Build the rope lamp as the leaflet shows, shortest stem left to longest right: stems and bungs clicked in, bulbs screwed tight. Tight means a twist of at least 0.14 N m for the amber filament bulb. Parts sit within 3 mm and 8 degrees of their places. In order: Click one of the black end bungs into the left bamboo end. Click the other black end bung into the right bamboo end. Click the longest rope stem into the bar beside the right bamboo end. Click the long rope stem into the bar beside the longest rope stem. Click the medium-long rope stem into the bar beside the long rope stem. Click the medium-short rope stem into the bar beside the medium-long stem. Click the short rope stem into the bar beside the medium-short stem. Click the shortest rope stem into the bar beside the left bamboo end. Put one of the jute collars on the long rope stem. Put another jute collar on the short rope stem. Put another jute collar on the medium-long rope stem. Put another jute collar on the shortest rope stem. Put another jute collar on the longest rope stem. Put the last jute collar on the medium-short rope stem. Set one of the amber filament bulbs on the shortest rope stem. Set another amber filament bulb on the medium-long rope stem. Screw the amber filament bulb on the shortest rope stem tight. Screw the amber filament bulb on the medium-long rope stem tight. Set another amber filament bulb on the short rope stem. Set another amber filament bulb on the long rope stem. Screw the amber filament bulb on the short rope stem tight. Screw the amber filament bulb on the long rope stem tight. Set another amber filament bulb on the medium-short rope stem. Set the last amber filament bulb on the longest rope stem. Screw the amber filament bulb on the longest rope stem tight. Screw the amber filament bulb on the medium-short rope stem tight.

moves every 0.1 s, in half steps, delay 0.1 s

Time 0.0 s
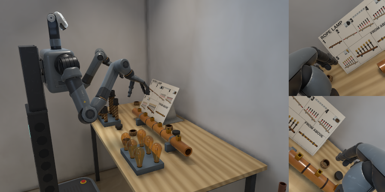C515 R486595612500600500587500549096t517487622i529606624m506607625r482607621e419608553 L438586707500600500412500452096t517513622i529394623m506393625r482393621e365608689

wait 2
Lr501511501
Lr504542495
Lr505562468
Lr503550450
Lr501523458
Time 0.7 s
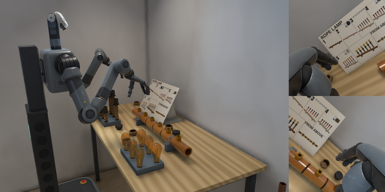C515 R486595612500600500587500549096t517487622i529606624m506607625r482607621e419608553 L438586707500600500412500452096t517513622i529394623m506393625r487456591e365608689

hold
Lr500501493
Lr500499495
hold
Rr501490501
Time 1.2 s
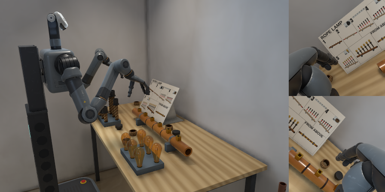C515 R486595611500600500587500549096t517487622i529606624m506607625r482607621e419608553 L438586707500600500412500452096t517513622i529394623m506393625r487460567e365608689

Rr504458495
Rr505437468
Rr503450449
Rr501478455
hold
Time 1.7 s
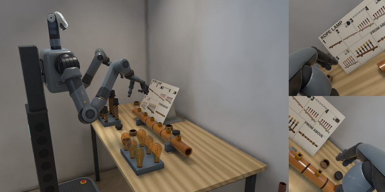C515 R486595611500600500587500549096t517487622i529606624m506607625r487540571e419608553 L438586707500600500412500452096t517513622i529394623m506393625r487460567e365608689

Rr500500492
Lm500501500
L517500489502502500500t500495501i500504501m500505500e505494514
L546498471504506502500e517482539
L570500451506512502500t500494502i500504501m500505500e533470549
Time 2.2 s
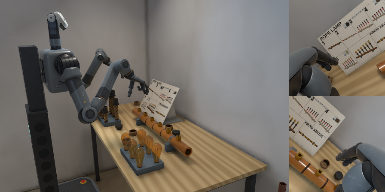C515 R486595612500600500587500549096t517487622i529606624m506607625r487540567e419608553 L445586703499600502411500455095t517509623i529398625m506398625r487460567e366606693

L583500436508514503500t500495502i500503501m500501500e545464543
L576502417510518505500t500486503i499508502m500506501r500500498e552464528
L559504402512524505500t499500500i500501500m500502500r500500499e550472504
L534522398514526503500t500491501i500505500m500507500r500500498e525490488
L507552402514526501500t500506499i500497499m500499500r500500501e493510485
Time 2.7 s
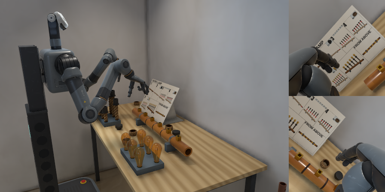C515 R486595611500600500587500549096t517487622i529606624m506607625r487540567e419608553 L461590679496599514403500474078t517499625i528404626m506404625r487460565e378599698

L490576413512522501500m500498500
L483588425508518501500
L481596434508516501500e451530482
L478600438508516501500e449528482
L476598438508516501500e455522491
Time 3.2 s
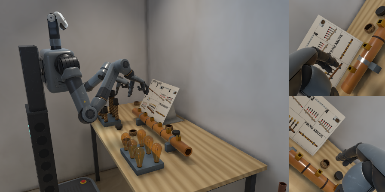C515 R486595612500600500587500549096t517487622i529606624m506607625r487540567e419608553 L456615660498597524400501491089t517506624i528401625m506401625r487460567e367606693

L478598440508516499500e464514497
L478602442508516501500
L478602444508516501500
L480594448508516501500
L483586457508514501500
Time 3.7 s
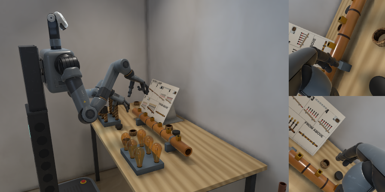C515 R486595612500600500587500549096t517487622i529606624m506607625r487540567e419608553 L450642644502595532400500506089t517506624i528401625m506401625r487460567e360609691

L488572469506510500500
L491556481502508500500
L496534494
L498514500
hold
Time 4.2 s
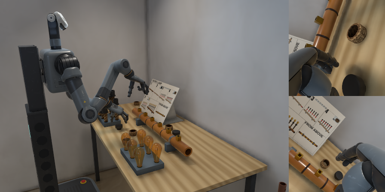C515 R486595612500600500587500549096t517487622i529606624m506607625r487540567e419608553 L449652641504594534401500510089t517506624i528401625m506401625r487460567e358610690

L500500500
Lt500501500
L500512500t500495500i500505500m500506500e504498504
L498532498t500489500i499511500m500511500
L498540498i499510500m500512500
L498532498t500492499i499510499m500512499
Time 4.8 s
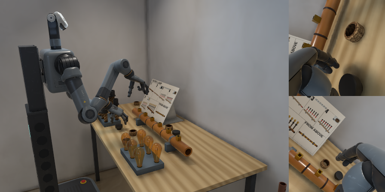C515 R486595612500600500587500549096t517487622i529606624m506607625r487540567e419608553 L448657641503594534401500510073t517498624i528409625m506409625r487460567e358610690

L500520500t500491500i499510500m500512500
Lt500490500i499511500m500512500
L500502500t500490500i499512500m500512500
Lt500491500i499510500m500505500
Lt501493499i500503499m500503499r500500499
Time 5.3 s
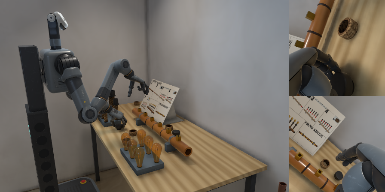C515 R486595612500600500587500549096t517487622i529606624m506607625r487540567e419608553 L448660640504594534401500510047t517488624i526424625m506425625r487460567e358610689

Lt502476496i499509498m500509497r500500497
L500496500t504461490i499517496m500517494
L500490500t504460488i499519495m500518493r500500497
L496472498t504458486i498523494m500522492r500500497
L492452495m500523492r500500497
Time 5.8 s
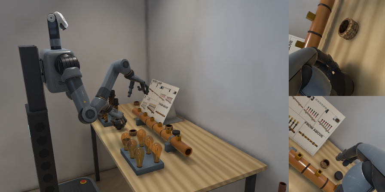C515 R486595612500600500587500549096t517487622i529606624m506607625r487540567e419608553 L448659640504594534401500510044t516485624i526423625m506426624r487460563e358610689

L467452482r500500497
L431468463r500500497e472508496
L409482451e461510491
L406486447r500499498e457510485
L413490452e461508483
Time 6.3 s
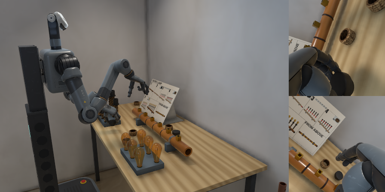C515 R486595612500600500587500549096t517487622i529606624m506607625r487540567e419608553 L430649630504594533401501510044t516485623i526424624m506426625r487459558e349612688

L429492461e469506486
L456496475t505459487r500499499
L483498491
hold
hold
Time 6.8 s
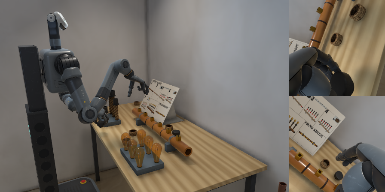C515 R486595612500600500587500549096t517487622i529606624m506607625r487540567e419608553 L420648625504594534400500510044t516485624i526424624m506426625r487458557e345613686

hold
B505500500
B517500500
B532500500
B545500500
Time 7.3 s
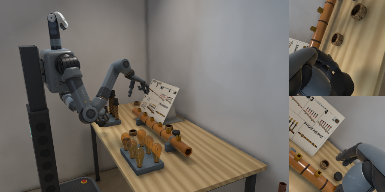C515 R489594613500600501587499549096t517487622i529606624m506607625r487540567e425608556 L423647627504594534400501510044t516485624i526424624m506426625r487458557e351613689

B552500500
L504502502 B552500500
B546500501
B535500500
B519500500
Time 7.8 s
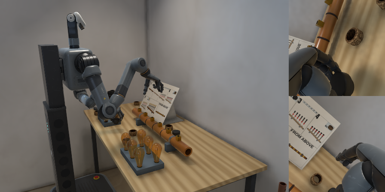C515 R515595628499600500587500549096t517487622i529606623m506607625r487540567e448608569 L449648641503594534400500510044t516485624i526424624m506426625r487458557e373613701

hold
Lt506458487r500499499
hold
hold
hold
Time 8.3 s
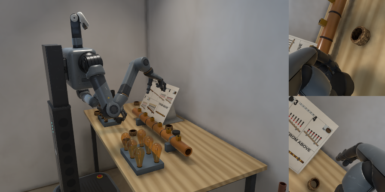C515 R515595628500600500587500549096t517487622i529606623m506607625r487540567e449608569 L449647641503594534400500510044t517485624i526424624m506426625r486457556e374613702

hold
hold
hold
R515524491494512500500t500505501i500496501m500495500 L512470521486496499500
R531552482490524499500 L529442544470490500500
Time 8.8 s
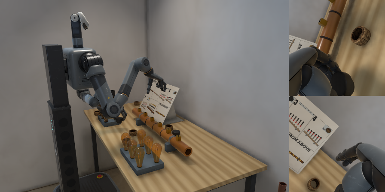C515 R517597627500600499589501545096t517488622i529605624m506606625r487540567e448608569 L451645643503595530400501509044t517485624i526424624m506426625r486457556e374612703

R542570477486534499500t500506502i500496501m500495500 L539422563462488501500
R548580473484538499500t500505502i500497501m500499500 L545412573458488501500
R550588470482542499500t500513503i499492502m500495501r500501498 L546410580456486501500
R553588468482542497500t500499500i500499500m500499500r500501500 L546418586454484499500e486488529
R554588470482542497500t500508501i500495500m500493500r500500499 L545430596448482496500
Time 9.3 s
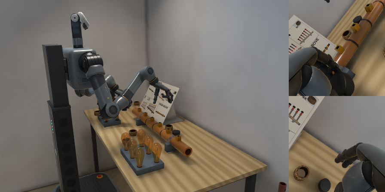C515 R530619619497599484599504510082t517499625i528597626m506599625r487541566e447608569 L462623662502599490400501495044t517485624i526424624m506426624r486457556e368610712

R554588470482542497500t500495499i500503499m500500499r500500501 L543448603442480496500
R552588470482540497500t500503500i500501500m500498500 L534478609440480494500
R548586471484536499500t500494498i500503499m500503500r500500501 L526508612441480490500
R542580475486532499500 L516544607443480486500e433492487
R534570480488530497500t500495499 L507574601445482484500e439494479
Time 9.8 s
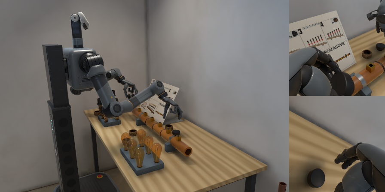C515 R542641611490596472597503477085t517497624i528598625m506598625r487541566e453608577 L471618686512582444402501479044t517485624i526424624m506426624r486457556e354607714

R521556488492520497500i500501500 L496598586449482484500e453496481
R512542495494510498500 L491610572453482485500e473498482
R504524498 L488608555461484487500e495504484
L491596539467488488500e513512481
L497574518471490490500
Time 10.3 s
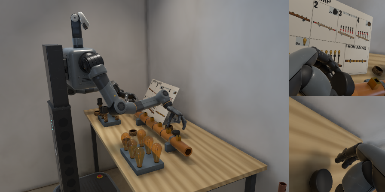C515 R546652609488594468593500464089t517494624i528599625m506599625r487540567e455607580 L470646706533545417407502463044t517485624i526424624m506426624r486457556e349608709

L504548498475492492500
L505524492486494495500
L502508494496498500500t504459487i498523495m500521492
hold
hold
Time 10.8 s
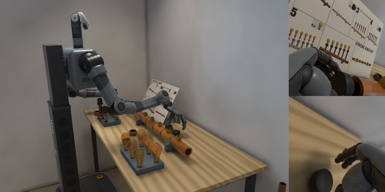C515 R546652609488594468593500464089t517494624i528599625m506599625r487540567e455607580 L471653706538534414409500459044t517485624i526424625m506426624r486457556e353610706

hold
L500500496
L503502490
L503502488t504460488i498522495
L503502490
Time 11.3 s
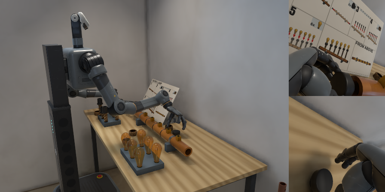C515 R546652609488594468593500464089t517494624i528599625m506599625r487540567e455608580 L472653704538534414409500459044t517485624i526424625m506426624r486457556e353610705

L503500490
L505500488
L505500488
L505500490
L503500490
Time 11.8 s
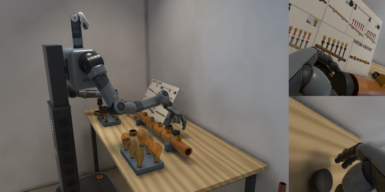C515 R546652609488594468593500464089t517494624i528599625m506599625r487540567e455607580 L473653702538534414409500459044t517485624i526424625m506426624r486457556e353610704

L503500490
R500500500 L505500490
L505500488
L505500488
L503500488
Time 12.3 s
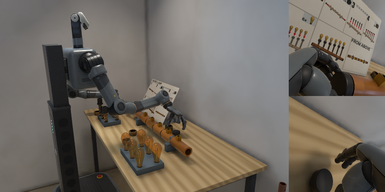C515 R546652609488594468593500464089t517494624i528599625m506599625r487540567e455607580 L474653699538534414409500459044t517485624i526424625m506426624r486457556e354611703

L503498488
L505498486
hold
L500498498
hold
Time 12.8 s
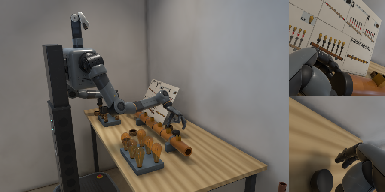C515 R546652609488594468593500465089t517494624i528599625m506599625r487540567e455607580 L474653699539534414409500459044t517485624i526424625m506426625r486457556e354611703

hold
hold
hold
hold
L498498500
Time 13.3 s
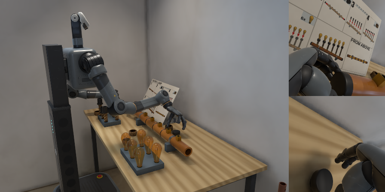C515 R546652609488594468593500464089t517494624i528599625m506599625r487540567e455607580 L474653699539534414409500459044t517485624i526424625m506426625r486457556e354611703

R500500500 L496498506
hold
hold
R498498502 Lt504461488
L496498506
R500502502t500502500i500497500m500497500 Lt502470493i499516497m500516495
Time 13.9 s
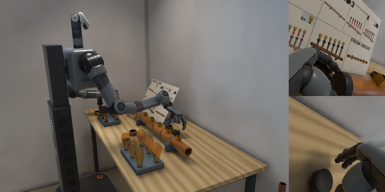C515 R546652609488594468593500464089t517494624i528599625m506599625r487540567e455607580 L474653699538534414409500459044t517485624i526424625m506426625r486457556e354611703

R500520504t500508500i499492500m500492500 L498498502t501490499i500506500m500506499
R501536508t500511500i499489500m500488500 L498500500t500501500i500499500m500499500
R502538506t500510500i499489500m500488500 Lt500501500i500499500
R500528502t500510500i499489500m500488500 Lt500501500i500499500m500499500
R498514498t500510500i499489500m500488500 Lt500502500i500498500m500499500
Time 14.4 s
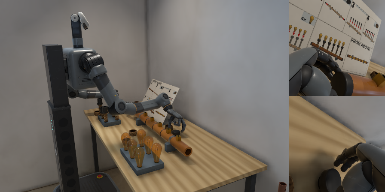C515 R547660610488594468593500464061t517507624i527584625m506584625r487540567e456608582 L474653699539534414409500459049t517487624i526421625m506424625r486457556e353611703

R498506496t500509500i499489500m500488500 L498498504t500505499i500495499m500495499r500501502
R500502498t500509500i499489500m500490500 L490494521t500508499i501489499m500489499r500501505
Rt500497500i500498500m500500499 L485484537t500509500i501488500m500486499r500501505
Rt501514498i500494499m500494498r500500499 L488448533i501494500m500491500r500501505
R500498500t502531494i499487497m500487496r500500497 L493410518t500502500r500501505
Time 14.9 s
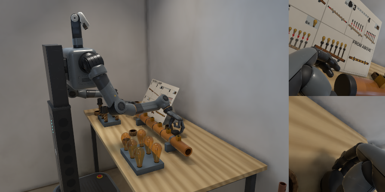C515 R547661610488594468593500464048t517511624i526575625m506576625r487540567e455608582 L472650704538534414409500459070t516496623i528409625m506411624r487458561e351609706

R500492498t504542488i499481495m500481494 L496388506i500501500r500501505
R500484498m500481493r500500497 L498380500t500499500
R498464500500498500500t505542487i498477494m500477493r500500497 L500378500
R498444502500492500500r500500497 L500384500
R498430502500472500500m500477492r500500497 L500402500
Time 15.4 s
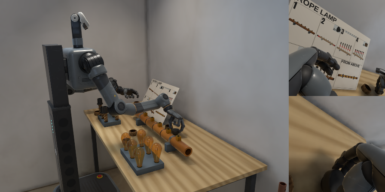C515 R546653610489594468594500467044t516514624i526574625m506575625r487541561e455608580 L471616705538535414409500459071t517497623i528410625m506409625r487459566e344604713

R498422500500452500500 L500422498
R498422498500442500500i498478494m500478492r500501497e491488433 L500456498
R498424500500440500500t504540487i498479494m500479492e495482431
R496426500500440502500t504539488r500501498
R496428502500440502500i498480495m500479493r500501499
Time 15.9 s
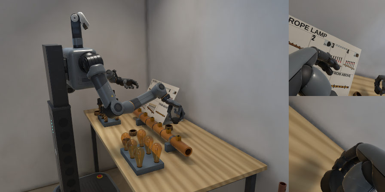C515 R546632610507594466598500519044t516514624i526574625m506574625r487542558e452604564 L471606705538534414409500459071t517497623i528410625m506409625r487459566e344603715

R498426502500442500500t504539489m500480493r500501499
R498426500500442500500 L498500500
R498430498500444502500
R498438496500450502500 L500500500
R500462498502470500500
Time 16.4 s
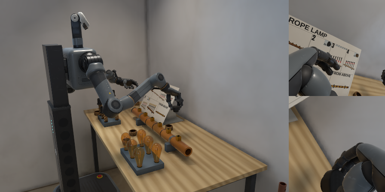C515 R546615610522594473578500563044t516514624i526574625m506574625r486543557e455596550 L471606705538534414409500459071t517497623i528410625m506409625r487459566e344603715

hold
hold
R500500498
B500500501
B499500505
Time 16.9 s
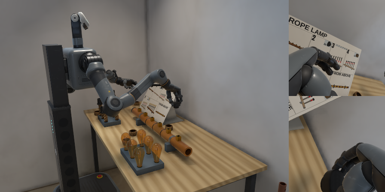C515 R546611610524594476572500569044t516514624i526574625m506574625r486543557e455595549 L471606705538534414409500459071t517497623i528410625m506409625r487459566e344603715

R500500500 B497500512
B495500521
R498498502 B493500530
B492500537
R500498502 B490500545
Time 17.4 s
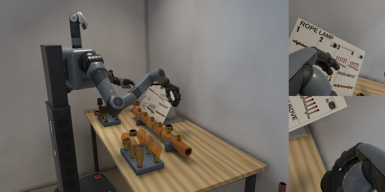C515 R544611625527594478565500576044t516514624i526574625m506574625r486543557e459595554 L460606712547534419413500450071t517497623i528410625m506409625r487459566e334603710

R500500502 B488499551
L498500500 B486499557
Rt505539489 B485499563
R498498500 L496498500 B484499568
R500498502 B483499572
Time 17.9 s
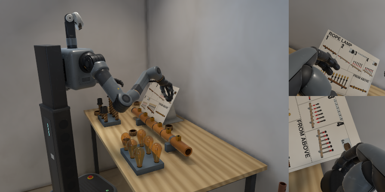C515 R535612655531594484547500588044t517514624i526574625m506574625r486543557e467595569 L434606723563534430426500433071t517497623i528410625m506409625r487459566e311603693

B482499576
L500500500 B482498579
B481498581
B481498581
B481498581
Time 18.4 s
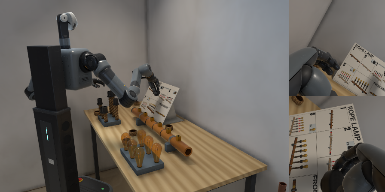C515 R512611694534594494519500598044t517514624i526574625m506574625r486543557e473595591 L395606728581534452449500414071t517497623i528410625m506409625r487459566e286603662

B481498581
R500500500 B481498579
B482498576
B483498573
B483498569
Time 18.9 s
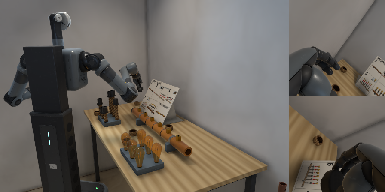C515 R478611724534594504489500599044t517514624i526574625m506574625r486543557e472595614 L357606721591534478477500403071t517497623i528410625m506409625r487459566e273603626

B484499563
R502500498 B486499558
B488499553
B489499548
B491499540
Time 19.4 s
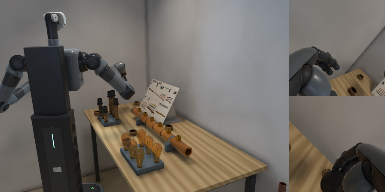C515 R447612739532594512466500594044t517514624i526574625m506574625r486543557e467595629 L330606708594534500500500400071t517497623i528410625m506409625r487459566e270603598

L502500500 B493499532
R502500498 B495499524
B496499516
R504500500 L502500502 B498499508
B497499500
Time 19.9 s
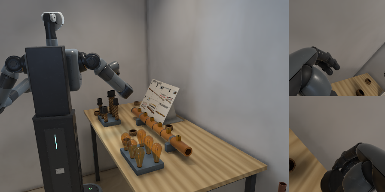C515 R438611741531594514460500592044t517514624i526574625m506574625r486543557e464595635 L323606703594534506507500400071t517497623i528410625m506409625r487459566e270603588

B490499493
R500500498 B480500485
B471500475
R503494490 L503494492 B463501466
L504496496 B455501461
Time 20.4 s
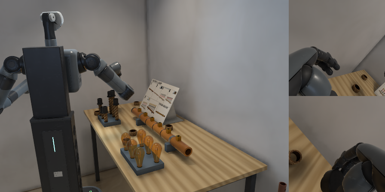C515 R447612725532594512464500593044t517514624i526574625m506574625r486543557e468595617 L330606694594534502502500400071t517497623i528410625m506409625r487459566e272603580

B448502457
R500498498 B442503453
B437504450
B434504449
R500498496 B432504449
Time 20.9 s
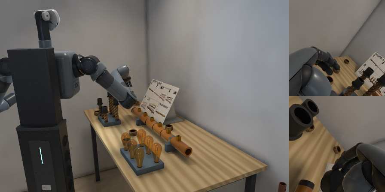C515 R473612672534594507482500598044t517514624i526574625m506574625r486543557e473595568 L352606662593534484483500401071t517497623i528410625m506409625r487459566e274603564

B431504450
B432504451
B434504453
B437504456
B442504461
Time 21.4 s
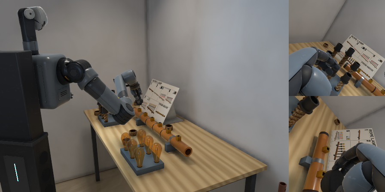C515 R488611619534594501499499600044t517514624i526574625m506574625r486543557e469595511 L367605630589534469467500406071t517497623i528410625m506409625r487459566e272603545

R498500502 B448503466
B455502472
B463502477
R500502506498500500500 B471502482
R500502506 L498502504 B480502488
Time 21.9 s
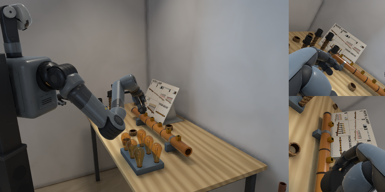C515 R492611582534594497510500599044t517514624i526574625m506574625r486543557e461595477 L373605606585534459456500410071t517497623i528410625m506409625r487459566e270603532

B490501496
B499501497
B507501489
B516501475
R504502500 L506502500 B523500460
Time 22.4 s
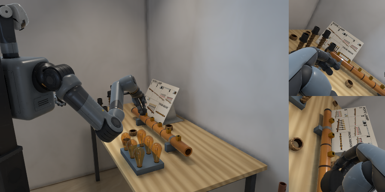C515 R494611579534594496513500599044t517514624i526574625m506574625r486543557e461595475 L375605607584534457454500411071t517497623i528410625m506409625r487459566e271603535

B530500448
B537499439
R502502500 B542498431
R502502500 L502500502 B547497423
L504500500 B550496420
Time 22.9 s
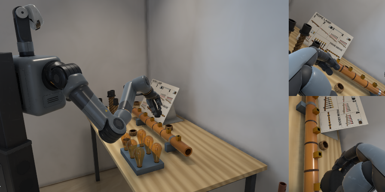C515 R519611566533594488533500594044t517514624i526574625m506574625r486543557e465595471 L410606618573534440437500423071t517497623i528410625m506409625r487459566e292603570

L504500498500502500500 B553496417
R502500498 B554495415
B554495416
R500500498 B553495420
B551495426
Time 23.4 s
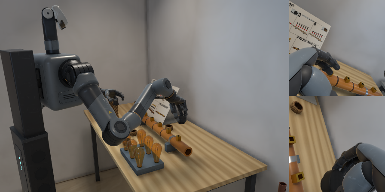C515 R552612535527594478562500578044t517514624i526574625m506574625r486543557e469595464 L465606620549534420414500448071t517497623i528410625m506409625r487459566e333603610

B547495431
B542496439
L498498500 B536497451
R498498500 B530497461
B522498470
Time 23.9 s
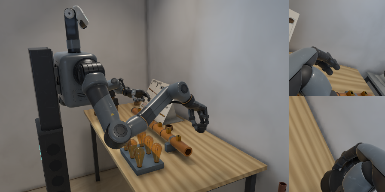C515 R566612513522594474576500565044t517514624i526574625m506574625r486543557e470595458 L497606613532534412406500466071t517497623i528410625m506409625r487459566e371603631

R496498502 L496498500 B515498482
R496496502 L494498500500498500500 B507498493
R496496502 L494498502
hold
R498498500
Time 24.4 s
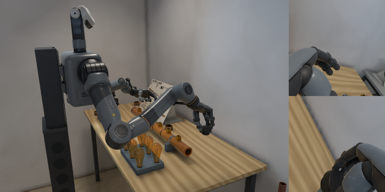C515 R568611510522594473578500562044t517514624i526574625m506574625r486543557e471595458 L502605612530534411405500468071t517497623i528410625m506409625r487459566e377603634

hold
hold
hold
Rt503539489
hold
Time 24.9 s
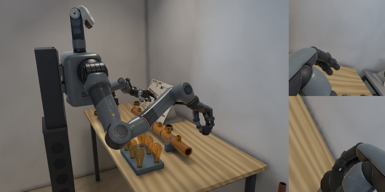C515 R568612509521594473578500562044t517514624i526574625m506574625r486543557e471595458 L502606612530534411405500468071t517497623i528410625m506409625r487459566e377603634

hold
R496524500523504514500 B500500500
R492548499546506527500
R490558497554508532500
R490558495556508532500
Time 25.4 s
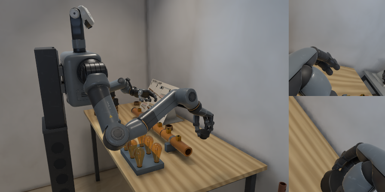C515 R565622510501600504582496558044t517514624i526574625m506574625r486543557e467598460 L502606612530534411405500469071t517497623i528410625m506409625r487459566e377603634

R490558497556508532500
R490560499554508532500
R490562499554508532500
R488564499554508532500
R486570501554508532500
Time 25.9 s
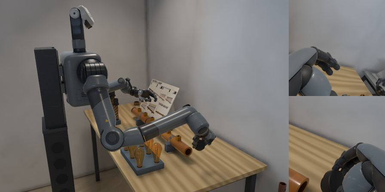C515 R561638512474580554587495549044t517514624i526574625m506574625r486543557e465603466 L502606612530534411405500468071t517497623i528410625m506409625r487459566e377603634

R484578503556508532500
R483570507554508532500
R485558511552508530500
R485542517542506525500
R486526521529504518500
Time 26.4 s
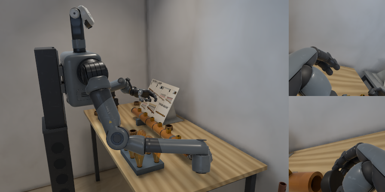C515 R557652515462541583591498542044t516514624i526574625m506575625r486543557e471605475 L502606612530534411405500468071t517497623i528410625m506409625r487459566e377603634

R491512513513504509500
hold
R498502500
hold
R500500500
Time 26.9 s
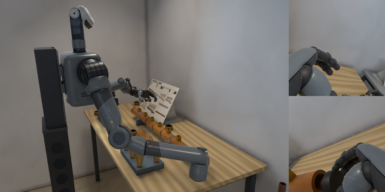C515 R556654517462535586591499540044t516514624i526574625m506575625r486543557e471606477 L502606612530534411405500468071t517497623i528410625m506409625r487459566e377603634

hold
R500498502
R500496506
R499494508
R501492508
R501494510
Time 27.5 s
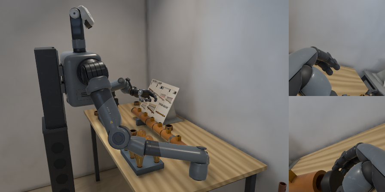C515 R556653518462535586592500540044t516514624i526574625m506575625r486543557e470606477 L502606612530534411405500468071t517497623i528410625m506409625r487459566e377603634

R497496510502498500500
R495498510
R495500510500500500500
R495500510
R495500510
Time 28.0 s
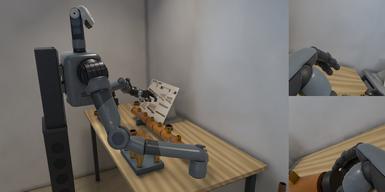C515 R555652521462535586591499541044t516514624i526574625m506575625r486543557e469607478 L502606612530534411405500468071t517497623i528410625m506409625r487459566e377603634

R495500512
R495500512
R495500512
R495500510
R495500510
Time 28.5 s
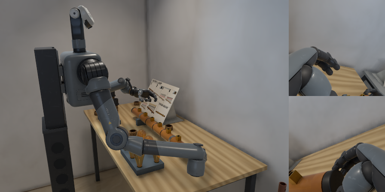C515 R554652524462534586591499541044t516514624i526574625m506575625r486543557e467608479 L502606612530534411405500468071t517497623i528410625m506409625r487459566e377603634

R495500512
R495500512
R500500500500500500500
Rt505539489m500479492
hold
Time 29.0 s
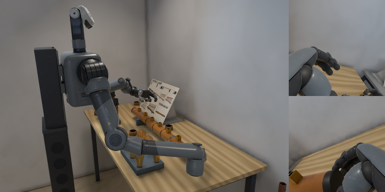C515 R554652524462534586592499540044t516514624i526574625m506574625r486543557e467608479 L502606612530534411405500469071t517497623i528410625m506409625r487459566e377603634

hold
hold
hold
R500500498
R502500496
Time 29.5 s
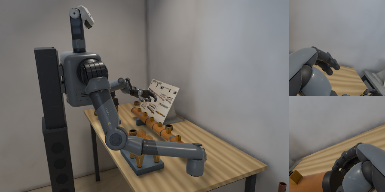C515 R554652524462534586591499541044t517514624i526574625m506574625r486543557e467608479 L502606612530534411405500468071t517497623i528410625m506409625r487459566e377603634

R502498494
hold
R502500494
L500500498
Rt503530494i499485497m500484495
R500498496t501510499i500495499m500494499
R500498500t500499500i500501500m500501500
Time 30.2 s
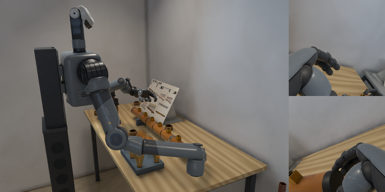C515 R554652524462534586591499540046t517513624i526574625m506575625r486543557e467608479 L502606612530534411405500468071t517497623i528410625m506409625r487459566e377603634

Rt500499500i500501500
Rt500499500i500502500m500502500
R500500498t500499500i500502500m500502500
R502500498t500496500i500505500m500505500r500499502
R507500486t500494500i501510500m500510499r500499505
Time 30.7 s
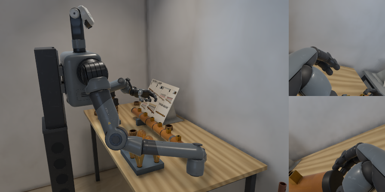C515 R554652523462535586591499540055t517509624i526579625m506580625r487542558e467608479 L502606611530534411405500469071t517497623i528410625m506409625r487459566e377603634

R512496473t500492500i501512500m500512500r500499505
R512476471t500495500m500508500r500499506
R510458475r500499505
R505450486r500499504
R500452496
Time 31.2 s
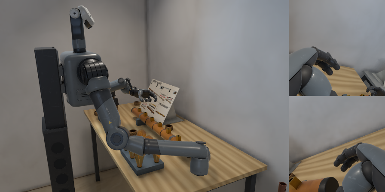C515 R557644518462535586592500540071t516503624i527590625m506590625r487540566e468606475 L502606611530534411405500469071t517497623i528410625m506409625r487459566e377603634

R500470500t500501500
hold
hold
hold
R500498500 L500498502
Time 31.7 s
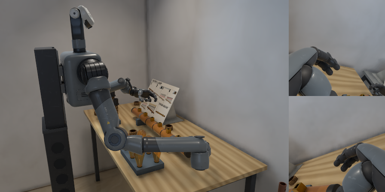C515 R557641518462535586591499540070t517503624i527590625m506590625r487540566e467606475 L502606612530534411405500468071t517497623i528410625m506409625r487459566e377603634

R500492500e502490500 L500492502e500492500
R500478500e502478500 L500478500e500478500
R500464500e502464500 L500464498e500464500
R498454500e500458498 L498454500e500458502
R498446500e498458496 L498446500e500456502
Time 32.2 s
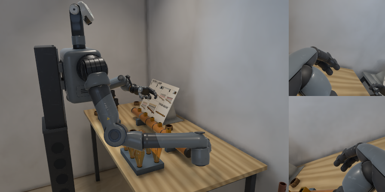C515 R557632518462534586591500540070t517503624i527590625m506590625r487540566e467600474 L502597612530534411405500468071t517497623i528410625m506409625r487459566e377596634

R500450500e500458498 L500450500e500458502
R500456500e502458500 L500456500e500458500
R500462500e502458500 L500460500e500458500
R500460500e502458500 L500460500e500458500
R500458500e502458500 L500458500e500458500
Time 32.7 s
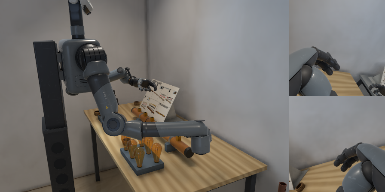C515 R557619518462535586591499540070t517503624i527590625m506590625r487540566e467588474 L502584612530534411405500468071t517497623i528410625m506409625r487459566e377585634

R500458500e502458500 L500458500e500458500
R500462500e502458502 L500462500e500460498
R500470500e506458502 L500472500e498460496
R500484500e504474502 L500486500e498476498
R500496500
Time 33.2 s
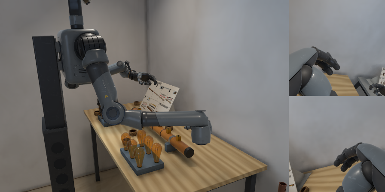C515 R557612518462535586591499540070t517503624i527590625m506590625r487540566e467577475 L502577612530534411405500468071t517497623i528410625m506409625r487459566e377574634

hold
hold
hold
L476504524512506499500t500501500i500499500m500499500
L452508553526512500500
L434512573534516499500
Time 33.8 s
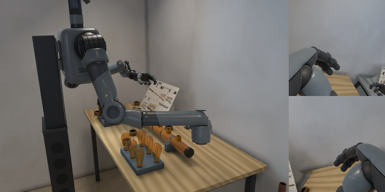C515 R557612517462534586591499540070t517503624i527590625m506590625r487540566e467578475 L499578615527540412404502471072t517497623i528409625m506409625r487459566e374571637

L426516581538520499500
L422518584542522499500
R500500500 L424518585544522499500
L422518584544522499500
L422518584542522499500
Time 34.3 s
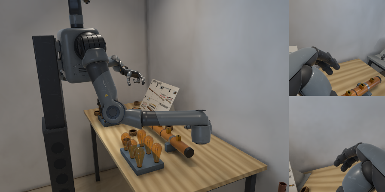C515 R557612518462535586591499540070t517503624i527590625m506590625r487540566e467578475 L476585640512573433401511494072t517497623i528409625m506408625r487459566e363560643

L420520584542522501500
L420520584544520501500
L420520584544520499500
L420522584544522499500
L420524582542522501500
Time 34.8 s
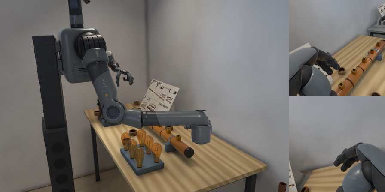C515 R557612518462535586591499540070t517503624i527590625m506590625r487540566e467578475 L456590662504592462402510516072t517497623i528409625m506408625r487459566e353552643

L420524580540520501500
L426528573536516501500
L439532562532514500500
L459534543526512502500
L476534524516508501500
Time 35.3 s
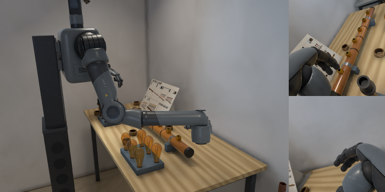C515 R557612518462535586591499540070t517503624i527590625m506590625r487540566e467578475 L436599683500600497406501535072t517497623i528409625m506408625r487459566e348549639

L489524509508504501500
hold
hold
hold
hold
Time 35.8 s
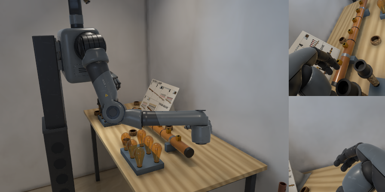C515 R557612518462535586591499540070t517503624i527590625m506590625r487540566e467578475 L435602685500600500407500537072t517497623i528409625m506408625r487459566e348549638

L498520500t500496500i500503500m500503500
L496538500t500491500i499508500m500508500
L496536500t500487500i499512500m500512500
L498528500t500488500i499512500m500512500
L500516500t500489500i499512500m500512500
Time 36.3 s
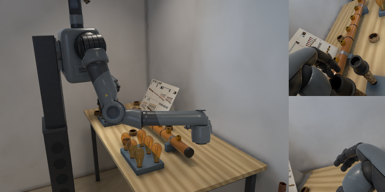C515 R557612518462535586591499540070t517503624i527590625m506590625r487540566e467578475 L434610684500600500407500537045t517484623i526422625m506422625r487459566e348551637

Lt500491500i499512500m500512500
Lt500491500i499512500m500512500
L500502500t500491500i499511500m500511500
L500500500t501494499i500503499m500502499
Lt503477494i499509497m500507496r500500498
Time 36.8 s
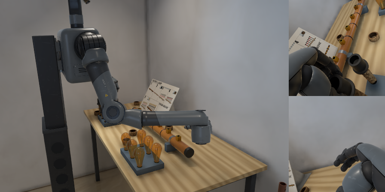C515 R557612517462535586591499540070t517503624i527590625m506590625r487540566e467578475 L434610684500600500407500537031t516479624i525432625m506432625r487459566e349552637

L498496500t505463486i499516494m500514493r500500497
L500484500t505462484i498519493m500517492
L500460500t505460483i498524492m500521491r500500497
L506438498t504461484r500500497
L535428489
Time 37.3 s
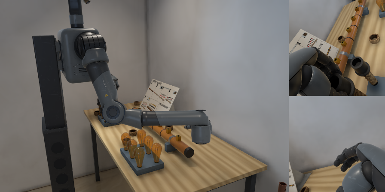C515 R557612518462535586591499540070t517503624i527590625m506590625r487540566e467578475 L435600684500600500407500536028t516476623i525431625m506432625r487459562e347550638

L570434477r500500497
L596446473
L609458468
L611462466t507461483r500499498
L611460464
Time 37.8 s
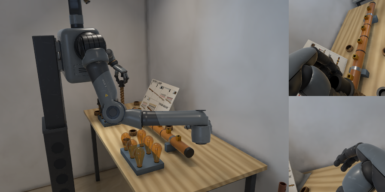C515 R557612518462535586591499540070t517503624i527590625m506590625r487540566e467578475 L463588676499600500407499537028t516476623i525432625m506432625r487459558e359548651

L609462458
L608466452r500499499
L606472444
L603476437
L597480429
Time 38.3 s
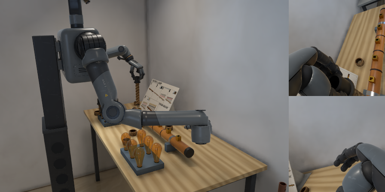C515 R557612518462535586591499540070t517503624i527590625m506590625r487540566e467578475 L489581663499600500407499536028t516476623i525431625m506432625r486458557e381548663

L592484421
L587490414
L583494408
L579498404
L577498401
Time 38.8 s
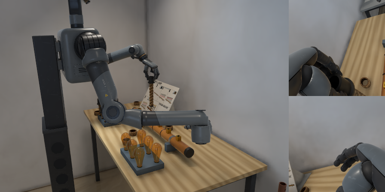C515 R557612518462535586591499540070t517503624i527590625m506590625r487540566e467578475 L512578640499600501407499536028t516476623i525431625m506432625r486458557e406552664

L575500401
L575500401
L576500399
L574498399
L570500397
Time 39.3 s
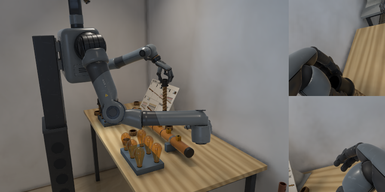C515 R557612518462535586591499540070t517503624i527590625m506590625r487540566e467578475 L533578614499600501407499536028t516476623i525431625m506432625r486458557e431555654

L566500395
L554500390
L545500385
L529500380
L513500375
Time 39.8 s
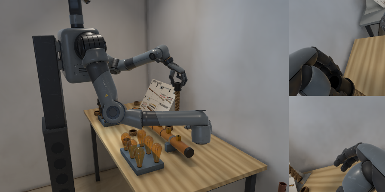C515 R557612518462535586591500540070t517503624i527590625m506590625r487540566e467578475 L547578581500600501407499536028t516476623i525431625m506432625r486458557e451554638

L495500375
L483500380
L478500390e529486464
L479504406e533466486
L485514435e523476488
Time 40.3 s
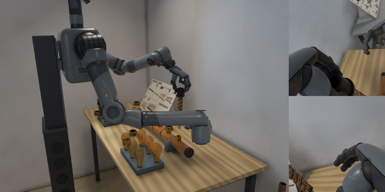C515 R557612517462535586591499540070t517503624i527590625m506590625r487540566e467578475 L543579551500600501407500536028t516476623i525431625m506432625r486458557e460551626

L489520459e507498484
L493518479
L496510494
L500504500
hold
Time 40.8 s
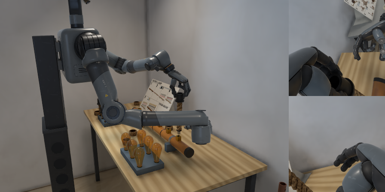C515 R557612518462535586591499540070t517503624i527590625m506590625r487540566e467578475 L542583547500600500407500536028t516476623i525431625m506432625r486458557e461552623

hold
hold
L498500500500502500500
L496504498500504500500
L494508498500506500500
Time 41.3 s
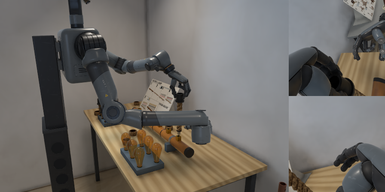C515 R557612518462535586591499540070t517503624i527590625m506590625r487540566e467578475 L542583547500600500407500538028t516476623i525431625m506432625r486458557e461552623

L496510500
L498510500500502500500
L500510500
L500510500
L498510500
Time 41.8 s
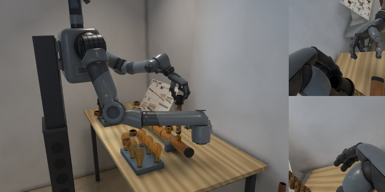C515 R557612518462535586591499540070t517503624i527590625m506590625r487540566e467578475 L542586547500600500408500540028t516476623i525431625m506432625r486458557e460553624

L498510500
L498510502
L498510502498500500500
L498510502
L498510502
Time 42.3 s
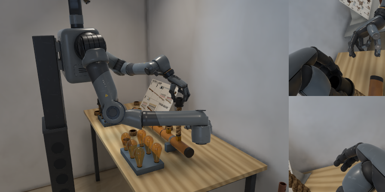C515 R557612518462535586591499540070t517503624i527590625m506590625r487540566e467578475 L541590547500600499408500540028t516476623i525431625m506432625r486458557e459554624

L498510504
L500510504
L498512504498500500500
L498516502
L502500498
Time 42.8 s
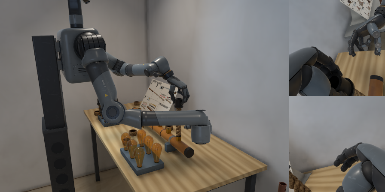C515 R557612518462535586591499540070t517503624i527590625m506590625r487540566e467578475 L541591548501600498408502540028t516476623i525432625m506432624r486458557e458555625

L502500498502500502500
hold
L500500498
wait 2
L498498498
L498494498
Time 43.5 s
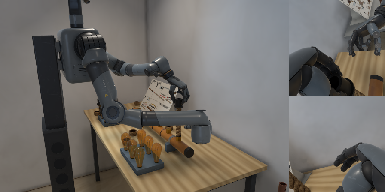C515 R557612518462535586591499540070t517503624i527590625m506590625r487540566e467578475 L541591548501600499408501540028t516477623i525432625m506432624r486458557e458555624

hold
hold
hold
L500498498t503479495i499512497m500510497
L500500498t500501500i500501500m500501500
Li500499500m500499500
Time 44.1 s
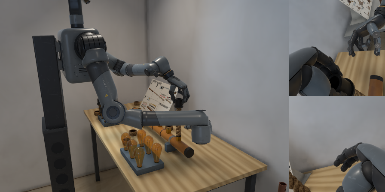C515 R557612518462535586591499540070t517503624i527590625m506590625r487540566e467578475 L541590548501600499408501540030t516478624i525432625m506432625r486458557e458555624

Lt500501500i500498500m500498500
L498500498t500501500i500498500m500498500
L498496500i500497500m500498500
L500478502t501506499i501492499m500492499r500501504
L503462512t501510500i501488500m500485499r500501505
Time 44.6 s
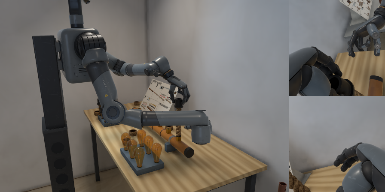C515 R557612518462535586591499540070t517503624i527590625m506590625r487540566e467578475 L541588547501600499408501540038t516482623i526427625m506427625r487458558e459554624

L511466547t501513500i501485500m500483500r500501505
L516478583t500513500i501486500m500486500r500501505
L508490607m500493500r500501505
L493496616
L472500614
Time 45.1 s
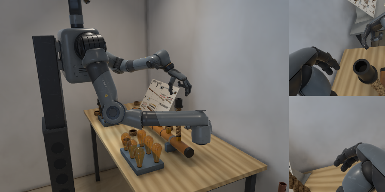C515 R557612518462534586591499540070t517503624i527590625m506590625r487540566e467578475 L543583569501600499408501540073t517498623i528409625m506409625r487460566e453553637

L454500609502498500500e434498577
L442500602
L437500600
L433500599
L431500597
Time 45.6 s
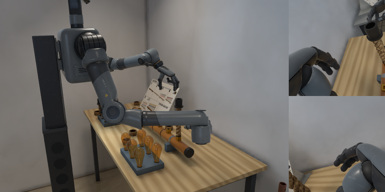C515 R557612518462534586591499540070t517503624i527590625m506590625r487540566e467578475 L527583598501600499408501539073t517498623i528409625m506408625r487460567e431552657

L429500595
L429500595
L429500595500498502500
L431500597
L431500597
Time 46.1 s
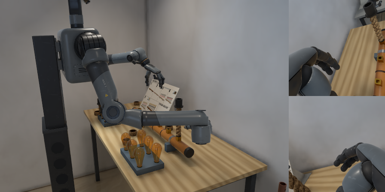C515 R557612518462534586591499540070t517503624i527590625m506590625r487540566e467578475 L506583627501600499408501538073t517498623i528409625m506408625r487460567e403543669

L431500597
L429500597
L429500595
L431500595
L431500597502498500500
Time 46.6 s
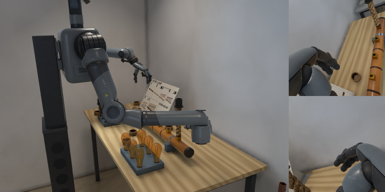C515 R557612518462534586591499540070t517503624i527590625m506590625r487540566e467578475 L486583653501600499408501538073t517498623i528409625m506408625r487460567e379520671

L431500597
L429502593
L425506591
L419510590
L415518586
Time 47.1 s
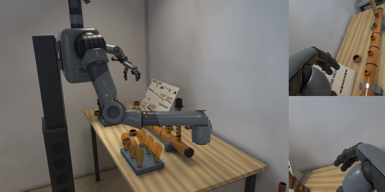C515 R557612518462534586591499540070t517503624i527590625m506590625r487540566e467578475 L466584678502600500407502538073t517498623i528409625m506408625r487460567e364514665

L410526582500498504500
L406534573e460532471
L405542563e464526471
L404550553e468528472
L406554545e472530472
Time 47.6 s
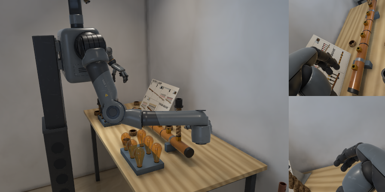C515 R557612518462535586591499540070t517503624i527590625m506590625r487540566e467578475 L444593694501600500407501537073t517498623i528409625m506408625r487460567e353523657

L415556540500498502500e480528476
L430554531e489522485
L452550521
L475542512
L492524505
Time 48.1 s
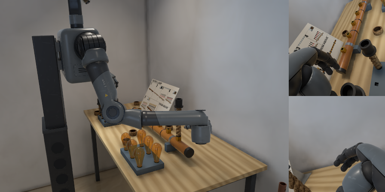C515 R557612518462535586591499540070t517503624i527590625m506590625r487540566e467578475 L427607702501600500407501537073t517498623i528409625m506408625r487460567e350530653

L498508500
hold
hold
L496520498t500495500i500502500m500503500
L494540496t500490500i499508500m500508500
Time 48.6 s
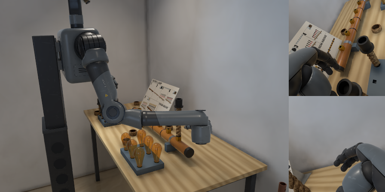C515 R557612517462535586591499540070t517503624i527590625m506590625r487540566e467578475 L426611701500600500407500537069t517496623i528410625m506410625r487460567e350531653

L496538498t500486500i499511500m500512500
L498528500t500487500i499511500m500512500
L500516500t500489500i499511500m500512500
Lt500491500i499512500m500512500
Lt500492500i499513500m500512500
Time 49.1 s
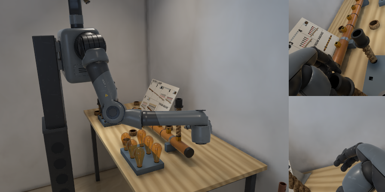C515 R557612518462535586591499540070t517503624i527590625m506590625r487540566e467578475 L426616701500600500407500537036t517479623i526427625m506428625r487460567e351534652

L498500500t500491500i499512500m500511500
Lt501495499i500503499m500502499
L498500500t502478494i499508497m500507496r500500498
L500496500t504463486i499515494m500514492r500500497
L502484500t504462484i499519493m500517492r500500497
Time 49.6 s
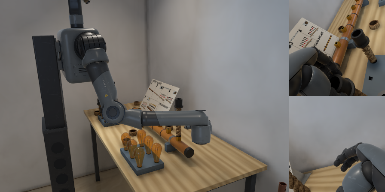C515 R557612518462535586591499540070t517503624i527590625m506590625r487540566e467578475 L426615701500600500407500536028t516476623i526431625m506431624r487460564e351534652

L500460500t505461484i498523493m500521492r500500497e490472501
L504440496m500522491r500500497
L529428486r500500497
L558426474i498522492m500521491r500500497
L583434466
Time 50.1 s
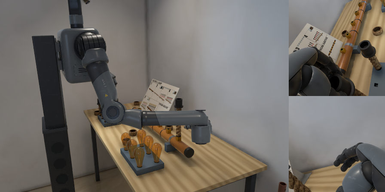C515 R557612518462535586591499540070t517503624i527590625m506590625r487540566e467578475 L432600698500600500407500536028t516476623i525431625m506432625r487460560e349527653

L595444461r500499497e524466528
L598452455
L596456447
L595462437r500499499
L591468431e546460531
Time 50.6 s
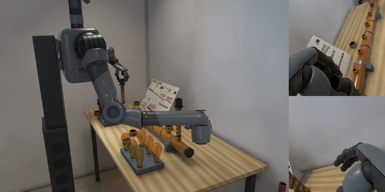C515 R557612518462535586591499540070t517503624i527590625m506590625r487540566e467578475 L461587683499600500407499536028t516476623i525432625m506432625r487458557e359518662

L588478424
L586484418
L583490414e558468526
L577494411e548524524
Re502496500 L575498411e547570517
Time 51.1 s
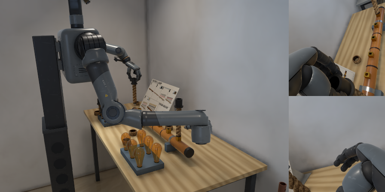C515 R557612517462535586592500540070t517503624i527590625m506590625r487540566e467578475 L481584663499600500407499536028t516476623i525432625m506432625r487458557e374511670

L577500407e559590514
L577500405
L577500403
L577500405
L575500405
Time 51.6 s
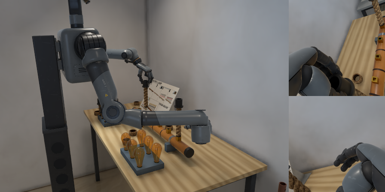C515 R557612518462535586591500540070t517503624i527590625m506590625r487540566e467578474 L504584635499600500407499536028t516476623i525432625m506432625r487458557e394535671

L573498407
L573498407
L573498405
L571500403
L565500403t507461483i498521493r500499500
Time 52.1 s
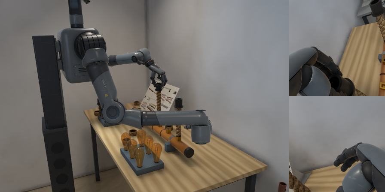C515 R557612518462535586591499540070t517503624i527590625m506590625r487540566e467578474 L524584609500600500407499536028t516476623i525432625m506432625r487458557e422549663

L558500398
L544500391
L528500390
L505502398500500500500
L490504411
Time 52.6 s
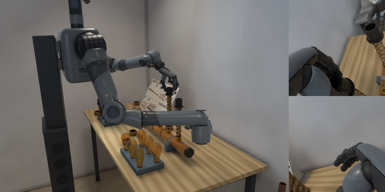C515 R557612517462535586591499540070t517503624i527590625m506590625r487540566e467578474 L532585581499600501407499536028t518476623i525432625m506432625r486457557e442554648

L487514437
L491520461
L493518481
L498510496
L500506500
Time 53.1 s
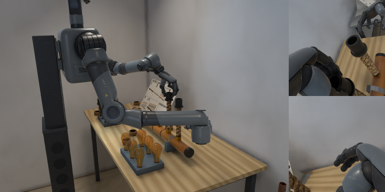C515 R557612518462535586591499540070t517503624i527590625m506590625r487540566e467578474 L531589573500600500407500536028t518476623i525432625m506432625r486457557e444557643

hold
Lt504461483
hold
hold
L496502498500504500500
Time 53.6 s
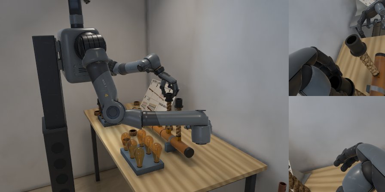C515 R557612518462535586591499540070t517503624i527590625m506590625r487540566e467578474 L531589573500600500407500537028t517476623i525432625m506432625r486457557e444557643

L494504496500508500500
L496508498
L498510500
L498510500
L500510500
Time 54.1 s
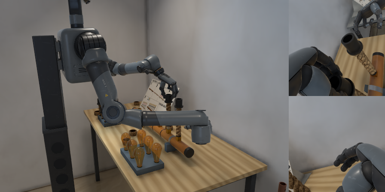C515 R557612518462535586591499540070t517503624i527590625m506590625r487540566e467578474 L530591573500600500408500540028t517476623i525432625m506432625r486457557e443558643

L500510500
L500510500
L500510500
L498510500
L498510500
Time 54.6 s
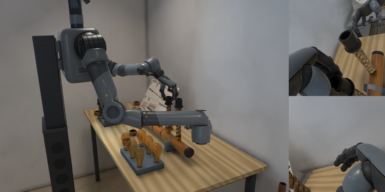C515 R557612518462535586591499540070t517503624i527590625m506590625r487540566e467578474 L530594573500600500408500539028t517476623i525432625m506432625r486457557e442559643

L500510500
L500510500
L498510500
L498514500
L498516500
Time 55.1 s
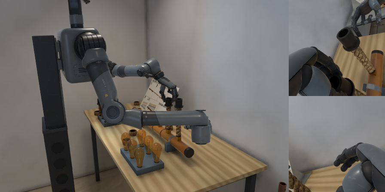C515 R557612518462535586591499540070t517503624i527590625m506590625r487540566e467578474 L530596573500600500408500539028t516476623i525432625m506432625r486457557e441560642

L500500500
hold
hold
L500500500
hold
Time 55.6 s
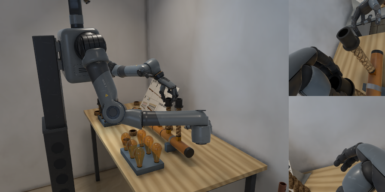C515 R557612518462535586591499540070t517503624i527590625m506590625r487540566e467578474 L530596573500600500408500539028t516476623i525432625m506432625r486457557e442560642

hold
L500496500
L500494500
hold
L500492500
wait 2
L500496500t503479494i499511497m500511496
L500498500t500499500i500500501m500501500
Lt500501500i500499500m500499500
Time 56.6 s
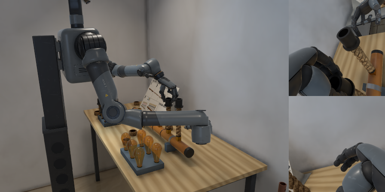C515 R557612518462535586591499540070t517503624i527590625m506590625r487540566e467578474 L530596573500600500408500539029t517477623i525432625m506432625r486457557e442560642

Lt500501500i500498500m500498500
Lt500501499i500498499m500498499
L498496500t500501500i500498500m500498500
L498478502t500506500i501493500m500492500r500501504
L499460510t500510500i501488500m500488500r500502506
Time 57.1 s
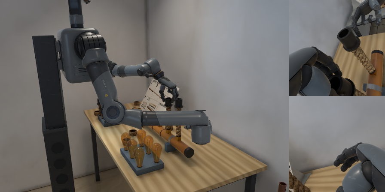C515 R557612518462535586591499540070t517503624i527590625m506590625r487540566e467578474 L530594573500600500408500539038t516482623i526427625m506427625r486457558e442559643

L499448538500502500500t500514500i501485500m500484500r500502507
L499444570500504500500t500513500i501486500m500486500r500501505
L495446592500506500500r500501504
L488450603500506500500
L474458606500506502500
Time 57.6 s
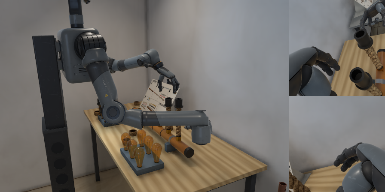C515 R557612518462534586591499540070t517503624i527590625m506590625r487540566e467578474 L529581589501600500410500543072t516497623i528409625m506409625r487460566e436552654

L460468605500506502500
L446478602500504500500
L437484598500504500500
L429492595500504502500
L423498591500504502500
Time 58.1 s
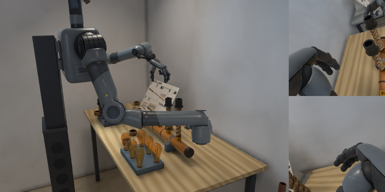C515 R557612518462534586591499540070t517503624i527590625m506590625r487540566e467578474 L516574617501600500412501547073t516498623i528409625m506408625r487460566e413543668

L419502588500504502500
L417506586500504502500
L416512582500504500500
L414520578500506500500
L410530574500506502500
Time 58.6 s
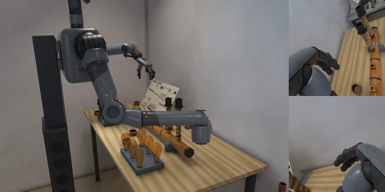C515 R557612518462534586591499541070t517503624i527590625m506590625r487540566e467578474 L491576642501600500414501551073t516498623i528409625m506408625r487460566e383528671

L409538567500504502500
L409548562500504502500
L410556556502504502500
L408566549502504502500
L407572543500504504500
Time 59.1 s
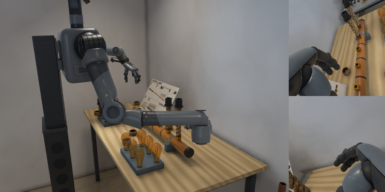C515 R557612518462534586591499540070t517503624i527590625m506590625r487540566e467578474 L469587656501600500417501555073t516498623i528409625m506408625r487460566e361525662

L409574539500504504500
L413574538500504502500
L424572530500504502500e466512469
L436566525
L459556517502502502500
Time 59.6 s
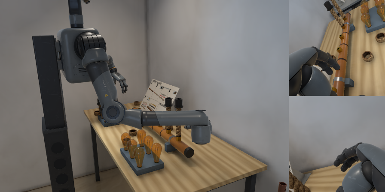C515 R557612518462535586591499540070t517503624i527590625m506590625r487540566e467577474 L445608667501600500419501558073t516498623i528409625m506408625r487460566e350530653

L477546508
L492526503
hold
hold
hold
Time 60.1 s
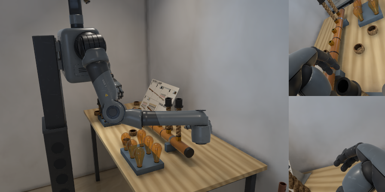C515 R557612518462535586591499540070t517503624i527590625m506590625r487540566e467578474 L442614668500600500419500559073t516498623i528409625m506408625r487460566e350532652

hold
L498520498t501496500i500501499m500503499
L496538498t501490500i499506499m500508499
L498538498t500487500i499511500m500512500
L500528500t500488500i499513500m500512500
L500516500t500489500i499512500m500512500
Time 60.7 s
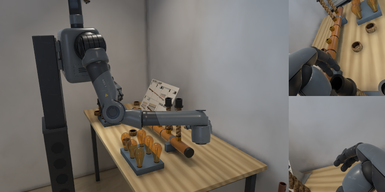C515 R557612518462535586591499540070t517503624i527590625m506590625r487540566e467578474 L442622667500600500419500559050t517486623i527420625m506420624r487460566e351536652

Lt500491500i499512500m500512500
Lt500491500i499512500m500511500
L500500500t500491500i499512500m500511500
Lt501494499i500502499m500501499
L498498500t502477494i500507497m500507496r500500498
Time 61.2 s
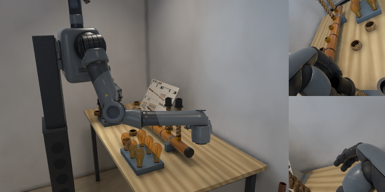C515 R557612518462535586591499540070t517503624i527590625m506590625r487540566e467578474 L442622667500600500419500559032t516480624i525432626m506432625r487460566e352536652

L498494500t504463486i499514494m500513493r500500497
L500484500t504462485i499519494m500517493r500500497
L500462500t505462484i498523493m500521492r500500497
L504440494r500500497e490468503
L530436472t504466487i498521494m500519493r500500497e501470512
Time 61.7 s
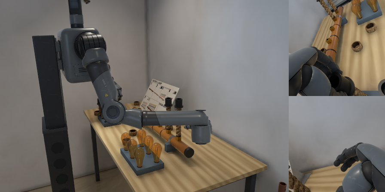C515 R557612518462535586591499540070t517503624i527590625m506590625r487540566e467578475 L442616667500600500419500559029t516475623i526430625m506431624r487460562e350532652

L558444448t505462484i498523492m500521491r500500497e516480521
L579460432i498523493e536490533
L590472422r500499498
L592476421r500499498
L590476420
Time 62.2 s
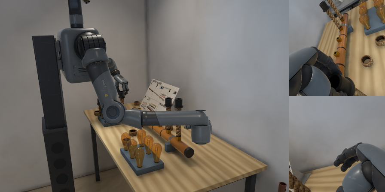C515 R557612518462535586591499540070t517503624i527590625m506590625r487540566e467578474 L460605651499600500419499559029t516476623i526430625m506431624r487459558e360530660

L590476420
L590476418498500498500r500499499e577566514
L590478418
L590478418
L590476418
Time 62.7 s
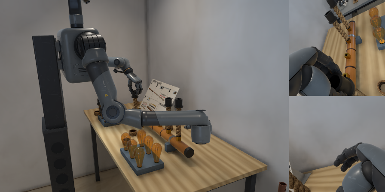C515 R557612518462535586591499540070t517503624i527590625m506590625r487540566e467578474 L484599629499600500419499559029t516476623i526430625m506432624r487458557e383546664

L590476416
L590476418
L588478420
L582482426
L569488437
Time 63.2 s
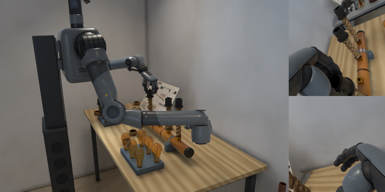C515 R557612518462535586591499540070t517503624i527590625m506590625r487540566e467578474 L511593606499600500419499559029t516476623i526430625m506432624r487458557e413558659

L552500454
L534512468
L515514485
L502508498
L498504502
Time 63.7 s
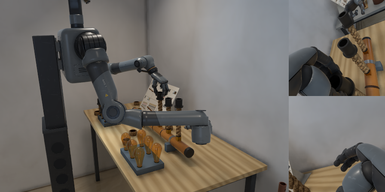C515 R557612518462535586591499540070t517503624i527590625m506590625r487540566e467578474 L520594598500600500419500559029t516476623i526430625m506432624r487458557e423560654

hold
hold
hold
L498502500500502500500
L496504498500504500500
L494508496500504500500
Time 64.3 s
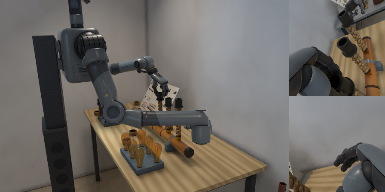C515 R557612518462535586591499540070t517503624i527590625m506590625r487540566e467578475 L519595598500600500420500560029t516476623i526430625m506432624r487458557e423560654

L494508496500504500500
L496508498500504500500
L498510500
L498510500
L498510500
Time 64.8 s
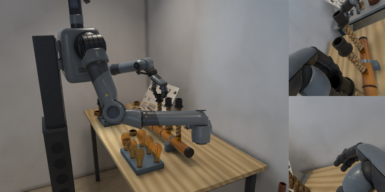C515 R557612518462535586591499540070t517503624i527590625m506590625r487540566e467578474 L518598597500600500422500562029t516476623i526430625m506432624r487458557e422561654

L500510500
L500510500
L500510500
L500510500
L500510500t506462484r500499500
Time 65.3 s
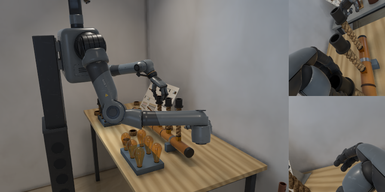C515 R557612518462535586591499540070t517503624i527590625m506590625r487540566e467578474 L518601597500600500422500562028t516476623i526430625m506432624r487458557e421562653

L498510500
L498510500
L500512500
L500514500
L500500500500500500500
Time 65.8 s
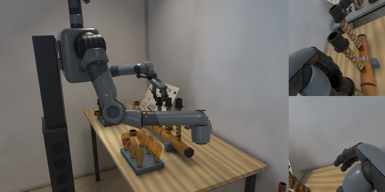C515 R557612518462535586591499540070t517503624i527590625m506590625r487540566e467577475 L519603598501600500422500562028t516476623i526431625m506432624r486457556e421562652

L498498498
hold
hold
hold
hold
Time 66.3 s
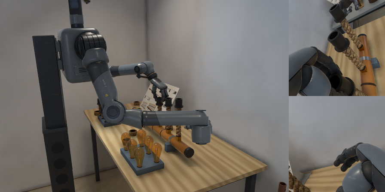C515 R557612518462535586591499540070t517503624i527590625m506590625r487540566e467578475 L519603598501600500422500562028t516476623i526431625m506432624r486457557e421562653

L496496498
L496494498
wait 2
L498496496t505470490i499517495m500515494
L498500496t502489498i500506499m500505499
Lt500501500i500499500m500499500
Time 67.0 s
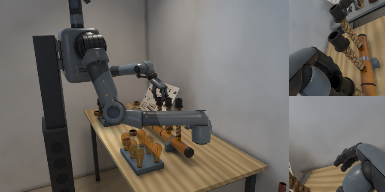C515 R557612518462535586591500540070t517503624i527590625m506590625r487540566e467578474 L519603598500600500422500562029t517477623i526431625m506432624r486457557e421562653

L496498498500500502500t500501500i500499500m500499500
Lt500501500i500498500m500498500
L498494498t500501500i500498500m500498500
L498476500t500505500i500495500m500495500r500501502
L494456504t501510499i501491499m500489499r500501505
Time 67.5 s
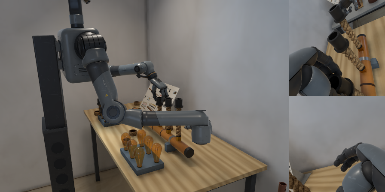C515 R557612518462535586591499540070t517503624i527590625m506590625r487540566e467578474 L518600597500600500422500562037t516481624i526426625m506427625r486457557e421561653

L481436517500504500500t501513500i501487500m500486500r500502506
L461428535500508500500t500515500i501485500m500484500r500502506
L440440554500510500500t500510500m500490500r500501505
L421460568498510500500
L410480578500510502500r500500502
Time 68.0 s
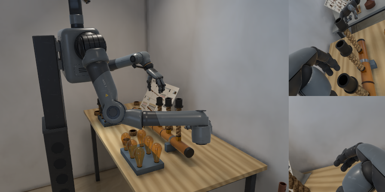C515 R557612517462534586591499540070t517503624i527590625m506590625r487540566e467577474 L508586606501600500425500566072t517497624i528409625m506409625r487460565e409553663

L408492579500510502500
L410498578500510502500
L412500578500510502500e393444510
L410500578500510502500e398444499
L410500578500510502500e403448489
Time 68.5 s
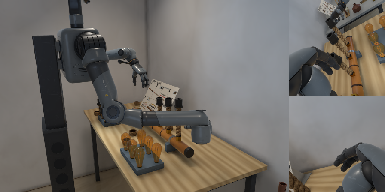C515 R557612518462534586591499541070t517503624i527590625m506590625r487540566e467578475 L481584629501600500432501574073t517498623i528409625m506408625r487460566e380538667

L408502579500510502500e409460477
L408502579500510502500e418476468
L410500580502510502500e427490463
L410500580502510502500
L408502579500510504500
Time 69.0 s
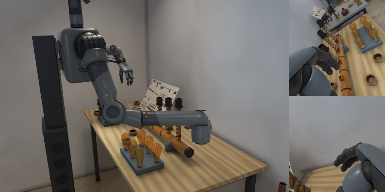C515 R557612518462534586591499540070t517503624i527590625m506590625r487540566e467578474 L459583648501600500439501579073t517498623i528409625m506408625r487460566e357533658

L408502579500510504500
L408504579500510502500
L408508577500510502500e470496474
L410520576502510502500e479492482
L414534574502510502500
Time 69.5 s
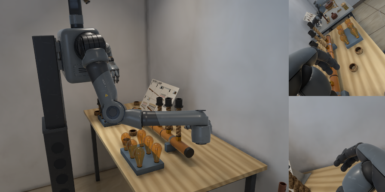C515 R557612518462535586591499540070t517503624i527590625m506590625r487540566e467578474 L434585669501600500447501585073t517498623i528409625m506408625r487460566e348534649

L421552570500510502500
L425568565500512502500
L434582557502510502500
L442588550502508502500
L451584543502508502500e519514511
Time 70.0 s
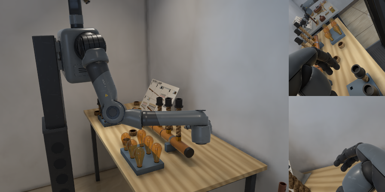C515 R557612518462535586591499540070t517503624i527590625m506590625r487540566e467578474 L413604688500600499456501590073t517498623i528409625m506408625r487460566e349538648

L459578533502508502500
L474564520
L487548509
L494526504
hold
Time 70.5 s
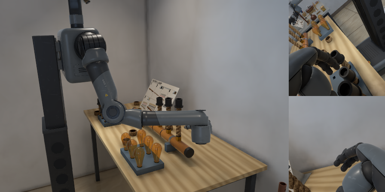C515 R557612518462535586591499540070t517503624i527590625m506590625r487540566e467578474 L407619693500600499459500591073t517498623i528409625m506408625r487460566e353542650

L498498500500502500500
hold
L500500500
L502504500t500496500i500501500m500503500
L502522500t500490500i499507500m500508500
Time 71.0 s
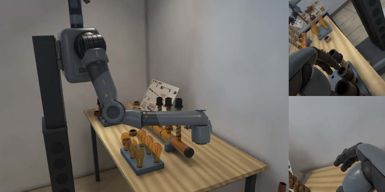C515 R557612518462535586591499540070t517503624i527590625m506590625r487540566e467578474 L407619693500600500460500592073t517498623i528409625m506409625r487460566e354542650

L504540502t500487500i499511500m500512500
L504540502t500487500i499510500m500512500
L500530500t500489500i499511500m500512500
L498516500t500491500i499512500m500512500
L500504500t500491500i499513500m500512500
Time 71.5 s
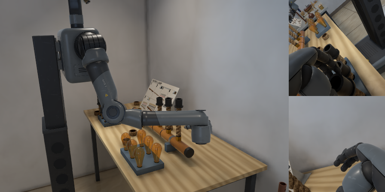C515 R557612518462535586591499540070t517503624i527590625m506590625r487540566e467578474 L407628693499600499460500592040t517481623i526424625m506426625r487460566e357546651

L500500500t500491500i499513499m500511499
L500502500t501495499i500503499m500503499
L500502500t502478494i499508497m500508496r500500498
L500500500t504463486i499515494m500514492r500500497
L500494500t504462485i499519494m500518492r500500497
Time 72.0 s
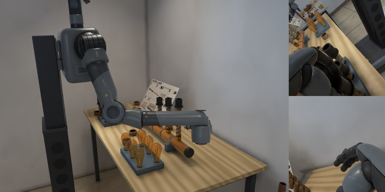C515 R557612518462535586591499540070t517503624i527590625m506590625r487540566e467578474 L407628693500600500460500592030t517477623i526431625m506431625r487460565e357546651

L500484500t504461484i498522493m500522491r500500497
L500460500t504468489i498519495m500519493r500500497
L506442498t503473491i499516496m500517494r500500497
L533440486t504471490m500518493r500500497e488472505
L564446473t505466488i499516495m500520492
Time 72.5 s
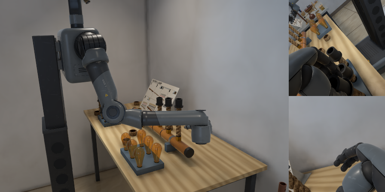C515 R557612518462535586591499540070t517503624i527590625m506590625r487540566e467578475 L408619693500600500460500592028t516476623i525433625m506431625r487460560e354541651

L589462462t505463485i499518494m500521491r500499497
L605476458t505461484i498519494m500522491
L608482454
L604482451r500499499
L602482445
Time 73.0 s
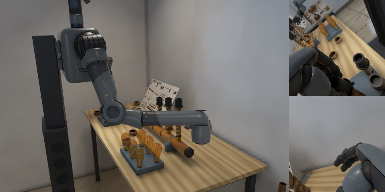C515 R557612518462535586591499540070t517503624i527590625m506590625r487540566e467578474 L437610680499600500460500592028t517476623i525433625m506431625r487458557e362544656

L601482441
L599480439
L597480439
L595482437
L593482433
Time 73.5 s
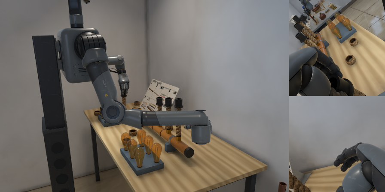C515 R557612518462535586591499540070t517503624i527590625m506590625r487540566e467578474 L462606666499600500460500592028t517476623i525433625m506431625r487458557e376549660

L591480429
L589480428
L588482424
L584482422
L582480418
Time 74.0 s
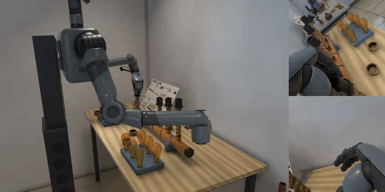C515 R557612518462535586591499540070t517503624i527590625m506590625r487540566e467578474 L489601644499600500460499592028t517476623i525433625m506431625r487458557e395555661

L578482418
L568486423
L557492432
L542502451
L528512468
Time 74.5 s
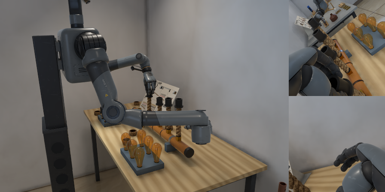C515 R557612518462535586591499540070t517503624i527590625m506590625r487540566e467578474 L506598625499600500460500592028t517476623i525433625m506431625r487458557e413559657

L513514485
L502510496
hold
hold
hold
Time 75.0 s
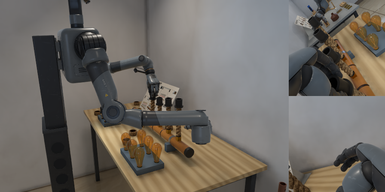C515 R557612518462535586591499540070t517503624i527590625m506590625r487540566e467578474 L508601623500600500460500592028t517476623i525433625m506431625r487458557e415560656

L500500500
L498504502500504500500
L496508504500506500500
L496510504500506500500
L498510502
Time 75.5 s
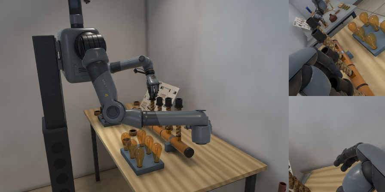C515 R557612518462535586591499540070t517503624i527590625m506590625r487540566e467578475 L508603623500600500463500593028t517476623i525433625m506431625r487458557e415560656

L500510498
L500510498
L498514500
L500500500500500500500
L502500504t505462484m500523490r500499500
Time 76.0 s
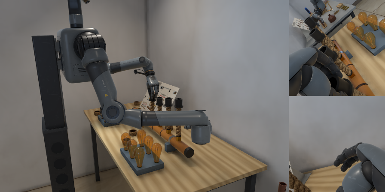C515 R557612517462535586591499540070t517503624i527590625m506590625r487540566e467577475 L508603623500600500463500593028t517476623i525433625m506431625r487458557e415561656

hold
hold
hold
hold
hold
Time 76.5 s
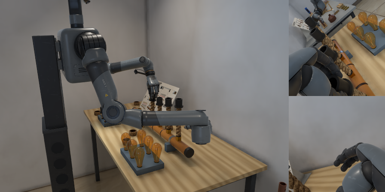C515 R557612518462535586591499540070t517503624i527590625m506590625r487540566e467578474 L508603623500600500463500593028t517476623i525433625m506431625r486457557e415561656

L500498502500496500500
L500494500500492500500
L500496500500492500500
L500502500
L500508500500498500500
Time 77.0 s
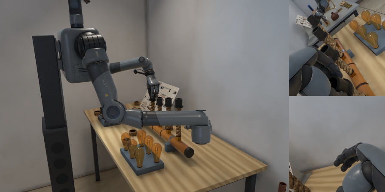C515 R557612518462535586591499540070t517503624i527590625m506590625r487540566e467578474 L508603623500600500459500591027t517476623i525433625m506431625r486457557e414561656

L500512500
L498516500
L500500500
hold
hold
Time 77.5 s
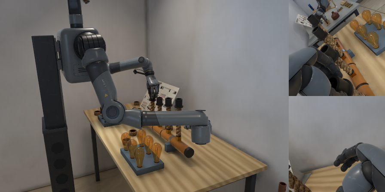C515 R557612518462535586591499540070t517503624i527590625m506590625r487540566e467578475 L508603623500600500458500591027t517476623i525433625m506431625r486457557e414561656

hold
hold
hold
L498488500
L500480502
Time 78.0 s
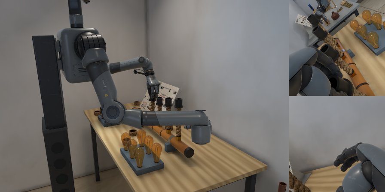C515 R557612518462535586591499540070t517503624i527590625m506590625r487540566e467578474 L508602623500600500459500591027t517476623i525433625m506431625r486457557e414561656

L500484500
hold
hold
hold
hold
L500504500500496500500
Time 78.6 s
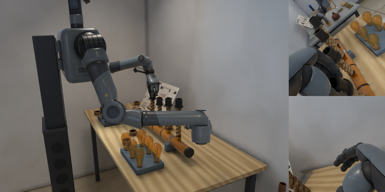C515 R557612518462535586591499540070t517503624i527590625m506590625r487540566e467578474 L508601623500600500459500591027t517476623i525433625m506431625r486457557e414560656

L498508498500492500500
L496510498500492500500
L498510500
L500510500
L500510500
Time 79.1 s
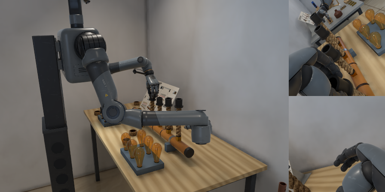C515 R557612518462535586591499540070t517503624i527590625m506590625r487540566e467578474 L508603623500600500454500589027t517476623i525433625m506431625r486457557e413561656

L500512500
L500512500
L498510500500500498500
L496510500
L496510500502500498500
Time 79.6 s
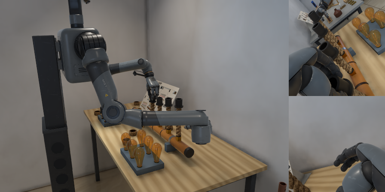C515 R557612518462535586591499540070t517503624i527590625m506590625r487540566e467578474 L508606623500600499454501589027t517476623i525433625m506431625r486457557e412562655

L496510498
L496510498502500498500
L496510498502500496500
L496510500
L494512500500500498500
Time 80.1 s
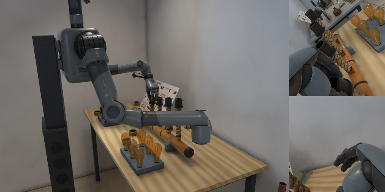C515 R557612518462535586591499540070t517503624i527590625m506590625r487540566e467577475 L507608622503600501454500589027t517476623i525433625m506431625r486457557e410563654

L502500500500500500500
L504500502i499517494m500523489
L504500502500500502500
hold
hold
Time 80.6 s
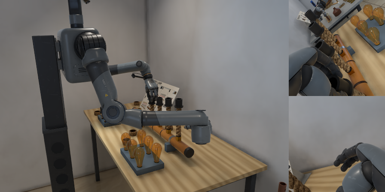C515 R557612518462535586591499540070t517503624i527590625m506590625r487540566e467578475 L507608622503600501454500589027t517476623i525433625m506431625r486457557e410563655

hold
hold
L504496502
L504494502
L504494502500498500500
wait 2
L502496502t502479495i500509498m500512496
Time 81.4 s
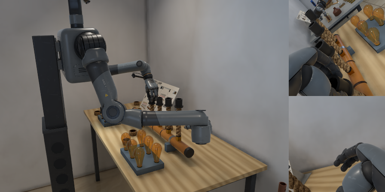C515 R557612518462535586591499540070t517503624i527590625m506590625r487540566e467578474 L507608622502600501454500589029t517477623i525433625m506431625r486457557e410563655

L504498502t501500500i500501500m500501500
Lt500501500i500499500m500499500
L502498502500500500500t500501500i500498500m500499500
Lt500501500i500498500m500498500
L502494502t500501500i500498500m500498500
L500478502t499507499i501492499m500492499r500501504
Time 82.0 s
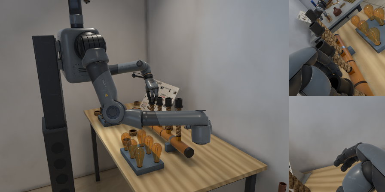C515 R557612518462535586591499540070t517503624i527590625m506590625r487540566e467578474 L507607623502600501454500589035t517480624i526429625m506427625r486457557e410563655

L494458502t499511499i501485499m500488499r500502506
L475438508500504500500t500514500i502483500m500484500r500502507
L455428519500508500500t500513500i501486500m500486500r500501505
L430442531498510502500m500492500r500501504
L407462541498510502500t500504500
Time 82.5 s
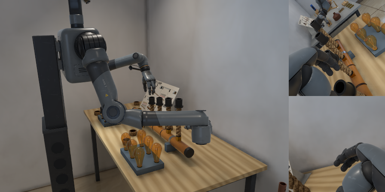C515 R557612517462534586591499540070t517503624i527590625m506590625r487540566e467578474 L495592628502600501459500591072t517497623i528409624m506408625r487460566e403557660

L396480547500510502500
L392492546500508502500
L392498546500508502500
L392502546500510502500e405472485
L392506546500512504500e409476477
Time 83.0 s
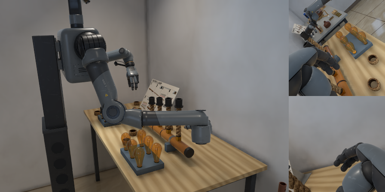C515 R557612518462534586591499541070t517503624i527590625m506590625r487540566e467577475 L466590640503600500467500594073t517498623i528409624m506408625r487460566e375549660

L392510546500510504500
L396522547500510504500
L398538545500512502500
L407556541500512502500
L415570538500510504500
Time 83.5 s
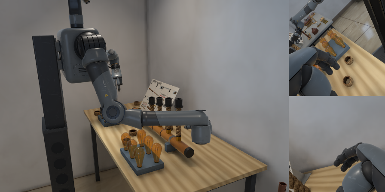C515 R557612518462534586591499540070t517503624i527590625m506590625r487540566e467578474 L442598651502600500476500597073t517498623i528408624m506408625r487460566e355544650

L423582534500508504500
L432588529500508502500
L444584524502508502500
L455576519502508502500
L471560512
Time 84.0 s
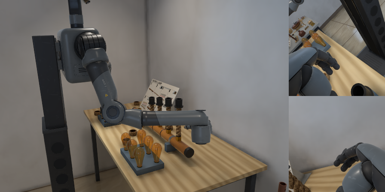C515 R557612518462535586591499540070t517503624i527590625m506590625r487540566e467578474 L425620658500600500483501599073t517498623i528408624m506408625r487460566e351546645

L486546505500502500500
L494524502
hold
hold
L500500500
R498494502t500497500i500504500m500504500 L500504500t500496500i500504500m500503500
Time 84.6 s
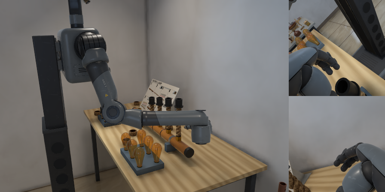C515 R557612518462535586591499540070t517503624i527590625m506590625r487540566e467578474 L423626659500600499484501599073t517498623i528408624m506408625r487460566e351547644

R483470515494492496500t500491500i501509500m500509500 L500520500t500490500i499510500m500508500
R466442530487484491500t500491500i501509500m500509500 L500536498502502502500t500487500i499513500m500512500
R451420541483478489500 L500536500t500488500i499513500m500512500
R442406546481476487500 L500526502t500489500i499512500m500512500
R440400550481474487500m500501499 L498514500t500491500i499512500m500512500
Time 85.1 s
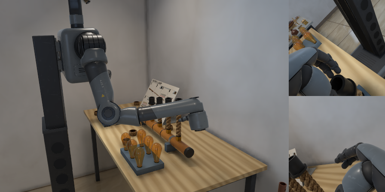C515 R547596525454548575584498553090t516494624i528600625m506600625r487540566e460578470 L423633659499600500485500599042t517483623i526426624m506423625r487460566e354550645

R438400552481474487500 L500506498t500491500i499511500m500512500
R434408555481474489500 Lt500491500m500512500
R427414561481472487500 Lt501490498i500504499m500503498r500500499
R419432566481470485500 Lt503474492i499510496m500509495r500500497
R410452574481470481500 L500500502t505461484i499517493m500515491
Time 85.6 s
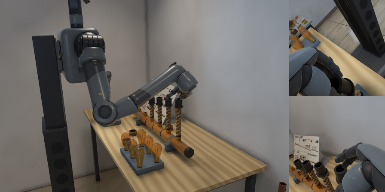C515 R527573540446568550568499574090t516494624i528600625m506600624r487540566e461574464 L422634659499600500485500599030t517477624i526431625m506431625r487460565e354550645

R406480577484470479500 L500494502t503470489i499516495m500514494r500500497
R404508575486468479500 L500484500t502477493i499514496m500512495r500500497
R413540568488470477500 L500460498r500500497
R421566560492472475500e480508505 L506440498r500500497
R430586551494472475500e470508504 L536434495t503475492i499515496m500513495r500500497
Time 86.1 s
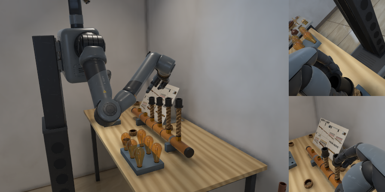C515 R502579559452584525544498590090t516494624i528600625m506600624r487540566e460574463 L423626659499600501485499599029t517476623i526431624m506430624r487460560e352547645

R438598546496474476500e470506502 L573440487t503471490i499517495m500515494
R447604542496474476500e474506500 L599454485t504467487i498519494m500517493r500499498
R449606538496474476500e478508504 L611466484498498500500t504466486i498520493m500518492
R449608538496476476500 L618470483r500499499
R447608538496476476500 L616470480r500498499
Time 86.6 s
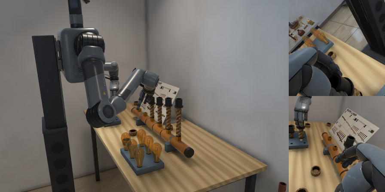C515 R487608570469594511520495598090t516494624i528600625m506600624r487540566e454576465 L449614655499600500484500599028t517475623i526431624m506431624r487459557e367552654

R445604538496474474500 L614470480500500498500
R445606538496474474500 L616468480
R447608538496476476500 L616470480
R451606537498478478500 L612472482
R456598531497480480500e481516537 L603476484
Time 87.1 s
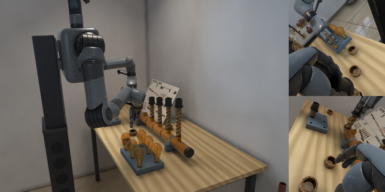C515 R474634579488599502497497600090t516494624i528600625m506600624r487540566e451580472 L478607651499600500485500599028t517475623i526431624m506431624r486457556e395557660

R462588525497482482500 L591482485
R475572516497488488500 L567496489
R487554507498494494500 L543508491
R494528504500498496500 L520510495
R498508500 L506508498
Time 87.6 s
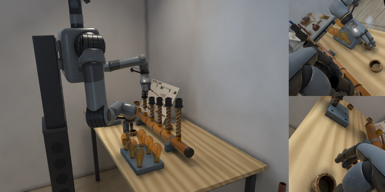C515 R467654584500600499485501599090t516494624i528600625m506600624r487540566e449583479 L497606648499600500485500599028t517475623i526431624m506431624r486457556e411558659

hold
hold
R500500500
L500500500
hold
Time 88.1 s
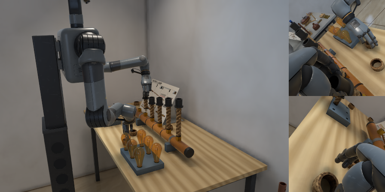C515 R467654584500600500485501599090t516494624i528600625m506600624r487540566e449583479 L497607648500600500484500599028t517475623i526431624m506431624r486457556e411558658

L496504502500502500500
L494506504500506500500
L494508504500506500500
L496508502500504500500
L496510500
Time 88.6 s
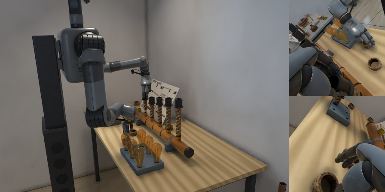C515 R467654584500600500485500599090t516494624i528600625m506600624r487540566e449583479 L496609648500600500488500599028t517475623i526431624m506431624r486457556e411558658

L498510500
L500510500
L500510500
L500510500
L500510500
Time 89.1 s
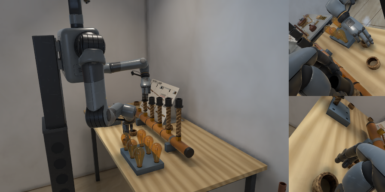C515 R467654584500600500485500599090t516494624i528600625m506600624r487540566e449583479 L496612648500600500488500599028t517475623i526431624m506431624r486457556e411559658

L500510500
L500510500
L500510500
L500510500
L500510500
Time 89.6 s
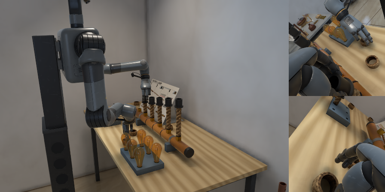C515 R467654584500600500485500599090t516494624i528600625m506600624r487540566e449583479 L496615648500600500488500599028t517475623i526431624m506431624r486457556e411560657

L498512500
L498516500
L500500502500500500500
hold
hold
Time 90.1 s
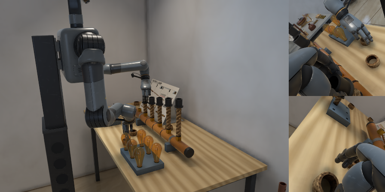C515 R467654584500600500485500599090t516494624i528600625m506600624r487540566e449583479 L496615648500600500488500599028t517476623i525432624m506431624r486457556e411560657

hold
hold
hold
L498496502
L498494502
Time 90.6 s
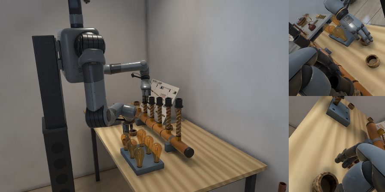C515 R467654584500600500485500599090t516494624i528600625m506600624r487540566e449583479 L496615648500600500488500599028t517476623i525432624m506431624r486457556e411560657

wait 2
L498496500t503474492i499515496m500513496
L498500500t501491498i500505499m500505499
Lt500501500i500499500m500499500
Lt500501500i500499500
L498498502t500501500i500499500m500499500
L498494502t500502500i500498500m500498500
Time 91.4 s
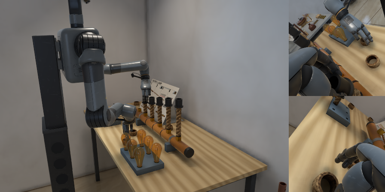C515 R467654584500600500485500599090t516494624i528600625m506600624r487540566e449583479 L496615648500600500488500599033t516478623i526429624m506429624r486457556e411560657

L496478500t500506500i501495500m500495500r500501502
L488462499t500511500i501488500m500488499r500501505
L454466499500504500500t500514500i501484500m500483499r500502506
L418480498500506502500t500515501i501484500m500485500r500502506
L396490498500506500500i501492500m500492500r500501505
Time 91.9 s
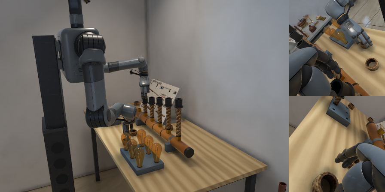C515 R467654584500600500485500599090t516494624i528600625m506600624r487540566e449583479 L486608648500600501490499600066t516493623i527412625m506411624r487460563e401558659

L386498498498508500500
L382502499498508502500t501501500r500500502
L382502501500508502500
L383500507500508502500
L383500513500508502500
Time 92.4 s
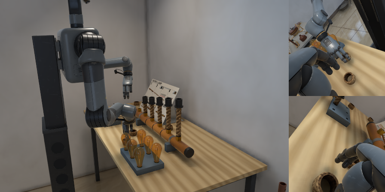C515 R467654584500600500485500599090t516494624i528600625m506600624r487540566e449583479 L454607649500600501497499600073t517498624i528409625m506408624r487460566e372550658

L384502524498508502500
L389508536498508502500
L398520551500508502500
L411536562500508502500
L429554571500508502500
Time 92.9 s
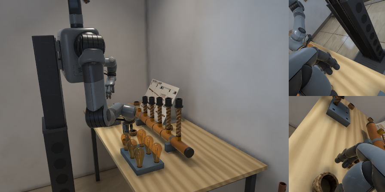C515 R467654584500600500485500599090t516494624i528600625m506600624r487540566e449583479 L428610658500600500504500600073t517498624i528409625m506408624r487460566e354541651

L444564576500508502500
L459568569502508500500
L470566556502506500500
L479556537
L489542517502502500500
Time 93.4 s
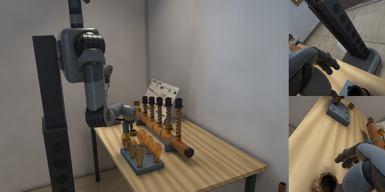C515 R467654584500600500485501599090t516494624i528600625m506600624r487540566e449583479 L415628676500600499510501599073t517498624i528409625m506408624r487460566e358545652

L496524506
hold
L500500500
hold
L500504500t500498500i500503500m500503500
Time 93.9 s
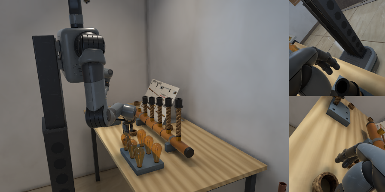C515 R467654584500600500485500599090t516494624i528600625m506600624r487540566e449583479 L415632676500600500511500599073t517498624i528409625m506408624r487460566e359546652

L500522500t500492500i499509500m500509500
L500538498t500489500i499512500m500512500
L502538498t500489500i499512500m500512500
L502528498t500490500i499512500m500512500
L500516500t500490500i499512500m500512500
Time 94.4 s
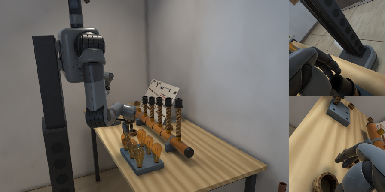C515 R467654584500600500485500599090t516494624i528600625m506600624r487540566e449583479 L415639676500600500511500599045t517485624i526425625m506424624r487460566e362550652

Lt500491500i499512500m500511500
Lt500490500i499510500m500511500
L500502498t500495499i500503499m500502499
L500502500t502478494i499509496m500507496r500500498
L500500500t504463487i499516494m500514493r500500497
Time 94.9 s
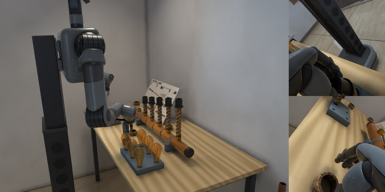C515 R467654584500600500485500599090t516494624i528600625m506600624r487540566e449583479 L415640676500600500511500599031t517479624i525433625m506432624r487460566e363551652

L500492500t504461484i498519493m500517492r500500497
L500482500t504461485i498522493m500521492r500500497
L500460500r500500497
L506436500r500500497
L538428505t506461484r500500497
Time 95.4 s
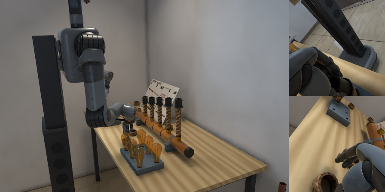C515 R467654584500600500485501599090t516494624i528600625m506600624r487540566e449583479 L415632676500600500511500599028t516477623i525433625m506432625r487460561e360547652

L574432507
L601442513r500499498
L613452514
L615454514
L615456512i498522492m500521491r500499499e592502535
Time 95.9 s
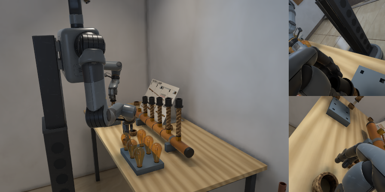C515 R467654584500600499485501599090t516494624i528600625m506600624r487540566e449583479 L445615680499600500511500599028t516477623i525433625m506432625r487459558e376548661

L616460509e596494533
L618464509e601500523
L620474503e608508510
L619484495
L602492475500500498500
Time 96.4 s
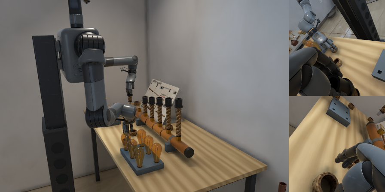C515 R467654584500600500485501599090t516494624i528600625m506600624r487540566e449583479 L474609682499600500511500599028t516477623i525433625m506432625r487458557e405549665

L579498458
L545512457
L519522465
L503520482t506461484r500499499
L500514494
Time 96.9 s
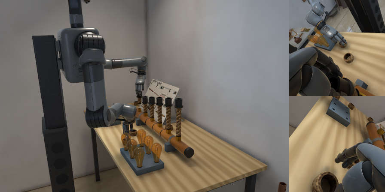C515 R467654584500600500485500599090t516494624i528600625m506600624r487540566e449583479 L486612673500600500511500599028t516477623i525433625m506432625r487458557e413552663

hold
hold
hold
hold
hold
L500502502
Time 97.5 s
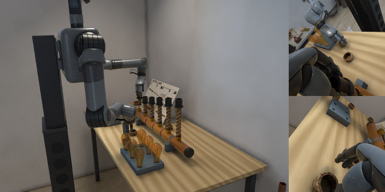C515 R467654584500600500485500599090t516494624i528600625m506600624r487540566e449583479 L486613673500600500511500599028t517477623i525433625m506432625r486457556e413552662

L498506504500504500500
L498506506500506500500
L498506506500506500500
L498510502
L498512500
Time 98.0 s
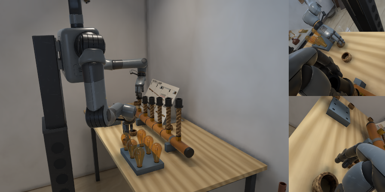C515 R467654584500600500485500599090t516494624i528600625m506600624r487540566e449583479 L485615674500600500515500599028t517477623i525433625m506432625r486457556e415552662

L498512500
L500510500
L500514500
L498518500
L498516500
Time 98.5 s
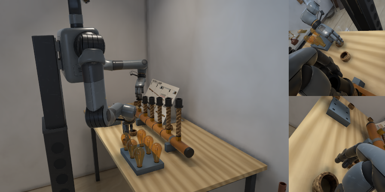C515 R467654584500600500485500599090t516494624i528600625m506600624r487540566e449583479 L485618674500600500515500599028t518477623i525433625m506432625r486457556e415553661

L496516498502500498500
L496514498
L498514500
L498512500500500498500
L498512500
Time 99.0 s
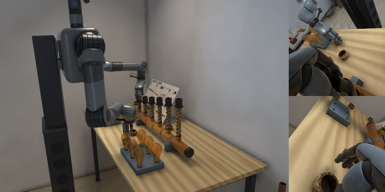C515 R467654584500600500485500599090t516494624i528600625m506600624r487540566e449583479 L485621673502600501515499599028t518477623i525433625m506432625r486457556e414554661

L498514500502500498500
L500498502500500500500
hold
L502500502
hold
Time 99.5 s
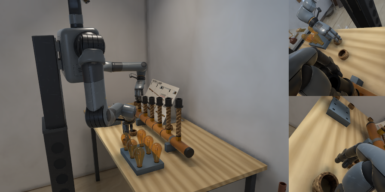C515 R467654584500600500485500599090t516494624i528600625m506600624r487540566e449583479 L484621673502600501515499599028t518477623i525433625m506432625r486457556e414554661

hold
hold
L502496502500500502500
L500494502
Lt504462485m500521490
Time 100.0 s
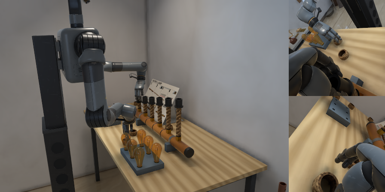C515 R467654584500600500485500599090t516494624i528600625m506600624r487540566e449583479 L484621673501600501515499599028t518477623i525433625m506432625r486457556e414554661

hold
hold
R496520498t500505500i500495500m500494501 L502496502t502480495i499512497m500511496
R494538496t500511500i499490500m500488501 L502498502t501500500i500500501m500501500
R496538498t500511500i499489500m500488500 Lt500501500i500499500m500499500
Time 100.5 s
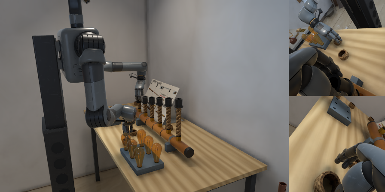C515 R466659584500600499485501599074t517502624i528592625m506592625r487540566e449583480 L485621673502600501515499599031t518478624i525431626m506430625r486457556e414554661

R500528500t500509500i499490500m500489500 Lt500501500i500499500m500499500
R500516500t500510500i499490500m500488500 Lt500501499i500499499m500499499
Rt500510500i499490500m500488500 L500494500t500502499i500498499m500498499
R500502500t500509500i499489500m500488500 L496476502500498500500t499506500i501492499m500493499r500501504
Rt500497500i500496500m500499500 L485460507500494500500t499510500i501486499m500487499r500501505
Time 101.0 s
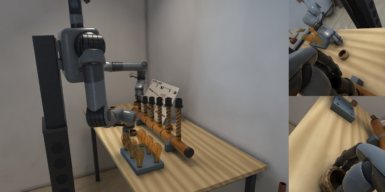C515 R467662584500600500485500599050t517511624i526578625m506578626r487540566e449583481 L484617674502600501514499599042t517483623i526425625m506424624r487458558e413554662

Rt501513498i500496499m500494498r500500499 L456468521500474500500t499514501i502484500m500484500r500501505
R500498498t502531494i499489498m500487495r500500497 L429482537498452500500t500516500i501485500m500484500r500501505
R498492500t504542488i499483496m500481493 L410492548498440500500t500517500i501485500m500484500r500501505
R500484502t503539489i499482496r500500497 L404498551500438500500t500512500m500489500r500501504
R504462500t504542487i498478495m500476492r500500497 L404500551500438500500i501494500
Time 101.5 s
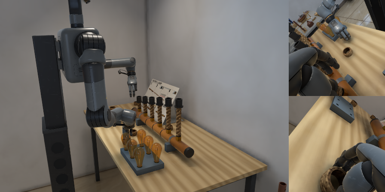C515 R466661584500600500485500599047t516514624i526578625m506578625r487540563e449583481 L465613684501600502471498596086t517505624i528402625m506402624r487459566e388551663

R514438499500498500500r500500497 L406500551498438500500
R532416500500496500500r500500497 L404500551498438500500
R550402506500494500500 L404500549500438500500
R562396509500492500500r500501497 L406500549500438500500
R566394507500492502500e562488505 L406504549498438500500
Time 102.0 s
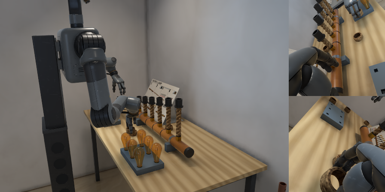C515 R476638585501600500481500598047t516514624i526577625m506578625r487540559e458581477 L439613697500600502422499563090t517506624i528400625m506400624r487460566e362547654

R566392507500492502500e561488511 L410512548498438500500
R566392507500492500500r500501499e565484515 L414522546500438502500
R564394507498492500500e567480519 L421536540500438502500
R566392507498492502500e568478525 L425550539500438500500
R566394507500492502500 L431564537502438500500
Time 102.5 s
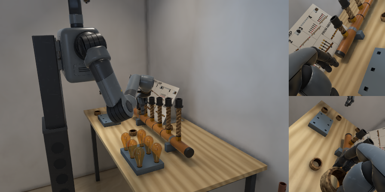C515 R494609586500600500473500596047t516514624i526577625m506578625r487542557e476576481 L416620709499600500400499508090t517506624i528400625m506400624r487460566e350548642

R568396505500492500500 L433576535502438500500
R574400503500494500500 L436584531500440500500
R582408502500494500500 L438588530500442500500
R592430497500490500500 L448588526502446500500
R601454485500488500500 L458582523502452500500
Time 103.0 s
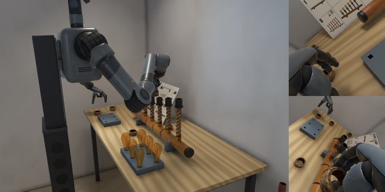C515 R518582587501600500464500593047t516514624i526577625m506578625r487542557e494566489 L397645719500600500414500449090t517506624i528400625m506400624r487460566e351557634

R589478460500490502500 L473570514500464502500
R564498443500494502500e510486479 L488552505500478502500
R536518446500496500500e494502475 L496528500
R515528465 L500510498
R503520484t506542487r500501499 L502502500502500500500
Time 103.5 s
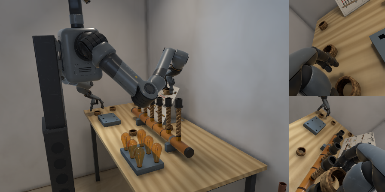C515 R531584576500600500460500592047t516514624i526577625m506578625r487542557e496563485 L394654721499600500422499437090t517506624i528400625m506400624r487460566e356562633

hold
hold
R500500500
hold
R498504496
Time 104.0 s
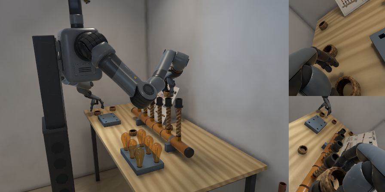C515 R531585575500600500460500592047t517514624i526577625m506578625r486543556e496563485 L394654721499600500422500437090t517506624i528400625m506400624r487460566e356562633

R498508494
R498508494
R498508496
R498510498
R500512498
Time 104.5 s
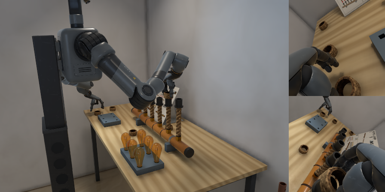C515 R530588574500600500460500592047t517514624i526577625m506578625r486543556e495564483 L394654721499600500422500437090t517506624i528400625m506400624r487460566e356562633

R500512500
R500512500
R500510500
R500510500
R498510500
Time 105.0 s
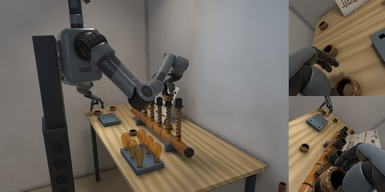C515 R530591574500600500460500592047t517514624i526577625m506578625r486543556e494565483 L394654721499600500422500437090t517506624i528400625m506400624r487460566e356562633

R498512500
R500512500
R500512500
R500510500
R500510500
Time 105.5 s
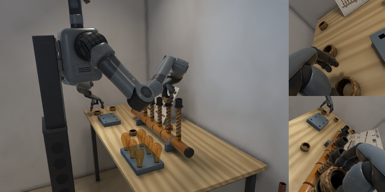C515 R530594574500600500460500592047t517514624i526577625m506578625r486543556e493565483 L394654721499600500422500437090t517506624i528400625m506400624r487460566e356562633

R500512498
R500512498
R500510500
R500510500
R500510500
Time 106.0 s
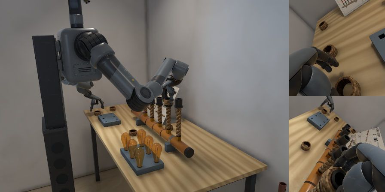C515 R530597574500600500460500592047t517514624i526577625m506578625r486543556e492566483 L394654721499600500422500437090t517506624i528400625m506400624r487460566e356562633

R500512500
R500500500
hold
hold
hold
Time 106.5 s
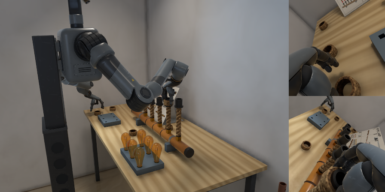C515 R530597574500600500460500592047t517514624i526577625m506577625r486543556e492566483 L395654721499600500422500437090t517506624i528400625m506400624r487460566e356562633

hold
hold
R500498500t503534492i499483497m500481495 L502520500t500498500i500502500m500502500
Rt501514498i500493499m500492498 L502538500t500493500i499508500m500508500
Rt500499500i500501500m500501500 L502538500t500489500i499512500m500512500
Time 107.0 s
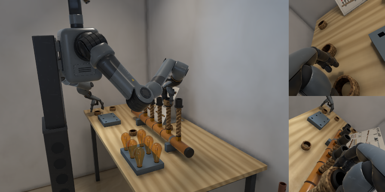C515 R530597574500600500460500592048t517513624i526578625m506578625r486543556e492566483 L395659721499600500422500437079t517501624i528406625m506405624r487460566e359564634

R500498500t500499500i500501500 L502528500t500490500i499511500m500512500
Rt500499500i500502500m500502500 L500516500t500490500i499511500m500512500
R500494498t500499500i500502500m500502500 L498506500t500490500i499511500m500512500
R500478498t500496500i500505500m500505500r500500501 L500502500t500491500i499511500m500512500
R500462500t500492499i501510500m500510500r500499505 Lt500491500i499511500m500511500
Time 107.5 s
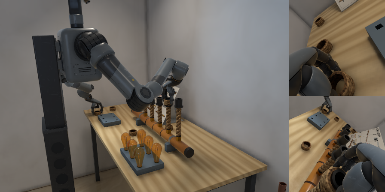C515 R530593574500600500460500592058t517509624i527583625m506583625r486543557e493565483 L395662721499600500422500437050t517489624i526422625m506423625r487460566e362565635

R500450502t500490500i501513500m500512500r500498507 Lt500495499i500502499m500502499
R500448502t500493500i501508500m500507500r500498507 L498498498t502477496i499508498m500508497r500500498
R500466500t500497500i500503500r500499505 L498494498t503462490i499515496m500515494r500500497
Rr500499504 L500484500t503460489i499519496m500518494
Rt500501500r500500502 L506462498t504458488i498523495m500523493r500500497
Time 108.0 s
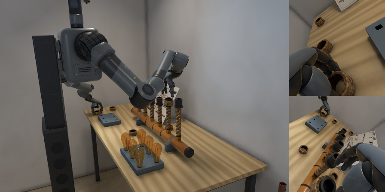C515 R530585574500600500460500592075t517501624i528593625m506592625r487540566e496563483 L395660721499600500422500437047t516486623i526423624m506422624r487460564e360565635

R500500500r500500501 L513438491500502500500r500500497
L530422478500508500500r500500497
L549412467500510500500t505458487m500522493r500500497
L561406460500510500500
L563406457500512500500r500499497
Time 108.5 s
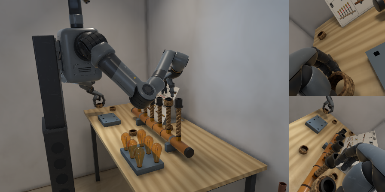C515 R530585574500600500460500592074t517501624i528593625m506592625r487540566e496563483 L405639714499600500419499442047t516487624i526424625m506423624r487460559e348558628

L563406457498514498500
L561406456498512498500
L563406457498512500500r500499499
L565408457500512500500
L570414453500514500500
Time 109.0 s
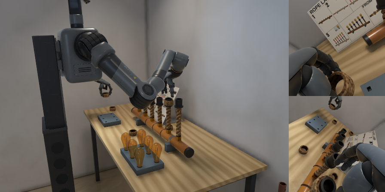C515 R530585574500600500460500592074t517501624i528593625m506592625r487540566e496563483 L422614702499600501412499452047t516487624i526424625m506423625r487458557e342551627

L578424448498514500500
L587442440498514500500
L593458437498514498500
L597476433498512498500
L599490431500512500500
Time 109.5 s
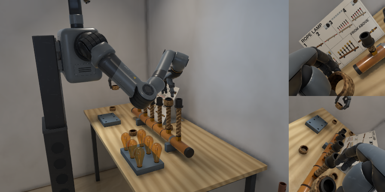C515 R530585574500600500460500592074t517501624i528593625m506592625r487540566e496563483 L446599685499600500407499463047t516487624i526424625m506423625r487458557e347553633

L599498429500512500500
L599498429500512500500
L599500431500512500500
L599500429500512498500
L599500429498512498500
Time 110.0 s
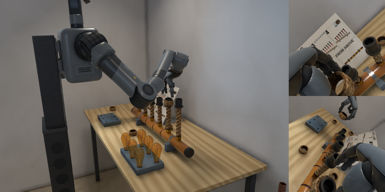C515 R530585574500600500460500592074t517501624i528593625m506592625r487540566e496563483 L476599664499600500403499475047t516487624i526424625m506423625r487458557e364561643

L597500431498512500500t506458487r500499500
L589504436500512500500e585534510
L578510446500510498500e574530501
L555518460500506498500
L532524476500504498500
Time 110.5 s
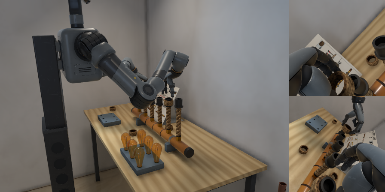C515 R530585574500600500460500592074t517501624i528593625m506592625r487540566e496563483 L496602651499600500401499483047t517487624i526423625m506423625r486457557e384569646

L513516489
L502504496
hold
L500500500500502500500
hold
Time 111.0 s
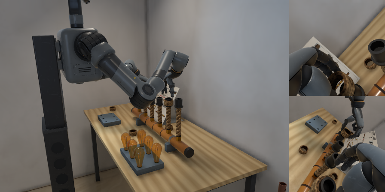C515 R530585574500600500460500592074t517501624i528593625m506592625r487540566e496563483 L498604649499600500401499485047t517487624i526423625m506423625r486457557e386570646

hold
hold
L496502496
L495504492
L497506492
L498508496
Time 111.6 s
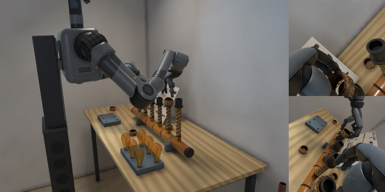C515 R530585574500600500460500592074t517501624i528593625m506592625r487540566e496563483 L497605648499600500401499485047t517487624i526423625m506423625r486457557e385570645

L500510500
L500512502
L500512500
L498512500
L500510500
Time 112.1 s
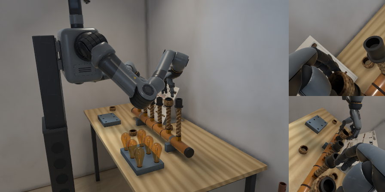C515 R530585574500600500460500592074t517501624i528593625m506592625r487540566e496563483 L497607648499600500401499485047t517487624i526423625m506423625r486457557e385570644

L500510500
L500510498
L498512498
L500512500
L500512502
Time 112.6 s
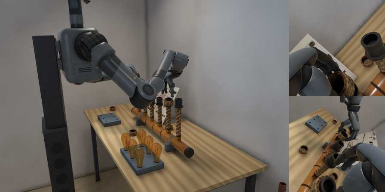C515 R530585574500600500460500592074t517501624i528593625m506592625r487540566e496563483 L497610648499600500401499485047t517487624i526423625m506423625r486457557e384571643

L500510500
L500510500
L500510500
L500510500
L500512500
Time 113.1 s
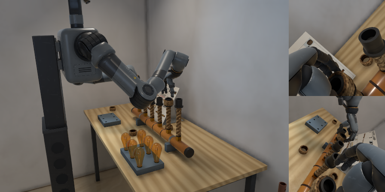C515 R530585574500600500460500592074t517501624i528593625m506592625r487540566e496563483 L497614648499600500401499485047t517487624i526423625m506423625r486457557e384571643

L500512500
L500510500
L500500500
hold
hold
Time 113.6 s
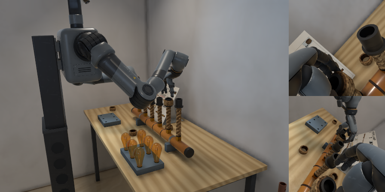C515 R530585574500600500460500592074t517501624i528593625m506592625r487540566e496563483 L497615648499600500401499485047t517487624i526424625m506423625r486457557e384572642

hold
hold
hold
R500476500 L498498500t503469493i499515497m500516495
R500454500 Lt501491499i500505499m500505499
R500448500 L500498500t500501500i500499500m500499500
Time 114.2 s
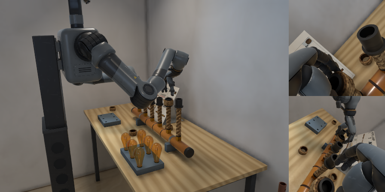C515 R530580574500600500460500592074t517501624i528593625m506592625r487540566e497562484 L497615648499600500401499485048t517488624i526423625m506423625r486457557e384572642

R500454500 L500498500t500501500i500499500
R500472500 Lt500501500i500498500m500498500
L500494500t500501500i500498500m500498500
L500480500t500505500i501494500m500494500r500501502
L500466504t500508500i501489500m500489500r500502506
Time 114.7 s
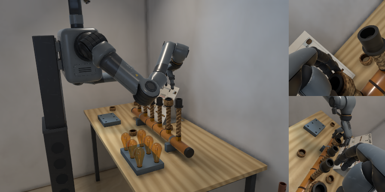C515 R530574574500600500460500592074t517501624i528593625m506592625r487540566e499560484 L497613648499600500401499485056t517491624i527419625m506419625r486457557e384571643

L490462525t500509500i501488500m500488500r500503507
L478464549t500505500i501493500m500493500r500501506
L471472566r500500504
L468480574
L471486568t500499500r500500502
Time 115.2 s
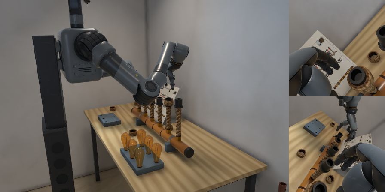C515 R530574574500600500460500592074t517501624i528593625m506592625r487540566e499560484 L490604663500600500401500485075t517500624i528408625m506408625r487459566e379565649

L476488552
L486492529500498500500
hold
hold
R500498500
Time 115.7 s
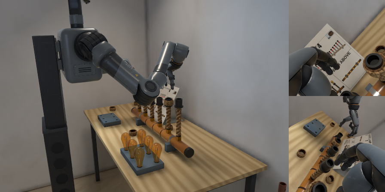C515 R530574574500600500460500592074t517501624i528593625m506592625r487540566e499560484 L488603669500600500401500484074t517499624i528408625m506408625r487459567e377562650

hold
hold
B497500503
B487500513
B473499527
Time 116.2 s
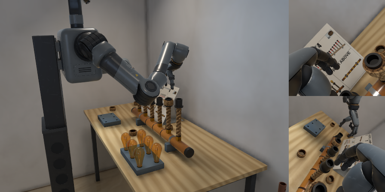C515 R529574575500600500459500591074t517501624i528593625m506592625r487540566e498560484 L486603669499600500401499483074t517499624i528408625m506408625r487459567e374562649

R490496499 B460498542
L484494499 B451497552
B444497557
B440496560
B440496559
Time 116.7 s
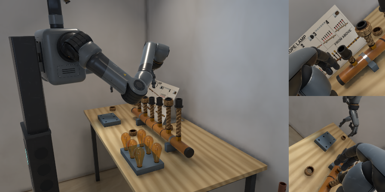C515 R495574585500600500443500582074t517501624i528592625m506592625r487540566e483560490 L435603669500600500406499465074t517499624i528408625m506408625r487459567e330562628

B444497554
B452497545
B463498535
B475499522
L510504505 B489499508
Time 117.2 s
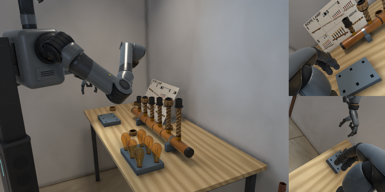C515 R465573587501600500430500572074t517501624i528593625m506592625r487540566e470560492 L392602660500600500413500450074t517499624i528408625m506408625r487459567e297562604

R510504501 L512504503 B504499508
R510504503 B516499519
L504504506 B526500538
R499502510 B535501555
B542502566
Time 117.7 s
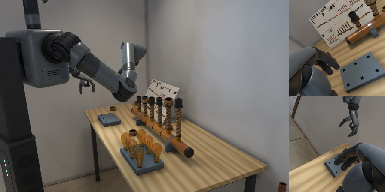C515 R467574603500600500424500565074t517501624i528592625m506592625r487540566e478560510 L387602669499600500418500442074t517499624i528408625m506408625r487459567e296562605

L496502504 B547503571
B548503572
B546503569
B542502562
B536502553
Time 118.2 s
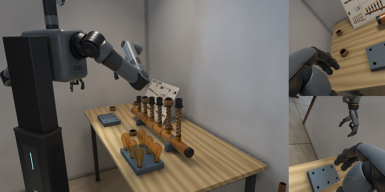C515 R457574647500600500410500544074t517501624i528592625m506592625r487540566e492560559 L363603691499600500435499424074t517499624i528408625m506408625r487459567e291562604

B527501540
L500498496 B516501525
R501498492 B508501506
R503496490 L502496494 B509500488
B517500470
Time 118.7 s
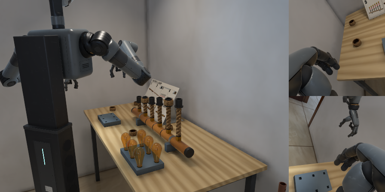C515 R454573660501600500407500538074t517501624i528592625m506592625r487540566e494560575 L358602698500600500440500420074t517499624i528408625m506408625r487459567e290562606

R506502502 L508500505 B528499456
R509508509 B538498445
B545498436
L506502502 B548497433
R502498496 L502498496 B549497431
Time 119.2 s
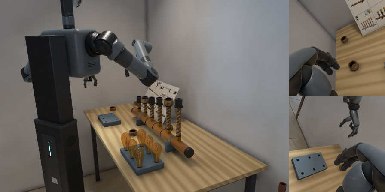C515 R484574663500600500417500556074t517501624i528592625m506592625r487540566e507560570 L398603720500600500425499433074t517499624i528408625m506408625r487459567e314562644

L500496494500502500500 B546497434
L500498496 B541498443
B534499454
B525499467
L492498497 B513500481
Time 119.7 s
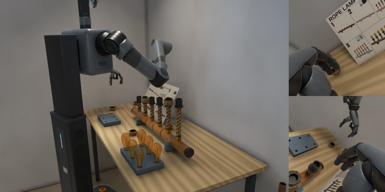C515 R515574659500600500430500571074t517501624i528592625m506592625r487540566e518560563 L442603732499600499413499451074t517499624i528408625m506408625r487459567e344562675

R492496497
L490494495
R492496497
L500500502500498500500
hold
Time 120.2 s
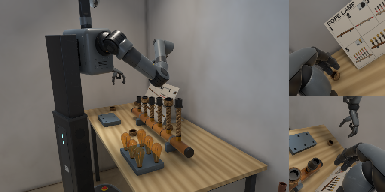C515 R515574658500600500431500572074t517501624i528592625m506592625r487540566e518560563 L442602732500600500413499451074t517499624i528408625m506408625r487459567e345562676

L504502500
hold
hold
hold
hold
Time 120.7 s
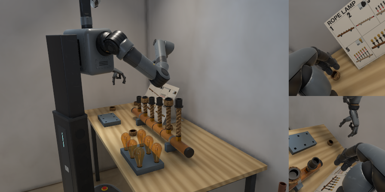C515 R515574658500600500431500572074t517501624i528592625m506592625r487540566e518560563 L443603732499600500413499451074t517499624i528408625m506408625r487459567e345562676

R478500476500506500500t500494500i501505500m500506500 L489528509500506500500t500506500i501494500m500494500
R454502450500510500500t500492500i501507500m500508500 L477556516500512500500t500508500i501492500m500492500
R433502431500514500500 L466576520500518500500
R424506420500518500500 L460588523500520500500
R424526420500520500500 L458594527500520500500
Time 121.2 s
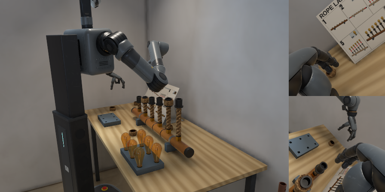C515 R500575642501600501440500580090t517493624i528600625m506600625r487540566e512565547 L435621737499600499407499464090t517507624i528400625m506401625r487459567e344561676

R431542429498518500500e426534414 L462592529502520498500
R452546450498514502500e376574471 L470572524502516498500
R470544472500510502500e329598530 L479550514500510500500
R479542482498510500500e326576549 L483540513500506500500
R481540483496508500500e353542541 L483540511500506500500
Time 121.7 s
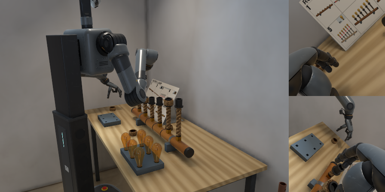C515 R490587631500600501451499587090t517493624i528600625m506600625r487540566e476582542 L428638742500600500403500475090t517507624i528400625m506400625r487459567e346561678

R481546481498508500500e391516510 L485542511500508500500
R480574476498512500500e419496460 L483554513500510500500
R476600472498516498500e429480433 L481562513502512500500
R474612472500516498500e429472431 L487556507502510500500
R474610474500516500500e432470445 L492542503
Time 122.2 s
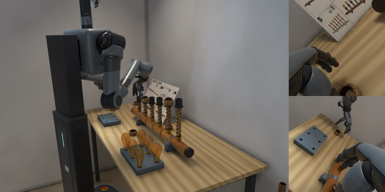C515 R484611624500600500463500593090t517493624i528600625m506600625r487540566e451581532 L424653745500600500401500484090t517507624i528400625m506400625r487459567e353564681

R474610472500518500500e437470457 L496522504
R474612474500518498500e453470458
R474610474502516498500
R476608474502514500500
R480600476500514500500
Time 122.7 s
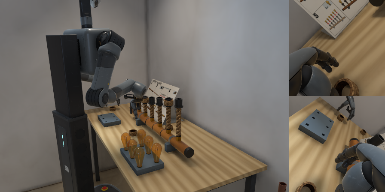C515 R477638618500600500477500597090t517493624i528600625m506600625r487540566e439574523 L424654745500600500401500484090t517507624i528400625m506400625r487459567e354565681

R483586483500512500500
R489568489500508498500e500500498
R494546496500506498500e517502491
R500524498e517502493
Re506500498
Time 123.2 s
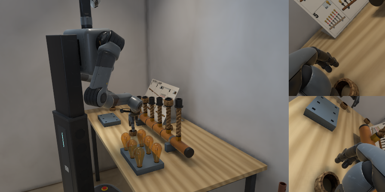C515 R475654615500600499485501599090t517493624i528600625m506600625r487540566e439573522 L424654745500600500401500483090t517507624i528400625m506400625r487459567e354565681

hold
hold
hold
R500502500t500501500
R498520506t500506500i499494500m500495500
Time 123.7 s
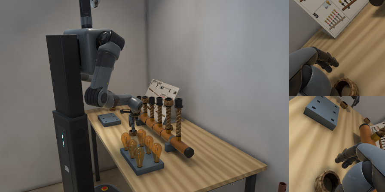C515 R475654615500600499485501599089t517494624i528600625m506600625r487540566e439573522 L424654745500600500401500483090t517507624i528400625m506400625r487459567e354565681

R497538512t500512500i499489500m500489500
R497538508t500511500i499489500m500489500
R500526502t500510500i499490500m500489500
R500516500t500511500i499489500m500488500
Rt500511500i499489500m500488500
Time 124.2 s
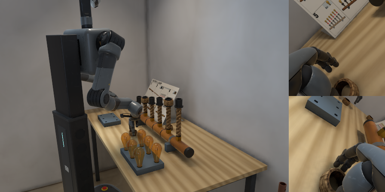C515 R474662617500600499485501599053t517512624i527581625m506581625r487540566e442576525 L424654745500600500401500483090t517507624i528400625m506400625r487459567e354565681

Rt500510500i499489500m500488500
R500500500t500504499i500498499m500497499
Rt502522497i499492499m500491497r500500498
R500498500t503537490i499485496m500485494r500500497
R500492500t504541488i499481496m500481494r500500497
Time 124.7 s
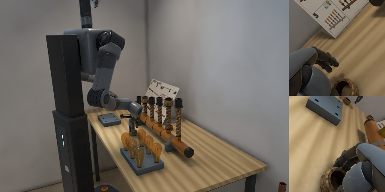C515 R474662617500600500485501599048t517514624i526578625m506579625r487540565e441576525 L424654745500600500401500483090t517507624i528400625m506400625r487459567e354565681

R500484498502498500500t504542487i498477495m500477493r500500497
R502462498500494500500r500500497e499494488
R506438496500488502500r500500497e507492480
R516412495500474502500r500500497e543492467
R527394492500458500500e579494462
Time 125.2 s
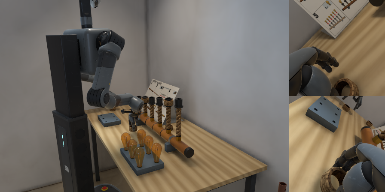C515 R477646616500600500470500595047t516514624i526577625m506578625r487540559e445574520 L424654745500600500401500483090t517507624i528400625m506400625r487459567e354565681

R533386488500448500500r500501498e599494469
R533384488500444502500e606492482
R533380488500442502500e609492496
R533382488498442502500r500501499e606492510
R533382488498444502500e603492522
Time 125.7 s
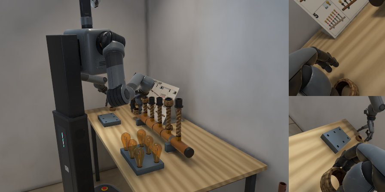C515 R485617613500600500429500571047t516514624i526577625m506578625r487542558e472571516 L424654745500600500401500483090t517507624i528400625m506400625r487459567e354565681

R535382487500444502500e598492531
R545388483500442502500e606480534
R558400478498440502500e630446526
R572426471498438502500e633414514
R587452466498438502500e616400507
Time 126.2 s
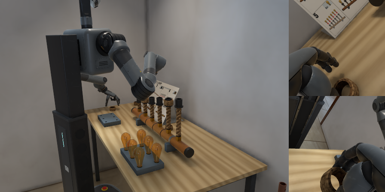C515 R501589606500600500401500516047t516514624i526577625m506578625r487542557e503560521 L424654745500600500401500483090t517507624i528400625m506400625r487459567e354565681

R591480467500448502500e588400502
R585500466500460502500e564408501
R564514475500470500500e542434505
R539522483500478500500e523464508
R517518491498488500500e512484505
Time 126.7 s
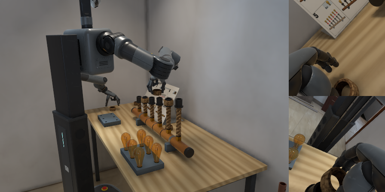C515 R517590599499600500401499486047t516514624i526577625m506578625r487542557e518540522 L424654745500600500401500483090t517507624i528400625m506400625r487459567e354565681

R506506498
R500500500500500498500
hold
hold
hold
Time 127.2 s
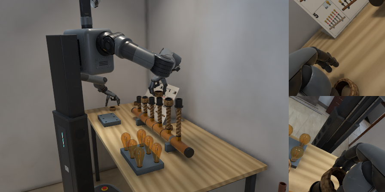C515 R518591599500600500401500484047t516514624i526577625m506578625r487542557e519539522 L424654745500600500401500483090t517507624i528400625m506400625r487459567e354565681

R504502498
R506506498e502494498
R506508496e504488498
R504510496e504490500
R502510500e504492500
R500510500e502496500
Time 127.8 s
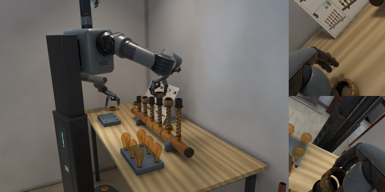C515 R519593598500600500401500484047t516514624i526577625m506578625r487542557e520537522 L424654745500600500401500483090t517507624i528400625m506400625r487459567e354565681

R500510500e500498500
R500512500
R500512500
R498512498
R498510500
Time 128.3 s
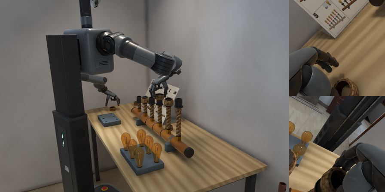C515 R519596598500600500401500484047t516514624i526577625m506578625r487542557e520538522 L424654745500600500401500483090t517507624i528400625m506400625r487459567e354565681

R500510500
R500510500
R500512500
R500512500
R500510500
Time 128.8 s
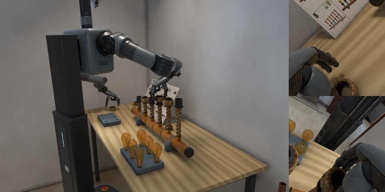C515 R519600598500600500401500484047t516514624i526577625m506578625r487542557e519539523 L424654745500600500401500483090t517507624i528400625m506400625r487459567e354565681

R500510500
R500512500
R500512500
R500510500
R500510500
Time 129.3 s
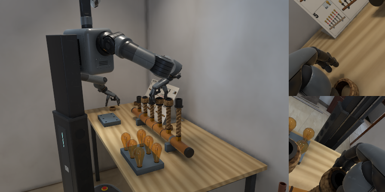C515 R519603598500600500401500484047t516514624i526577625m506578625r487542557e519540523 L424654745500600500401500483090t517507624i528400625m506400625r487459567e354564681

R500510500t506542486r500501499
R500500500
hold
hold
hold
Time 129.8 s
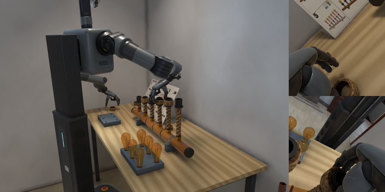C515 R519603598500600500401500484047t517515624i526578625m506579625r486543556e519541523 L424654745500600500401500483090t517507624i528400625m506400625r487459567e354565681

hold
hold
R500498500t503532492i499483497m500483495 L500520506t500497500i500503500m500502500
Rt501511499i500494500m500494499 L497540512t500492500i499509500m500508500
R500498500t500499500i500501500m500501500 L499538508t500489500i499512500m500512500
Rt500499500i500501500m500501500 L500528502t500490500i499511500m500512500
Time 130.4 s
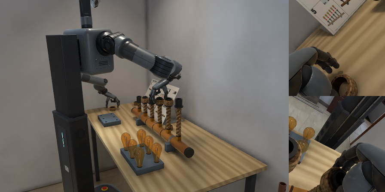C515 R519603598500600500401500484050t517513624i526578625m506579625r486543556e519540523 L424661747500600500401500484074t517499624i528409625m506408625r487459567e360566682

R500498500t500499500i500502500m500502500 L500516498t500490500i499512500m500512500
R500492500t500499500i500502500m500502500 Lt500489500i499512500m500512500
R498474500t500495500i501505500m500505500r500499502 L500500502t500490500i499512500m500512500
R500454502t500491500i501510500m500510500r500499505 Lt500496500i500505500m500510500
R505434508500508500500t500488500i501514500m500514500r500499505 L500500500t501487499i500505499m500505498r500500499
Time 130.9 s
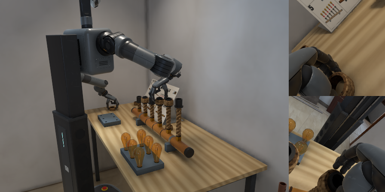C515 R519596599500600500401500485067t517505624i527588625m506589625r487542560e520538523 L424663747500600500401500484050t517490624i526423625m506424626r487459567e361567682

R511422519500520500500t500486500i502516500m500516500r500499505 L498498500t502470494i499512497m500511495r500500497
R521440540500538500500i501510500m500510500r500499505 L500494500t504457488i499518495m500517493
R532468560500552502500i500503499m500504499r500499504 L500484500i499519496r500500497
R539488573500560502500r500499503 L504464496t504458488i498523495m500522494r500500497
R542500579500562500500 L511442491r500500497
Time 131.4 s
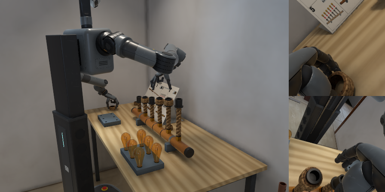C515 R527584613499600499404500528090t517493624i528599625m506600624r487540566e522537527 L424657746500600500401500483047t516486624i526423624m506423624r487459562e358566681

R537514571502562498500 L522424472t504459487m500522493r500500497
R530528558502560498500 L535414454
R526558550502544500500 L544410445t505458487r500499497
R527588544502528498500 L548408443
R520610534502518498500 L550410446
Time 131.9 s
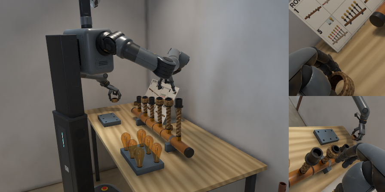C515 R534596627499600500423500563090t517493624i528600624m506601624r487540566e522545534 L433635735500600501401500483047t516487624i526423625m506423625r487458558e346560678

R512620521500514498500 L552410446r500499498
R507624513500514498500 L550412442
R503624508502512498500 L551414438
R504624506502512498500 L557426430
R503622508500512498500 L566440423
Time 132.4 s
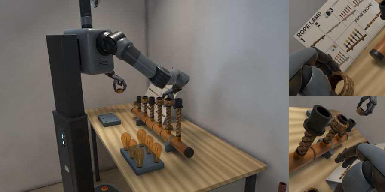C515 R537632632498600500433499574090t517493624i528600624m506601624r487540566e516558542 L450610716500600501401500483047t516487624i526423625m506423625r486458556e344560678

R503614508500510498500 L572458417
R504600506500508496500 L574474415
R500578502 L575486411
R498556500500502498500 L575496409
R500530498 L577500407
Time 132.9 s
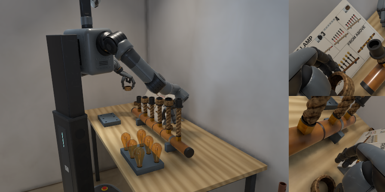C515 R537653634499600500437500577090t517493624i528600624m506601624r487540566e511566551 L468605694500600500401500483047t516487624i526423625m506423625r486458556e358569677

L577502411500502500500
L568504419
L557510430
L540518451
L524524470
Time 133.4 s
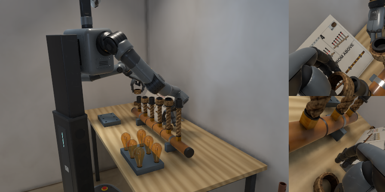C515 R537654633500600500437500577090t517493624i528600624m506601624r487540566e511566552 L486608674499600500401499484047t516487624i526424625m506423625r486458556e374577672

L511518487
hold
hold
Lt506458487
hold
L496502500
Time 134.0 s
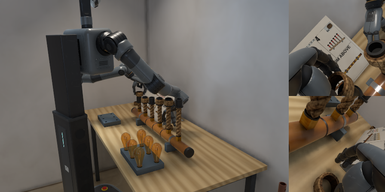C515 R537654633500600500437500577090t517493624i528600624m506601624r487540566e511566552 L487610673500600500401500484047t517487624i526423625m506423625r486458556e375578671

L494508500
L496510500
L498512500
L498512500
L500510500
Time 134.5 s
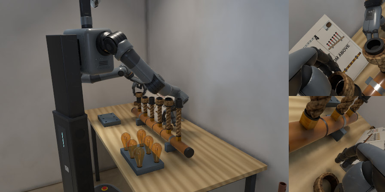C515 R537654633500600500437500577090t517493624i528600624m506601624r487540566e511566552 L486612673500600500401500484047t517487624i526423625m506423625r486458556e374578670

L500510500
L500510500
L500512500
L500512500
L500510500
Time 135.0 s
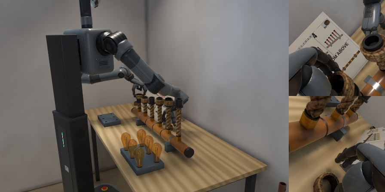C515 R537654633500600500437500577090t517493624i528600624m506601624r487540566e511566552 L486615673500600500401500484047t517487624i526423625m506423625r486458556e374578670

L500510500
L498512500
L498512500
L500510500
L500510500
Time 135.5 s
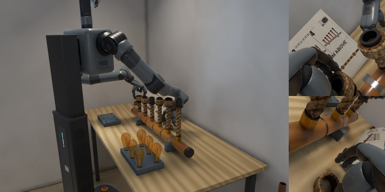C515 R537654633500600500437500577090t517493624i528600624m506601624r487540566e511566552 L486618673500600500401500484047t517487624i526423625m506423625r486458556e373578669

L500512500
L500512500
L500510500
L498510500
L500500500
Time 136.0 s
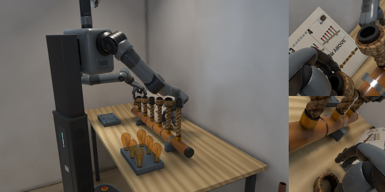C515 R537654633500600500437500577090t517493624i528600624m506601624r487540566e511566552 L486621673500600500401500484047t517487624i526423625m506423624r486458556e373579668

hold
hold
hold
hold
hold
R498522500t500504500i499494500m500495500 L500498500t502474495i499514498m500513497
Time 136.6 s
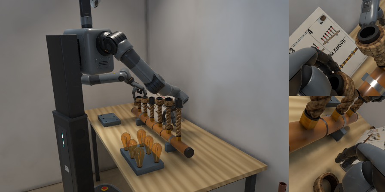C515 R537654633500600500437500577090t517493624i528600624m506601624r487540566e511566552 L486621673500600500401500484047t517487624i526423625m506423624r486458556e373579669

R498540502t500510500i499489500m500489500 Lt500495500i500502500m500502500
R498538504t500511499i499487500m500487500 Lt500501500i500499500m500499500
R498528500t500510499i499487500m500487500 L498498502t500501500i500499500m500499500
R498516498t500510499i499487500m500488500 L498496500t500501500i500498500m500498500
R498508500t500513500i499488500m500488500 L500494498t500502500i500498500m500498500
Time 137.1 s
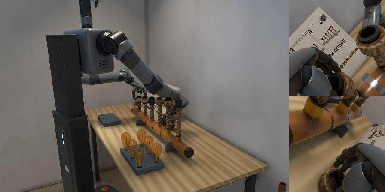C515 R537662634500600500437500577057t517508623i527581625m506583624r487540566e509568557 L486620673500600500401500484052t517490624i526421625m506421625r486458556e373578669

Rt500513500i499490500m500488500 L502476498t500506499i501493499m500493499r500501503
R502504500t500506500i500497500m500499500 L504456500500504500500t500509499i501488499m500488499r500502506
R502504498t501523497i499491498m500493498r500500498 L504460500500524500500t500508500i501489500m500488500r500502508
R502502498t503538491i499483496m500486495r500500497 L504474500500546500500m500494500
R502496498t504541488i498480495m500482494r500500497 L502482502500558502500t500501500i500499500r500500504
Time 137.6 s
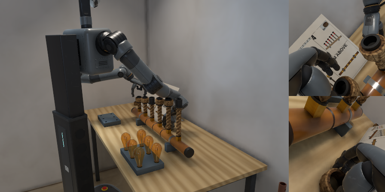C515 R537662634500600500437500577048t516513623i526577625m506578624r487540565e509568558 L486612673500600501400500501075t517499623i528408625m506407625r487460564e374575676

R500486498t505542487i498477494m500479493r500500497 L502484502500564502500
R502464494r500500497 L504484500498564500500
R501440490r500500497 L502484498498560500500r500500501
R502416476r500500497 L500488500500538500500
R503400464
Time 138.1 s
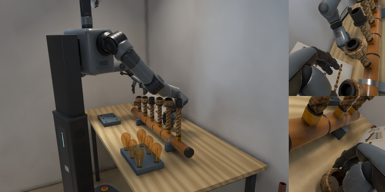C515 R537652632500600500437500577047t516514623i526577625m506578624r487540560e511565547 L486609673500600501413500550074t517499623i528409624m506408624r487460566e378564691

R501394456r500501498
R502392452
R504392452e513444429
R504392452r500501498
R504390452
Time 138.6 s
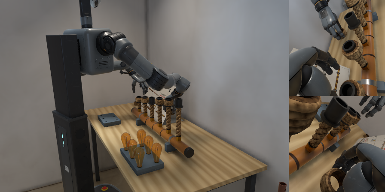C515 R538620618501600500437500577047t516514623i526577624m506578624r487541558e514551526 L486608673500600501414500552074t517499623i528409624m506408624r487460567e379564691

R502390452
R502390452 L498500500
R502394452
R504394446
R505400438
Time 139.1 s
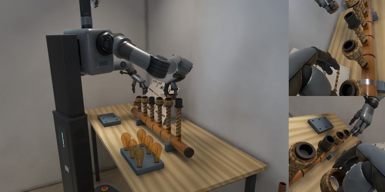C515 R538593606501600500437500577047t516514623i526577624m506578624r487542556e513533511 L486608673500600501414500552074t517499623i528409624m506408624r487460567e378564691

R504416422
R505434406
R506458392
R509478384
R509492380
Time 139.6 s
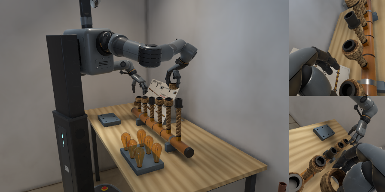C515 R540575579500600501437500577047t516514623i526577624m506578624r487542556e499526497 L486608673500600500414500552074t517499623i528409624m506408624r487460567e378564691

R509498380
R508504392
R507510406t506542487r500501500e459504483
R505520432
R503526458
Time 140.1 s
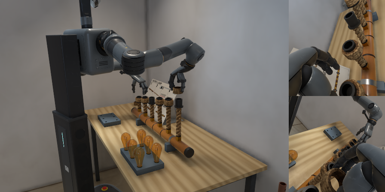C515 R542577552500600501437500577047t517514624i526576624m506578624r486543556e485530491 L486608673500600501414500552074t517499623i528409624m506408624r487460567e378564691

R502518478
hold
hold
hold
R500502498
R498504494
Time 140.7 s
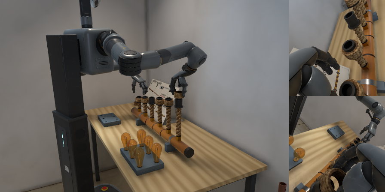C515 R542579550500600500437500577047t517514624i526577624m506578624r486543556e484530491 L486608673500600501414500552074t517499623i528409624m506408624r487460567e378564691

R497504492
R496506494
R498510498
R500512500
R500510500
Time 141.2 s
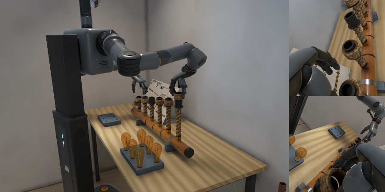C515 R541581548500600500437500577047t517514624i526577624m506578624r486543556e483531490 L486608673500600501414500552074t517499623i528409624m506408624r487460567e378564691

R500510500
R500512500
R500512500
R500510500
R500510500
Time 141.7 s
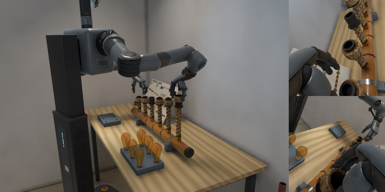C515 R541585548500600500437500577047t517514624i526577624m506578624r486543556e483532491 L486608673500600501414500552074t517499623i528409624m506408624r487460567e378564691

R500510500
R500510500
R500512500
R500512500
R500510500
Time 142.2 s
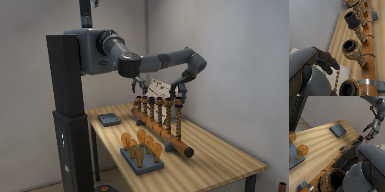C515 R541588548500600500437500577047t517514624i526577624m506578624r486543556e483533491 L486608673500600501414500552074t517499623i528409624m506408624r487460567e378564691

R500510500
R500510500
R500510500
R500512500
R498512500e504496500
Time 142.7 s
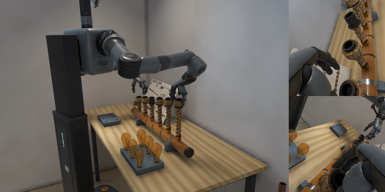C515 R541591548500600500437500577047t517514624i526577624m506578624r486543556e483533491 L486608673500600501414500552074t517499623i528409624m506408624r487460567e378564691

R500500500
hold
hold
hold
hold
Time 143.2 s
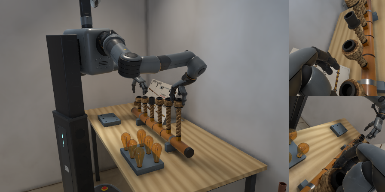C515 R541591548500600500437500578047t517514624i526576624m506578624r486543556e483533491 L486608673500600501414500552074t517499623i528409624m506408624r487460567e378564691

hold
R500498500t504533492i499483497m500484496 L506482525
Rt501511499i500494499m500494499 L510464549
R500498500t500499500i500501500m500501500 L513450569
Rt500499500i500501500 L516442579
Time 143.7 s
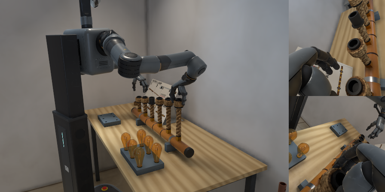C515 R541590548500600500437500577048t517513624i526577625m506578625r486543556e483533491 L487603680500600501414500552074t517499623i528409624m506408624r487460567e380560695

R500498500t500499500i500501500m500501500 L518438584
R500494500t500499500i500502500m500502500 L518438584
R500478500t500495500i501505500m500505500r500499502 L516440581
R504460504t500490499i501511500m500511500r500499505 L515444575
R519448519t500490500i501513500m500513500r500497506 L511452563
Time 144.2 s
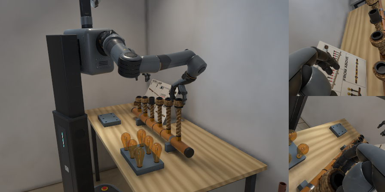C515 R542587548500600500437500578058t517508624i527582625m506583625r487542557e483532491 L492587703500600501415499552074t517499623i528409624m506408624r487460567e388550702

R537442537t500494500i501508500m500508500r500498506 L510462551
R556442552t500498500m500502500r500499505 L508480529
R566444563 L503496508
R564446561t500501500r500500502
R558446556
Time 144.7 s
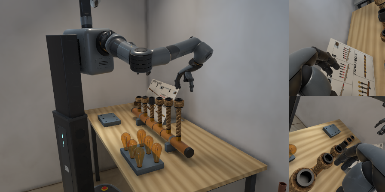C515 R556570563499600500437500577075t517501623i528592625m506593625r487540566e501526499 L494581711500600501415499552074t517499623i528409624m506408624r487460567e391547704

R549454548r500500501 L498500500
R537464537e542470531
R523480520e523480518
R508494507
hold
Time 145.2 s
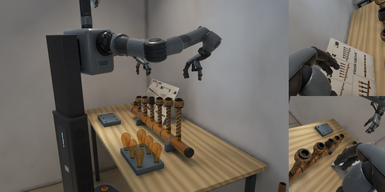C515 R565562571499600500437500577075t517501623i528592625m506593625r487540567e511519506 L494581712500600501414499552074t517499623i528409624m506408624r487460567e391547704

hold
hold
R500500500
R500502500 L500502500
R500508500e500508500 L500508500e500510500
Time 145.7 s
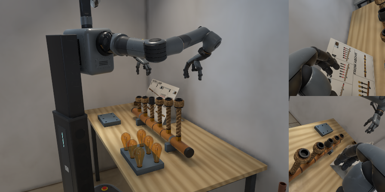C515 R565562571500600500437500577075t517501623i528592625m506593625r487540567e511520506 L494581711500600501414499552074t517499623i528409624m506408624r487460567e391547704

R500518500e500518500 L500518500e500520500
R500528500e500528500 L500526500e500530500
R500536500e500538500 L500534500e500536500
R500544500e500544500 L500544500e498542498
R500550500e500544500 L500552500e498544498
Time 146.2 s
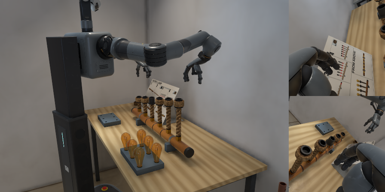C515 R565570571500600500437500577075t517501623i528592625m506593625r487540567e511528506 L494588711500600501414499552074t517499623i528409624m506408624r487460567e391556704

R500550500e500544500 L500550500e498544498
R500544500e500542500 L500542500e498542500
R500542500e500542500 L500542500e498542500
R500540500e500542500 L500540500e500542500
R500540500e500542500 L500540500e500542500
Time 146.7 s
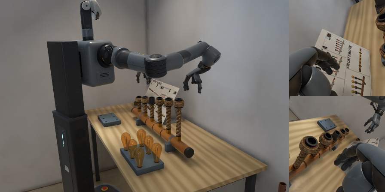C515 R565583571500600500437500577075t517501623i528592625m506593625r487540567e511540506 L494601711500600501414499552074t517499623i528409624m506408624r487460567e391568704

R500540500e500542500 L500540500e498542500
R498542500e498542500 L498542500e498542500
R498540500e498540500 L498540500e498542500
R500540500e500542500 L500540500e500542500
R500542500e500542500 L500542500e500542500
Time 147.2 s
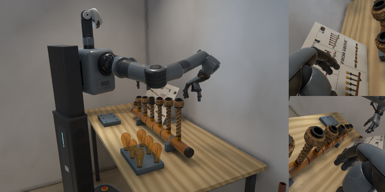C515 R565595571500600500437500577075t517501623i528592625m506593625r487540567e511551506 L494614711500600501414499552074t517499623i528409624m506408624r487460567e391579704

R500544500e500542500 L500544500e500542500
R500542500e500542500 L500542500e500542500
R500540500e500542500 L500540500e500542500
R500540500e500542500 L500540500e500542500
R500540500e500542500 L500540500e500542500
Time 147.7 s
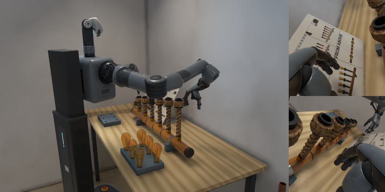C515 R565607571500600500437500577075t517501623i528592625m506593625r487540567e511563506 L494625711500600501414499552074t517499623i528409624m506408624r487460567e391591704

R500542500e500542500 L500542500e500542500
R500542500e500542500 L500542500e498542500
R500542500e500542500 L500542500e498542500
R500540500e500542500 L500540500e500542500
R498534500e500540500 L500534500e500540500
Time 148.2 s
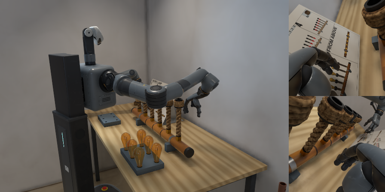C515 R565618571500600500437500577075t517501623i528592625m506593625r487540567e511575506 L494636711500600501414499552074t517499623i528409624m506408624r487460567e391603704

R498526500e500534500 L500526500e500536502
R500516500e500522500 L498516500e500522502
R500506500
L500502500
hold
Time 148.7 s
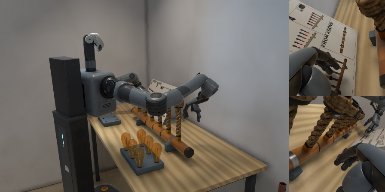C515 R565622571500600500437500577075t517501623i528592625m506593625r487540567e511580506 L494641711500600501415499552074t517499623i528409624m506408624r487460567e391608704

hold
hold
L469502518500488500500t500504500i500496500m500496500
L433500537500476500500t500508500i501492500m500492500
L410498552498468498500
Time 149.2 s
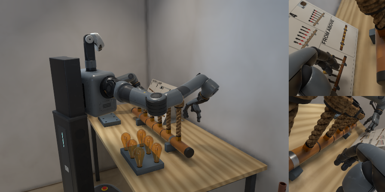C515 R565623571500600500437500577075t517501623i528592625m506593625r487540567e511580506 L487641715499600501410499544082t517503623i528404624m506404625r487460567e383608704

L403500563498462498500
L406502573500454500500
L420500580500446502500
L449502591500442502500
L478506603500442500500
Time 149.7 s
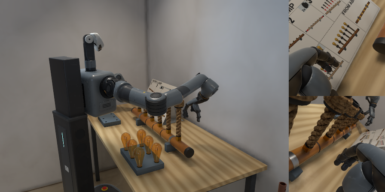C515 R565622571500600500437500577075t517501623i528592625m506593625r487540567e511580506 L464641739500600500400500493090t517507623i528401624m506400624r487460567e362606700

L504512611500446500500
L524518614500452500500
L538522615502456500500
L542524611502460500500
L541528599502462500500
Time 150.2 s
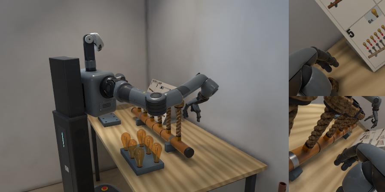C515 R565623571500600500437500577075t517501623i528592625m506593625r487540567e511580506 L471647770500600499412499452090t517507623i528401624m506400624r487460567e378606704

L536532585502464500500
L526536558502474500500
L516534531504484500500
L509522513504492500500
L506508502
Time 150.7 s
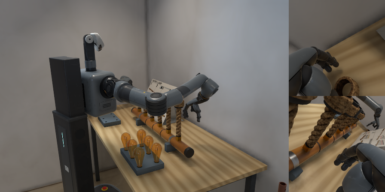C515 R565623571500600500437500577075t517501623i528592625m506593625r487540567e511580506 L476654781500600500422500437090t517507623i528401624m506400624r487460567e393606705

hold
hold
L500522504500500500500t500496500i500504500m500503500
L500542506t500490500i499510500m500509500
L500542504t500487500i499513500m500512500
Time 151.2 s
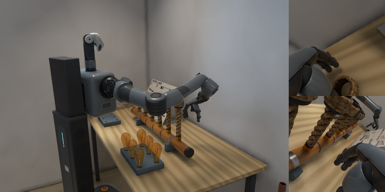C515 R565623571500600500437500577075t517501623i528592625m506593625r487540567e511580506 L476660782500600500422500437076t517500623i528408624m506406624r487460567e395607704

L500530502t500487500i499513500m500512500
L500514500t500487500i499513500m500512500
L500504498t500487500i499513500m500512500
L500502500t500489500i499511500m500512500
L500502500t500501500i500501500m500501500
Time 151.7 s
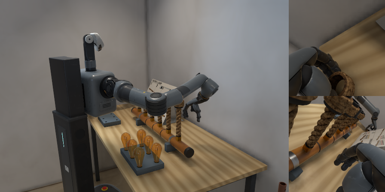C515 R565623571500600500437500577075t517501623i528592625m506593625r487540567e511580506 L476663782500600500422500437050t516488624i526422625m506421625r487460567e396608703

Lt501485498i500507499m500504498r500500499
R500500500 L498500500t503468493i499514497m500511496r500500497
L500494500t504458488i498520496m500517495
L500486500i498521496r500500497
L494466494t505458487i498524495m500520494r500500497
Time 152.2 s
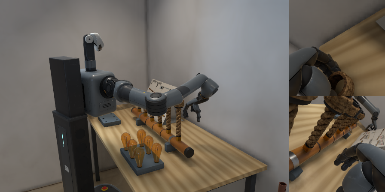C515 R565623571500600500437500577075t517501623i528592625m506593625r487540567e511580506 L476661782500600500422500437047t516485623i526422625m506421624r487460563e395608703

L483452485r500500497
L459458463r500500497
L434474439
L423482430r500499497
L425484430e391502476
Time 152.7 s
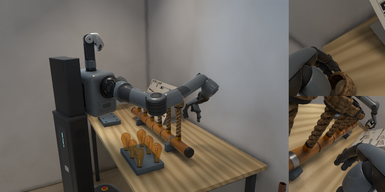C515 R565623571500600500437500577075t517501623i528592625m506593625r487540567e511580506 L461652768500600501423501437047t516485623i526422625m506422624r487459558e374611701

L436488439
L451490452t506458487r500499499
L472496472
hold
hold
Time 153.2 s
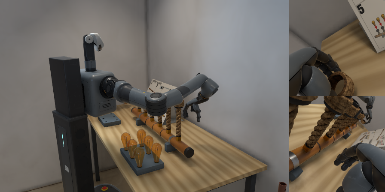C515 R565623571500600500437500577075t517501623i528592625m506593625r487540567e511580506 L453650760500600500422500437047t516485624i526422625m506422624r487458557e358610696

hold
L500498500
R500496500 L500494500
R500488500e500488500 L500488500e500488500
R500480500e498478500 L500480500e498478500
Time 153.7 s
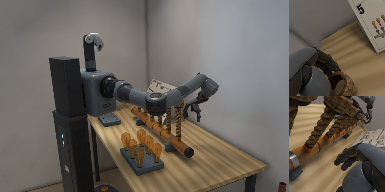C515 R565621571500600500437500577075t517501623i528592625m506593625r487540567e511579506 L453649760500600500422500437047t516485624i526422625m506422624r487458557e359609697

R498474500e498472498 L500474500e500470500
R498468498e500466500 L498468500e500466500
R500460498e500460500 L500458500e500460500
R500454500e500458500 L500454500e500458500
R500446500e500456500 L500446500e500454502
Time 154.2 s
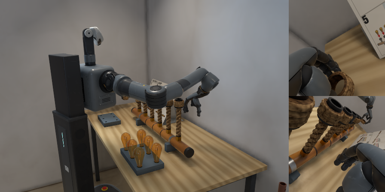C515 R565611571500600500437500577075t517501623i528592625m506593625r487540567e511569506 L453639760500600500422500437047t516485624i526422625m506422624r487458557e358599697

R500448500e500456500 L500450500e498454502
R500458500e500458500 L500458500e500458500
R500460500e500458500 L500458500e500460500
R500460500e500460500 L500460500e500460500
R500460500e500460500 L500460500e500460500
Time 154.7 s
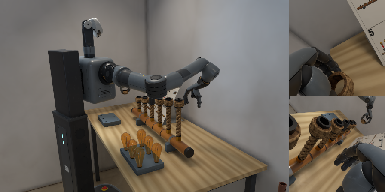C515 R565598571500600500437500577075t517501623i528592625m506593625r487540567e511557506 L453625760500600500422500437047t516485624i526422625m506422624r487458557e358587697

R500462500e500460500 L498462500e500462500
R500462500e500462500 L498462500e500462500
R500460500e500462500 L500460500e500460500
R500460500e500460500 L500460500t507458487m500520495r500499499e500460500
R500462500e500460500 L500462500e500460500
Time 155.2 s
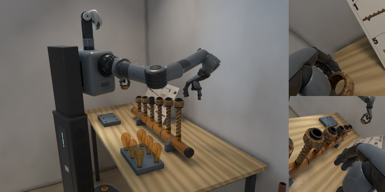C515 R565587571500600500437500577075t517501623i528592625m506593625r487540567e511546506 L453614760500600500422500437047t517486624i526422625m506422624r486457556e358576697

R498462500e500460500 L500462500e500460500
R498460500e500460500 L500460500e500460500
R500458500e500460500 L500458500e500460500
R500458500e500460500 L500458500e500460500
R500462500e500460500 L500460500e500462500
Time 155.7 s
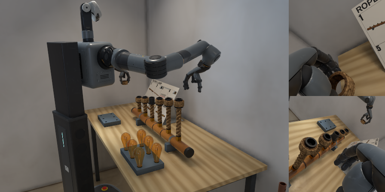C515 R565576571500600500437500577075t517501623i528592625m506593625r487540567e511535506 L453603760500600500422500437047t518486624i526422625m506422625r486457556e358565697

R500464500e500462500 L500462500e500462500
R500464500e500462500 L500464500e500462500
R500460500e500462500 L500460500e500462500
R500460500e500462500 L500460500t504458486e500462500
R500462500e500462500 L500464500e500462498
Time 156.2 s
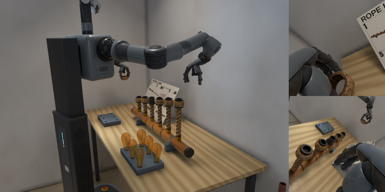C515 R565565571500600500437500577075t517501623i528592625m506593625r487540567e511525506 L453593760500600500422500437047t518486624i526422625m506422625r486457556e358554697

R500460500e500460500 L500462500e500460498
R500456500e500458500 L500456500e498456500
R498458500e500458500 L500456500e498458500
R498460500e498458500 L500458500e500460500
R500462500e500460500 L498462500e500460500
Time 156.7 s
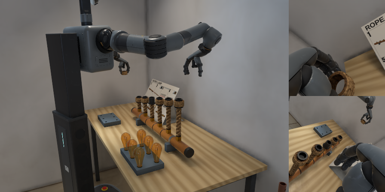C515 R565554571500600500437500577075t517501623i528592625m506593625r487540567e511513506 L453581760500600500422500437047t518485624i526422625m506422625r486457556e358543697

R500460500e500460500 L498460500t503458487e498460500
R500460500e500462500 L500462500e500462500
R500462498e500462500 L500464500e500462500
R500468498e500464500 L500468500e500464498
R500476500e498468500 L500474500e500468498
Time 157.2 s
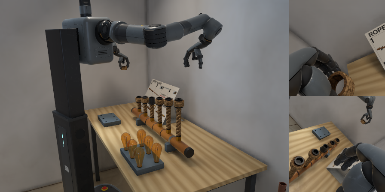C515 R565545571500600500437500577075t517501623i528592625m506593625r487540567e511503506 L453572760500600500422500437047t517485624i526422625m506422625r486457556e358532697

R500484500e500478500 L500484500e500478498
R500492500 L500492500
hold
hold
hold
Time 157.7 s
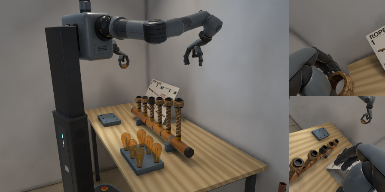C515 R565543571500600500437500577075t517501623i528592625m506593625r487540567e511500506 L453570760500600500422500437047t517485624i526422625m506422625r486457556e358530697

hold
B499500503
B495500512
B490500526
R496498500 L494498500 B485499540
R494496502 B481499552
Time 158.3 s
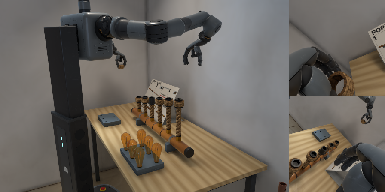C515 R563543578499600500432500573075t517501623i528592625m506593625r487540567e513500509 L440570759499600500426499432047t517485624i526422625m506422625r486457556e349530691

L490498499 B477499561
B474498568
B472498575
R500500500 B470497578
L500498498 B469497579
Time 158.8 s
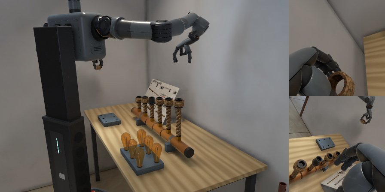C515 R551543606500600500416500554075t517501623i528592625m506593625r487540567e520500527 L385570750500600500446500416047t517485624i526422625m506422625r486457556e315529661

L498498498 B469497578
B471497574
R500498498 B472498570
B475498562
R504502498 B478498553
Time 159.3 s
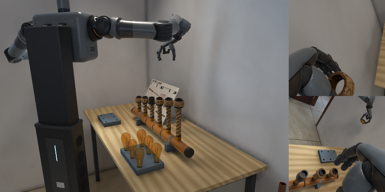C515 R530542631500600500404500529075t517501623i528592625m506593625r487540567e522500547 L331570725500600500471500404047t517485624i526422625m506422625r486457556e289529620

L504500502 B482498543
L504500502 B486499532
R502500500 L504500502 B492499519
B496499507
R504502500 L506500504 B495499494
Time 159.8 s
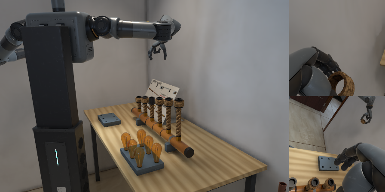C515 R520543638500600500402500519075t517501623i528592625m506593625r487540567e521500554 L313570710500600500481500402047t517485624i526422625m506422625r486457556e281530602

B488499480
R502500496 L502498498 B479500465
R503496488 L503494492 B470501450
B462501438
R501496486 L503492490 B457502430
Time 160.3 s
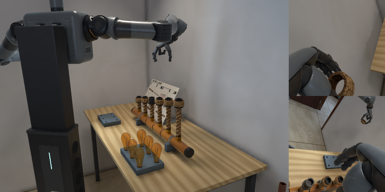C515 R529543609500600499405500531075t517501623i528592625m506593625r487540567e518500524 L333571708500600500469500405047t517485624i526422625m506422625r486457556e287530604

B454503424
L500500500 B453503421
R498500502 B454503425
B457503430
B461503437
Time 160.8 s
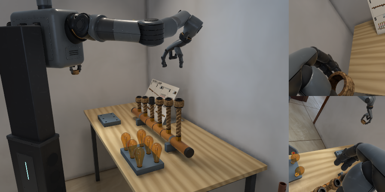C515 R533543538500600500418500558075t517501623i528592625m506593625r487540567e501500467 L375570691500600500442500418047t517485624i526422625m506422625r486457556e300530606

L498502502 B468502448
R500500506 B476502463
L497506508 B485501478
R501500512 B495501491
R503500512 L497504508 B504501493
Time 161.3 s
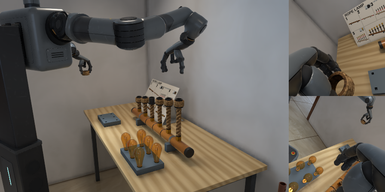C515 R530542515500600500425500566075t517501623i528592625m506593625r487540567e488500442 L388570683500600500434500425047t517485624i526422625m506422625r486457556e306530606

R503502510 B514501481
L506502504 B523500463
R506504498 B531499447
L512500499 B537499437
R508504497 B541498432
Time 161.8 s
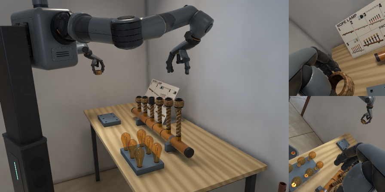C515 R540543501500600500437500577075t517501623i528592625m506593625r487540567e486500437 L428570690500600500422500437047t517485624i526422625m506422625r486457556e330530625

B544498426
B545497425
B544497428
B540498433
B535498443
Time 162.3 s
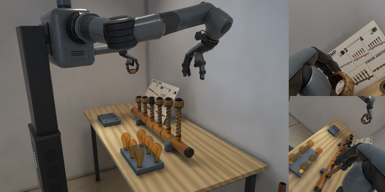C515 R549543478500600500457500590075t517501623i528592625m506593625r487540567e481500427 L486571688499600500410499457047t517485624i526422625m506422625r486457556e379530649

B529499453
R494498500 B521499466
L492498501 B511500482
hold
R494496502 L490496501
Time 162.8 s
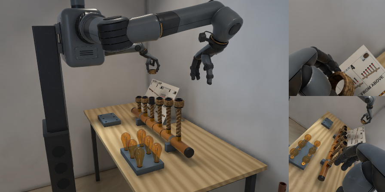C515 R551543466500600500467500595075t517501623i528592625m506593625r487540567e477500423 L512571682499600500405499468047t517485624i526422625m506422625r486457556e401530656

R496496502
hold
L504502500
hold
hold
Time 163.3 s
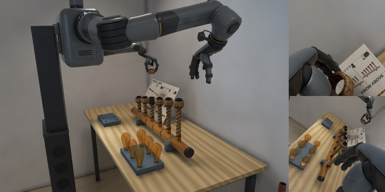C515 R551543467500600500467500594075t517501623i528592625m506593625r487540567e478500424 L511570682500600500406500467047t517485624i526422625m506422625r486457556e400530655

hold
R496498500
hold
L501506484
L499518454500498500500
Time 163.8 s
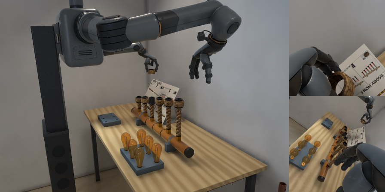C515 R551543467500600500467500594075t517501623i528592625m506593625r487540567e478500424 L510571680500600500406500467047t517485624i526422625m506422625r486457556e400530655

L496532421500496500500
L494540397500496500500
L492542387500496500500
L494544385500496500500
L497546383500496500500
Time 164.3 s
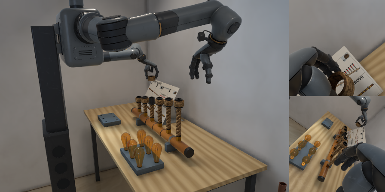C515 R551543466500600500467500594075t517501623i528592625m506593625r487540567e478500424 L509582651500600500407500463047t517485624i526422625m506422625r486457556e396540648

L495548383500496500500
L494546389500496500500
L495546401500496500500
L496542421
L496542450500498502500
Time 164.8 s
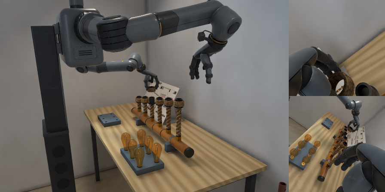C515 R551543466500600500467500594075t517501623i528592625m506593625r487540567e478500424 L507594625500600501409501460047t517485624i526422625m506422625r486457556e397552635

L498534474
L501518490
hold
hold
hold
hold
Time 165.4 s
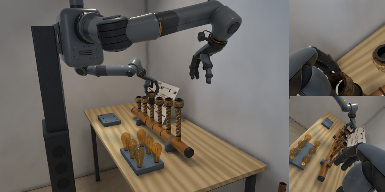C515 R551543466500600500467500594075t517501623i528592625m506593625r487540567e478500424 L507597623500600501409500459047t517485624i526422625m506422625r486457556e397553633

hold
L500504500
L502508500
L502510498
L500510500e500498504
L500510500
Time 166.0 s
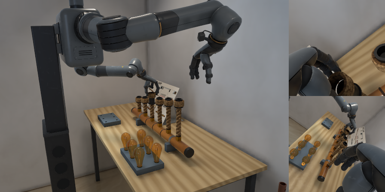C515 R551543467500600500467500594075t517501623i528592625m506593625r487540567e478500424 L508599623500600500409500459047t517485624i526422625m506422625r486457556e398554633

L500510500
L500512500
L500512500
L498512500
L498512500
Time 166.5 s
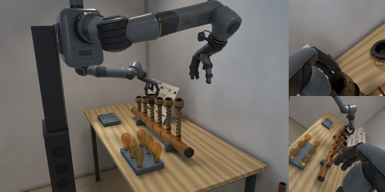C515 R551543467500600500467500594075t517501623i528592625m506593625r487540567e478500424 L508602623500600501409500459047t517485624i526422625m506422625r486457556e398554632

L500510500
L500510500
L500512500
L500512500
L500510500
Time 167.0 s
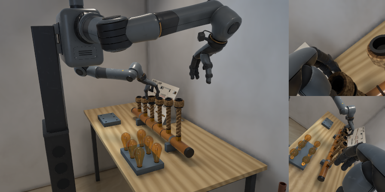C515 R551543467500600500467500594075t517501623i528592625m506593625r487540567e478500424 L508606623500600500409500459047t517485624i526422625m506422625r486457556e398554632

L500510500
L500510500
L500512500
L500512500
L500510500
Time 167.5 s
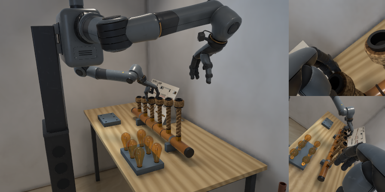C515 R551543466500600500467500594075t517501623i528592625m506593625r487540567e478500424 L508608623500600501409500459047t517485624i526422625m506422625r486457556e398555631

L500500502
hold
hold
L500500500
hold
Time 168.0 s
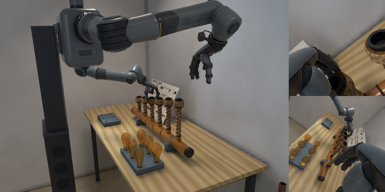C515 R551543466500600500467500594075t517501623i528592625m506593625r487540567e478500424 L508608623500600501409500459047t516485624i526422625m506422625r486457556e398555631

hold
Lt502478496i499512498m500511497
L500498500t501500500i500501500m500501500
Lt500501500i500499500m500499500
L498498502t500501500i500498500m500498500
L498496502t500501500i500498500m500498500
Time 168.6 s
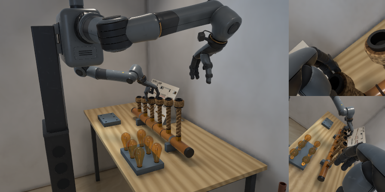C515 R551543466500600500467500594075t517501623i528592625m506593625r487540567e478500424 L508608623500600500409500459052t517489624i527420625m506420625r486457556e397555631

L500492500t500501500i500498500m500497500
L500476498t500507500i501492500m500492500r500502504
L496454494t500510500i501487500m500488500r500503506
L486434475500506500500t500513500i501484500m500485500r500502507
L472428450500514500500t500512500i501489500m500487500r500501506
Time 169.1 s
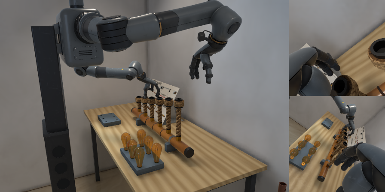C515 R551543467500600500467500594075t517501623i528592625m506593625r487540567e478500424 L506596619500600500407500462081t516501624i528403625m506404625r487460563e396554632

L457444425500518500500t500507500m500494500r500500504
L447466404500520500500e474500494
L444484396500518502500i500501500r500500501e475504486
L442498393500516502500r500500501e476508476
L444510394500516500500
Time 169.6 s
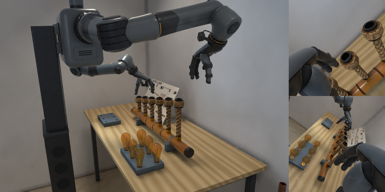C515 R551543466500600500467500594075t517501623i528592625m506593625r487540567e478500424 L491590592500600501402501478088t516506624i528402625m506400625r487460566e389554629

L444522396500518500500
L445538400500518502500
L449556406498520502500
L454574416498520500500e481504481
L457586427500518500500e487504483
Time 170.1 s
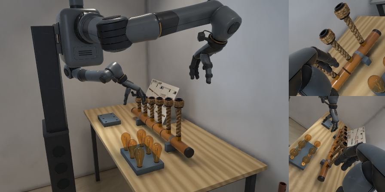C515 R551543466500600500467500594075t517501623i528592625m506593625r487540567e478500424 L479602569500600501400501494088t516506624i528402625m506400625r487460567e382557622

L461592433500516502500e491506479
L465596435498516502500
L470590446498514500500
L473580456498512500500
L482566473498510500500
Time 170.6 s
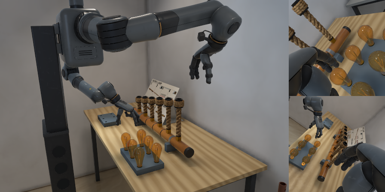C515 R551543466500600500467500594075t517501623i528592625m506593625r487540567e478500424 L469626552500600501400500507088t516506624i528402625m506401625r487460567e382559615

L491550487
L498528496
hold
hold
hold
Rt500495500i500505500m500505500 L502518502t500495500i500504500m500504500e510502503
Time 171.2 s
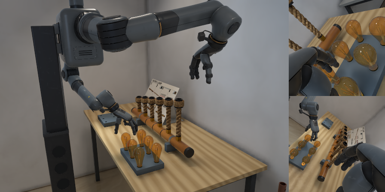C515 R551543466500600500467500594075t517501623i528592625m506593625r487540567e478500424 L468633550500600500400500510088t516506624i528402625m506401625r487460567e382560613

R498504504t500493500i501507500m500506500 L504536502t500490500i499510500m500510500
R490522527500494500500 L502536502t500490500i499510500m500511500
R482542553500488500500i500502500 L500526502t500491499i499510499m500511499
R475560572500482500500m500501500 L500516500t500490499i499510499m500511499
R468570584500480500500 Lt500490500i499511500m500512500
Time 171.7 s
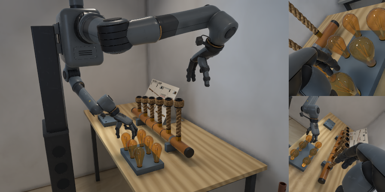C515 R547551476499600500459500591088t517494623i528599625m506599625r487540567e479504425 L469640550500600500400500510058t517491623i527417624m506416624r487460567e385561611

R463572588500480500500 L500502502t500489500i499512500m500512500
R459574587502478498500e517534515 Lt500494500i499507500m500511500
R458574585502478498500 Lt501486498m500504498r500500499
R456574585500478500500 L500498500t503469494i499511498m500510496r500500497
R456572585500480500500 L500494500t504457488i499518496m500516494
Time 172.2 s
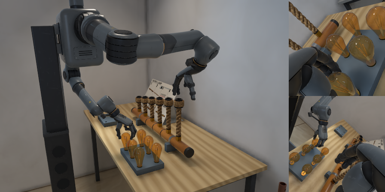C515 R537570498500600499443500582088t517494623i528599625m506599625r487540567e484514430 L469641551500600500400500510048t516487623i526423625m506423625r487460566e384561612

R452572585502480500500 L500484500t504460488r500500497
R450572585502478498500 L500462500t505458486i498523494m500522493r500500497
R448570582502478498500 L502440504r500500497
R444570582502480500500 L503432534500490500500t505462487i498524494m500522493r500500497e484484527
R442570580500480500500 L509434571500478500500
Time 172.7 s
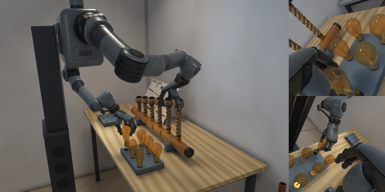C515 R522592523499600500426499567088t517494623i528599625m506599625r487540567e489530441 L469629554500600500400500507038t516480623i526425624m506425624r487460560e382559615

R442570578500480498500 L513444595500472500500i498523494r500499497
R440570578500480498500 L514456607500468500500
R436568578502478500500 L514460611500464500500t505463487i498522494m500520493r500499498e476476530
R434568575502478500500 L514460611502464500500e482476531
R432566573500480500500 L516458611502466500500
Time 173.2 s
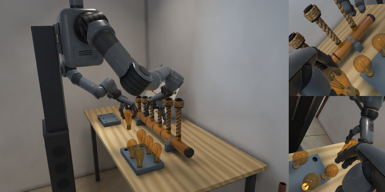C515 R505611545499600500414499551088t517494623i528599625m506599625r487540567e491544458 L473616582500600500403500476038t516480623i526426625m506426624r487458557e374552624

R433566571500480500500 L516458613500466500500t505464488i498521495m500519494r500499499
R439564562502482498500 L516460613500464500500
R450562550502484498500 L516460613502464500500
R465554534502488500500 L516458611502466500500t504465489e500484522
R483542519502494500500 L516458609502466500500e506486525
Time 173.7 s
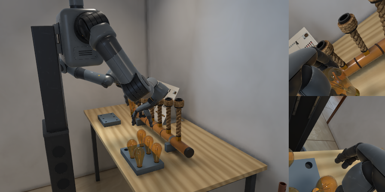C515 R490629560499600500407499536088t517494623i528599625m506599625r487540567e489553475 L477605614500600499416499446038t516480623i526426625m506426624r486457556e372546630

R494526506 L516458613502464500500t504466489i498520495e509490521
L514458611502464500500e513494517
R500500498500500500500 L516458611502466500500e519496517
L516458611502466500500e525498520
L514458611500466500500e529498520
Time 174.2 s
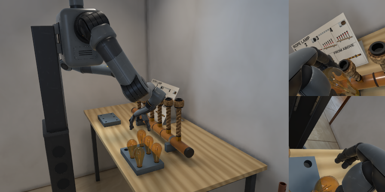C515 R489632561500600500406499535088t517494623i528599625m506599625r487540567e489554477 L481594645500600500438500422038t516481623i526426625m506426624r486457556e376544636

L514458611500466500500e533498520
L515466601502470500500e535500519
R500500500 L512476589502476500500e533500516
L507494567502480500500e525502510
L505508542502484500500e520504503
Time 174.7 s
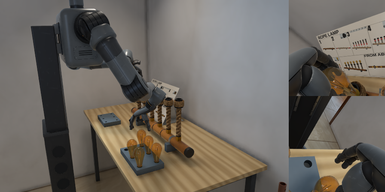C515 R489632561500600500406499535088t517494623i528599625m506599625r487540567e489554477 L484587671500600500460499408038t516481623i526426625m506426624r486457556e384544640

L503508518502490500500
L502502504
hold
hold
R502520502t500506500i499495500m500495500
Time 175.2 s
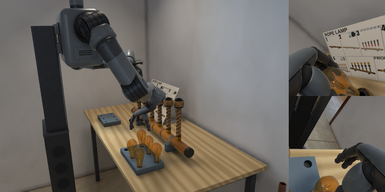C515 R489632561500600500406499535088t517494623i528599625m506599625r487540567e489554477 L485588673499600500465500406038t516481623i526426625m506426624r486457556e386545640

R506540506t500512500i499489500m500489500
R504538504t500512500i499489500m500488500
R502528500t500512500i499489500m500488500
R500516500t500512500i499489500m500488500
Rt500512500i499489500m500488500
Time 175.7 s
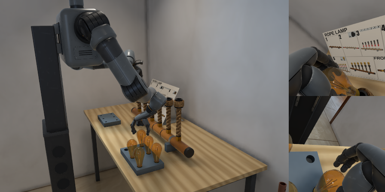C515 R490640562499600500406499535054t517511624i527582625m506582625r487540567e488555481 L485588673499600500464500407038t516481623i526426625m506426624r486457556e386545640

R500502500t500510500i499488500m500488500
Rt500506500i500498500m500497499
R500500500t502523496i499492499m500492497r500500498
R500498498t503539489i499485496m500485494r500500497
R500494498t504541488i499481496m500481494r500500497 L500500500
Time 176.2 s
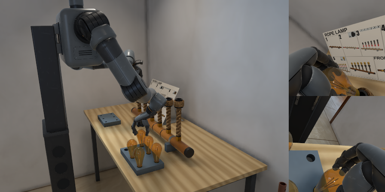C515 R490640562500600500406500535047t517515624i526579625m506579625r487540565e488555481 L485588673499600500464500407038t516481623i526426625m506426624r486457556e386545640

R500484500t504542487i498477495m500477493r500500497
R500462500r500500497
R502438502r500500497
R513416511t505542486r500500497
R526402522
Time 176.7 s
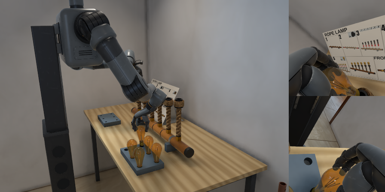C515 R490630562500600500406500535047t516515624i526578625m506578625r487540561e490553477 L485588673500600500464500407038t516481623i526426625m506426624r486457556e386545640

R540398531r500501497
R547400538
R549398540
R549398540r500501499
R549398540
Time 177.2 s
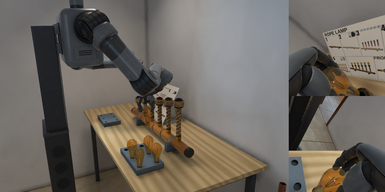C515 R502602571500600500406500535046t516515624i526578625m506578625r487541557e501545483 L485588673499600500464500407038t516481623i526426625m506426624r486457556e386545640

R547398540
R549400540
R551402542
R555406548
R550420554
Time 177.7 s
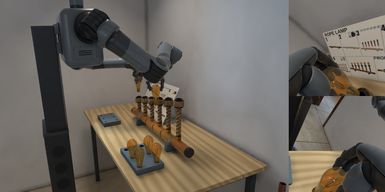C515 R516574583500600500406500535046t516515624i526578625m506578625r487542557e511534497 L485588673499600500464500407038t516481623i526426625m506426624r486457556e386545640

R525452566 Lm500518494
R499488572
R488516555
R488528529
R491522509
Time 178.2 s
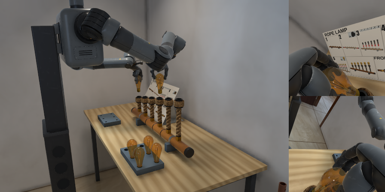C515 R519569599499600499406500535046t516515624i526578625m506578625r487542557e512529512 L485588673500600500464500407038t516481623i526426625m506426624r486457556e386545640

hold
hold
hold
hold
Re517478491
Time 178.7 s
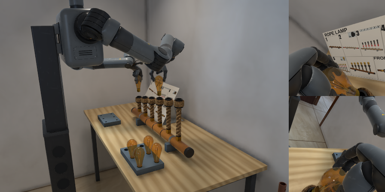C515 R519570599500600500406500535046t516515624i526578625m506578625r487542557e512529512 L485588673499600500464500407038t516481623i526426625m506426624r486457556e386545640

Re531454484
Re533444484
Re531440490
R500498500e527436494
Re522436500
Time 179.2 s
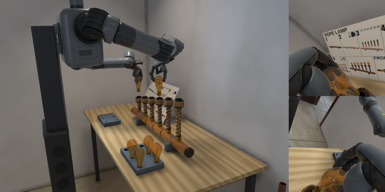C515 R519570599500600500406500535046t516515624i526578625m506578625r487542557e520514509 L485588673499600500464500407038t516481623i526426625m506426624r486457556e386545640

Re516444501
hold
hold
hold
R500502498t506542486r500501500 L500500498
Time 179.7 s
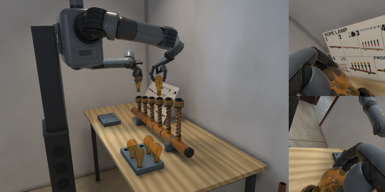C515 R519570599500600500406500535046t516515624i526578625m506578625r487542557e522507510 L485588673499600500464500407038t516481623i526426625m506426624r486457556e386545640

R502504500 L502504494
R502506500 L503506492502500500500
R502508498502500502500 L503506492
R502508496 L503506490502500500500
R502506498 L503506490
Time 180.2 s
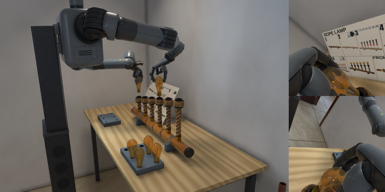C515 R519572599499600501406498535046t517515624i526578625m506578625r486543557e521508510 L486589671499600502464501407038t516481623i526426625m506426624r486457556e387546640

R502506498 L503508490502500500500
R500508498500500502500 L502508494
R500510500 L500508498
R500510500 L500510500
R500510500 L500512500
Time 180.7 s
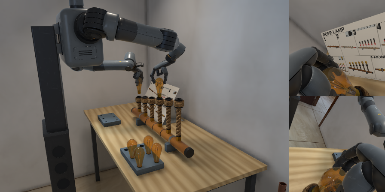C515 R520574599498600501407498535046t517515624i526578625m506578625r486543557e521510510 L486592670499600503464502407038t516481623i526426625m506426624r486457556e387547639

R500510500 L500512498
R500512500 L500510498
R500512498e500498502 L498510500
R500510498 L498512500
R500500500 L500496500
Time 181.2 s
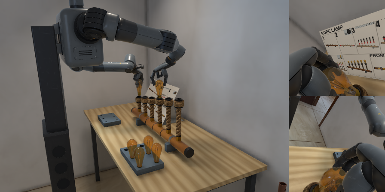C515 R520576599498600501407498535046t517516624i526578625m506578625r486543557e521510511 L486595670499600502464502407038t516481623i526426625m506426624r486457556e387547638

L502490500
hold
hold
hold
hold
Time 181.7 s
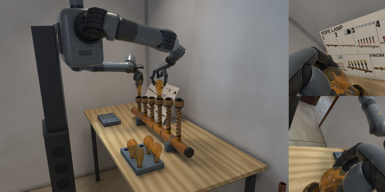C515 R520576599498600501406498535046t517515624i526578625m506578625r486543557e521510511 L486594670499600502464502407038t516481623i526426625m506426624r486457556e387547638

R500500498500516500500 L500500500500516500500
R500502498500534500500 L500502500500536500500
R500502498500556500500 L498502500500564500500
R500502498500574500500 L498500500500590500500e446422548
R502504498500582500500 L500498500500602500500
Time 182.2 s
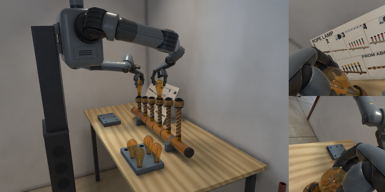C515 R519576599498600501423498563046t517515624i526578625m506578625r486543557e523510499 L486595670500600502433502426038t516481623i526426625m506426624r486457556e378537645

R502504498500582500500 L502496500500602500500
R502502498500568500500e500496448 L502496502500586498500
R500502498502552500500e493520461 L504496502498566498500e524396552
R502502498500546500500 L504498502498558500500
R502502498500546500500 L500496504500556500500
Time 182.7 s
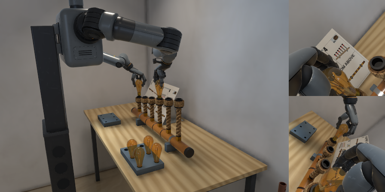C515 R519577599499600501479498598046t517515624i526578625m506578625r486543557e523511487 L486595669501600502400501502038t516481623i526426625m506426624r486457556e381509659

R500502498500546500500 L498496506500554500500
R500502498500544500500 L500496504500552500500
R502502498500544500500 L502498498500554500500e530510506
R500502498500552500500 L502498496500568502500
R500504498500568500500 L502498498498588502500
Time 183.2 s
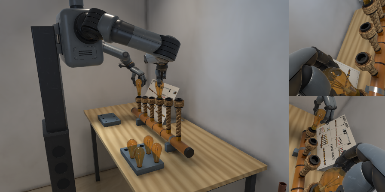C515 R519577599499600502518498598046t518515624i526579625m506578625r486543557e519520484 L485595670502600502412501547038t516481623i526426625m506426624r486457556e390507662

R500504498500580500500 L502498496498600502500
R500502498498584500500 L502498496498604502500t505466490i499520495
R500500498498584500500t503541486 L502498498500606502500e599530493
R500500498498584500500 L502498498502606502500
R500500498498584500500e475530570 L502496496502606502500
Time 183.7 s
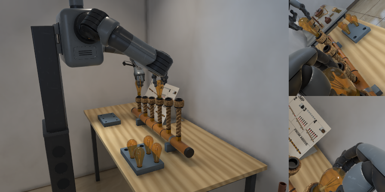C515 R519577599500600502585499553046t517515624i526578625m506578625r486543557e511535494 L486595671503600498497502600039t517481623i526426625m506426624r486457556e413518661

R500498498498584500500e476520576 L500496496502606504500
R500498498498564500500 L500496498502580504500
R500498498498530500500 L502496498502538502500m500517495
L500498498502510502500
hold
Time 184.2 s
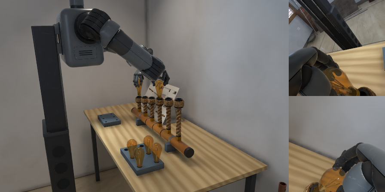C515 R519577599501600501600499509046t517515624i526578625m506578625r486543557e506539506 L486594670501600497552502586039t517481623i526426625m506426625r486457556e426519658

hold
L500498498t504467490i499519495
hold
L500498496
hold
hold
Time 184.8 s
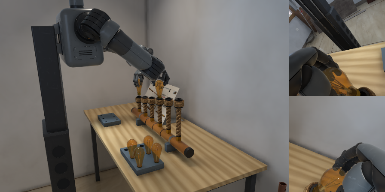C515 R519577599501600501600498510046t517515624i526578625m506578625r486543557e506539506 L486594670500600497551502586039t517481623i526426625m506426625r486457556e426519658

L498498498
hold
hold
R500496496 L500496498
R500494496 L500492498
hold
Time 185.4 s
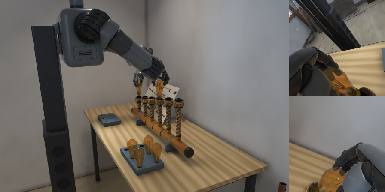C515 R519577599501600501600499510046t517515624i526578625m506578625r486543557e506539506 L486594670500600497551502586039t517481623i526426625m506426625r486457556e426519658

hold
hold
L500496496
L500494496
L498494498
L498496498
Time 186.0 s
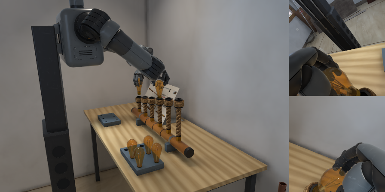C515 R519577599501600501600499510046t517515624i526578625m506578625r486543557e506539506 L486593670500600498551502586039t517481623i526426625m506426625r486457556e425518659

hold
Lt503467490i499519495
L500496498
L500486498500494500500
L500478498500484500500
L498484498500464500500
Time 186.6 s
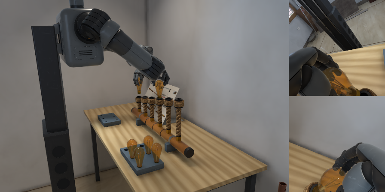C515 R519577599501600501600499510046t517515624i526578625m506578625r486543557e506539506 L486590670500600498543502590039t516481623i526426625m506426625r486457556e424518659

L498494498500448500500e461490511
L498498498500440500500
L498496498500440498500
L498496498500440498500
L498496498498438498500
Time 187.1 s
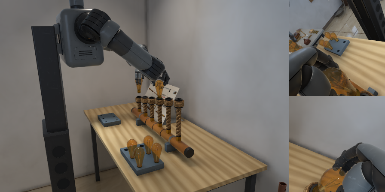C515 R519577599501600501600499510046t517515624i526578625m506578625r486543557e506539506 L486590670501600499494501600039t516481623i526426625m506426625r486457556e411516662

L500498498498438498500
L500498500500440498500
L498498498500440500500e446472504
L498498498500440500500
L498498498500440498500
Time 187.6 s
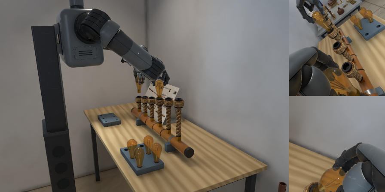C515 R519577599501600501600499510046t517515624i526578625m506578625r486543557e506539506 L486590670501600500436501576039t516481623i526426625m506426625r486457556e397510663

L498498498500440498500
L500496498500440498500
L500498498500440498500
L498498498502442498500
L498498498502446498500t503468490i499517495m499515495
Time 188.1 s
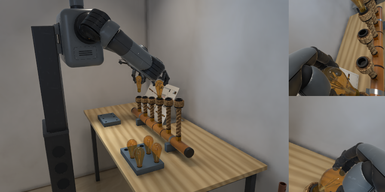C515 R519577599501600501600499510046t517515624i526578625m506578625r486543557e506539506 L486589670502600501405501530038t516481623i526427624m506427625r486457556e387499663

L500498496500450498500t503468491i499517496m499515495
L500500494498450500500i499517496m499515495e467524488
L499500492500448500500i499517496e455564479
L496500498502444498500i499517496e456578473
L498500500502440498500
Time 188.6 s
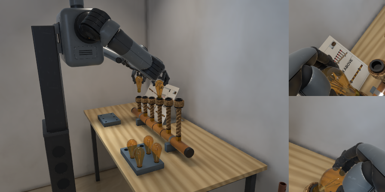C515 R519577599501600501600499510046t517515624i526578625m506578625r486543557e506539506 L486589670501600501401501486038t515481623i526427624m506427625r486457556e379507659

L498500500502438500500
L498500500502438500500
L498500498500438500500
L500500496500438500500
L500498498502438500500
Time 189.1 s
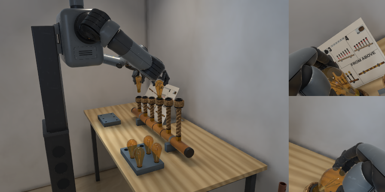C515 R519577599501600501600499510046t517515624i526578625m506578625r486543557e506539506 L486589670501600502430502429038t515481623i526427624m506427625r486457556e377528650

L500500498502438502500
L500500496502440502500
L500500494502450502500e541538485
L498500496500472502500t505468491i499517496m499515495
hold
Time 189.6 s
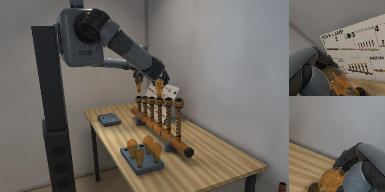C515 R519577599501600501600499510046t517515624i526578625m506578625r486543557e506539506 L486589670499600502464502407038t515481623i526427624m506427625r486457556e386540646

hold
hold
L502502498
L502506498498500502500
L502508500498500504500
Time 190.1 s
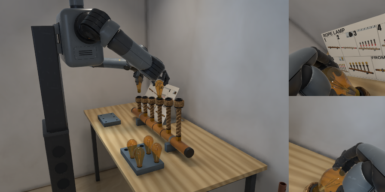C515 R519577599501600501600499510046t517515624i526578625m506578625r486543557e506539506 L486590670499600502464501407038t516481623i526427624m506427625r486457556e387540646

L502508500498500502500
L502508498
L500510496
L498510498
L498510498
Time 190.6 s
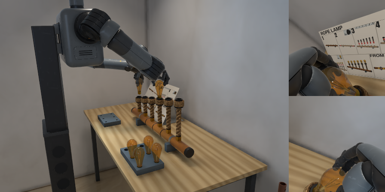C515 R519577599501600501600499510046t517515624i526578625m506578625r486543557e506539506 L486593671498600500464500407038t516481623i526427624m506427625r486457556e388541645

L498508498
L500508498
L500508498
L500506496
hold
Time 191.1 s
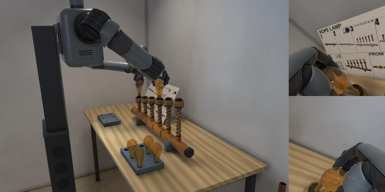C515 R519577599501600501600499510046t517515624i526578625m506578625r486543557e506539506 L487596670498600500464500407038t516481623i526427624m506427625r486457556e388542644

L498498498
hold
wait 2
L500500498500516500500
L500502498500536500500
L498500498500564500500e460446529
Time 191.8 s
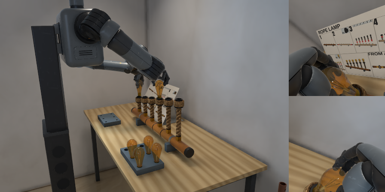C515 R519577599501600501600499510046t517515624i526578625m506578625r486543557e506539506 L487596671498600501456499410038t516481623i526427624m506427625r486457556e385539646

L498498498500590500500
L498496496500602500500
L500496496500602500500
L500496498500586500500
L500494500500568498500
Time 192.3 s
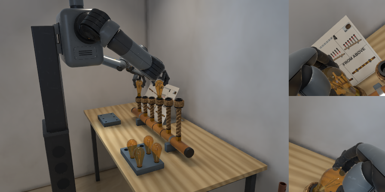C515 R519577599501600501600499510046t517515624i526578625m506578625r486543557e506539506 L486597670498600503402498480038t516481623i526427624m506427625r486457556e381515658

L498496498500560498500
L498496500500556500500
L498496502500554502500
L500496500500554500500
L500496494498556500500e522524502
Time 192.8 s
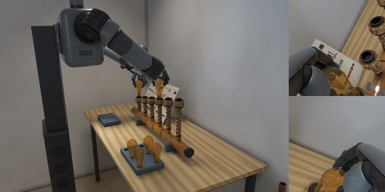C515 R519577599501600501600499510046t517515624i526578625m506578625r486543557e506539506 L486597671500600504406499533038t516481623i526427624m506427625r486457556e390502663

L498496494498568502500
L496498494500588502500
L500498494500602502500
L500496494498606502500
L500496494498606502500
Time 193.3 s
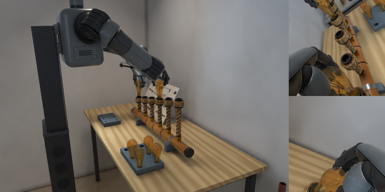C515 R519577599501600501600499510046t517515624i526578625m506578625r486543557e506539506 L486597671502600502452499587038t516481623i526427624m506427625r486457556e403515662

L498496496500606504500
L498496496502604504500e595504489
L500496496502604502500
L500494498502578502500
L500496496502536502500
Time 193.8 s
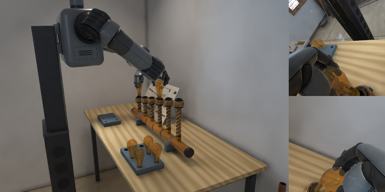C515 R519577599501600501600499510046t517515624i526578625m506578625r486543557e506539506 L486596671503600499545500590038t516481623i526427624m506427625r486457556e424518659

hold
L498498498
hold
L500496496
L500492496
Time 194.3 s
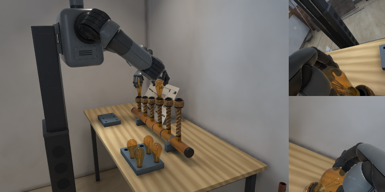C515 R519577599501600501600499510046t517515624i526578625m506578625r486543557e506539506 L486596671502600499552500586038t516481623i526427624m506427625r486457556e425518659

hold
hold
hold
Rt503542486i499479495m500479494 L498494498
L498492498
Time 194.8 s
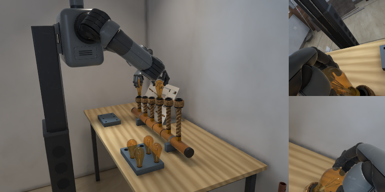C515 R519577599501600501600499510046t517515624i526578625m506578625r486543557e506539506 L486595671502600499552500585038t516481623i526427624m506427625r486457556e425518659

hold
hold
hold
L500480498
L500464498500496500500
L500470496500476500500
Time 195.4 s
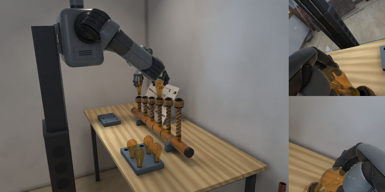C515 R519577599501600500600499510046t517515624i526578625m506578625r486543557e506539506 L486592671502600499551499586038t516481623i526427624m506427625r486457556e424516660

L498488496500454500500
L498496498500442500500e463488511
L498498498500438500500
L498498498498438498500
L498496498498438498500t504468490i500517496m499515495
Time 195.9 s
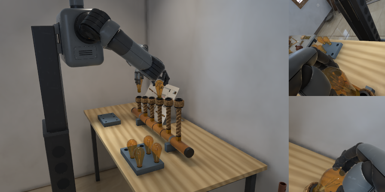C515 R519577599501600500600499510046t517515624i526578625m506578625r486543557e506539506 L486590671501600501507499600038t516481623i526427624m506427625r486457556e413513663

L500496498500438500500
L500498498500438498500
L500498498500438498500t505467490i500518496m499516495
L498496498500438498500i500518496m499516495
L500496498500438498500i500518496m499516495e454464503
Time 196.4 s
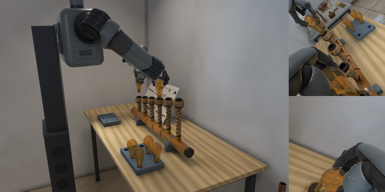C515 R519577599501600500600499510046t517515624i526578625m506578625r486543557e506539506 L486590671501600502450499586038t517481623i526426624m506427625r486457556e398508664

L500498498500438498500t504467490i500518496m499516495
L500498498500438498500i500518496m499516495
L498498498500438498500i500518496m499516495
L498498498500440498500t503467490i500518496m499516495
L498498498502444498500i500517496m499516495
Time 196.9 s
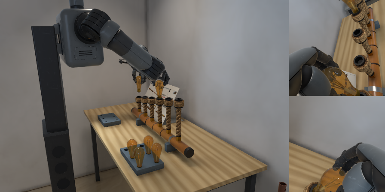C515 R519577599501600500600499510046t517515624i526578625m506578625r486543557e506539506 L486590671500600502410499543038t517481623i526426625m506427625r486457556e389498663

Re502496498 L500498496500446500500t503468490i500517496m499515495e480484497
L500500494500448498500i500517496m499516495e471518490
L498500494500448498500i500517496m499516495e461546485
L498500496500442498500i500517496m499516495
L498498500502438500500i500517496m499516495
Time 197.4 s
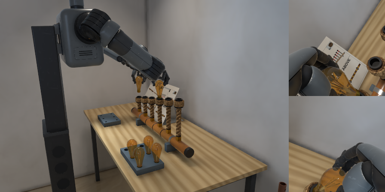C515 R519577599501600500600499509046t517515624i526578625m506578625r486543557e507539506 L486589670499600502401499487038t516481623i526426625m506427625r486457556e381503661

L498498500502436500500i500517496m499516495
L500500498502436498500i500517496m499516495
L500500498502438500500i500517496m499516495
L498500498500438500500i500517496m499516495
L500498498500436500500i500517496m499516495
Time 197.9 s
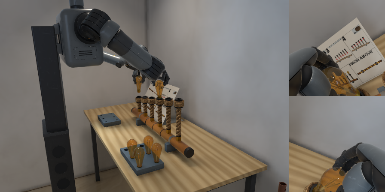C515 R519577599501600500600499510046t517515624i526578625m506578625r486543557e507539506 L486589671498600501425499434038t516481623i526426625m506427625r486457556e379522654

L498500496500436500500i500517496m499516495
L500500496502438502500i500517496m499516495e541550485
L500500496502450502500i500517496m499516495
L500500494500474502500i500517496m499516495
Li500517496m499516495
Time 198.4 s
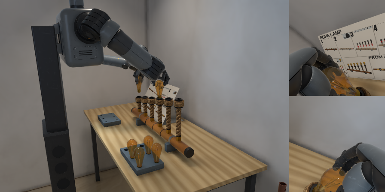C515 R519577599501600501600499510046t517515624i526578625m506578625r486543557e506538506 L486589671498600500464500407038t516481623i526426625m506427625r486457556e387533651

Li500517496m499516495
Li500517496m499516495
L498498500i500517496m499516495
L498500504i500517496m499516495
L496502506500500498500i500517496m499516495
L495504508i500517496m499516495
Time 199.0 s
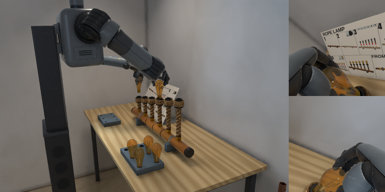C515 R519577599501600500600499510046t517515624i526578625m506578625r486543557e506538506 L486590671498600500464499407038t516481623i526426625m506427625r486457556e387533651

L493504508500500496500i500517496m499516495
L494502506i500517496m499516495
L496504504i500517496m499516495
L500508500i500517496m499516495
L500510498i500517496m499516495
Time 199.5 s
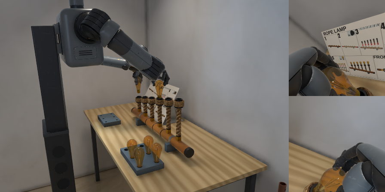C515 R519577599501600500600499510046t517515624i526578625m506578625r486543557e506538506 L485591674500600500464500407038t516481623i526426625m506427625r486457556e385533650

L498508498i500517496m499516495
L498508498i500517496m499516495
L500510496i500517496m499516495
L500510496i500517496m499516495
L500508498i500517496m499516495
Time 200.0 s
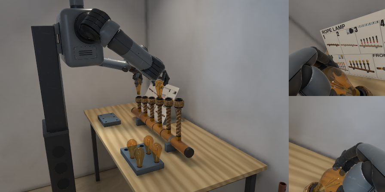C515 R519577599501600500600499510046t517515624i526578625m506578625r486543557e506538506 L485595674500600500464500407038t516481623i526426625m506427625r486457556e386535649

L498506498i500517496m499516495
Li500517496m499516495
Li500517496m499516495
Li500517496m499516495
Li500517496m499516495
L500498498502510500500i500517496m499516495
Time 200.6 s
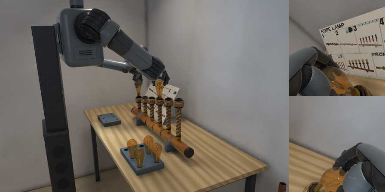C515 R519577599501600500600499510046t517515624i526578625m506578625r486543557e506538506 L485596674500600500464500407038t516481623i526426625m506427625r486457556e386535649

L500500498502526500500i500517496m499516495
L498500498500554500500i500517496m499516495e470452520
L498500498500584500500i500517496m499516495
L498498496500602500500i500517496m499516495
L498496496498608500500i500517496m499516495e505382546
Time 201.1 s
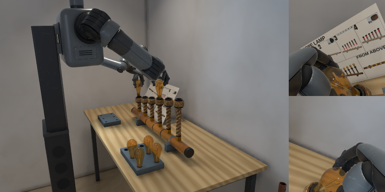C515 R519577599501600500600499509046t517515624i526578625m506578625r486543557e506538506 L484597673499600500412499452038t516481623i526426625m506427625r486457556e379520655

L500494498498592500500i500517496m499516495
L502492502500564498500i500517496m499516495
L500496500500548498500i500517496m499516495
L498496500500544500500i500517496m499516495
L498494502500542500500i500517496m499516495
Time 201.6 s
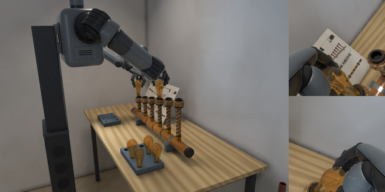C515 R519577599501600500600499509046t517515624i526578625m506578625r486543557e506538506 L484597673499600500400499504038t516481623i526426625m506427625r486457556e387499663

L498496502500542500500i500517496m499516495
L500498496500546500500i500517496m499516495
L501498492500550502500i500517496m499516495
L498496494500550502500i500517496m499516495
L498498496500556502500i500517496m499516495
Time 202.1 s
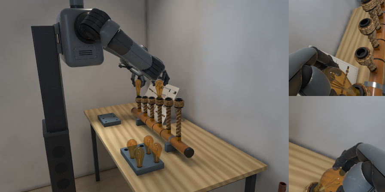C515 R519577599501600500600499510046t517515624i526578625m506578625r486543557e506538506 L484597674500600501414499550038t516481623i526426625m506427625r486457556e393500664

L498500496500580502500i500517496m499516495
L498498496500600502500i500517496m499516495
L498498498500608502500i500517496m499516495
L500500498500610502500t503468491i500517496m499516495
L500500496502610502500i500517496m499516495e597526485
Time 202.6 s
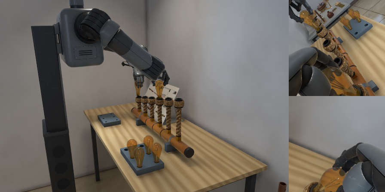C515 R519577599501600500600499509046t517515624i526578625m506578625r486543557e506538506 L484597674501600500481501598038t516481623i526426625m506427625r486457556e411514663

L498498496504610502500i500517496m499516495
L498498498504608502500t503469491i500517496m499516495
L498498498504608504500i500516496m499516495
L500496500504608504500i500516496m499515495e549498486
L500496500504608502500i500516496m499515495
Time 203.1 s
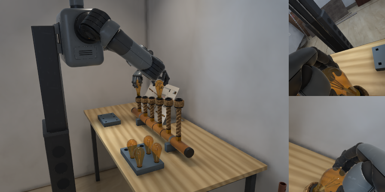C515 R519577599501600500600499509046t517515624i526578625m506578625r486543557e506538506 L484596674501600499574500567038t516481623i526426624m506427625r486457556e429516658

L500496500504610502500i500516496m499516495
L500496500504596502500i500516496m499516495e502480506
L500496498504554500500i500516496m499516495
Li500516496m499516495
L500500498502502500500i500516496m499516495
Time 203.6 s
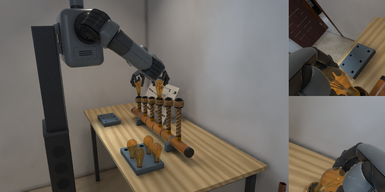C515 R519577599501600500600499510046t517515624i526578625m506578625r486543557e506539506 L484596674500600500600500508038t516481623i526426624m506427625r486457556e430513659

R500498498500500500500 L500498498500500500500t504469491i500516496m499516495
Li500516496m499516495
Li500516496m499516495
Li500516496m499516495
Li500516496m499516495
Li500516496m499516495
L498496498i500516496m499516495
L498494498i500516496m499516495
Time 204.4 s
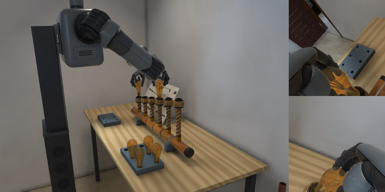C515 R519577599501600500600499509046t516515624i526578625m506578625r486543557e506539506 L484596674500600500600500508038t516481623i526426624m506427625r486457556e430513659

L500494498i500516496m499516495
Li500516496m499516495
Li500516496m499516495
Li500516496m499516495
Li500516496m499516495
L500496498i500516496m499516495
L500492498i500516496m499516495
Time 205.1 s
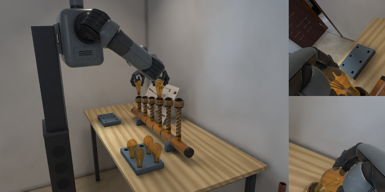C515 R519577599501600500600499509046t516515624i526578625m506578625r486543557e506539506 L484595674500600500600500508038t516481623i526426624m506427625r486457556e430513659

Li500516496m499516495
Li500516497m499516495
Ri499479496m499478493 Li500516497m499516495
Li500516496m499516495
L500498498i501516496m499516495
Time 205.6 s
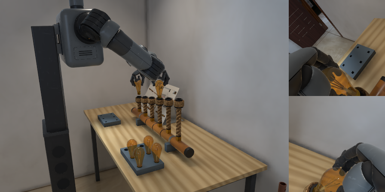C515 R519577599501600500600499509046t516515624i526578625m506578625r486543557e506539506 L484594674500600500600500508038t516481623i526426625m506427625r486457556e430512659

L500484498i501516496m499515494e500486504
L500468498500498500500i501516496m499515494e497472508
L498472498500480500500i501516496m499515495e500478506
L498486498500458500500t505468491i500516496m499516495e504492502
L500496498500444500500t505467490i500517496m499516495e504502498
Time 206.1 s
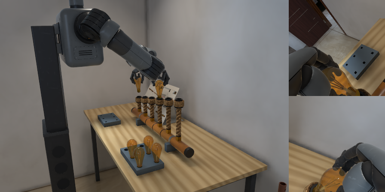C515 R519577599502600501600498509046t516515624i526578625m506578625r486543557e506539506 L484590674500600500597500524038t516481623i526426624m506427624r486457556e430508661

L502496498498438500500i500517496m499516495
L500498498498438500500i500517496m499516495
L498500498500438500500t504467490i500517496m499516495
L498498500500438500500i500517496m499516495
L500498500498440498500i500517496m499516495
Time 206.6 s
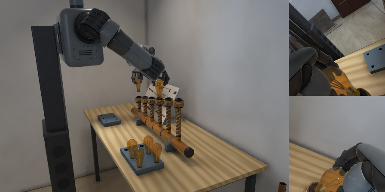C515 R519577599501600500600499509046t516515624i526578625m506578625r486543557e506538506 L484589674500600500563500578038t517481623i526426624m506427624r486457556e428510661

L500498498498438498500i500517496m499516495e471492510
L498498500500438500500i500517496m499516495
L498498498500438500500i500517496m499516495
L500498498500438498500i500517496m499516495
L500498500498440498500i500517496m499516495
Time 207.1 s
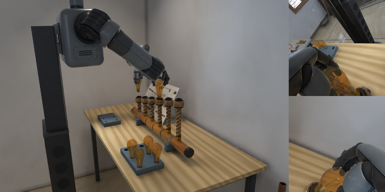C515 R519577599501600500600499509046t516515624i526578625m506578625r486543557e506539506 L484589674500600501514499599038t517481623i526426624m506427625r486457556e418508663

L498498500498440498500i501517496m499516495
L498498500500438498500i501517496m499516495
L500498500500438500500t503468490i501517496m499516495
L500498498500440498500i501517496m499516495
L500498498500440498500i501517496m499516494
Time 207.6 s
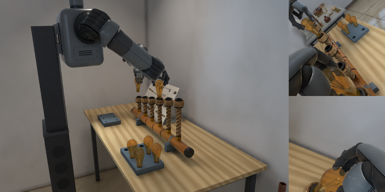C515 R519577599501600500600499509046t516515624i526578625m506578625r486543557e506539506 L484589674500600500456500590038t516481623i526426624m506427625r486457556e405504665

L498496498500438498500i501517496m499516494
L498498498498438498500i501517496m499516494
L500498498498440498500i501517496m499516495
L500498498500440498500t504467490i501517496m499516495e470458498
L498500500502440500500i501517496m499516495
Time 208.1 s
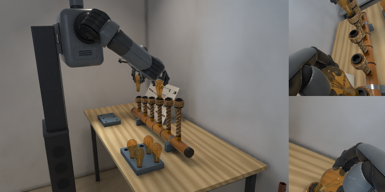C515 R519577599501600500600498509046t516515624i526578625m506578625r486543557e506539506 L484589674500600500414500550037t516480623i526427624m506427624r486457556e394494665

Rt505542486i499479496m499478493 L498500500502442500500t504468491i501517496m499516495
L500498498500450498500t504469491i501517496m499516495
L500496498500458498500i501516496m499516495
L500498496500462498500i501516496m498515495
L500500494500462498500i501516496m498515495e474516494
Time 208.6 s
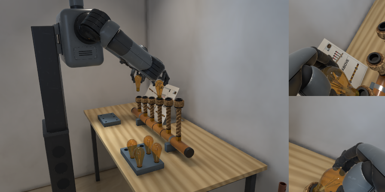C515 R519577599501600500600499509046t517515624i526578625m506578625r486543557e506539506 L484589674500600501400500507037t516480623i526427624m506427624r486457556e390488664

Re500500498 L498502494498456500500i501516496m498515495
L498500498500450500500i501516496m498515495e470540494
R500498498 L502498500500444498500i501516496m498516495
L500502500500440498500i501516496m498516495
L502498500500438498500i501516496m498515495
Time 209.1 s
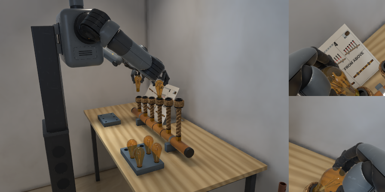C515 R519577599501600500600498509046t517515624i526578625m506578625r486543557e506539506 L484589674500600500409500459037t516480623i526427624m506427624r486457556e383498662

L500498498500438498500i501516496m498515495
L500500498500438500500i501516496m498515495
L500500498500438500500i501516496m498516495
L500500496500436500500i501516496m498516495e524552496
L500498496500438500500i501516496m498516495
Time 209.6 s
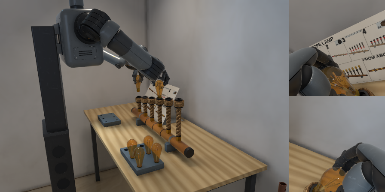C515 R519577599502600500600498509046t517515624i526578625m506578625r486543557e506539506 L484589674501600500453500412037t516480623i526427624m506427624r486457556e384512660

L502498496500460502500i501516496m498515495
Li501516496m498515495
Li501516497m498516495
Li501516497m498516495
Li501516496m498516495
L500502494i501516496m498515495
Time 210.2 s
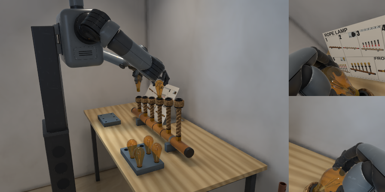C515 R519577599501600500600499509046t517515624i526578625m506578625r486543557e506539506 L484589674500600500464500407037t516480623i526426625m506427625r486457556e388517659

L503504490i501516496m498515495
L503504488502500502500i501516496m498515495
L505504488i501516496m498515495
L505504490i501516496m498515495
L503504490i501516496m498515495
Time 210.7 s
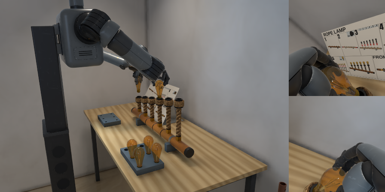C515 R519577599501600500600499509046t517515624i526578625m506578625r486543557e506539506 L485590672499600501463500407037t516480623i526427624m506427625r486457556e389519659

L503506488i501516496m498515495
L505506488502500502500i501516496m498515495
L502506494i501516496m498515495
L500508498i501516496m498515495
L498512500i501516496m498515495
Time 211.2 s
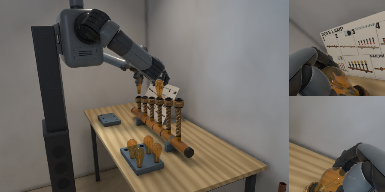C515 R519577599501600500600499509046t517515624i526578625m506578625r486543557e506539506 L486592670498600502463501407037t516480623i526427624m506427625r486457556e390521658

L498512498i501516496m498516495
L500510498i501516496m498516495
L500510498i501516497m498516495
L500510500i501516497m498515495
Rt503542486i499479496m499478493 L500508500i501516496m498515495
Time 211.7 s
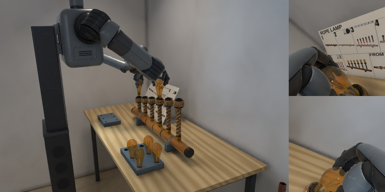C515 R519577599501600500600499509046t517515624i526578625m506578625r486543557e506539506 L486596670498600502463501407037t516480623i526426625m506427625r486457556e391523658

Ri499479496m499478493 L500504498i501516496m498515495
Ri499479496m499478493 Lt503470491i501516496m498515495
Ri499479496m499478493 Li501516496m498515495
Rt504542486i499479496m499478493 Li501516496m498515495
Ri499479496m499478493 L500500498500502500500i501516496m498515495
Ri499479496m499478493 L500500498500516500500i501516496m498515495
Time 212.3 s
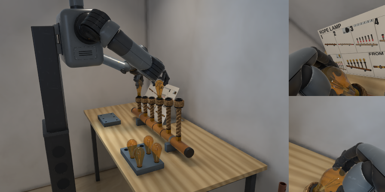C515 R519577599501600500600499509046t517515624i526578625m506578625r486543557e506539506 L486597670498600502461501408037t516480623i526427624m506427625r486457556e391524657

Ri499479496m499478493 L498502500500538500500i501516496m498515495
Ri499479496m499478493 L498500500500570500500i501516496m498515495e469436516
Ri499479496m499478493 L500500500500596500500i501516496m498515495
Ri499479496m499478493 L498498498500608500500i501516496m498515495
Ri499479496m499478493 L498498498500602500500i501516496m498515495
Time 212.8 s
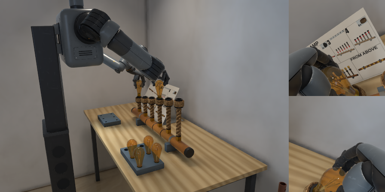C515 R519577599501600500600498509046t517515624i526578625m506578625r486543557e506539506 L486597670499600502412500453037t516480623i526427624m506427625r486457556e385508661

Ri499479496 L500496500500574498500i501516496m498515495
Ri499479496 L502494502500544498500i501516496m498515495
Ri499479496m499478493 L500496500500532500500t504469491i501516496m498515495
Ri499479496m499478493 L500498498500530500500i501516496m498515495
Ri499479496m499478493 L500498500500530500500i501516496m498515495
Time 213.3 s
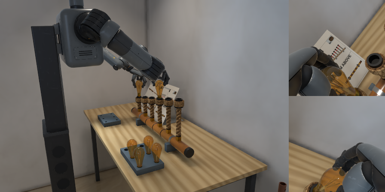C515 R519577599501600500600499509046t517515624i526578625m506578625r486543557e506539506 L486597670501600503400501499037t516480623i526427624m506427625r486457556e389497664

Ri499479496m499478493 L500498500500530500500i501516496m498515495
Ri499479496e500500498 L500498500500528500500i501516496m498515495e536462507
Ri499479496m499478493 L500498500500526500500i501516496m498515495
Ri499479496m499478493 L498498498502526502500i501516496m498516495
Ri499479496m499478493 L498498496502526502500i501516497m498516495
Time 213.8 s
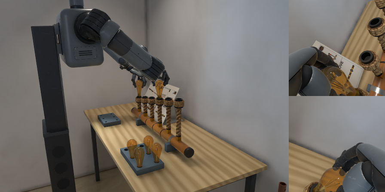C515 R519577599501600500600499510046t517515624i526578625m506578625r486543557e506539506 L486597670501600503404501528037t516480623i526427624m506427625r486457556e398489665

Ri499479496m499478493 L500498496500526502500i501516497m498516495
Ri499479496m499478493 L500498496498526502500i501516496m498516495
Ri499479496 L500498498500526500500i501516496m498515495
Ri499479496 L500500498500526500500t504470491i501516496m498515495
Ri499479496 L498500498500526500500i501516497m498515495
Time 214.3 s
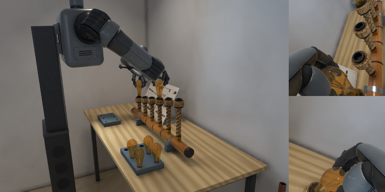C515 R519577599501600500600499509046t517515624i526578625m506578625r486543557e506539506 L486597670502600502412501548037t516480623i526427624m506427625r486457556e399493665

Ri499479496 L498500498500538502500i501516497m498515495
Ri499479496m499478493 L498500498502570502500i501516497m498515495e536534501
Ri499479496 L500500498502598500500i501516496m498515495
Ri499479495m499478492 L502498498500608500500t503471492i501516496m498515495
Ri499479496 L500500498500610502500i501515496m498515495e589542490
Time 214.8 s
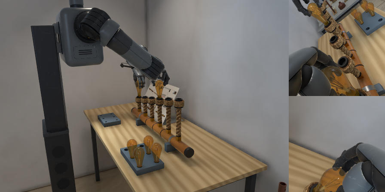C515 R519577599501600500600499509046t517515624i526578625m506578625r486543557e506538506 L486597670504600499475502597037t516481623i526427625m506427625r486457556e410503665

Ri499479496m499478493 L500500500502608502500i501515496m498515495
Ri500479496m499478493 L500498500504610502500i501515497m498515495
Ri500479496m499478493 L498498498504610502500t503469491i501516496m499515494
Ri500479496m499478493 L500498498504610502500i501516497m499516495e568508479
Ri500479496m499478493 L500496500506610502500i501516496m499516495
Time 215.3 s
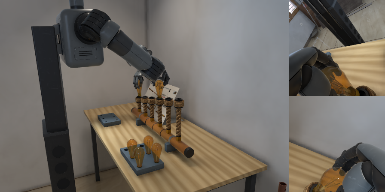C515 R519577599501600500600499509046t517515624i526578625m506578625r486543557e506539506 L485597670503600496563501578037t516480623i526427624m506427624r486457556e430509660

Ri500479496m499478493 L502496502506610502500i501516496m499516495
Ri500479496m499478493 L500498500504610502500i501516496m499516495
Ri500479496m499478493 L502496500504594500500t504469491i501516497m499516495e508486501
Ri500479496m499478493 L500498500504550500500i501516497m499516495
Ri500479496m499478493 L500498500i501516496m499516495
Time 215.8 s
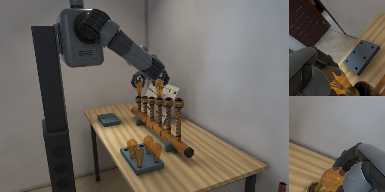C515 R519577599501600501600499510046t517515624i526578625m506578625r486543557e506539506 L486597670499600497600501505037t516480623i526426625m506427625r486457556e435507659

Ri500479496m499478493 Li501516496m499516495
R500500498i500479496m499478493 L500500500500500500500i501516496m499515495
Ri500479496m499478493 Li501516496m498515494
Ri500479496m499478493 Li501516496m498515494
Ri500479496m499478493 L500498498i501516496m498515495
Ri500479496m499478493 Li501516496m498515495
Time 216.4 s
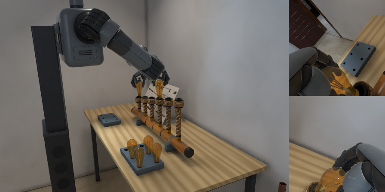C515 R519577599501600501600499509046t517515624i526578625m506578625r486543557e506539506 L485597670499600497600501504037t516481623i526427624m506427624r486457556e435507659

Ri500479496m499478493 Lt504468491i501516496m499516495
Ri500479496m499478493 L500496498i501516496m499516495
Ri500479496m499478493 L500494498i501516496m499516495
Ri500479496m499478493 Li501516496m499516495
Ri500479496m499478493 Li501516496m499516495
Ri500479496m499478493 L500498500i501516496m499516494
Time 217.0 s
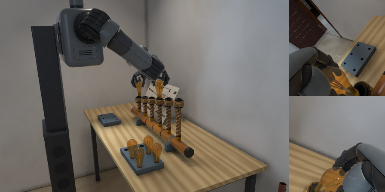C515 R519577599501600500600499509046t517515624i526578625m506578625r486543557e506539506 L485596670499600497600501504037t516481623i526427624m506427624r486457556e434507659

Ri500479496m499478493 Li501516497m499516495
Ri500479496m499478493 Li501516497m498516495
Ri500479496m499478493 Li501516496m498516495
Ri500479496m499478493 L500498498t503469491i501516496m498516495
Ri500479496m499478493 L500496498i501516496m498515495
Ri500479496m499478493 L500494498i501516496m498515495
Ri500479496m499478493 Li501516496m498515495
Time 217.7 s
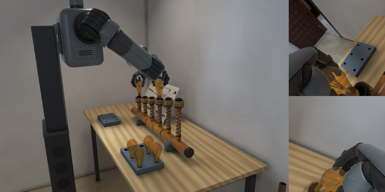C515 R519577599501600500600499510046t517515624i526578625m506578625r486543557e506539506 L485596670499600497600501504037t516480623i526427624m506427625r486457556e434507659

Ri500479496m499478493 Li501516496m498515495
Ri500479496m499478493 Lt504469491i501516496m498515495
Ri500479496m499478493 Li501516496m498516495
Ri500479496m499478493 L500498498500494500500i501516496m498516495
Ri500479496m499478493 L498498500500480500500i501516496m498516495
Ri500479496m499478493 L498498500500458500500i501516496m498516495
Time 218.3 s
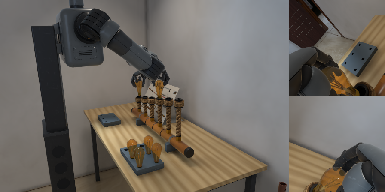C515 R519577599501600501600499510046t517515624i526578625m506578625r486543557e506539506 L485595670500600497599501516037t516480623i526427624m506427625r486457556e434507659

Ri500479496m499478493 L498500500498426500500i501516497m498516495
Ri500479496m499478493 L498500502498402500500i501516497m498516495
Ri500479496m499478493 L498498502498394500500i501516496m498516495e477500508
Ri500479496m499478493 L496498502498392500500i501516496m498515495
Ri500479496m499478493 L498496502498392500500t504470491i501516496m498515495
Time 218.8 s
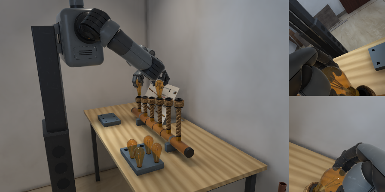C515 R519577599501600501600499510046t517515624i526578625m506578625r486543557e506539506 L485595670502600498555501583037t516480623i526427624m506427625r486457556e429508661

Ri500479496m499478493 L498496504498392500500i501516496m498515495e432482521
Ri500479496m499478493 L498496504498394498500i501516496m498515495
Ri500479496m499478493 L498498502498394498500i501516496m498515495
Ri500479496m499478493 L498496502496392498500i501516496m498515495e415460512
Ri500479496m499478493 L498496502498392496500i501516496m498515495
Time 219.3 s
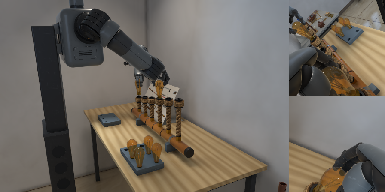C515 R519577599501600500600499509046t517515624i526578625m506578625r486543557e506539506 L485595671502600499457502590037t516480623i526426624m506427625r486457556e408501665

Ri500479496m499478493 L498496502498394496500t504469491i501516496m498516495
Ri500479496m499478493 L498498500498406496500i501516497m498516495
Ri500479496m499478493 L500498500498440498500i501516497m498516495
Ri500479496m499478493 L500498498500470498500i501516496m498516495
Ri500479496m499478493 L500498498502482498500i501516496m498515495
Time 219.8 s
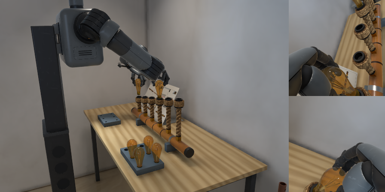C515 R519577599501600501600499510046t517515624i526578625m506578625r486543557e506539506 L484595672503600501409503542037t516480623i526426625m506427625r486457556e397491665

Ri500479496m499478493 L500500498500482498500t503470491i501516496m498515495e502484500
Ri500479496m499478493 L500500498500482500500i501516497m498515495
Ri500479496m499478493 L500498500502482500500i501516496m498515495
Ri500479496m499478493 L500498498500482498500i501516496m498515495
Ri500479496m499478493 L498500504502482498500i501516497m498515495
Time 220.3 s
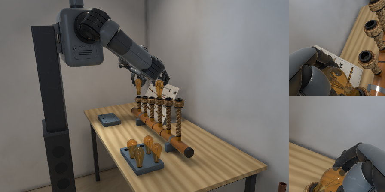C515 R519577599501600500600499510046t517515624i526578625m506578625r486543557e506538506 L485595672504600502403503524037t516480623i526427624m506427625r486457556e397487665

Ri500479496m499478493 L498500504502482500500i501516497m498515495
Ri500479496m499478493 L502498496498484500500t504470491i501516496m498515494
Ri500479496m499478493 L500498494498482498500i501516496m498515495
Ri500479496m499478493 L500500494500478498500t504471492i501515496m498515495e462536495
Ri500479496m499478493 L496500498500474500500t504470491i501515496m499515495
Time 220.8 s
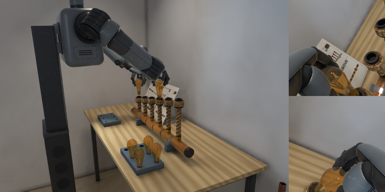C515 R519577599501600501600499510046t517515624i526578625m506578625r486543557e506539506 L484595672503600503400503508037t517481623i526427624m506427624r486457556e392490664

Ri500479496m499478493 L500498500498472498500t503469491i501516496m499515495
Ri500479496m499478493 L500500500498472498500t503468490i501516496m499516494
Ri500479496m499478493 L500500500500472498500t503467490i500517496m499516495
Ri500479496m499478493 L500498500500472500500i501517496m499516495
Ri500479496m499478493 L500498500500472500500i501517496m499516494
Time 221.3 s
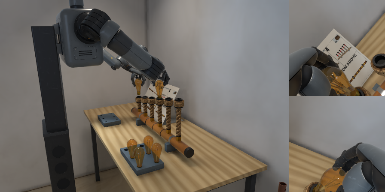C515 R519577599501600500600499510046t517515624i526578625m506578625r486543557e506539506 L484595672503600503402503482037t516480623i526427624m506427624r486457556e385498662

Ri500479496m499478493 L502500500500462500500t504468490i501517496m499516494
Ri500479496m499478493 L500502500500432500500i501517496m499516494e491546491
Ri500479496m499478493 L500500502500404498500i501517496m499516494
Ri500479496m499478493 L500498502500394498500i501517496m499516495
Ri500479496m499478493 L500498500502406498500i501517496m499516495
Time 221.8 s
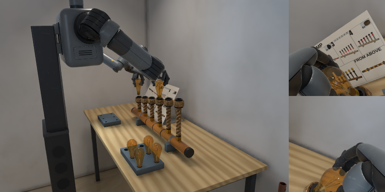C515 R519577599501600500600499509046t517515624i526578625m506578625r486543557e506539506 L484595673501600504437504423037t516481623i526427624m506427624r486457556e384513659

Ri500479496m499478493 L500498498502446500500i501517496m499516495
Ri500479496m499478493 Li501517496m499516494
Ri500479496m499478493 Li501516496m499516494
Ri500479496m499478493 Li501516496m499516494
Ri500479496m499478493 Li501517496m499516495
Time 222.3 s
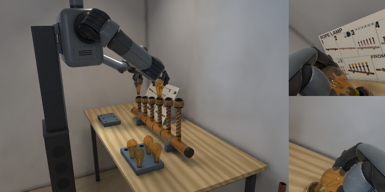C515 R519577599501600500600499509046t517515624i526578625m506578625r486543557e506539506 L484594673500600505457505410037t516481623i526427624m506427624r486457556e387520658

Ri500479496m499478493 Li501517496m499516495
Ri500479496m499478493 L502500498i501517496m499516495
Ri500479496m499478493 Li501517496m499516494
Ri500479496m499478493 Li501516496m499516494
Ri500479496m499478493 L500500500i501516496m499516494
Ri500479496m499478493 Li501517496m499516495
Ri500479496m499478493 L500500498i501517496m499516495
Ri500479496m499478493 L500502498i501517496m499516495
Ri500479496m499478493 L500506498498500502500i501517496m499516494
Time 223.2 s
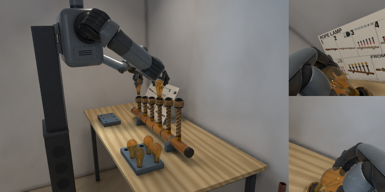C515 R519577599501600500600499510046t517515624i526578625m506578625r486543557e506539506 L485595673500600505456504410037t516480623i526427624m506427624r486457556e388520658

Ri500479496m499478493 L502510496i501516496m498516494
Ri500479496m499478493 L502510496i501516496m498516494
Ri500479496m499478493 L502510498i501516496m498516495e506502500
Ri500479496m499478493 L502510498i501517496m498516495
Ri500479496m499478493 L500510500i501517496m498516495
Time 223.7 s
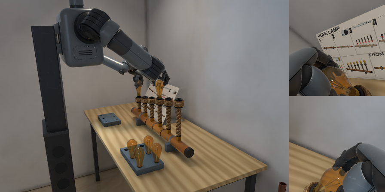C515 R519577599501600500600499510046t517515624i526578625m506578625r486543557e506539506 L485598673499600504456503410037t516480623i526427624m506427624r486457556e389521658

Ri500479496m499478493 L498512498i501517496m498516494
Ri500479496m499478493 L498510498i501516496m498516494
Ri500479496m499478493 L500510500i501516496m498516494
Ri500479496m499478493 L500510500i501516496m498516495
Ri500479496m499478493 L500510498i501517496m498516495
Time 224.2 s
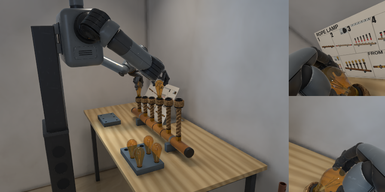C515 R519577599501600501600499510046t517515624i526578625m506578625r486543557e506539506 L485601673499600504456503410037t516481623i526427624m506427624r486457556e389523657

Ri500479496m499478493 L500498500t504467490i501517497m498516495
Ri500479496m499478493 L498498500i501517497m499516495
Ri500479496m499478493 Li501517496m499516494
Ri500479496m499478493 Li501517496m499516495
Ri500479496m499478493 Li501517496m499516495
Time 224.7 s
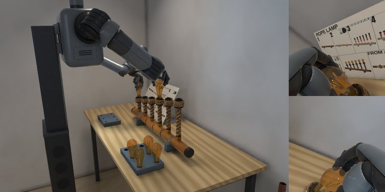C515 R519577599501600501600499510046t517515624i526578625m506578625r486543557e506539506 L485601673499600504456503410037t516480623i526427625m506427625r486457556e389523657

Ri500479496m499478493 Lt503467490i501517496m499516495
Ri500479496m499478493 L500500500500504500500t503469491i501516496m498516495
Ri500479496m499478493 L498502500500518500500i501516496m498515495
Ri500479496m499478493 L498502500500538502500t503470491i501515496m498515495
Ri500479496m499478493 L500502502500568502500i501515496m498515495
Ri500479496m499478493 L500502502500592500500t503469491i501516496m498515495
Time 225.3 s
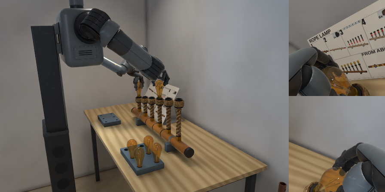C515 R519577599501600501600499510046t517515624i526578625m506578625r486543557e506539506 L485601673500600504432503427037t516481623i526427624m506427624r486457556e386517659

Ri500479496m499478493 L500502500500602500500t503467490i501516497m499515495
Ri500479496m499478493 L500502500500594500500t503466490i501517497m499516495
Ri500479496m499478493 L500500500498564500500i501517496m499516494
Ri500479496m499478493 L500500500498538500500t503467490i501516496m499516495
Ri500479496m499478493 L500500500500528500500t503468490i501516496m499515495
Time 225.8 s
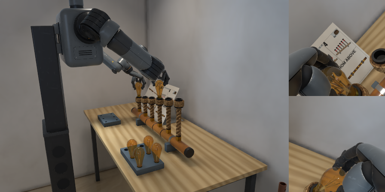C515 R519577599501600501600499510046t517515624i526578625m506578625r486543557e506539506 L485601673502600502400503491037t516481623i526427624m506427624r486457556e388501663

Ri500479496m499478493 L502500500500526500500i501516496m499515495
Ri500479496m499478493 L502500500500524500500i501516496m499515495
Ri500479496m499478493 L502500498500524500500i501516496m499515495
Ri500479496m499478493 L502500498500524500500i501516496m498515495
Ri500479496m499478493 L504500498500526500500i501516496m498515495
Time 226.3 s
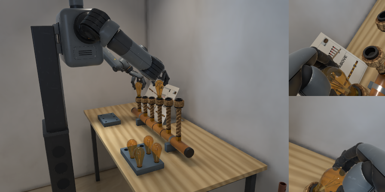C515 R519577599501600500600499510046t517515624i526578625m506578625r486543557e506539506 L485601673503600502401503512037t516481623i526427624m506427624r486457556e397492665

Ri500479496m499478493 L504500498500530500500t504468490i501516496m498515495e560462504
Ri500479496m499478493 L504498500502536500500i501516496m498515495
Ri500479496m499478493 L504498500500538500500t504467490i501516496m499515495
Ri500479496m499478493 L504498498500538500500i501516496m499515495e534500500
Ri500479496m499478493 L504498498500538502500i501516496m499515495
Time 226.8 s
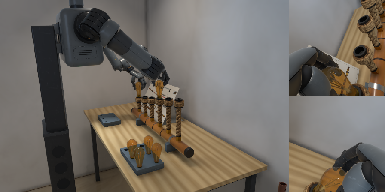C515 R519577599501600500600499510046t517515624i526578625m506578625r486543557e506538506 L485601673504600501411503546037t517481623i526427624m506428624r486457556e409486666

Ri500479496m499478493 L504498498500556500500i501516496m499515495e536518499
Ri500479496m499478493e500510500 L504498496500582500500i501516496m499515495e546538497
Ri500479496m499478493 L504498496502598502500t502466490i501516496m499515495
Ri500479495m499478492 L502500496502602502500i501516497m499515495e575548487
Ri500479495m499478492 L502500496500602502500i501516497m499515495
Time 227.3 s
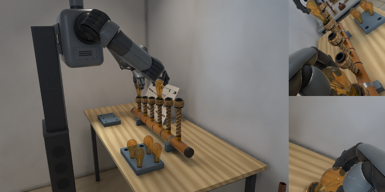C515 R519577599501600500600499510046t517515624i526578625m506578625r486543557e506539506 L485602673504600498473503596037t517481623i526427624m506427624r486457556e424495664

Ri500479496m499478493 L504498496500602502500t502467490i501516496m499515495
Ri500479496m499478493 L504498494502604502500i501516496m498515495e577544468
Ri500479496m499478493 L504498494504602502500t502468491i501516497m498515495
Ri500479496m499478493 L502496494504602502500i501516497m498515495
Ri500479496m499478493 L502496494502602502500i501516497m498515495
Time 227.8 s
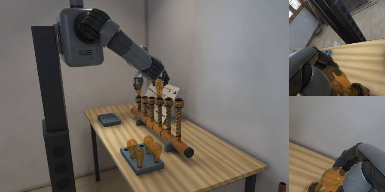C515 R519577599501600500600499509046t517515624i526578625m506578625r486543557e506539506 L484602673501600496556503583038t516481623i526427625m506427624r486457556e443504656

Ri500479496m499478493 L502496494502602502500i501515496m498514495e538492479
Ri500479496m499478493 L502494494504602502500t502469491i501515496m498514495
Ri500479496m499478493 L504494494502576500500t502470491i501514496m498514495
Ri500479496m499478493 L502494494502536500500i501514497m498514496
Ri500479496m499478493 Lt503469491i501515497m499514495
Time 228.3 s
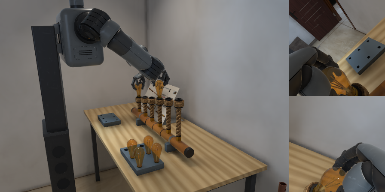C515 R519577599501600500600499509046t517515624i526578625m506577625r486543557e506539506 L484602673497600497597504524038t516481623i526427624m506427625r486457556e449500653

Ri500479496m499478493 Lt503467490i501516497m499515495
Rt504540487i500480496m499479493 Lt502469491i500516497m499515495
R500502498500498500500t501520497i500490499m499490498 L502494496500496500500t501485497i501507499m499507498
R500504500500494500500t500499500i500500501m500499500 L500498496500494500500t500501500i500500499m500500501
R498504500500482500500i500501500m500501500 L500496498500482500500i500499500m500499500
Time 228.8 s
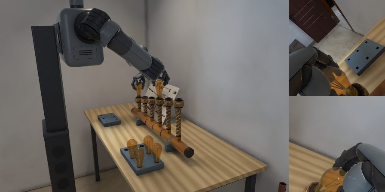C515 R519577599501600500599499513049t517513624i526579625m506578625r486543557e506539506 L484602673497600497596504527041t516483624i526426624m506426625r486457556e450501653

R498506500500466500500t500499500i500502500m500502500 L500490498500466498500t500501500i500498500m500498500
R500504500500438502500t500499500i500502500m500502500e530474446 L500484498500444498500t500501500i500498500m500498499
R500500500500406502500t500498500i500503500m500503500 L498480500500422498500t500502500i500498500m500497500
R498496498500388500500t500492500i501508500m500508500r500499504 L496478500500408498500t501507500i501492500m500491500r500501504
R496496496500382500500t500491500i501509500m500509500r500498506e539434429 L496478498500404498500t501512499i501486499m500485499r500502506
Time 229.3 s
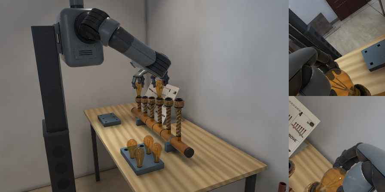C515 R519578599501600499562500579061t517508624i527586625m506585625r487542559e514531491 L485597673500600497558503581055t516490624i527418625m506418625r487458558e442502657

R498496498502388502500t500495500i500505500m500505500r500498507 L498482498500410500500t501512499m500489499r500502507
R500496500502398502500r500499505 L498488500500416500500t500505500i500497500m500496500r500501506
R502498502500408502500t500501500r500500504 L500494502500422500500t500499500r500500504
R504496502500414502500r500500502 L500498502500428500500
R502496502500418502500 L500500500500432500500m500501500r500500501
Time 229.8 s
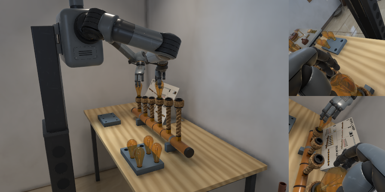C515 R519578599501600499483501599067t517505624i527589625m506588625r487541566e523510488 L485594673500600499493501600068t517496623i527412625m506411625r487460566e425497664

R500496500500418502500 L498502498500434498500r500500501e443474512
R498496500500412502500 L500500498500430498500
R498496502500406502500 L500500500500426500500
R498498502500398502500 L500502500500418500500
R498498502500390502500 L500502500500410500500
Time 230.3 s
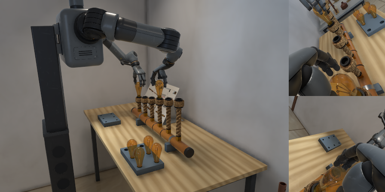C515 R519578598500600500414500552067t517505624i527589625m506588625r487541566e522510505 L485594672500600500431500572067t517495623i527412625m506412625r487460567e410491666

R496496502500420502500 L498500500500434500500
R496496502498466500500 L498500500
R500500500498492500500
R502500498
L500500496500500500500
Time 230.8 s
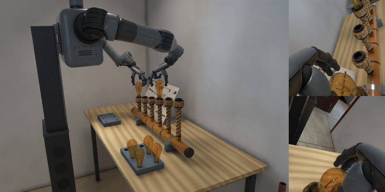C515 R519577599499600500402499518067t517505624i527589625m506588625r487541566e519510516 L485594673500600500413500549067t517495623i527412625m506412625r487460567e404488666

hold
Rt500503500i500499500m500496500 Lt500495500i500504500m500504500
R498498500500506500500t500509500i499493500m500490500 L498500502500506500500t500489500i499510500m500510500
R500500500500514500500t500511500i499491500m500488500 L500500500502514500500t500487500i499512500m500512500
R502500498500526500500t500511500i499491500m500488500e510492475 L502500496502526500500t500488500i499512500m500512500
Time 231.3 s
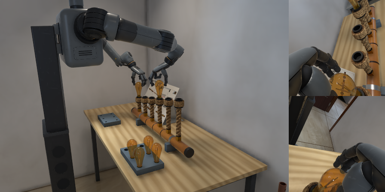C515 R519577599500600500403500525051t516512624i527581625m506578625r487541566e519511515 L485594673500600500417500555049t517487623i526422625m506422625r487460567e405489666

R500500498500544500500t500497500i499489500m500494500 L502500496500544500500t500499500i500502500m500502500
R500502498500572500500t501501500i500498500m500498499 L500500498500568500500t501482498i500506499m500506498r500500498
R502502500500590500500t502518498i500494499m500491497r500500499 L500500498500584500500t503466492i499513497m500512495r500500497
R504500498500592500500t504536492i499488497m500485495r500500497 L500500498500586502500t504458488i499519496m500517494e573524491
R502500498502588500500t504542488i499482496m500480493 L500502496500584502500m500517494r500500497
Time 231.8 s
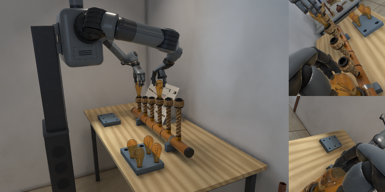C515 R519578599500600499438501578046t516514624i526577625m506576625r487541565e523509497 L485594673500600500463500593045t517485623i526423625m506423624r487460564e418494665

R500500498502584500500r500500497e500498440 L502502496502580502500t504458486i498522495m500520493r500500497
R498500500502582498500t504542487i498478495m500476492r500500497e492524451 L500502496502578502500r500500497
R498500500502582498500 L500502496500578502500m500520494r500500497
R500500500502586500500r500500497 L500502496500580502500
R500500500502592500500 L500502494500586502500r500499497
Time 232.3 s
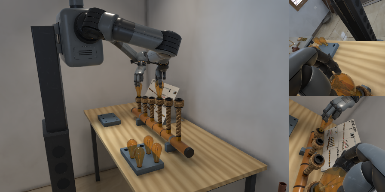C515 R519578599499600500521501598045t515515624i526577625m506575625r487541560e521516486 L485594673500600500544500590045t517485624i526423625m506424624r487459559e435499661

R500500500500596498500r500501497 L500502496502590502500
R500500500500600498500 L500502496502594500500
R500500500500602498500 L500502496500596500500r500499499
R500500500500602498500r500501499 L500504496500596502500e535470485
R500500500500600498500e472532582 L500504498502594502500
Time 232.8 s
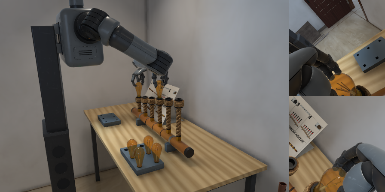C515 R519578599499600501587500549045t515515624i526577625m506575625r487542557e512534496 L484595673500600499595500531045t517484624i526423625m506424624r487458557e445494656

R500500500498588498500 L500502498502584500500
R500500500498552498500 L500502498500548500500
Rt507542487 L500502498500516500500
hold
hold
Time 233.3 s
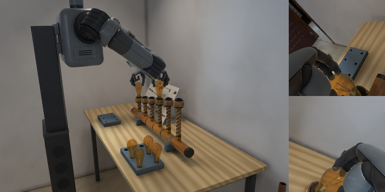C515 R519578599500600500600500510045t515515624i526577625m506575625r486542557e508537506 L484595673500600500600500492045t517484624i526423625m506424624r487458557e447489655

R500500500500496500500t504529493i499486497m500484495 L500502498500496500500t502471493i499514497m500513496
R500500500500490500500t500507499i500497499m500496499 L500500498500490500500t500493499i500503499m500503499
R500500502500476500500t499500500i500501500m500501500e516486479 L500500498500474500500t500501500i500499500m500499500
R500500502500456500500t499499500i500501500m500501500 L498500498498456500500t500501500i500499500m500499500
R498500500500426500500t500499500i500502500m500502500 L498500498498428500500t500501500i500499500m500499500
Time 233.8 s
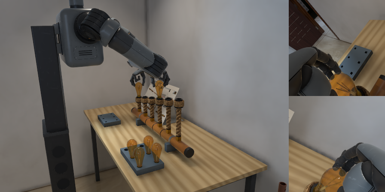C515 R519578599500600500593500536050t514512624i526578625m506578625r486542557e511534501 L484594673500600499598501519050t517487624i526421624m506422624r487458557e446492656

R498500500500398500500t500499500i500502500m500502500e536452422 L498500498500404498500t500501500i500498500m500498500
R498498500500386500500t501495500i501506500m500506500r500499502 L498500500500394498500t501507499i501493500m500494500r500501502
R498496498500384502500t502491500i501510500m500511500r500499505 L498500500498392498500t501511499i501489500m500489500r500501505
R498496500500396502500t502494500i501507500m500508500r500498506e532424468 L498502502498402498500t500508500i501493500m500492500r500502506
R500496500502408502500t501498500r500499506 L500500502498414500500t499502500i500498500m500496500r500501506
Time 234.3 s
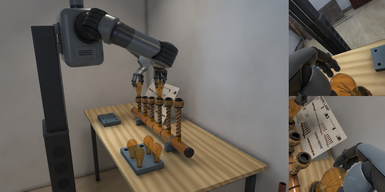C515 R519578599500600499527501596067t516504624i527588625m506588625r487541562e520518486 L484595672500600500549500587069t517497623i527411625m506412624r487459561e437499660

R502498500502416502500r500499505 L500500502498420500500r500501505
R504498500500420502500r500500503 L500500500500422498500t500498500r500500503e446482522
R504498500500422500500 L500500500500426498500
R500496500500420500500e501500542 L500500500500424498500
R498496500498414502500e490536553 L500500500500420498500
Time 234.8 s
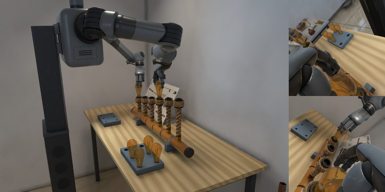C515 R519578599501600500445501583067t517505624i527588625m506588625r487540566e524506494 L485595672499600500470499595067t517495623i527412625m506412624r487460566e422495665

R496498500498408502500 L500498502500414498500t500499500
R496500500498398502500 L500500502498404498500
R498498500498392502500 L500500502498398498500
R496496500498424502500 L500498502500430498500
R496498500498468502500 L498498500500472498500
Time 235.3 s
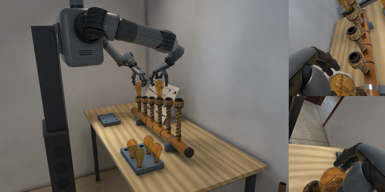C515 R519577599500600501402500520067t517505624i527588625m506588625r487540566e519510515 L485595673499600500414499551067t517495623i527412625m506412624r487460566e405489666

hold
hold
hold
hold
L498500504
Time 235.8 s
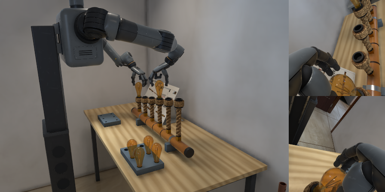C515 R519577599500600500401500517067t517505624i527588625m506588625r487540566e519510516 L485595672500600500412500548067t517495623i527412625m506412624r487460566e404489666

hold
hold
hold
R500500498500506500500t500502500i500499500m500498499 L502500498502506500500t500497500i500502500m500502500
R500500500500512500500t500507500i499493500m500493500 L500500500500512500500t500491500i499508500m500507500
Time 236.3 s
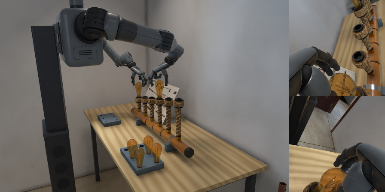C515 R519577599500600500402500519066t517505624i527588625m506587625r487540566e519511516 L485595673500600500413500550066t517494623i527412625m506412624r487460566e404489666

R500500500500524500500t500512500i499488500m500488500 L500500500500524500500t500487500i499512500m500512500
R500500500500540500500t500512500i499488500m500488500e513498459 L500500500500538500500t500488500i499512500m500512500
R502500500500568500500t500498500i499488500m500488500 L500500498500562500500t500502500i499512500m500512500
R502502498500590500500t502507500i500498500m500498499 L500500498502582502500t500493499i500503499m500501499
R504502498502594498500t503525496i499492498m500493497r500500498e514486415 L500500500502584502500t501475496i499509498m500507497r500500498
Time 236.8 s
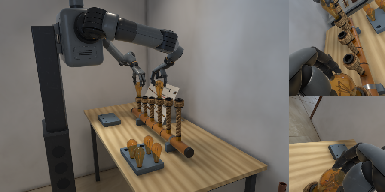C515 R519577599500600499424501565050t516509624i526576625m506575625r487540566e522510502 L485595672500600500446500584048t517489623i526424625m506424625r487460566e414493666

R504502496502590498500t504541489i499485496m500487494r500500497 L500502502502580502500t503459489i499515496m500513495r500500497
R500502498502584500500t504541488i498480495m500482494r500500497e502496442 L500500500500576502500t504459488i499519496m500517495r500500497e569520485
R500500500502580500500t504542487i498476495m500478493r500500497 L500500498500572502500t504458486i498522495m500520494r500500497
R500500500502580500500t505541487r500500497 L502502496502570502500i498523495r500500497
R498500500502584500500r500500497 L500502496502576502500r500500497
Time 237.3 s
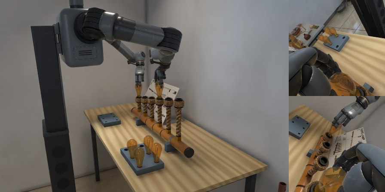C515 R519578599499600499501501600046t515515623i526578625m506576624r487540561e523511487 L485595673500600500521500598045t516484623i526423624m506423624r487460561e430498662

R500500500502592500500r500500497 L500502498502582502500r500500497
R500502502500598498500 L500502498502588502500
R500502500500604498500r500501498 L500502498502594502500r500499498
R502502500500606498500 L502502498500594502500e546478477
R502502500498608498500 L502502498500596502500
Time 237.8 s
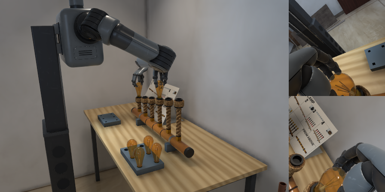C515 R519578599499600501582501557046t515514623i526577625m506576624r487541558e514530492 L485595673500600500587500549044t516484623i526423625m506423624r487459558e444497657

R500502500498608498500t507542487r500501499 L502502498502596502500t505458486r500499499
R500504500498608498500e453540593 L502502498502594500500
R500504500498580498500 L502502500502570500500
R500502500498536498500 L502502500500532500500
L502502498500508500500
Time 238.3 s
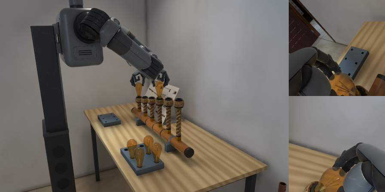C515 R519578599500600501600500494046t515514623i526577625m506576624r487542557e505539509 L484595673500600500600500493044t517484623i526423625m506423624r487458557e447490655

hold
Rt507540488i498478495m500481494r500501499 Lt504460487i498521495m500519494r500499499
R500502500498498500500t503520497i499489499m500490498 L500502500500498500500t502480497i499510499m500509498
R500502500500494500500t499500500i500500501m500499500r500499500 L500500500500494500500t500501500i500500501m500501500r500501500
R500502500500482500500t499499500i500501500m500501500r500499501 L500500498500482500500i500499500m500499500r500501501
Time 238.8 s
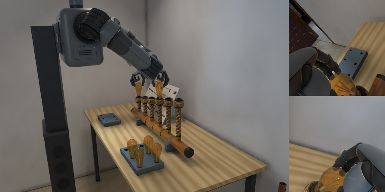C515 R519578599500600501600500496048t515513624i526578625m506577625r486543556e505539509 L484595673500600501600500494047t516485624i526422625m506423624r486457556e447490655

R500502500500466500500t500499500i500501500m500501500 L500502498500466500500t500501500i500498500m500498500
R500500500500438500500t500499500i500502500m500502500 L500502498500440498500t500501500m500498500
R500498500500406500500t500498500i500503500m500503500e542462421 L500500498498412498500t500502500i500497500m500497500
R500498500500390500500t501492499i501508499m500509499r500499504 L498500500498396498500t501509499i501492499m500492500r500501504
R500498498500384502500t501492500i501508500m500510500r500499505e540438423 L498500500498390498500t501510499i501488499m500490500r500501505
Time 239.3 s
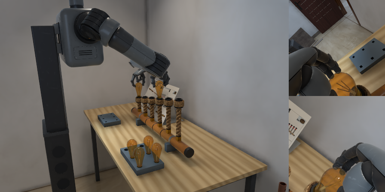C515 R519578599500600500580500560057t515509623i527583625m506582625r487542558e513531493 L485595673500600501583500556056t517490623i527417625m506417625r487459558e444497657

R500498500500384502500t501495500i500505500m500506500r500499505 L498500502498392498500t500506500i501493500m500494500r500502506
R500496500502390502500t501499500i500501500r500499505 L500500504498398498500i500500501r500501505
R500496502502398502500t501501500r500499504 L500500502498406498500t500499500i500503500r500500504
R502496502502410500500r500500503 L498500502498416498500
R502496500502420500500 L498500500498424498500t500499500e442482520
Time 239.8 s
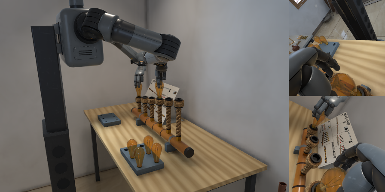C515 R519578599500600499486501599067t517505623i527588625m506588625r487540566e522512487 L485595673499600500498500600067t517495623i527412625m506411625r487460566e428498663

R502498498500422502500t500501500 L500500500498426498500
R502498500500420502500 L500500500500424498500
R498496502500416502500 L500500500500422498500
R496498502500406502500 L500500500500414498500
R496498502500394500500 L500500502500402496500
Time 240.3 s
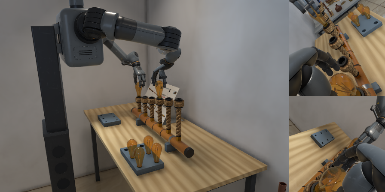C515 R520578599501600500418500558066t517505623i527588625m506588625r487540566e523509501 L485595673499600500429499570067t517495623i527412624m506411625r487460566e411492666

R496496502500416502500 L500498502500422496500
R496496502498460502500 L498498500500464498500
hold
L500500498500498500500
hold
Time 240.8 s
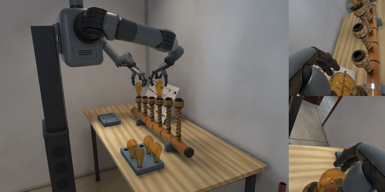C515 R519577599500600500405500532066t517505623i527588625m506588625r487540566e520510512 L485595673500600500413500549067t517495623i527412624m506411625r487460566e404489666

Rt500502500 Lt500498500i500502500
R498500500500504500500t500507500i500495500m500494500 L498500500500504500500t500493500i499507500m500506500
R498500500500508500500t500513500i499489500m500488500 L498500500500510500500t500487500i499512500m500512500
R500500500500518500500t500513500i499489500m500488500 L500500498500520500500t500487500i499512500m500512500
R502500500500532500500t500499500i499489500m500488500e508494471 L502500498500532500500t500494500i499512500m500512500e524504500
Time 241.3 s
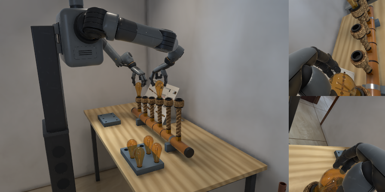C515 R519578599500600500409500542050t516512624i526578625m506578625r487540566e521510510 L485595673500600500419500558048t517487624i526422625m506422625r487460566e405490666

R500500500500554500500t501507499i500497499m500497499 L502500498500552500500t500493499i500504499m500502499
R502502500500580498500t502525496i499491498m500491497r500500498 L500500498502576500500t502476496i499510498m500507497r500500498
R504502498500592498500t504541490i499484497m500486495r500500497e514480425 L500500500502584500500t503460489i499516496m500514495r500500497
R502500498502588500500t504542488i499481496m500482494 L500500498500582502500t504459488i498519496m500517495
R500500500502582500500t504543487i498478495m500479493r500500497e500500448 L500500496500578502500t504458486i498523495m500519494r500500497
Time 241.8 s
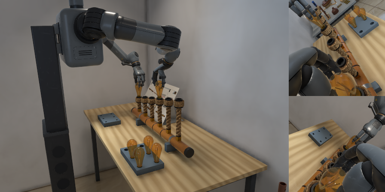C515 R519578599501600499455501589046t516515623i526578625m506577624r487540564e524506493 L485595673501600500468500595045t516485623i526423624m506423624r487460564e419496665

R500500500502580500500i498477495r500500497e489534455 L502500496502576502500m500520494r500500497
R500500500502580500500r500500497 L502500496502576502500
R502502500502586500500i498478495r500500497 L500500496502582502500r500500497
R502502500502594498500 L500502498502588502500
R502502500500600498500t506542486r500501497 L500502498502592502500
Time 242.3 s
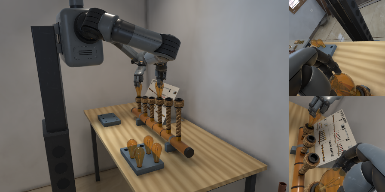C515 R519578599500600499533501594046t515514623i526577625m506577624r487540559e519520486 L485595673501600500543500591045t516485623i526423625m506424624r487459559e436500660

R502502500500602498500 L500502498502594502500t505458486m500519494r500499498e552484476
R502502498500602498500 L500502498502594500500
R502502498500602498500t507542487r500501499e467548570 L500502498502594500500
R502504498498602500500e472530582 L500502498502596502500r500499499
R502504498498602500500 L502502498504596502500
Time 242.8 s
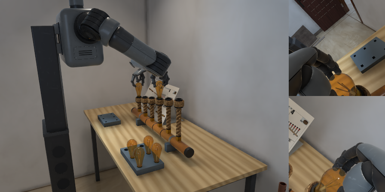C515 R519578599499600501598501518046t516514623i526577625m506577624r487542557e511534501 L484595673500600500599500515045t517485624i526423625m506424624r487458557e446494656

R500502496498574498500 L502502498502570500500
R500502496496534498500 L500500498500532500500
hold
R500502498
Rt506541488i498479495m500480494r500501500 Lt504459487i498521495m500518494r500499500
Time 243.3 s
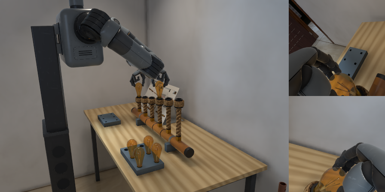C515 R519578599500600500600500494046t516514623i526577625m506577624r486542557e506538510 L484595673500600500600500492045t517485624i526423625m506424624r486458557e447490655

R500502498500498500500t502520497i499490499m500490498 L500500498500498500500t502480496i499510498m500509498
R500502500500494500500t499500500i500500501m500500501r500499500 L500500500500494500500t500501500i500500501m500501500r500501500
R500500500500482500500t499499500i500501500m500501500r500499500e513488485 L500500500500482500500i500499500m500499500r500501500
R500500500500466500500t500499500i500501500m500501500 L500500498500466498500t500501500i500498500m500498500
R502502500500438500500t500499499i500502499m500502499 L500502498500440498500t500501500i500498500m500498500
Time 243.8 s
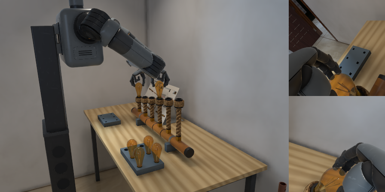C515 R519578599500600500600500508051t516512624i526579625m506579625r487542557e509536507 L484595673500600500600500506050t516488624i526421625m506422624r487458557e447492655

R500500500500406500500t500498500i500503500m500503500e540462421 L498500498498412498500t500502500i500497500m500497500
R498498498500388500500t500492500i501508500m500509500r500499504 L498500498498396498500t501508500i501492500m500492500r500501504
R498498498500384502500t500491500i501508500m500509500r500498506e536440420 L498500498498392500500t501509500i501490500m500490500r500502506
R498498500500386502500t501495500i500505500m500505500r500499507 L498500500498392500500t500506500i501494500m500494500r500501507
R498496500502390502500t501500500r500500506 L500500502498398498500t500501500i500499500r500500506
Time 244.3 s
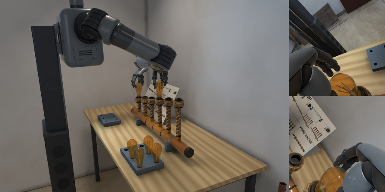C515 R519579599500600498547501588068t516503623i527588625m506588625r487540562e518522488 L484595672499600500554500584068t517496624i527411625m506412624r487460562e438500659

R500496502502398502500t500502500r500500504e531416490 L500500502498406498500r500500504
R502496502502412502500 L500500502498416498500t500498500
R502496500502422502500 L500500500498426498500t500499500e445480518
R502498498500426502500 L502500500500430498500
R502496500500424502500 L502500500500428498500
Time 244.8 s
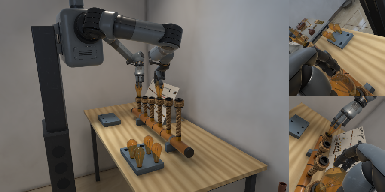C515 R519579598501600499460501592067t517505623i527588625m506588625r487540566e524504491 L485596672499600500472499596067t517495624i527412625m506412624r487460566e423496664

R500496502500422502500e493530546 L500500500500426498500
R496496502500416502500 L500498500500422498500
R496498500498400502500 L502498500498408496500
R496498502500406502500 L500500502498412496500
R496498504500446502500 L498500502500452498500
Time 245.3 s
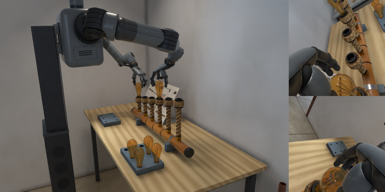C515 R519578599500600501407500535067t517505623i527588625m506588625r487540566e521510509 L485596673500600500414500551067t517495624i527412625m506412624r487460566e405490666

L498500500500486500500
hold
L502498496
hold
R498498500t500506500i500496500m500496500 L498500500502502498500t500496500i500503500m500504500
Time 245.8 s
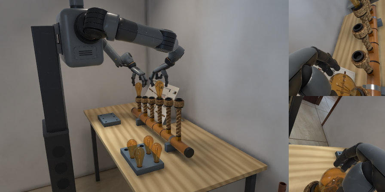C515 R519578599500600500406500533067t517505623i527588625m506588625r487540566e520510512 L485595672500600500413500549067t517495624i527412625m506412624r487460566e404489666

R498498502500506500500t500511500i499491500m500490500 L498500502502506498500t500490500i499508500m500510500
R498500500500516500500t500513500i499489500m500488500 L500500500500516500500t500488500i499510500m500512500
R500502498500528500500t500506501i499489500m500488500 L502500498500528502500t500489500i499511500m500512500
R500502498500548500500t501499500i499492500m500496500 L502500496500548502500t500503500i499512500m500510500
R502502498500578500500t502513499i500496499m500496498r500500499 L500500496500578500500t500489499i500504499m500504499r500500499
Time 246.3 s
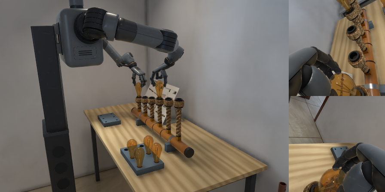C515 R519578599500600500415500553050t516510624i526577625m506577625r487540566e522510505 L485595672500600500426500567049t517489624i526423625m506424625r487460566e408491666

R504502498500596498500t503531494i499490498m500489496r500500497e514480421 L498502500502596500500t502471494i499509497m500509496r500500497e577526494
R504502498500594500500t505544487i499482495m500482493 L498500502502592502500t504455487i499515496m500515494
R500502498502584500500t504541488m500481494r500500497e500500446 L500500498502584502500t504459487i499518496m500518493r500500497
R498502500502580500500t505542487i498477495m500478493r500500497e484550449 L500500498502582502500t504458486i498522495m500522493r500500497
R498502500502582500500r500500497e471580460 L500500496502584502500r500500497
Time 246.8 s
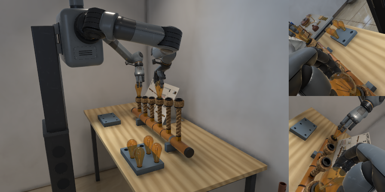C515 R519578599500600499483501599047t515514623i526578624m506577624r487540562e522511488 L485596673501600500501500600045t517485623i526423624m506424624r487460562e427498663

R500502500502586498500r500500497 L500500496502586502500r500500497
R500502500500596498500 L500500498502596502500r500500497
R500502500500606498500r500501497 L500502498504604502500
R500502500500610498500 L500502498504608502500
R500504500500610498500 L500502500504610502500t503458486r500499499
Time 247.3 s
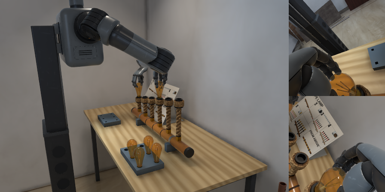C515 R519578599499600500576501565046t515514624i526578624m506577624r487541558e513532490 L484596673501600500586499551045t517485624i526423624m506424624r487460558e443498657

R500504500500610498500r500501499e464544582 L500502500504610502500
R500504498498602498500e470526584 L502502500502602502500
R500502500498564498500 L502500500502564502500r500499499
R500502500498524498500 L502500500502524500500
hold
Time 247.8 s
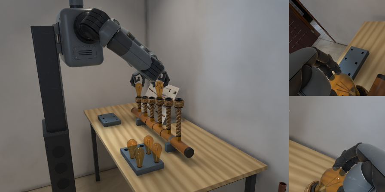C515 R519578599500600501599500511046t515515623i526578625m506577624r487542557e506539505 L484596673500600500600500494045t516485624i526423624m506424624r487458557e447491655

R500502498
hold
hold
L502500498
hold
hold
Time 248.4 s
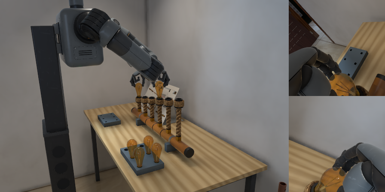C515 R519578599500600500599500511046t515515623i526578625m506577624r487542557e506539506 L484596673500600501600500493045t516485624i526423624m506424624r487458557e447491655

R500502500500496500500t503522496i499489498m500489497 L502500498500496500500t502477496i499511498m500511497
R500500500500490500500t500499500i500499500m500499500 L502500498500490500500t501500500i500501500m500501500
R500500498500476500500i500501500m500501500 L502500498500476498500t500501500i500499500m500499500
R500500500500456500500t500499500i500501500m500501500e523482462 L500500498500458498500t500501500i500499500m500499500
R498500500500424500500t500499500i500502500m500502500 L500500498500428498500t500502500i500499500m500499500e494524504
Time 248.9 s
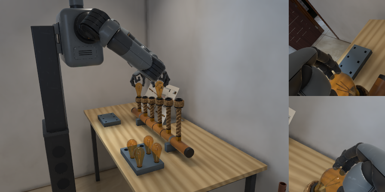C515 R519579599500600500593501537051t515512623i527580625m506579625r487542557e508537501 L485596673500600501598500519050t516487624i527420625m506421625r487458557e446493656

R498500500500398500500t500498500i500502500m500502500 L500500498498402498500t500502500i500498500m500498500
R500498498500386500500t500493500i501508500m500508500r500499504 L500500498498394498500t500508499i501492500m500492500r500501504
R498498498500384502500t501492500i501509500m500510500r500498506e538428443 L498502500498394498500t500509500i501487500m500489500r500502506
R498496500502392502500t501495500i501505500m500506500r500498506 L496502502498400498500t500506500i501492500m500493500r500502506
R500494502502402502500t501499500r500499505 L498500502498408498500t500501500i500499500m500498500r500501505
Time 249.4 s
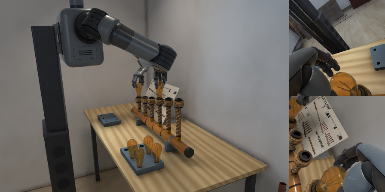C515 R519579598500600498516501599068t516505624i527589625m506589625r487540563e519521485 L485596672500600501540499592069t516496624i528409625m506411625r487460563e437500659

R502496502502410502500i500499500r500500504 L500500502498416498500i500503500r500500504
R504498500502416502500 L500500502498422498500
R502498500500420502500 L498500500498424498500
R500496502500416502500 L498500498498420498500e437474517
R498496502500408502500 L500500500498414496500
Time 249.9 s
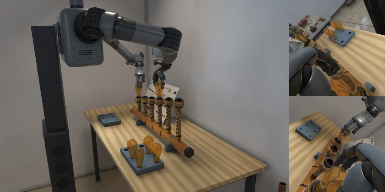C515 R519579598501600499446501584067t516505624i527588625m506589625r487540566e523509494 L485596672499600501473499596067t516495623i527412625m506412625r487460566e421496665

R498496502500400502500 L500500502498408496500
R498496502500390502500 L500500502498400498500
R496498502498400502500 L498500500500408498500
R496498502498442502500 L496498500500448498500
L498498498500484498500
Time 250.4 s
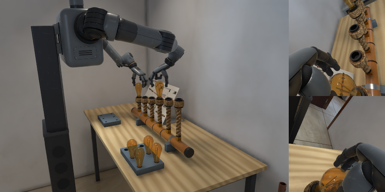C515 R519578599500600500401500517067t516505624i527588625m506589625r487540566e519511516 L485596673500600500413500550067t516495623i527412625m506412625r487460566e404490666

hold
hold
R500500500500498500500
hold
L496500502
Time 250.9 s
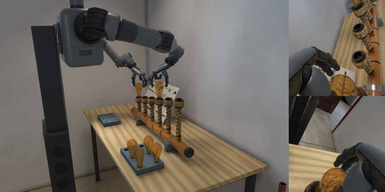C515 R519578599500600500401500515067t516505624i527588625m506589625r487540566e518511517 L486596672500600500413500549067t516495623i527412625m506412625r487460566e404490666

hold
hold
hold
R500500498500506500500t500504500i500496500m500496500 L500500498500506500500t500495500i500504500m500504500
R500500500500512500500t500510500i499490500m500490500 L500500500500512500500t500490500i499509500m500510500
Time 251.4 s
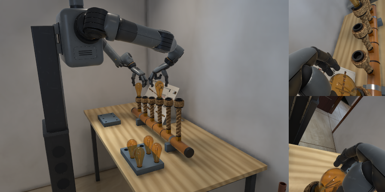C515 R519578599500600500401500517065t517506624i527587625m506588625r487540566e519511517 L485596672500600500414500550065t516494623i527413625m506413625r487460566e404490666

R500500500500524500500t500512500i499488500m500488500e510494477 L500500500500524500500t500488500i499512500m500512500
R500500500500540500500t500511500i499488500m500488500 L500500500500538500500t500494500i499512500m500512500
R500500500500566500500t501499500i500499500m500498500 L502500498502562500500t500501500
R502500500500588500500t502515498i500495499m500496498r500500499 L500500498502584502500t501485498i500505499m500505498r500500499
R502502498502592500500t503532493i499488497m500489496r500500497 L500500500502588502500t502468494i499510498m500511496r500500497
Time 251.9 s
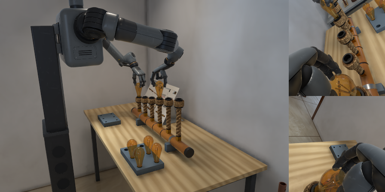C515 R519578599500600499428501569048t516513623i526578625m506578624r487540566e522510503 L485596672501600500454500589047t517488623i526424625m506424625r487460566e413494666

R502502498502590498500t504542488i498480496m500482494e511480427 L500502500502584502500t503456487i499516496m500516493e575522487
R500500500502586498500t504539489r500500497e504490440 L500500498502580502500t503459488i499518496m500517494r500500497
R500500500502582500500t505541487i498476495m500479493r500500497e492524449 L500500498500578502500t504457486i498521495m500521493r500500497
R500500500502582500500i498477495r500500497 L502500498500578502500r500500497
R500500500502586500500r500500497 L502502496502580502500r500500497
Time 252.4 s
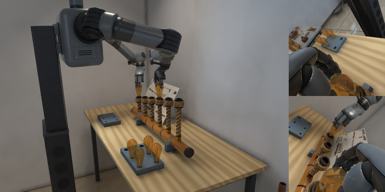C515 R519579599499600499500501600046t515515623i526578624m506577624r487540561e522513487 L484596673501600500526500596045t516485623i526424625m506424624r487460561e431499662

R500500500500590498500 L500502496502586500500r500500497
R500502502500596498500m500479494r500501497 L500502498502590502500
R502502500500600498500 L502502498502592502500
R502502500500602498500 L502502498502594502500r500499499
R502502500500602498500r500501499 L500502498502596502500
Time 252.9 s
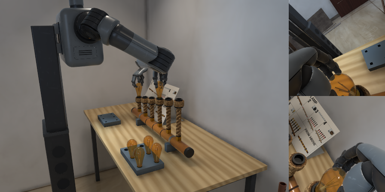C515 R519579599499600501580501560046t515515623i526577625m506577624r487541557e513532491 L484596673500600500590500543045t517485624i526424625m506424624r487459558e444498657

R500502498498602498500e470536580 L502502498502596500500
R500502498496594498500 L502502498502588500500i498521495r500499499e517458493
R500502498496560498500 L502502498502556500500
Re492502522
L500500496500504500500
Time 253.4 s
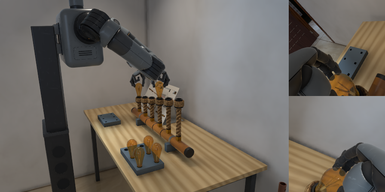C515 R519579599500600500600500510046t515515623i526578625m506577624r487542557e507538506 L484596673500600500600500492045t517485624i526424625m506424624r487458557e447490655

hold
hold
R500500498500496500500t504532492i499483497m500484496r500501500 L500500498500496500500t503467492i499516497m500516496r500499500
R500500498500490500500t501511499i500494500m500494499r500501500 L500500498500490500500t501488499i500506499m500506499
R500500498500476500500t500499500i500501500m500501500r500499500 L500500498500476498500t500501500i500499500m500499500r500501500
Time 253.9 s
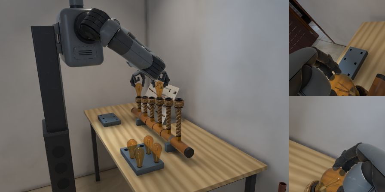C515 R519579599500600500599500513047t516514623i526578625m506578625r486543557e507537505 L484596673500600500600500496046t516486624i526423625m506424625r486457557e447491655

R500500500500456500500t499499500i500501500m500501500r500499500 L500500496500458498500t500501500i500499500r500501500
R500502500500424500500t499499500i500501500m500502500e533468438 L500500496500426500500t500501500i500498500m500498500
R500500500500398500500t500499500i500502500m500502500 L498502498498398500500t500501500i500498500m500498500
R500498498500386502500t500494500i501505500m500505500r500500502 L498502498498386498500t501505499i500495500m500495500r500500502
R498496498500384502500t501491500i501510500m500510500r500499505e536428443 L498500500498384498500t501509499i501490500m500490500r500501505
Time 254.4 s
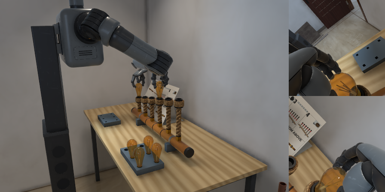C515 R519579599500600499563501578055t516510624i527582625m506582625r487542557e515528490 L485596672500600501576500565054t516490624i527419625m506420625r487458557e442499657

R498496500502392502500t501493500i501507500m500507500r500498506 L498500502498394498500t501509500r500501505
R498494502502400502500t501498500i500503500m500503500r500499506 L498500504498402498500t500504500i500496500m500495500r500501506
R500496502502410502500r500500505 L500500502498408498500t500499501r500501505
R504498500502418502500i500499500 L502500502498416498500t500497500r500500504e436480519
R504498500500422502500 L502500500498420498500
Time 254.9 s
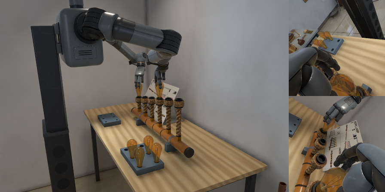C515 R519579598501600499470501595067t517505624i527588625m506588625r487540566e523508489 L485596672499600500487500599067t517495624i527412625m506412625r487460566e426498663

R502496502500418500500 L502498500500418496500
R498496502500412502500e490532557 L500498500500414496500
R496496502500414502500 L500498502498416498500
R496498502500444502500 L500500502500446498500
R498498502500480502500
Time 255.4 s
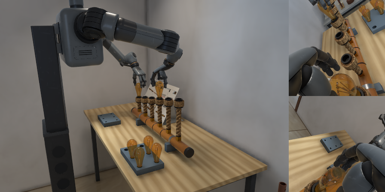C515 R519579599501600500419500558067t517505624i527588625m506588625r487540566e522511503 L485596673500600500430500572066t517495623i527412625m506412625r487459566e410492666

L500500498500498498500
hold
L500498496500500500500
hold
hold
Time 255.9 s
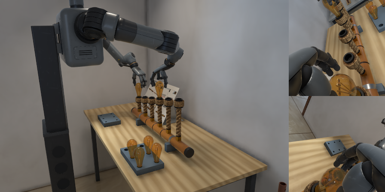C515 R519579599500600500419500558067t517505624i527588625m506588625r487540566e522511503 L485596672500600500430500571066t517495623i527412625m506412625r487459566e409492666

R500498500500504500500t500503500i500498500m500497500 L500500500500506500500t500496500i500502500m500503500
R500500500500512500500t500508500i499492500m500492500 L502500500500512500500t500491500i499508500m500508500
R500500498500524500500t500512500i499489500m500488500 L502500500500524500500t500487500i499511500m500512500
R500500498500538500500t500511500i499489500m500488500 L500500500500538500500t500488500i499511500m500512500
R502502500500558500500t500498500i499488500m500488500 L500500496502558500500t499502500i499512500m500512500
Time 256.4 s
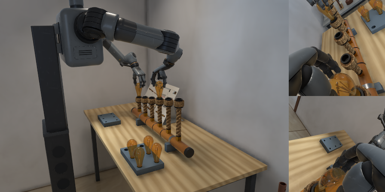C515 R519579599500600500435501576050t516512624i526578625m506578625r487540566e522511499 L485596673501600500449500586049t517487624i526422625m506423625r487459566e413494666

R502502500500576500500t502513499i500494499m500494498r500500499 L500500496502576502500t500490499i500504499m500503498r500500499
R502502498500582500500t503531494i499489498m500489496r500500497e496514446 L498500500502584502500t502472495i499509498m500508496r500500497
R502502496500584500500t505545487i499483495m500484493 L498500502502586502500t504456488i499515496m500514494
R500502498502588498500t504542488i499481496r500500497e479556462 L500500498502588502500i499518496m500517495r500500497e574514477
R498502500502592498500t505543487i498477495m500479493r500500497 L500500496502592502500t504458486i498522495m500521494r500500497
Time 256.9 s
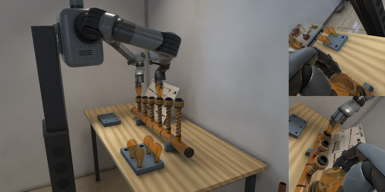C515 R519579599500600499499501600047t516514623i526578625m506577624r487541563e521517486 L485596673501600500518499598046t517485624i526423625m506423624r487459563e430500662

R498500500502598498500 L498500496502596502500r500500497
R500502500500598498500r500500497 L498502498502598502500t504458486r500500497
R500502500500598498500 L500502498502598502500r500500497
R500502500500598498500r500501497e466554558 L500502500502598502500
R500502500500598498500 L500502500502598502500r500499498
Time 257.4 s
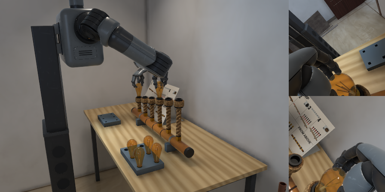C515 R519579599499600500579501561047t515514624i526578625m506577624r487541559e511535493 L484596673501600500589499546045t517485624i526423625m506424624r487459559e444498657

R500502500498600498500e468530582 L500502500502600502500e523458490
R498502498498580498500r500501499 L500502500502580502500
R498502500498540498500 L500502500502540500500r500499499
L500500500502512500500
R500500500500500500500 L500500500500500500500
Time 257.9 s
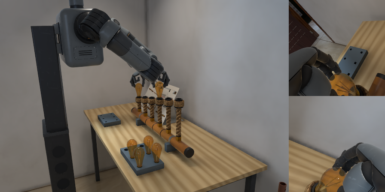C515 R519579599500600501599500510046t515514624i526578625m506577624r486542557e505540506 L484596673500600500600500493045t518485624i526423625m506424624r487458557e447491655

L500500500
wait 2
Rt507542486
Rt506537490i498480496m500482495 L500500500500500500500t503463489i499519496m500517495
R500500500500496500500t502516498i499492499m500492498 L500500500500496500500t501484498i499508499m500508499
R500500500500490500500t499500500i500501500m500500501 L500500500500492500500t500501500i500499500m500500501
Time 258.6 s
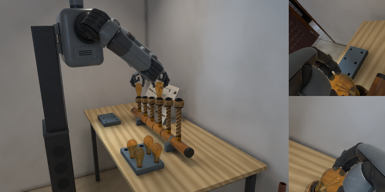C515 R519579599499600501599501512047t516514624i526578625m506577625r486542557e505540505 L484596673500600499600500495046t517485624i526423625m506423625r486458557e447491655

R498500500500478500500t499499500m500501500 L500500498500480500500i500499500m500499500
R498500500500462500500t500499500i500501500m500501500 L500500498500464498500t501501500i500498500m500499500
R500500500500438500500t500499500i500501500m500502499 L498502498500446498500t501501500i500498500m500498499
R500500500500414500500t500496500i500504500m500504500e537460435 L498502500500430500500t501504500i500496500m500496500
R498498500500402500500t501491500i501509500m500509500r500499505 L498500500498424500500t500509499i501491500m500490499r500501505
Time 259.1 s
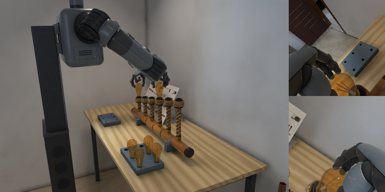C515 R519579599499600500588501548053t515511624i527581625m506580625r486542557e511535494 L484596673501600500596499528052t517488624i527420625m506421625r486458557e445496656

R498498500500400500500t501493500m500508500r500498506 L500500500498424500500t500509499i501491500m500491500r500502506
R500498500500400500500t501497500i500503500m500504500r500498507e533436458 L500500500498426498500t499505500i500496500m500495500r500502507
R500498500500402502500t501500500r500499505 L500500500500426498500t500500501r500501505
R502496500502406502500t501501500 L500500502500428500500
R502498500502412502500r500500502 L500502500498434498500t500498500r500500502
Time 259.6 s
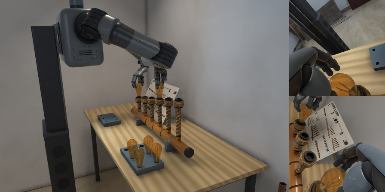C515 R518579599500600499512501599067t516505624i527588625m506588625r487540565e520517486 L485596673500600501553499585068t517496624i527412625m506412625r487460565e437501659

R502498500500418500500 L500500500498438498500
R502498500500418500500 L500500500498438498500
R500498500500416502500 L500500500498436498500e455484517
R498496502500410502500 L500500500500432498500
R498496502500410502500 L500500500500432498500
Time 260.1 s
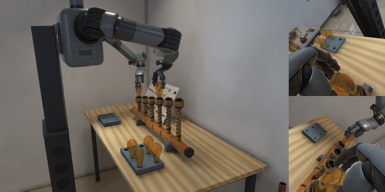C515 R519579599501600500437501578066t517505624i527588625m506588625r487540567e523510499 L485597673500600500494500600066t517494624i527412625m506412625r487460566e425498664

R498496502500440502500 L500500500498456498500
R496498500498478502500
hold
hold
R502500498
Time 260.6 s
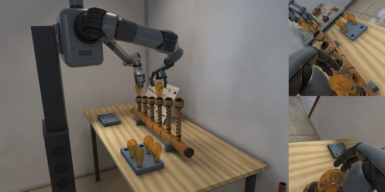C515 R519579599500600500414500551066t517505624i527588625m506588625r487540567e522511506 L485597673500600500468500595066t517494624i527412625m506412625r487460566e420497665

hold
R500500502500502500500t500505500i500495500m500494500 L498500500500502500500t500494500i500505500m500506500
R500500500500506500500t500511500i499490500m500489500 L498500500500508500500t500489500i499510500m500511500
R500500498500518500500t500511500i499489500m500488500 L500500500500518500500t500488500i499511500m500512500
R500500498500530500500t500505500i499489500m500487500 L500498498502530502500t500489500i499511500m500512500
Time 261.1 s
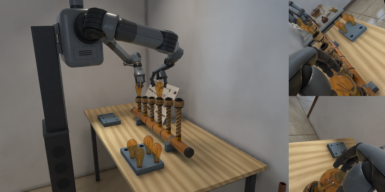C515 R519579599500600500418500557051t516511624i526579625m506579625r487540567e522511504 L485597673501600500475501597050t517487624i526421625m506421625r487460566e421497665

R500500500500550500500t501505500i500498500m500497499 L500498496502542502500t500495499i500503499m500503499
R502502500500574498500t502523497i499491499m500492497r500501498e508484440 L500500498500552500500t500479496i499509498m500508497r500499498
R502502498500588498500t504539490i499485496m500486494r500500497 L498502500500556500500t502463490i499516496m500514494r500500497
R500502498502586500500t504542488i499481495m500482494r500500497e496512444 L500502498500554502500t502459488i499518496m500517494r500500497
R500500500504582500500t504543487i498477495m500478493r500500497e485544453 L500502498500554502500t501458487i498521496m500520494r500500497
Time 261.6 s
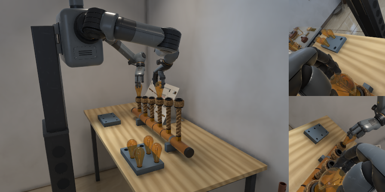C515 R519579599501600498463502593047t516514624i526578625m506577624r487540564e523510490 L485596673501600500515500599045t519485623i526423624m506424624r487460564e432501662

R498500502502586500500t505542487i498477495r500500497 L500502496502556502500r500500497
R500500500500490500500r500500497e502494504 L500500500500494500500i498522495r500500497
Rr500500497 Lt494458486r500500497
hold
Rr500501497 Li499520495r500499498
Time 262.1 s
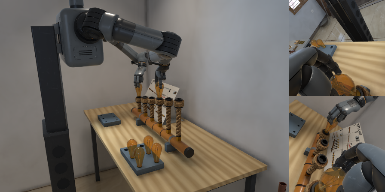C515 R519579599500600499482501598046t517514624i526577625m506576624r487540559e522512488 L484596673500600499526501597044t519484624i526424625m506424624r487460559e433501661

hold
hold
R498500500500506500500r500501499 L502502500500512500500t499458486r500499499
R498500500500516500500 L502502500500524500500
R500500500500518500500 L502502500502534500500
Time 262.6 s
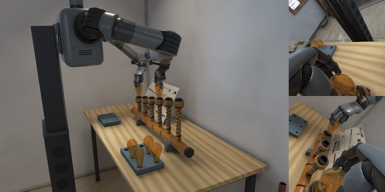C515 R519579599500600499485501599046t515514624i526577625m506577625r487542557e522513488 L485596673500600499531501595044t520484624i526424625m506425624r487458557e435501660

R502500500500498500500 L500500500500498500500
Lt494459486r500499499
R500500500
L504500498
hold
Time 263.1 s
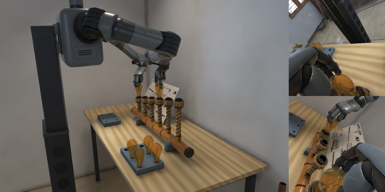C515 R519579599500600498487502599046t516514624i526577625m506577625r487542557e522513488 L484596673500600498531502595043t519484624i526425624m506424624r486457556e434502661

hold
R500500500500510500500
R500500500500520500500
R500500498500530500500
R502500498500538500500
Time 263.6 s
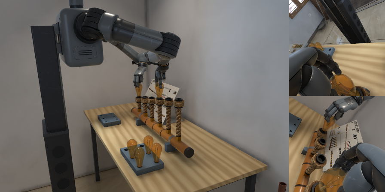C515 R519579599500600498500502600046t514514624i526577625m506577625r487542557e521515487 L484596673500600498531502595043t519484624i526425624m506424624r486457556e434502660

R502500500500532500500
R502500500500522500500t509542487r500501500
R502500498500516500500 Lt496459486i499519496m500521493
R502500498500516500500
R502500500500516500500
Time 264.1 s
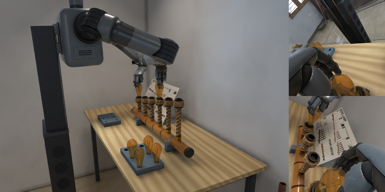C515 R519579599500600499519501598046t513514624i526577625m506577625r486543557e519520486 L484596673499600498531502595043t518484624i526425624m506424624r486457556e434502661

R502500498500496500500 L502500498500500500500
R502500498t512543487
hold
L502500498
hold
Rt506527495i499486498m500487497 Lt497474494i500512498m500513497
R500502498t501505500i500498500m500497500 L502502498t499496500i500502500m500503500
Rt500499500i500501500m500501500 Lt500501500i500499500m500499500
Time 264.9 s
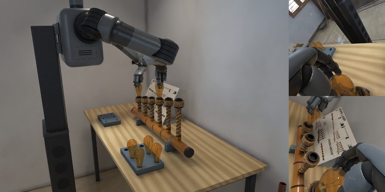C515 R519579599500600499518501598048t514513624i526578625m506577625r486543557e519520486 L484596673499600498530502595045t518485624i526424625m506423625r486457556e434502661

Rt500499500i500501500m500501500 Lt500501500i500499500m500499500
R502502498t501499500i500501500m500501500 Lt499501500i500498500m500498500
Rt501498500i500502500m500501500 L502500500t499501500i500498500m500498500
R502490498t501493499i501507499m500507499r500499503 L502490498t499507499i501493500m500493500r500501503
R500470498t502491499i501513499m500512499r500498506 L502470496t499511499i501486500m500488500r500502506
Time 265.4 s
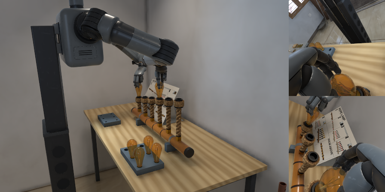C515 R519579599499600498519502598054t515511624i527581625m506580625r486543557e519520485 L485596673499600498531502595051t518488624i526421625m506420625r486457556e434501661

R502444496t502491500m500511500r500498507 L509448487500496500500t499513500i502483500m500484500r500503507
R511420487t501495500i500505500m500506500r500499506 L527436462500488500500t500513500i501487500m500484500r500501506
R524406472t501499500m500501500r500499504 L543434435500480500500t500508500i501493500m500491500r500500504
R540408453i500499501 L552436418500474500500m500497500r500500503
R555422436e502436440 L549444403500470500500
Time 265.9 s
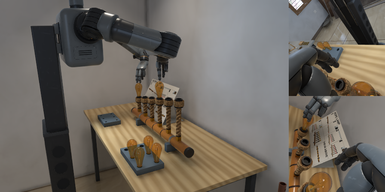C515 R525558593500600499519501598074t517502623i528592625m506592625r487540566e522508479 L493579660500600499518501598089t517506623i528401625m506400625r487459566e430490663

R568450421i500499500 L538456389498470500500
R577472411 L525470381498472500500
R577488409 L513482379500474500500e488474501
R579496408 L505490376498476498500e494478500
R579500408 L499496376498478498500
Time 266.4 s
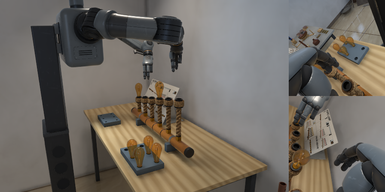C515 R545550569500600499519501598073t517502623i528591625m506592625r487540566e517497460 L500572628500600500492500600089t517506623i528401625m506400625r487460567e427482663

R581500410 L495502375498478500500
R579502410 L493508377498476500500
R581500410 L491516377498474500500
R579500410 L489524379500474498500
R579504408e491488485 L485536379500474498500
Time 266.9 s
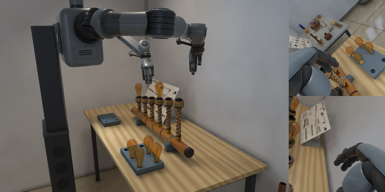C515 R567550545499600499519501598073t517502623i528591625m506591625r487540566e512493450 L498574594500600500469500595089t517506623i528401625m506400625r487460567e433480661

R579514410 L483546382498472498500e581488462
R574528415 L478558388498472500500
R566550425 L476568394500474500500
R553568438 L473578400500476498500
R537568457 L473582410500476498500
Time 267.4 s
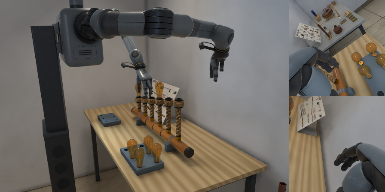C515 R585559525499600499519501598073t517502623i528591625m506591625r487540566e512497451 L492588567499600499448500585089t517506623i528401625m506400625r487460567e462476641

R522554476 L470586416500474498500
R507526492 L468588417500474498500
L466590417500476498500
L466590417502478498500e521616427
L468588419502478498500e495636460
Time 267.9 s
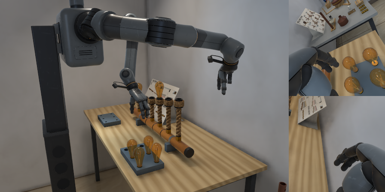C515 R589568520500600499519501598073t517502623i528591625m506591625r487540566e513500452 L483613541499600500428500569089t517506623i528401625m506400625r487460567e479496614

R500500500 L475582428500480498500e473642484
L480576444500484498500e458632493
L486564467500488498500e458602499
L491546483e466570501
L496524494500498498500e482534501
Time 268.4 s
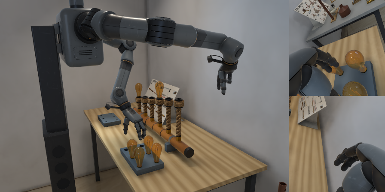C515 R589568520500600499519501598073t517502623i528591625m506591625r487540566e513501452 L479631528500600500419500559089t517506623i528401625m506400625r487460567e470525612

Le494510498
hold
hold
Rt500497500i500503500m500503500 L492520503t500495500i500504500m500503500e481526509
Rt500492500i501508500m500508500 L485540509t500489500i499509500m500509500e463548515
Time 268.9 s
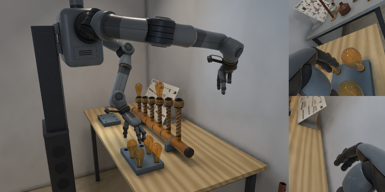C515 R589568520500600499519501598074t517501623i528592625m506592625r487540566e513500452 L478634528500600500419500559086t517505624i528402625m506401625r487460567e468528612

Rm500507500 L487540507t500488500i499511500m500511500e465544511
R494500500500498500500 L496530504t500488500i499510500m500511500e473532506
R468500498500492500500 L500516502t500488500i499510500m500512500e481522507
R436500493500484500500 L502506500502500500500t500488500i499510500m500512500e485514509
R409498489500478500500 L498502498t500490500i499511500m500512500e487512507
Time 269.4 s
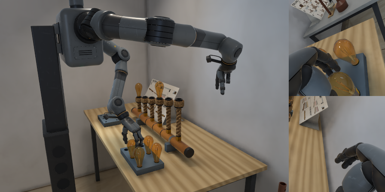C515 R584568520500600499515501599088t517494623i528599625m506599625r487540566e510499448 L477641529500600500419500559053t517487624i527418625m506418625r487460567e461537614

R390498490500476500500 Lt500502500i500500499m500502500e487510509
R384498491500476500500 Lt501486498i500505499m500506498r500500499
R382500495500476502500 L498498502t503469493i499512498m500512496r500500497e487508509
R384500497500476502500 L500492502t504458487i499519496m500518493e487508513
R386502502500472502500 L500484500t503461488i498520497m500519494r500500497e489504515
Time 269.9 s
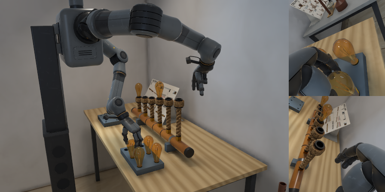C515 R554568517501600499493501600089t517494623i528599625m506599625r487540566e497488435 L477640529500600501419500559047t517484623i527420625m506421625r487460565e458539617

R385500506500468502500 L500464500t504459487i498523496m500522493r500500497e496492522
R385502512502466502500 L502442506500498500500r500500497
R392520522502462502500 L507430535500484500500t505460486i498523495m500522493r500500497
R401540531500460502500 L511430565500470500500
R419564536500462502500 L515442591500460500500r500499497e479464573
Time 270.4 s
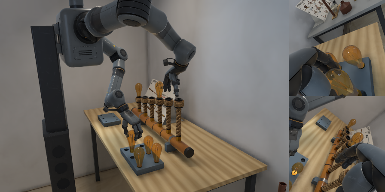C515 R524571520501600500462500592089t517494623i528599625m506599625r487540566e493485433 L478627534500600500414500552042t516482623i526423625m506424624r487460560e457533628

R437584537500468502500 L518452606498454500500e468464574
R451596537500474500500 L520456610500452500500e459466571
R459602535500476500500 L518456610500452500500r500499499e455464567
R465604534500476500500 L518454610500450500500e453460563
R470604532500474500500 L518454610502450500500e452460557
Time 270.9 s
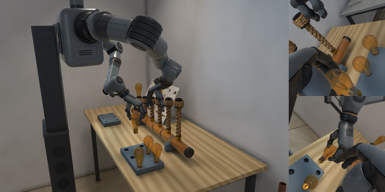C515 R508596530500600500438500578089t517494623i528599625m506599625r487540566e501509441 L483613562500600499401500511042t516482623i526423625m506424624r487458557e445523647

R470604532500474500500 L518454612502450500500e450458550
R472602530502478498500 L518456612500450500500e451456544
R476594526502480498500 L520456610500450498500e453454541
R480582521500482498500 L518454610502452498500e455452535
R489564513500486500500 L518454610502452500500e456452529
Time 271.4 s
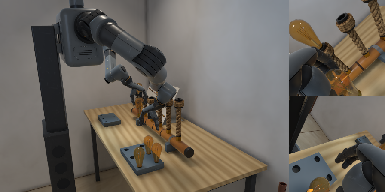C515 R500626539500600500421500561089t517494623i528599625m506599625r487540566e503529455 L488599596500600500408500461042t516482623i526423625m506424624r487458557e432510660

R494546506500492500500 L518454610500450500500e458452523
R498524502 L518452610500450500500e460452519
L518452608500452500500e467454514
L518454608502452500500e471454512
L520454606502454500500
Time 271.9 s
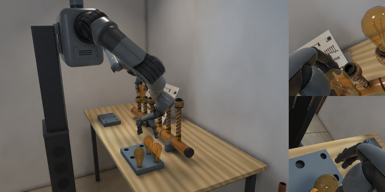C515 R500632540500600500419500558089t517494623i528599625m506599625r487540566e503533459 L493587626500600500436500423042t516482623i526423625m506424624r487458557e421497665

R500500500 L519460598500460500500
L516470587500466500500
L509490565502470500500
L507506543502476500500
L505510518500486498500
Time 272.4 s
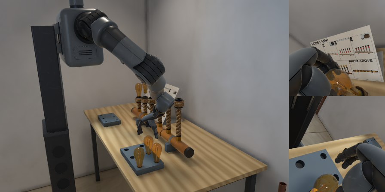C515 R499632540500600500419500558089t517494623i528599625m506599625r487540566e503533459 L497582646499600500463500407042t516482623i526423625m506424624r487458557e418492665

L502504504
L500500500502500500500
hold
hold
R500520500t500505500i500497500m500497500
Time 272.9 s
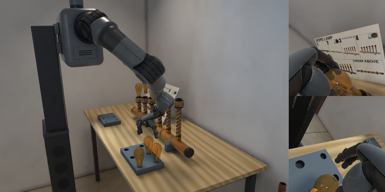C515 R499632540500600500419500558089t517494623i528599625m506599625r487540566e503533459 L497582647500600500465500406042t516482623i526423625m506424624r487458557e419493665

R500540500t500510500i499491500m500492500
R498540500t500514500i499488500m500488500
R500528500t500514500i499488500m500488500
R500514500t500514500i499488500m500488500
R500504500t500513500i499488500m500488500 Lt506459485m500521494r500499499
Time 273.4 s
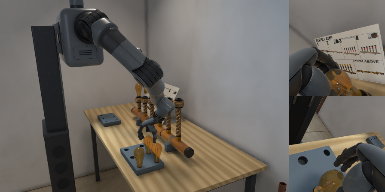C515 R499640540500600500419500558055t517512623i527583625m506584625r487540566e501537462 L497582647500600500465500406042t516482623i526423625m506424624r487458557e419493665

R500502500t500511500i499488500m500488500
Rt500506500i500498500m500498499
Rt502523496i499492499m500492497r500500498
R500498500t504539489i499485497m500486495r500500497
R500494500t504541487i499481496m500482495r500500497
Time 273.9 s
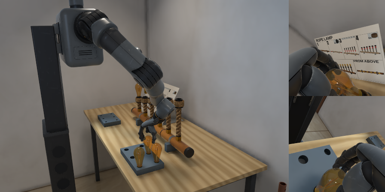C515 R499640540500600500419500558048t517516623i527580625m506580624r487540564e501537462 L497582647500600500465500406042t517482623i526423625m506424625r486457556e419493665

R500484500t504542486i498477495m500478494r500500497e508486495
R500460500t505541487r500500497
R502436502r500500497
R513414509500494500500r500500497
R529398520500488500500
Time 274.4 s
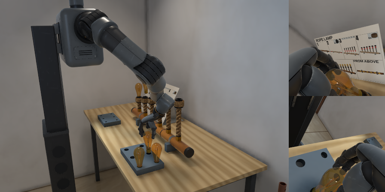C515 R501627541500600500418500557047t516516624i526579625m506580624r487540560e504530458 L497582647500600500465500406042t517482623i526423625m506424625r486457556e419493665

R540392529500484500500t506541486r500501498
R546392535500480502500 L500500500
R550392536500480502500e538458529
R550394536500480500500r500501499e538458533
R548394536500480500500e533462537
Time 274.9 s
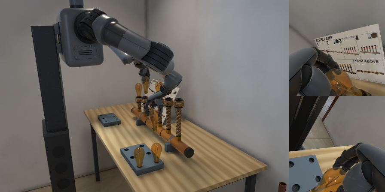C515 R512600548500600500410500544047t516516624i527579625m506580624r487541558e513518463 L497582647500600500465500406042t517482623i526423625m506424625r486457556e419493665

R547392538500482502500e531464540
R550394536498484502500e529464542
R551394538498486500500e529464548
R551398542500482500500e526464554
R551406546500478500500e525466568
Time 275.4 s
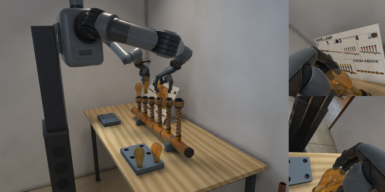C515 R527568560500600500403500526047t517516624i527579625m506580624r487542557e521508475 L497582647500600500465500406042t517482623i526423625m506424625r486457556e419493665

R536438559500478500500
R515478567500478500500
R498512552498484500500
R490528529
R493522510500498498500
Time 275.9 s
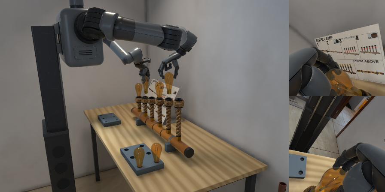C515 R531562573499600499401499510047t517516624i527579625m506580624r487542557e524507494 L497583647500600500465500406042t517482623i526423625m506424625r486457556e419493665

hold
hold
hold
R498500502
Le488516501
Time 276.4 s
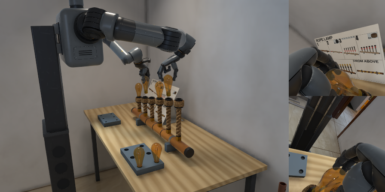C515 R530564573500600500400500510047t517516624i527579625m506580624r487542557e524508494 L497582647500600500465500406042t517482623i526423625m506424625r486457556e419493665

Le480536501
Le474542500
Le476548496
Le472556494
R500500500 L498502500e473556492
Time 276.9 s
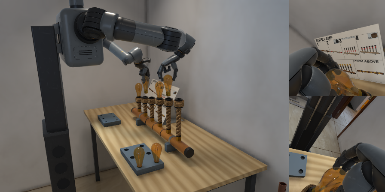C515 R530564573500600500401500510047t517516624i527579625m506580624r487542557e524508494 L497582647500600500465500406042t517482623i526423625m506424625r486457556e412505665

L498502502500500500500e475556488
Le475558484
Le475562480
Le478566474
Le478568470
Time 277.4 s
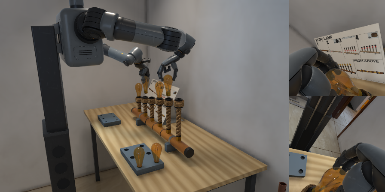C515 R530564574500600500400500510047t517516624i527579625m506580624r487542557e524508494 L497582647500600500464500407042t517482623i526423625m506424625r486457556e405522660

Le480566466
L498502500e488546475
Le495516490
hold
hold
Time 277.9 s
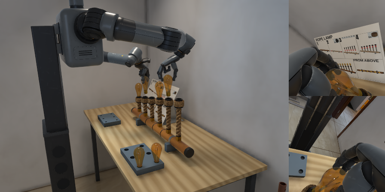C515 R530564574500600500400500510047t517516624i527579625m506580624r487542557e524508494 L497582647500600500464500407042t517482623i526423625m506424625r486457556e402531655

hold
hold
R500502500 L498504500502500502500
R502504498502500502500 L498510500
R502504498 L498512500502500502500
R502504498500500502500 L498510500
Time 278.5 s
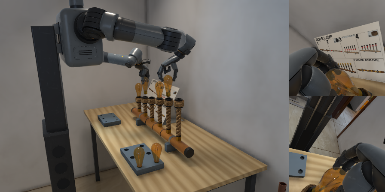C515 R531565573499600501400499510047t517516624i527579625m506580624r487542557e523508494 L496584647499600501464501407042t517482623i526423625m506424625r486457556e403531654

R502504500 L498508500502500502500
R502504500500500502500 L498510500502500502500
R500504498 L498510502502500500500
R500504498 L498512500502500502500
R502504498500500502500 L496512500504500502500
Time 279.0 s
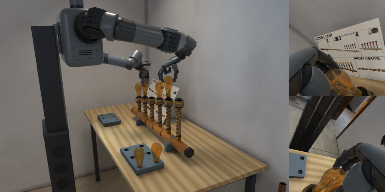C515 R531566573498600500401498510047t517516624i527579625m506580624r487542557e523509494 L496587647497600503464502407042t517482623i526423625m506424625r486457556e403532654

R502508498 L498510500
R500510500 L500510500
R498510500 L500510500
R500510500 L498510500
R500512500 L498512500
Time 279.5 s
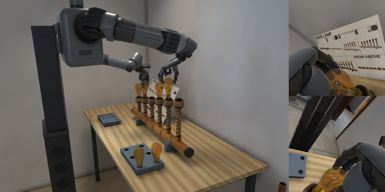C515 R531569573497600500401497510047t517516624i527579625m506580624r487542557e523510495 L496590647497600504464503407042t517482623i526423625m506424625r486457556e403534653

R500512500 L500512500
R500510500 L500510500
R500498498 L498498500
hold
L500500500
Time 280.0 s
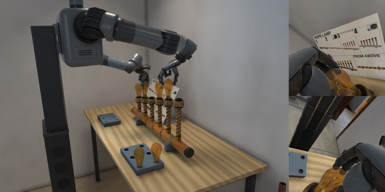C515 R531570573497600500401497510047t517516624i527579625m506580625r487542557e523511495 L496591648497600504464503407042t517482623i526422625m506424625r486457556e403534653

hold
hold
hold
R500500498500516500500 L498500500500516500500
R500500498500534500500 L498500500500536500500
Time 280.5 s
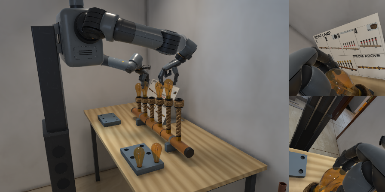C515 R531570573497600501402497518047t516517624i527579625m506580625r487542557e523511494 L496591648497600504456503410042t517482623i526422625m506424625r486457556e402533653

R498500498500554500500 L500500502500566500500
R498502498502570500500 L500500502500594500500e445416536
R500502498502578500500 L500500502500608500500
R500500498500578500500e486494423 L502500502500608500500
R500500498500570500500 L502500502498600500500
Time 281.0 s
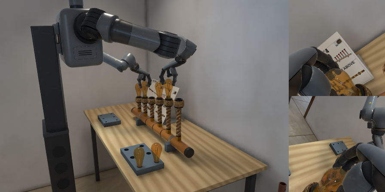C515 R531570573499600502433498574047t516517624i527579625m506580625r487542557e520512476 L496592648501600505403502477042t517482623i526423625m506424625r486457556e391513661

R500502498502566500500 L502500500498592500500
R500500500502556500500 L502498500500576500500
R500500498502540500500 L504498500500556500500t503459485i499522495m500520494
R502500498500532500500 L504498502498544500500
R500500498500528500500e495490482 L504498502500538500500
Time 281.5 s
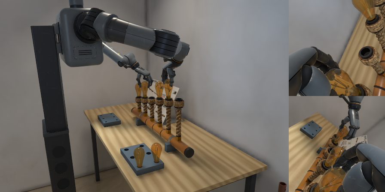C515 R530570573499600503470497595047t517517624i527579625m506580625r487542557e517511465 L496592648504600503407502536042t517482623i526423625m506424625r486457556e398495665

R500500498500528500500 L504498502502536500500
R502500500500528500500 L504498502502538502500
R502502500500532500500 L504498502500546502500
R500502500500538498500 L504498500500554502500
R500500500500542498500 L504498500500560502500
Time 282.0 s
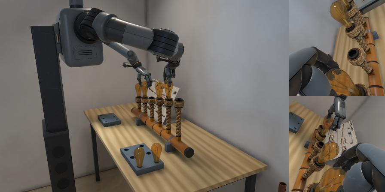C515 R530570573501600503501497600047t517517624i527579625m506580625r487542557e515511461 L496592648505600501431502572042t517482623i526423625m506424625r486457556e406493666

R500500500500546500500 L506498500500566502500
R500502498500560500500 L506498498500584502500
R500502500500572500500 L506498496502602502500e579540488
R502502500500578500500 L504498496502608502500
R502502500500578500500 L504498494502610502500
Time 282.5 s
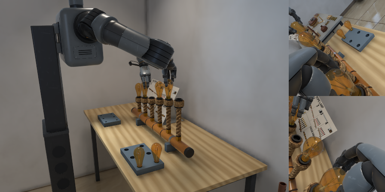C515 R530570574502600502553497584047t517516624i527579625m506580625r487542557e510523461 L496592648505600497500503600042t517482623i526423625m506424625r486457556e422503664

R500500500500578500500 L504498494502610502500e590524471
R500500500500578500500 L503496492504610502500
R502500500500578500500 L503496492504610502500
R502498498498578500500e496540576 L503496492504608502500e558502472
R500498498498578500500t506542485m500479494r500501499 L501494492504610502500e544490479
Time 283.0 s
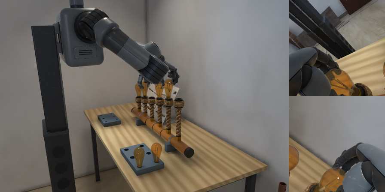C515 R530570574503600501598497519047t517516624i526579625m506579625r487542557e507537476 L496592648499600494591503542043t517482623i526423625m506424625r486457556e441507656

R500496498498568500500 L501494492504596500500
R500496498498538500500 L501492492504556500500
R500496498498512500500
hold
hold
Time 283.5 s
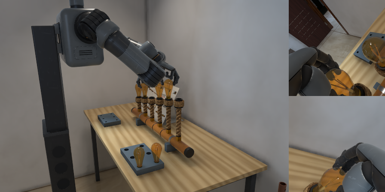C515 R530570574503600499600497494047t518516624i526579625m506579625r486543556e505541486 L496592648497600495600504508043t517482623i526423625m506424625r486457556e445506654

R498498496500500500500
hold
hold
hold
R498498496500500500500
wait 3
R500498498502496500500t503536489i499481496m500482495 L500496496500496500500t503464489i499519496m500518495
R500498498502488502500t501516497i499492499m500492498 L500498498500490500500t501484497i500508499m500508498
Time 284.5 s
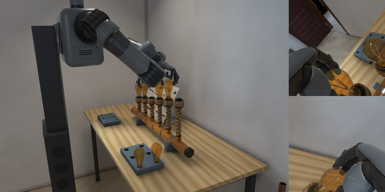C515 R530570574503600499600497494047t518516623i526579625m506579625r486543556e505541486 L496592648497600495600504509043t517482623i526423625m506424625r486457556e445507654

R500498498500474502500t500499500i500501500m500501500 L500496496500476500500t500501500i500499500m500500501
R500498498500456500500i500501500 L500492498502456500500t500501500m500499500
R500498498500426500500t500499500i500502500m500502500 L500488498502424498500t500501500i500498500m500498500
R498498496500398502500t500499500i500502500m500502500e515442403 L500486500502396498500t500501500i500498500m500498499e460492523
R496498496500386502500t500497500i500504500m500504500r500500501 L498486500502386500500t500503500i500497500m500496500e446486530
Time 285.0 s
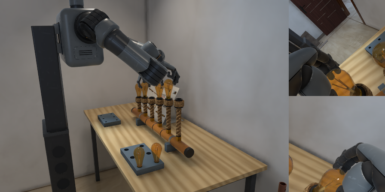C515 R530570574503600500592498539053t518512624i527581625m506581625r486543556e508533471 L497591647499600495586503552049t516486624i527419625m506422625r486457556e440506657

R496498496500384502500t499490499i501509500m500509500r500499505 L500486502502384500500t501509500i501491500m500491500r500501505e429482533
R498498498502390502500t499492500i501509500 L498490504500390500500t501512499i501489500m500490500e421478532
R500496500502400502500t499496500i500505500m500504500r500499505 L498494504498398500500t501508499i501494499m500494499r500501505
R502498500500404502500i500499500m500499500r500499505 L498496504498402500500t500501500i500500499r500501505
R502498498500408502500t500501500i500497500r500499505 L498498504500408500500i500503500r500501505
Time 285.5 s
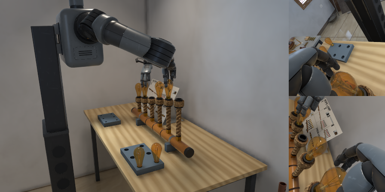C515 R530570573501600501514499599070t517504623i528591625m506590625r487542562e515512461 L497588648502600499500501600071t517497623i528409624m506411625r487458562e420501664

R502498498500412502500t500501500 L498498502500410500500r500501504
R500498500500416502500 L498498498498416500500t500498500e445462506
R500498502500420502500 L498500500500422500500
R500498502500426502500 L500500502500426500500e470458500
R498500500498436502500 L500502500500436500500
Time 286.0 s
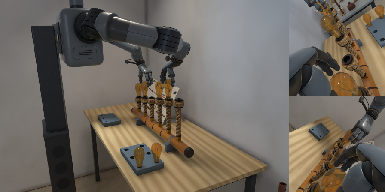C515 R530570573500600501439499579067t517505623i527588625m506588625r487541566e521509474 L497588648500600501428500570066t517494623i527412625m506411624r487459567e406491666

R500498502498450502500 L500500498500450498500m500501500
R500500502498456502500 L498500496498458498500
R500498500498458500500 L498500496498460500500
R498500500498460500500 L498500496500460500500e466532500
R500500500500456500500 L498500496500454498500
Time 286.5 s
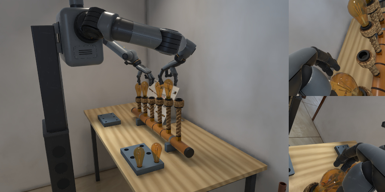C515 R530570573499600501410499544067t517505623i527588625m506588625r487541566e523510486 L497588648499600500405499531066t517494623i527412625m506412624r487459567e400491666

R500500500500444500500 L496502500498442500500
R500498502498436498500 L500500500498436500500
R500500502498436498500 L502500500500436498500
R500500502498458500500 L502498500500456498500
R500500500498484500500
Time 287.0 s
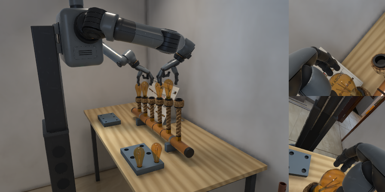C515 R530570574499600500401499490067t517505623i527588625m506588625r487541566e523510499 L497588648499600500403499476066t517494623i527412625m506412624r487459567e394501664

R500500498 L500500498
hold
hold
hold
R500500502500506500500t500506500i500495500m500495500 L500500500500504500500t500494500i500505500m500505500
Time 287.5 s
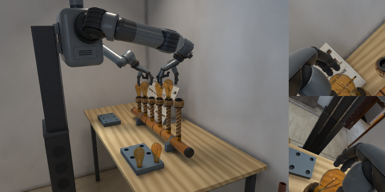C515 R530570573500600500401500488067t517505623i527588625m506588625r487541566e523510500 L497588648499600500403499475066t517494623i527412625m506412624r487459567e394502664

R500500500500512500500t500511500i499490500m500489500 L500500500500512500500t500489500i499511500m500511500
R500500498500524500500t500512500i499488500m500488500 L500500500500524500500t500488500i499512500m500512500
R500500498502536500500t500506500i499488500m500488500e502498466 L500498498500536500500t500499500i499512500m500512500
R500500498502544500500t501506500i500498500m500498499 L500498500502544500500t500494500i500502500m500501500
R500500500500548500500t502523497i499492499m500492497r500500498 L500500500500550500500t501477496i499508498m500507497r500500498
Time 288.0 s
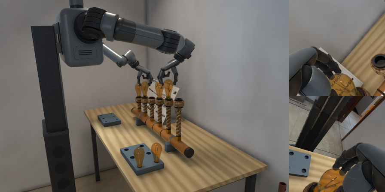C515 R530570574500600500401500515050t516511624i526578625m506578625r487541566e523510493 L497588647499600500400499501049t517489624i526424625m506424625r487459567e395497665

R500500500500550500500t504538491i499484497m500485495r500500497 L500500500500552500500t502461490i499514497m500514495r500500497
R500500500500550500500t505542488i498480496m500481494 L502500500500552500500t503459488i499518496m500518494
R500500500502546500500t505543486i498478494m500478493r500500497 L502498500500548500500t503458487i498522495m500521494r500500497
R500500500502542502500i498477494r500500497e495496458 L504500502502544500500r500500497
R500500502500542502500t507542487 L504500500502544500500r500500497e534488500
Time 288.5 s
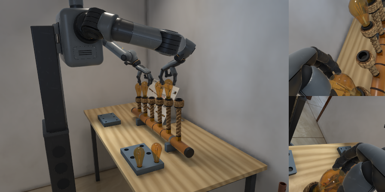C515 R530570574500600500417500556047t514514623i526577625m506578624r487541562e522510481 L496588647500600501411499546045t517485624i526424625m506424624r487459562e404488666

R500500502500542500500i498478495r500500497 L502500500500544502500t504458486r500500497
R500502502502550500500 L502500502500554502500
R500502502502570500500 L502500500500576502500m500520493r500499497
R502502500502586500500r500501498 L502500498500592502500
R502504500502590502500 L502502498500596502500e567538493
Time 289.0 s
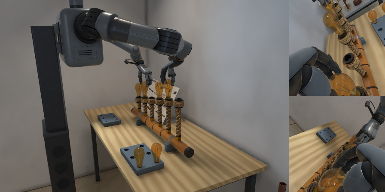C515 R530570574501600499455501589047t516514624i526577625m506577624r487541559e519509468 L496588648500600501447499584045t518485624i526424625m506424625r487459558e413494666

R502504500502588502500e475520456 L502502498500594502500r500499499
R502504500502588500500t506543486r500501499 L500502498500594502500
R502504500502590500500 L500502498502594502500
R502504500502592498500 L500502498502596502500e570520477
R502504500502596498500 L500502498502602504500
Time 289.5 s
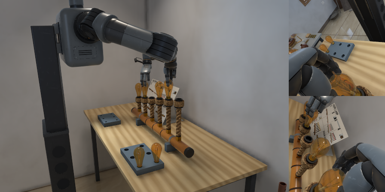C515 R530570574499600499537501593047t516514624i526577625m506577624r486543557e513519462 L496588648501600500532500595045t518485624i526424625m506424624r486458557e431501662

R502504500502598498500 L500504498504604504500
R502504500500598498500 L500504498504604502500e552504476
R502506500498598500500 L500504498502602500500
R502506500498594500500 L500504500502598502500
R502504498498562498500 L500504498502564502500
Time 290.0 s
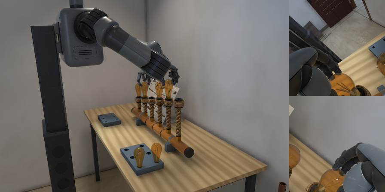C515 R531570574499600501596501528047t515514624i526577625m506577624r486543557e508536478 L496588648501600499596500528045t518485624i526424625m506424624r486458557e443502656

R502504498498524498500 L500502498502524500500
L500502498
Rt508543486
Rt506535491i498482496m500483495 Lt502466491i499517497m500516495
R500502500498496500500t502514498i499493499m500493498 L500502498500496500500t500486498i500506499m500506498
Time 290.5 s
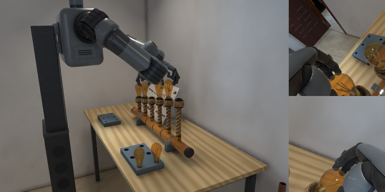C515 R531570574500600501600500509047t516514624i526577625m506577624r486543557e508537481 L496588648500600499600500509045t518485624i526424625m506424624r486458557e443502656

R500500500500492500500t499500500i500501500m500501500 L500500498500490500500t500501500i500499500m500499500
R500500500500478500500t499499500i500501500m500501500 L500500498500476500500t500501500i500499500
R498500500500458500500t499499500i500501500m500502500e511476463 L500500498500460500500t500501500i500499500m500499500e496498504
R498500500500428500500t500499500i500502500m500502500 L498500498500430500500t500501500i500498500m500498500
R498502500500400500500t500496500i500505500m500504500r500500501 L498500500500400500500t500504499i500495500m500495500r500500501
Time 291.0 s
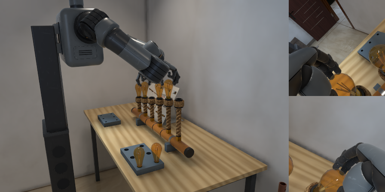C515 R530570574499600501594500533052t515511624i527580625m506580625r486543557e510532472 L496588648500600499595500532050t517488624i526421625m506422624r486458557e442502657

R498502498500386500500t501491499i501510500m500510500r500499505e511428427 L498500500498384500500t500509499i501490500m500490500r500501505e450496522
R498498498500384500500t501493500i501508500m500509500r500497506 L498500502498384498500i501491500r500501505
R498496500500394500500t501497500i500503500m500504500r500498507 L498500502498394498500t500504500i500496500r500501505
R500498500502404500500t501501500r500499505 L498500502498404500500t500500501m500499500r500501505e430480523
R502500498500408500500 L500500502498408500500r500501504
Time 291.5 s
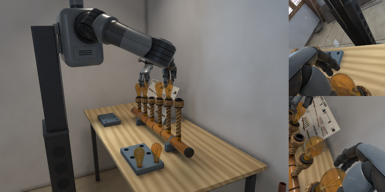C515 R529571574500600499521501598069t516504623i527589625m506589625r487540564e515513462 L496589647500600500521500598068t517496623i527411625m506412624r487459563e426499663

R504500498500412502500m500499500r500500502 L502500500498410500500
R502498500500412502500 L500500500498410500500t500499500r500500501
R500496500500412502500 L500498500500412498500r500500501e439462508
R498498500500416502500 L500500502500418498500
R498498502500418502500 L500500502500420498500e464456499
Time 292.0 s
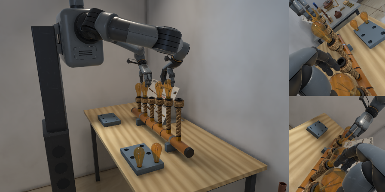C515 R530571574501600500436501577066t517505623i527588625m506588625r487540567e521509474 L496589648499600501435499576066t517495624i527412625m506412624r487460567e410491666

R498500500500432502500 L500500500500434498500
R500498500500452500500 L500498498498454498500
R502498500498460500500 L500500498500462498500
R500500500498462500500 L500500498500464498500
R498500500500464500500 L498500494498466498500e472526500
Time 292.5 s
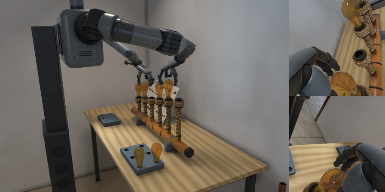C515 R530571574500600500409500541066t517505623i527588625m506588625r487540567e523511487 L496589648499600501409499540066t517495624i527412625m506412624r487460567e405486666

R498500500500464500500 L496500498498464500500
R500500500498456500500 L498502502500454500500
R500500500498442500500 L500502500500442498500
R500500502500432500500 L502500500500432498500
R500502502500440500500e498488554 L502498502500438498500
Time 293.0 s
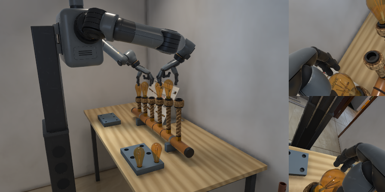C515 R530571574500600500400500496066t517505623i527588625m506588625r487540567e523510499 L496589648499600500400499497066t517495624i527412625m506412624r487460567e396497665

R500500500498466500500 L502498500500466496500
L502500500500490498500
L500500498500498500500
hold
L500500500
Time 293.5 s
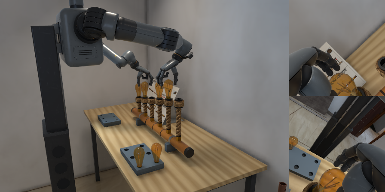C515 R530571574500600500403500474066t517505623i527588625m506588625r487540567e523508503 L496588648500600500403500474066t517495624i527412625m506412624r487460567e396499665

R500500500500502498500t500505501i500497500m500496500 L500500502500502500500t499496500i500504500m500504500
R500500500500506498500t500511501i499492500m500490500 L500500500500506500500t499491500i499509500m500510500
R500500500500514500500t500512500i499489500m500488500 L500500500500514500500t500488500i499512500m500512500
R500500500500526502500t500510500i499489500m500488500 L500500500500526500500t500489500i499512500m500512500
R498500500500538500500t500496500i499488500 L500500498502538500500t500501500i500505500m500504500
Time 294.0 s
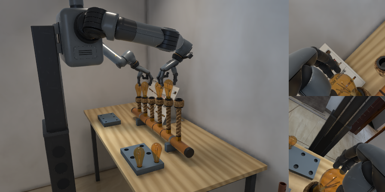C515 R530571574500600500402500482050t516512624i527579625m506579625r487540567e523509501 L496589648500600500402500482049t517488624i526422625m506422625r487460567e396498665

R500500500502544500500t501509499i500497499m500496498r500500499 L500500498502544502500t501487498i500504499m500504498r500500499
R502500500502546500500t503528495i499491498m500490496r500500497 L500500500500546502500t502470494i499511498m500510496r500500497
R504500500500548500500t504544488i499485496m500484494 L500500500498548500500t503458488i499518496m500517494
R502500500500546500500i499482496m500482494r500500497 L502500500500548500500r500500497
R500498500502542500500t505543486i498478495m500478493r500500497e499496458 L502500502502544500500t504458487i498523495m500521494r500500497
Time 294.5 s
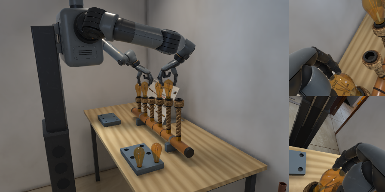C515 R530571574500600499403500524047t516514624i526577625m506577624r487540564e523511490 L496589648500600500403500525045t517485623i526423625m506424624r487460564e402489666

R500498500502540500500r500500497 L502500502502540500500r500500497e534476500
R500498502500538500500r500500497 L502500502500538502500r500500497
R500498502500538500500t506542487r500500497 L502500502500538502500m500520493r500500497
R500498502502538500500 L502500500500540500500
R500498502502554500500r500501498 L500502502500554502500t504457486r500499498
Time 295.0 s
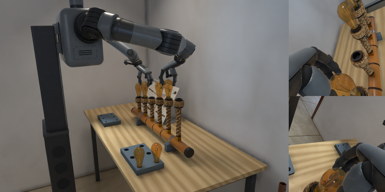C515 R530571574500600500421500562047t516514624i526577625m506577624r487540559e522510480 L496589648500600500421500562045t517486624i526424625m506425624r487460559e408487666

R502498500500578500500 L500502500500578502500
R502500500500590500500e485480431 L500502500500592502500e557540494
R502500500502592500500r500501499e482488441 L500502500500594502500r500499499
R502500500502590500500e476514450 L500502500502592502500
R502500500502588498500 L500502500502590502500
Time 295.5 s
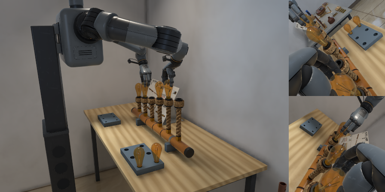C515 R530571574500600499490501599047t516514624i526577625m506577624r487542557e517509464 L496589648501600500490500600045t517485624i526424625m506425624r487458557e422496665

R500500500502588498500 L500502500502590502500
R500500500500594498500 L500502500502596502500
R502500500500600500500 L500502500504602502500e570514473
R502500500502602498500 L500502500504602502500
R502500500500602498500 L500502502504602502500
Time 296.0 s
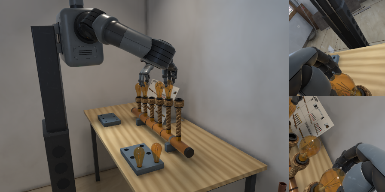C515 R531571574499600501571500570047t516514624i526577625m506577624r487542557e511525465 L496589648500600499573500569044t517485624i526424625m506425624r487458557e439501659

R502500500498604498500 L502502502504604500500e540498481
R500500500498600498500 L502502502504600500500
R500498500498564498500 L502502502504566500500
R500498500498524498500
L502502500502504500500
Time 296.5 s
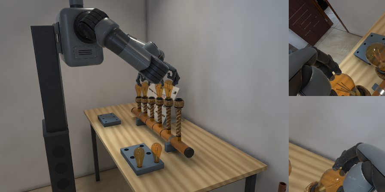C515 R531571574500600501599500510047t516514624i526577625m506577625r487542557e508537481 L496589648500600499600500508044t517485624i526424625m506424624r487458557e444501656

hold
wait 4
R502498500
hold
hold
R502498500500496500500t504535492i499482497m500482495r500501499 L502502500500496500500t503466491i499518496m500517495
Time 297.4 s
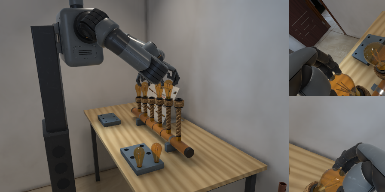C515 R531571574500600500599500510047t516514624i526577625m506577625r487542557e508537481 L496589648499600499600501508044t516485624i526424625m506424624r487458557e445501656

R502498500500490500500t501514498i500493499m500493498r500501500 L500500500500490500500t501486498i500507499m500507498
R500498500500476498500t500499500i500501500m500501500r500499500 L500500500500476500500t500501500i500499500m500499500
R500498500500456498500t500499500r500499501 L500500500500456500500i500499500
R500500500500426500500t500499500i500502500m500502500e513456433 L500502498500426498500t500501500i500498500m500499500e483502509
R498500500500398502500t500499500i500502500m500502500 L498502498500398498500t501502500i500498500m500499500
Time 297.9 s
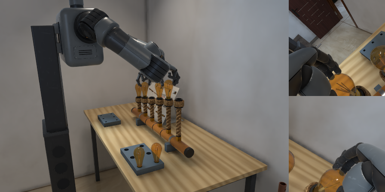C515 R531571574500600500590500544052t517510624i526579625m506579625r487542557e510532472 L496589648499600499591501542050t516488624i526421625m506422625r487458557e443502657

R498500498500384502500t500496500i500505500m500505500r500500501 L498500500498386500500t501505500i500496500m500496500r500500501
R498500498500386500500t500492500i501509500m500510500r500499505 L500500502498386500500t501509500i501491500m500490500r500501505e438488528
R498498500502396500500t500494500i501508500m500508500r500499505 L500500504498394500500i501491500r500502506
R498498500502408502500t500498500i500504500m500504500r500499506 L498498502498406498500t500503500i500495500r500502506
R500498498500412502500t500501500r500500505 L498500500498414498500r500501505e434476519
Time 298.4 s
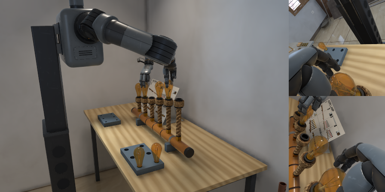C515 R530571574501600500511500599068t517504624i527589625m506588625r487540563e515512462 L496589648500600500513500599068t517496624i527412625m506412625r487460563e427499663

R500500498500414502500 L500500500498414498500t500499500
R500500500500414502500t500501500r500500502 L500500500500414498500t500499500
R498500500500416502500 L498500500500416500500
R498498500500418502500 L500500500498420498500
R498500500498422502500e507508537 L500500502500424498500e462460501
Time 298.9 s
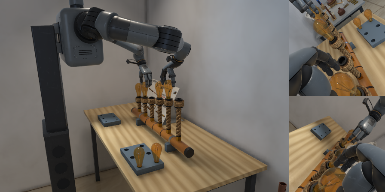C515 R531571574501600501436500577067t517505624i527588625m506588625r487540567e521508474 L496589648500600500437500578067t517495624i527412625m506412625r487460566e411491666

R498500500498434502500 L498500500500436498500
R498500502498450504500 L500498498498452498500e486470499
R498500500498462502500 L500500498500464498500
R498502498498468500500 L500500498500468498500
R498502500498468500500 L496500496498470500500
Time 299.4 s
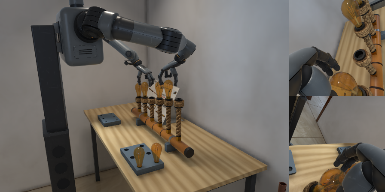C515 R530571574500600500409500540067t517505624i527588625m506588625r487540567e523509486 L497589648500600500409499542067t517495624i527412625m506412625r487460566e407484666

R498498502500468500500 L496500496500468500500
R498498500500468500500 L498502498500468500500
R500500500498460500500 L498502500500460498500
R500500500498444500500 L500500502500444498500
R500500500500434500500 L500502502500434498500
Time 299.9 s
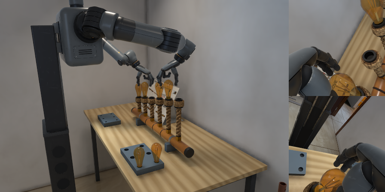C515 R530571574500600501400500495067t517505624i527588625m506588625r487540567e523509497 L496589648499600500400499498067t517495624i527412625m506412625r487460566e398493665

R500500500500440500500 L502500502500438498500
R500500500498464500500 L502498500500462498500
hold
hold
hold
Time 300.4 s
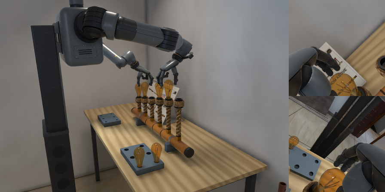C515 R530571574500600500404500473067t517505624i527588625m506588625r487540567e522508504 L496589648500600500403500475067t517495624i527412625m506412625r487460566e396499665

hold
hold
hold
R498502500
hold
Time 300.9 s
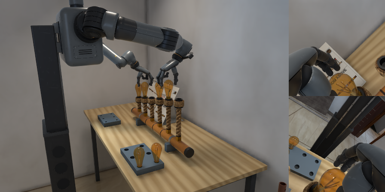C515 R530571574500600500404500473067t517505624i527588625m506588625r487540567e522508504 L496589648500600500403500476067t517495624i527412625m506412625r487460566e396499665

hold
Li500499500m500501500
R500500500500504498500t500505500i500495500m500494500 L500500500500504500500t500494500i500505500m500506500
R500500500500512498500t500511500i499489500m500488500 L500500500500512500500t500488500i499510500m500512500
R500500500500524500500t500511500i499489500m500488500 L500500500500524500500t500488500i499510500m500512500
R500500500500536502500t500505500i499489500m500488500e504500472 L500500500500536500500t500495500i499511500m500512500
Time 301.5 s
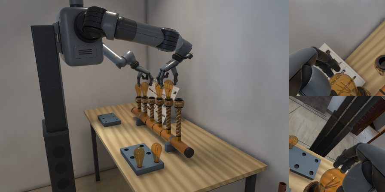C515 R530571574501600500402501480053t517511624i527581625m506580625r487540567e522509501 L496589648500600500402500482053t517488624i527419625m506420625r487460566e396498665

R500500500500542500500t501505500i500498500m500497499 L502500500500542500500t500502500m500501500
R500498500502544500500t502522497i499492499m500491497r500500498 L502500500500544500500t500486498i500505499m500506498r500499499
R502500500502546500500t504538491i499485497m500485494r500500497 L500500500500546502500t502468493i499511497m500512495r500500497
R500500500500546500500t504542488i499481495m500481493r500500497 L500500500500546502500t503457488i499517496m500518494
R500498500500542500500t505543487i498478495m500478493r500500497 L502498500500542500500i499518496m500518494r500500497
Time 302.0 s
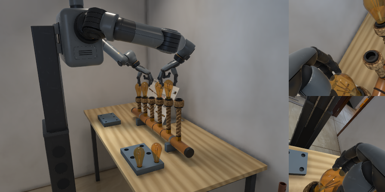C515 R530572574501600499403501525047t516513624i526577625m506577624r487540564e523510491 L496589648499600500404499527046t517486623i526423625m506424624r487460564e402489666

R500498500502538500500i498478495m500478493r500500497e499496462 L502498502500536500500t503457486i498521495m500521493r500500497
R500498500502536500500r500500497 L502498502502534500500r500500497
R500498502502534500500r500500497 L502500500502536500500r500500497
R500498502500534500500 L502500500500536500500t503458487r500500497e504524502
R500498502500534502500r500501497 L502498500500536500500
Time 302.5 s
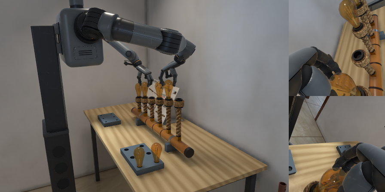C515 R530572574501600500416501554047t515514624i526577625m506577625r487540560e522509482 L496589648500600501416499555045t517485624i526423625m506425624r487460560e408486666

R500498502502552500500 L502500500500552502500r500499498e512540501
R500498500502580498500 L502500500500580502500
R502500500500592500500t506543487r500501499e483482429 L500500500500594502500
R502500500500592500500e482488445 L502500498500592502500r500498499
R500500500502588500500e468536447 L500500498500590502500
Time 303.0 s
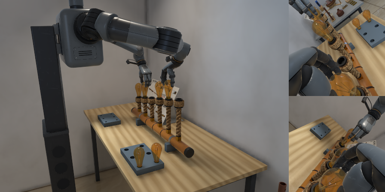C515 R531572574500600499466501594047t516514624i526577625m506577625r487542557e519507466 L496589648500600500468500595045t517485624i526423625m506424624r487459557e418497665

R500500500504590500500e460572465 L500500498502592502500
R502500500502594500500 L500500498502594502500
R502500500500598498500 L500500500502598502500
R500500500500602498500 L500502500502600502500e568512473
R500500500502602498500 L500502500504602500500e558498476
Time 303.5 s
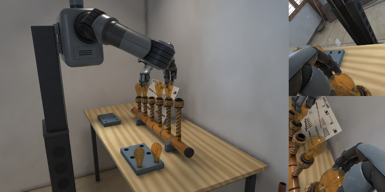C515 R531572574500600500552501586047t516514624i526577625m506577625r487542557e510526464 L496589648501600499554500584045t516485624i526424625m506424624r486457556e436503660

R502500500500602498500 L500502500504602500500
R500500500500604500500 L500502500504602502500e533496482
R500500500498594498500e492540584 L500502500504594502500
R500500500498556498500 L502500500502556500500
L500500500502520500500
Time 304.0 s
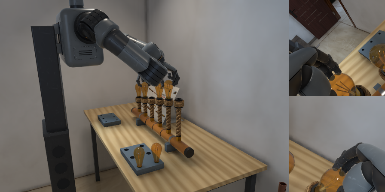C515 R531572574500600501599500514047t515514624i526577625m506577625r487542557e506539480 L496589648500600499599501512045t516485624i526424625m506424624r486457556e444501656

hold
Rt507543486r500501500 Lt506458486m500522493
hold
Rt507541488i498479495m500479493 Lt505460488i498520496m500521494
Rt503520497i499490499m500489498 L500500500500498498500t502480497i499510499m500510498
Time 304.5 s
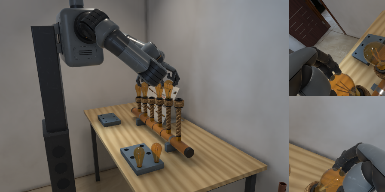C515 R531572574500600500599500510047t516514624i526577625m506577625r486543557e506539481 L496589648499600500600501508045t516485624i526424625m506424624r486457556e444502656

R500500500500494500500t499500500i500499500m500499500r500499500 L500500500500494500500t499500500i500499500m500501500
R500500500500480500500t499499500i500501500m500501500 L500500500500482500500t500501500m500499500
R500500500500466500500t499499500i500501500m500502500 L500500500500466500500t500501500i500498500m500498500
R498500500500438500500t500499500i500502500m500502500e512464445 L500502500500448500500t500501500i500498500m500498500
R498500500500406500500t500498500i500503500m500503500 L500502500500434498500t500502500i500497500m500497500
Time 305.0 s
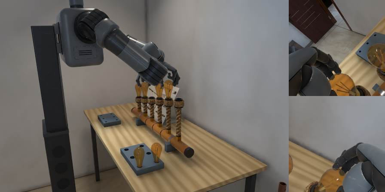C515 R531572574500600500593500538053t516510624i527580625m506580625r487542557e508535474 L496590648499600500594501533051t516489624i526421625m506421625r486457556e443503656

R498500500500388500500t500493499i501509499m500508499r500499504 L500500498500426498500t501507500i501491500m500491500r500502504
R498500498500384500500t501493500i501509500m500509500r500499505 L500498498498424500500t501509500i501490500m500489500r500503506e473494514
R498496498502390500500t501496500i500505500m500506500r500499505 L500498502498428500500t501505500i501494500m500494500r500502507
R500496500502402502500t501500500m500502500r500499506 L500500502498436500500t500501500i500499500r500500506
R502500500500408502500 L500500502498442498500t500499500r500500504
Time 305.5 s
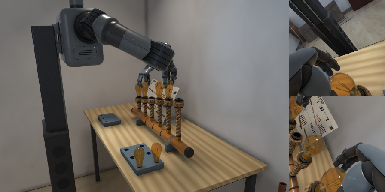C515 R530572574500600499516500599068t517504624i527588625m506588625r487541563e514515462 L496589648499600500553501585068t517496624i527411625m506412625r487460564e435502660

R502500500500410502500r500500503 L500500502500442498500t500499500
R500498500500412502500 L500500500500442500500r500500501e459486515
R498496500500406502500r500500501 L498500500498440500500
R498498498500394502500 L500498500498434498500
R498498500500384502500 L500500500500426498500
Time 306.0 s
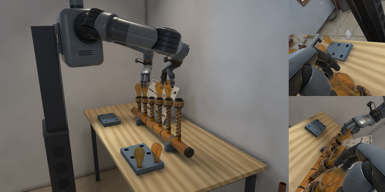C515 R530572573501600500433501574067t517505623i527588625m506588625r487540566e521510475 L496589647500600500497500600067t517495624i527412625m506412625r487460566e423499664

R498498502498382502500 L500500502500424498500e449474510
R498498502498382500500 L500500502498426498500
R498498502498382500500 L500500502498426498500
R498500500496404500500 L498502500498440498500
R498498500496450500500 L500498498500470498500
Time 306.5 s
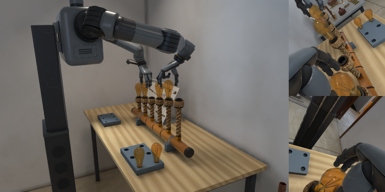C515 R530572574500600501402501479067t517505623i527588625m506588625r487540567e522509502 L496590648500600500435500576067t517495624i527412625m506412625r487460566e410492666

hold
L502498496
L502498498500500500500
hold
R498498500
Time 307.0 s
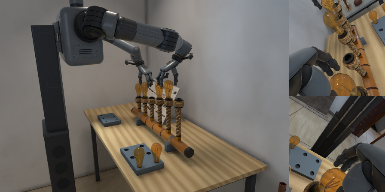C515 R531572574501600500404500473067t517505623i527588625m506588625r487540567e522509504 L497589647500600500432500573067t517495624i527412625m506412625r487460566e409491666

L498500500
hold
R500500498500502500500t500506500i500496500m500495500 L500500498500502500500t500496500i500504500m500505500
R502500498500506500500t500511500i499490500m500489500 L500500500500508500500t500490500i499510500m500511500
R500500500500516500500t500512500i499489500m500488500 L500500500500516500500t500489500i499511500m500512500
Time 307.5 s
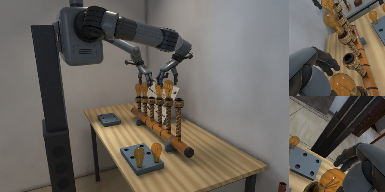C515 R530572573501600500403501475057t517510624i527584625m506583625r487540567e522509503 L496589648500600500434500575058t517491624i527416625m506417625r487460566e410492666

R500500502500530500500t500506500i499489500m500488500 L500500500500528500500t500489500i499511500m500512500
R498502502502550500500t500499500i500496500m500499500 L500500498502544500500t500499500i500502500m500501500
R500502500502576500500t501514499i500495499m500494498r500500499 L500502498502560500500t501485498i500507499m500506498r500500499
R502500500502594500500t502532494i499489498m500488496r500500497e498506414 L500502498500568502500t502469493i499514497m500513495r500500497
R502502500502602502500t504544488i499482496m500482494 L500502498500570502500t503460488i498520495m500518493e553522490
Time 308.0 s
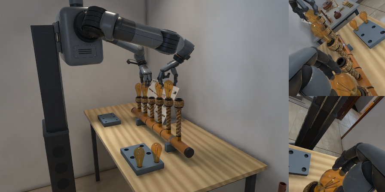C515 R530572574501600500403501523049t516512624i526578625m506577625r487540566e522511489 L496589648501600500468500595047t517486624i526422625m506424625r487460566e418498665

R500500500502602502500r500500497 L498502498502572502500r500500497
R500500500502602500500t505543487i498478495m500478493r500500497 L498502498502572502500t504458487i498523495m500521493r500500497
R500502500502600500500r500500497 L498502498500570502500
R500502500502596500500r500500497 L498502498500568500500r500500497e547508483
R500502502502594500500e470524448 L500502500502566500500t506458486
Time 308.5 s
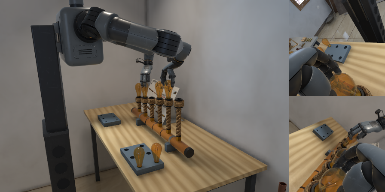C515 R530572574500600499471501596047t516514624i526577625m506577625r487540560e518510467 L496589648501600499540500592045t515486624i526424625m506425624r487460561e432502661

R500502500502592500500r500501497 L500502500502564502500r500499497
R500502500502594498500e463562479 L500502500502566502500
R500502502502598498500 L498502500502568500500
R502502500502602498500t506543486r500501499 L498502500502570500500r500499499
R502502500500602498500 L498504502502572500500
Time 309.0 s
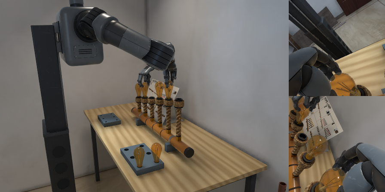C515 R530572574499600500550501587047t515514624i526577625m506577625r487541558e509527463 L496589648500600499583500556044t516485624i526423625m506425624r487459558e441504657

R502504500500604498500 L500504502502572500500e517494491
R502504500500604498500e486554577 L500504502502572500500
R500502500498596498500e494538582 L500504502502566500500
R500502500498560498500 L500502502502542500500
hold
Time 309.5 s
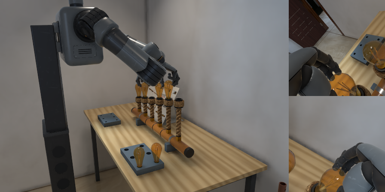C515 R530572574499600501599501514047t516514624i526578625m506577625r487542557e505539480 L496590648499600499600501495044t516485624i526423625m506425624r487458557e444502656

hold
hold
R500502500498500498500
hold
Rt503523496i499488498m500488497 L500502500500498500500t503478496i499512498m500511497
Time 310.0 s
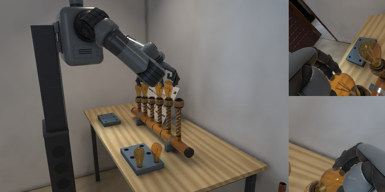C515 R530572574500600500599500510047t516514624i526578625m506577625r487542557e505540481 L496590648499600500600501492044t516485624i526423625m506425624r487458557e444502656

R500500500500494500500t500499500i500499500m500499500 L500500500500494500500t501500500i500500501m500501500
R500500500500482500500i500501500m500501500 L500500500500484500500t500501500i500499500m500499500
R498500500500468500500t500499500i500501500m500501500 L500502500500468500500t500501500i500498500m500498500
R498500500500442500500t500499500i500502500m500502500e512466445 L500502500500444500500t500501500m500498500
R500500500500410500500t500498500i500502500m500502500 L500502498500418498500t501501500i500498500m500498500
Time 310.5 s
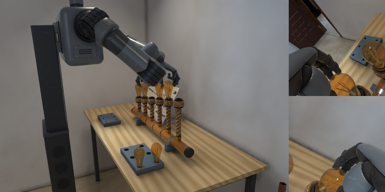C515 R530572574499600500596501529052t516512624i527580625m506580625r487542557e507536474 L496590648499600500599501510050t515488624i526421625m506423625r487458557e444503656

R498498500500388500500t500493500i501508500m500508500r500499503 L500502500498402498500t501507500i501492500m500492500r500501503e473502514
R498498498502384500500t500492500i501510500m500509500r500498506 L500500500498398498500t501510500i501489500m500488500r500502506
R500496500502388500500t501495500i501505500m500506500r500498506 L500498500498402500500t501507500i501492500m500492500r500502506
R500496500502400500500t501499500r500499506 L500500502498412500500t500501500i500498500r500501506e452492521
R502498500502408502500r500500504 L500500502498418498500t500498500
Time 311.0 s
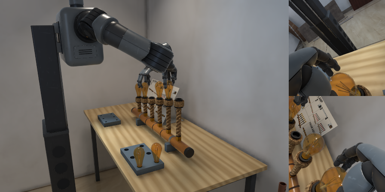C515 R530573574500600499526501597068t517504624i527589625m506589625r487540563e513516462 L496590647499600500554500584070t517497624i527411625m506412625r487460563e434503660

R502498500500410502500t500501500 L502500502498422498500
R502496500500412502500 L500500500498422498500i500501499r500500501
R500496502500406502500 L502500500498418498500t500499500e437472517
R498496502500394502500 L500500500498408498500
R498498502500386502500 L500500502500402500500
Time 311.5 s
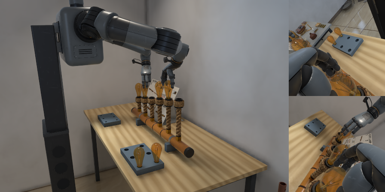C515 R530573573501600499443501582067t517505624i527588625m506589625r487540566e520510475 L496590648500600500479500598067t517495624i527412624m506412625r487460566e417497665

R498498504500388502500 L500502504500402500500
R498496504500402502500 L500502502500414498500e460454505
R498498502498442502500 L498498498498450496500
R500498500498480500500
hold
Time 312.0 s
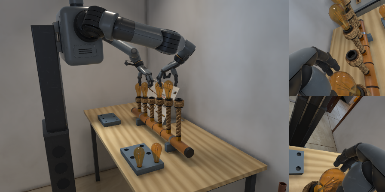C515 R530572574500600500401500517067t517505624i527588625m506589625r487540566e522510493 L496591648500600500421500562066t517495624i527412624m506412625r487460566e408489666

hold
hold
L500500500i500502500
R498500500500504500500t500506500i500495500m500494500 L500500500500504500500t500494500i499507500m500506500
R500500500500512500500t500511500i499489500m500488500 L500500500500512500500t500489500i499512500m500512500
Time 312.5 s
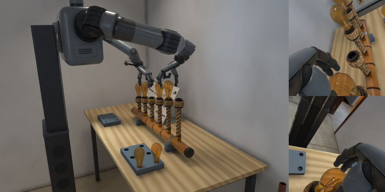C515 R530572574501600500402501517066t517505624i527588625m506588625r487540566e522510493 L496590648500600500422500563065t517495624i527413624m506412625r487460566e408490666

R500500498500524500500t500511500i499489500m500488499 L500500498500524500500t500489500i499513500m500512500
R500500498500538500500t500499500i499489500m500487499 L500500498500538500500t500489500i499512500m500512500
R500500500500564500500t501499500i500500499m500499500 L500500498502560500500t500494499i500503500m500501499e532522498
R500500500500590500500t502517498i500495499m500494498r500500499e490496417 L498500498502578502500t502476496i499509498m500507497r500499498
R502500498502600500500t503535493i499488498m500488496r500500497 L498502500502586502500t503462490i499517496m500514494r500500497
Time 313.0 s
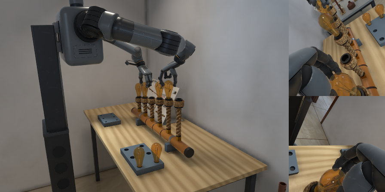C515 R530572574501600499417501555051t516510624i526578625m506577625r487540566e521511480 L496591648501600500451500587049t517488624i526422625m506423625r487460566e415495666

R502500498502600500500t504543488i499481496m500481493 L498502498500588502500t504460488i498521495m500517494r500500497
R500500500502598500500t504540488r500500497 L498500498500588502500t504458487i498524495m500520494r500500497
R500500502502596498500t504542487i498477495m500477492r500500497e466536443 L498502498502586502500r500500497
R500500500502596498500r500500497e455570457 L498502498502584502500r500500497
R500500500502598498500t505542487r500500497 L498502498502584502500r500500497
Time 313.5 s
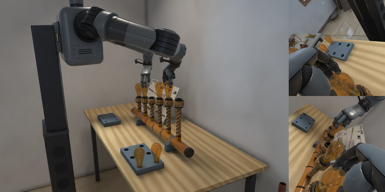C515 R530573574500600499504501600046t515514624i526577624m506577625r487540561e513517463 L496590648500600499538500592046t516486624i526423625m506424624r487460561e432502661

R500500500502598498500 L498502500502584500500e550504480
R500500500502600498500r500501497 L498502500504588500500r500499498
R500500500500600498500 L498502500504588500500
R502500500500602498500 L500502502504588502500e533496482
R500500500500602498500r500501499 L500502502504588500500r500499499
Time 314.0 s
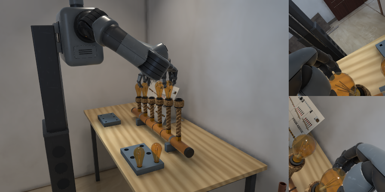C515 R530573574499600500577501564046t515514624i526577624m506577625r487541557e505535469 L496590648500600499590500543046t516486624i526423625m506424624r487459558e443503656

R500500500498598498500e488546585 L500504502502586500500
R498500500498566498500 L500502502502558500500
R498500500498528498500 L500502500502524500500
L500502500
hold
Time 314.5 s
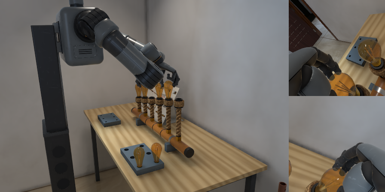C515 R530573574500600500600500510046t516514624i526577625m506577625r487542557e503542482 L496591648499600499600501492046t516486624i526423625m506424624r487458557e444502655

R500500500500500500500 L500500500500500500500
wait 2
Lt506458486r500499499
hold
Rt505536490i498481496m500481494r500501500 Lt505463490i498520496m500516495
R498500500500496500500t502516498i499492499m500492498 L500500500500496500500t502484498i499508499m500507499
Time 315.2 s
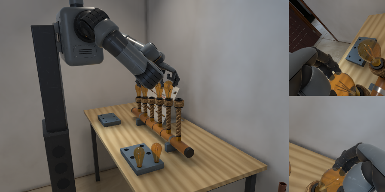C515 R531573574499600501600501510046t516514624i526577625m506577625r487542557e503542482 L496591648499600499600501492046t516486624i526423625m506424624r486457556e444502655

R498500500500492500500t500499500i500501500m500500501r500499500 L500500500500492500500t500501500i500499500m500500501r500501501
R498500500500480500500i500501500m500501500r500499500 L498500500500478500500t500501500m500499500
R498500500500462500500t500499500i500501500m500501500 L498500500500462498500t500501500i500499500m500499500
R498500500500436500500t500498500i500501500m500501499 L500502498500440498500t500501500i500498500m500498499
R498500500500410500500t500496500i500504500m500504500e517448427 L500500498498418500500t500504500i500496500m500496500
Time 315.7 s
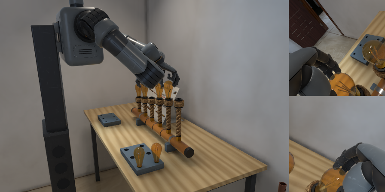C515 R530573574499600500592501539052t516512624i527580625m506580625r487542557e504538474 L496591648500600500598500521052t515489624i527420625m506421625r487458557e443503656

R498498500500398500500t500492500i501510500m500510500r500499505 L500500498498406500500t501509500i501490500m500490500r500501504
R498496500500396500500t501493500m500510500 L500500500498404500500r500501505e465496517
R500496500502398500500t501497500i500504500m500504500r500500506 L500500502498406498500t501503500i500496500m500495500r500501505
R502498500502398500500i500499500r500500505 L500500502498406498500r500501505
R502498500500402502500r500499504 L500500502498410498500t500498500r500501504
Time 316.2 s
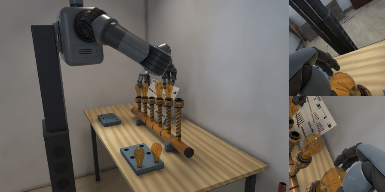C515 R530573574500600499529501596068t517505624i527589625m506589625r487541563e512519462 L496591647500600500552500585069t516497624i527411625m506412625r487459563e433503661

R502496500500406502500r500499503 L500498502498412500500r500500503e440480522
R502496500500404502500 L500498502498412500500t500499500
R500498500500400502500 L500500502498408498500
R500496502502394502500 L502500500500404498500
R500496502500394502500 L500500500500404498500e439458510
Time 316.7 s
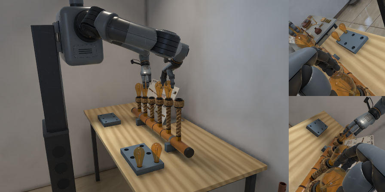C515 R530573574501600500432501573067t517505624i527588625m506589625r487540567e520512475 L496591648499600501460499592067t517495624i527412625m506412625r487460566e415497665

R498496502500418502500 L500498500498428496500
R498498502498460502500 L500496500498466496500
hold
hold
L500500496500500500500
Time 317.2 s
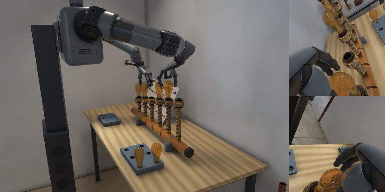C515 R530573574501600500410501544067t517505624i527588625m506589625r487540567e522512486 L496590648500600500432500573067t517495624i527412625m506412625r487460566e409492666

hold
hold
R500500500500504500500t500505500i499495500m500494500 L500500502500506500500t500495500i500504500m500506500
R500500500500512500500t500511500i499489500m500489500 L500500500500512500500t500490500i499510500m500511500
R500500500500524500500t500511500i499488500m500488500 L498500498500524500500t500489500i499511500m500512500
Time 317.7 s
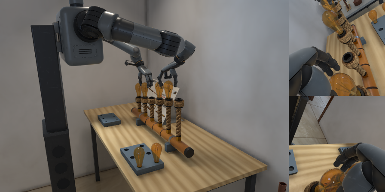C515 R530573574501600500412501548057t517509624i527583625m506583625r487540567e521512484 L496591648500600500435500576057t517490624i527416625m506418625r487460566e410493666

R502500498500540500500t500499500i499488500m500487500 L498500500502538500500t500490500i499511500m500512500
R500500500502564500500t501505500i500498500m500497499 L500500498502562500500t500501500i500505500m500501500
R502500498502588500500t502523497i499492499m500493497r500501498 L498500498500582502500t501486498i500506499m500506498r500500499e563532491
R504500498500596500500t504540491i499485497m500487495r500500497 L498502500500590502500t502469493i499513497m500513495r500500497
R500502498500596500500t504542488i499481495m500482493r500500497e476506438 L500502500502590502500t504458488i499519496m500519493
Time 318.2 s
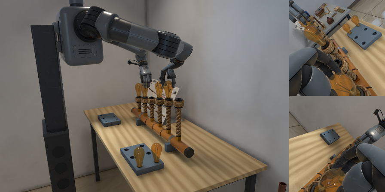C515 R531573574500600499459501591048t516513624i526578625m506577625r487541565e518511470 L496591648501600499491501600047t517487624i526422625m506423625r487459565e421500664

R498500500502596498500t505542487i498476494m500478493r500500497e466538447 L498502498502590502500r500500497
R500498500502594498500t505542487r500500497 L498502498502590502500t504458487i498523495m500522493r500500497
R500500502502596498500m500478493r500500497 L498502500502590502500e560508476
R500500502502596498500r500500497 L498502500502590502500i498522495r500500497
R500498500502566498500 L498502500502562500500
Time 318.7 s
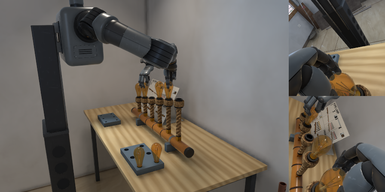C515 R530573574499600500546501589046t514514624i526577625m506577625r487540560e509525462 L496591648500600499569501572046t519486624i526423625m506425624r487459561e438504658

R502498500500528498500t508542487m500477493r500501497 L498502502502526500500t500458486r500499497
R498500502498490500500 L498500502500490500500
Lt494458486m500519493r500499498
Rr500501499 L498500502500498500500
R496500500502498500500
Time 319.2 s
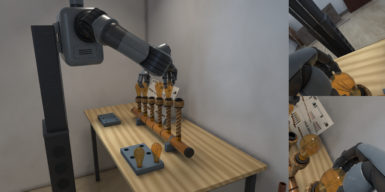C515 R530573574499600499550501586047t516514624i526577625m506577625r487541557e509526463 L496590648500600499571501570045t521486624i526423625m506425625r487458557e438504658

hold
R496500502500504500500 Lt496458486r500499499
R498500502500514500500
R498500502500526500500
R498500502500534500500
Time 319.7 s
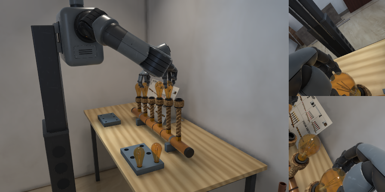C515 R530573574499600500559501581046t514514624i526577625m506577625r487542557e508528464 L496590648500600499571500570045t520486624i526423625m506425625r486457556e438504658

R498500500500536500500 Lt495458486i499522495
R498500500500528500500
R498500500500520500500t510542486r500501500
R498500500500496500500t513543486 L498500500500500500500
hold
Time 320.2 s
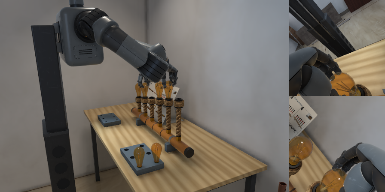C515 R530573575499600500573501568046t510514623i526576625m506577625r486543557e507532466 L496590648500600499570501571045t520486624i526423625m506425625r486457556e438504658

Lt495458486i499522495
hold
Rt513543486
Rt509529494i499485497m500485496 Lt497472493i499514497m500514496
R498500500t502507500i500496500m500496500 Lt499493499i500503499m500503499
R498502500t500499500i500501500m500501500 L500502500t500501500i500499500m500499500
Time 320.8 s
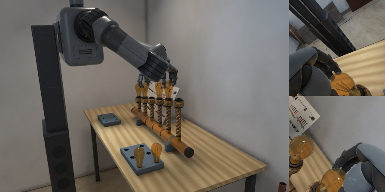C515 R530573575499600500570501572048t512513623i526577625m506577625r486543557e507531466 L496591648500600499570501572047t519487624i526423625m506425625r486457556e438504658

Rt500499500i500501500m500501500 Lt500501500i500499500m500499500
Rt500499500i500502500m500502500 Lt499501500i500498500m500498500
R500500500t500498500i500502500m500502500 L500500500t499501500i500498500m500498500
R500490500t502494500i501506500m500506500r500499502 L500492500t499506500i501494500m500493500r500501503
R500468498t503492500i501511500m500511499r500498506 L498472498t498510499i501489500m500488499r500502506
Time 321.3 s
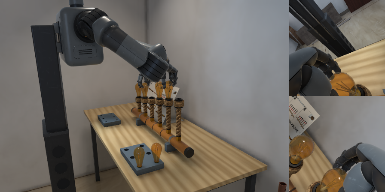C515 R530572574498600500570501571059t513508623i527583625m506584625r487542558e507531466 L496589648500600499571501571058t519492624i527417625m506418625r487458558e438504658

R503444492t503492500i501511500m500511499r500497507 L499450488500498500500t498512499i501485500m500485500r500503507
R507418480t503495500i501506499m500506499r500499506 L497430466500490500500t499512500i501487501m500485500r500501506
R512400469t502498500i500502500m500501500r500500504 L495426437500484500500i501491500r500500504
R515388461t501500500e518442471 L493444407500480500500i500498500r500500503e481470511
R517386453r500500502e515436465 L494468387500480500500e492480505
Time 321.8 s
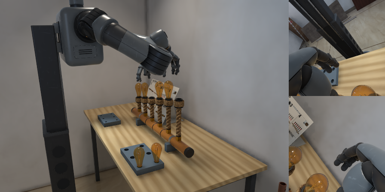C515 R533550569499600501570500571073t516502623i528591625m506591625r487541566e511521461 L495574635501600500563500578089t517506624i528401625m506401625r487460566e432496662

R526396440 L495486381498482502500r500500501e502492500
R534412424 L493496379498482502500t500499500
R539436407 L493500377498482500500
R544458395 L493500375498480500500
R546478387 L493500377498480500500
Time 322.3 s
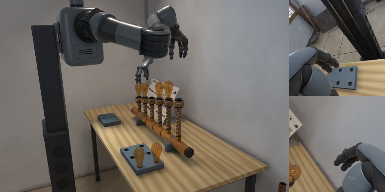C515 R542529546499600501570501571073t516502623i528591625m506591625r487541567e504505443 L493572602500600500548500588088t517505624i528402625m506401625r487460567e435497661

R547492385 L493502377498480500500e533510484
R549500385e426464438 L493502377498480498500
R548500387e435486455 L493502379498482498500
R549500385e444508468 L493506379498482500500
R551502385498500500500 L495514377500480500500
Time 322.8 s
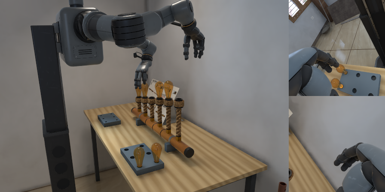C515 R557528512499600501570500571073t516502623i528591625m506591625r487541567e485499427 L491573566500600500530500595088t517505624i528402625m506401625r487460567e446501655

R551510385 L495530379500478498500
R546526389 L494546387498478498500
R541548401 L494564397498480500500
R534564420 L495578407498480498500
R524568446 L496590417498480498500
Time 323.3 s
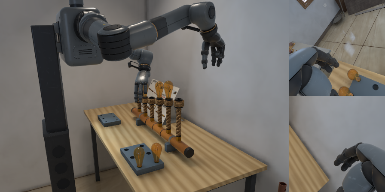C515 R568540485499600501570500571073t516502623i528591625m506591625r487541567e477508425 L489589537499600501511499599088t517505624i528402625m506401625r487460567e459514640

R514558467 L496596423498480498500
R505532486 L493598425498480498500
L493598425500480498500
L493598425500482498500
L495596429498484496500
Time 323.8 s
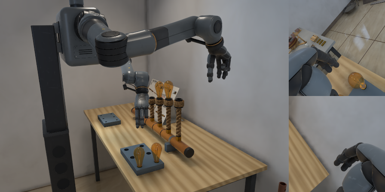C515 R569545483499600500570501571073t516502623i528591625m506591625r487541567e475511425 L488612518499600501494499600088t517505624i528402625m506401625r487460567e458535621

R500500500 L496590440498484496500
L496582452500486498500
L498566470500492498500
L499548486500496498500
L498526496
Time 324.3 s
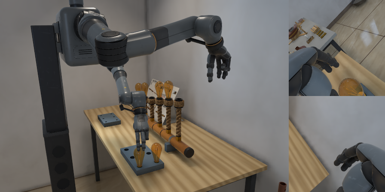C515 R569546482499600500570501571073t516502623i528591625m506591625r487541567e475511425 L488632507499600500484499599088t517505624i528402625m506401625r487460567e452547605

hold
hold
hold
Rt500496500i500504500m500504500 L498522500t499496500i500502499m500504500
Rt500493500i501507500m500508500 L496542498t499490500i499508499m500510500
L498540498t500488500i499510500m500512500
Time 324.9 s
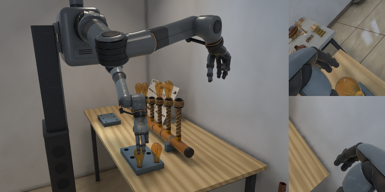C515 R569546483499600500570501571081t516498623i528595625m506595625r487541567e475511425 L487637507499600500484500599079t517501624i528405625m506405625r487460567e451549602

L500528500500500498500t500489500i499512500m500512500
L500516502t500489500i499512500m500512500
Lt500489500i499511500m500512500
L500502500t500490500i499512500m500512500
R496504502500498500500 Lt500502500i500501500m500501500
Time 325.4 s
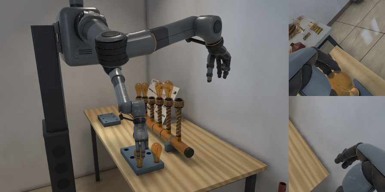C515 R569546483499600500570501571087t516495623i528598625m506599625r487541567e475511425 L487641507500600500484500599049t517487624i526422625m506423625r487460567e450550600

R481524511500484500500 Lt501485498i500505499m500505498r500500499
R464550521500470500500 L498498500t503468493i499512498m500511496r500500497
R450570530500458500500 L498492500t504458488i499519496m500518494
R439578536500450500500 L500484500t504461488r500500497
R435586539500448500500 L502462502t504459487i498523495m500522493r500500497
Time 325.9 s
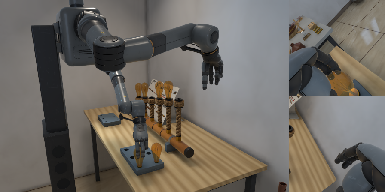C515 R559560489499600500546501589087t516495623i528598625m506599625r487541567e472517425 L487639506500600500484500599046t516484623i526422625m506422624r487460563e450550601

R435588539500446500500 L500438504500498500500r500500497
R435586539500446500500 L503418520498486500500t505459487r500500497
R437584539500448500500 L507404541498470500500
R435586541500446502500 L508400559500458500500r500499497
R433586539500446500500 L509402567500450500500
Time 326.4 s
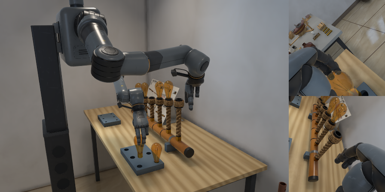C515 R543582498499600500501500600087t516495623i528598625m506599625r487541567e471524429 L488619513501600499469501595046t516485624i526422625m506423624r487460560e444550617

R435586537502448500500 L511404569500448502500
R435586537502448500500 L513404569500448502500r500499499e453502545
R437586537500446500500 L513404569502448500500e459500537
R437586537500448500500 L513404571502448500500
R437586539500450500500 L511402571500446500500
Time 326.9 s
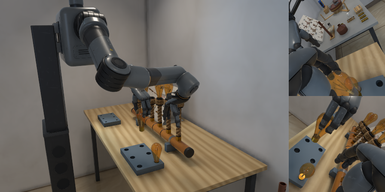C515 R523608510499600500448500585087t516495623i528598625m506599625r487541567e475534437 L492590534501600499424501565046t516485624i526422625m506423624r487458557e430551628

R437584537500454500500 L511404571502446500500
R446578532500458500500 L513406575502446500500
R456572525500462500500 L514414581500446500500
R473558516500474498500 L515428591500444502500
R485544509500486498500 L519444602502442502500e489496509
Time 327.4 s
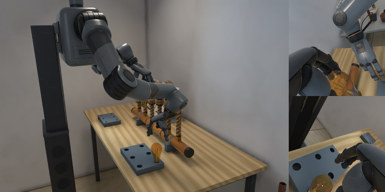C515 R510629518500600500420500560087t516495623i528598625m506599625r487541567e478543447 L496566556501600499402501519046t516485624i526422625m506423624r487458557e424552631

R494524504500494500500 L520464612502442500500t507458486r500499499e483496515
L522480616502444500500e475496516
L521492618502446502500e473496514
L521500620502446502500e473496514
L521504622500450500500e473496514
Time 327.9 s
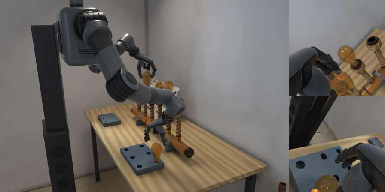C515 R509632518500600500419500558087t516495623i528598625m506599625r487541567e478544449 L501560584500600499404500472045t517485624i526422625m506423624r486457556e417550635

R500500500 L521506622500454500500e477494514
L521516618502450500500
L520528610502446500500
R500500500 L516544587500450500500
L512558561502456500500
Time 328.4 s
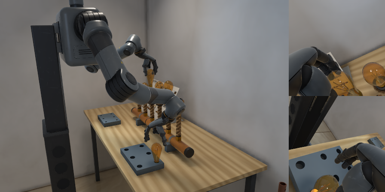C515 R509632518500600500419500558087t516495623i528598625m506599625r487541567e478545449 L506564615501600499428500431045t517485624i526422625m506423624r486457556e413551636

L507558535502470500500
L503550518500484500500
L499530508
hold
L500502500502500500500
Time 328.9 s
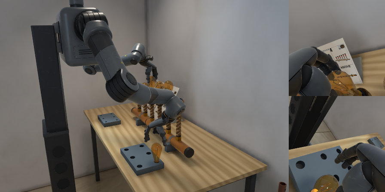C515 R509632518500600500419500558087t516495623i528598625m506599625r487541567e478545449 L508576622500600499442500419045t517485624i526422625m506423624r486457556e411552633

L500500498
hold
R500504500t500504500i500498500m500497500 Lt504459486
R500520502t500509500i499493500m500492500
R502538504t500513500i499489500m500488500
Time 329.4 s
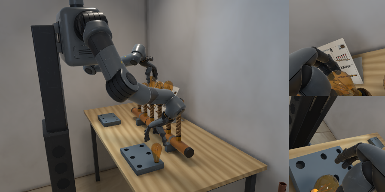C515 R509634518500600500419500558079t516499623i528595625m506596625r487541567e479545450 L508576622500600500442500419045t517485624i526422625m506423624r486457556e412552633

R502538502t500512500i499490500m500488500
R502528500t500512500i499490500m500488500
R500516500t500512500i499490500m500488500 L500500500
Rt500510500i499490500m500488500
Rt500497500i499492500m500501500
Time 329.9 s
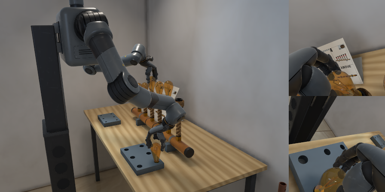C515 R509640519500600500419500558050t516513624i527580625m506579625r487541567e479548453 L508576622500600500442500419045t517485623i526422625m506423624r486457556e412552633

R498502500t501514498i500495499m500494498r500500499
Rt503531493i499489498m500487496r500500497
R500498500t505544487i499484496m500481494
R500492500t504541488i499482496r500500497
R500484500t504542487i498478496m500477493r500500497
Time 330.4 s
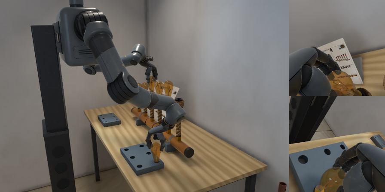C515 R509640519500600500419500558047t516515623i526579625m506579624r487541564e479547453 L508576622500600500442500419045t517485623i526422625m506423624r486457556e412552633

R500464500r500500497
R500440500r500500497
R506416504500496500500
R511400511500492500500t506542486i498480495m500478493r500501497
R517392515500486500500
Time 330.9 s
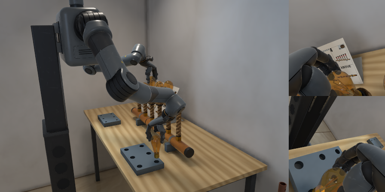C515 R511621520500600500417500556047t515515623i526578625m506578624r487541559e480541446 L508576622500600500442500419045t517485623i526422625m506423624r486457556e412552633

R519388517500484500500
R523386520500484502500r500501498
R522388522500482502500
R520388522500482502500
R521388520500482502500
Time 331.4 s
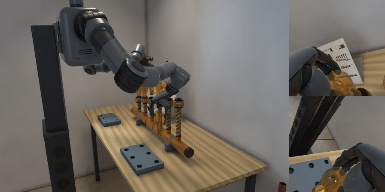C515 R515594524500600500410500543047t515515623i526578624m506578624r486542556e490533446 L508576622500600500442500419045t517485623i526422625m506423624r486457556e412552633

R523388520500484502500
R524388522500484500500e555458520
R528392528500482500500e566438525 Le500496506
R537402537500482502500e571430537
R554422550500480502500e576432560
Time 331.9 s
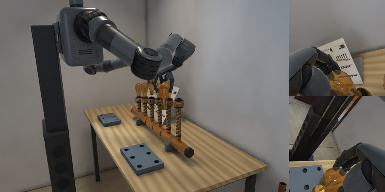C515 R522563531500600500404500527047t515515623i526578624m506578624r486542556e506520453 L508576622500600500442500419045t517485623i526422625m506423624r486457556e412552634

R568448563500480500500t507542486e573438578
R569476565500484500500e560448583
R562500559500488500500e544462577
R545516541500490500500e526480558
R526524524500494498500e511494535
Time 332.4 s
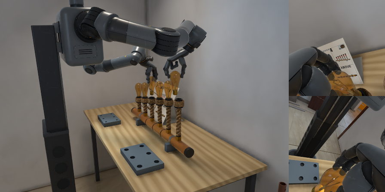C515 R540556547499600499401499511047t517515623i526579624m506578624r486542556e521508473 L508576623500600500442500419045t517485623i526422625m506423624r486457556e412552634

R511518509e505500516
hold
hold
hold
hold
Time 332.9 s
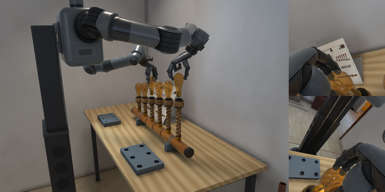C515 R542558549500600500401500511047t517515623i526579624m506578624r486542556e521508475 L508576622500600500442500419045t517485623i526422625m506423624r486457556e412552634

Re504476496
R498500500502498500500e510454499
Re510442499
R500500500500500500500e508448503
Re507450509
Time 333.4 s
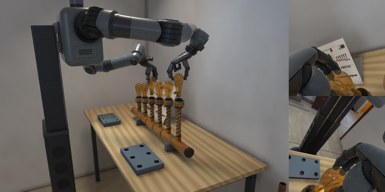C515 R542558549500600500400500510047t517515623i526579624m506578624r486542556e523497475 L508576622500600500442500419045t517485623i526422625m506423624r486457556e412552634

R500498502e506448506
Re505450510
hold
hold
hold
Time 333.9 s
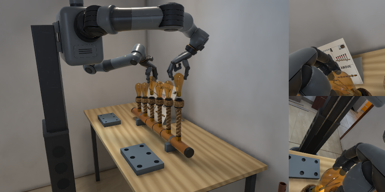C515 R542558549500600500401500510047t517515623i526579624m506578624r486542556e524488477 L508576622500600500442500419045t517485623i526422625m506423624r486457556e412551634

hold
R500502500 L500502502
R500506500 L500506502
R500508498 L500510504498500500500
R500508498t504542486 L500510504
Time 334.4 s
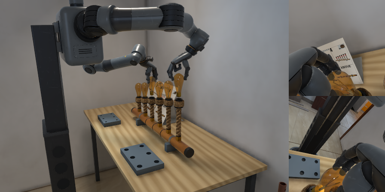C515 R542559549500600500401500510047t517515623i526579624m506578624r486542556e524488477 L508577623500600500442500419045t517485623i526422625m506423624r486457556e411551634

R500508498500500502500 L498510504
R500508498 L498510502
R500508500 L500512500
R502510500e502498504 L500512500
R500510500 L500510500
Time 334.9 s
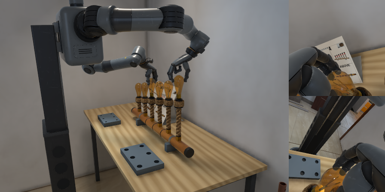C515 R542562548499600500401499510046t516515623i526579624m506578624r486542556e524489478 L508580623500600499442500419045t517485623i526422625m506423624r486457556e410552634

R500510500 L500510500
R500510500 L500510500
R500512498 L498512500
R500512498 L498510500
R498510500 L500510500
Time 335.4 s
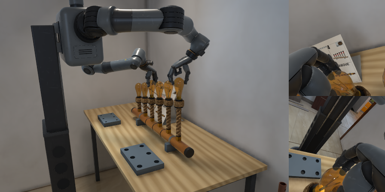C515 R542564548499600500401499510046t516515623i526578624m506578624r486542556e524490479 L508583623501600499442500419045t517485623i526423625m506424624r486457556e409552633

R500498500 L500500500
R500498500
hold
hold
hold
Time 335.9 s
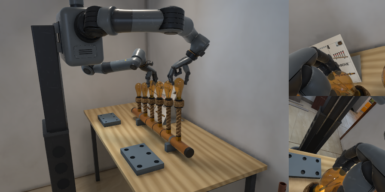C515 R542564548499600500401499510047t516515623i526578624m506578624r486542556e524490478 L508583623500600500442500419045t516485623i526423625m506424624r486457556e409553633

hold
R500500500500516500500 L500500502498516500500
R500502500500534500500 L500502502498536500500
R498504498500554500500 L500502500500564502500
R498504500502572500500e482484441 L502502500500588502500e455444565
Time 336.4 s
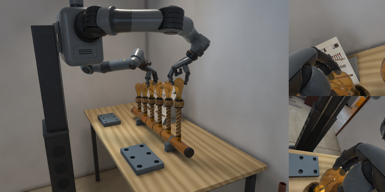C515 R542564549499600500404499527046t515515623i526578624m506578624r486542556e523490473 L508583623500600499428499431045t516485623i526423625m506424624r486457556e404549638

R500504500502582500500 L502502500500600500500
R500504498500582500500 L502500500500604500500
R500504498500582500500 L502500500500604502500
R502504500500582500500e470468448 L502500498498602502500
R502504498500580500500 L500500498498598502500
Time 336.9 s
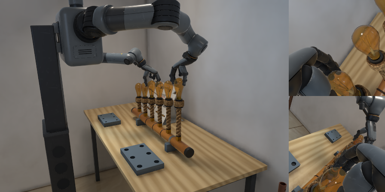C515 R542565549500600500456500590046t515515623i526578624m506578624r486542556e516483457 L508584623499600501404499528045t516485623i526423625m506424624r486457556e400527656

R502504496500578498500 L500500500500596502500
R502504498500572498500 L500500500500588502500
R502504498502564500500 L500498498500578502500
R500504498500558500500e482518473 L500498496500574502500
R500504498500560500500e480548468 L500498496500578502500
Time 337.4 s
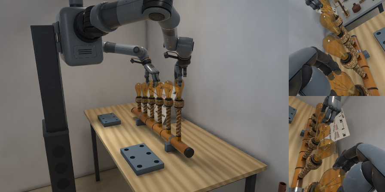C515 R542565549500600500519500598046t516515623i526578624m506578624r486542556e509480448 L507584623500600501453500588045t516485623i526423625m506424624r486457556e414518660

R500504498500566498500 L500498496502582502500
R500504496500570498500e491552487 L498498496504586502500
R502504498500578498500 L498498496504594502500
R502504498500582498500 L496498496504600502500
R502502498500582498500 L496498496504602500500
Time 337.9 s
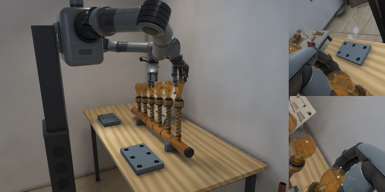C515 R542565549500600500572499569046t516515623i526578624m506578624r486542556e508493446 L507584623501600500527500596045t516485623i526423625m506424624r486457556e434520655

R502502496500584500500t506542486 L496496498504602500500t506458487m500519494
R500500496500584500500e532544554 L498494496506602500500e568466475
R500500498498584500500 L498494496506602498500e567434485
R500498498498582500500e535534573 L498492498504602498500e559426486
R500498496498560498500 L498492500504576498500e537444491
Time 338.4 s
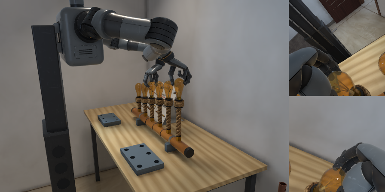C515 R542565549500600500600500498047t517515623i526578624m506578624r486542556e516504460 L507584623501600500595499532046t518486624i526424625m506425624r486457556e452509648

R500498498498528498500 L498492500504534498500e516470497
hold
hold
R498498498500500500500 L498498498500500500500
hold
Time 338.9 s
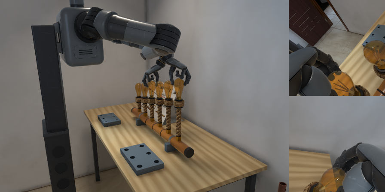C515 R542565549500600500598500479047t517515623i526578624m506578624r486542556e517506463 L507584623499600500600501508045t518486624i526424625m506425624r486457556e455506647

R498498498 Lt503457487
hold
hold
R498496498 L496496498
R498494498 L496494498
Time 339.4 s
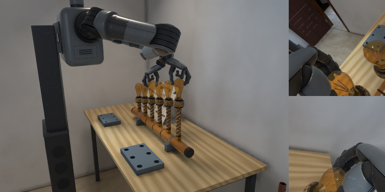C515 R542565549500600500598499479047t517515623i526578624m506578624r486542556e517506463 L507584623499600500600501508045t517486624i526424625m506425624r486457556e455506647

hold
hold
L496498498500500500500
hold
hold
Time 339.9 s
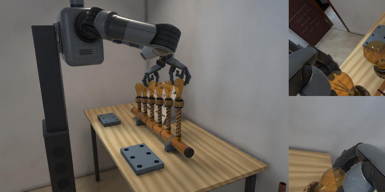C515 R542565549500600500598500479047t517515623i526578624m506578624r486542556e517506463 L507584623499600499600501508045t517486624i526424625m506425624r486457556e455506647

hold
L498498498500500500500
hold
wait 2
R498496498500496500500t503531492i499486498m500485496 L496496498502496498500t502468493i499515497m500513497
R498498498500490500500t501509499i500496500m500495499 L496496498502488496500t500491499i500504499m500504499
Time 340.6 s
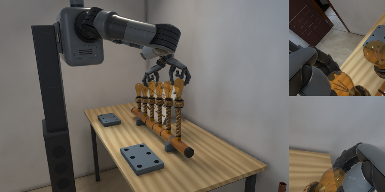C515 R542565549500600500598500479047t517515623i526578624m506578624r486542556e517506463 L507584623499600499600502508045t517486624i526424625m506425624r486457556e455506647

R498498498500474500500t500499500i500501500m500501500 L496496498500474496500t501500500i500499500m500499500
R496498498500456500500t500499500i500501500 L498496498500456498500t501501500i500498500m500499500
R496500498500426500500t500499500i500502500m500502500 L498496496500424498500t500501500i500498500m500498500
R496500498500398500500t500499500i500502500m500502500e461442425 L498496496498396498500t500501500i500498500m500498500e453500535
R494500498500384500500t500494500i501506500m500506500r500499502 L498498500498384498500t500505499i501494500m500494500r500501502
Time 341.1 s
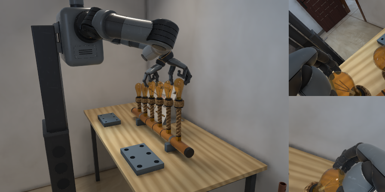C515 R542565549501600499594500535053t517511624i527581625m506581625r486542556e512498451 L507584622501600500579499561053t516491624i526421625m506422625r486457556e448507652

R494498498500386502500t500491500i501510500m500510500r500499505 L498498502496388498500t501508499i501489500m500489500r500502506
R496500498502404502500t500494500m500507500r500498507e482446477 L498498504496404500500i501492500m500492500r500503507e433490537
R500500500502422500500t500498500i500503500m500502500r500498506 L502500504496422500500t500502500i500497500r500502506
R502500498502432500500t500501500i500499500r500499505 L504500500498432498500t500498501m500499500r500500504
R502500498500436502500i500498500 L502500500498434498500t500497501r500500503
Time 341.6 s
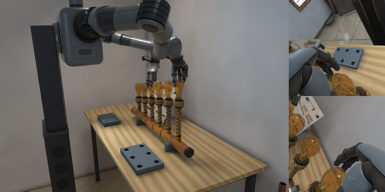C515 R541565548501600500534500594068t517504624i527590625m506588625r487540565e507485445 L507583622501600500506500600069t517497623i527412625m506413625r487460564e431504661

R502500498500438502500i500498500 L500500500498436498500
R498500500500440502500 L500500502498440498500
R498498502500440500500r500500501e522492532 L500500502498440498500e461474511
R500498502498436500500 L500500502500436500500
R500500500498432502500 L500500502500434500500
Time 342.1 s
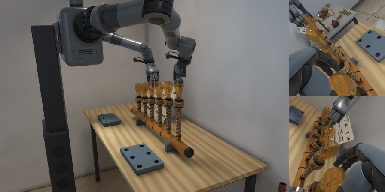C515 R542564548501600500476500597067t517505624i527588625m506588625r487540567e513481452 L507583622500600501448500585066t517495624i527412625m506412625r487460566e419499665

R498502498500430502500 L500500500498434498500e460494505
R498500500500430500500 L500500498498434498500e448524502
R498500500498430500500 L498500498498432498500e444560494
R498500500496430500500 L496502500500430498500e445580486
R500500500498426500500 L498502502500426498500
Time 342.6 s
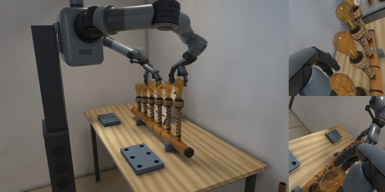C515 R541564548501600501421500562067t517505624i527588625m506588625r487540567e520488464 L508583622500600500407500537066t517495624i527412625m506412625r487460566e406508664

R502502500498410500500e527518574 L500502502500410498500
R502502500496392500500 L502500502500392498500
R502502500496386498500e520512588 L502500504500384498500
R500502500496392498500 L500500504500390498500
R500500500496432498500 L498500502502430500500
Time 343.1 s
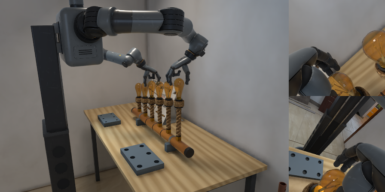C515 R541564549500600502402500480067t517505624i527588625m506588625r487540567e525492484 L508583623501600499412501452066t517495624i527412625m506412625r487460566e406532653

R500500498496476500500 L496500500
hold
L498500498502500500500
hold
hold
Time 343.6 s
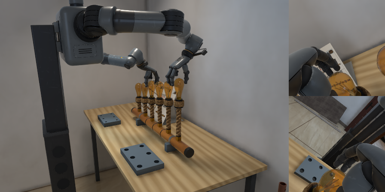C515 R541564548500600500408500461066t517505624i527588625m506588625r487540567e525492487 L508583623501600500423501436066t517495624i527412625m506412625r487460566e408535651

R500500500500506498500t500503500i500497500m500497500 L500500500500504500500t500498500i500503500m500503500
R500500500500512498500t500508500i499491500m500492500 L500500500500512500500t500493500i499508500m500508500
R500500500500524500500t500512500i499488500m500488500 L500500500500524500500t500489500i499512500m500512500
R498500500502540500500t500511500i499488500m500488500e498494476 L500500500500540500500t500489500i499512500m500512500
R498500500502568500500t500499500m500492500 L500500500500564500500t500501500i499511500m500511500e473446538
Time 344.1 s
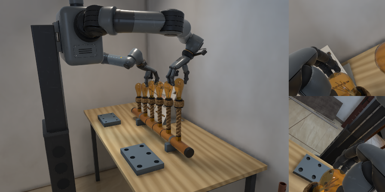C515 R542565549501600500402501479050t516511624i526578625m506578625r487540567e525492484 L508583623501600500413501451050t517488624i526422625m506422625r487460566e405531654

R498500500500594500500t501515498i500495499m500496498r500500499 L498498502500588500500t500486498i500505499m500505498r500499499
R500502500502606502500t503532494i499489498m500490496r500500497e482486420 L498500500500598502500t502469494i499511498m500510496r500500497
R502500500502608500500t504544488i499483496m500484494 L498500500500598502500t503457488i499518496m500516494
R500500500502596500500t505541489i499481496r500500497 L500498502498586500500m500518494r500500497
R500500500502584500500t505543487i498477495m500479494r500500497 L500496504498576500500t504458487i498523495m500522493r500500497
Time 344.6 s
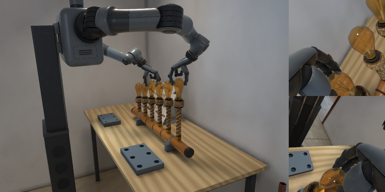C515 R542565549501600499419501559047t515514623i526577625m506577624r487540564e520488464 L507584623500600500404500527047t517486623i526422625m506423624r487460563e405509664

R500500502502580500500t506542487r500500497e470472444 L502496504500572500500r500500497
R500500502502578500500r500500497 L504496504500570500500r500500497
R502500500502578500500e473460462 L502496504500570500500
R502500500502572498500m500479493r500501497 L502496502500568500500r500499498
R502500500502564498500 L502496502500560502500
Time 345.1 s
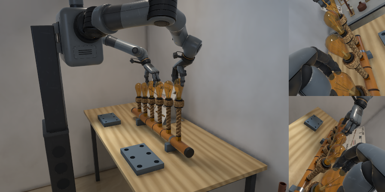C515 R542565549500600499481501598047t516514623i526578625m506578625r487540560e513479453 L507584623500600499441501581047t517486624i526422625m506423624r487460559e416504664

R502500500502558500500 L502496500500554502500
R502500500502556500500r500501499e487496483 L504496500500552500500r500499498
R500500500502558500500 L502496500500554500500
R500500500502562500500 L502496500502558502500
R502500500500566498500r500501499 L502496500502562502500
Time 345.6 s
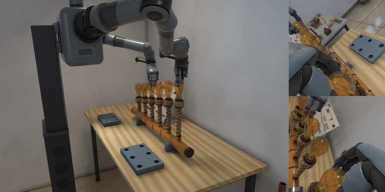C515 R542565549500600500537501593047t517514624i526578625m506577625r487542557e509481447 L507584623500600498489502599047t517486624i526422625m506423625r487458557e428508661

R502502500500576498500 L502496500502568500500
R502502500502592498500e515540513 L502496500502582500500
R504502500502604498500 L502498500502596500500e581502462
R504502498502608500500 L502498498502600500500
R504502498500608500500 L502498498502600500500
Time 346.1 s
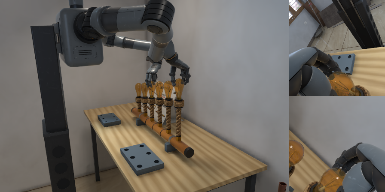C515 R542565549500600501597500526047t517514624i526577625m506577624r486543556e514492454 L507584623499600498568502574047t517486624i526422625m506423625r487458556e445510653

R502502498500610500500e542544585 L502498498504602500500e555494464
R500502498498592498500 L502498498504586502500e546482471
R500500498496548500500 L502498498504546502500
R502500498498514500500
hold
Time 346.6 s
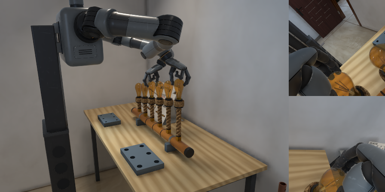C515 R542565549500600501593500464047t516514624i526577625m506577624r486543556e521499468 L507584623498600500597502524047t517486624i526422625m506423625r487458556e454508647

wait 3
L504496498
L504494498
hold
hold
R500500498500496500500t503527495i499486498m500487497 L504496498500496500500t502474495i499514498m500514497r500499500
R500500498500490500500t500505500i500498500m500498500 L502498500500490500500t500495500i500503500m500503500r500499500
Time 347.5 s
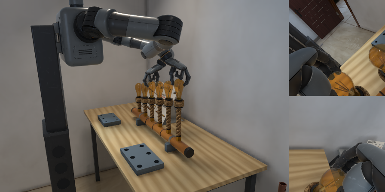C515 R542565549501600501593500464047t516513624i526577625m506577624r486543556e520499468 L508584623497600500597502525047t517486624i526422625m506422625r486458556e454509647

R500500500500476500500t500499500i500501500m500501500 L502498500500476500500t500501500i500499500m500499500r500501500
R500500500500456500500t500499500i500501500m500501500 L502498500500456500500t500501500i500499500r500501500
R500502500500424500500t500499500i500502500m500502500 L502498500500424498500t500501500i500499500m500499500e468500526
R498502500500398500500t500499500i500502500m500502500 L500500500500398498500t500502500i500499500m500499500
R496498500500386500500t500494500i501506500m500507500r500499503e455450425 L498500500498386498500t500507499i501494499m500494499r500501503e426494549
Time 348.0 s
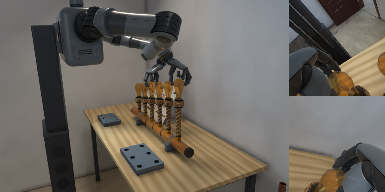C515 R542566549500600500598500519053t517510624i527580625m506580625r486543556e515493455 L508584623498600500569501573053t517488624i527418625m506419625r487458556e447509652

R496498500500384500500t500492500i501509500m500510500r500498506 L498498502498386498500t500509499i501489499m500489499r500501505
R498498500500396500500t500495500i501506500m500507500r500498507 L500498502498398498500t500506500i501492500m500493500r500502506
R500498500502412500500t500499500r500499506 L500500502498412500500t500502500i500499500m500498500r500501506
R500500500502422500500t500501500r500500504e498454504 L500500502498420500500t500499500r500500505
R502500500502432500500t500501500 L500500500498432498500
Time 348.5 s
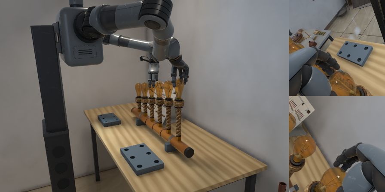C515 R541566549500600500550500587067t517504624i527588625m506588625r487540565e509481447 L508583623498600499491500600069t516496623i527410625m506411625r487460564e426506662

R504498500500442500500t500501500 L498500500498442498500i500501500
R500498500500448502500r500500501 L498502500500446498500r500500501
R500498500500448500500 L500502500500448498500e467476510
R500498500498442500500e515522515 L498502500500444500500
R498498500498434500500e517550511 L498500500500436500500e464492505
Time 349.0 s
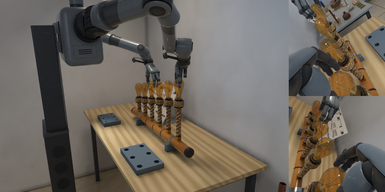C515 R542565549501600500492500600067t517505624i527588625m506588625r487540567e512477453 L508584623499600499435500576067t517495623i527412625m506411625r487460567e416500665

R496500500500430502500 L498500498500432498500e448524500
R498500500500426502500 L498502496500428498500e443568490
R498498500498420502500 L498502498500420500500e445594478
R498500500498414500500 L498502502500414500500
R500500500498404500500 L500502504502404498500
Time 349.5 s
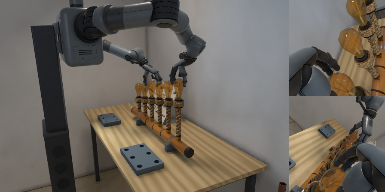C515 R541565549500600500434500575067t517505624i527588625m506588625r487540567e519486463 L508583623499600499403499522067t517495623i527412625m506411625r487460567e403516661

R500502498498392500500 L502502502502392498500
R502502498498384500500e527518592 L504502500502384500500
R502502498496384500500e521502594 L502502500502382500500e559594436
R502500498496420500500 L500500500502418500500
R500500500496464500500 L498498500502464500500
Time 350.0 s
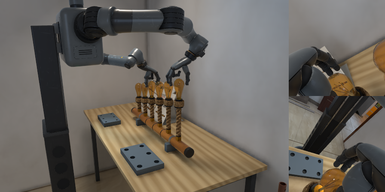C515 R542565549500600501401500484067t517505624i527588625m506588625r487540567e525490484 L509583623501600499429500430067t517495623i527412625m506411625r487460567e411540648

R498500498 L496500500
L496500498502500502500
hold
hold
L500502502
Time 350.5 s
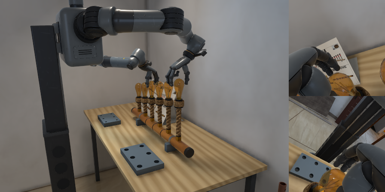C515 R541565548500600500403500476067t517505624i527588625m506588625r487540567e525491485 L508583623500600500435500424067t517495623i527412625m506411625r487460567e412541647

R502502500 L500504502
hold
L498500500
hold
hold
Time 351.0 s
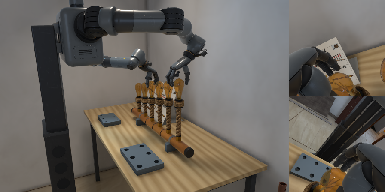C515 R542565548500600500403500476067t517505624i527588625m506588625r487540567e525491485 L508584623500600500434500424067t517495623i527412625m506411625r487460567e411541647

R500500500500504500500t500503500i500498500m500496500 L500500500500504500500t500495500i500504500m500504500
R500500500500512500500t500509500i499492500m500490500 L500500500500512500500t500489500i499510500m500510500
R500498500500524500500t500511500i499490500m500488500 L500500500500524500500t500487500i499512500m500512500
R500498500502540498500t500511500i499489500m500488500e496492472 L500500500500540500500t500500501i499512500m500512500
R500500500502564498500t500498500i499488500 L500500502500566500500t500500501i500504500m500505500
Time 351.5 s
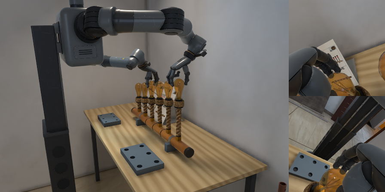C515 R542565548500600500401500490050t516512624i526579625m506579625r487540567e525490482 L508584623500600500425500434050t517488623i526422625m506422625r487460567e408537650

R500500500500588500500t501513499i500495499m500494498r500500499 L500500502500590500500t501483498i500504499m500504498r500500499e460424549
R502500500500598500500t503530494i499489497m500487495r500500497 L500500500500602500500t502465493i499510498m500509497r500500497
R504500500502598500500t504544487i499483495m500482493e475478426 L500498500500604500500t503456487i499518496m500515495
R502500500504590500500t504541488r500500497 L502498500498594500500t503459488m500516495r500500497
R502498500502582500500t505542487i498478495m500478493r500500497 L504498502498586500500t504458487i498523495m500520494r500500497
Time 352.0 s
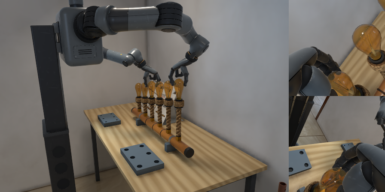C515 R542566549500600499425501566046t516515624i526577625m506577625r487541564e519486463 L508585623499600501401499514046t516485624i526423624m506423624r487460564e404515662

R502498502502578500500m500477493r500500497e472470450 L504496502500580500500t505458486i498522495r500500497
R502500502502576500500r500500497 L504496504500578500500r500500497
R504500500502572498500 L504496502500576500500r500500497
R504500500502566498500r500501497e480462478 L504496500500570500500
R504500500502558500500 L504496500500562500500r500499498
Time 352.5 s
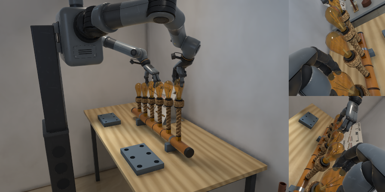C515 R542566549501600500493500600046t517515624i526577625m506577625r487541559e513477453 L507585623500600501441500581045t517485624i526423625m506423624r487460559e415505664

R502500500500554500500 L504496500500560502500
R502500500500554500500m500477492r500501499e484524471 L502496498500560502500
R502500500502560500500e482558467 L502496498500564502500r500499499
R502500498502568500500e482568467 L502496498502570500500
R502500498502576498500 L500498498502578500500
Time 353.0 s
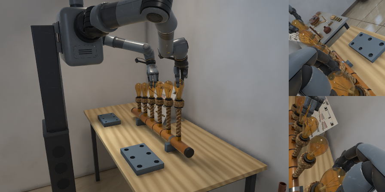C515 R542566549499600500541501591046t517515624i526577625m506577625r487542557e508485446 L507585623500600499490501600045t517485624i526423625m506423624r487458557e427510661

R502500500500588498500 L500498498502590500500
R504500500500596498500 L500498498502600502500
R504500498502598498500 L500498498504604502500e579498460
R502500498502598500500 L500498500504606500500
R502500498500600500500 L498500500504606500500
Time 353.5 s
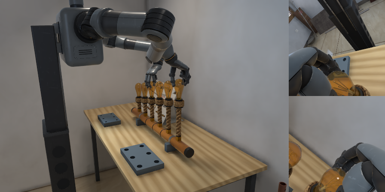C515 R542566549500600501598500519046t517514624i526577625m506577625r487542557e513499454 L507585623500600499578501563045t517485624i526423625m506423624r487458557e447512651

R500500498498588500500e533536573 L500498500504592500500e544484473
R500500498498550498500 L500498500502554500500
hold
R500500498498502500500
hold
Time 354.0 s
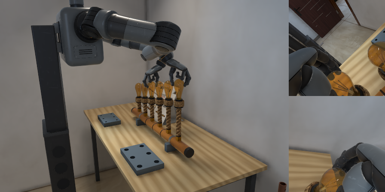C515 R542566549501600501598500478046t517514624i526577625m506576625r486542557e518505463 L507585623499600499597501524045t517485623i526423625m506424624r487458557e453510647

hold
R500500498500496500500t502529494i499486498m500485496 L500500500500496500500t502472494i499515498m500514497r500499500
R500500498500490500500t500507500i500497500m500496500 L500500500500490500500t500493500i500504500m500503500r500499500
R500500498500474500500t500499500i500501500m500501500 L500500500500476498500t500501500i500499500m500499500r500501500
R500502500500456500500t500499500i500501500m500501500 L500500500500456498500t501501500i500499500r500501500
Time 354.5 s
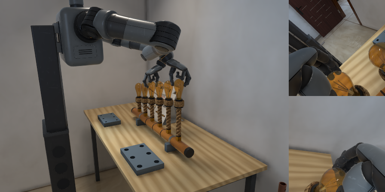C515 R542566549500600501599500487049t517512624i526578625m506577625r487542557e517503461 L507585623499600499594501533049t516487624i526422625m506422625r486458557e452510648

R500502500498426500500t500499500i500502500m500502500e476458444 L500500498500424498500t501501500i500498500m500499500e468500526
R498500500498398500500t500499500i500502500m500502500 L500500500500398498500t501501500i500498500m500498500
R496498498500386500500t500495500i501506500m500506500r500499502 L500498500498386500500t501507500i501493500m500493500r500500502
R496498498500386500500t500491499i501510500m500510499r500499505 L498496500498386500500t500509500i501489500m500488500r500501505e414490546
R498498500500402500500t500494500i501507500m500508500r500499505 L500496500498400498500t500506500i501492500m500492500r500502506
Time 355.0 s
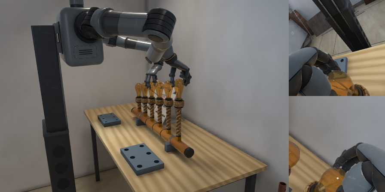C515 R542567548500600499579500561058t517508624i527583625m506582625r487542558e509491446 L507585623500600500541500591059t517492624i527416625m506417625r487458558e437510657

R500498500502418502500t500498500m500504500r500499506 L502498500498416498500i500498500m500497500r500501506
R500498500502424502500t500502500m500501500r500499505e505448510 L502500500498426498500t500499500m500501500r500500505
R502498500502430500500 L502500500498432498500
R502498500502438500500 L500500500498436498500
R500498500500442500500 L498500500498440498500
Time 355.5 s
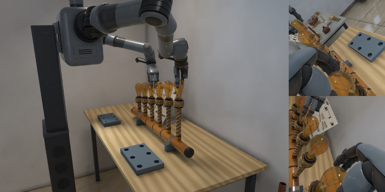C515 R542567548500600500512500599066t517505624i527588625m506588625r487540566e510480449 L508585623500600500461500592067t517495624i527412625m506412625r487460566e420506663

R500496502500442500500e516510521 L498498500500440500500e461472511
R500496502500436500500 L500500500500434500500
R500498500500430502500 L502500498500430498500e454508503
R500498500500426502500 L500500496498428498500e442554492
R500498502500420500500 L498500498498420498500e437590477
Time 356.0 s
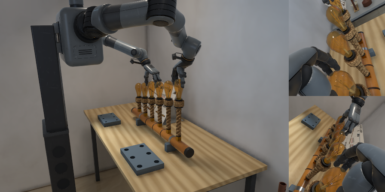C515 R542566548500600500458500591066t517505624i527588625m506588625r487540566e516485457 L508585623499600500418499557066t517495624i527412625m506412625r487460566e408507664

R500498502498416500500 L498502500500414498500
R500498502498410500500 L498502502500406498500
R502500500498400500500 L502500502502396500500
R502502500498390500500e527518592 L502500502502384500500
R502500500498386500500 L502500502502382500500
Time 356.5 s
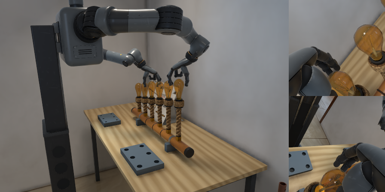C515 R541566548500600501401500515066t517505624i527588625m506588625r487540566e524492476 L508584623500600499408499461066t517495624i527412625m506412625r487460566e403533653

R502500500498404498500 L500500502502402500500
R502500500498448498500 L498500498502446500500
hold
R500498498
hold
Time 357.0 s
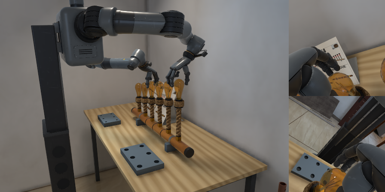C515 R542566548500600501404500471066t517505624i527588625m506588625r487540566e525494485 L508584623500600500435500424066t517495624i527412625m506412625r487460566e410544644

hold
R500500502498506500500t500502500m500498500 L500500500500504500500t500499500m500502500
R500500502498512500500t500507500i499494500m500493500e500492498 L500500500500512500500t500494500i499506500m500507500
R500500500500524500500t500512500i499489500m500488500 L500500502500524500500t500489500i499511500m500512500
R500500500502540500500t500512500i499489500m500488500 L500500500500540500500t500489500i499511500m500512500
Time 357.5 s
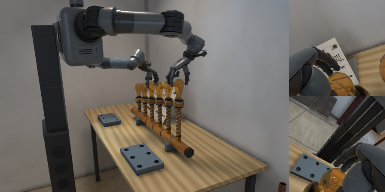C515 R542566549500600500402500481054t517511624i527582625m506581625r487540566e525493484 L508584623500600500428500431055t517490624i527418625m506419625r487460566e408542646

R498500498500568500500t500501500i499489500m500488500 L500500500500566500500t500502500i499511500m500512500e467448544
R498500500500592500500t501506500i500497500m500497499 L500500502500590500500i499506500m500501500
R500502500502602500500t502524496i499491498m500491497r500500498e478484418 L500500500500602500500t500492499i500503499m500503498
R502500500502604500500t504540489i499485496m500485494r500500497 L498500498500604500500t501472496i499509498m500509497r500500498
R500500500502596500500t504542488i499481496m500482494 L498500498498596500500t503461491i499518495m500518494r500500497
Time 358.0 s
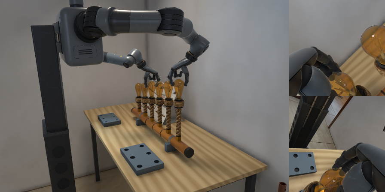C515 R542566549500600499419501559047t517514623i526578625m506577625r487540564e521490466 L508585623499600501400499506047t517488624i526424625m506425624r487460566e402523659

R500500500502588500500t504543487i498478495m500479493r500500497e468472438 L500498500498588500500t504460489i498522494m500520493
R500500500502584500500m500478493r500500497 L500498502498582500500t504458488i498524494m500522493r500500497
R500500500500580498500e471464456 L500496502500576500500r500500497
R502500500500576498500r500500497e474460466 L500496502500574500500
R502500500502570498500 L500498500500568502500t505459488m500522492r500500497
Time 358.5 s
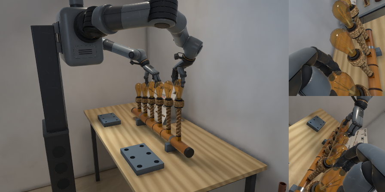C515 R542566549500600499485501599046t516515624i526578625m506577625r487540560e513481453 L508585623500600500432500573045t516486624i526424625m506426625r487459561e412508664

R502500500502562498500 L502498500500562502500
R502500500502556498500r500501498e487494485 L500496500500558502500
R500500502502556500500 L500498500500558502500r500499498
R500500502500560500500 L500498500500562502500
R500502500500568500500t505542486r500501499 L498498502502568502500
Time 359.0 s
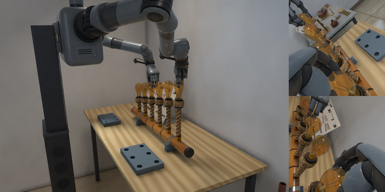C515 R542566549500600499535501594046t516514624i526577625m506577625r487541558e509482448 L508585623500600499476501597045t517487624i526424625m506426625r487459558e424511661

R502502500502576498500 L498498502502574500500r500499499
R502502500502588498500 L498500502502586500500
R502502502500598498500e527540536 L498500502502598502500
R502502502500604500500 L500500502504602502500
R502502500500606500500 L500500504504602500500
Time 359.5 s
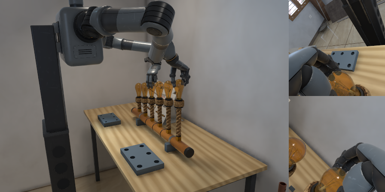C515 R542567549500600500592500540046t516514623i526577625m506577625r487542557e514493453 L507586623500600499554501584045t517487624i526424625m506426625r486458557e443514653

R502502500498608500500e540548581 L500502504502604500500e559490466
R502502500498598500500 L502502504502598500500e552470474
R500502500498562500500 L502500504504560500500
hold
L502500504502502498500
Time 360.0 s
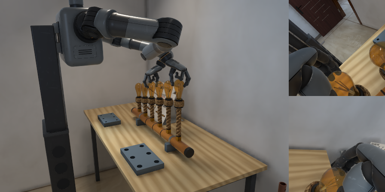C515 R542567549501600501593500464046t516514623i526577625m506577625r487542557e520502468 L507586623499600500597501524045t516487624i526424625m506426625r486458557e453510647

hold
Rt506542487r500501500
Rt505533492i499483497m500484495 Lt504468493i498519496m500517495
R500500500500496500500t501511499i500494500m500494499r500500499 L502500502500494500500t501489499i499506499m500506499
R500500500500490500500t499500500i500501500m500501500r500499500 L502500500500490500500t500501500i500499500m500499500
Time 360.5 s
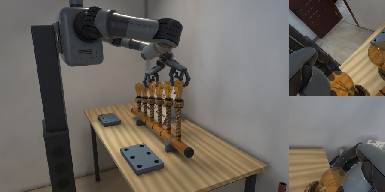C515 R542567549500600500593500464047t517514623i526578625m506577625r486543557e520502468 L507586623499600500597501523046t516487624i526424625m506426625r486458557e453511647

R500500500500476500500t499499500i500501500 L500500500500476498500t500501500i500499500
R500500500500456500500t499499500i500502500m500502500 L500500500500454498500t501501500i500499500m500499500e483498515
R500500500500426500500t499499500i500502500m500502500 L500500498498422498500t501502500i500498500m500499500
R500500500500398500500t500495499i500505500m500505500r500500502e462454421 L502500498498396498500t501504500i500495500m500495500r500501501
R498498498500384500500t500491499i501510500m500510500r500499505 L500500498498384500500t501507500i501489500m500489499r500501505
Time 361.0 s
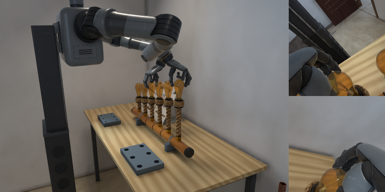C515 R542567549500600500600500509053t516511624i527581625m506580625r487542557e515495455 L507586623499600500577501563052t516490624i527420625m506422625r487458557e446511652

R496498498500386500500t500493500i501507500m500507500r500498506 L500498498498384500500i501492500r500502506e414492548
R498498500502398500500t500498501i500503500r500499506 L500498500498394498500t500502500m500494500r500501506
R500498500502410502500r500500505e487450489 L502498500498408498500m500499500r500501505
R502498500500420502500t501502500 L504498500496418498500
R502496502502434500500r500500502 L502498500496430498500r500500502
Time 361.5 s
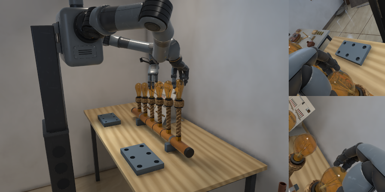C515 R541567548500600499550501587067t516504624i527588625m506588625r487540565e509482447 L508586623500600501493499600067t517495624i527412625m506411625r487460565e426508662

R502496500502442500500 L502498500498440500500
R502498498500446500500 L500498498498444500500
R502498500498448500500 L500500498498446498500e467478510
R500500500498440502500e518518521 L500502500500440498500
R498500502498430502500e519552513 L500500500500432498500e458498505
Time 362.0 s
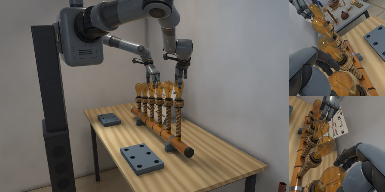C515 R542567548501600499491501600066t517505623i527588625m506588625r487540566e513477453 L508585623499600501436499576067t516495624i527412625m506412625r487460566e416503665

R496500502500426502500 L498500496498428500500e444538496
R498498498500422502500 L500498496498424498500e435578483
R498498500500416502500 L498500498498418498500e436610465
R498500502498412500500 L498500504500412498500
R498502500498402500500 L498500506502400498500
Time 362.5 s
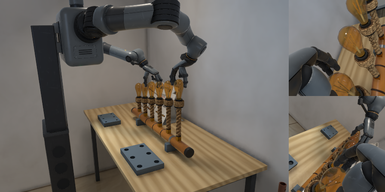C515 R542566549501600501424500566066t517505623i527588625m506588625r487540566e520488464 L508585623499600499401499512067t516495624i527412625m506412625r487460566e402523659

R500502498498390500500 L500500502502388498500
R500502498496386500500e525516592 L500500500500382500500
R502500498496390500500e519498592 L500500500500388500500
R502498500496428500500 L498500500502428500500
R500500500496472500500 L496500500502472500500
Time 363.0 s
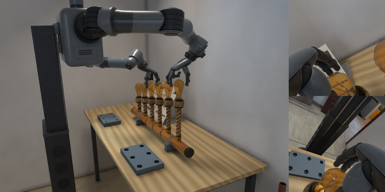C515 R542566549500600501402500479066t517505623i527588625m506588625r487540566e525491485 L508585623500600499432500427067t516495624i527412625m506412625r487460566e408546642

hold
hold
R498500498
hold
R502500500500502500500t500506500i500496500m500495500 L502500500500502500500t500495500i500504500m500505500
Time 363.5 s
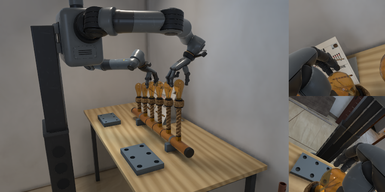C515 R542566548500600500403500476066t517505623i527588625m506588625r487540566e525492486 L508585623500600500434500425067t516495624i527412625m506412625r487460566e409546642

R500500500500508500500t500511500i499491500m500489500 L500500500500508500500t500490500i499510500m500511500
R498500500500516500500t500512500i499489500m500488500 L500500500500516500500t500489500i499511500m500512500
R498500500500528500500t500511500i499489500m500488500 L500500500500528500500t500489500i499511500m500512500
R500500500500550500500t500499500i500495500m500499500e495490464 L500500502500550500500t500501500i500504500m500504500
R500500502502576498500t502514499i500496499m500494498r500500499 L500500502500578500500t501487498i500504499m500505498r500500499
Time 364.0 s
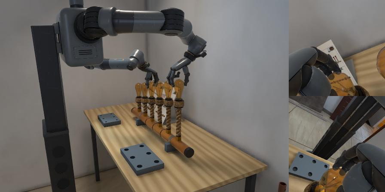C515 R542566549500600499400500500049t516512624i526578625m506578626r487540566e525491481 L508585623500600500418500443049t517489624i526423625m506424625r487460566e405542646

R500500500502592498500t503531493i499489497m500487495r500500497 L500502502500598500500t502470494i499511498m500511496r500500497
R500500500502598500500t504543487i499482496m500481493e478484422 L500500500500604500500t503457488i499517496m500517494
R502500502502596502500i499481496r500500497 L500498500500600500500r500500497
R502498502502590500500t505542487i498479496m500478493r500500497 L502498502498594500500t503457487i498521495m500521493r500500497
R500498502502586500500r500500497e470466442 L502498504498588500500r500500497
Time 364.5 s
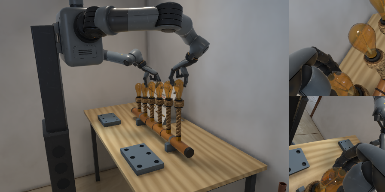C515 R542567549500600499436501577046t516515623i526578624m506578624r487540562e519487462 L508586622499600500405499531046t517486624i526424624m506424624r487460562e403519660

R502500502502582500500r500500497 L502498504500584500500r500500497
R502500502500580498500 L504498504500582500500
R502500500500572498500r500501497e478462474 L504498502498576500500r500499497
R504500502502562500500 L504498502498568500500
R504500502502556500500 L504498500500560500500
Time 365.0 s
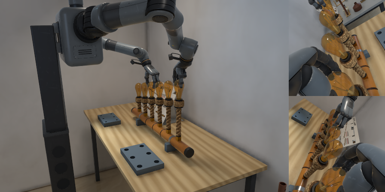C515 R542567549500600499496501600046t516515624i526578625m506577625r487541558e512477453 L507586623500600500445500583045t517486624i526424624m506424624r487459558e415512662

R502500502500554500500r500501499e484518473 L504498500500558502500r500499499
R500502500500558500500e482550467 L504498500500562502500
R502502500500566498500e482570467 L502500500502570500500
R502502500500574498500 L502500500502576500500
R502502500500586498500 L502500500500588502500
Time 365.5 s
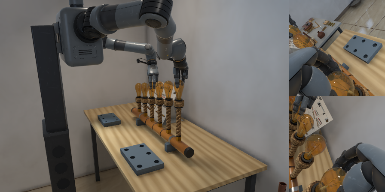C515 R542567549500600499551501586046t516515624i526577625m506577625r487542557e508489446 L507586623500600500502500600045t517486624i526424624m506424624r487458557e430515658

R504502500500594498500 L502500500502600502500
R504502500500598500500 L502502498502604500500
R504502498500602500500 L502502498502604500500
R502502498500602498500 L502502498502604500500e563484467
R502502498498592500500t506542486i498479495r500501499e534540577 L502502498502598500500e556460476
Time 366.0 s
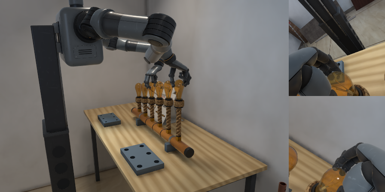C515 R542567549500600501599500514046t516515624i526577625m506577625r487542557e515504457 L507586623500600499582500558045t516486624i526424624m506424624r487458557e449515649

R502502498496558500500 L502502498502562500500
L502502498502524500500
R500502498498504500500
R500500500500500500500 L500500500500500500500
hold
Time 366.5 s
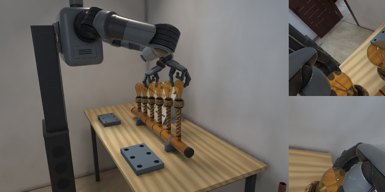C515 R542567549500600501598500479046t516515624i526577625m506577625r486543556e517506463 L507586623499600499597501524045t516486624i526424624m506424624r487458557e453511647

hold
hold
hold
R500500498500496500500t505536489i498482496m500481494
R500500498500490500500t502516498i499492499m500492498
R500500500500476500500t499500500i500501500m500501500
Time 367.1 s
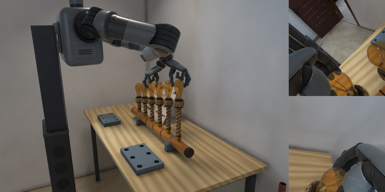C515 R542567549500600501598500481046t517515623i526577625m506577625r486543556e517506462 L507586623499600499597501524045t516486623i526424624m506424624r487458557e453511647

R500500500500456500500t499499500i500501500
R498500500500430500500t500499500i500502500m500502500
R498500498500406500500t500499500i500502500m500502500e467450435
R498500498500394500500t500497500i500504500m500504500r500500501
R498498498500396500500t500491500i501509500m500509500r500499505
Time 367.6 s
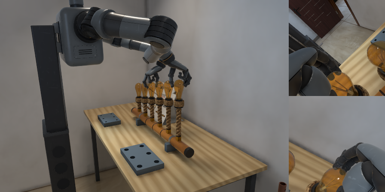C515 R542567549500600499586500551054t516511624i527581625m506581625r486543556e510496448 L507586623499600499597501524045t516486623i526424624m506424624r487458557e453511647

R498498498500406500500t500493500e482444477 Le500500500
R500498500502416502500i500504500m500504500r500499505
R502498500502424502500t501500500r500499505
R502498500502432500500r500499504
R502498498500440500500r500499504
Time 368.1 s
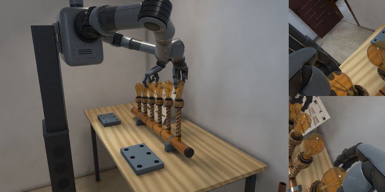C515 R541567549500600500525500597067t517505624i527588625m506588625r487541564e509483447 L507586623499600499597501524045t516486623i526424624m506424624r487458557e453511647

R502498498498442500500 Lt506458486r500499499
R502498500498436500500
R500498502500430502500e520532524
R498498502500424502500
R498500500498410502500
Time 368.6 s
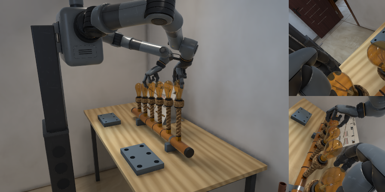C515 R542567548501600500471500596067t517505624i527588625m506588625r487541567e514486454 L507586623499600499597501524045t517485623i526424624m506424624r486457556e453511647

R500498500498400502500
R498500502498396502500e538530581
R500500502498398502500
R500498502498432500500
hold
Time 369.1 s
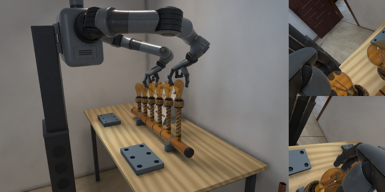C515 R542567549500600501406500533067t517505624i527588625m506588625r487541567e523493472 L507586623499600499597501524045t517485623i526424624m506424624r486457556e453511647

R498500496498496500500
R500500496
hold
Rt500502500i500498500m500498500
R500500502498504500500t500508500i499492500m500492500 Lt504459487
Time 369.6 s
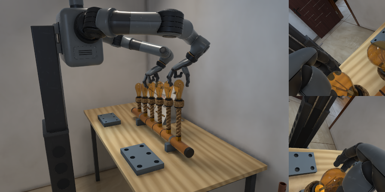C515 R542567549500600500405500531067t517505624i527588625m506588625r487541567e523493473 L507586623499600499597501524045t517485623i526424624m506424624r486457556e453511647

R498500500500510500500t500512500i499488500m500488500
R498500498500524500500t500511500i499488500m500488500
R500500498500538500500t500498500i499488500m500488500
R500500500500560500500t501512499i500495499m500495498r500500499e483480453
R502502498500580498500t503530494i499489498m500490496r500500497
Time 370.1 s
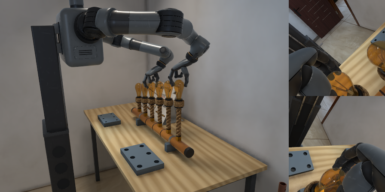C515 R541567549500600500419500559050t516510624i526576625m506576625r487541567e521491466 L507586623499600499597501524045t517485623i526424624m506424624r486457556e453511647

R502502498500590498500t504545487i499483496m500484494
R500500498502592500500t504541488m500482494r500500497
R500500500502584500500t505542487i498477495m500478493r500500497e469466452
R500500500500576498500r500500497
R502500500500570498500r500500497
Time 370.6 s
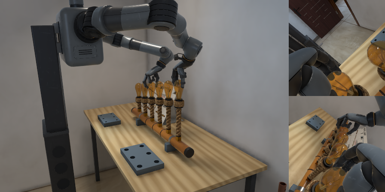C515 R542567549500600499479501598047t516514623i526578625m506577624r487541562e513483452 L507586623499600499597501524045t517485623i526424624m506424624r486457556e453511647

R500500500502566498500
R500502500502562500500r500501497e480524470
R500502502502564500500e478558468 Le498498502
R500502500500576498500e480570474 Le498500502
R500502500500586498500m500479493r500501498
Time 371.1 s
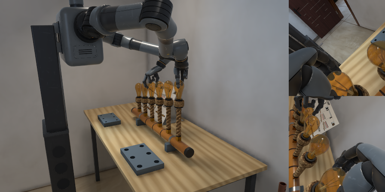C515 R542567549500600499541501591047t516514624i526578625m506577624r487542558e507492445 L507586623499600499597501524045t517485623i526424624m506424624r486457556e453511647

R502502500500592498500
R502502500500586498500
R502500500500552498500t508542487r500501500
hold
Rt511543487m500478493
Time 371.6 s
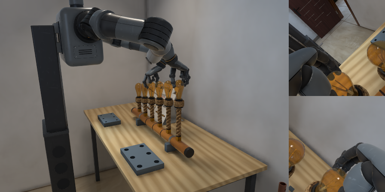C515 R542567549500600500587500549046t512514623i526577625m506578624r486543556e509502448 L507586623499600499597501524045t517485623i526424624m506424624r486457556e453511647

R500500498500500500500 L500500498500500500500
hold
Rt512543486 Lt503459487
hold
hold
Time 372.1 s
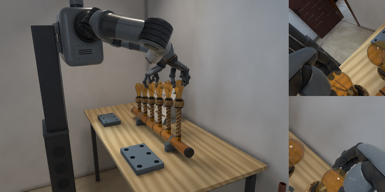C515 R542567549500600500587500550046t513514623i526577625m506577625r486543557e509502447 L507586623499600499597501524045t517485623i526424624m506424624r486457556e453511647

L500500500500496500500t502474495i499513498m500513497
R500500500t513543486 L500502500500490500500t500495500i500502500m500503500
L500502498500476500500t501501500i500499500m500499500
L500500498500456500500t501501500i500498500m500499500
L500500500500426498500t500501500i500498500m500498500
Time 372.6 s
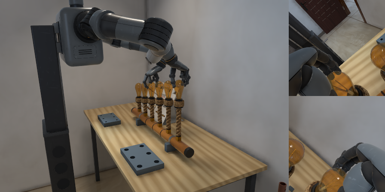C515 R542567549500600500586500550046t514514623i526577625m506577625r486543557e509502448 L507586623498600499591502542050t517488624i526422625m506422625r486457556e451512648

L498500502500400498500t500502500i500498500m500498500e445504538
L498498502498388498500t500506500i501493500m500493500r500501503
L500496502498384498500t500508500i501490500m500490500r500502506e414492548
Rt513543486 L500498500498384500500t500505500i501493500m500493500r500502507
L500498500498386500500r500501506
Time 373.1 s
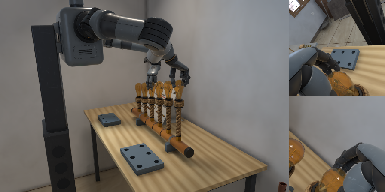C515 R542567549500600500586500550046t514514623i526577625m506577625r486543557e509502447 L507586623499600500500500600067t517495624i527412625m506413625r487459563e431511659

L500498502498392498500m500499500r500501505
L502498502500396498500t500499500e422466524
L500498502500404498500
L500498498498416496500e439492508
Rt513543486 L498500496498422498500e438542493
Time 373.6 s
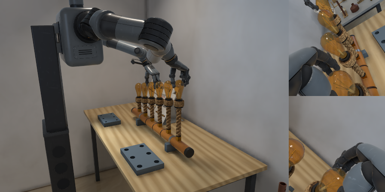C515 R542567549500600500586500550046t515514623i526577625m506577625r486543557e509502447 L508586623499600500426499567067t517495624i527412625m506412625r487460566e412506664

L498500496498420498500e434584477
L500500500500414498500
L500498502502408498500e463594457
L500500500502396498500
L500500502502402498500
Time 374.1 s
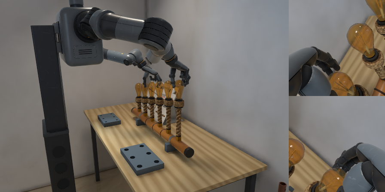C515 R542567549500600500586500550046t516514624i526577625m506577625r486543557e508502447 L508586623499600499402499479066t517495624i527412625m506412625r487460566e400530655

L502498502502442498500
hold
hold
hold
hold
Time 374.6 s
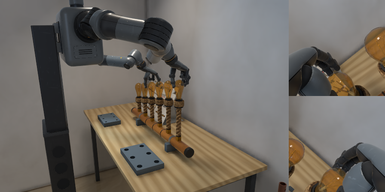C515 R542567549500600500586500550046t516514624i526577625m506577625r486543557e508502447 L508585623500600500407500464066t517495624i527412625m506412625r487460566e402537650

hold
L498498498
hold
Rt513543485
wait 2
L500500500500504500500t500496500i500504500m500504500
L500500500500512500500t500491500i499509500m500510500
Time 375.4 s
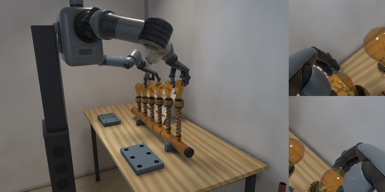C515 R542567549500600500586500551046t517515624i526577625m506577625r486543557e508502447 L508585623500600500407500464066t517495624i527412625m506412625r487460566e402537650

L498500502500524500500t500488500i499512500m500512500
L498498502500538500500t500489500i499512500m500512500
L500498502500562500500t500501500i500504500m500504500e497438540
L500500500500584500500t501486498i500505499m500506498r500500499
L498500502500588500500t502469493i499512497m500513495r500500497
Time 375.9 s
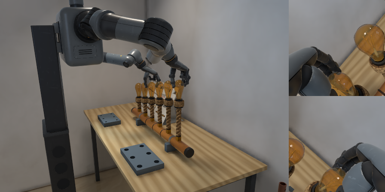C515 R542567549500600500586500551046t518515624i526577625m506577625r486543557e508502447 L508586622500600501401499512050t517488624i526423625m506423625r487460566e401524658

L498498502498588500500t503457488i499518496m500518494
Rt511543486 L500498502498584500500t503460488m500519494r500500497
L502498502500582500500t503458487i498522495m500522493r500500497
L502498502500586500500r500500497
L502498502500590500500r500500497
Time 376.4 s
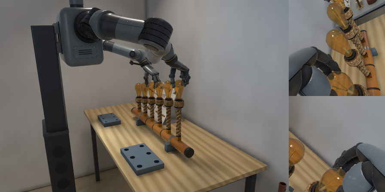C515 R542567549500600500586500551046t518515624i526577625m506577625r486543557e508502447 L507586623500600501434499575046t517485624i526423624m506422624r487460562e413510663

L502498500498572500500
L502498500498536500500r500499497
hold
L500496498
Lr500499499
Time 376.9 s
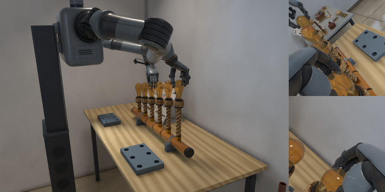C515 R542567549500600500586500551046t518515624i526577625m506577625r486543557e508502447 L507586623501600500469500595046t518485624i526423624m506423624r487459558e419512662

hold
L500498500500502500500
L500498500500504500500
L500498500500512500500
Rt510543486 L500500500500522500500
L498500500500532500500
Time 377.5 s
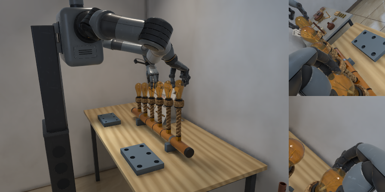C515 R542567549500600500586500551046t518515624i526577625m506577625r486543557e508502447 L507586623501600500477500597046t518485624i526423624m506423624r487458557e421513661

L498500500500540500500
L500500500500544500500
L498500500500542502500t498458486r500499499
R498500500500500500500 L498498500500492500500
Lt493459487m500519494
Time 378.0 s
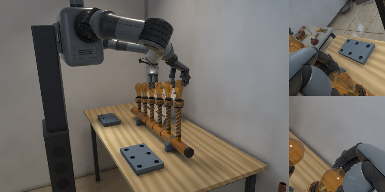C515 R542567549500600500586500551046t518514624i526577625m506577625r486543557e508502447 L508586623500600500504500600045t524485624i526423624m506425624r486458556e426515659

hold
hold
hold
Rt506531493i499484497m499485496 L500500500t498470493i499515498m500515496
R498502502t502509499i500495499m500495499 Lt499491499i500504500m500505499
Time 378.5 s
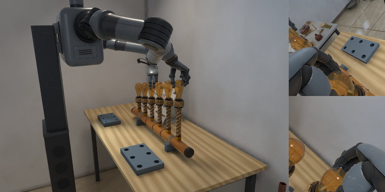C515 R542567549500600500585500552046t518514624i526577625m506577625r486543557e508502447 L507586623501600500493500600046t518485624i526423624m506423625r486457556e425515660

Rt500499500i500501500m500501500 Lt500501500i500499500m500499500
Rt501499500i500501500m500501500 Lt500501500i500499500m500499500
R500500500t501499500i500502500m500501500 Lt499501500i500498500m500498500
R500496500t501499500i500502500m500502500 L500494500t500501500i500498500m500498500
R498478500t500494500i501506500m500506500r500499502 L500476500t499506499i501494500m500494500r500501502
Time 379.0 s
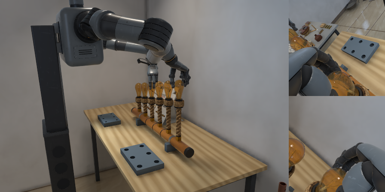C515 R542567549500600500586500551052t518511624i527580625m506580625r486543557e508502447 L507586623501600500495500600052t518488624i527420625m506420625r486457556e425515660

R496460506t499490499i501510500m500512499r500498506 L498452500t499511499i501489500m500490500r500501505
R488452525t499490500i501511500m500513500r500497507 L498426500t499512500i501488500m500488500r500500506
R478448549t499495500i501506500m500507500r500498506 L500408498t499506500i501493500m500493500r500501505e493458514
R469446570m500501500r500499504 L498412500i500499500r500501505e495458512
R464448582t500501500r500500503 L500428502t500499500i500501500r500501504e495468508
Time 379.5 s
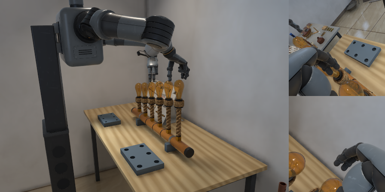C515 R537555559500600500586500551074t517501624i528591625m506593625r487540565e514501454 L507566623501600500495500600075t517500623i528408625m506408625r487459564e423506663

R464450584 L500460502t500499500r500501503
R466454578 L500488500
R471460564e527498570
R478468549e520490556
R486482527
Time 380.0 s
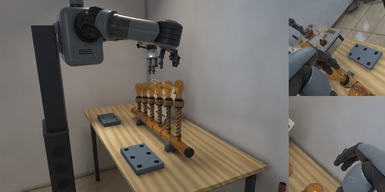C515 R529544577500600500586500551073t517502623i528591625m506592624r487540567e522502475 L507561623501600500495500600074t517499623i528408625m506408625r487460566e423504663

hold
hold
hold
L500500500
hold
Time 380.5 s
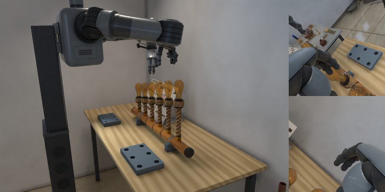C515 R528542579500600500586500551073t517502623i528591625m506592624r487540567e523502476 L507561623501600500495500600074t517499623i528408625m506408625r487460566e423504663

hold
hold
hold
hold
hold
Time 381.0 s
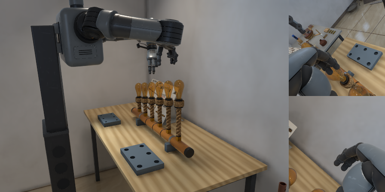C515 R528542579500600500586500551073t517502623i528591625m506592624r487540567e523502476 L507561623501600500495500600074t517499623i528408625m506408625r487460566e423504663

hold
hold
hold
hold
hold
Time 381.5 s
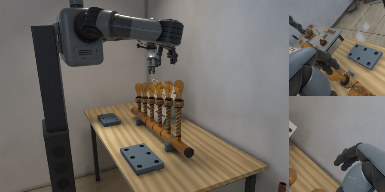C515 R528542579500600500586500551073t517502623i528591625m506592624r487540567e523502476 L507561623501600500495500600074t517499623i528408625m506408625r487460566e423504663

done
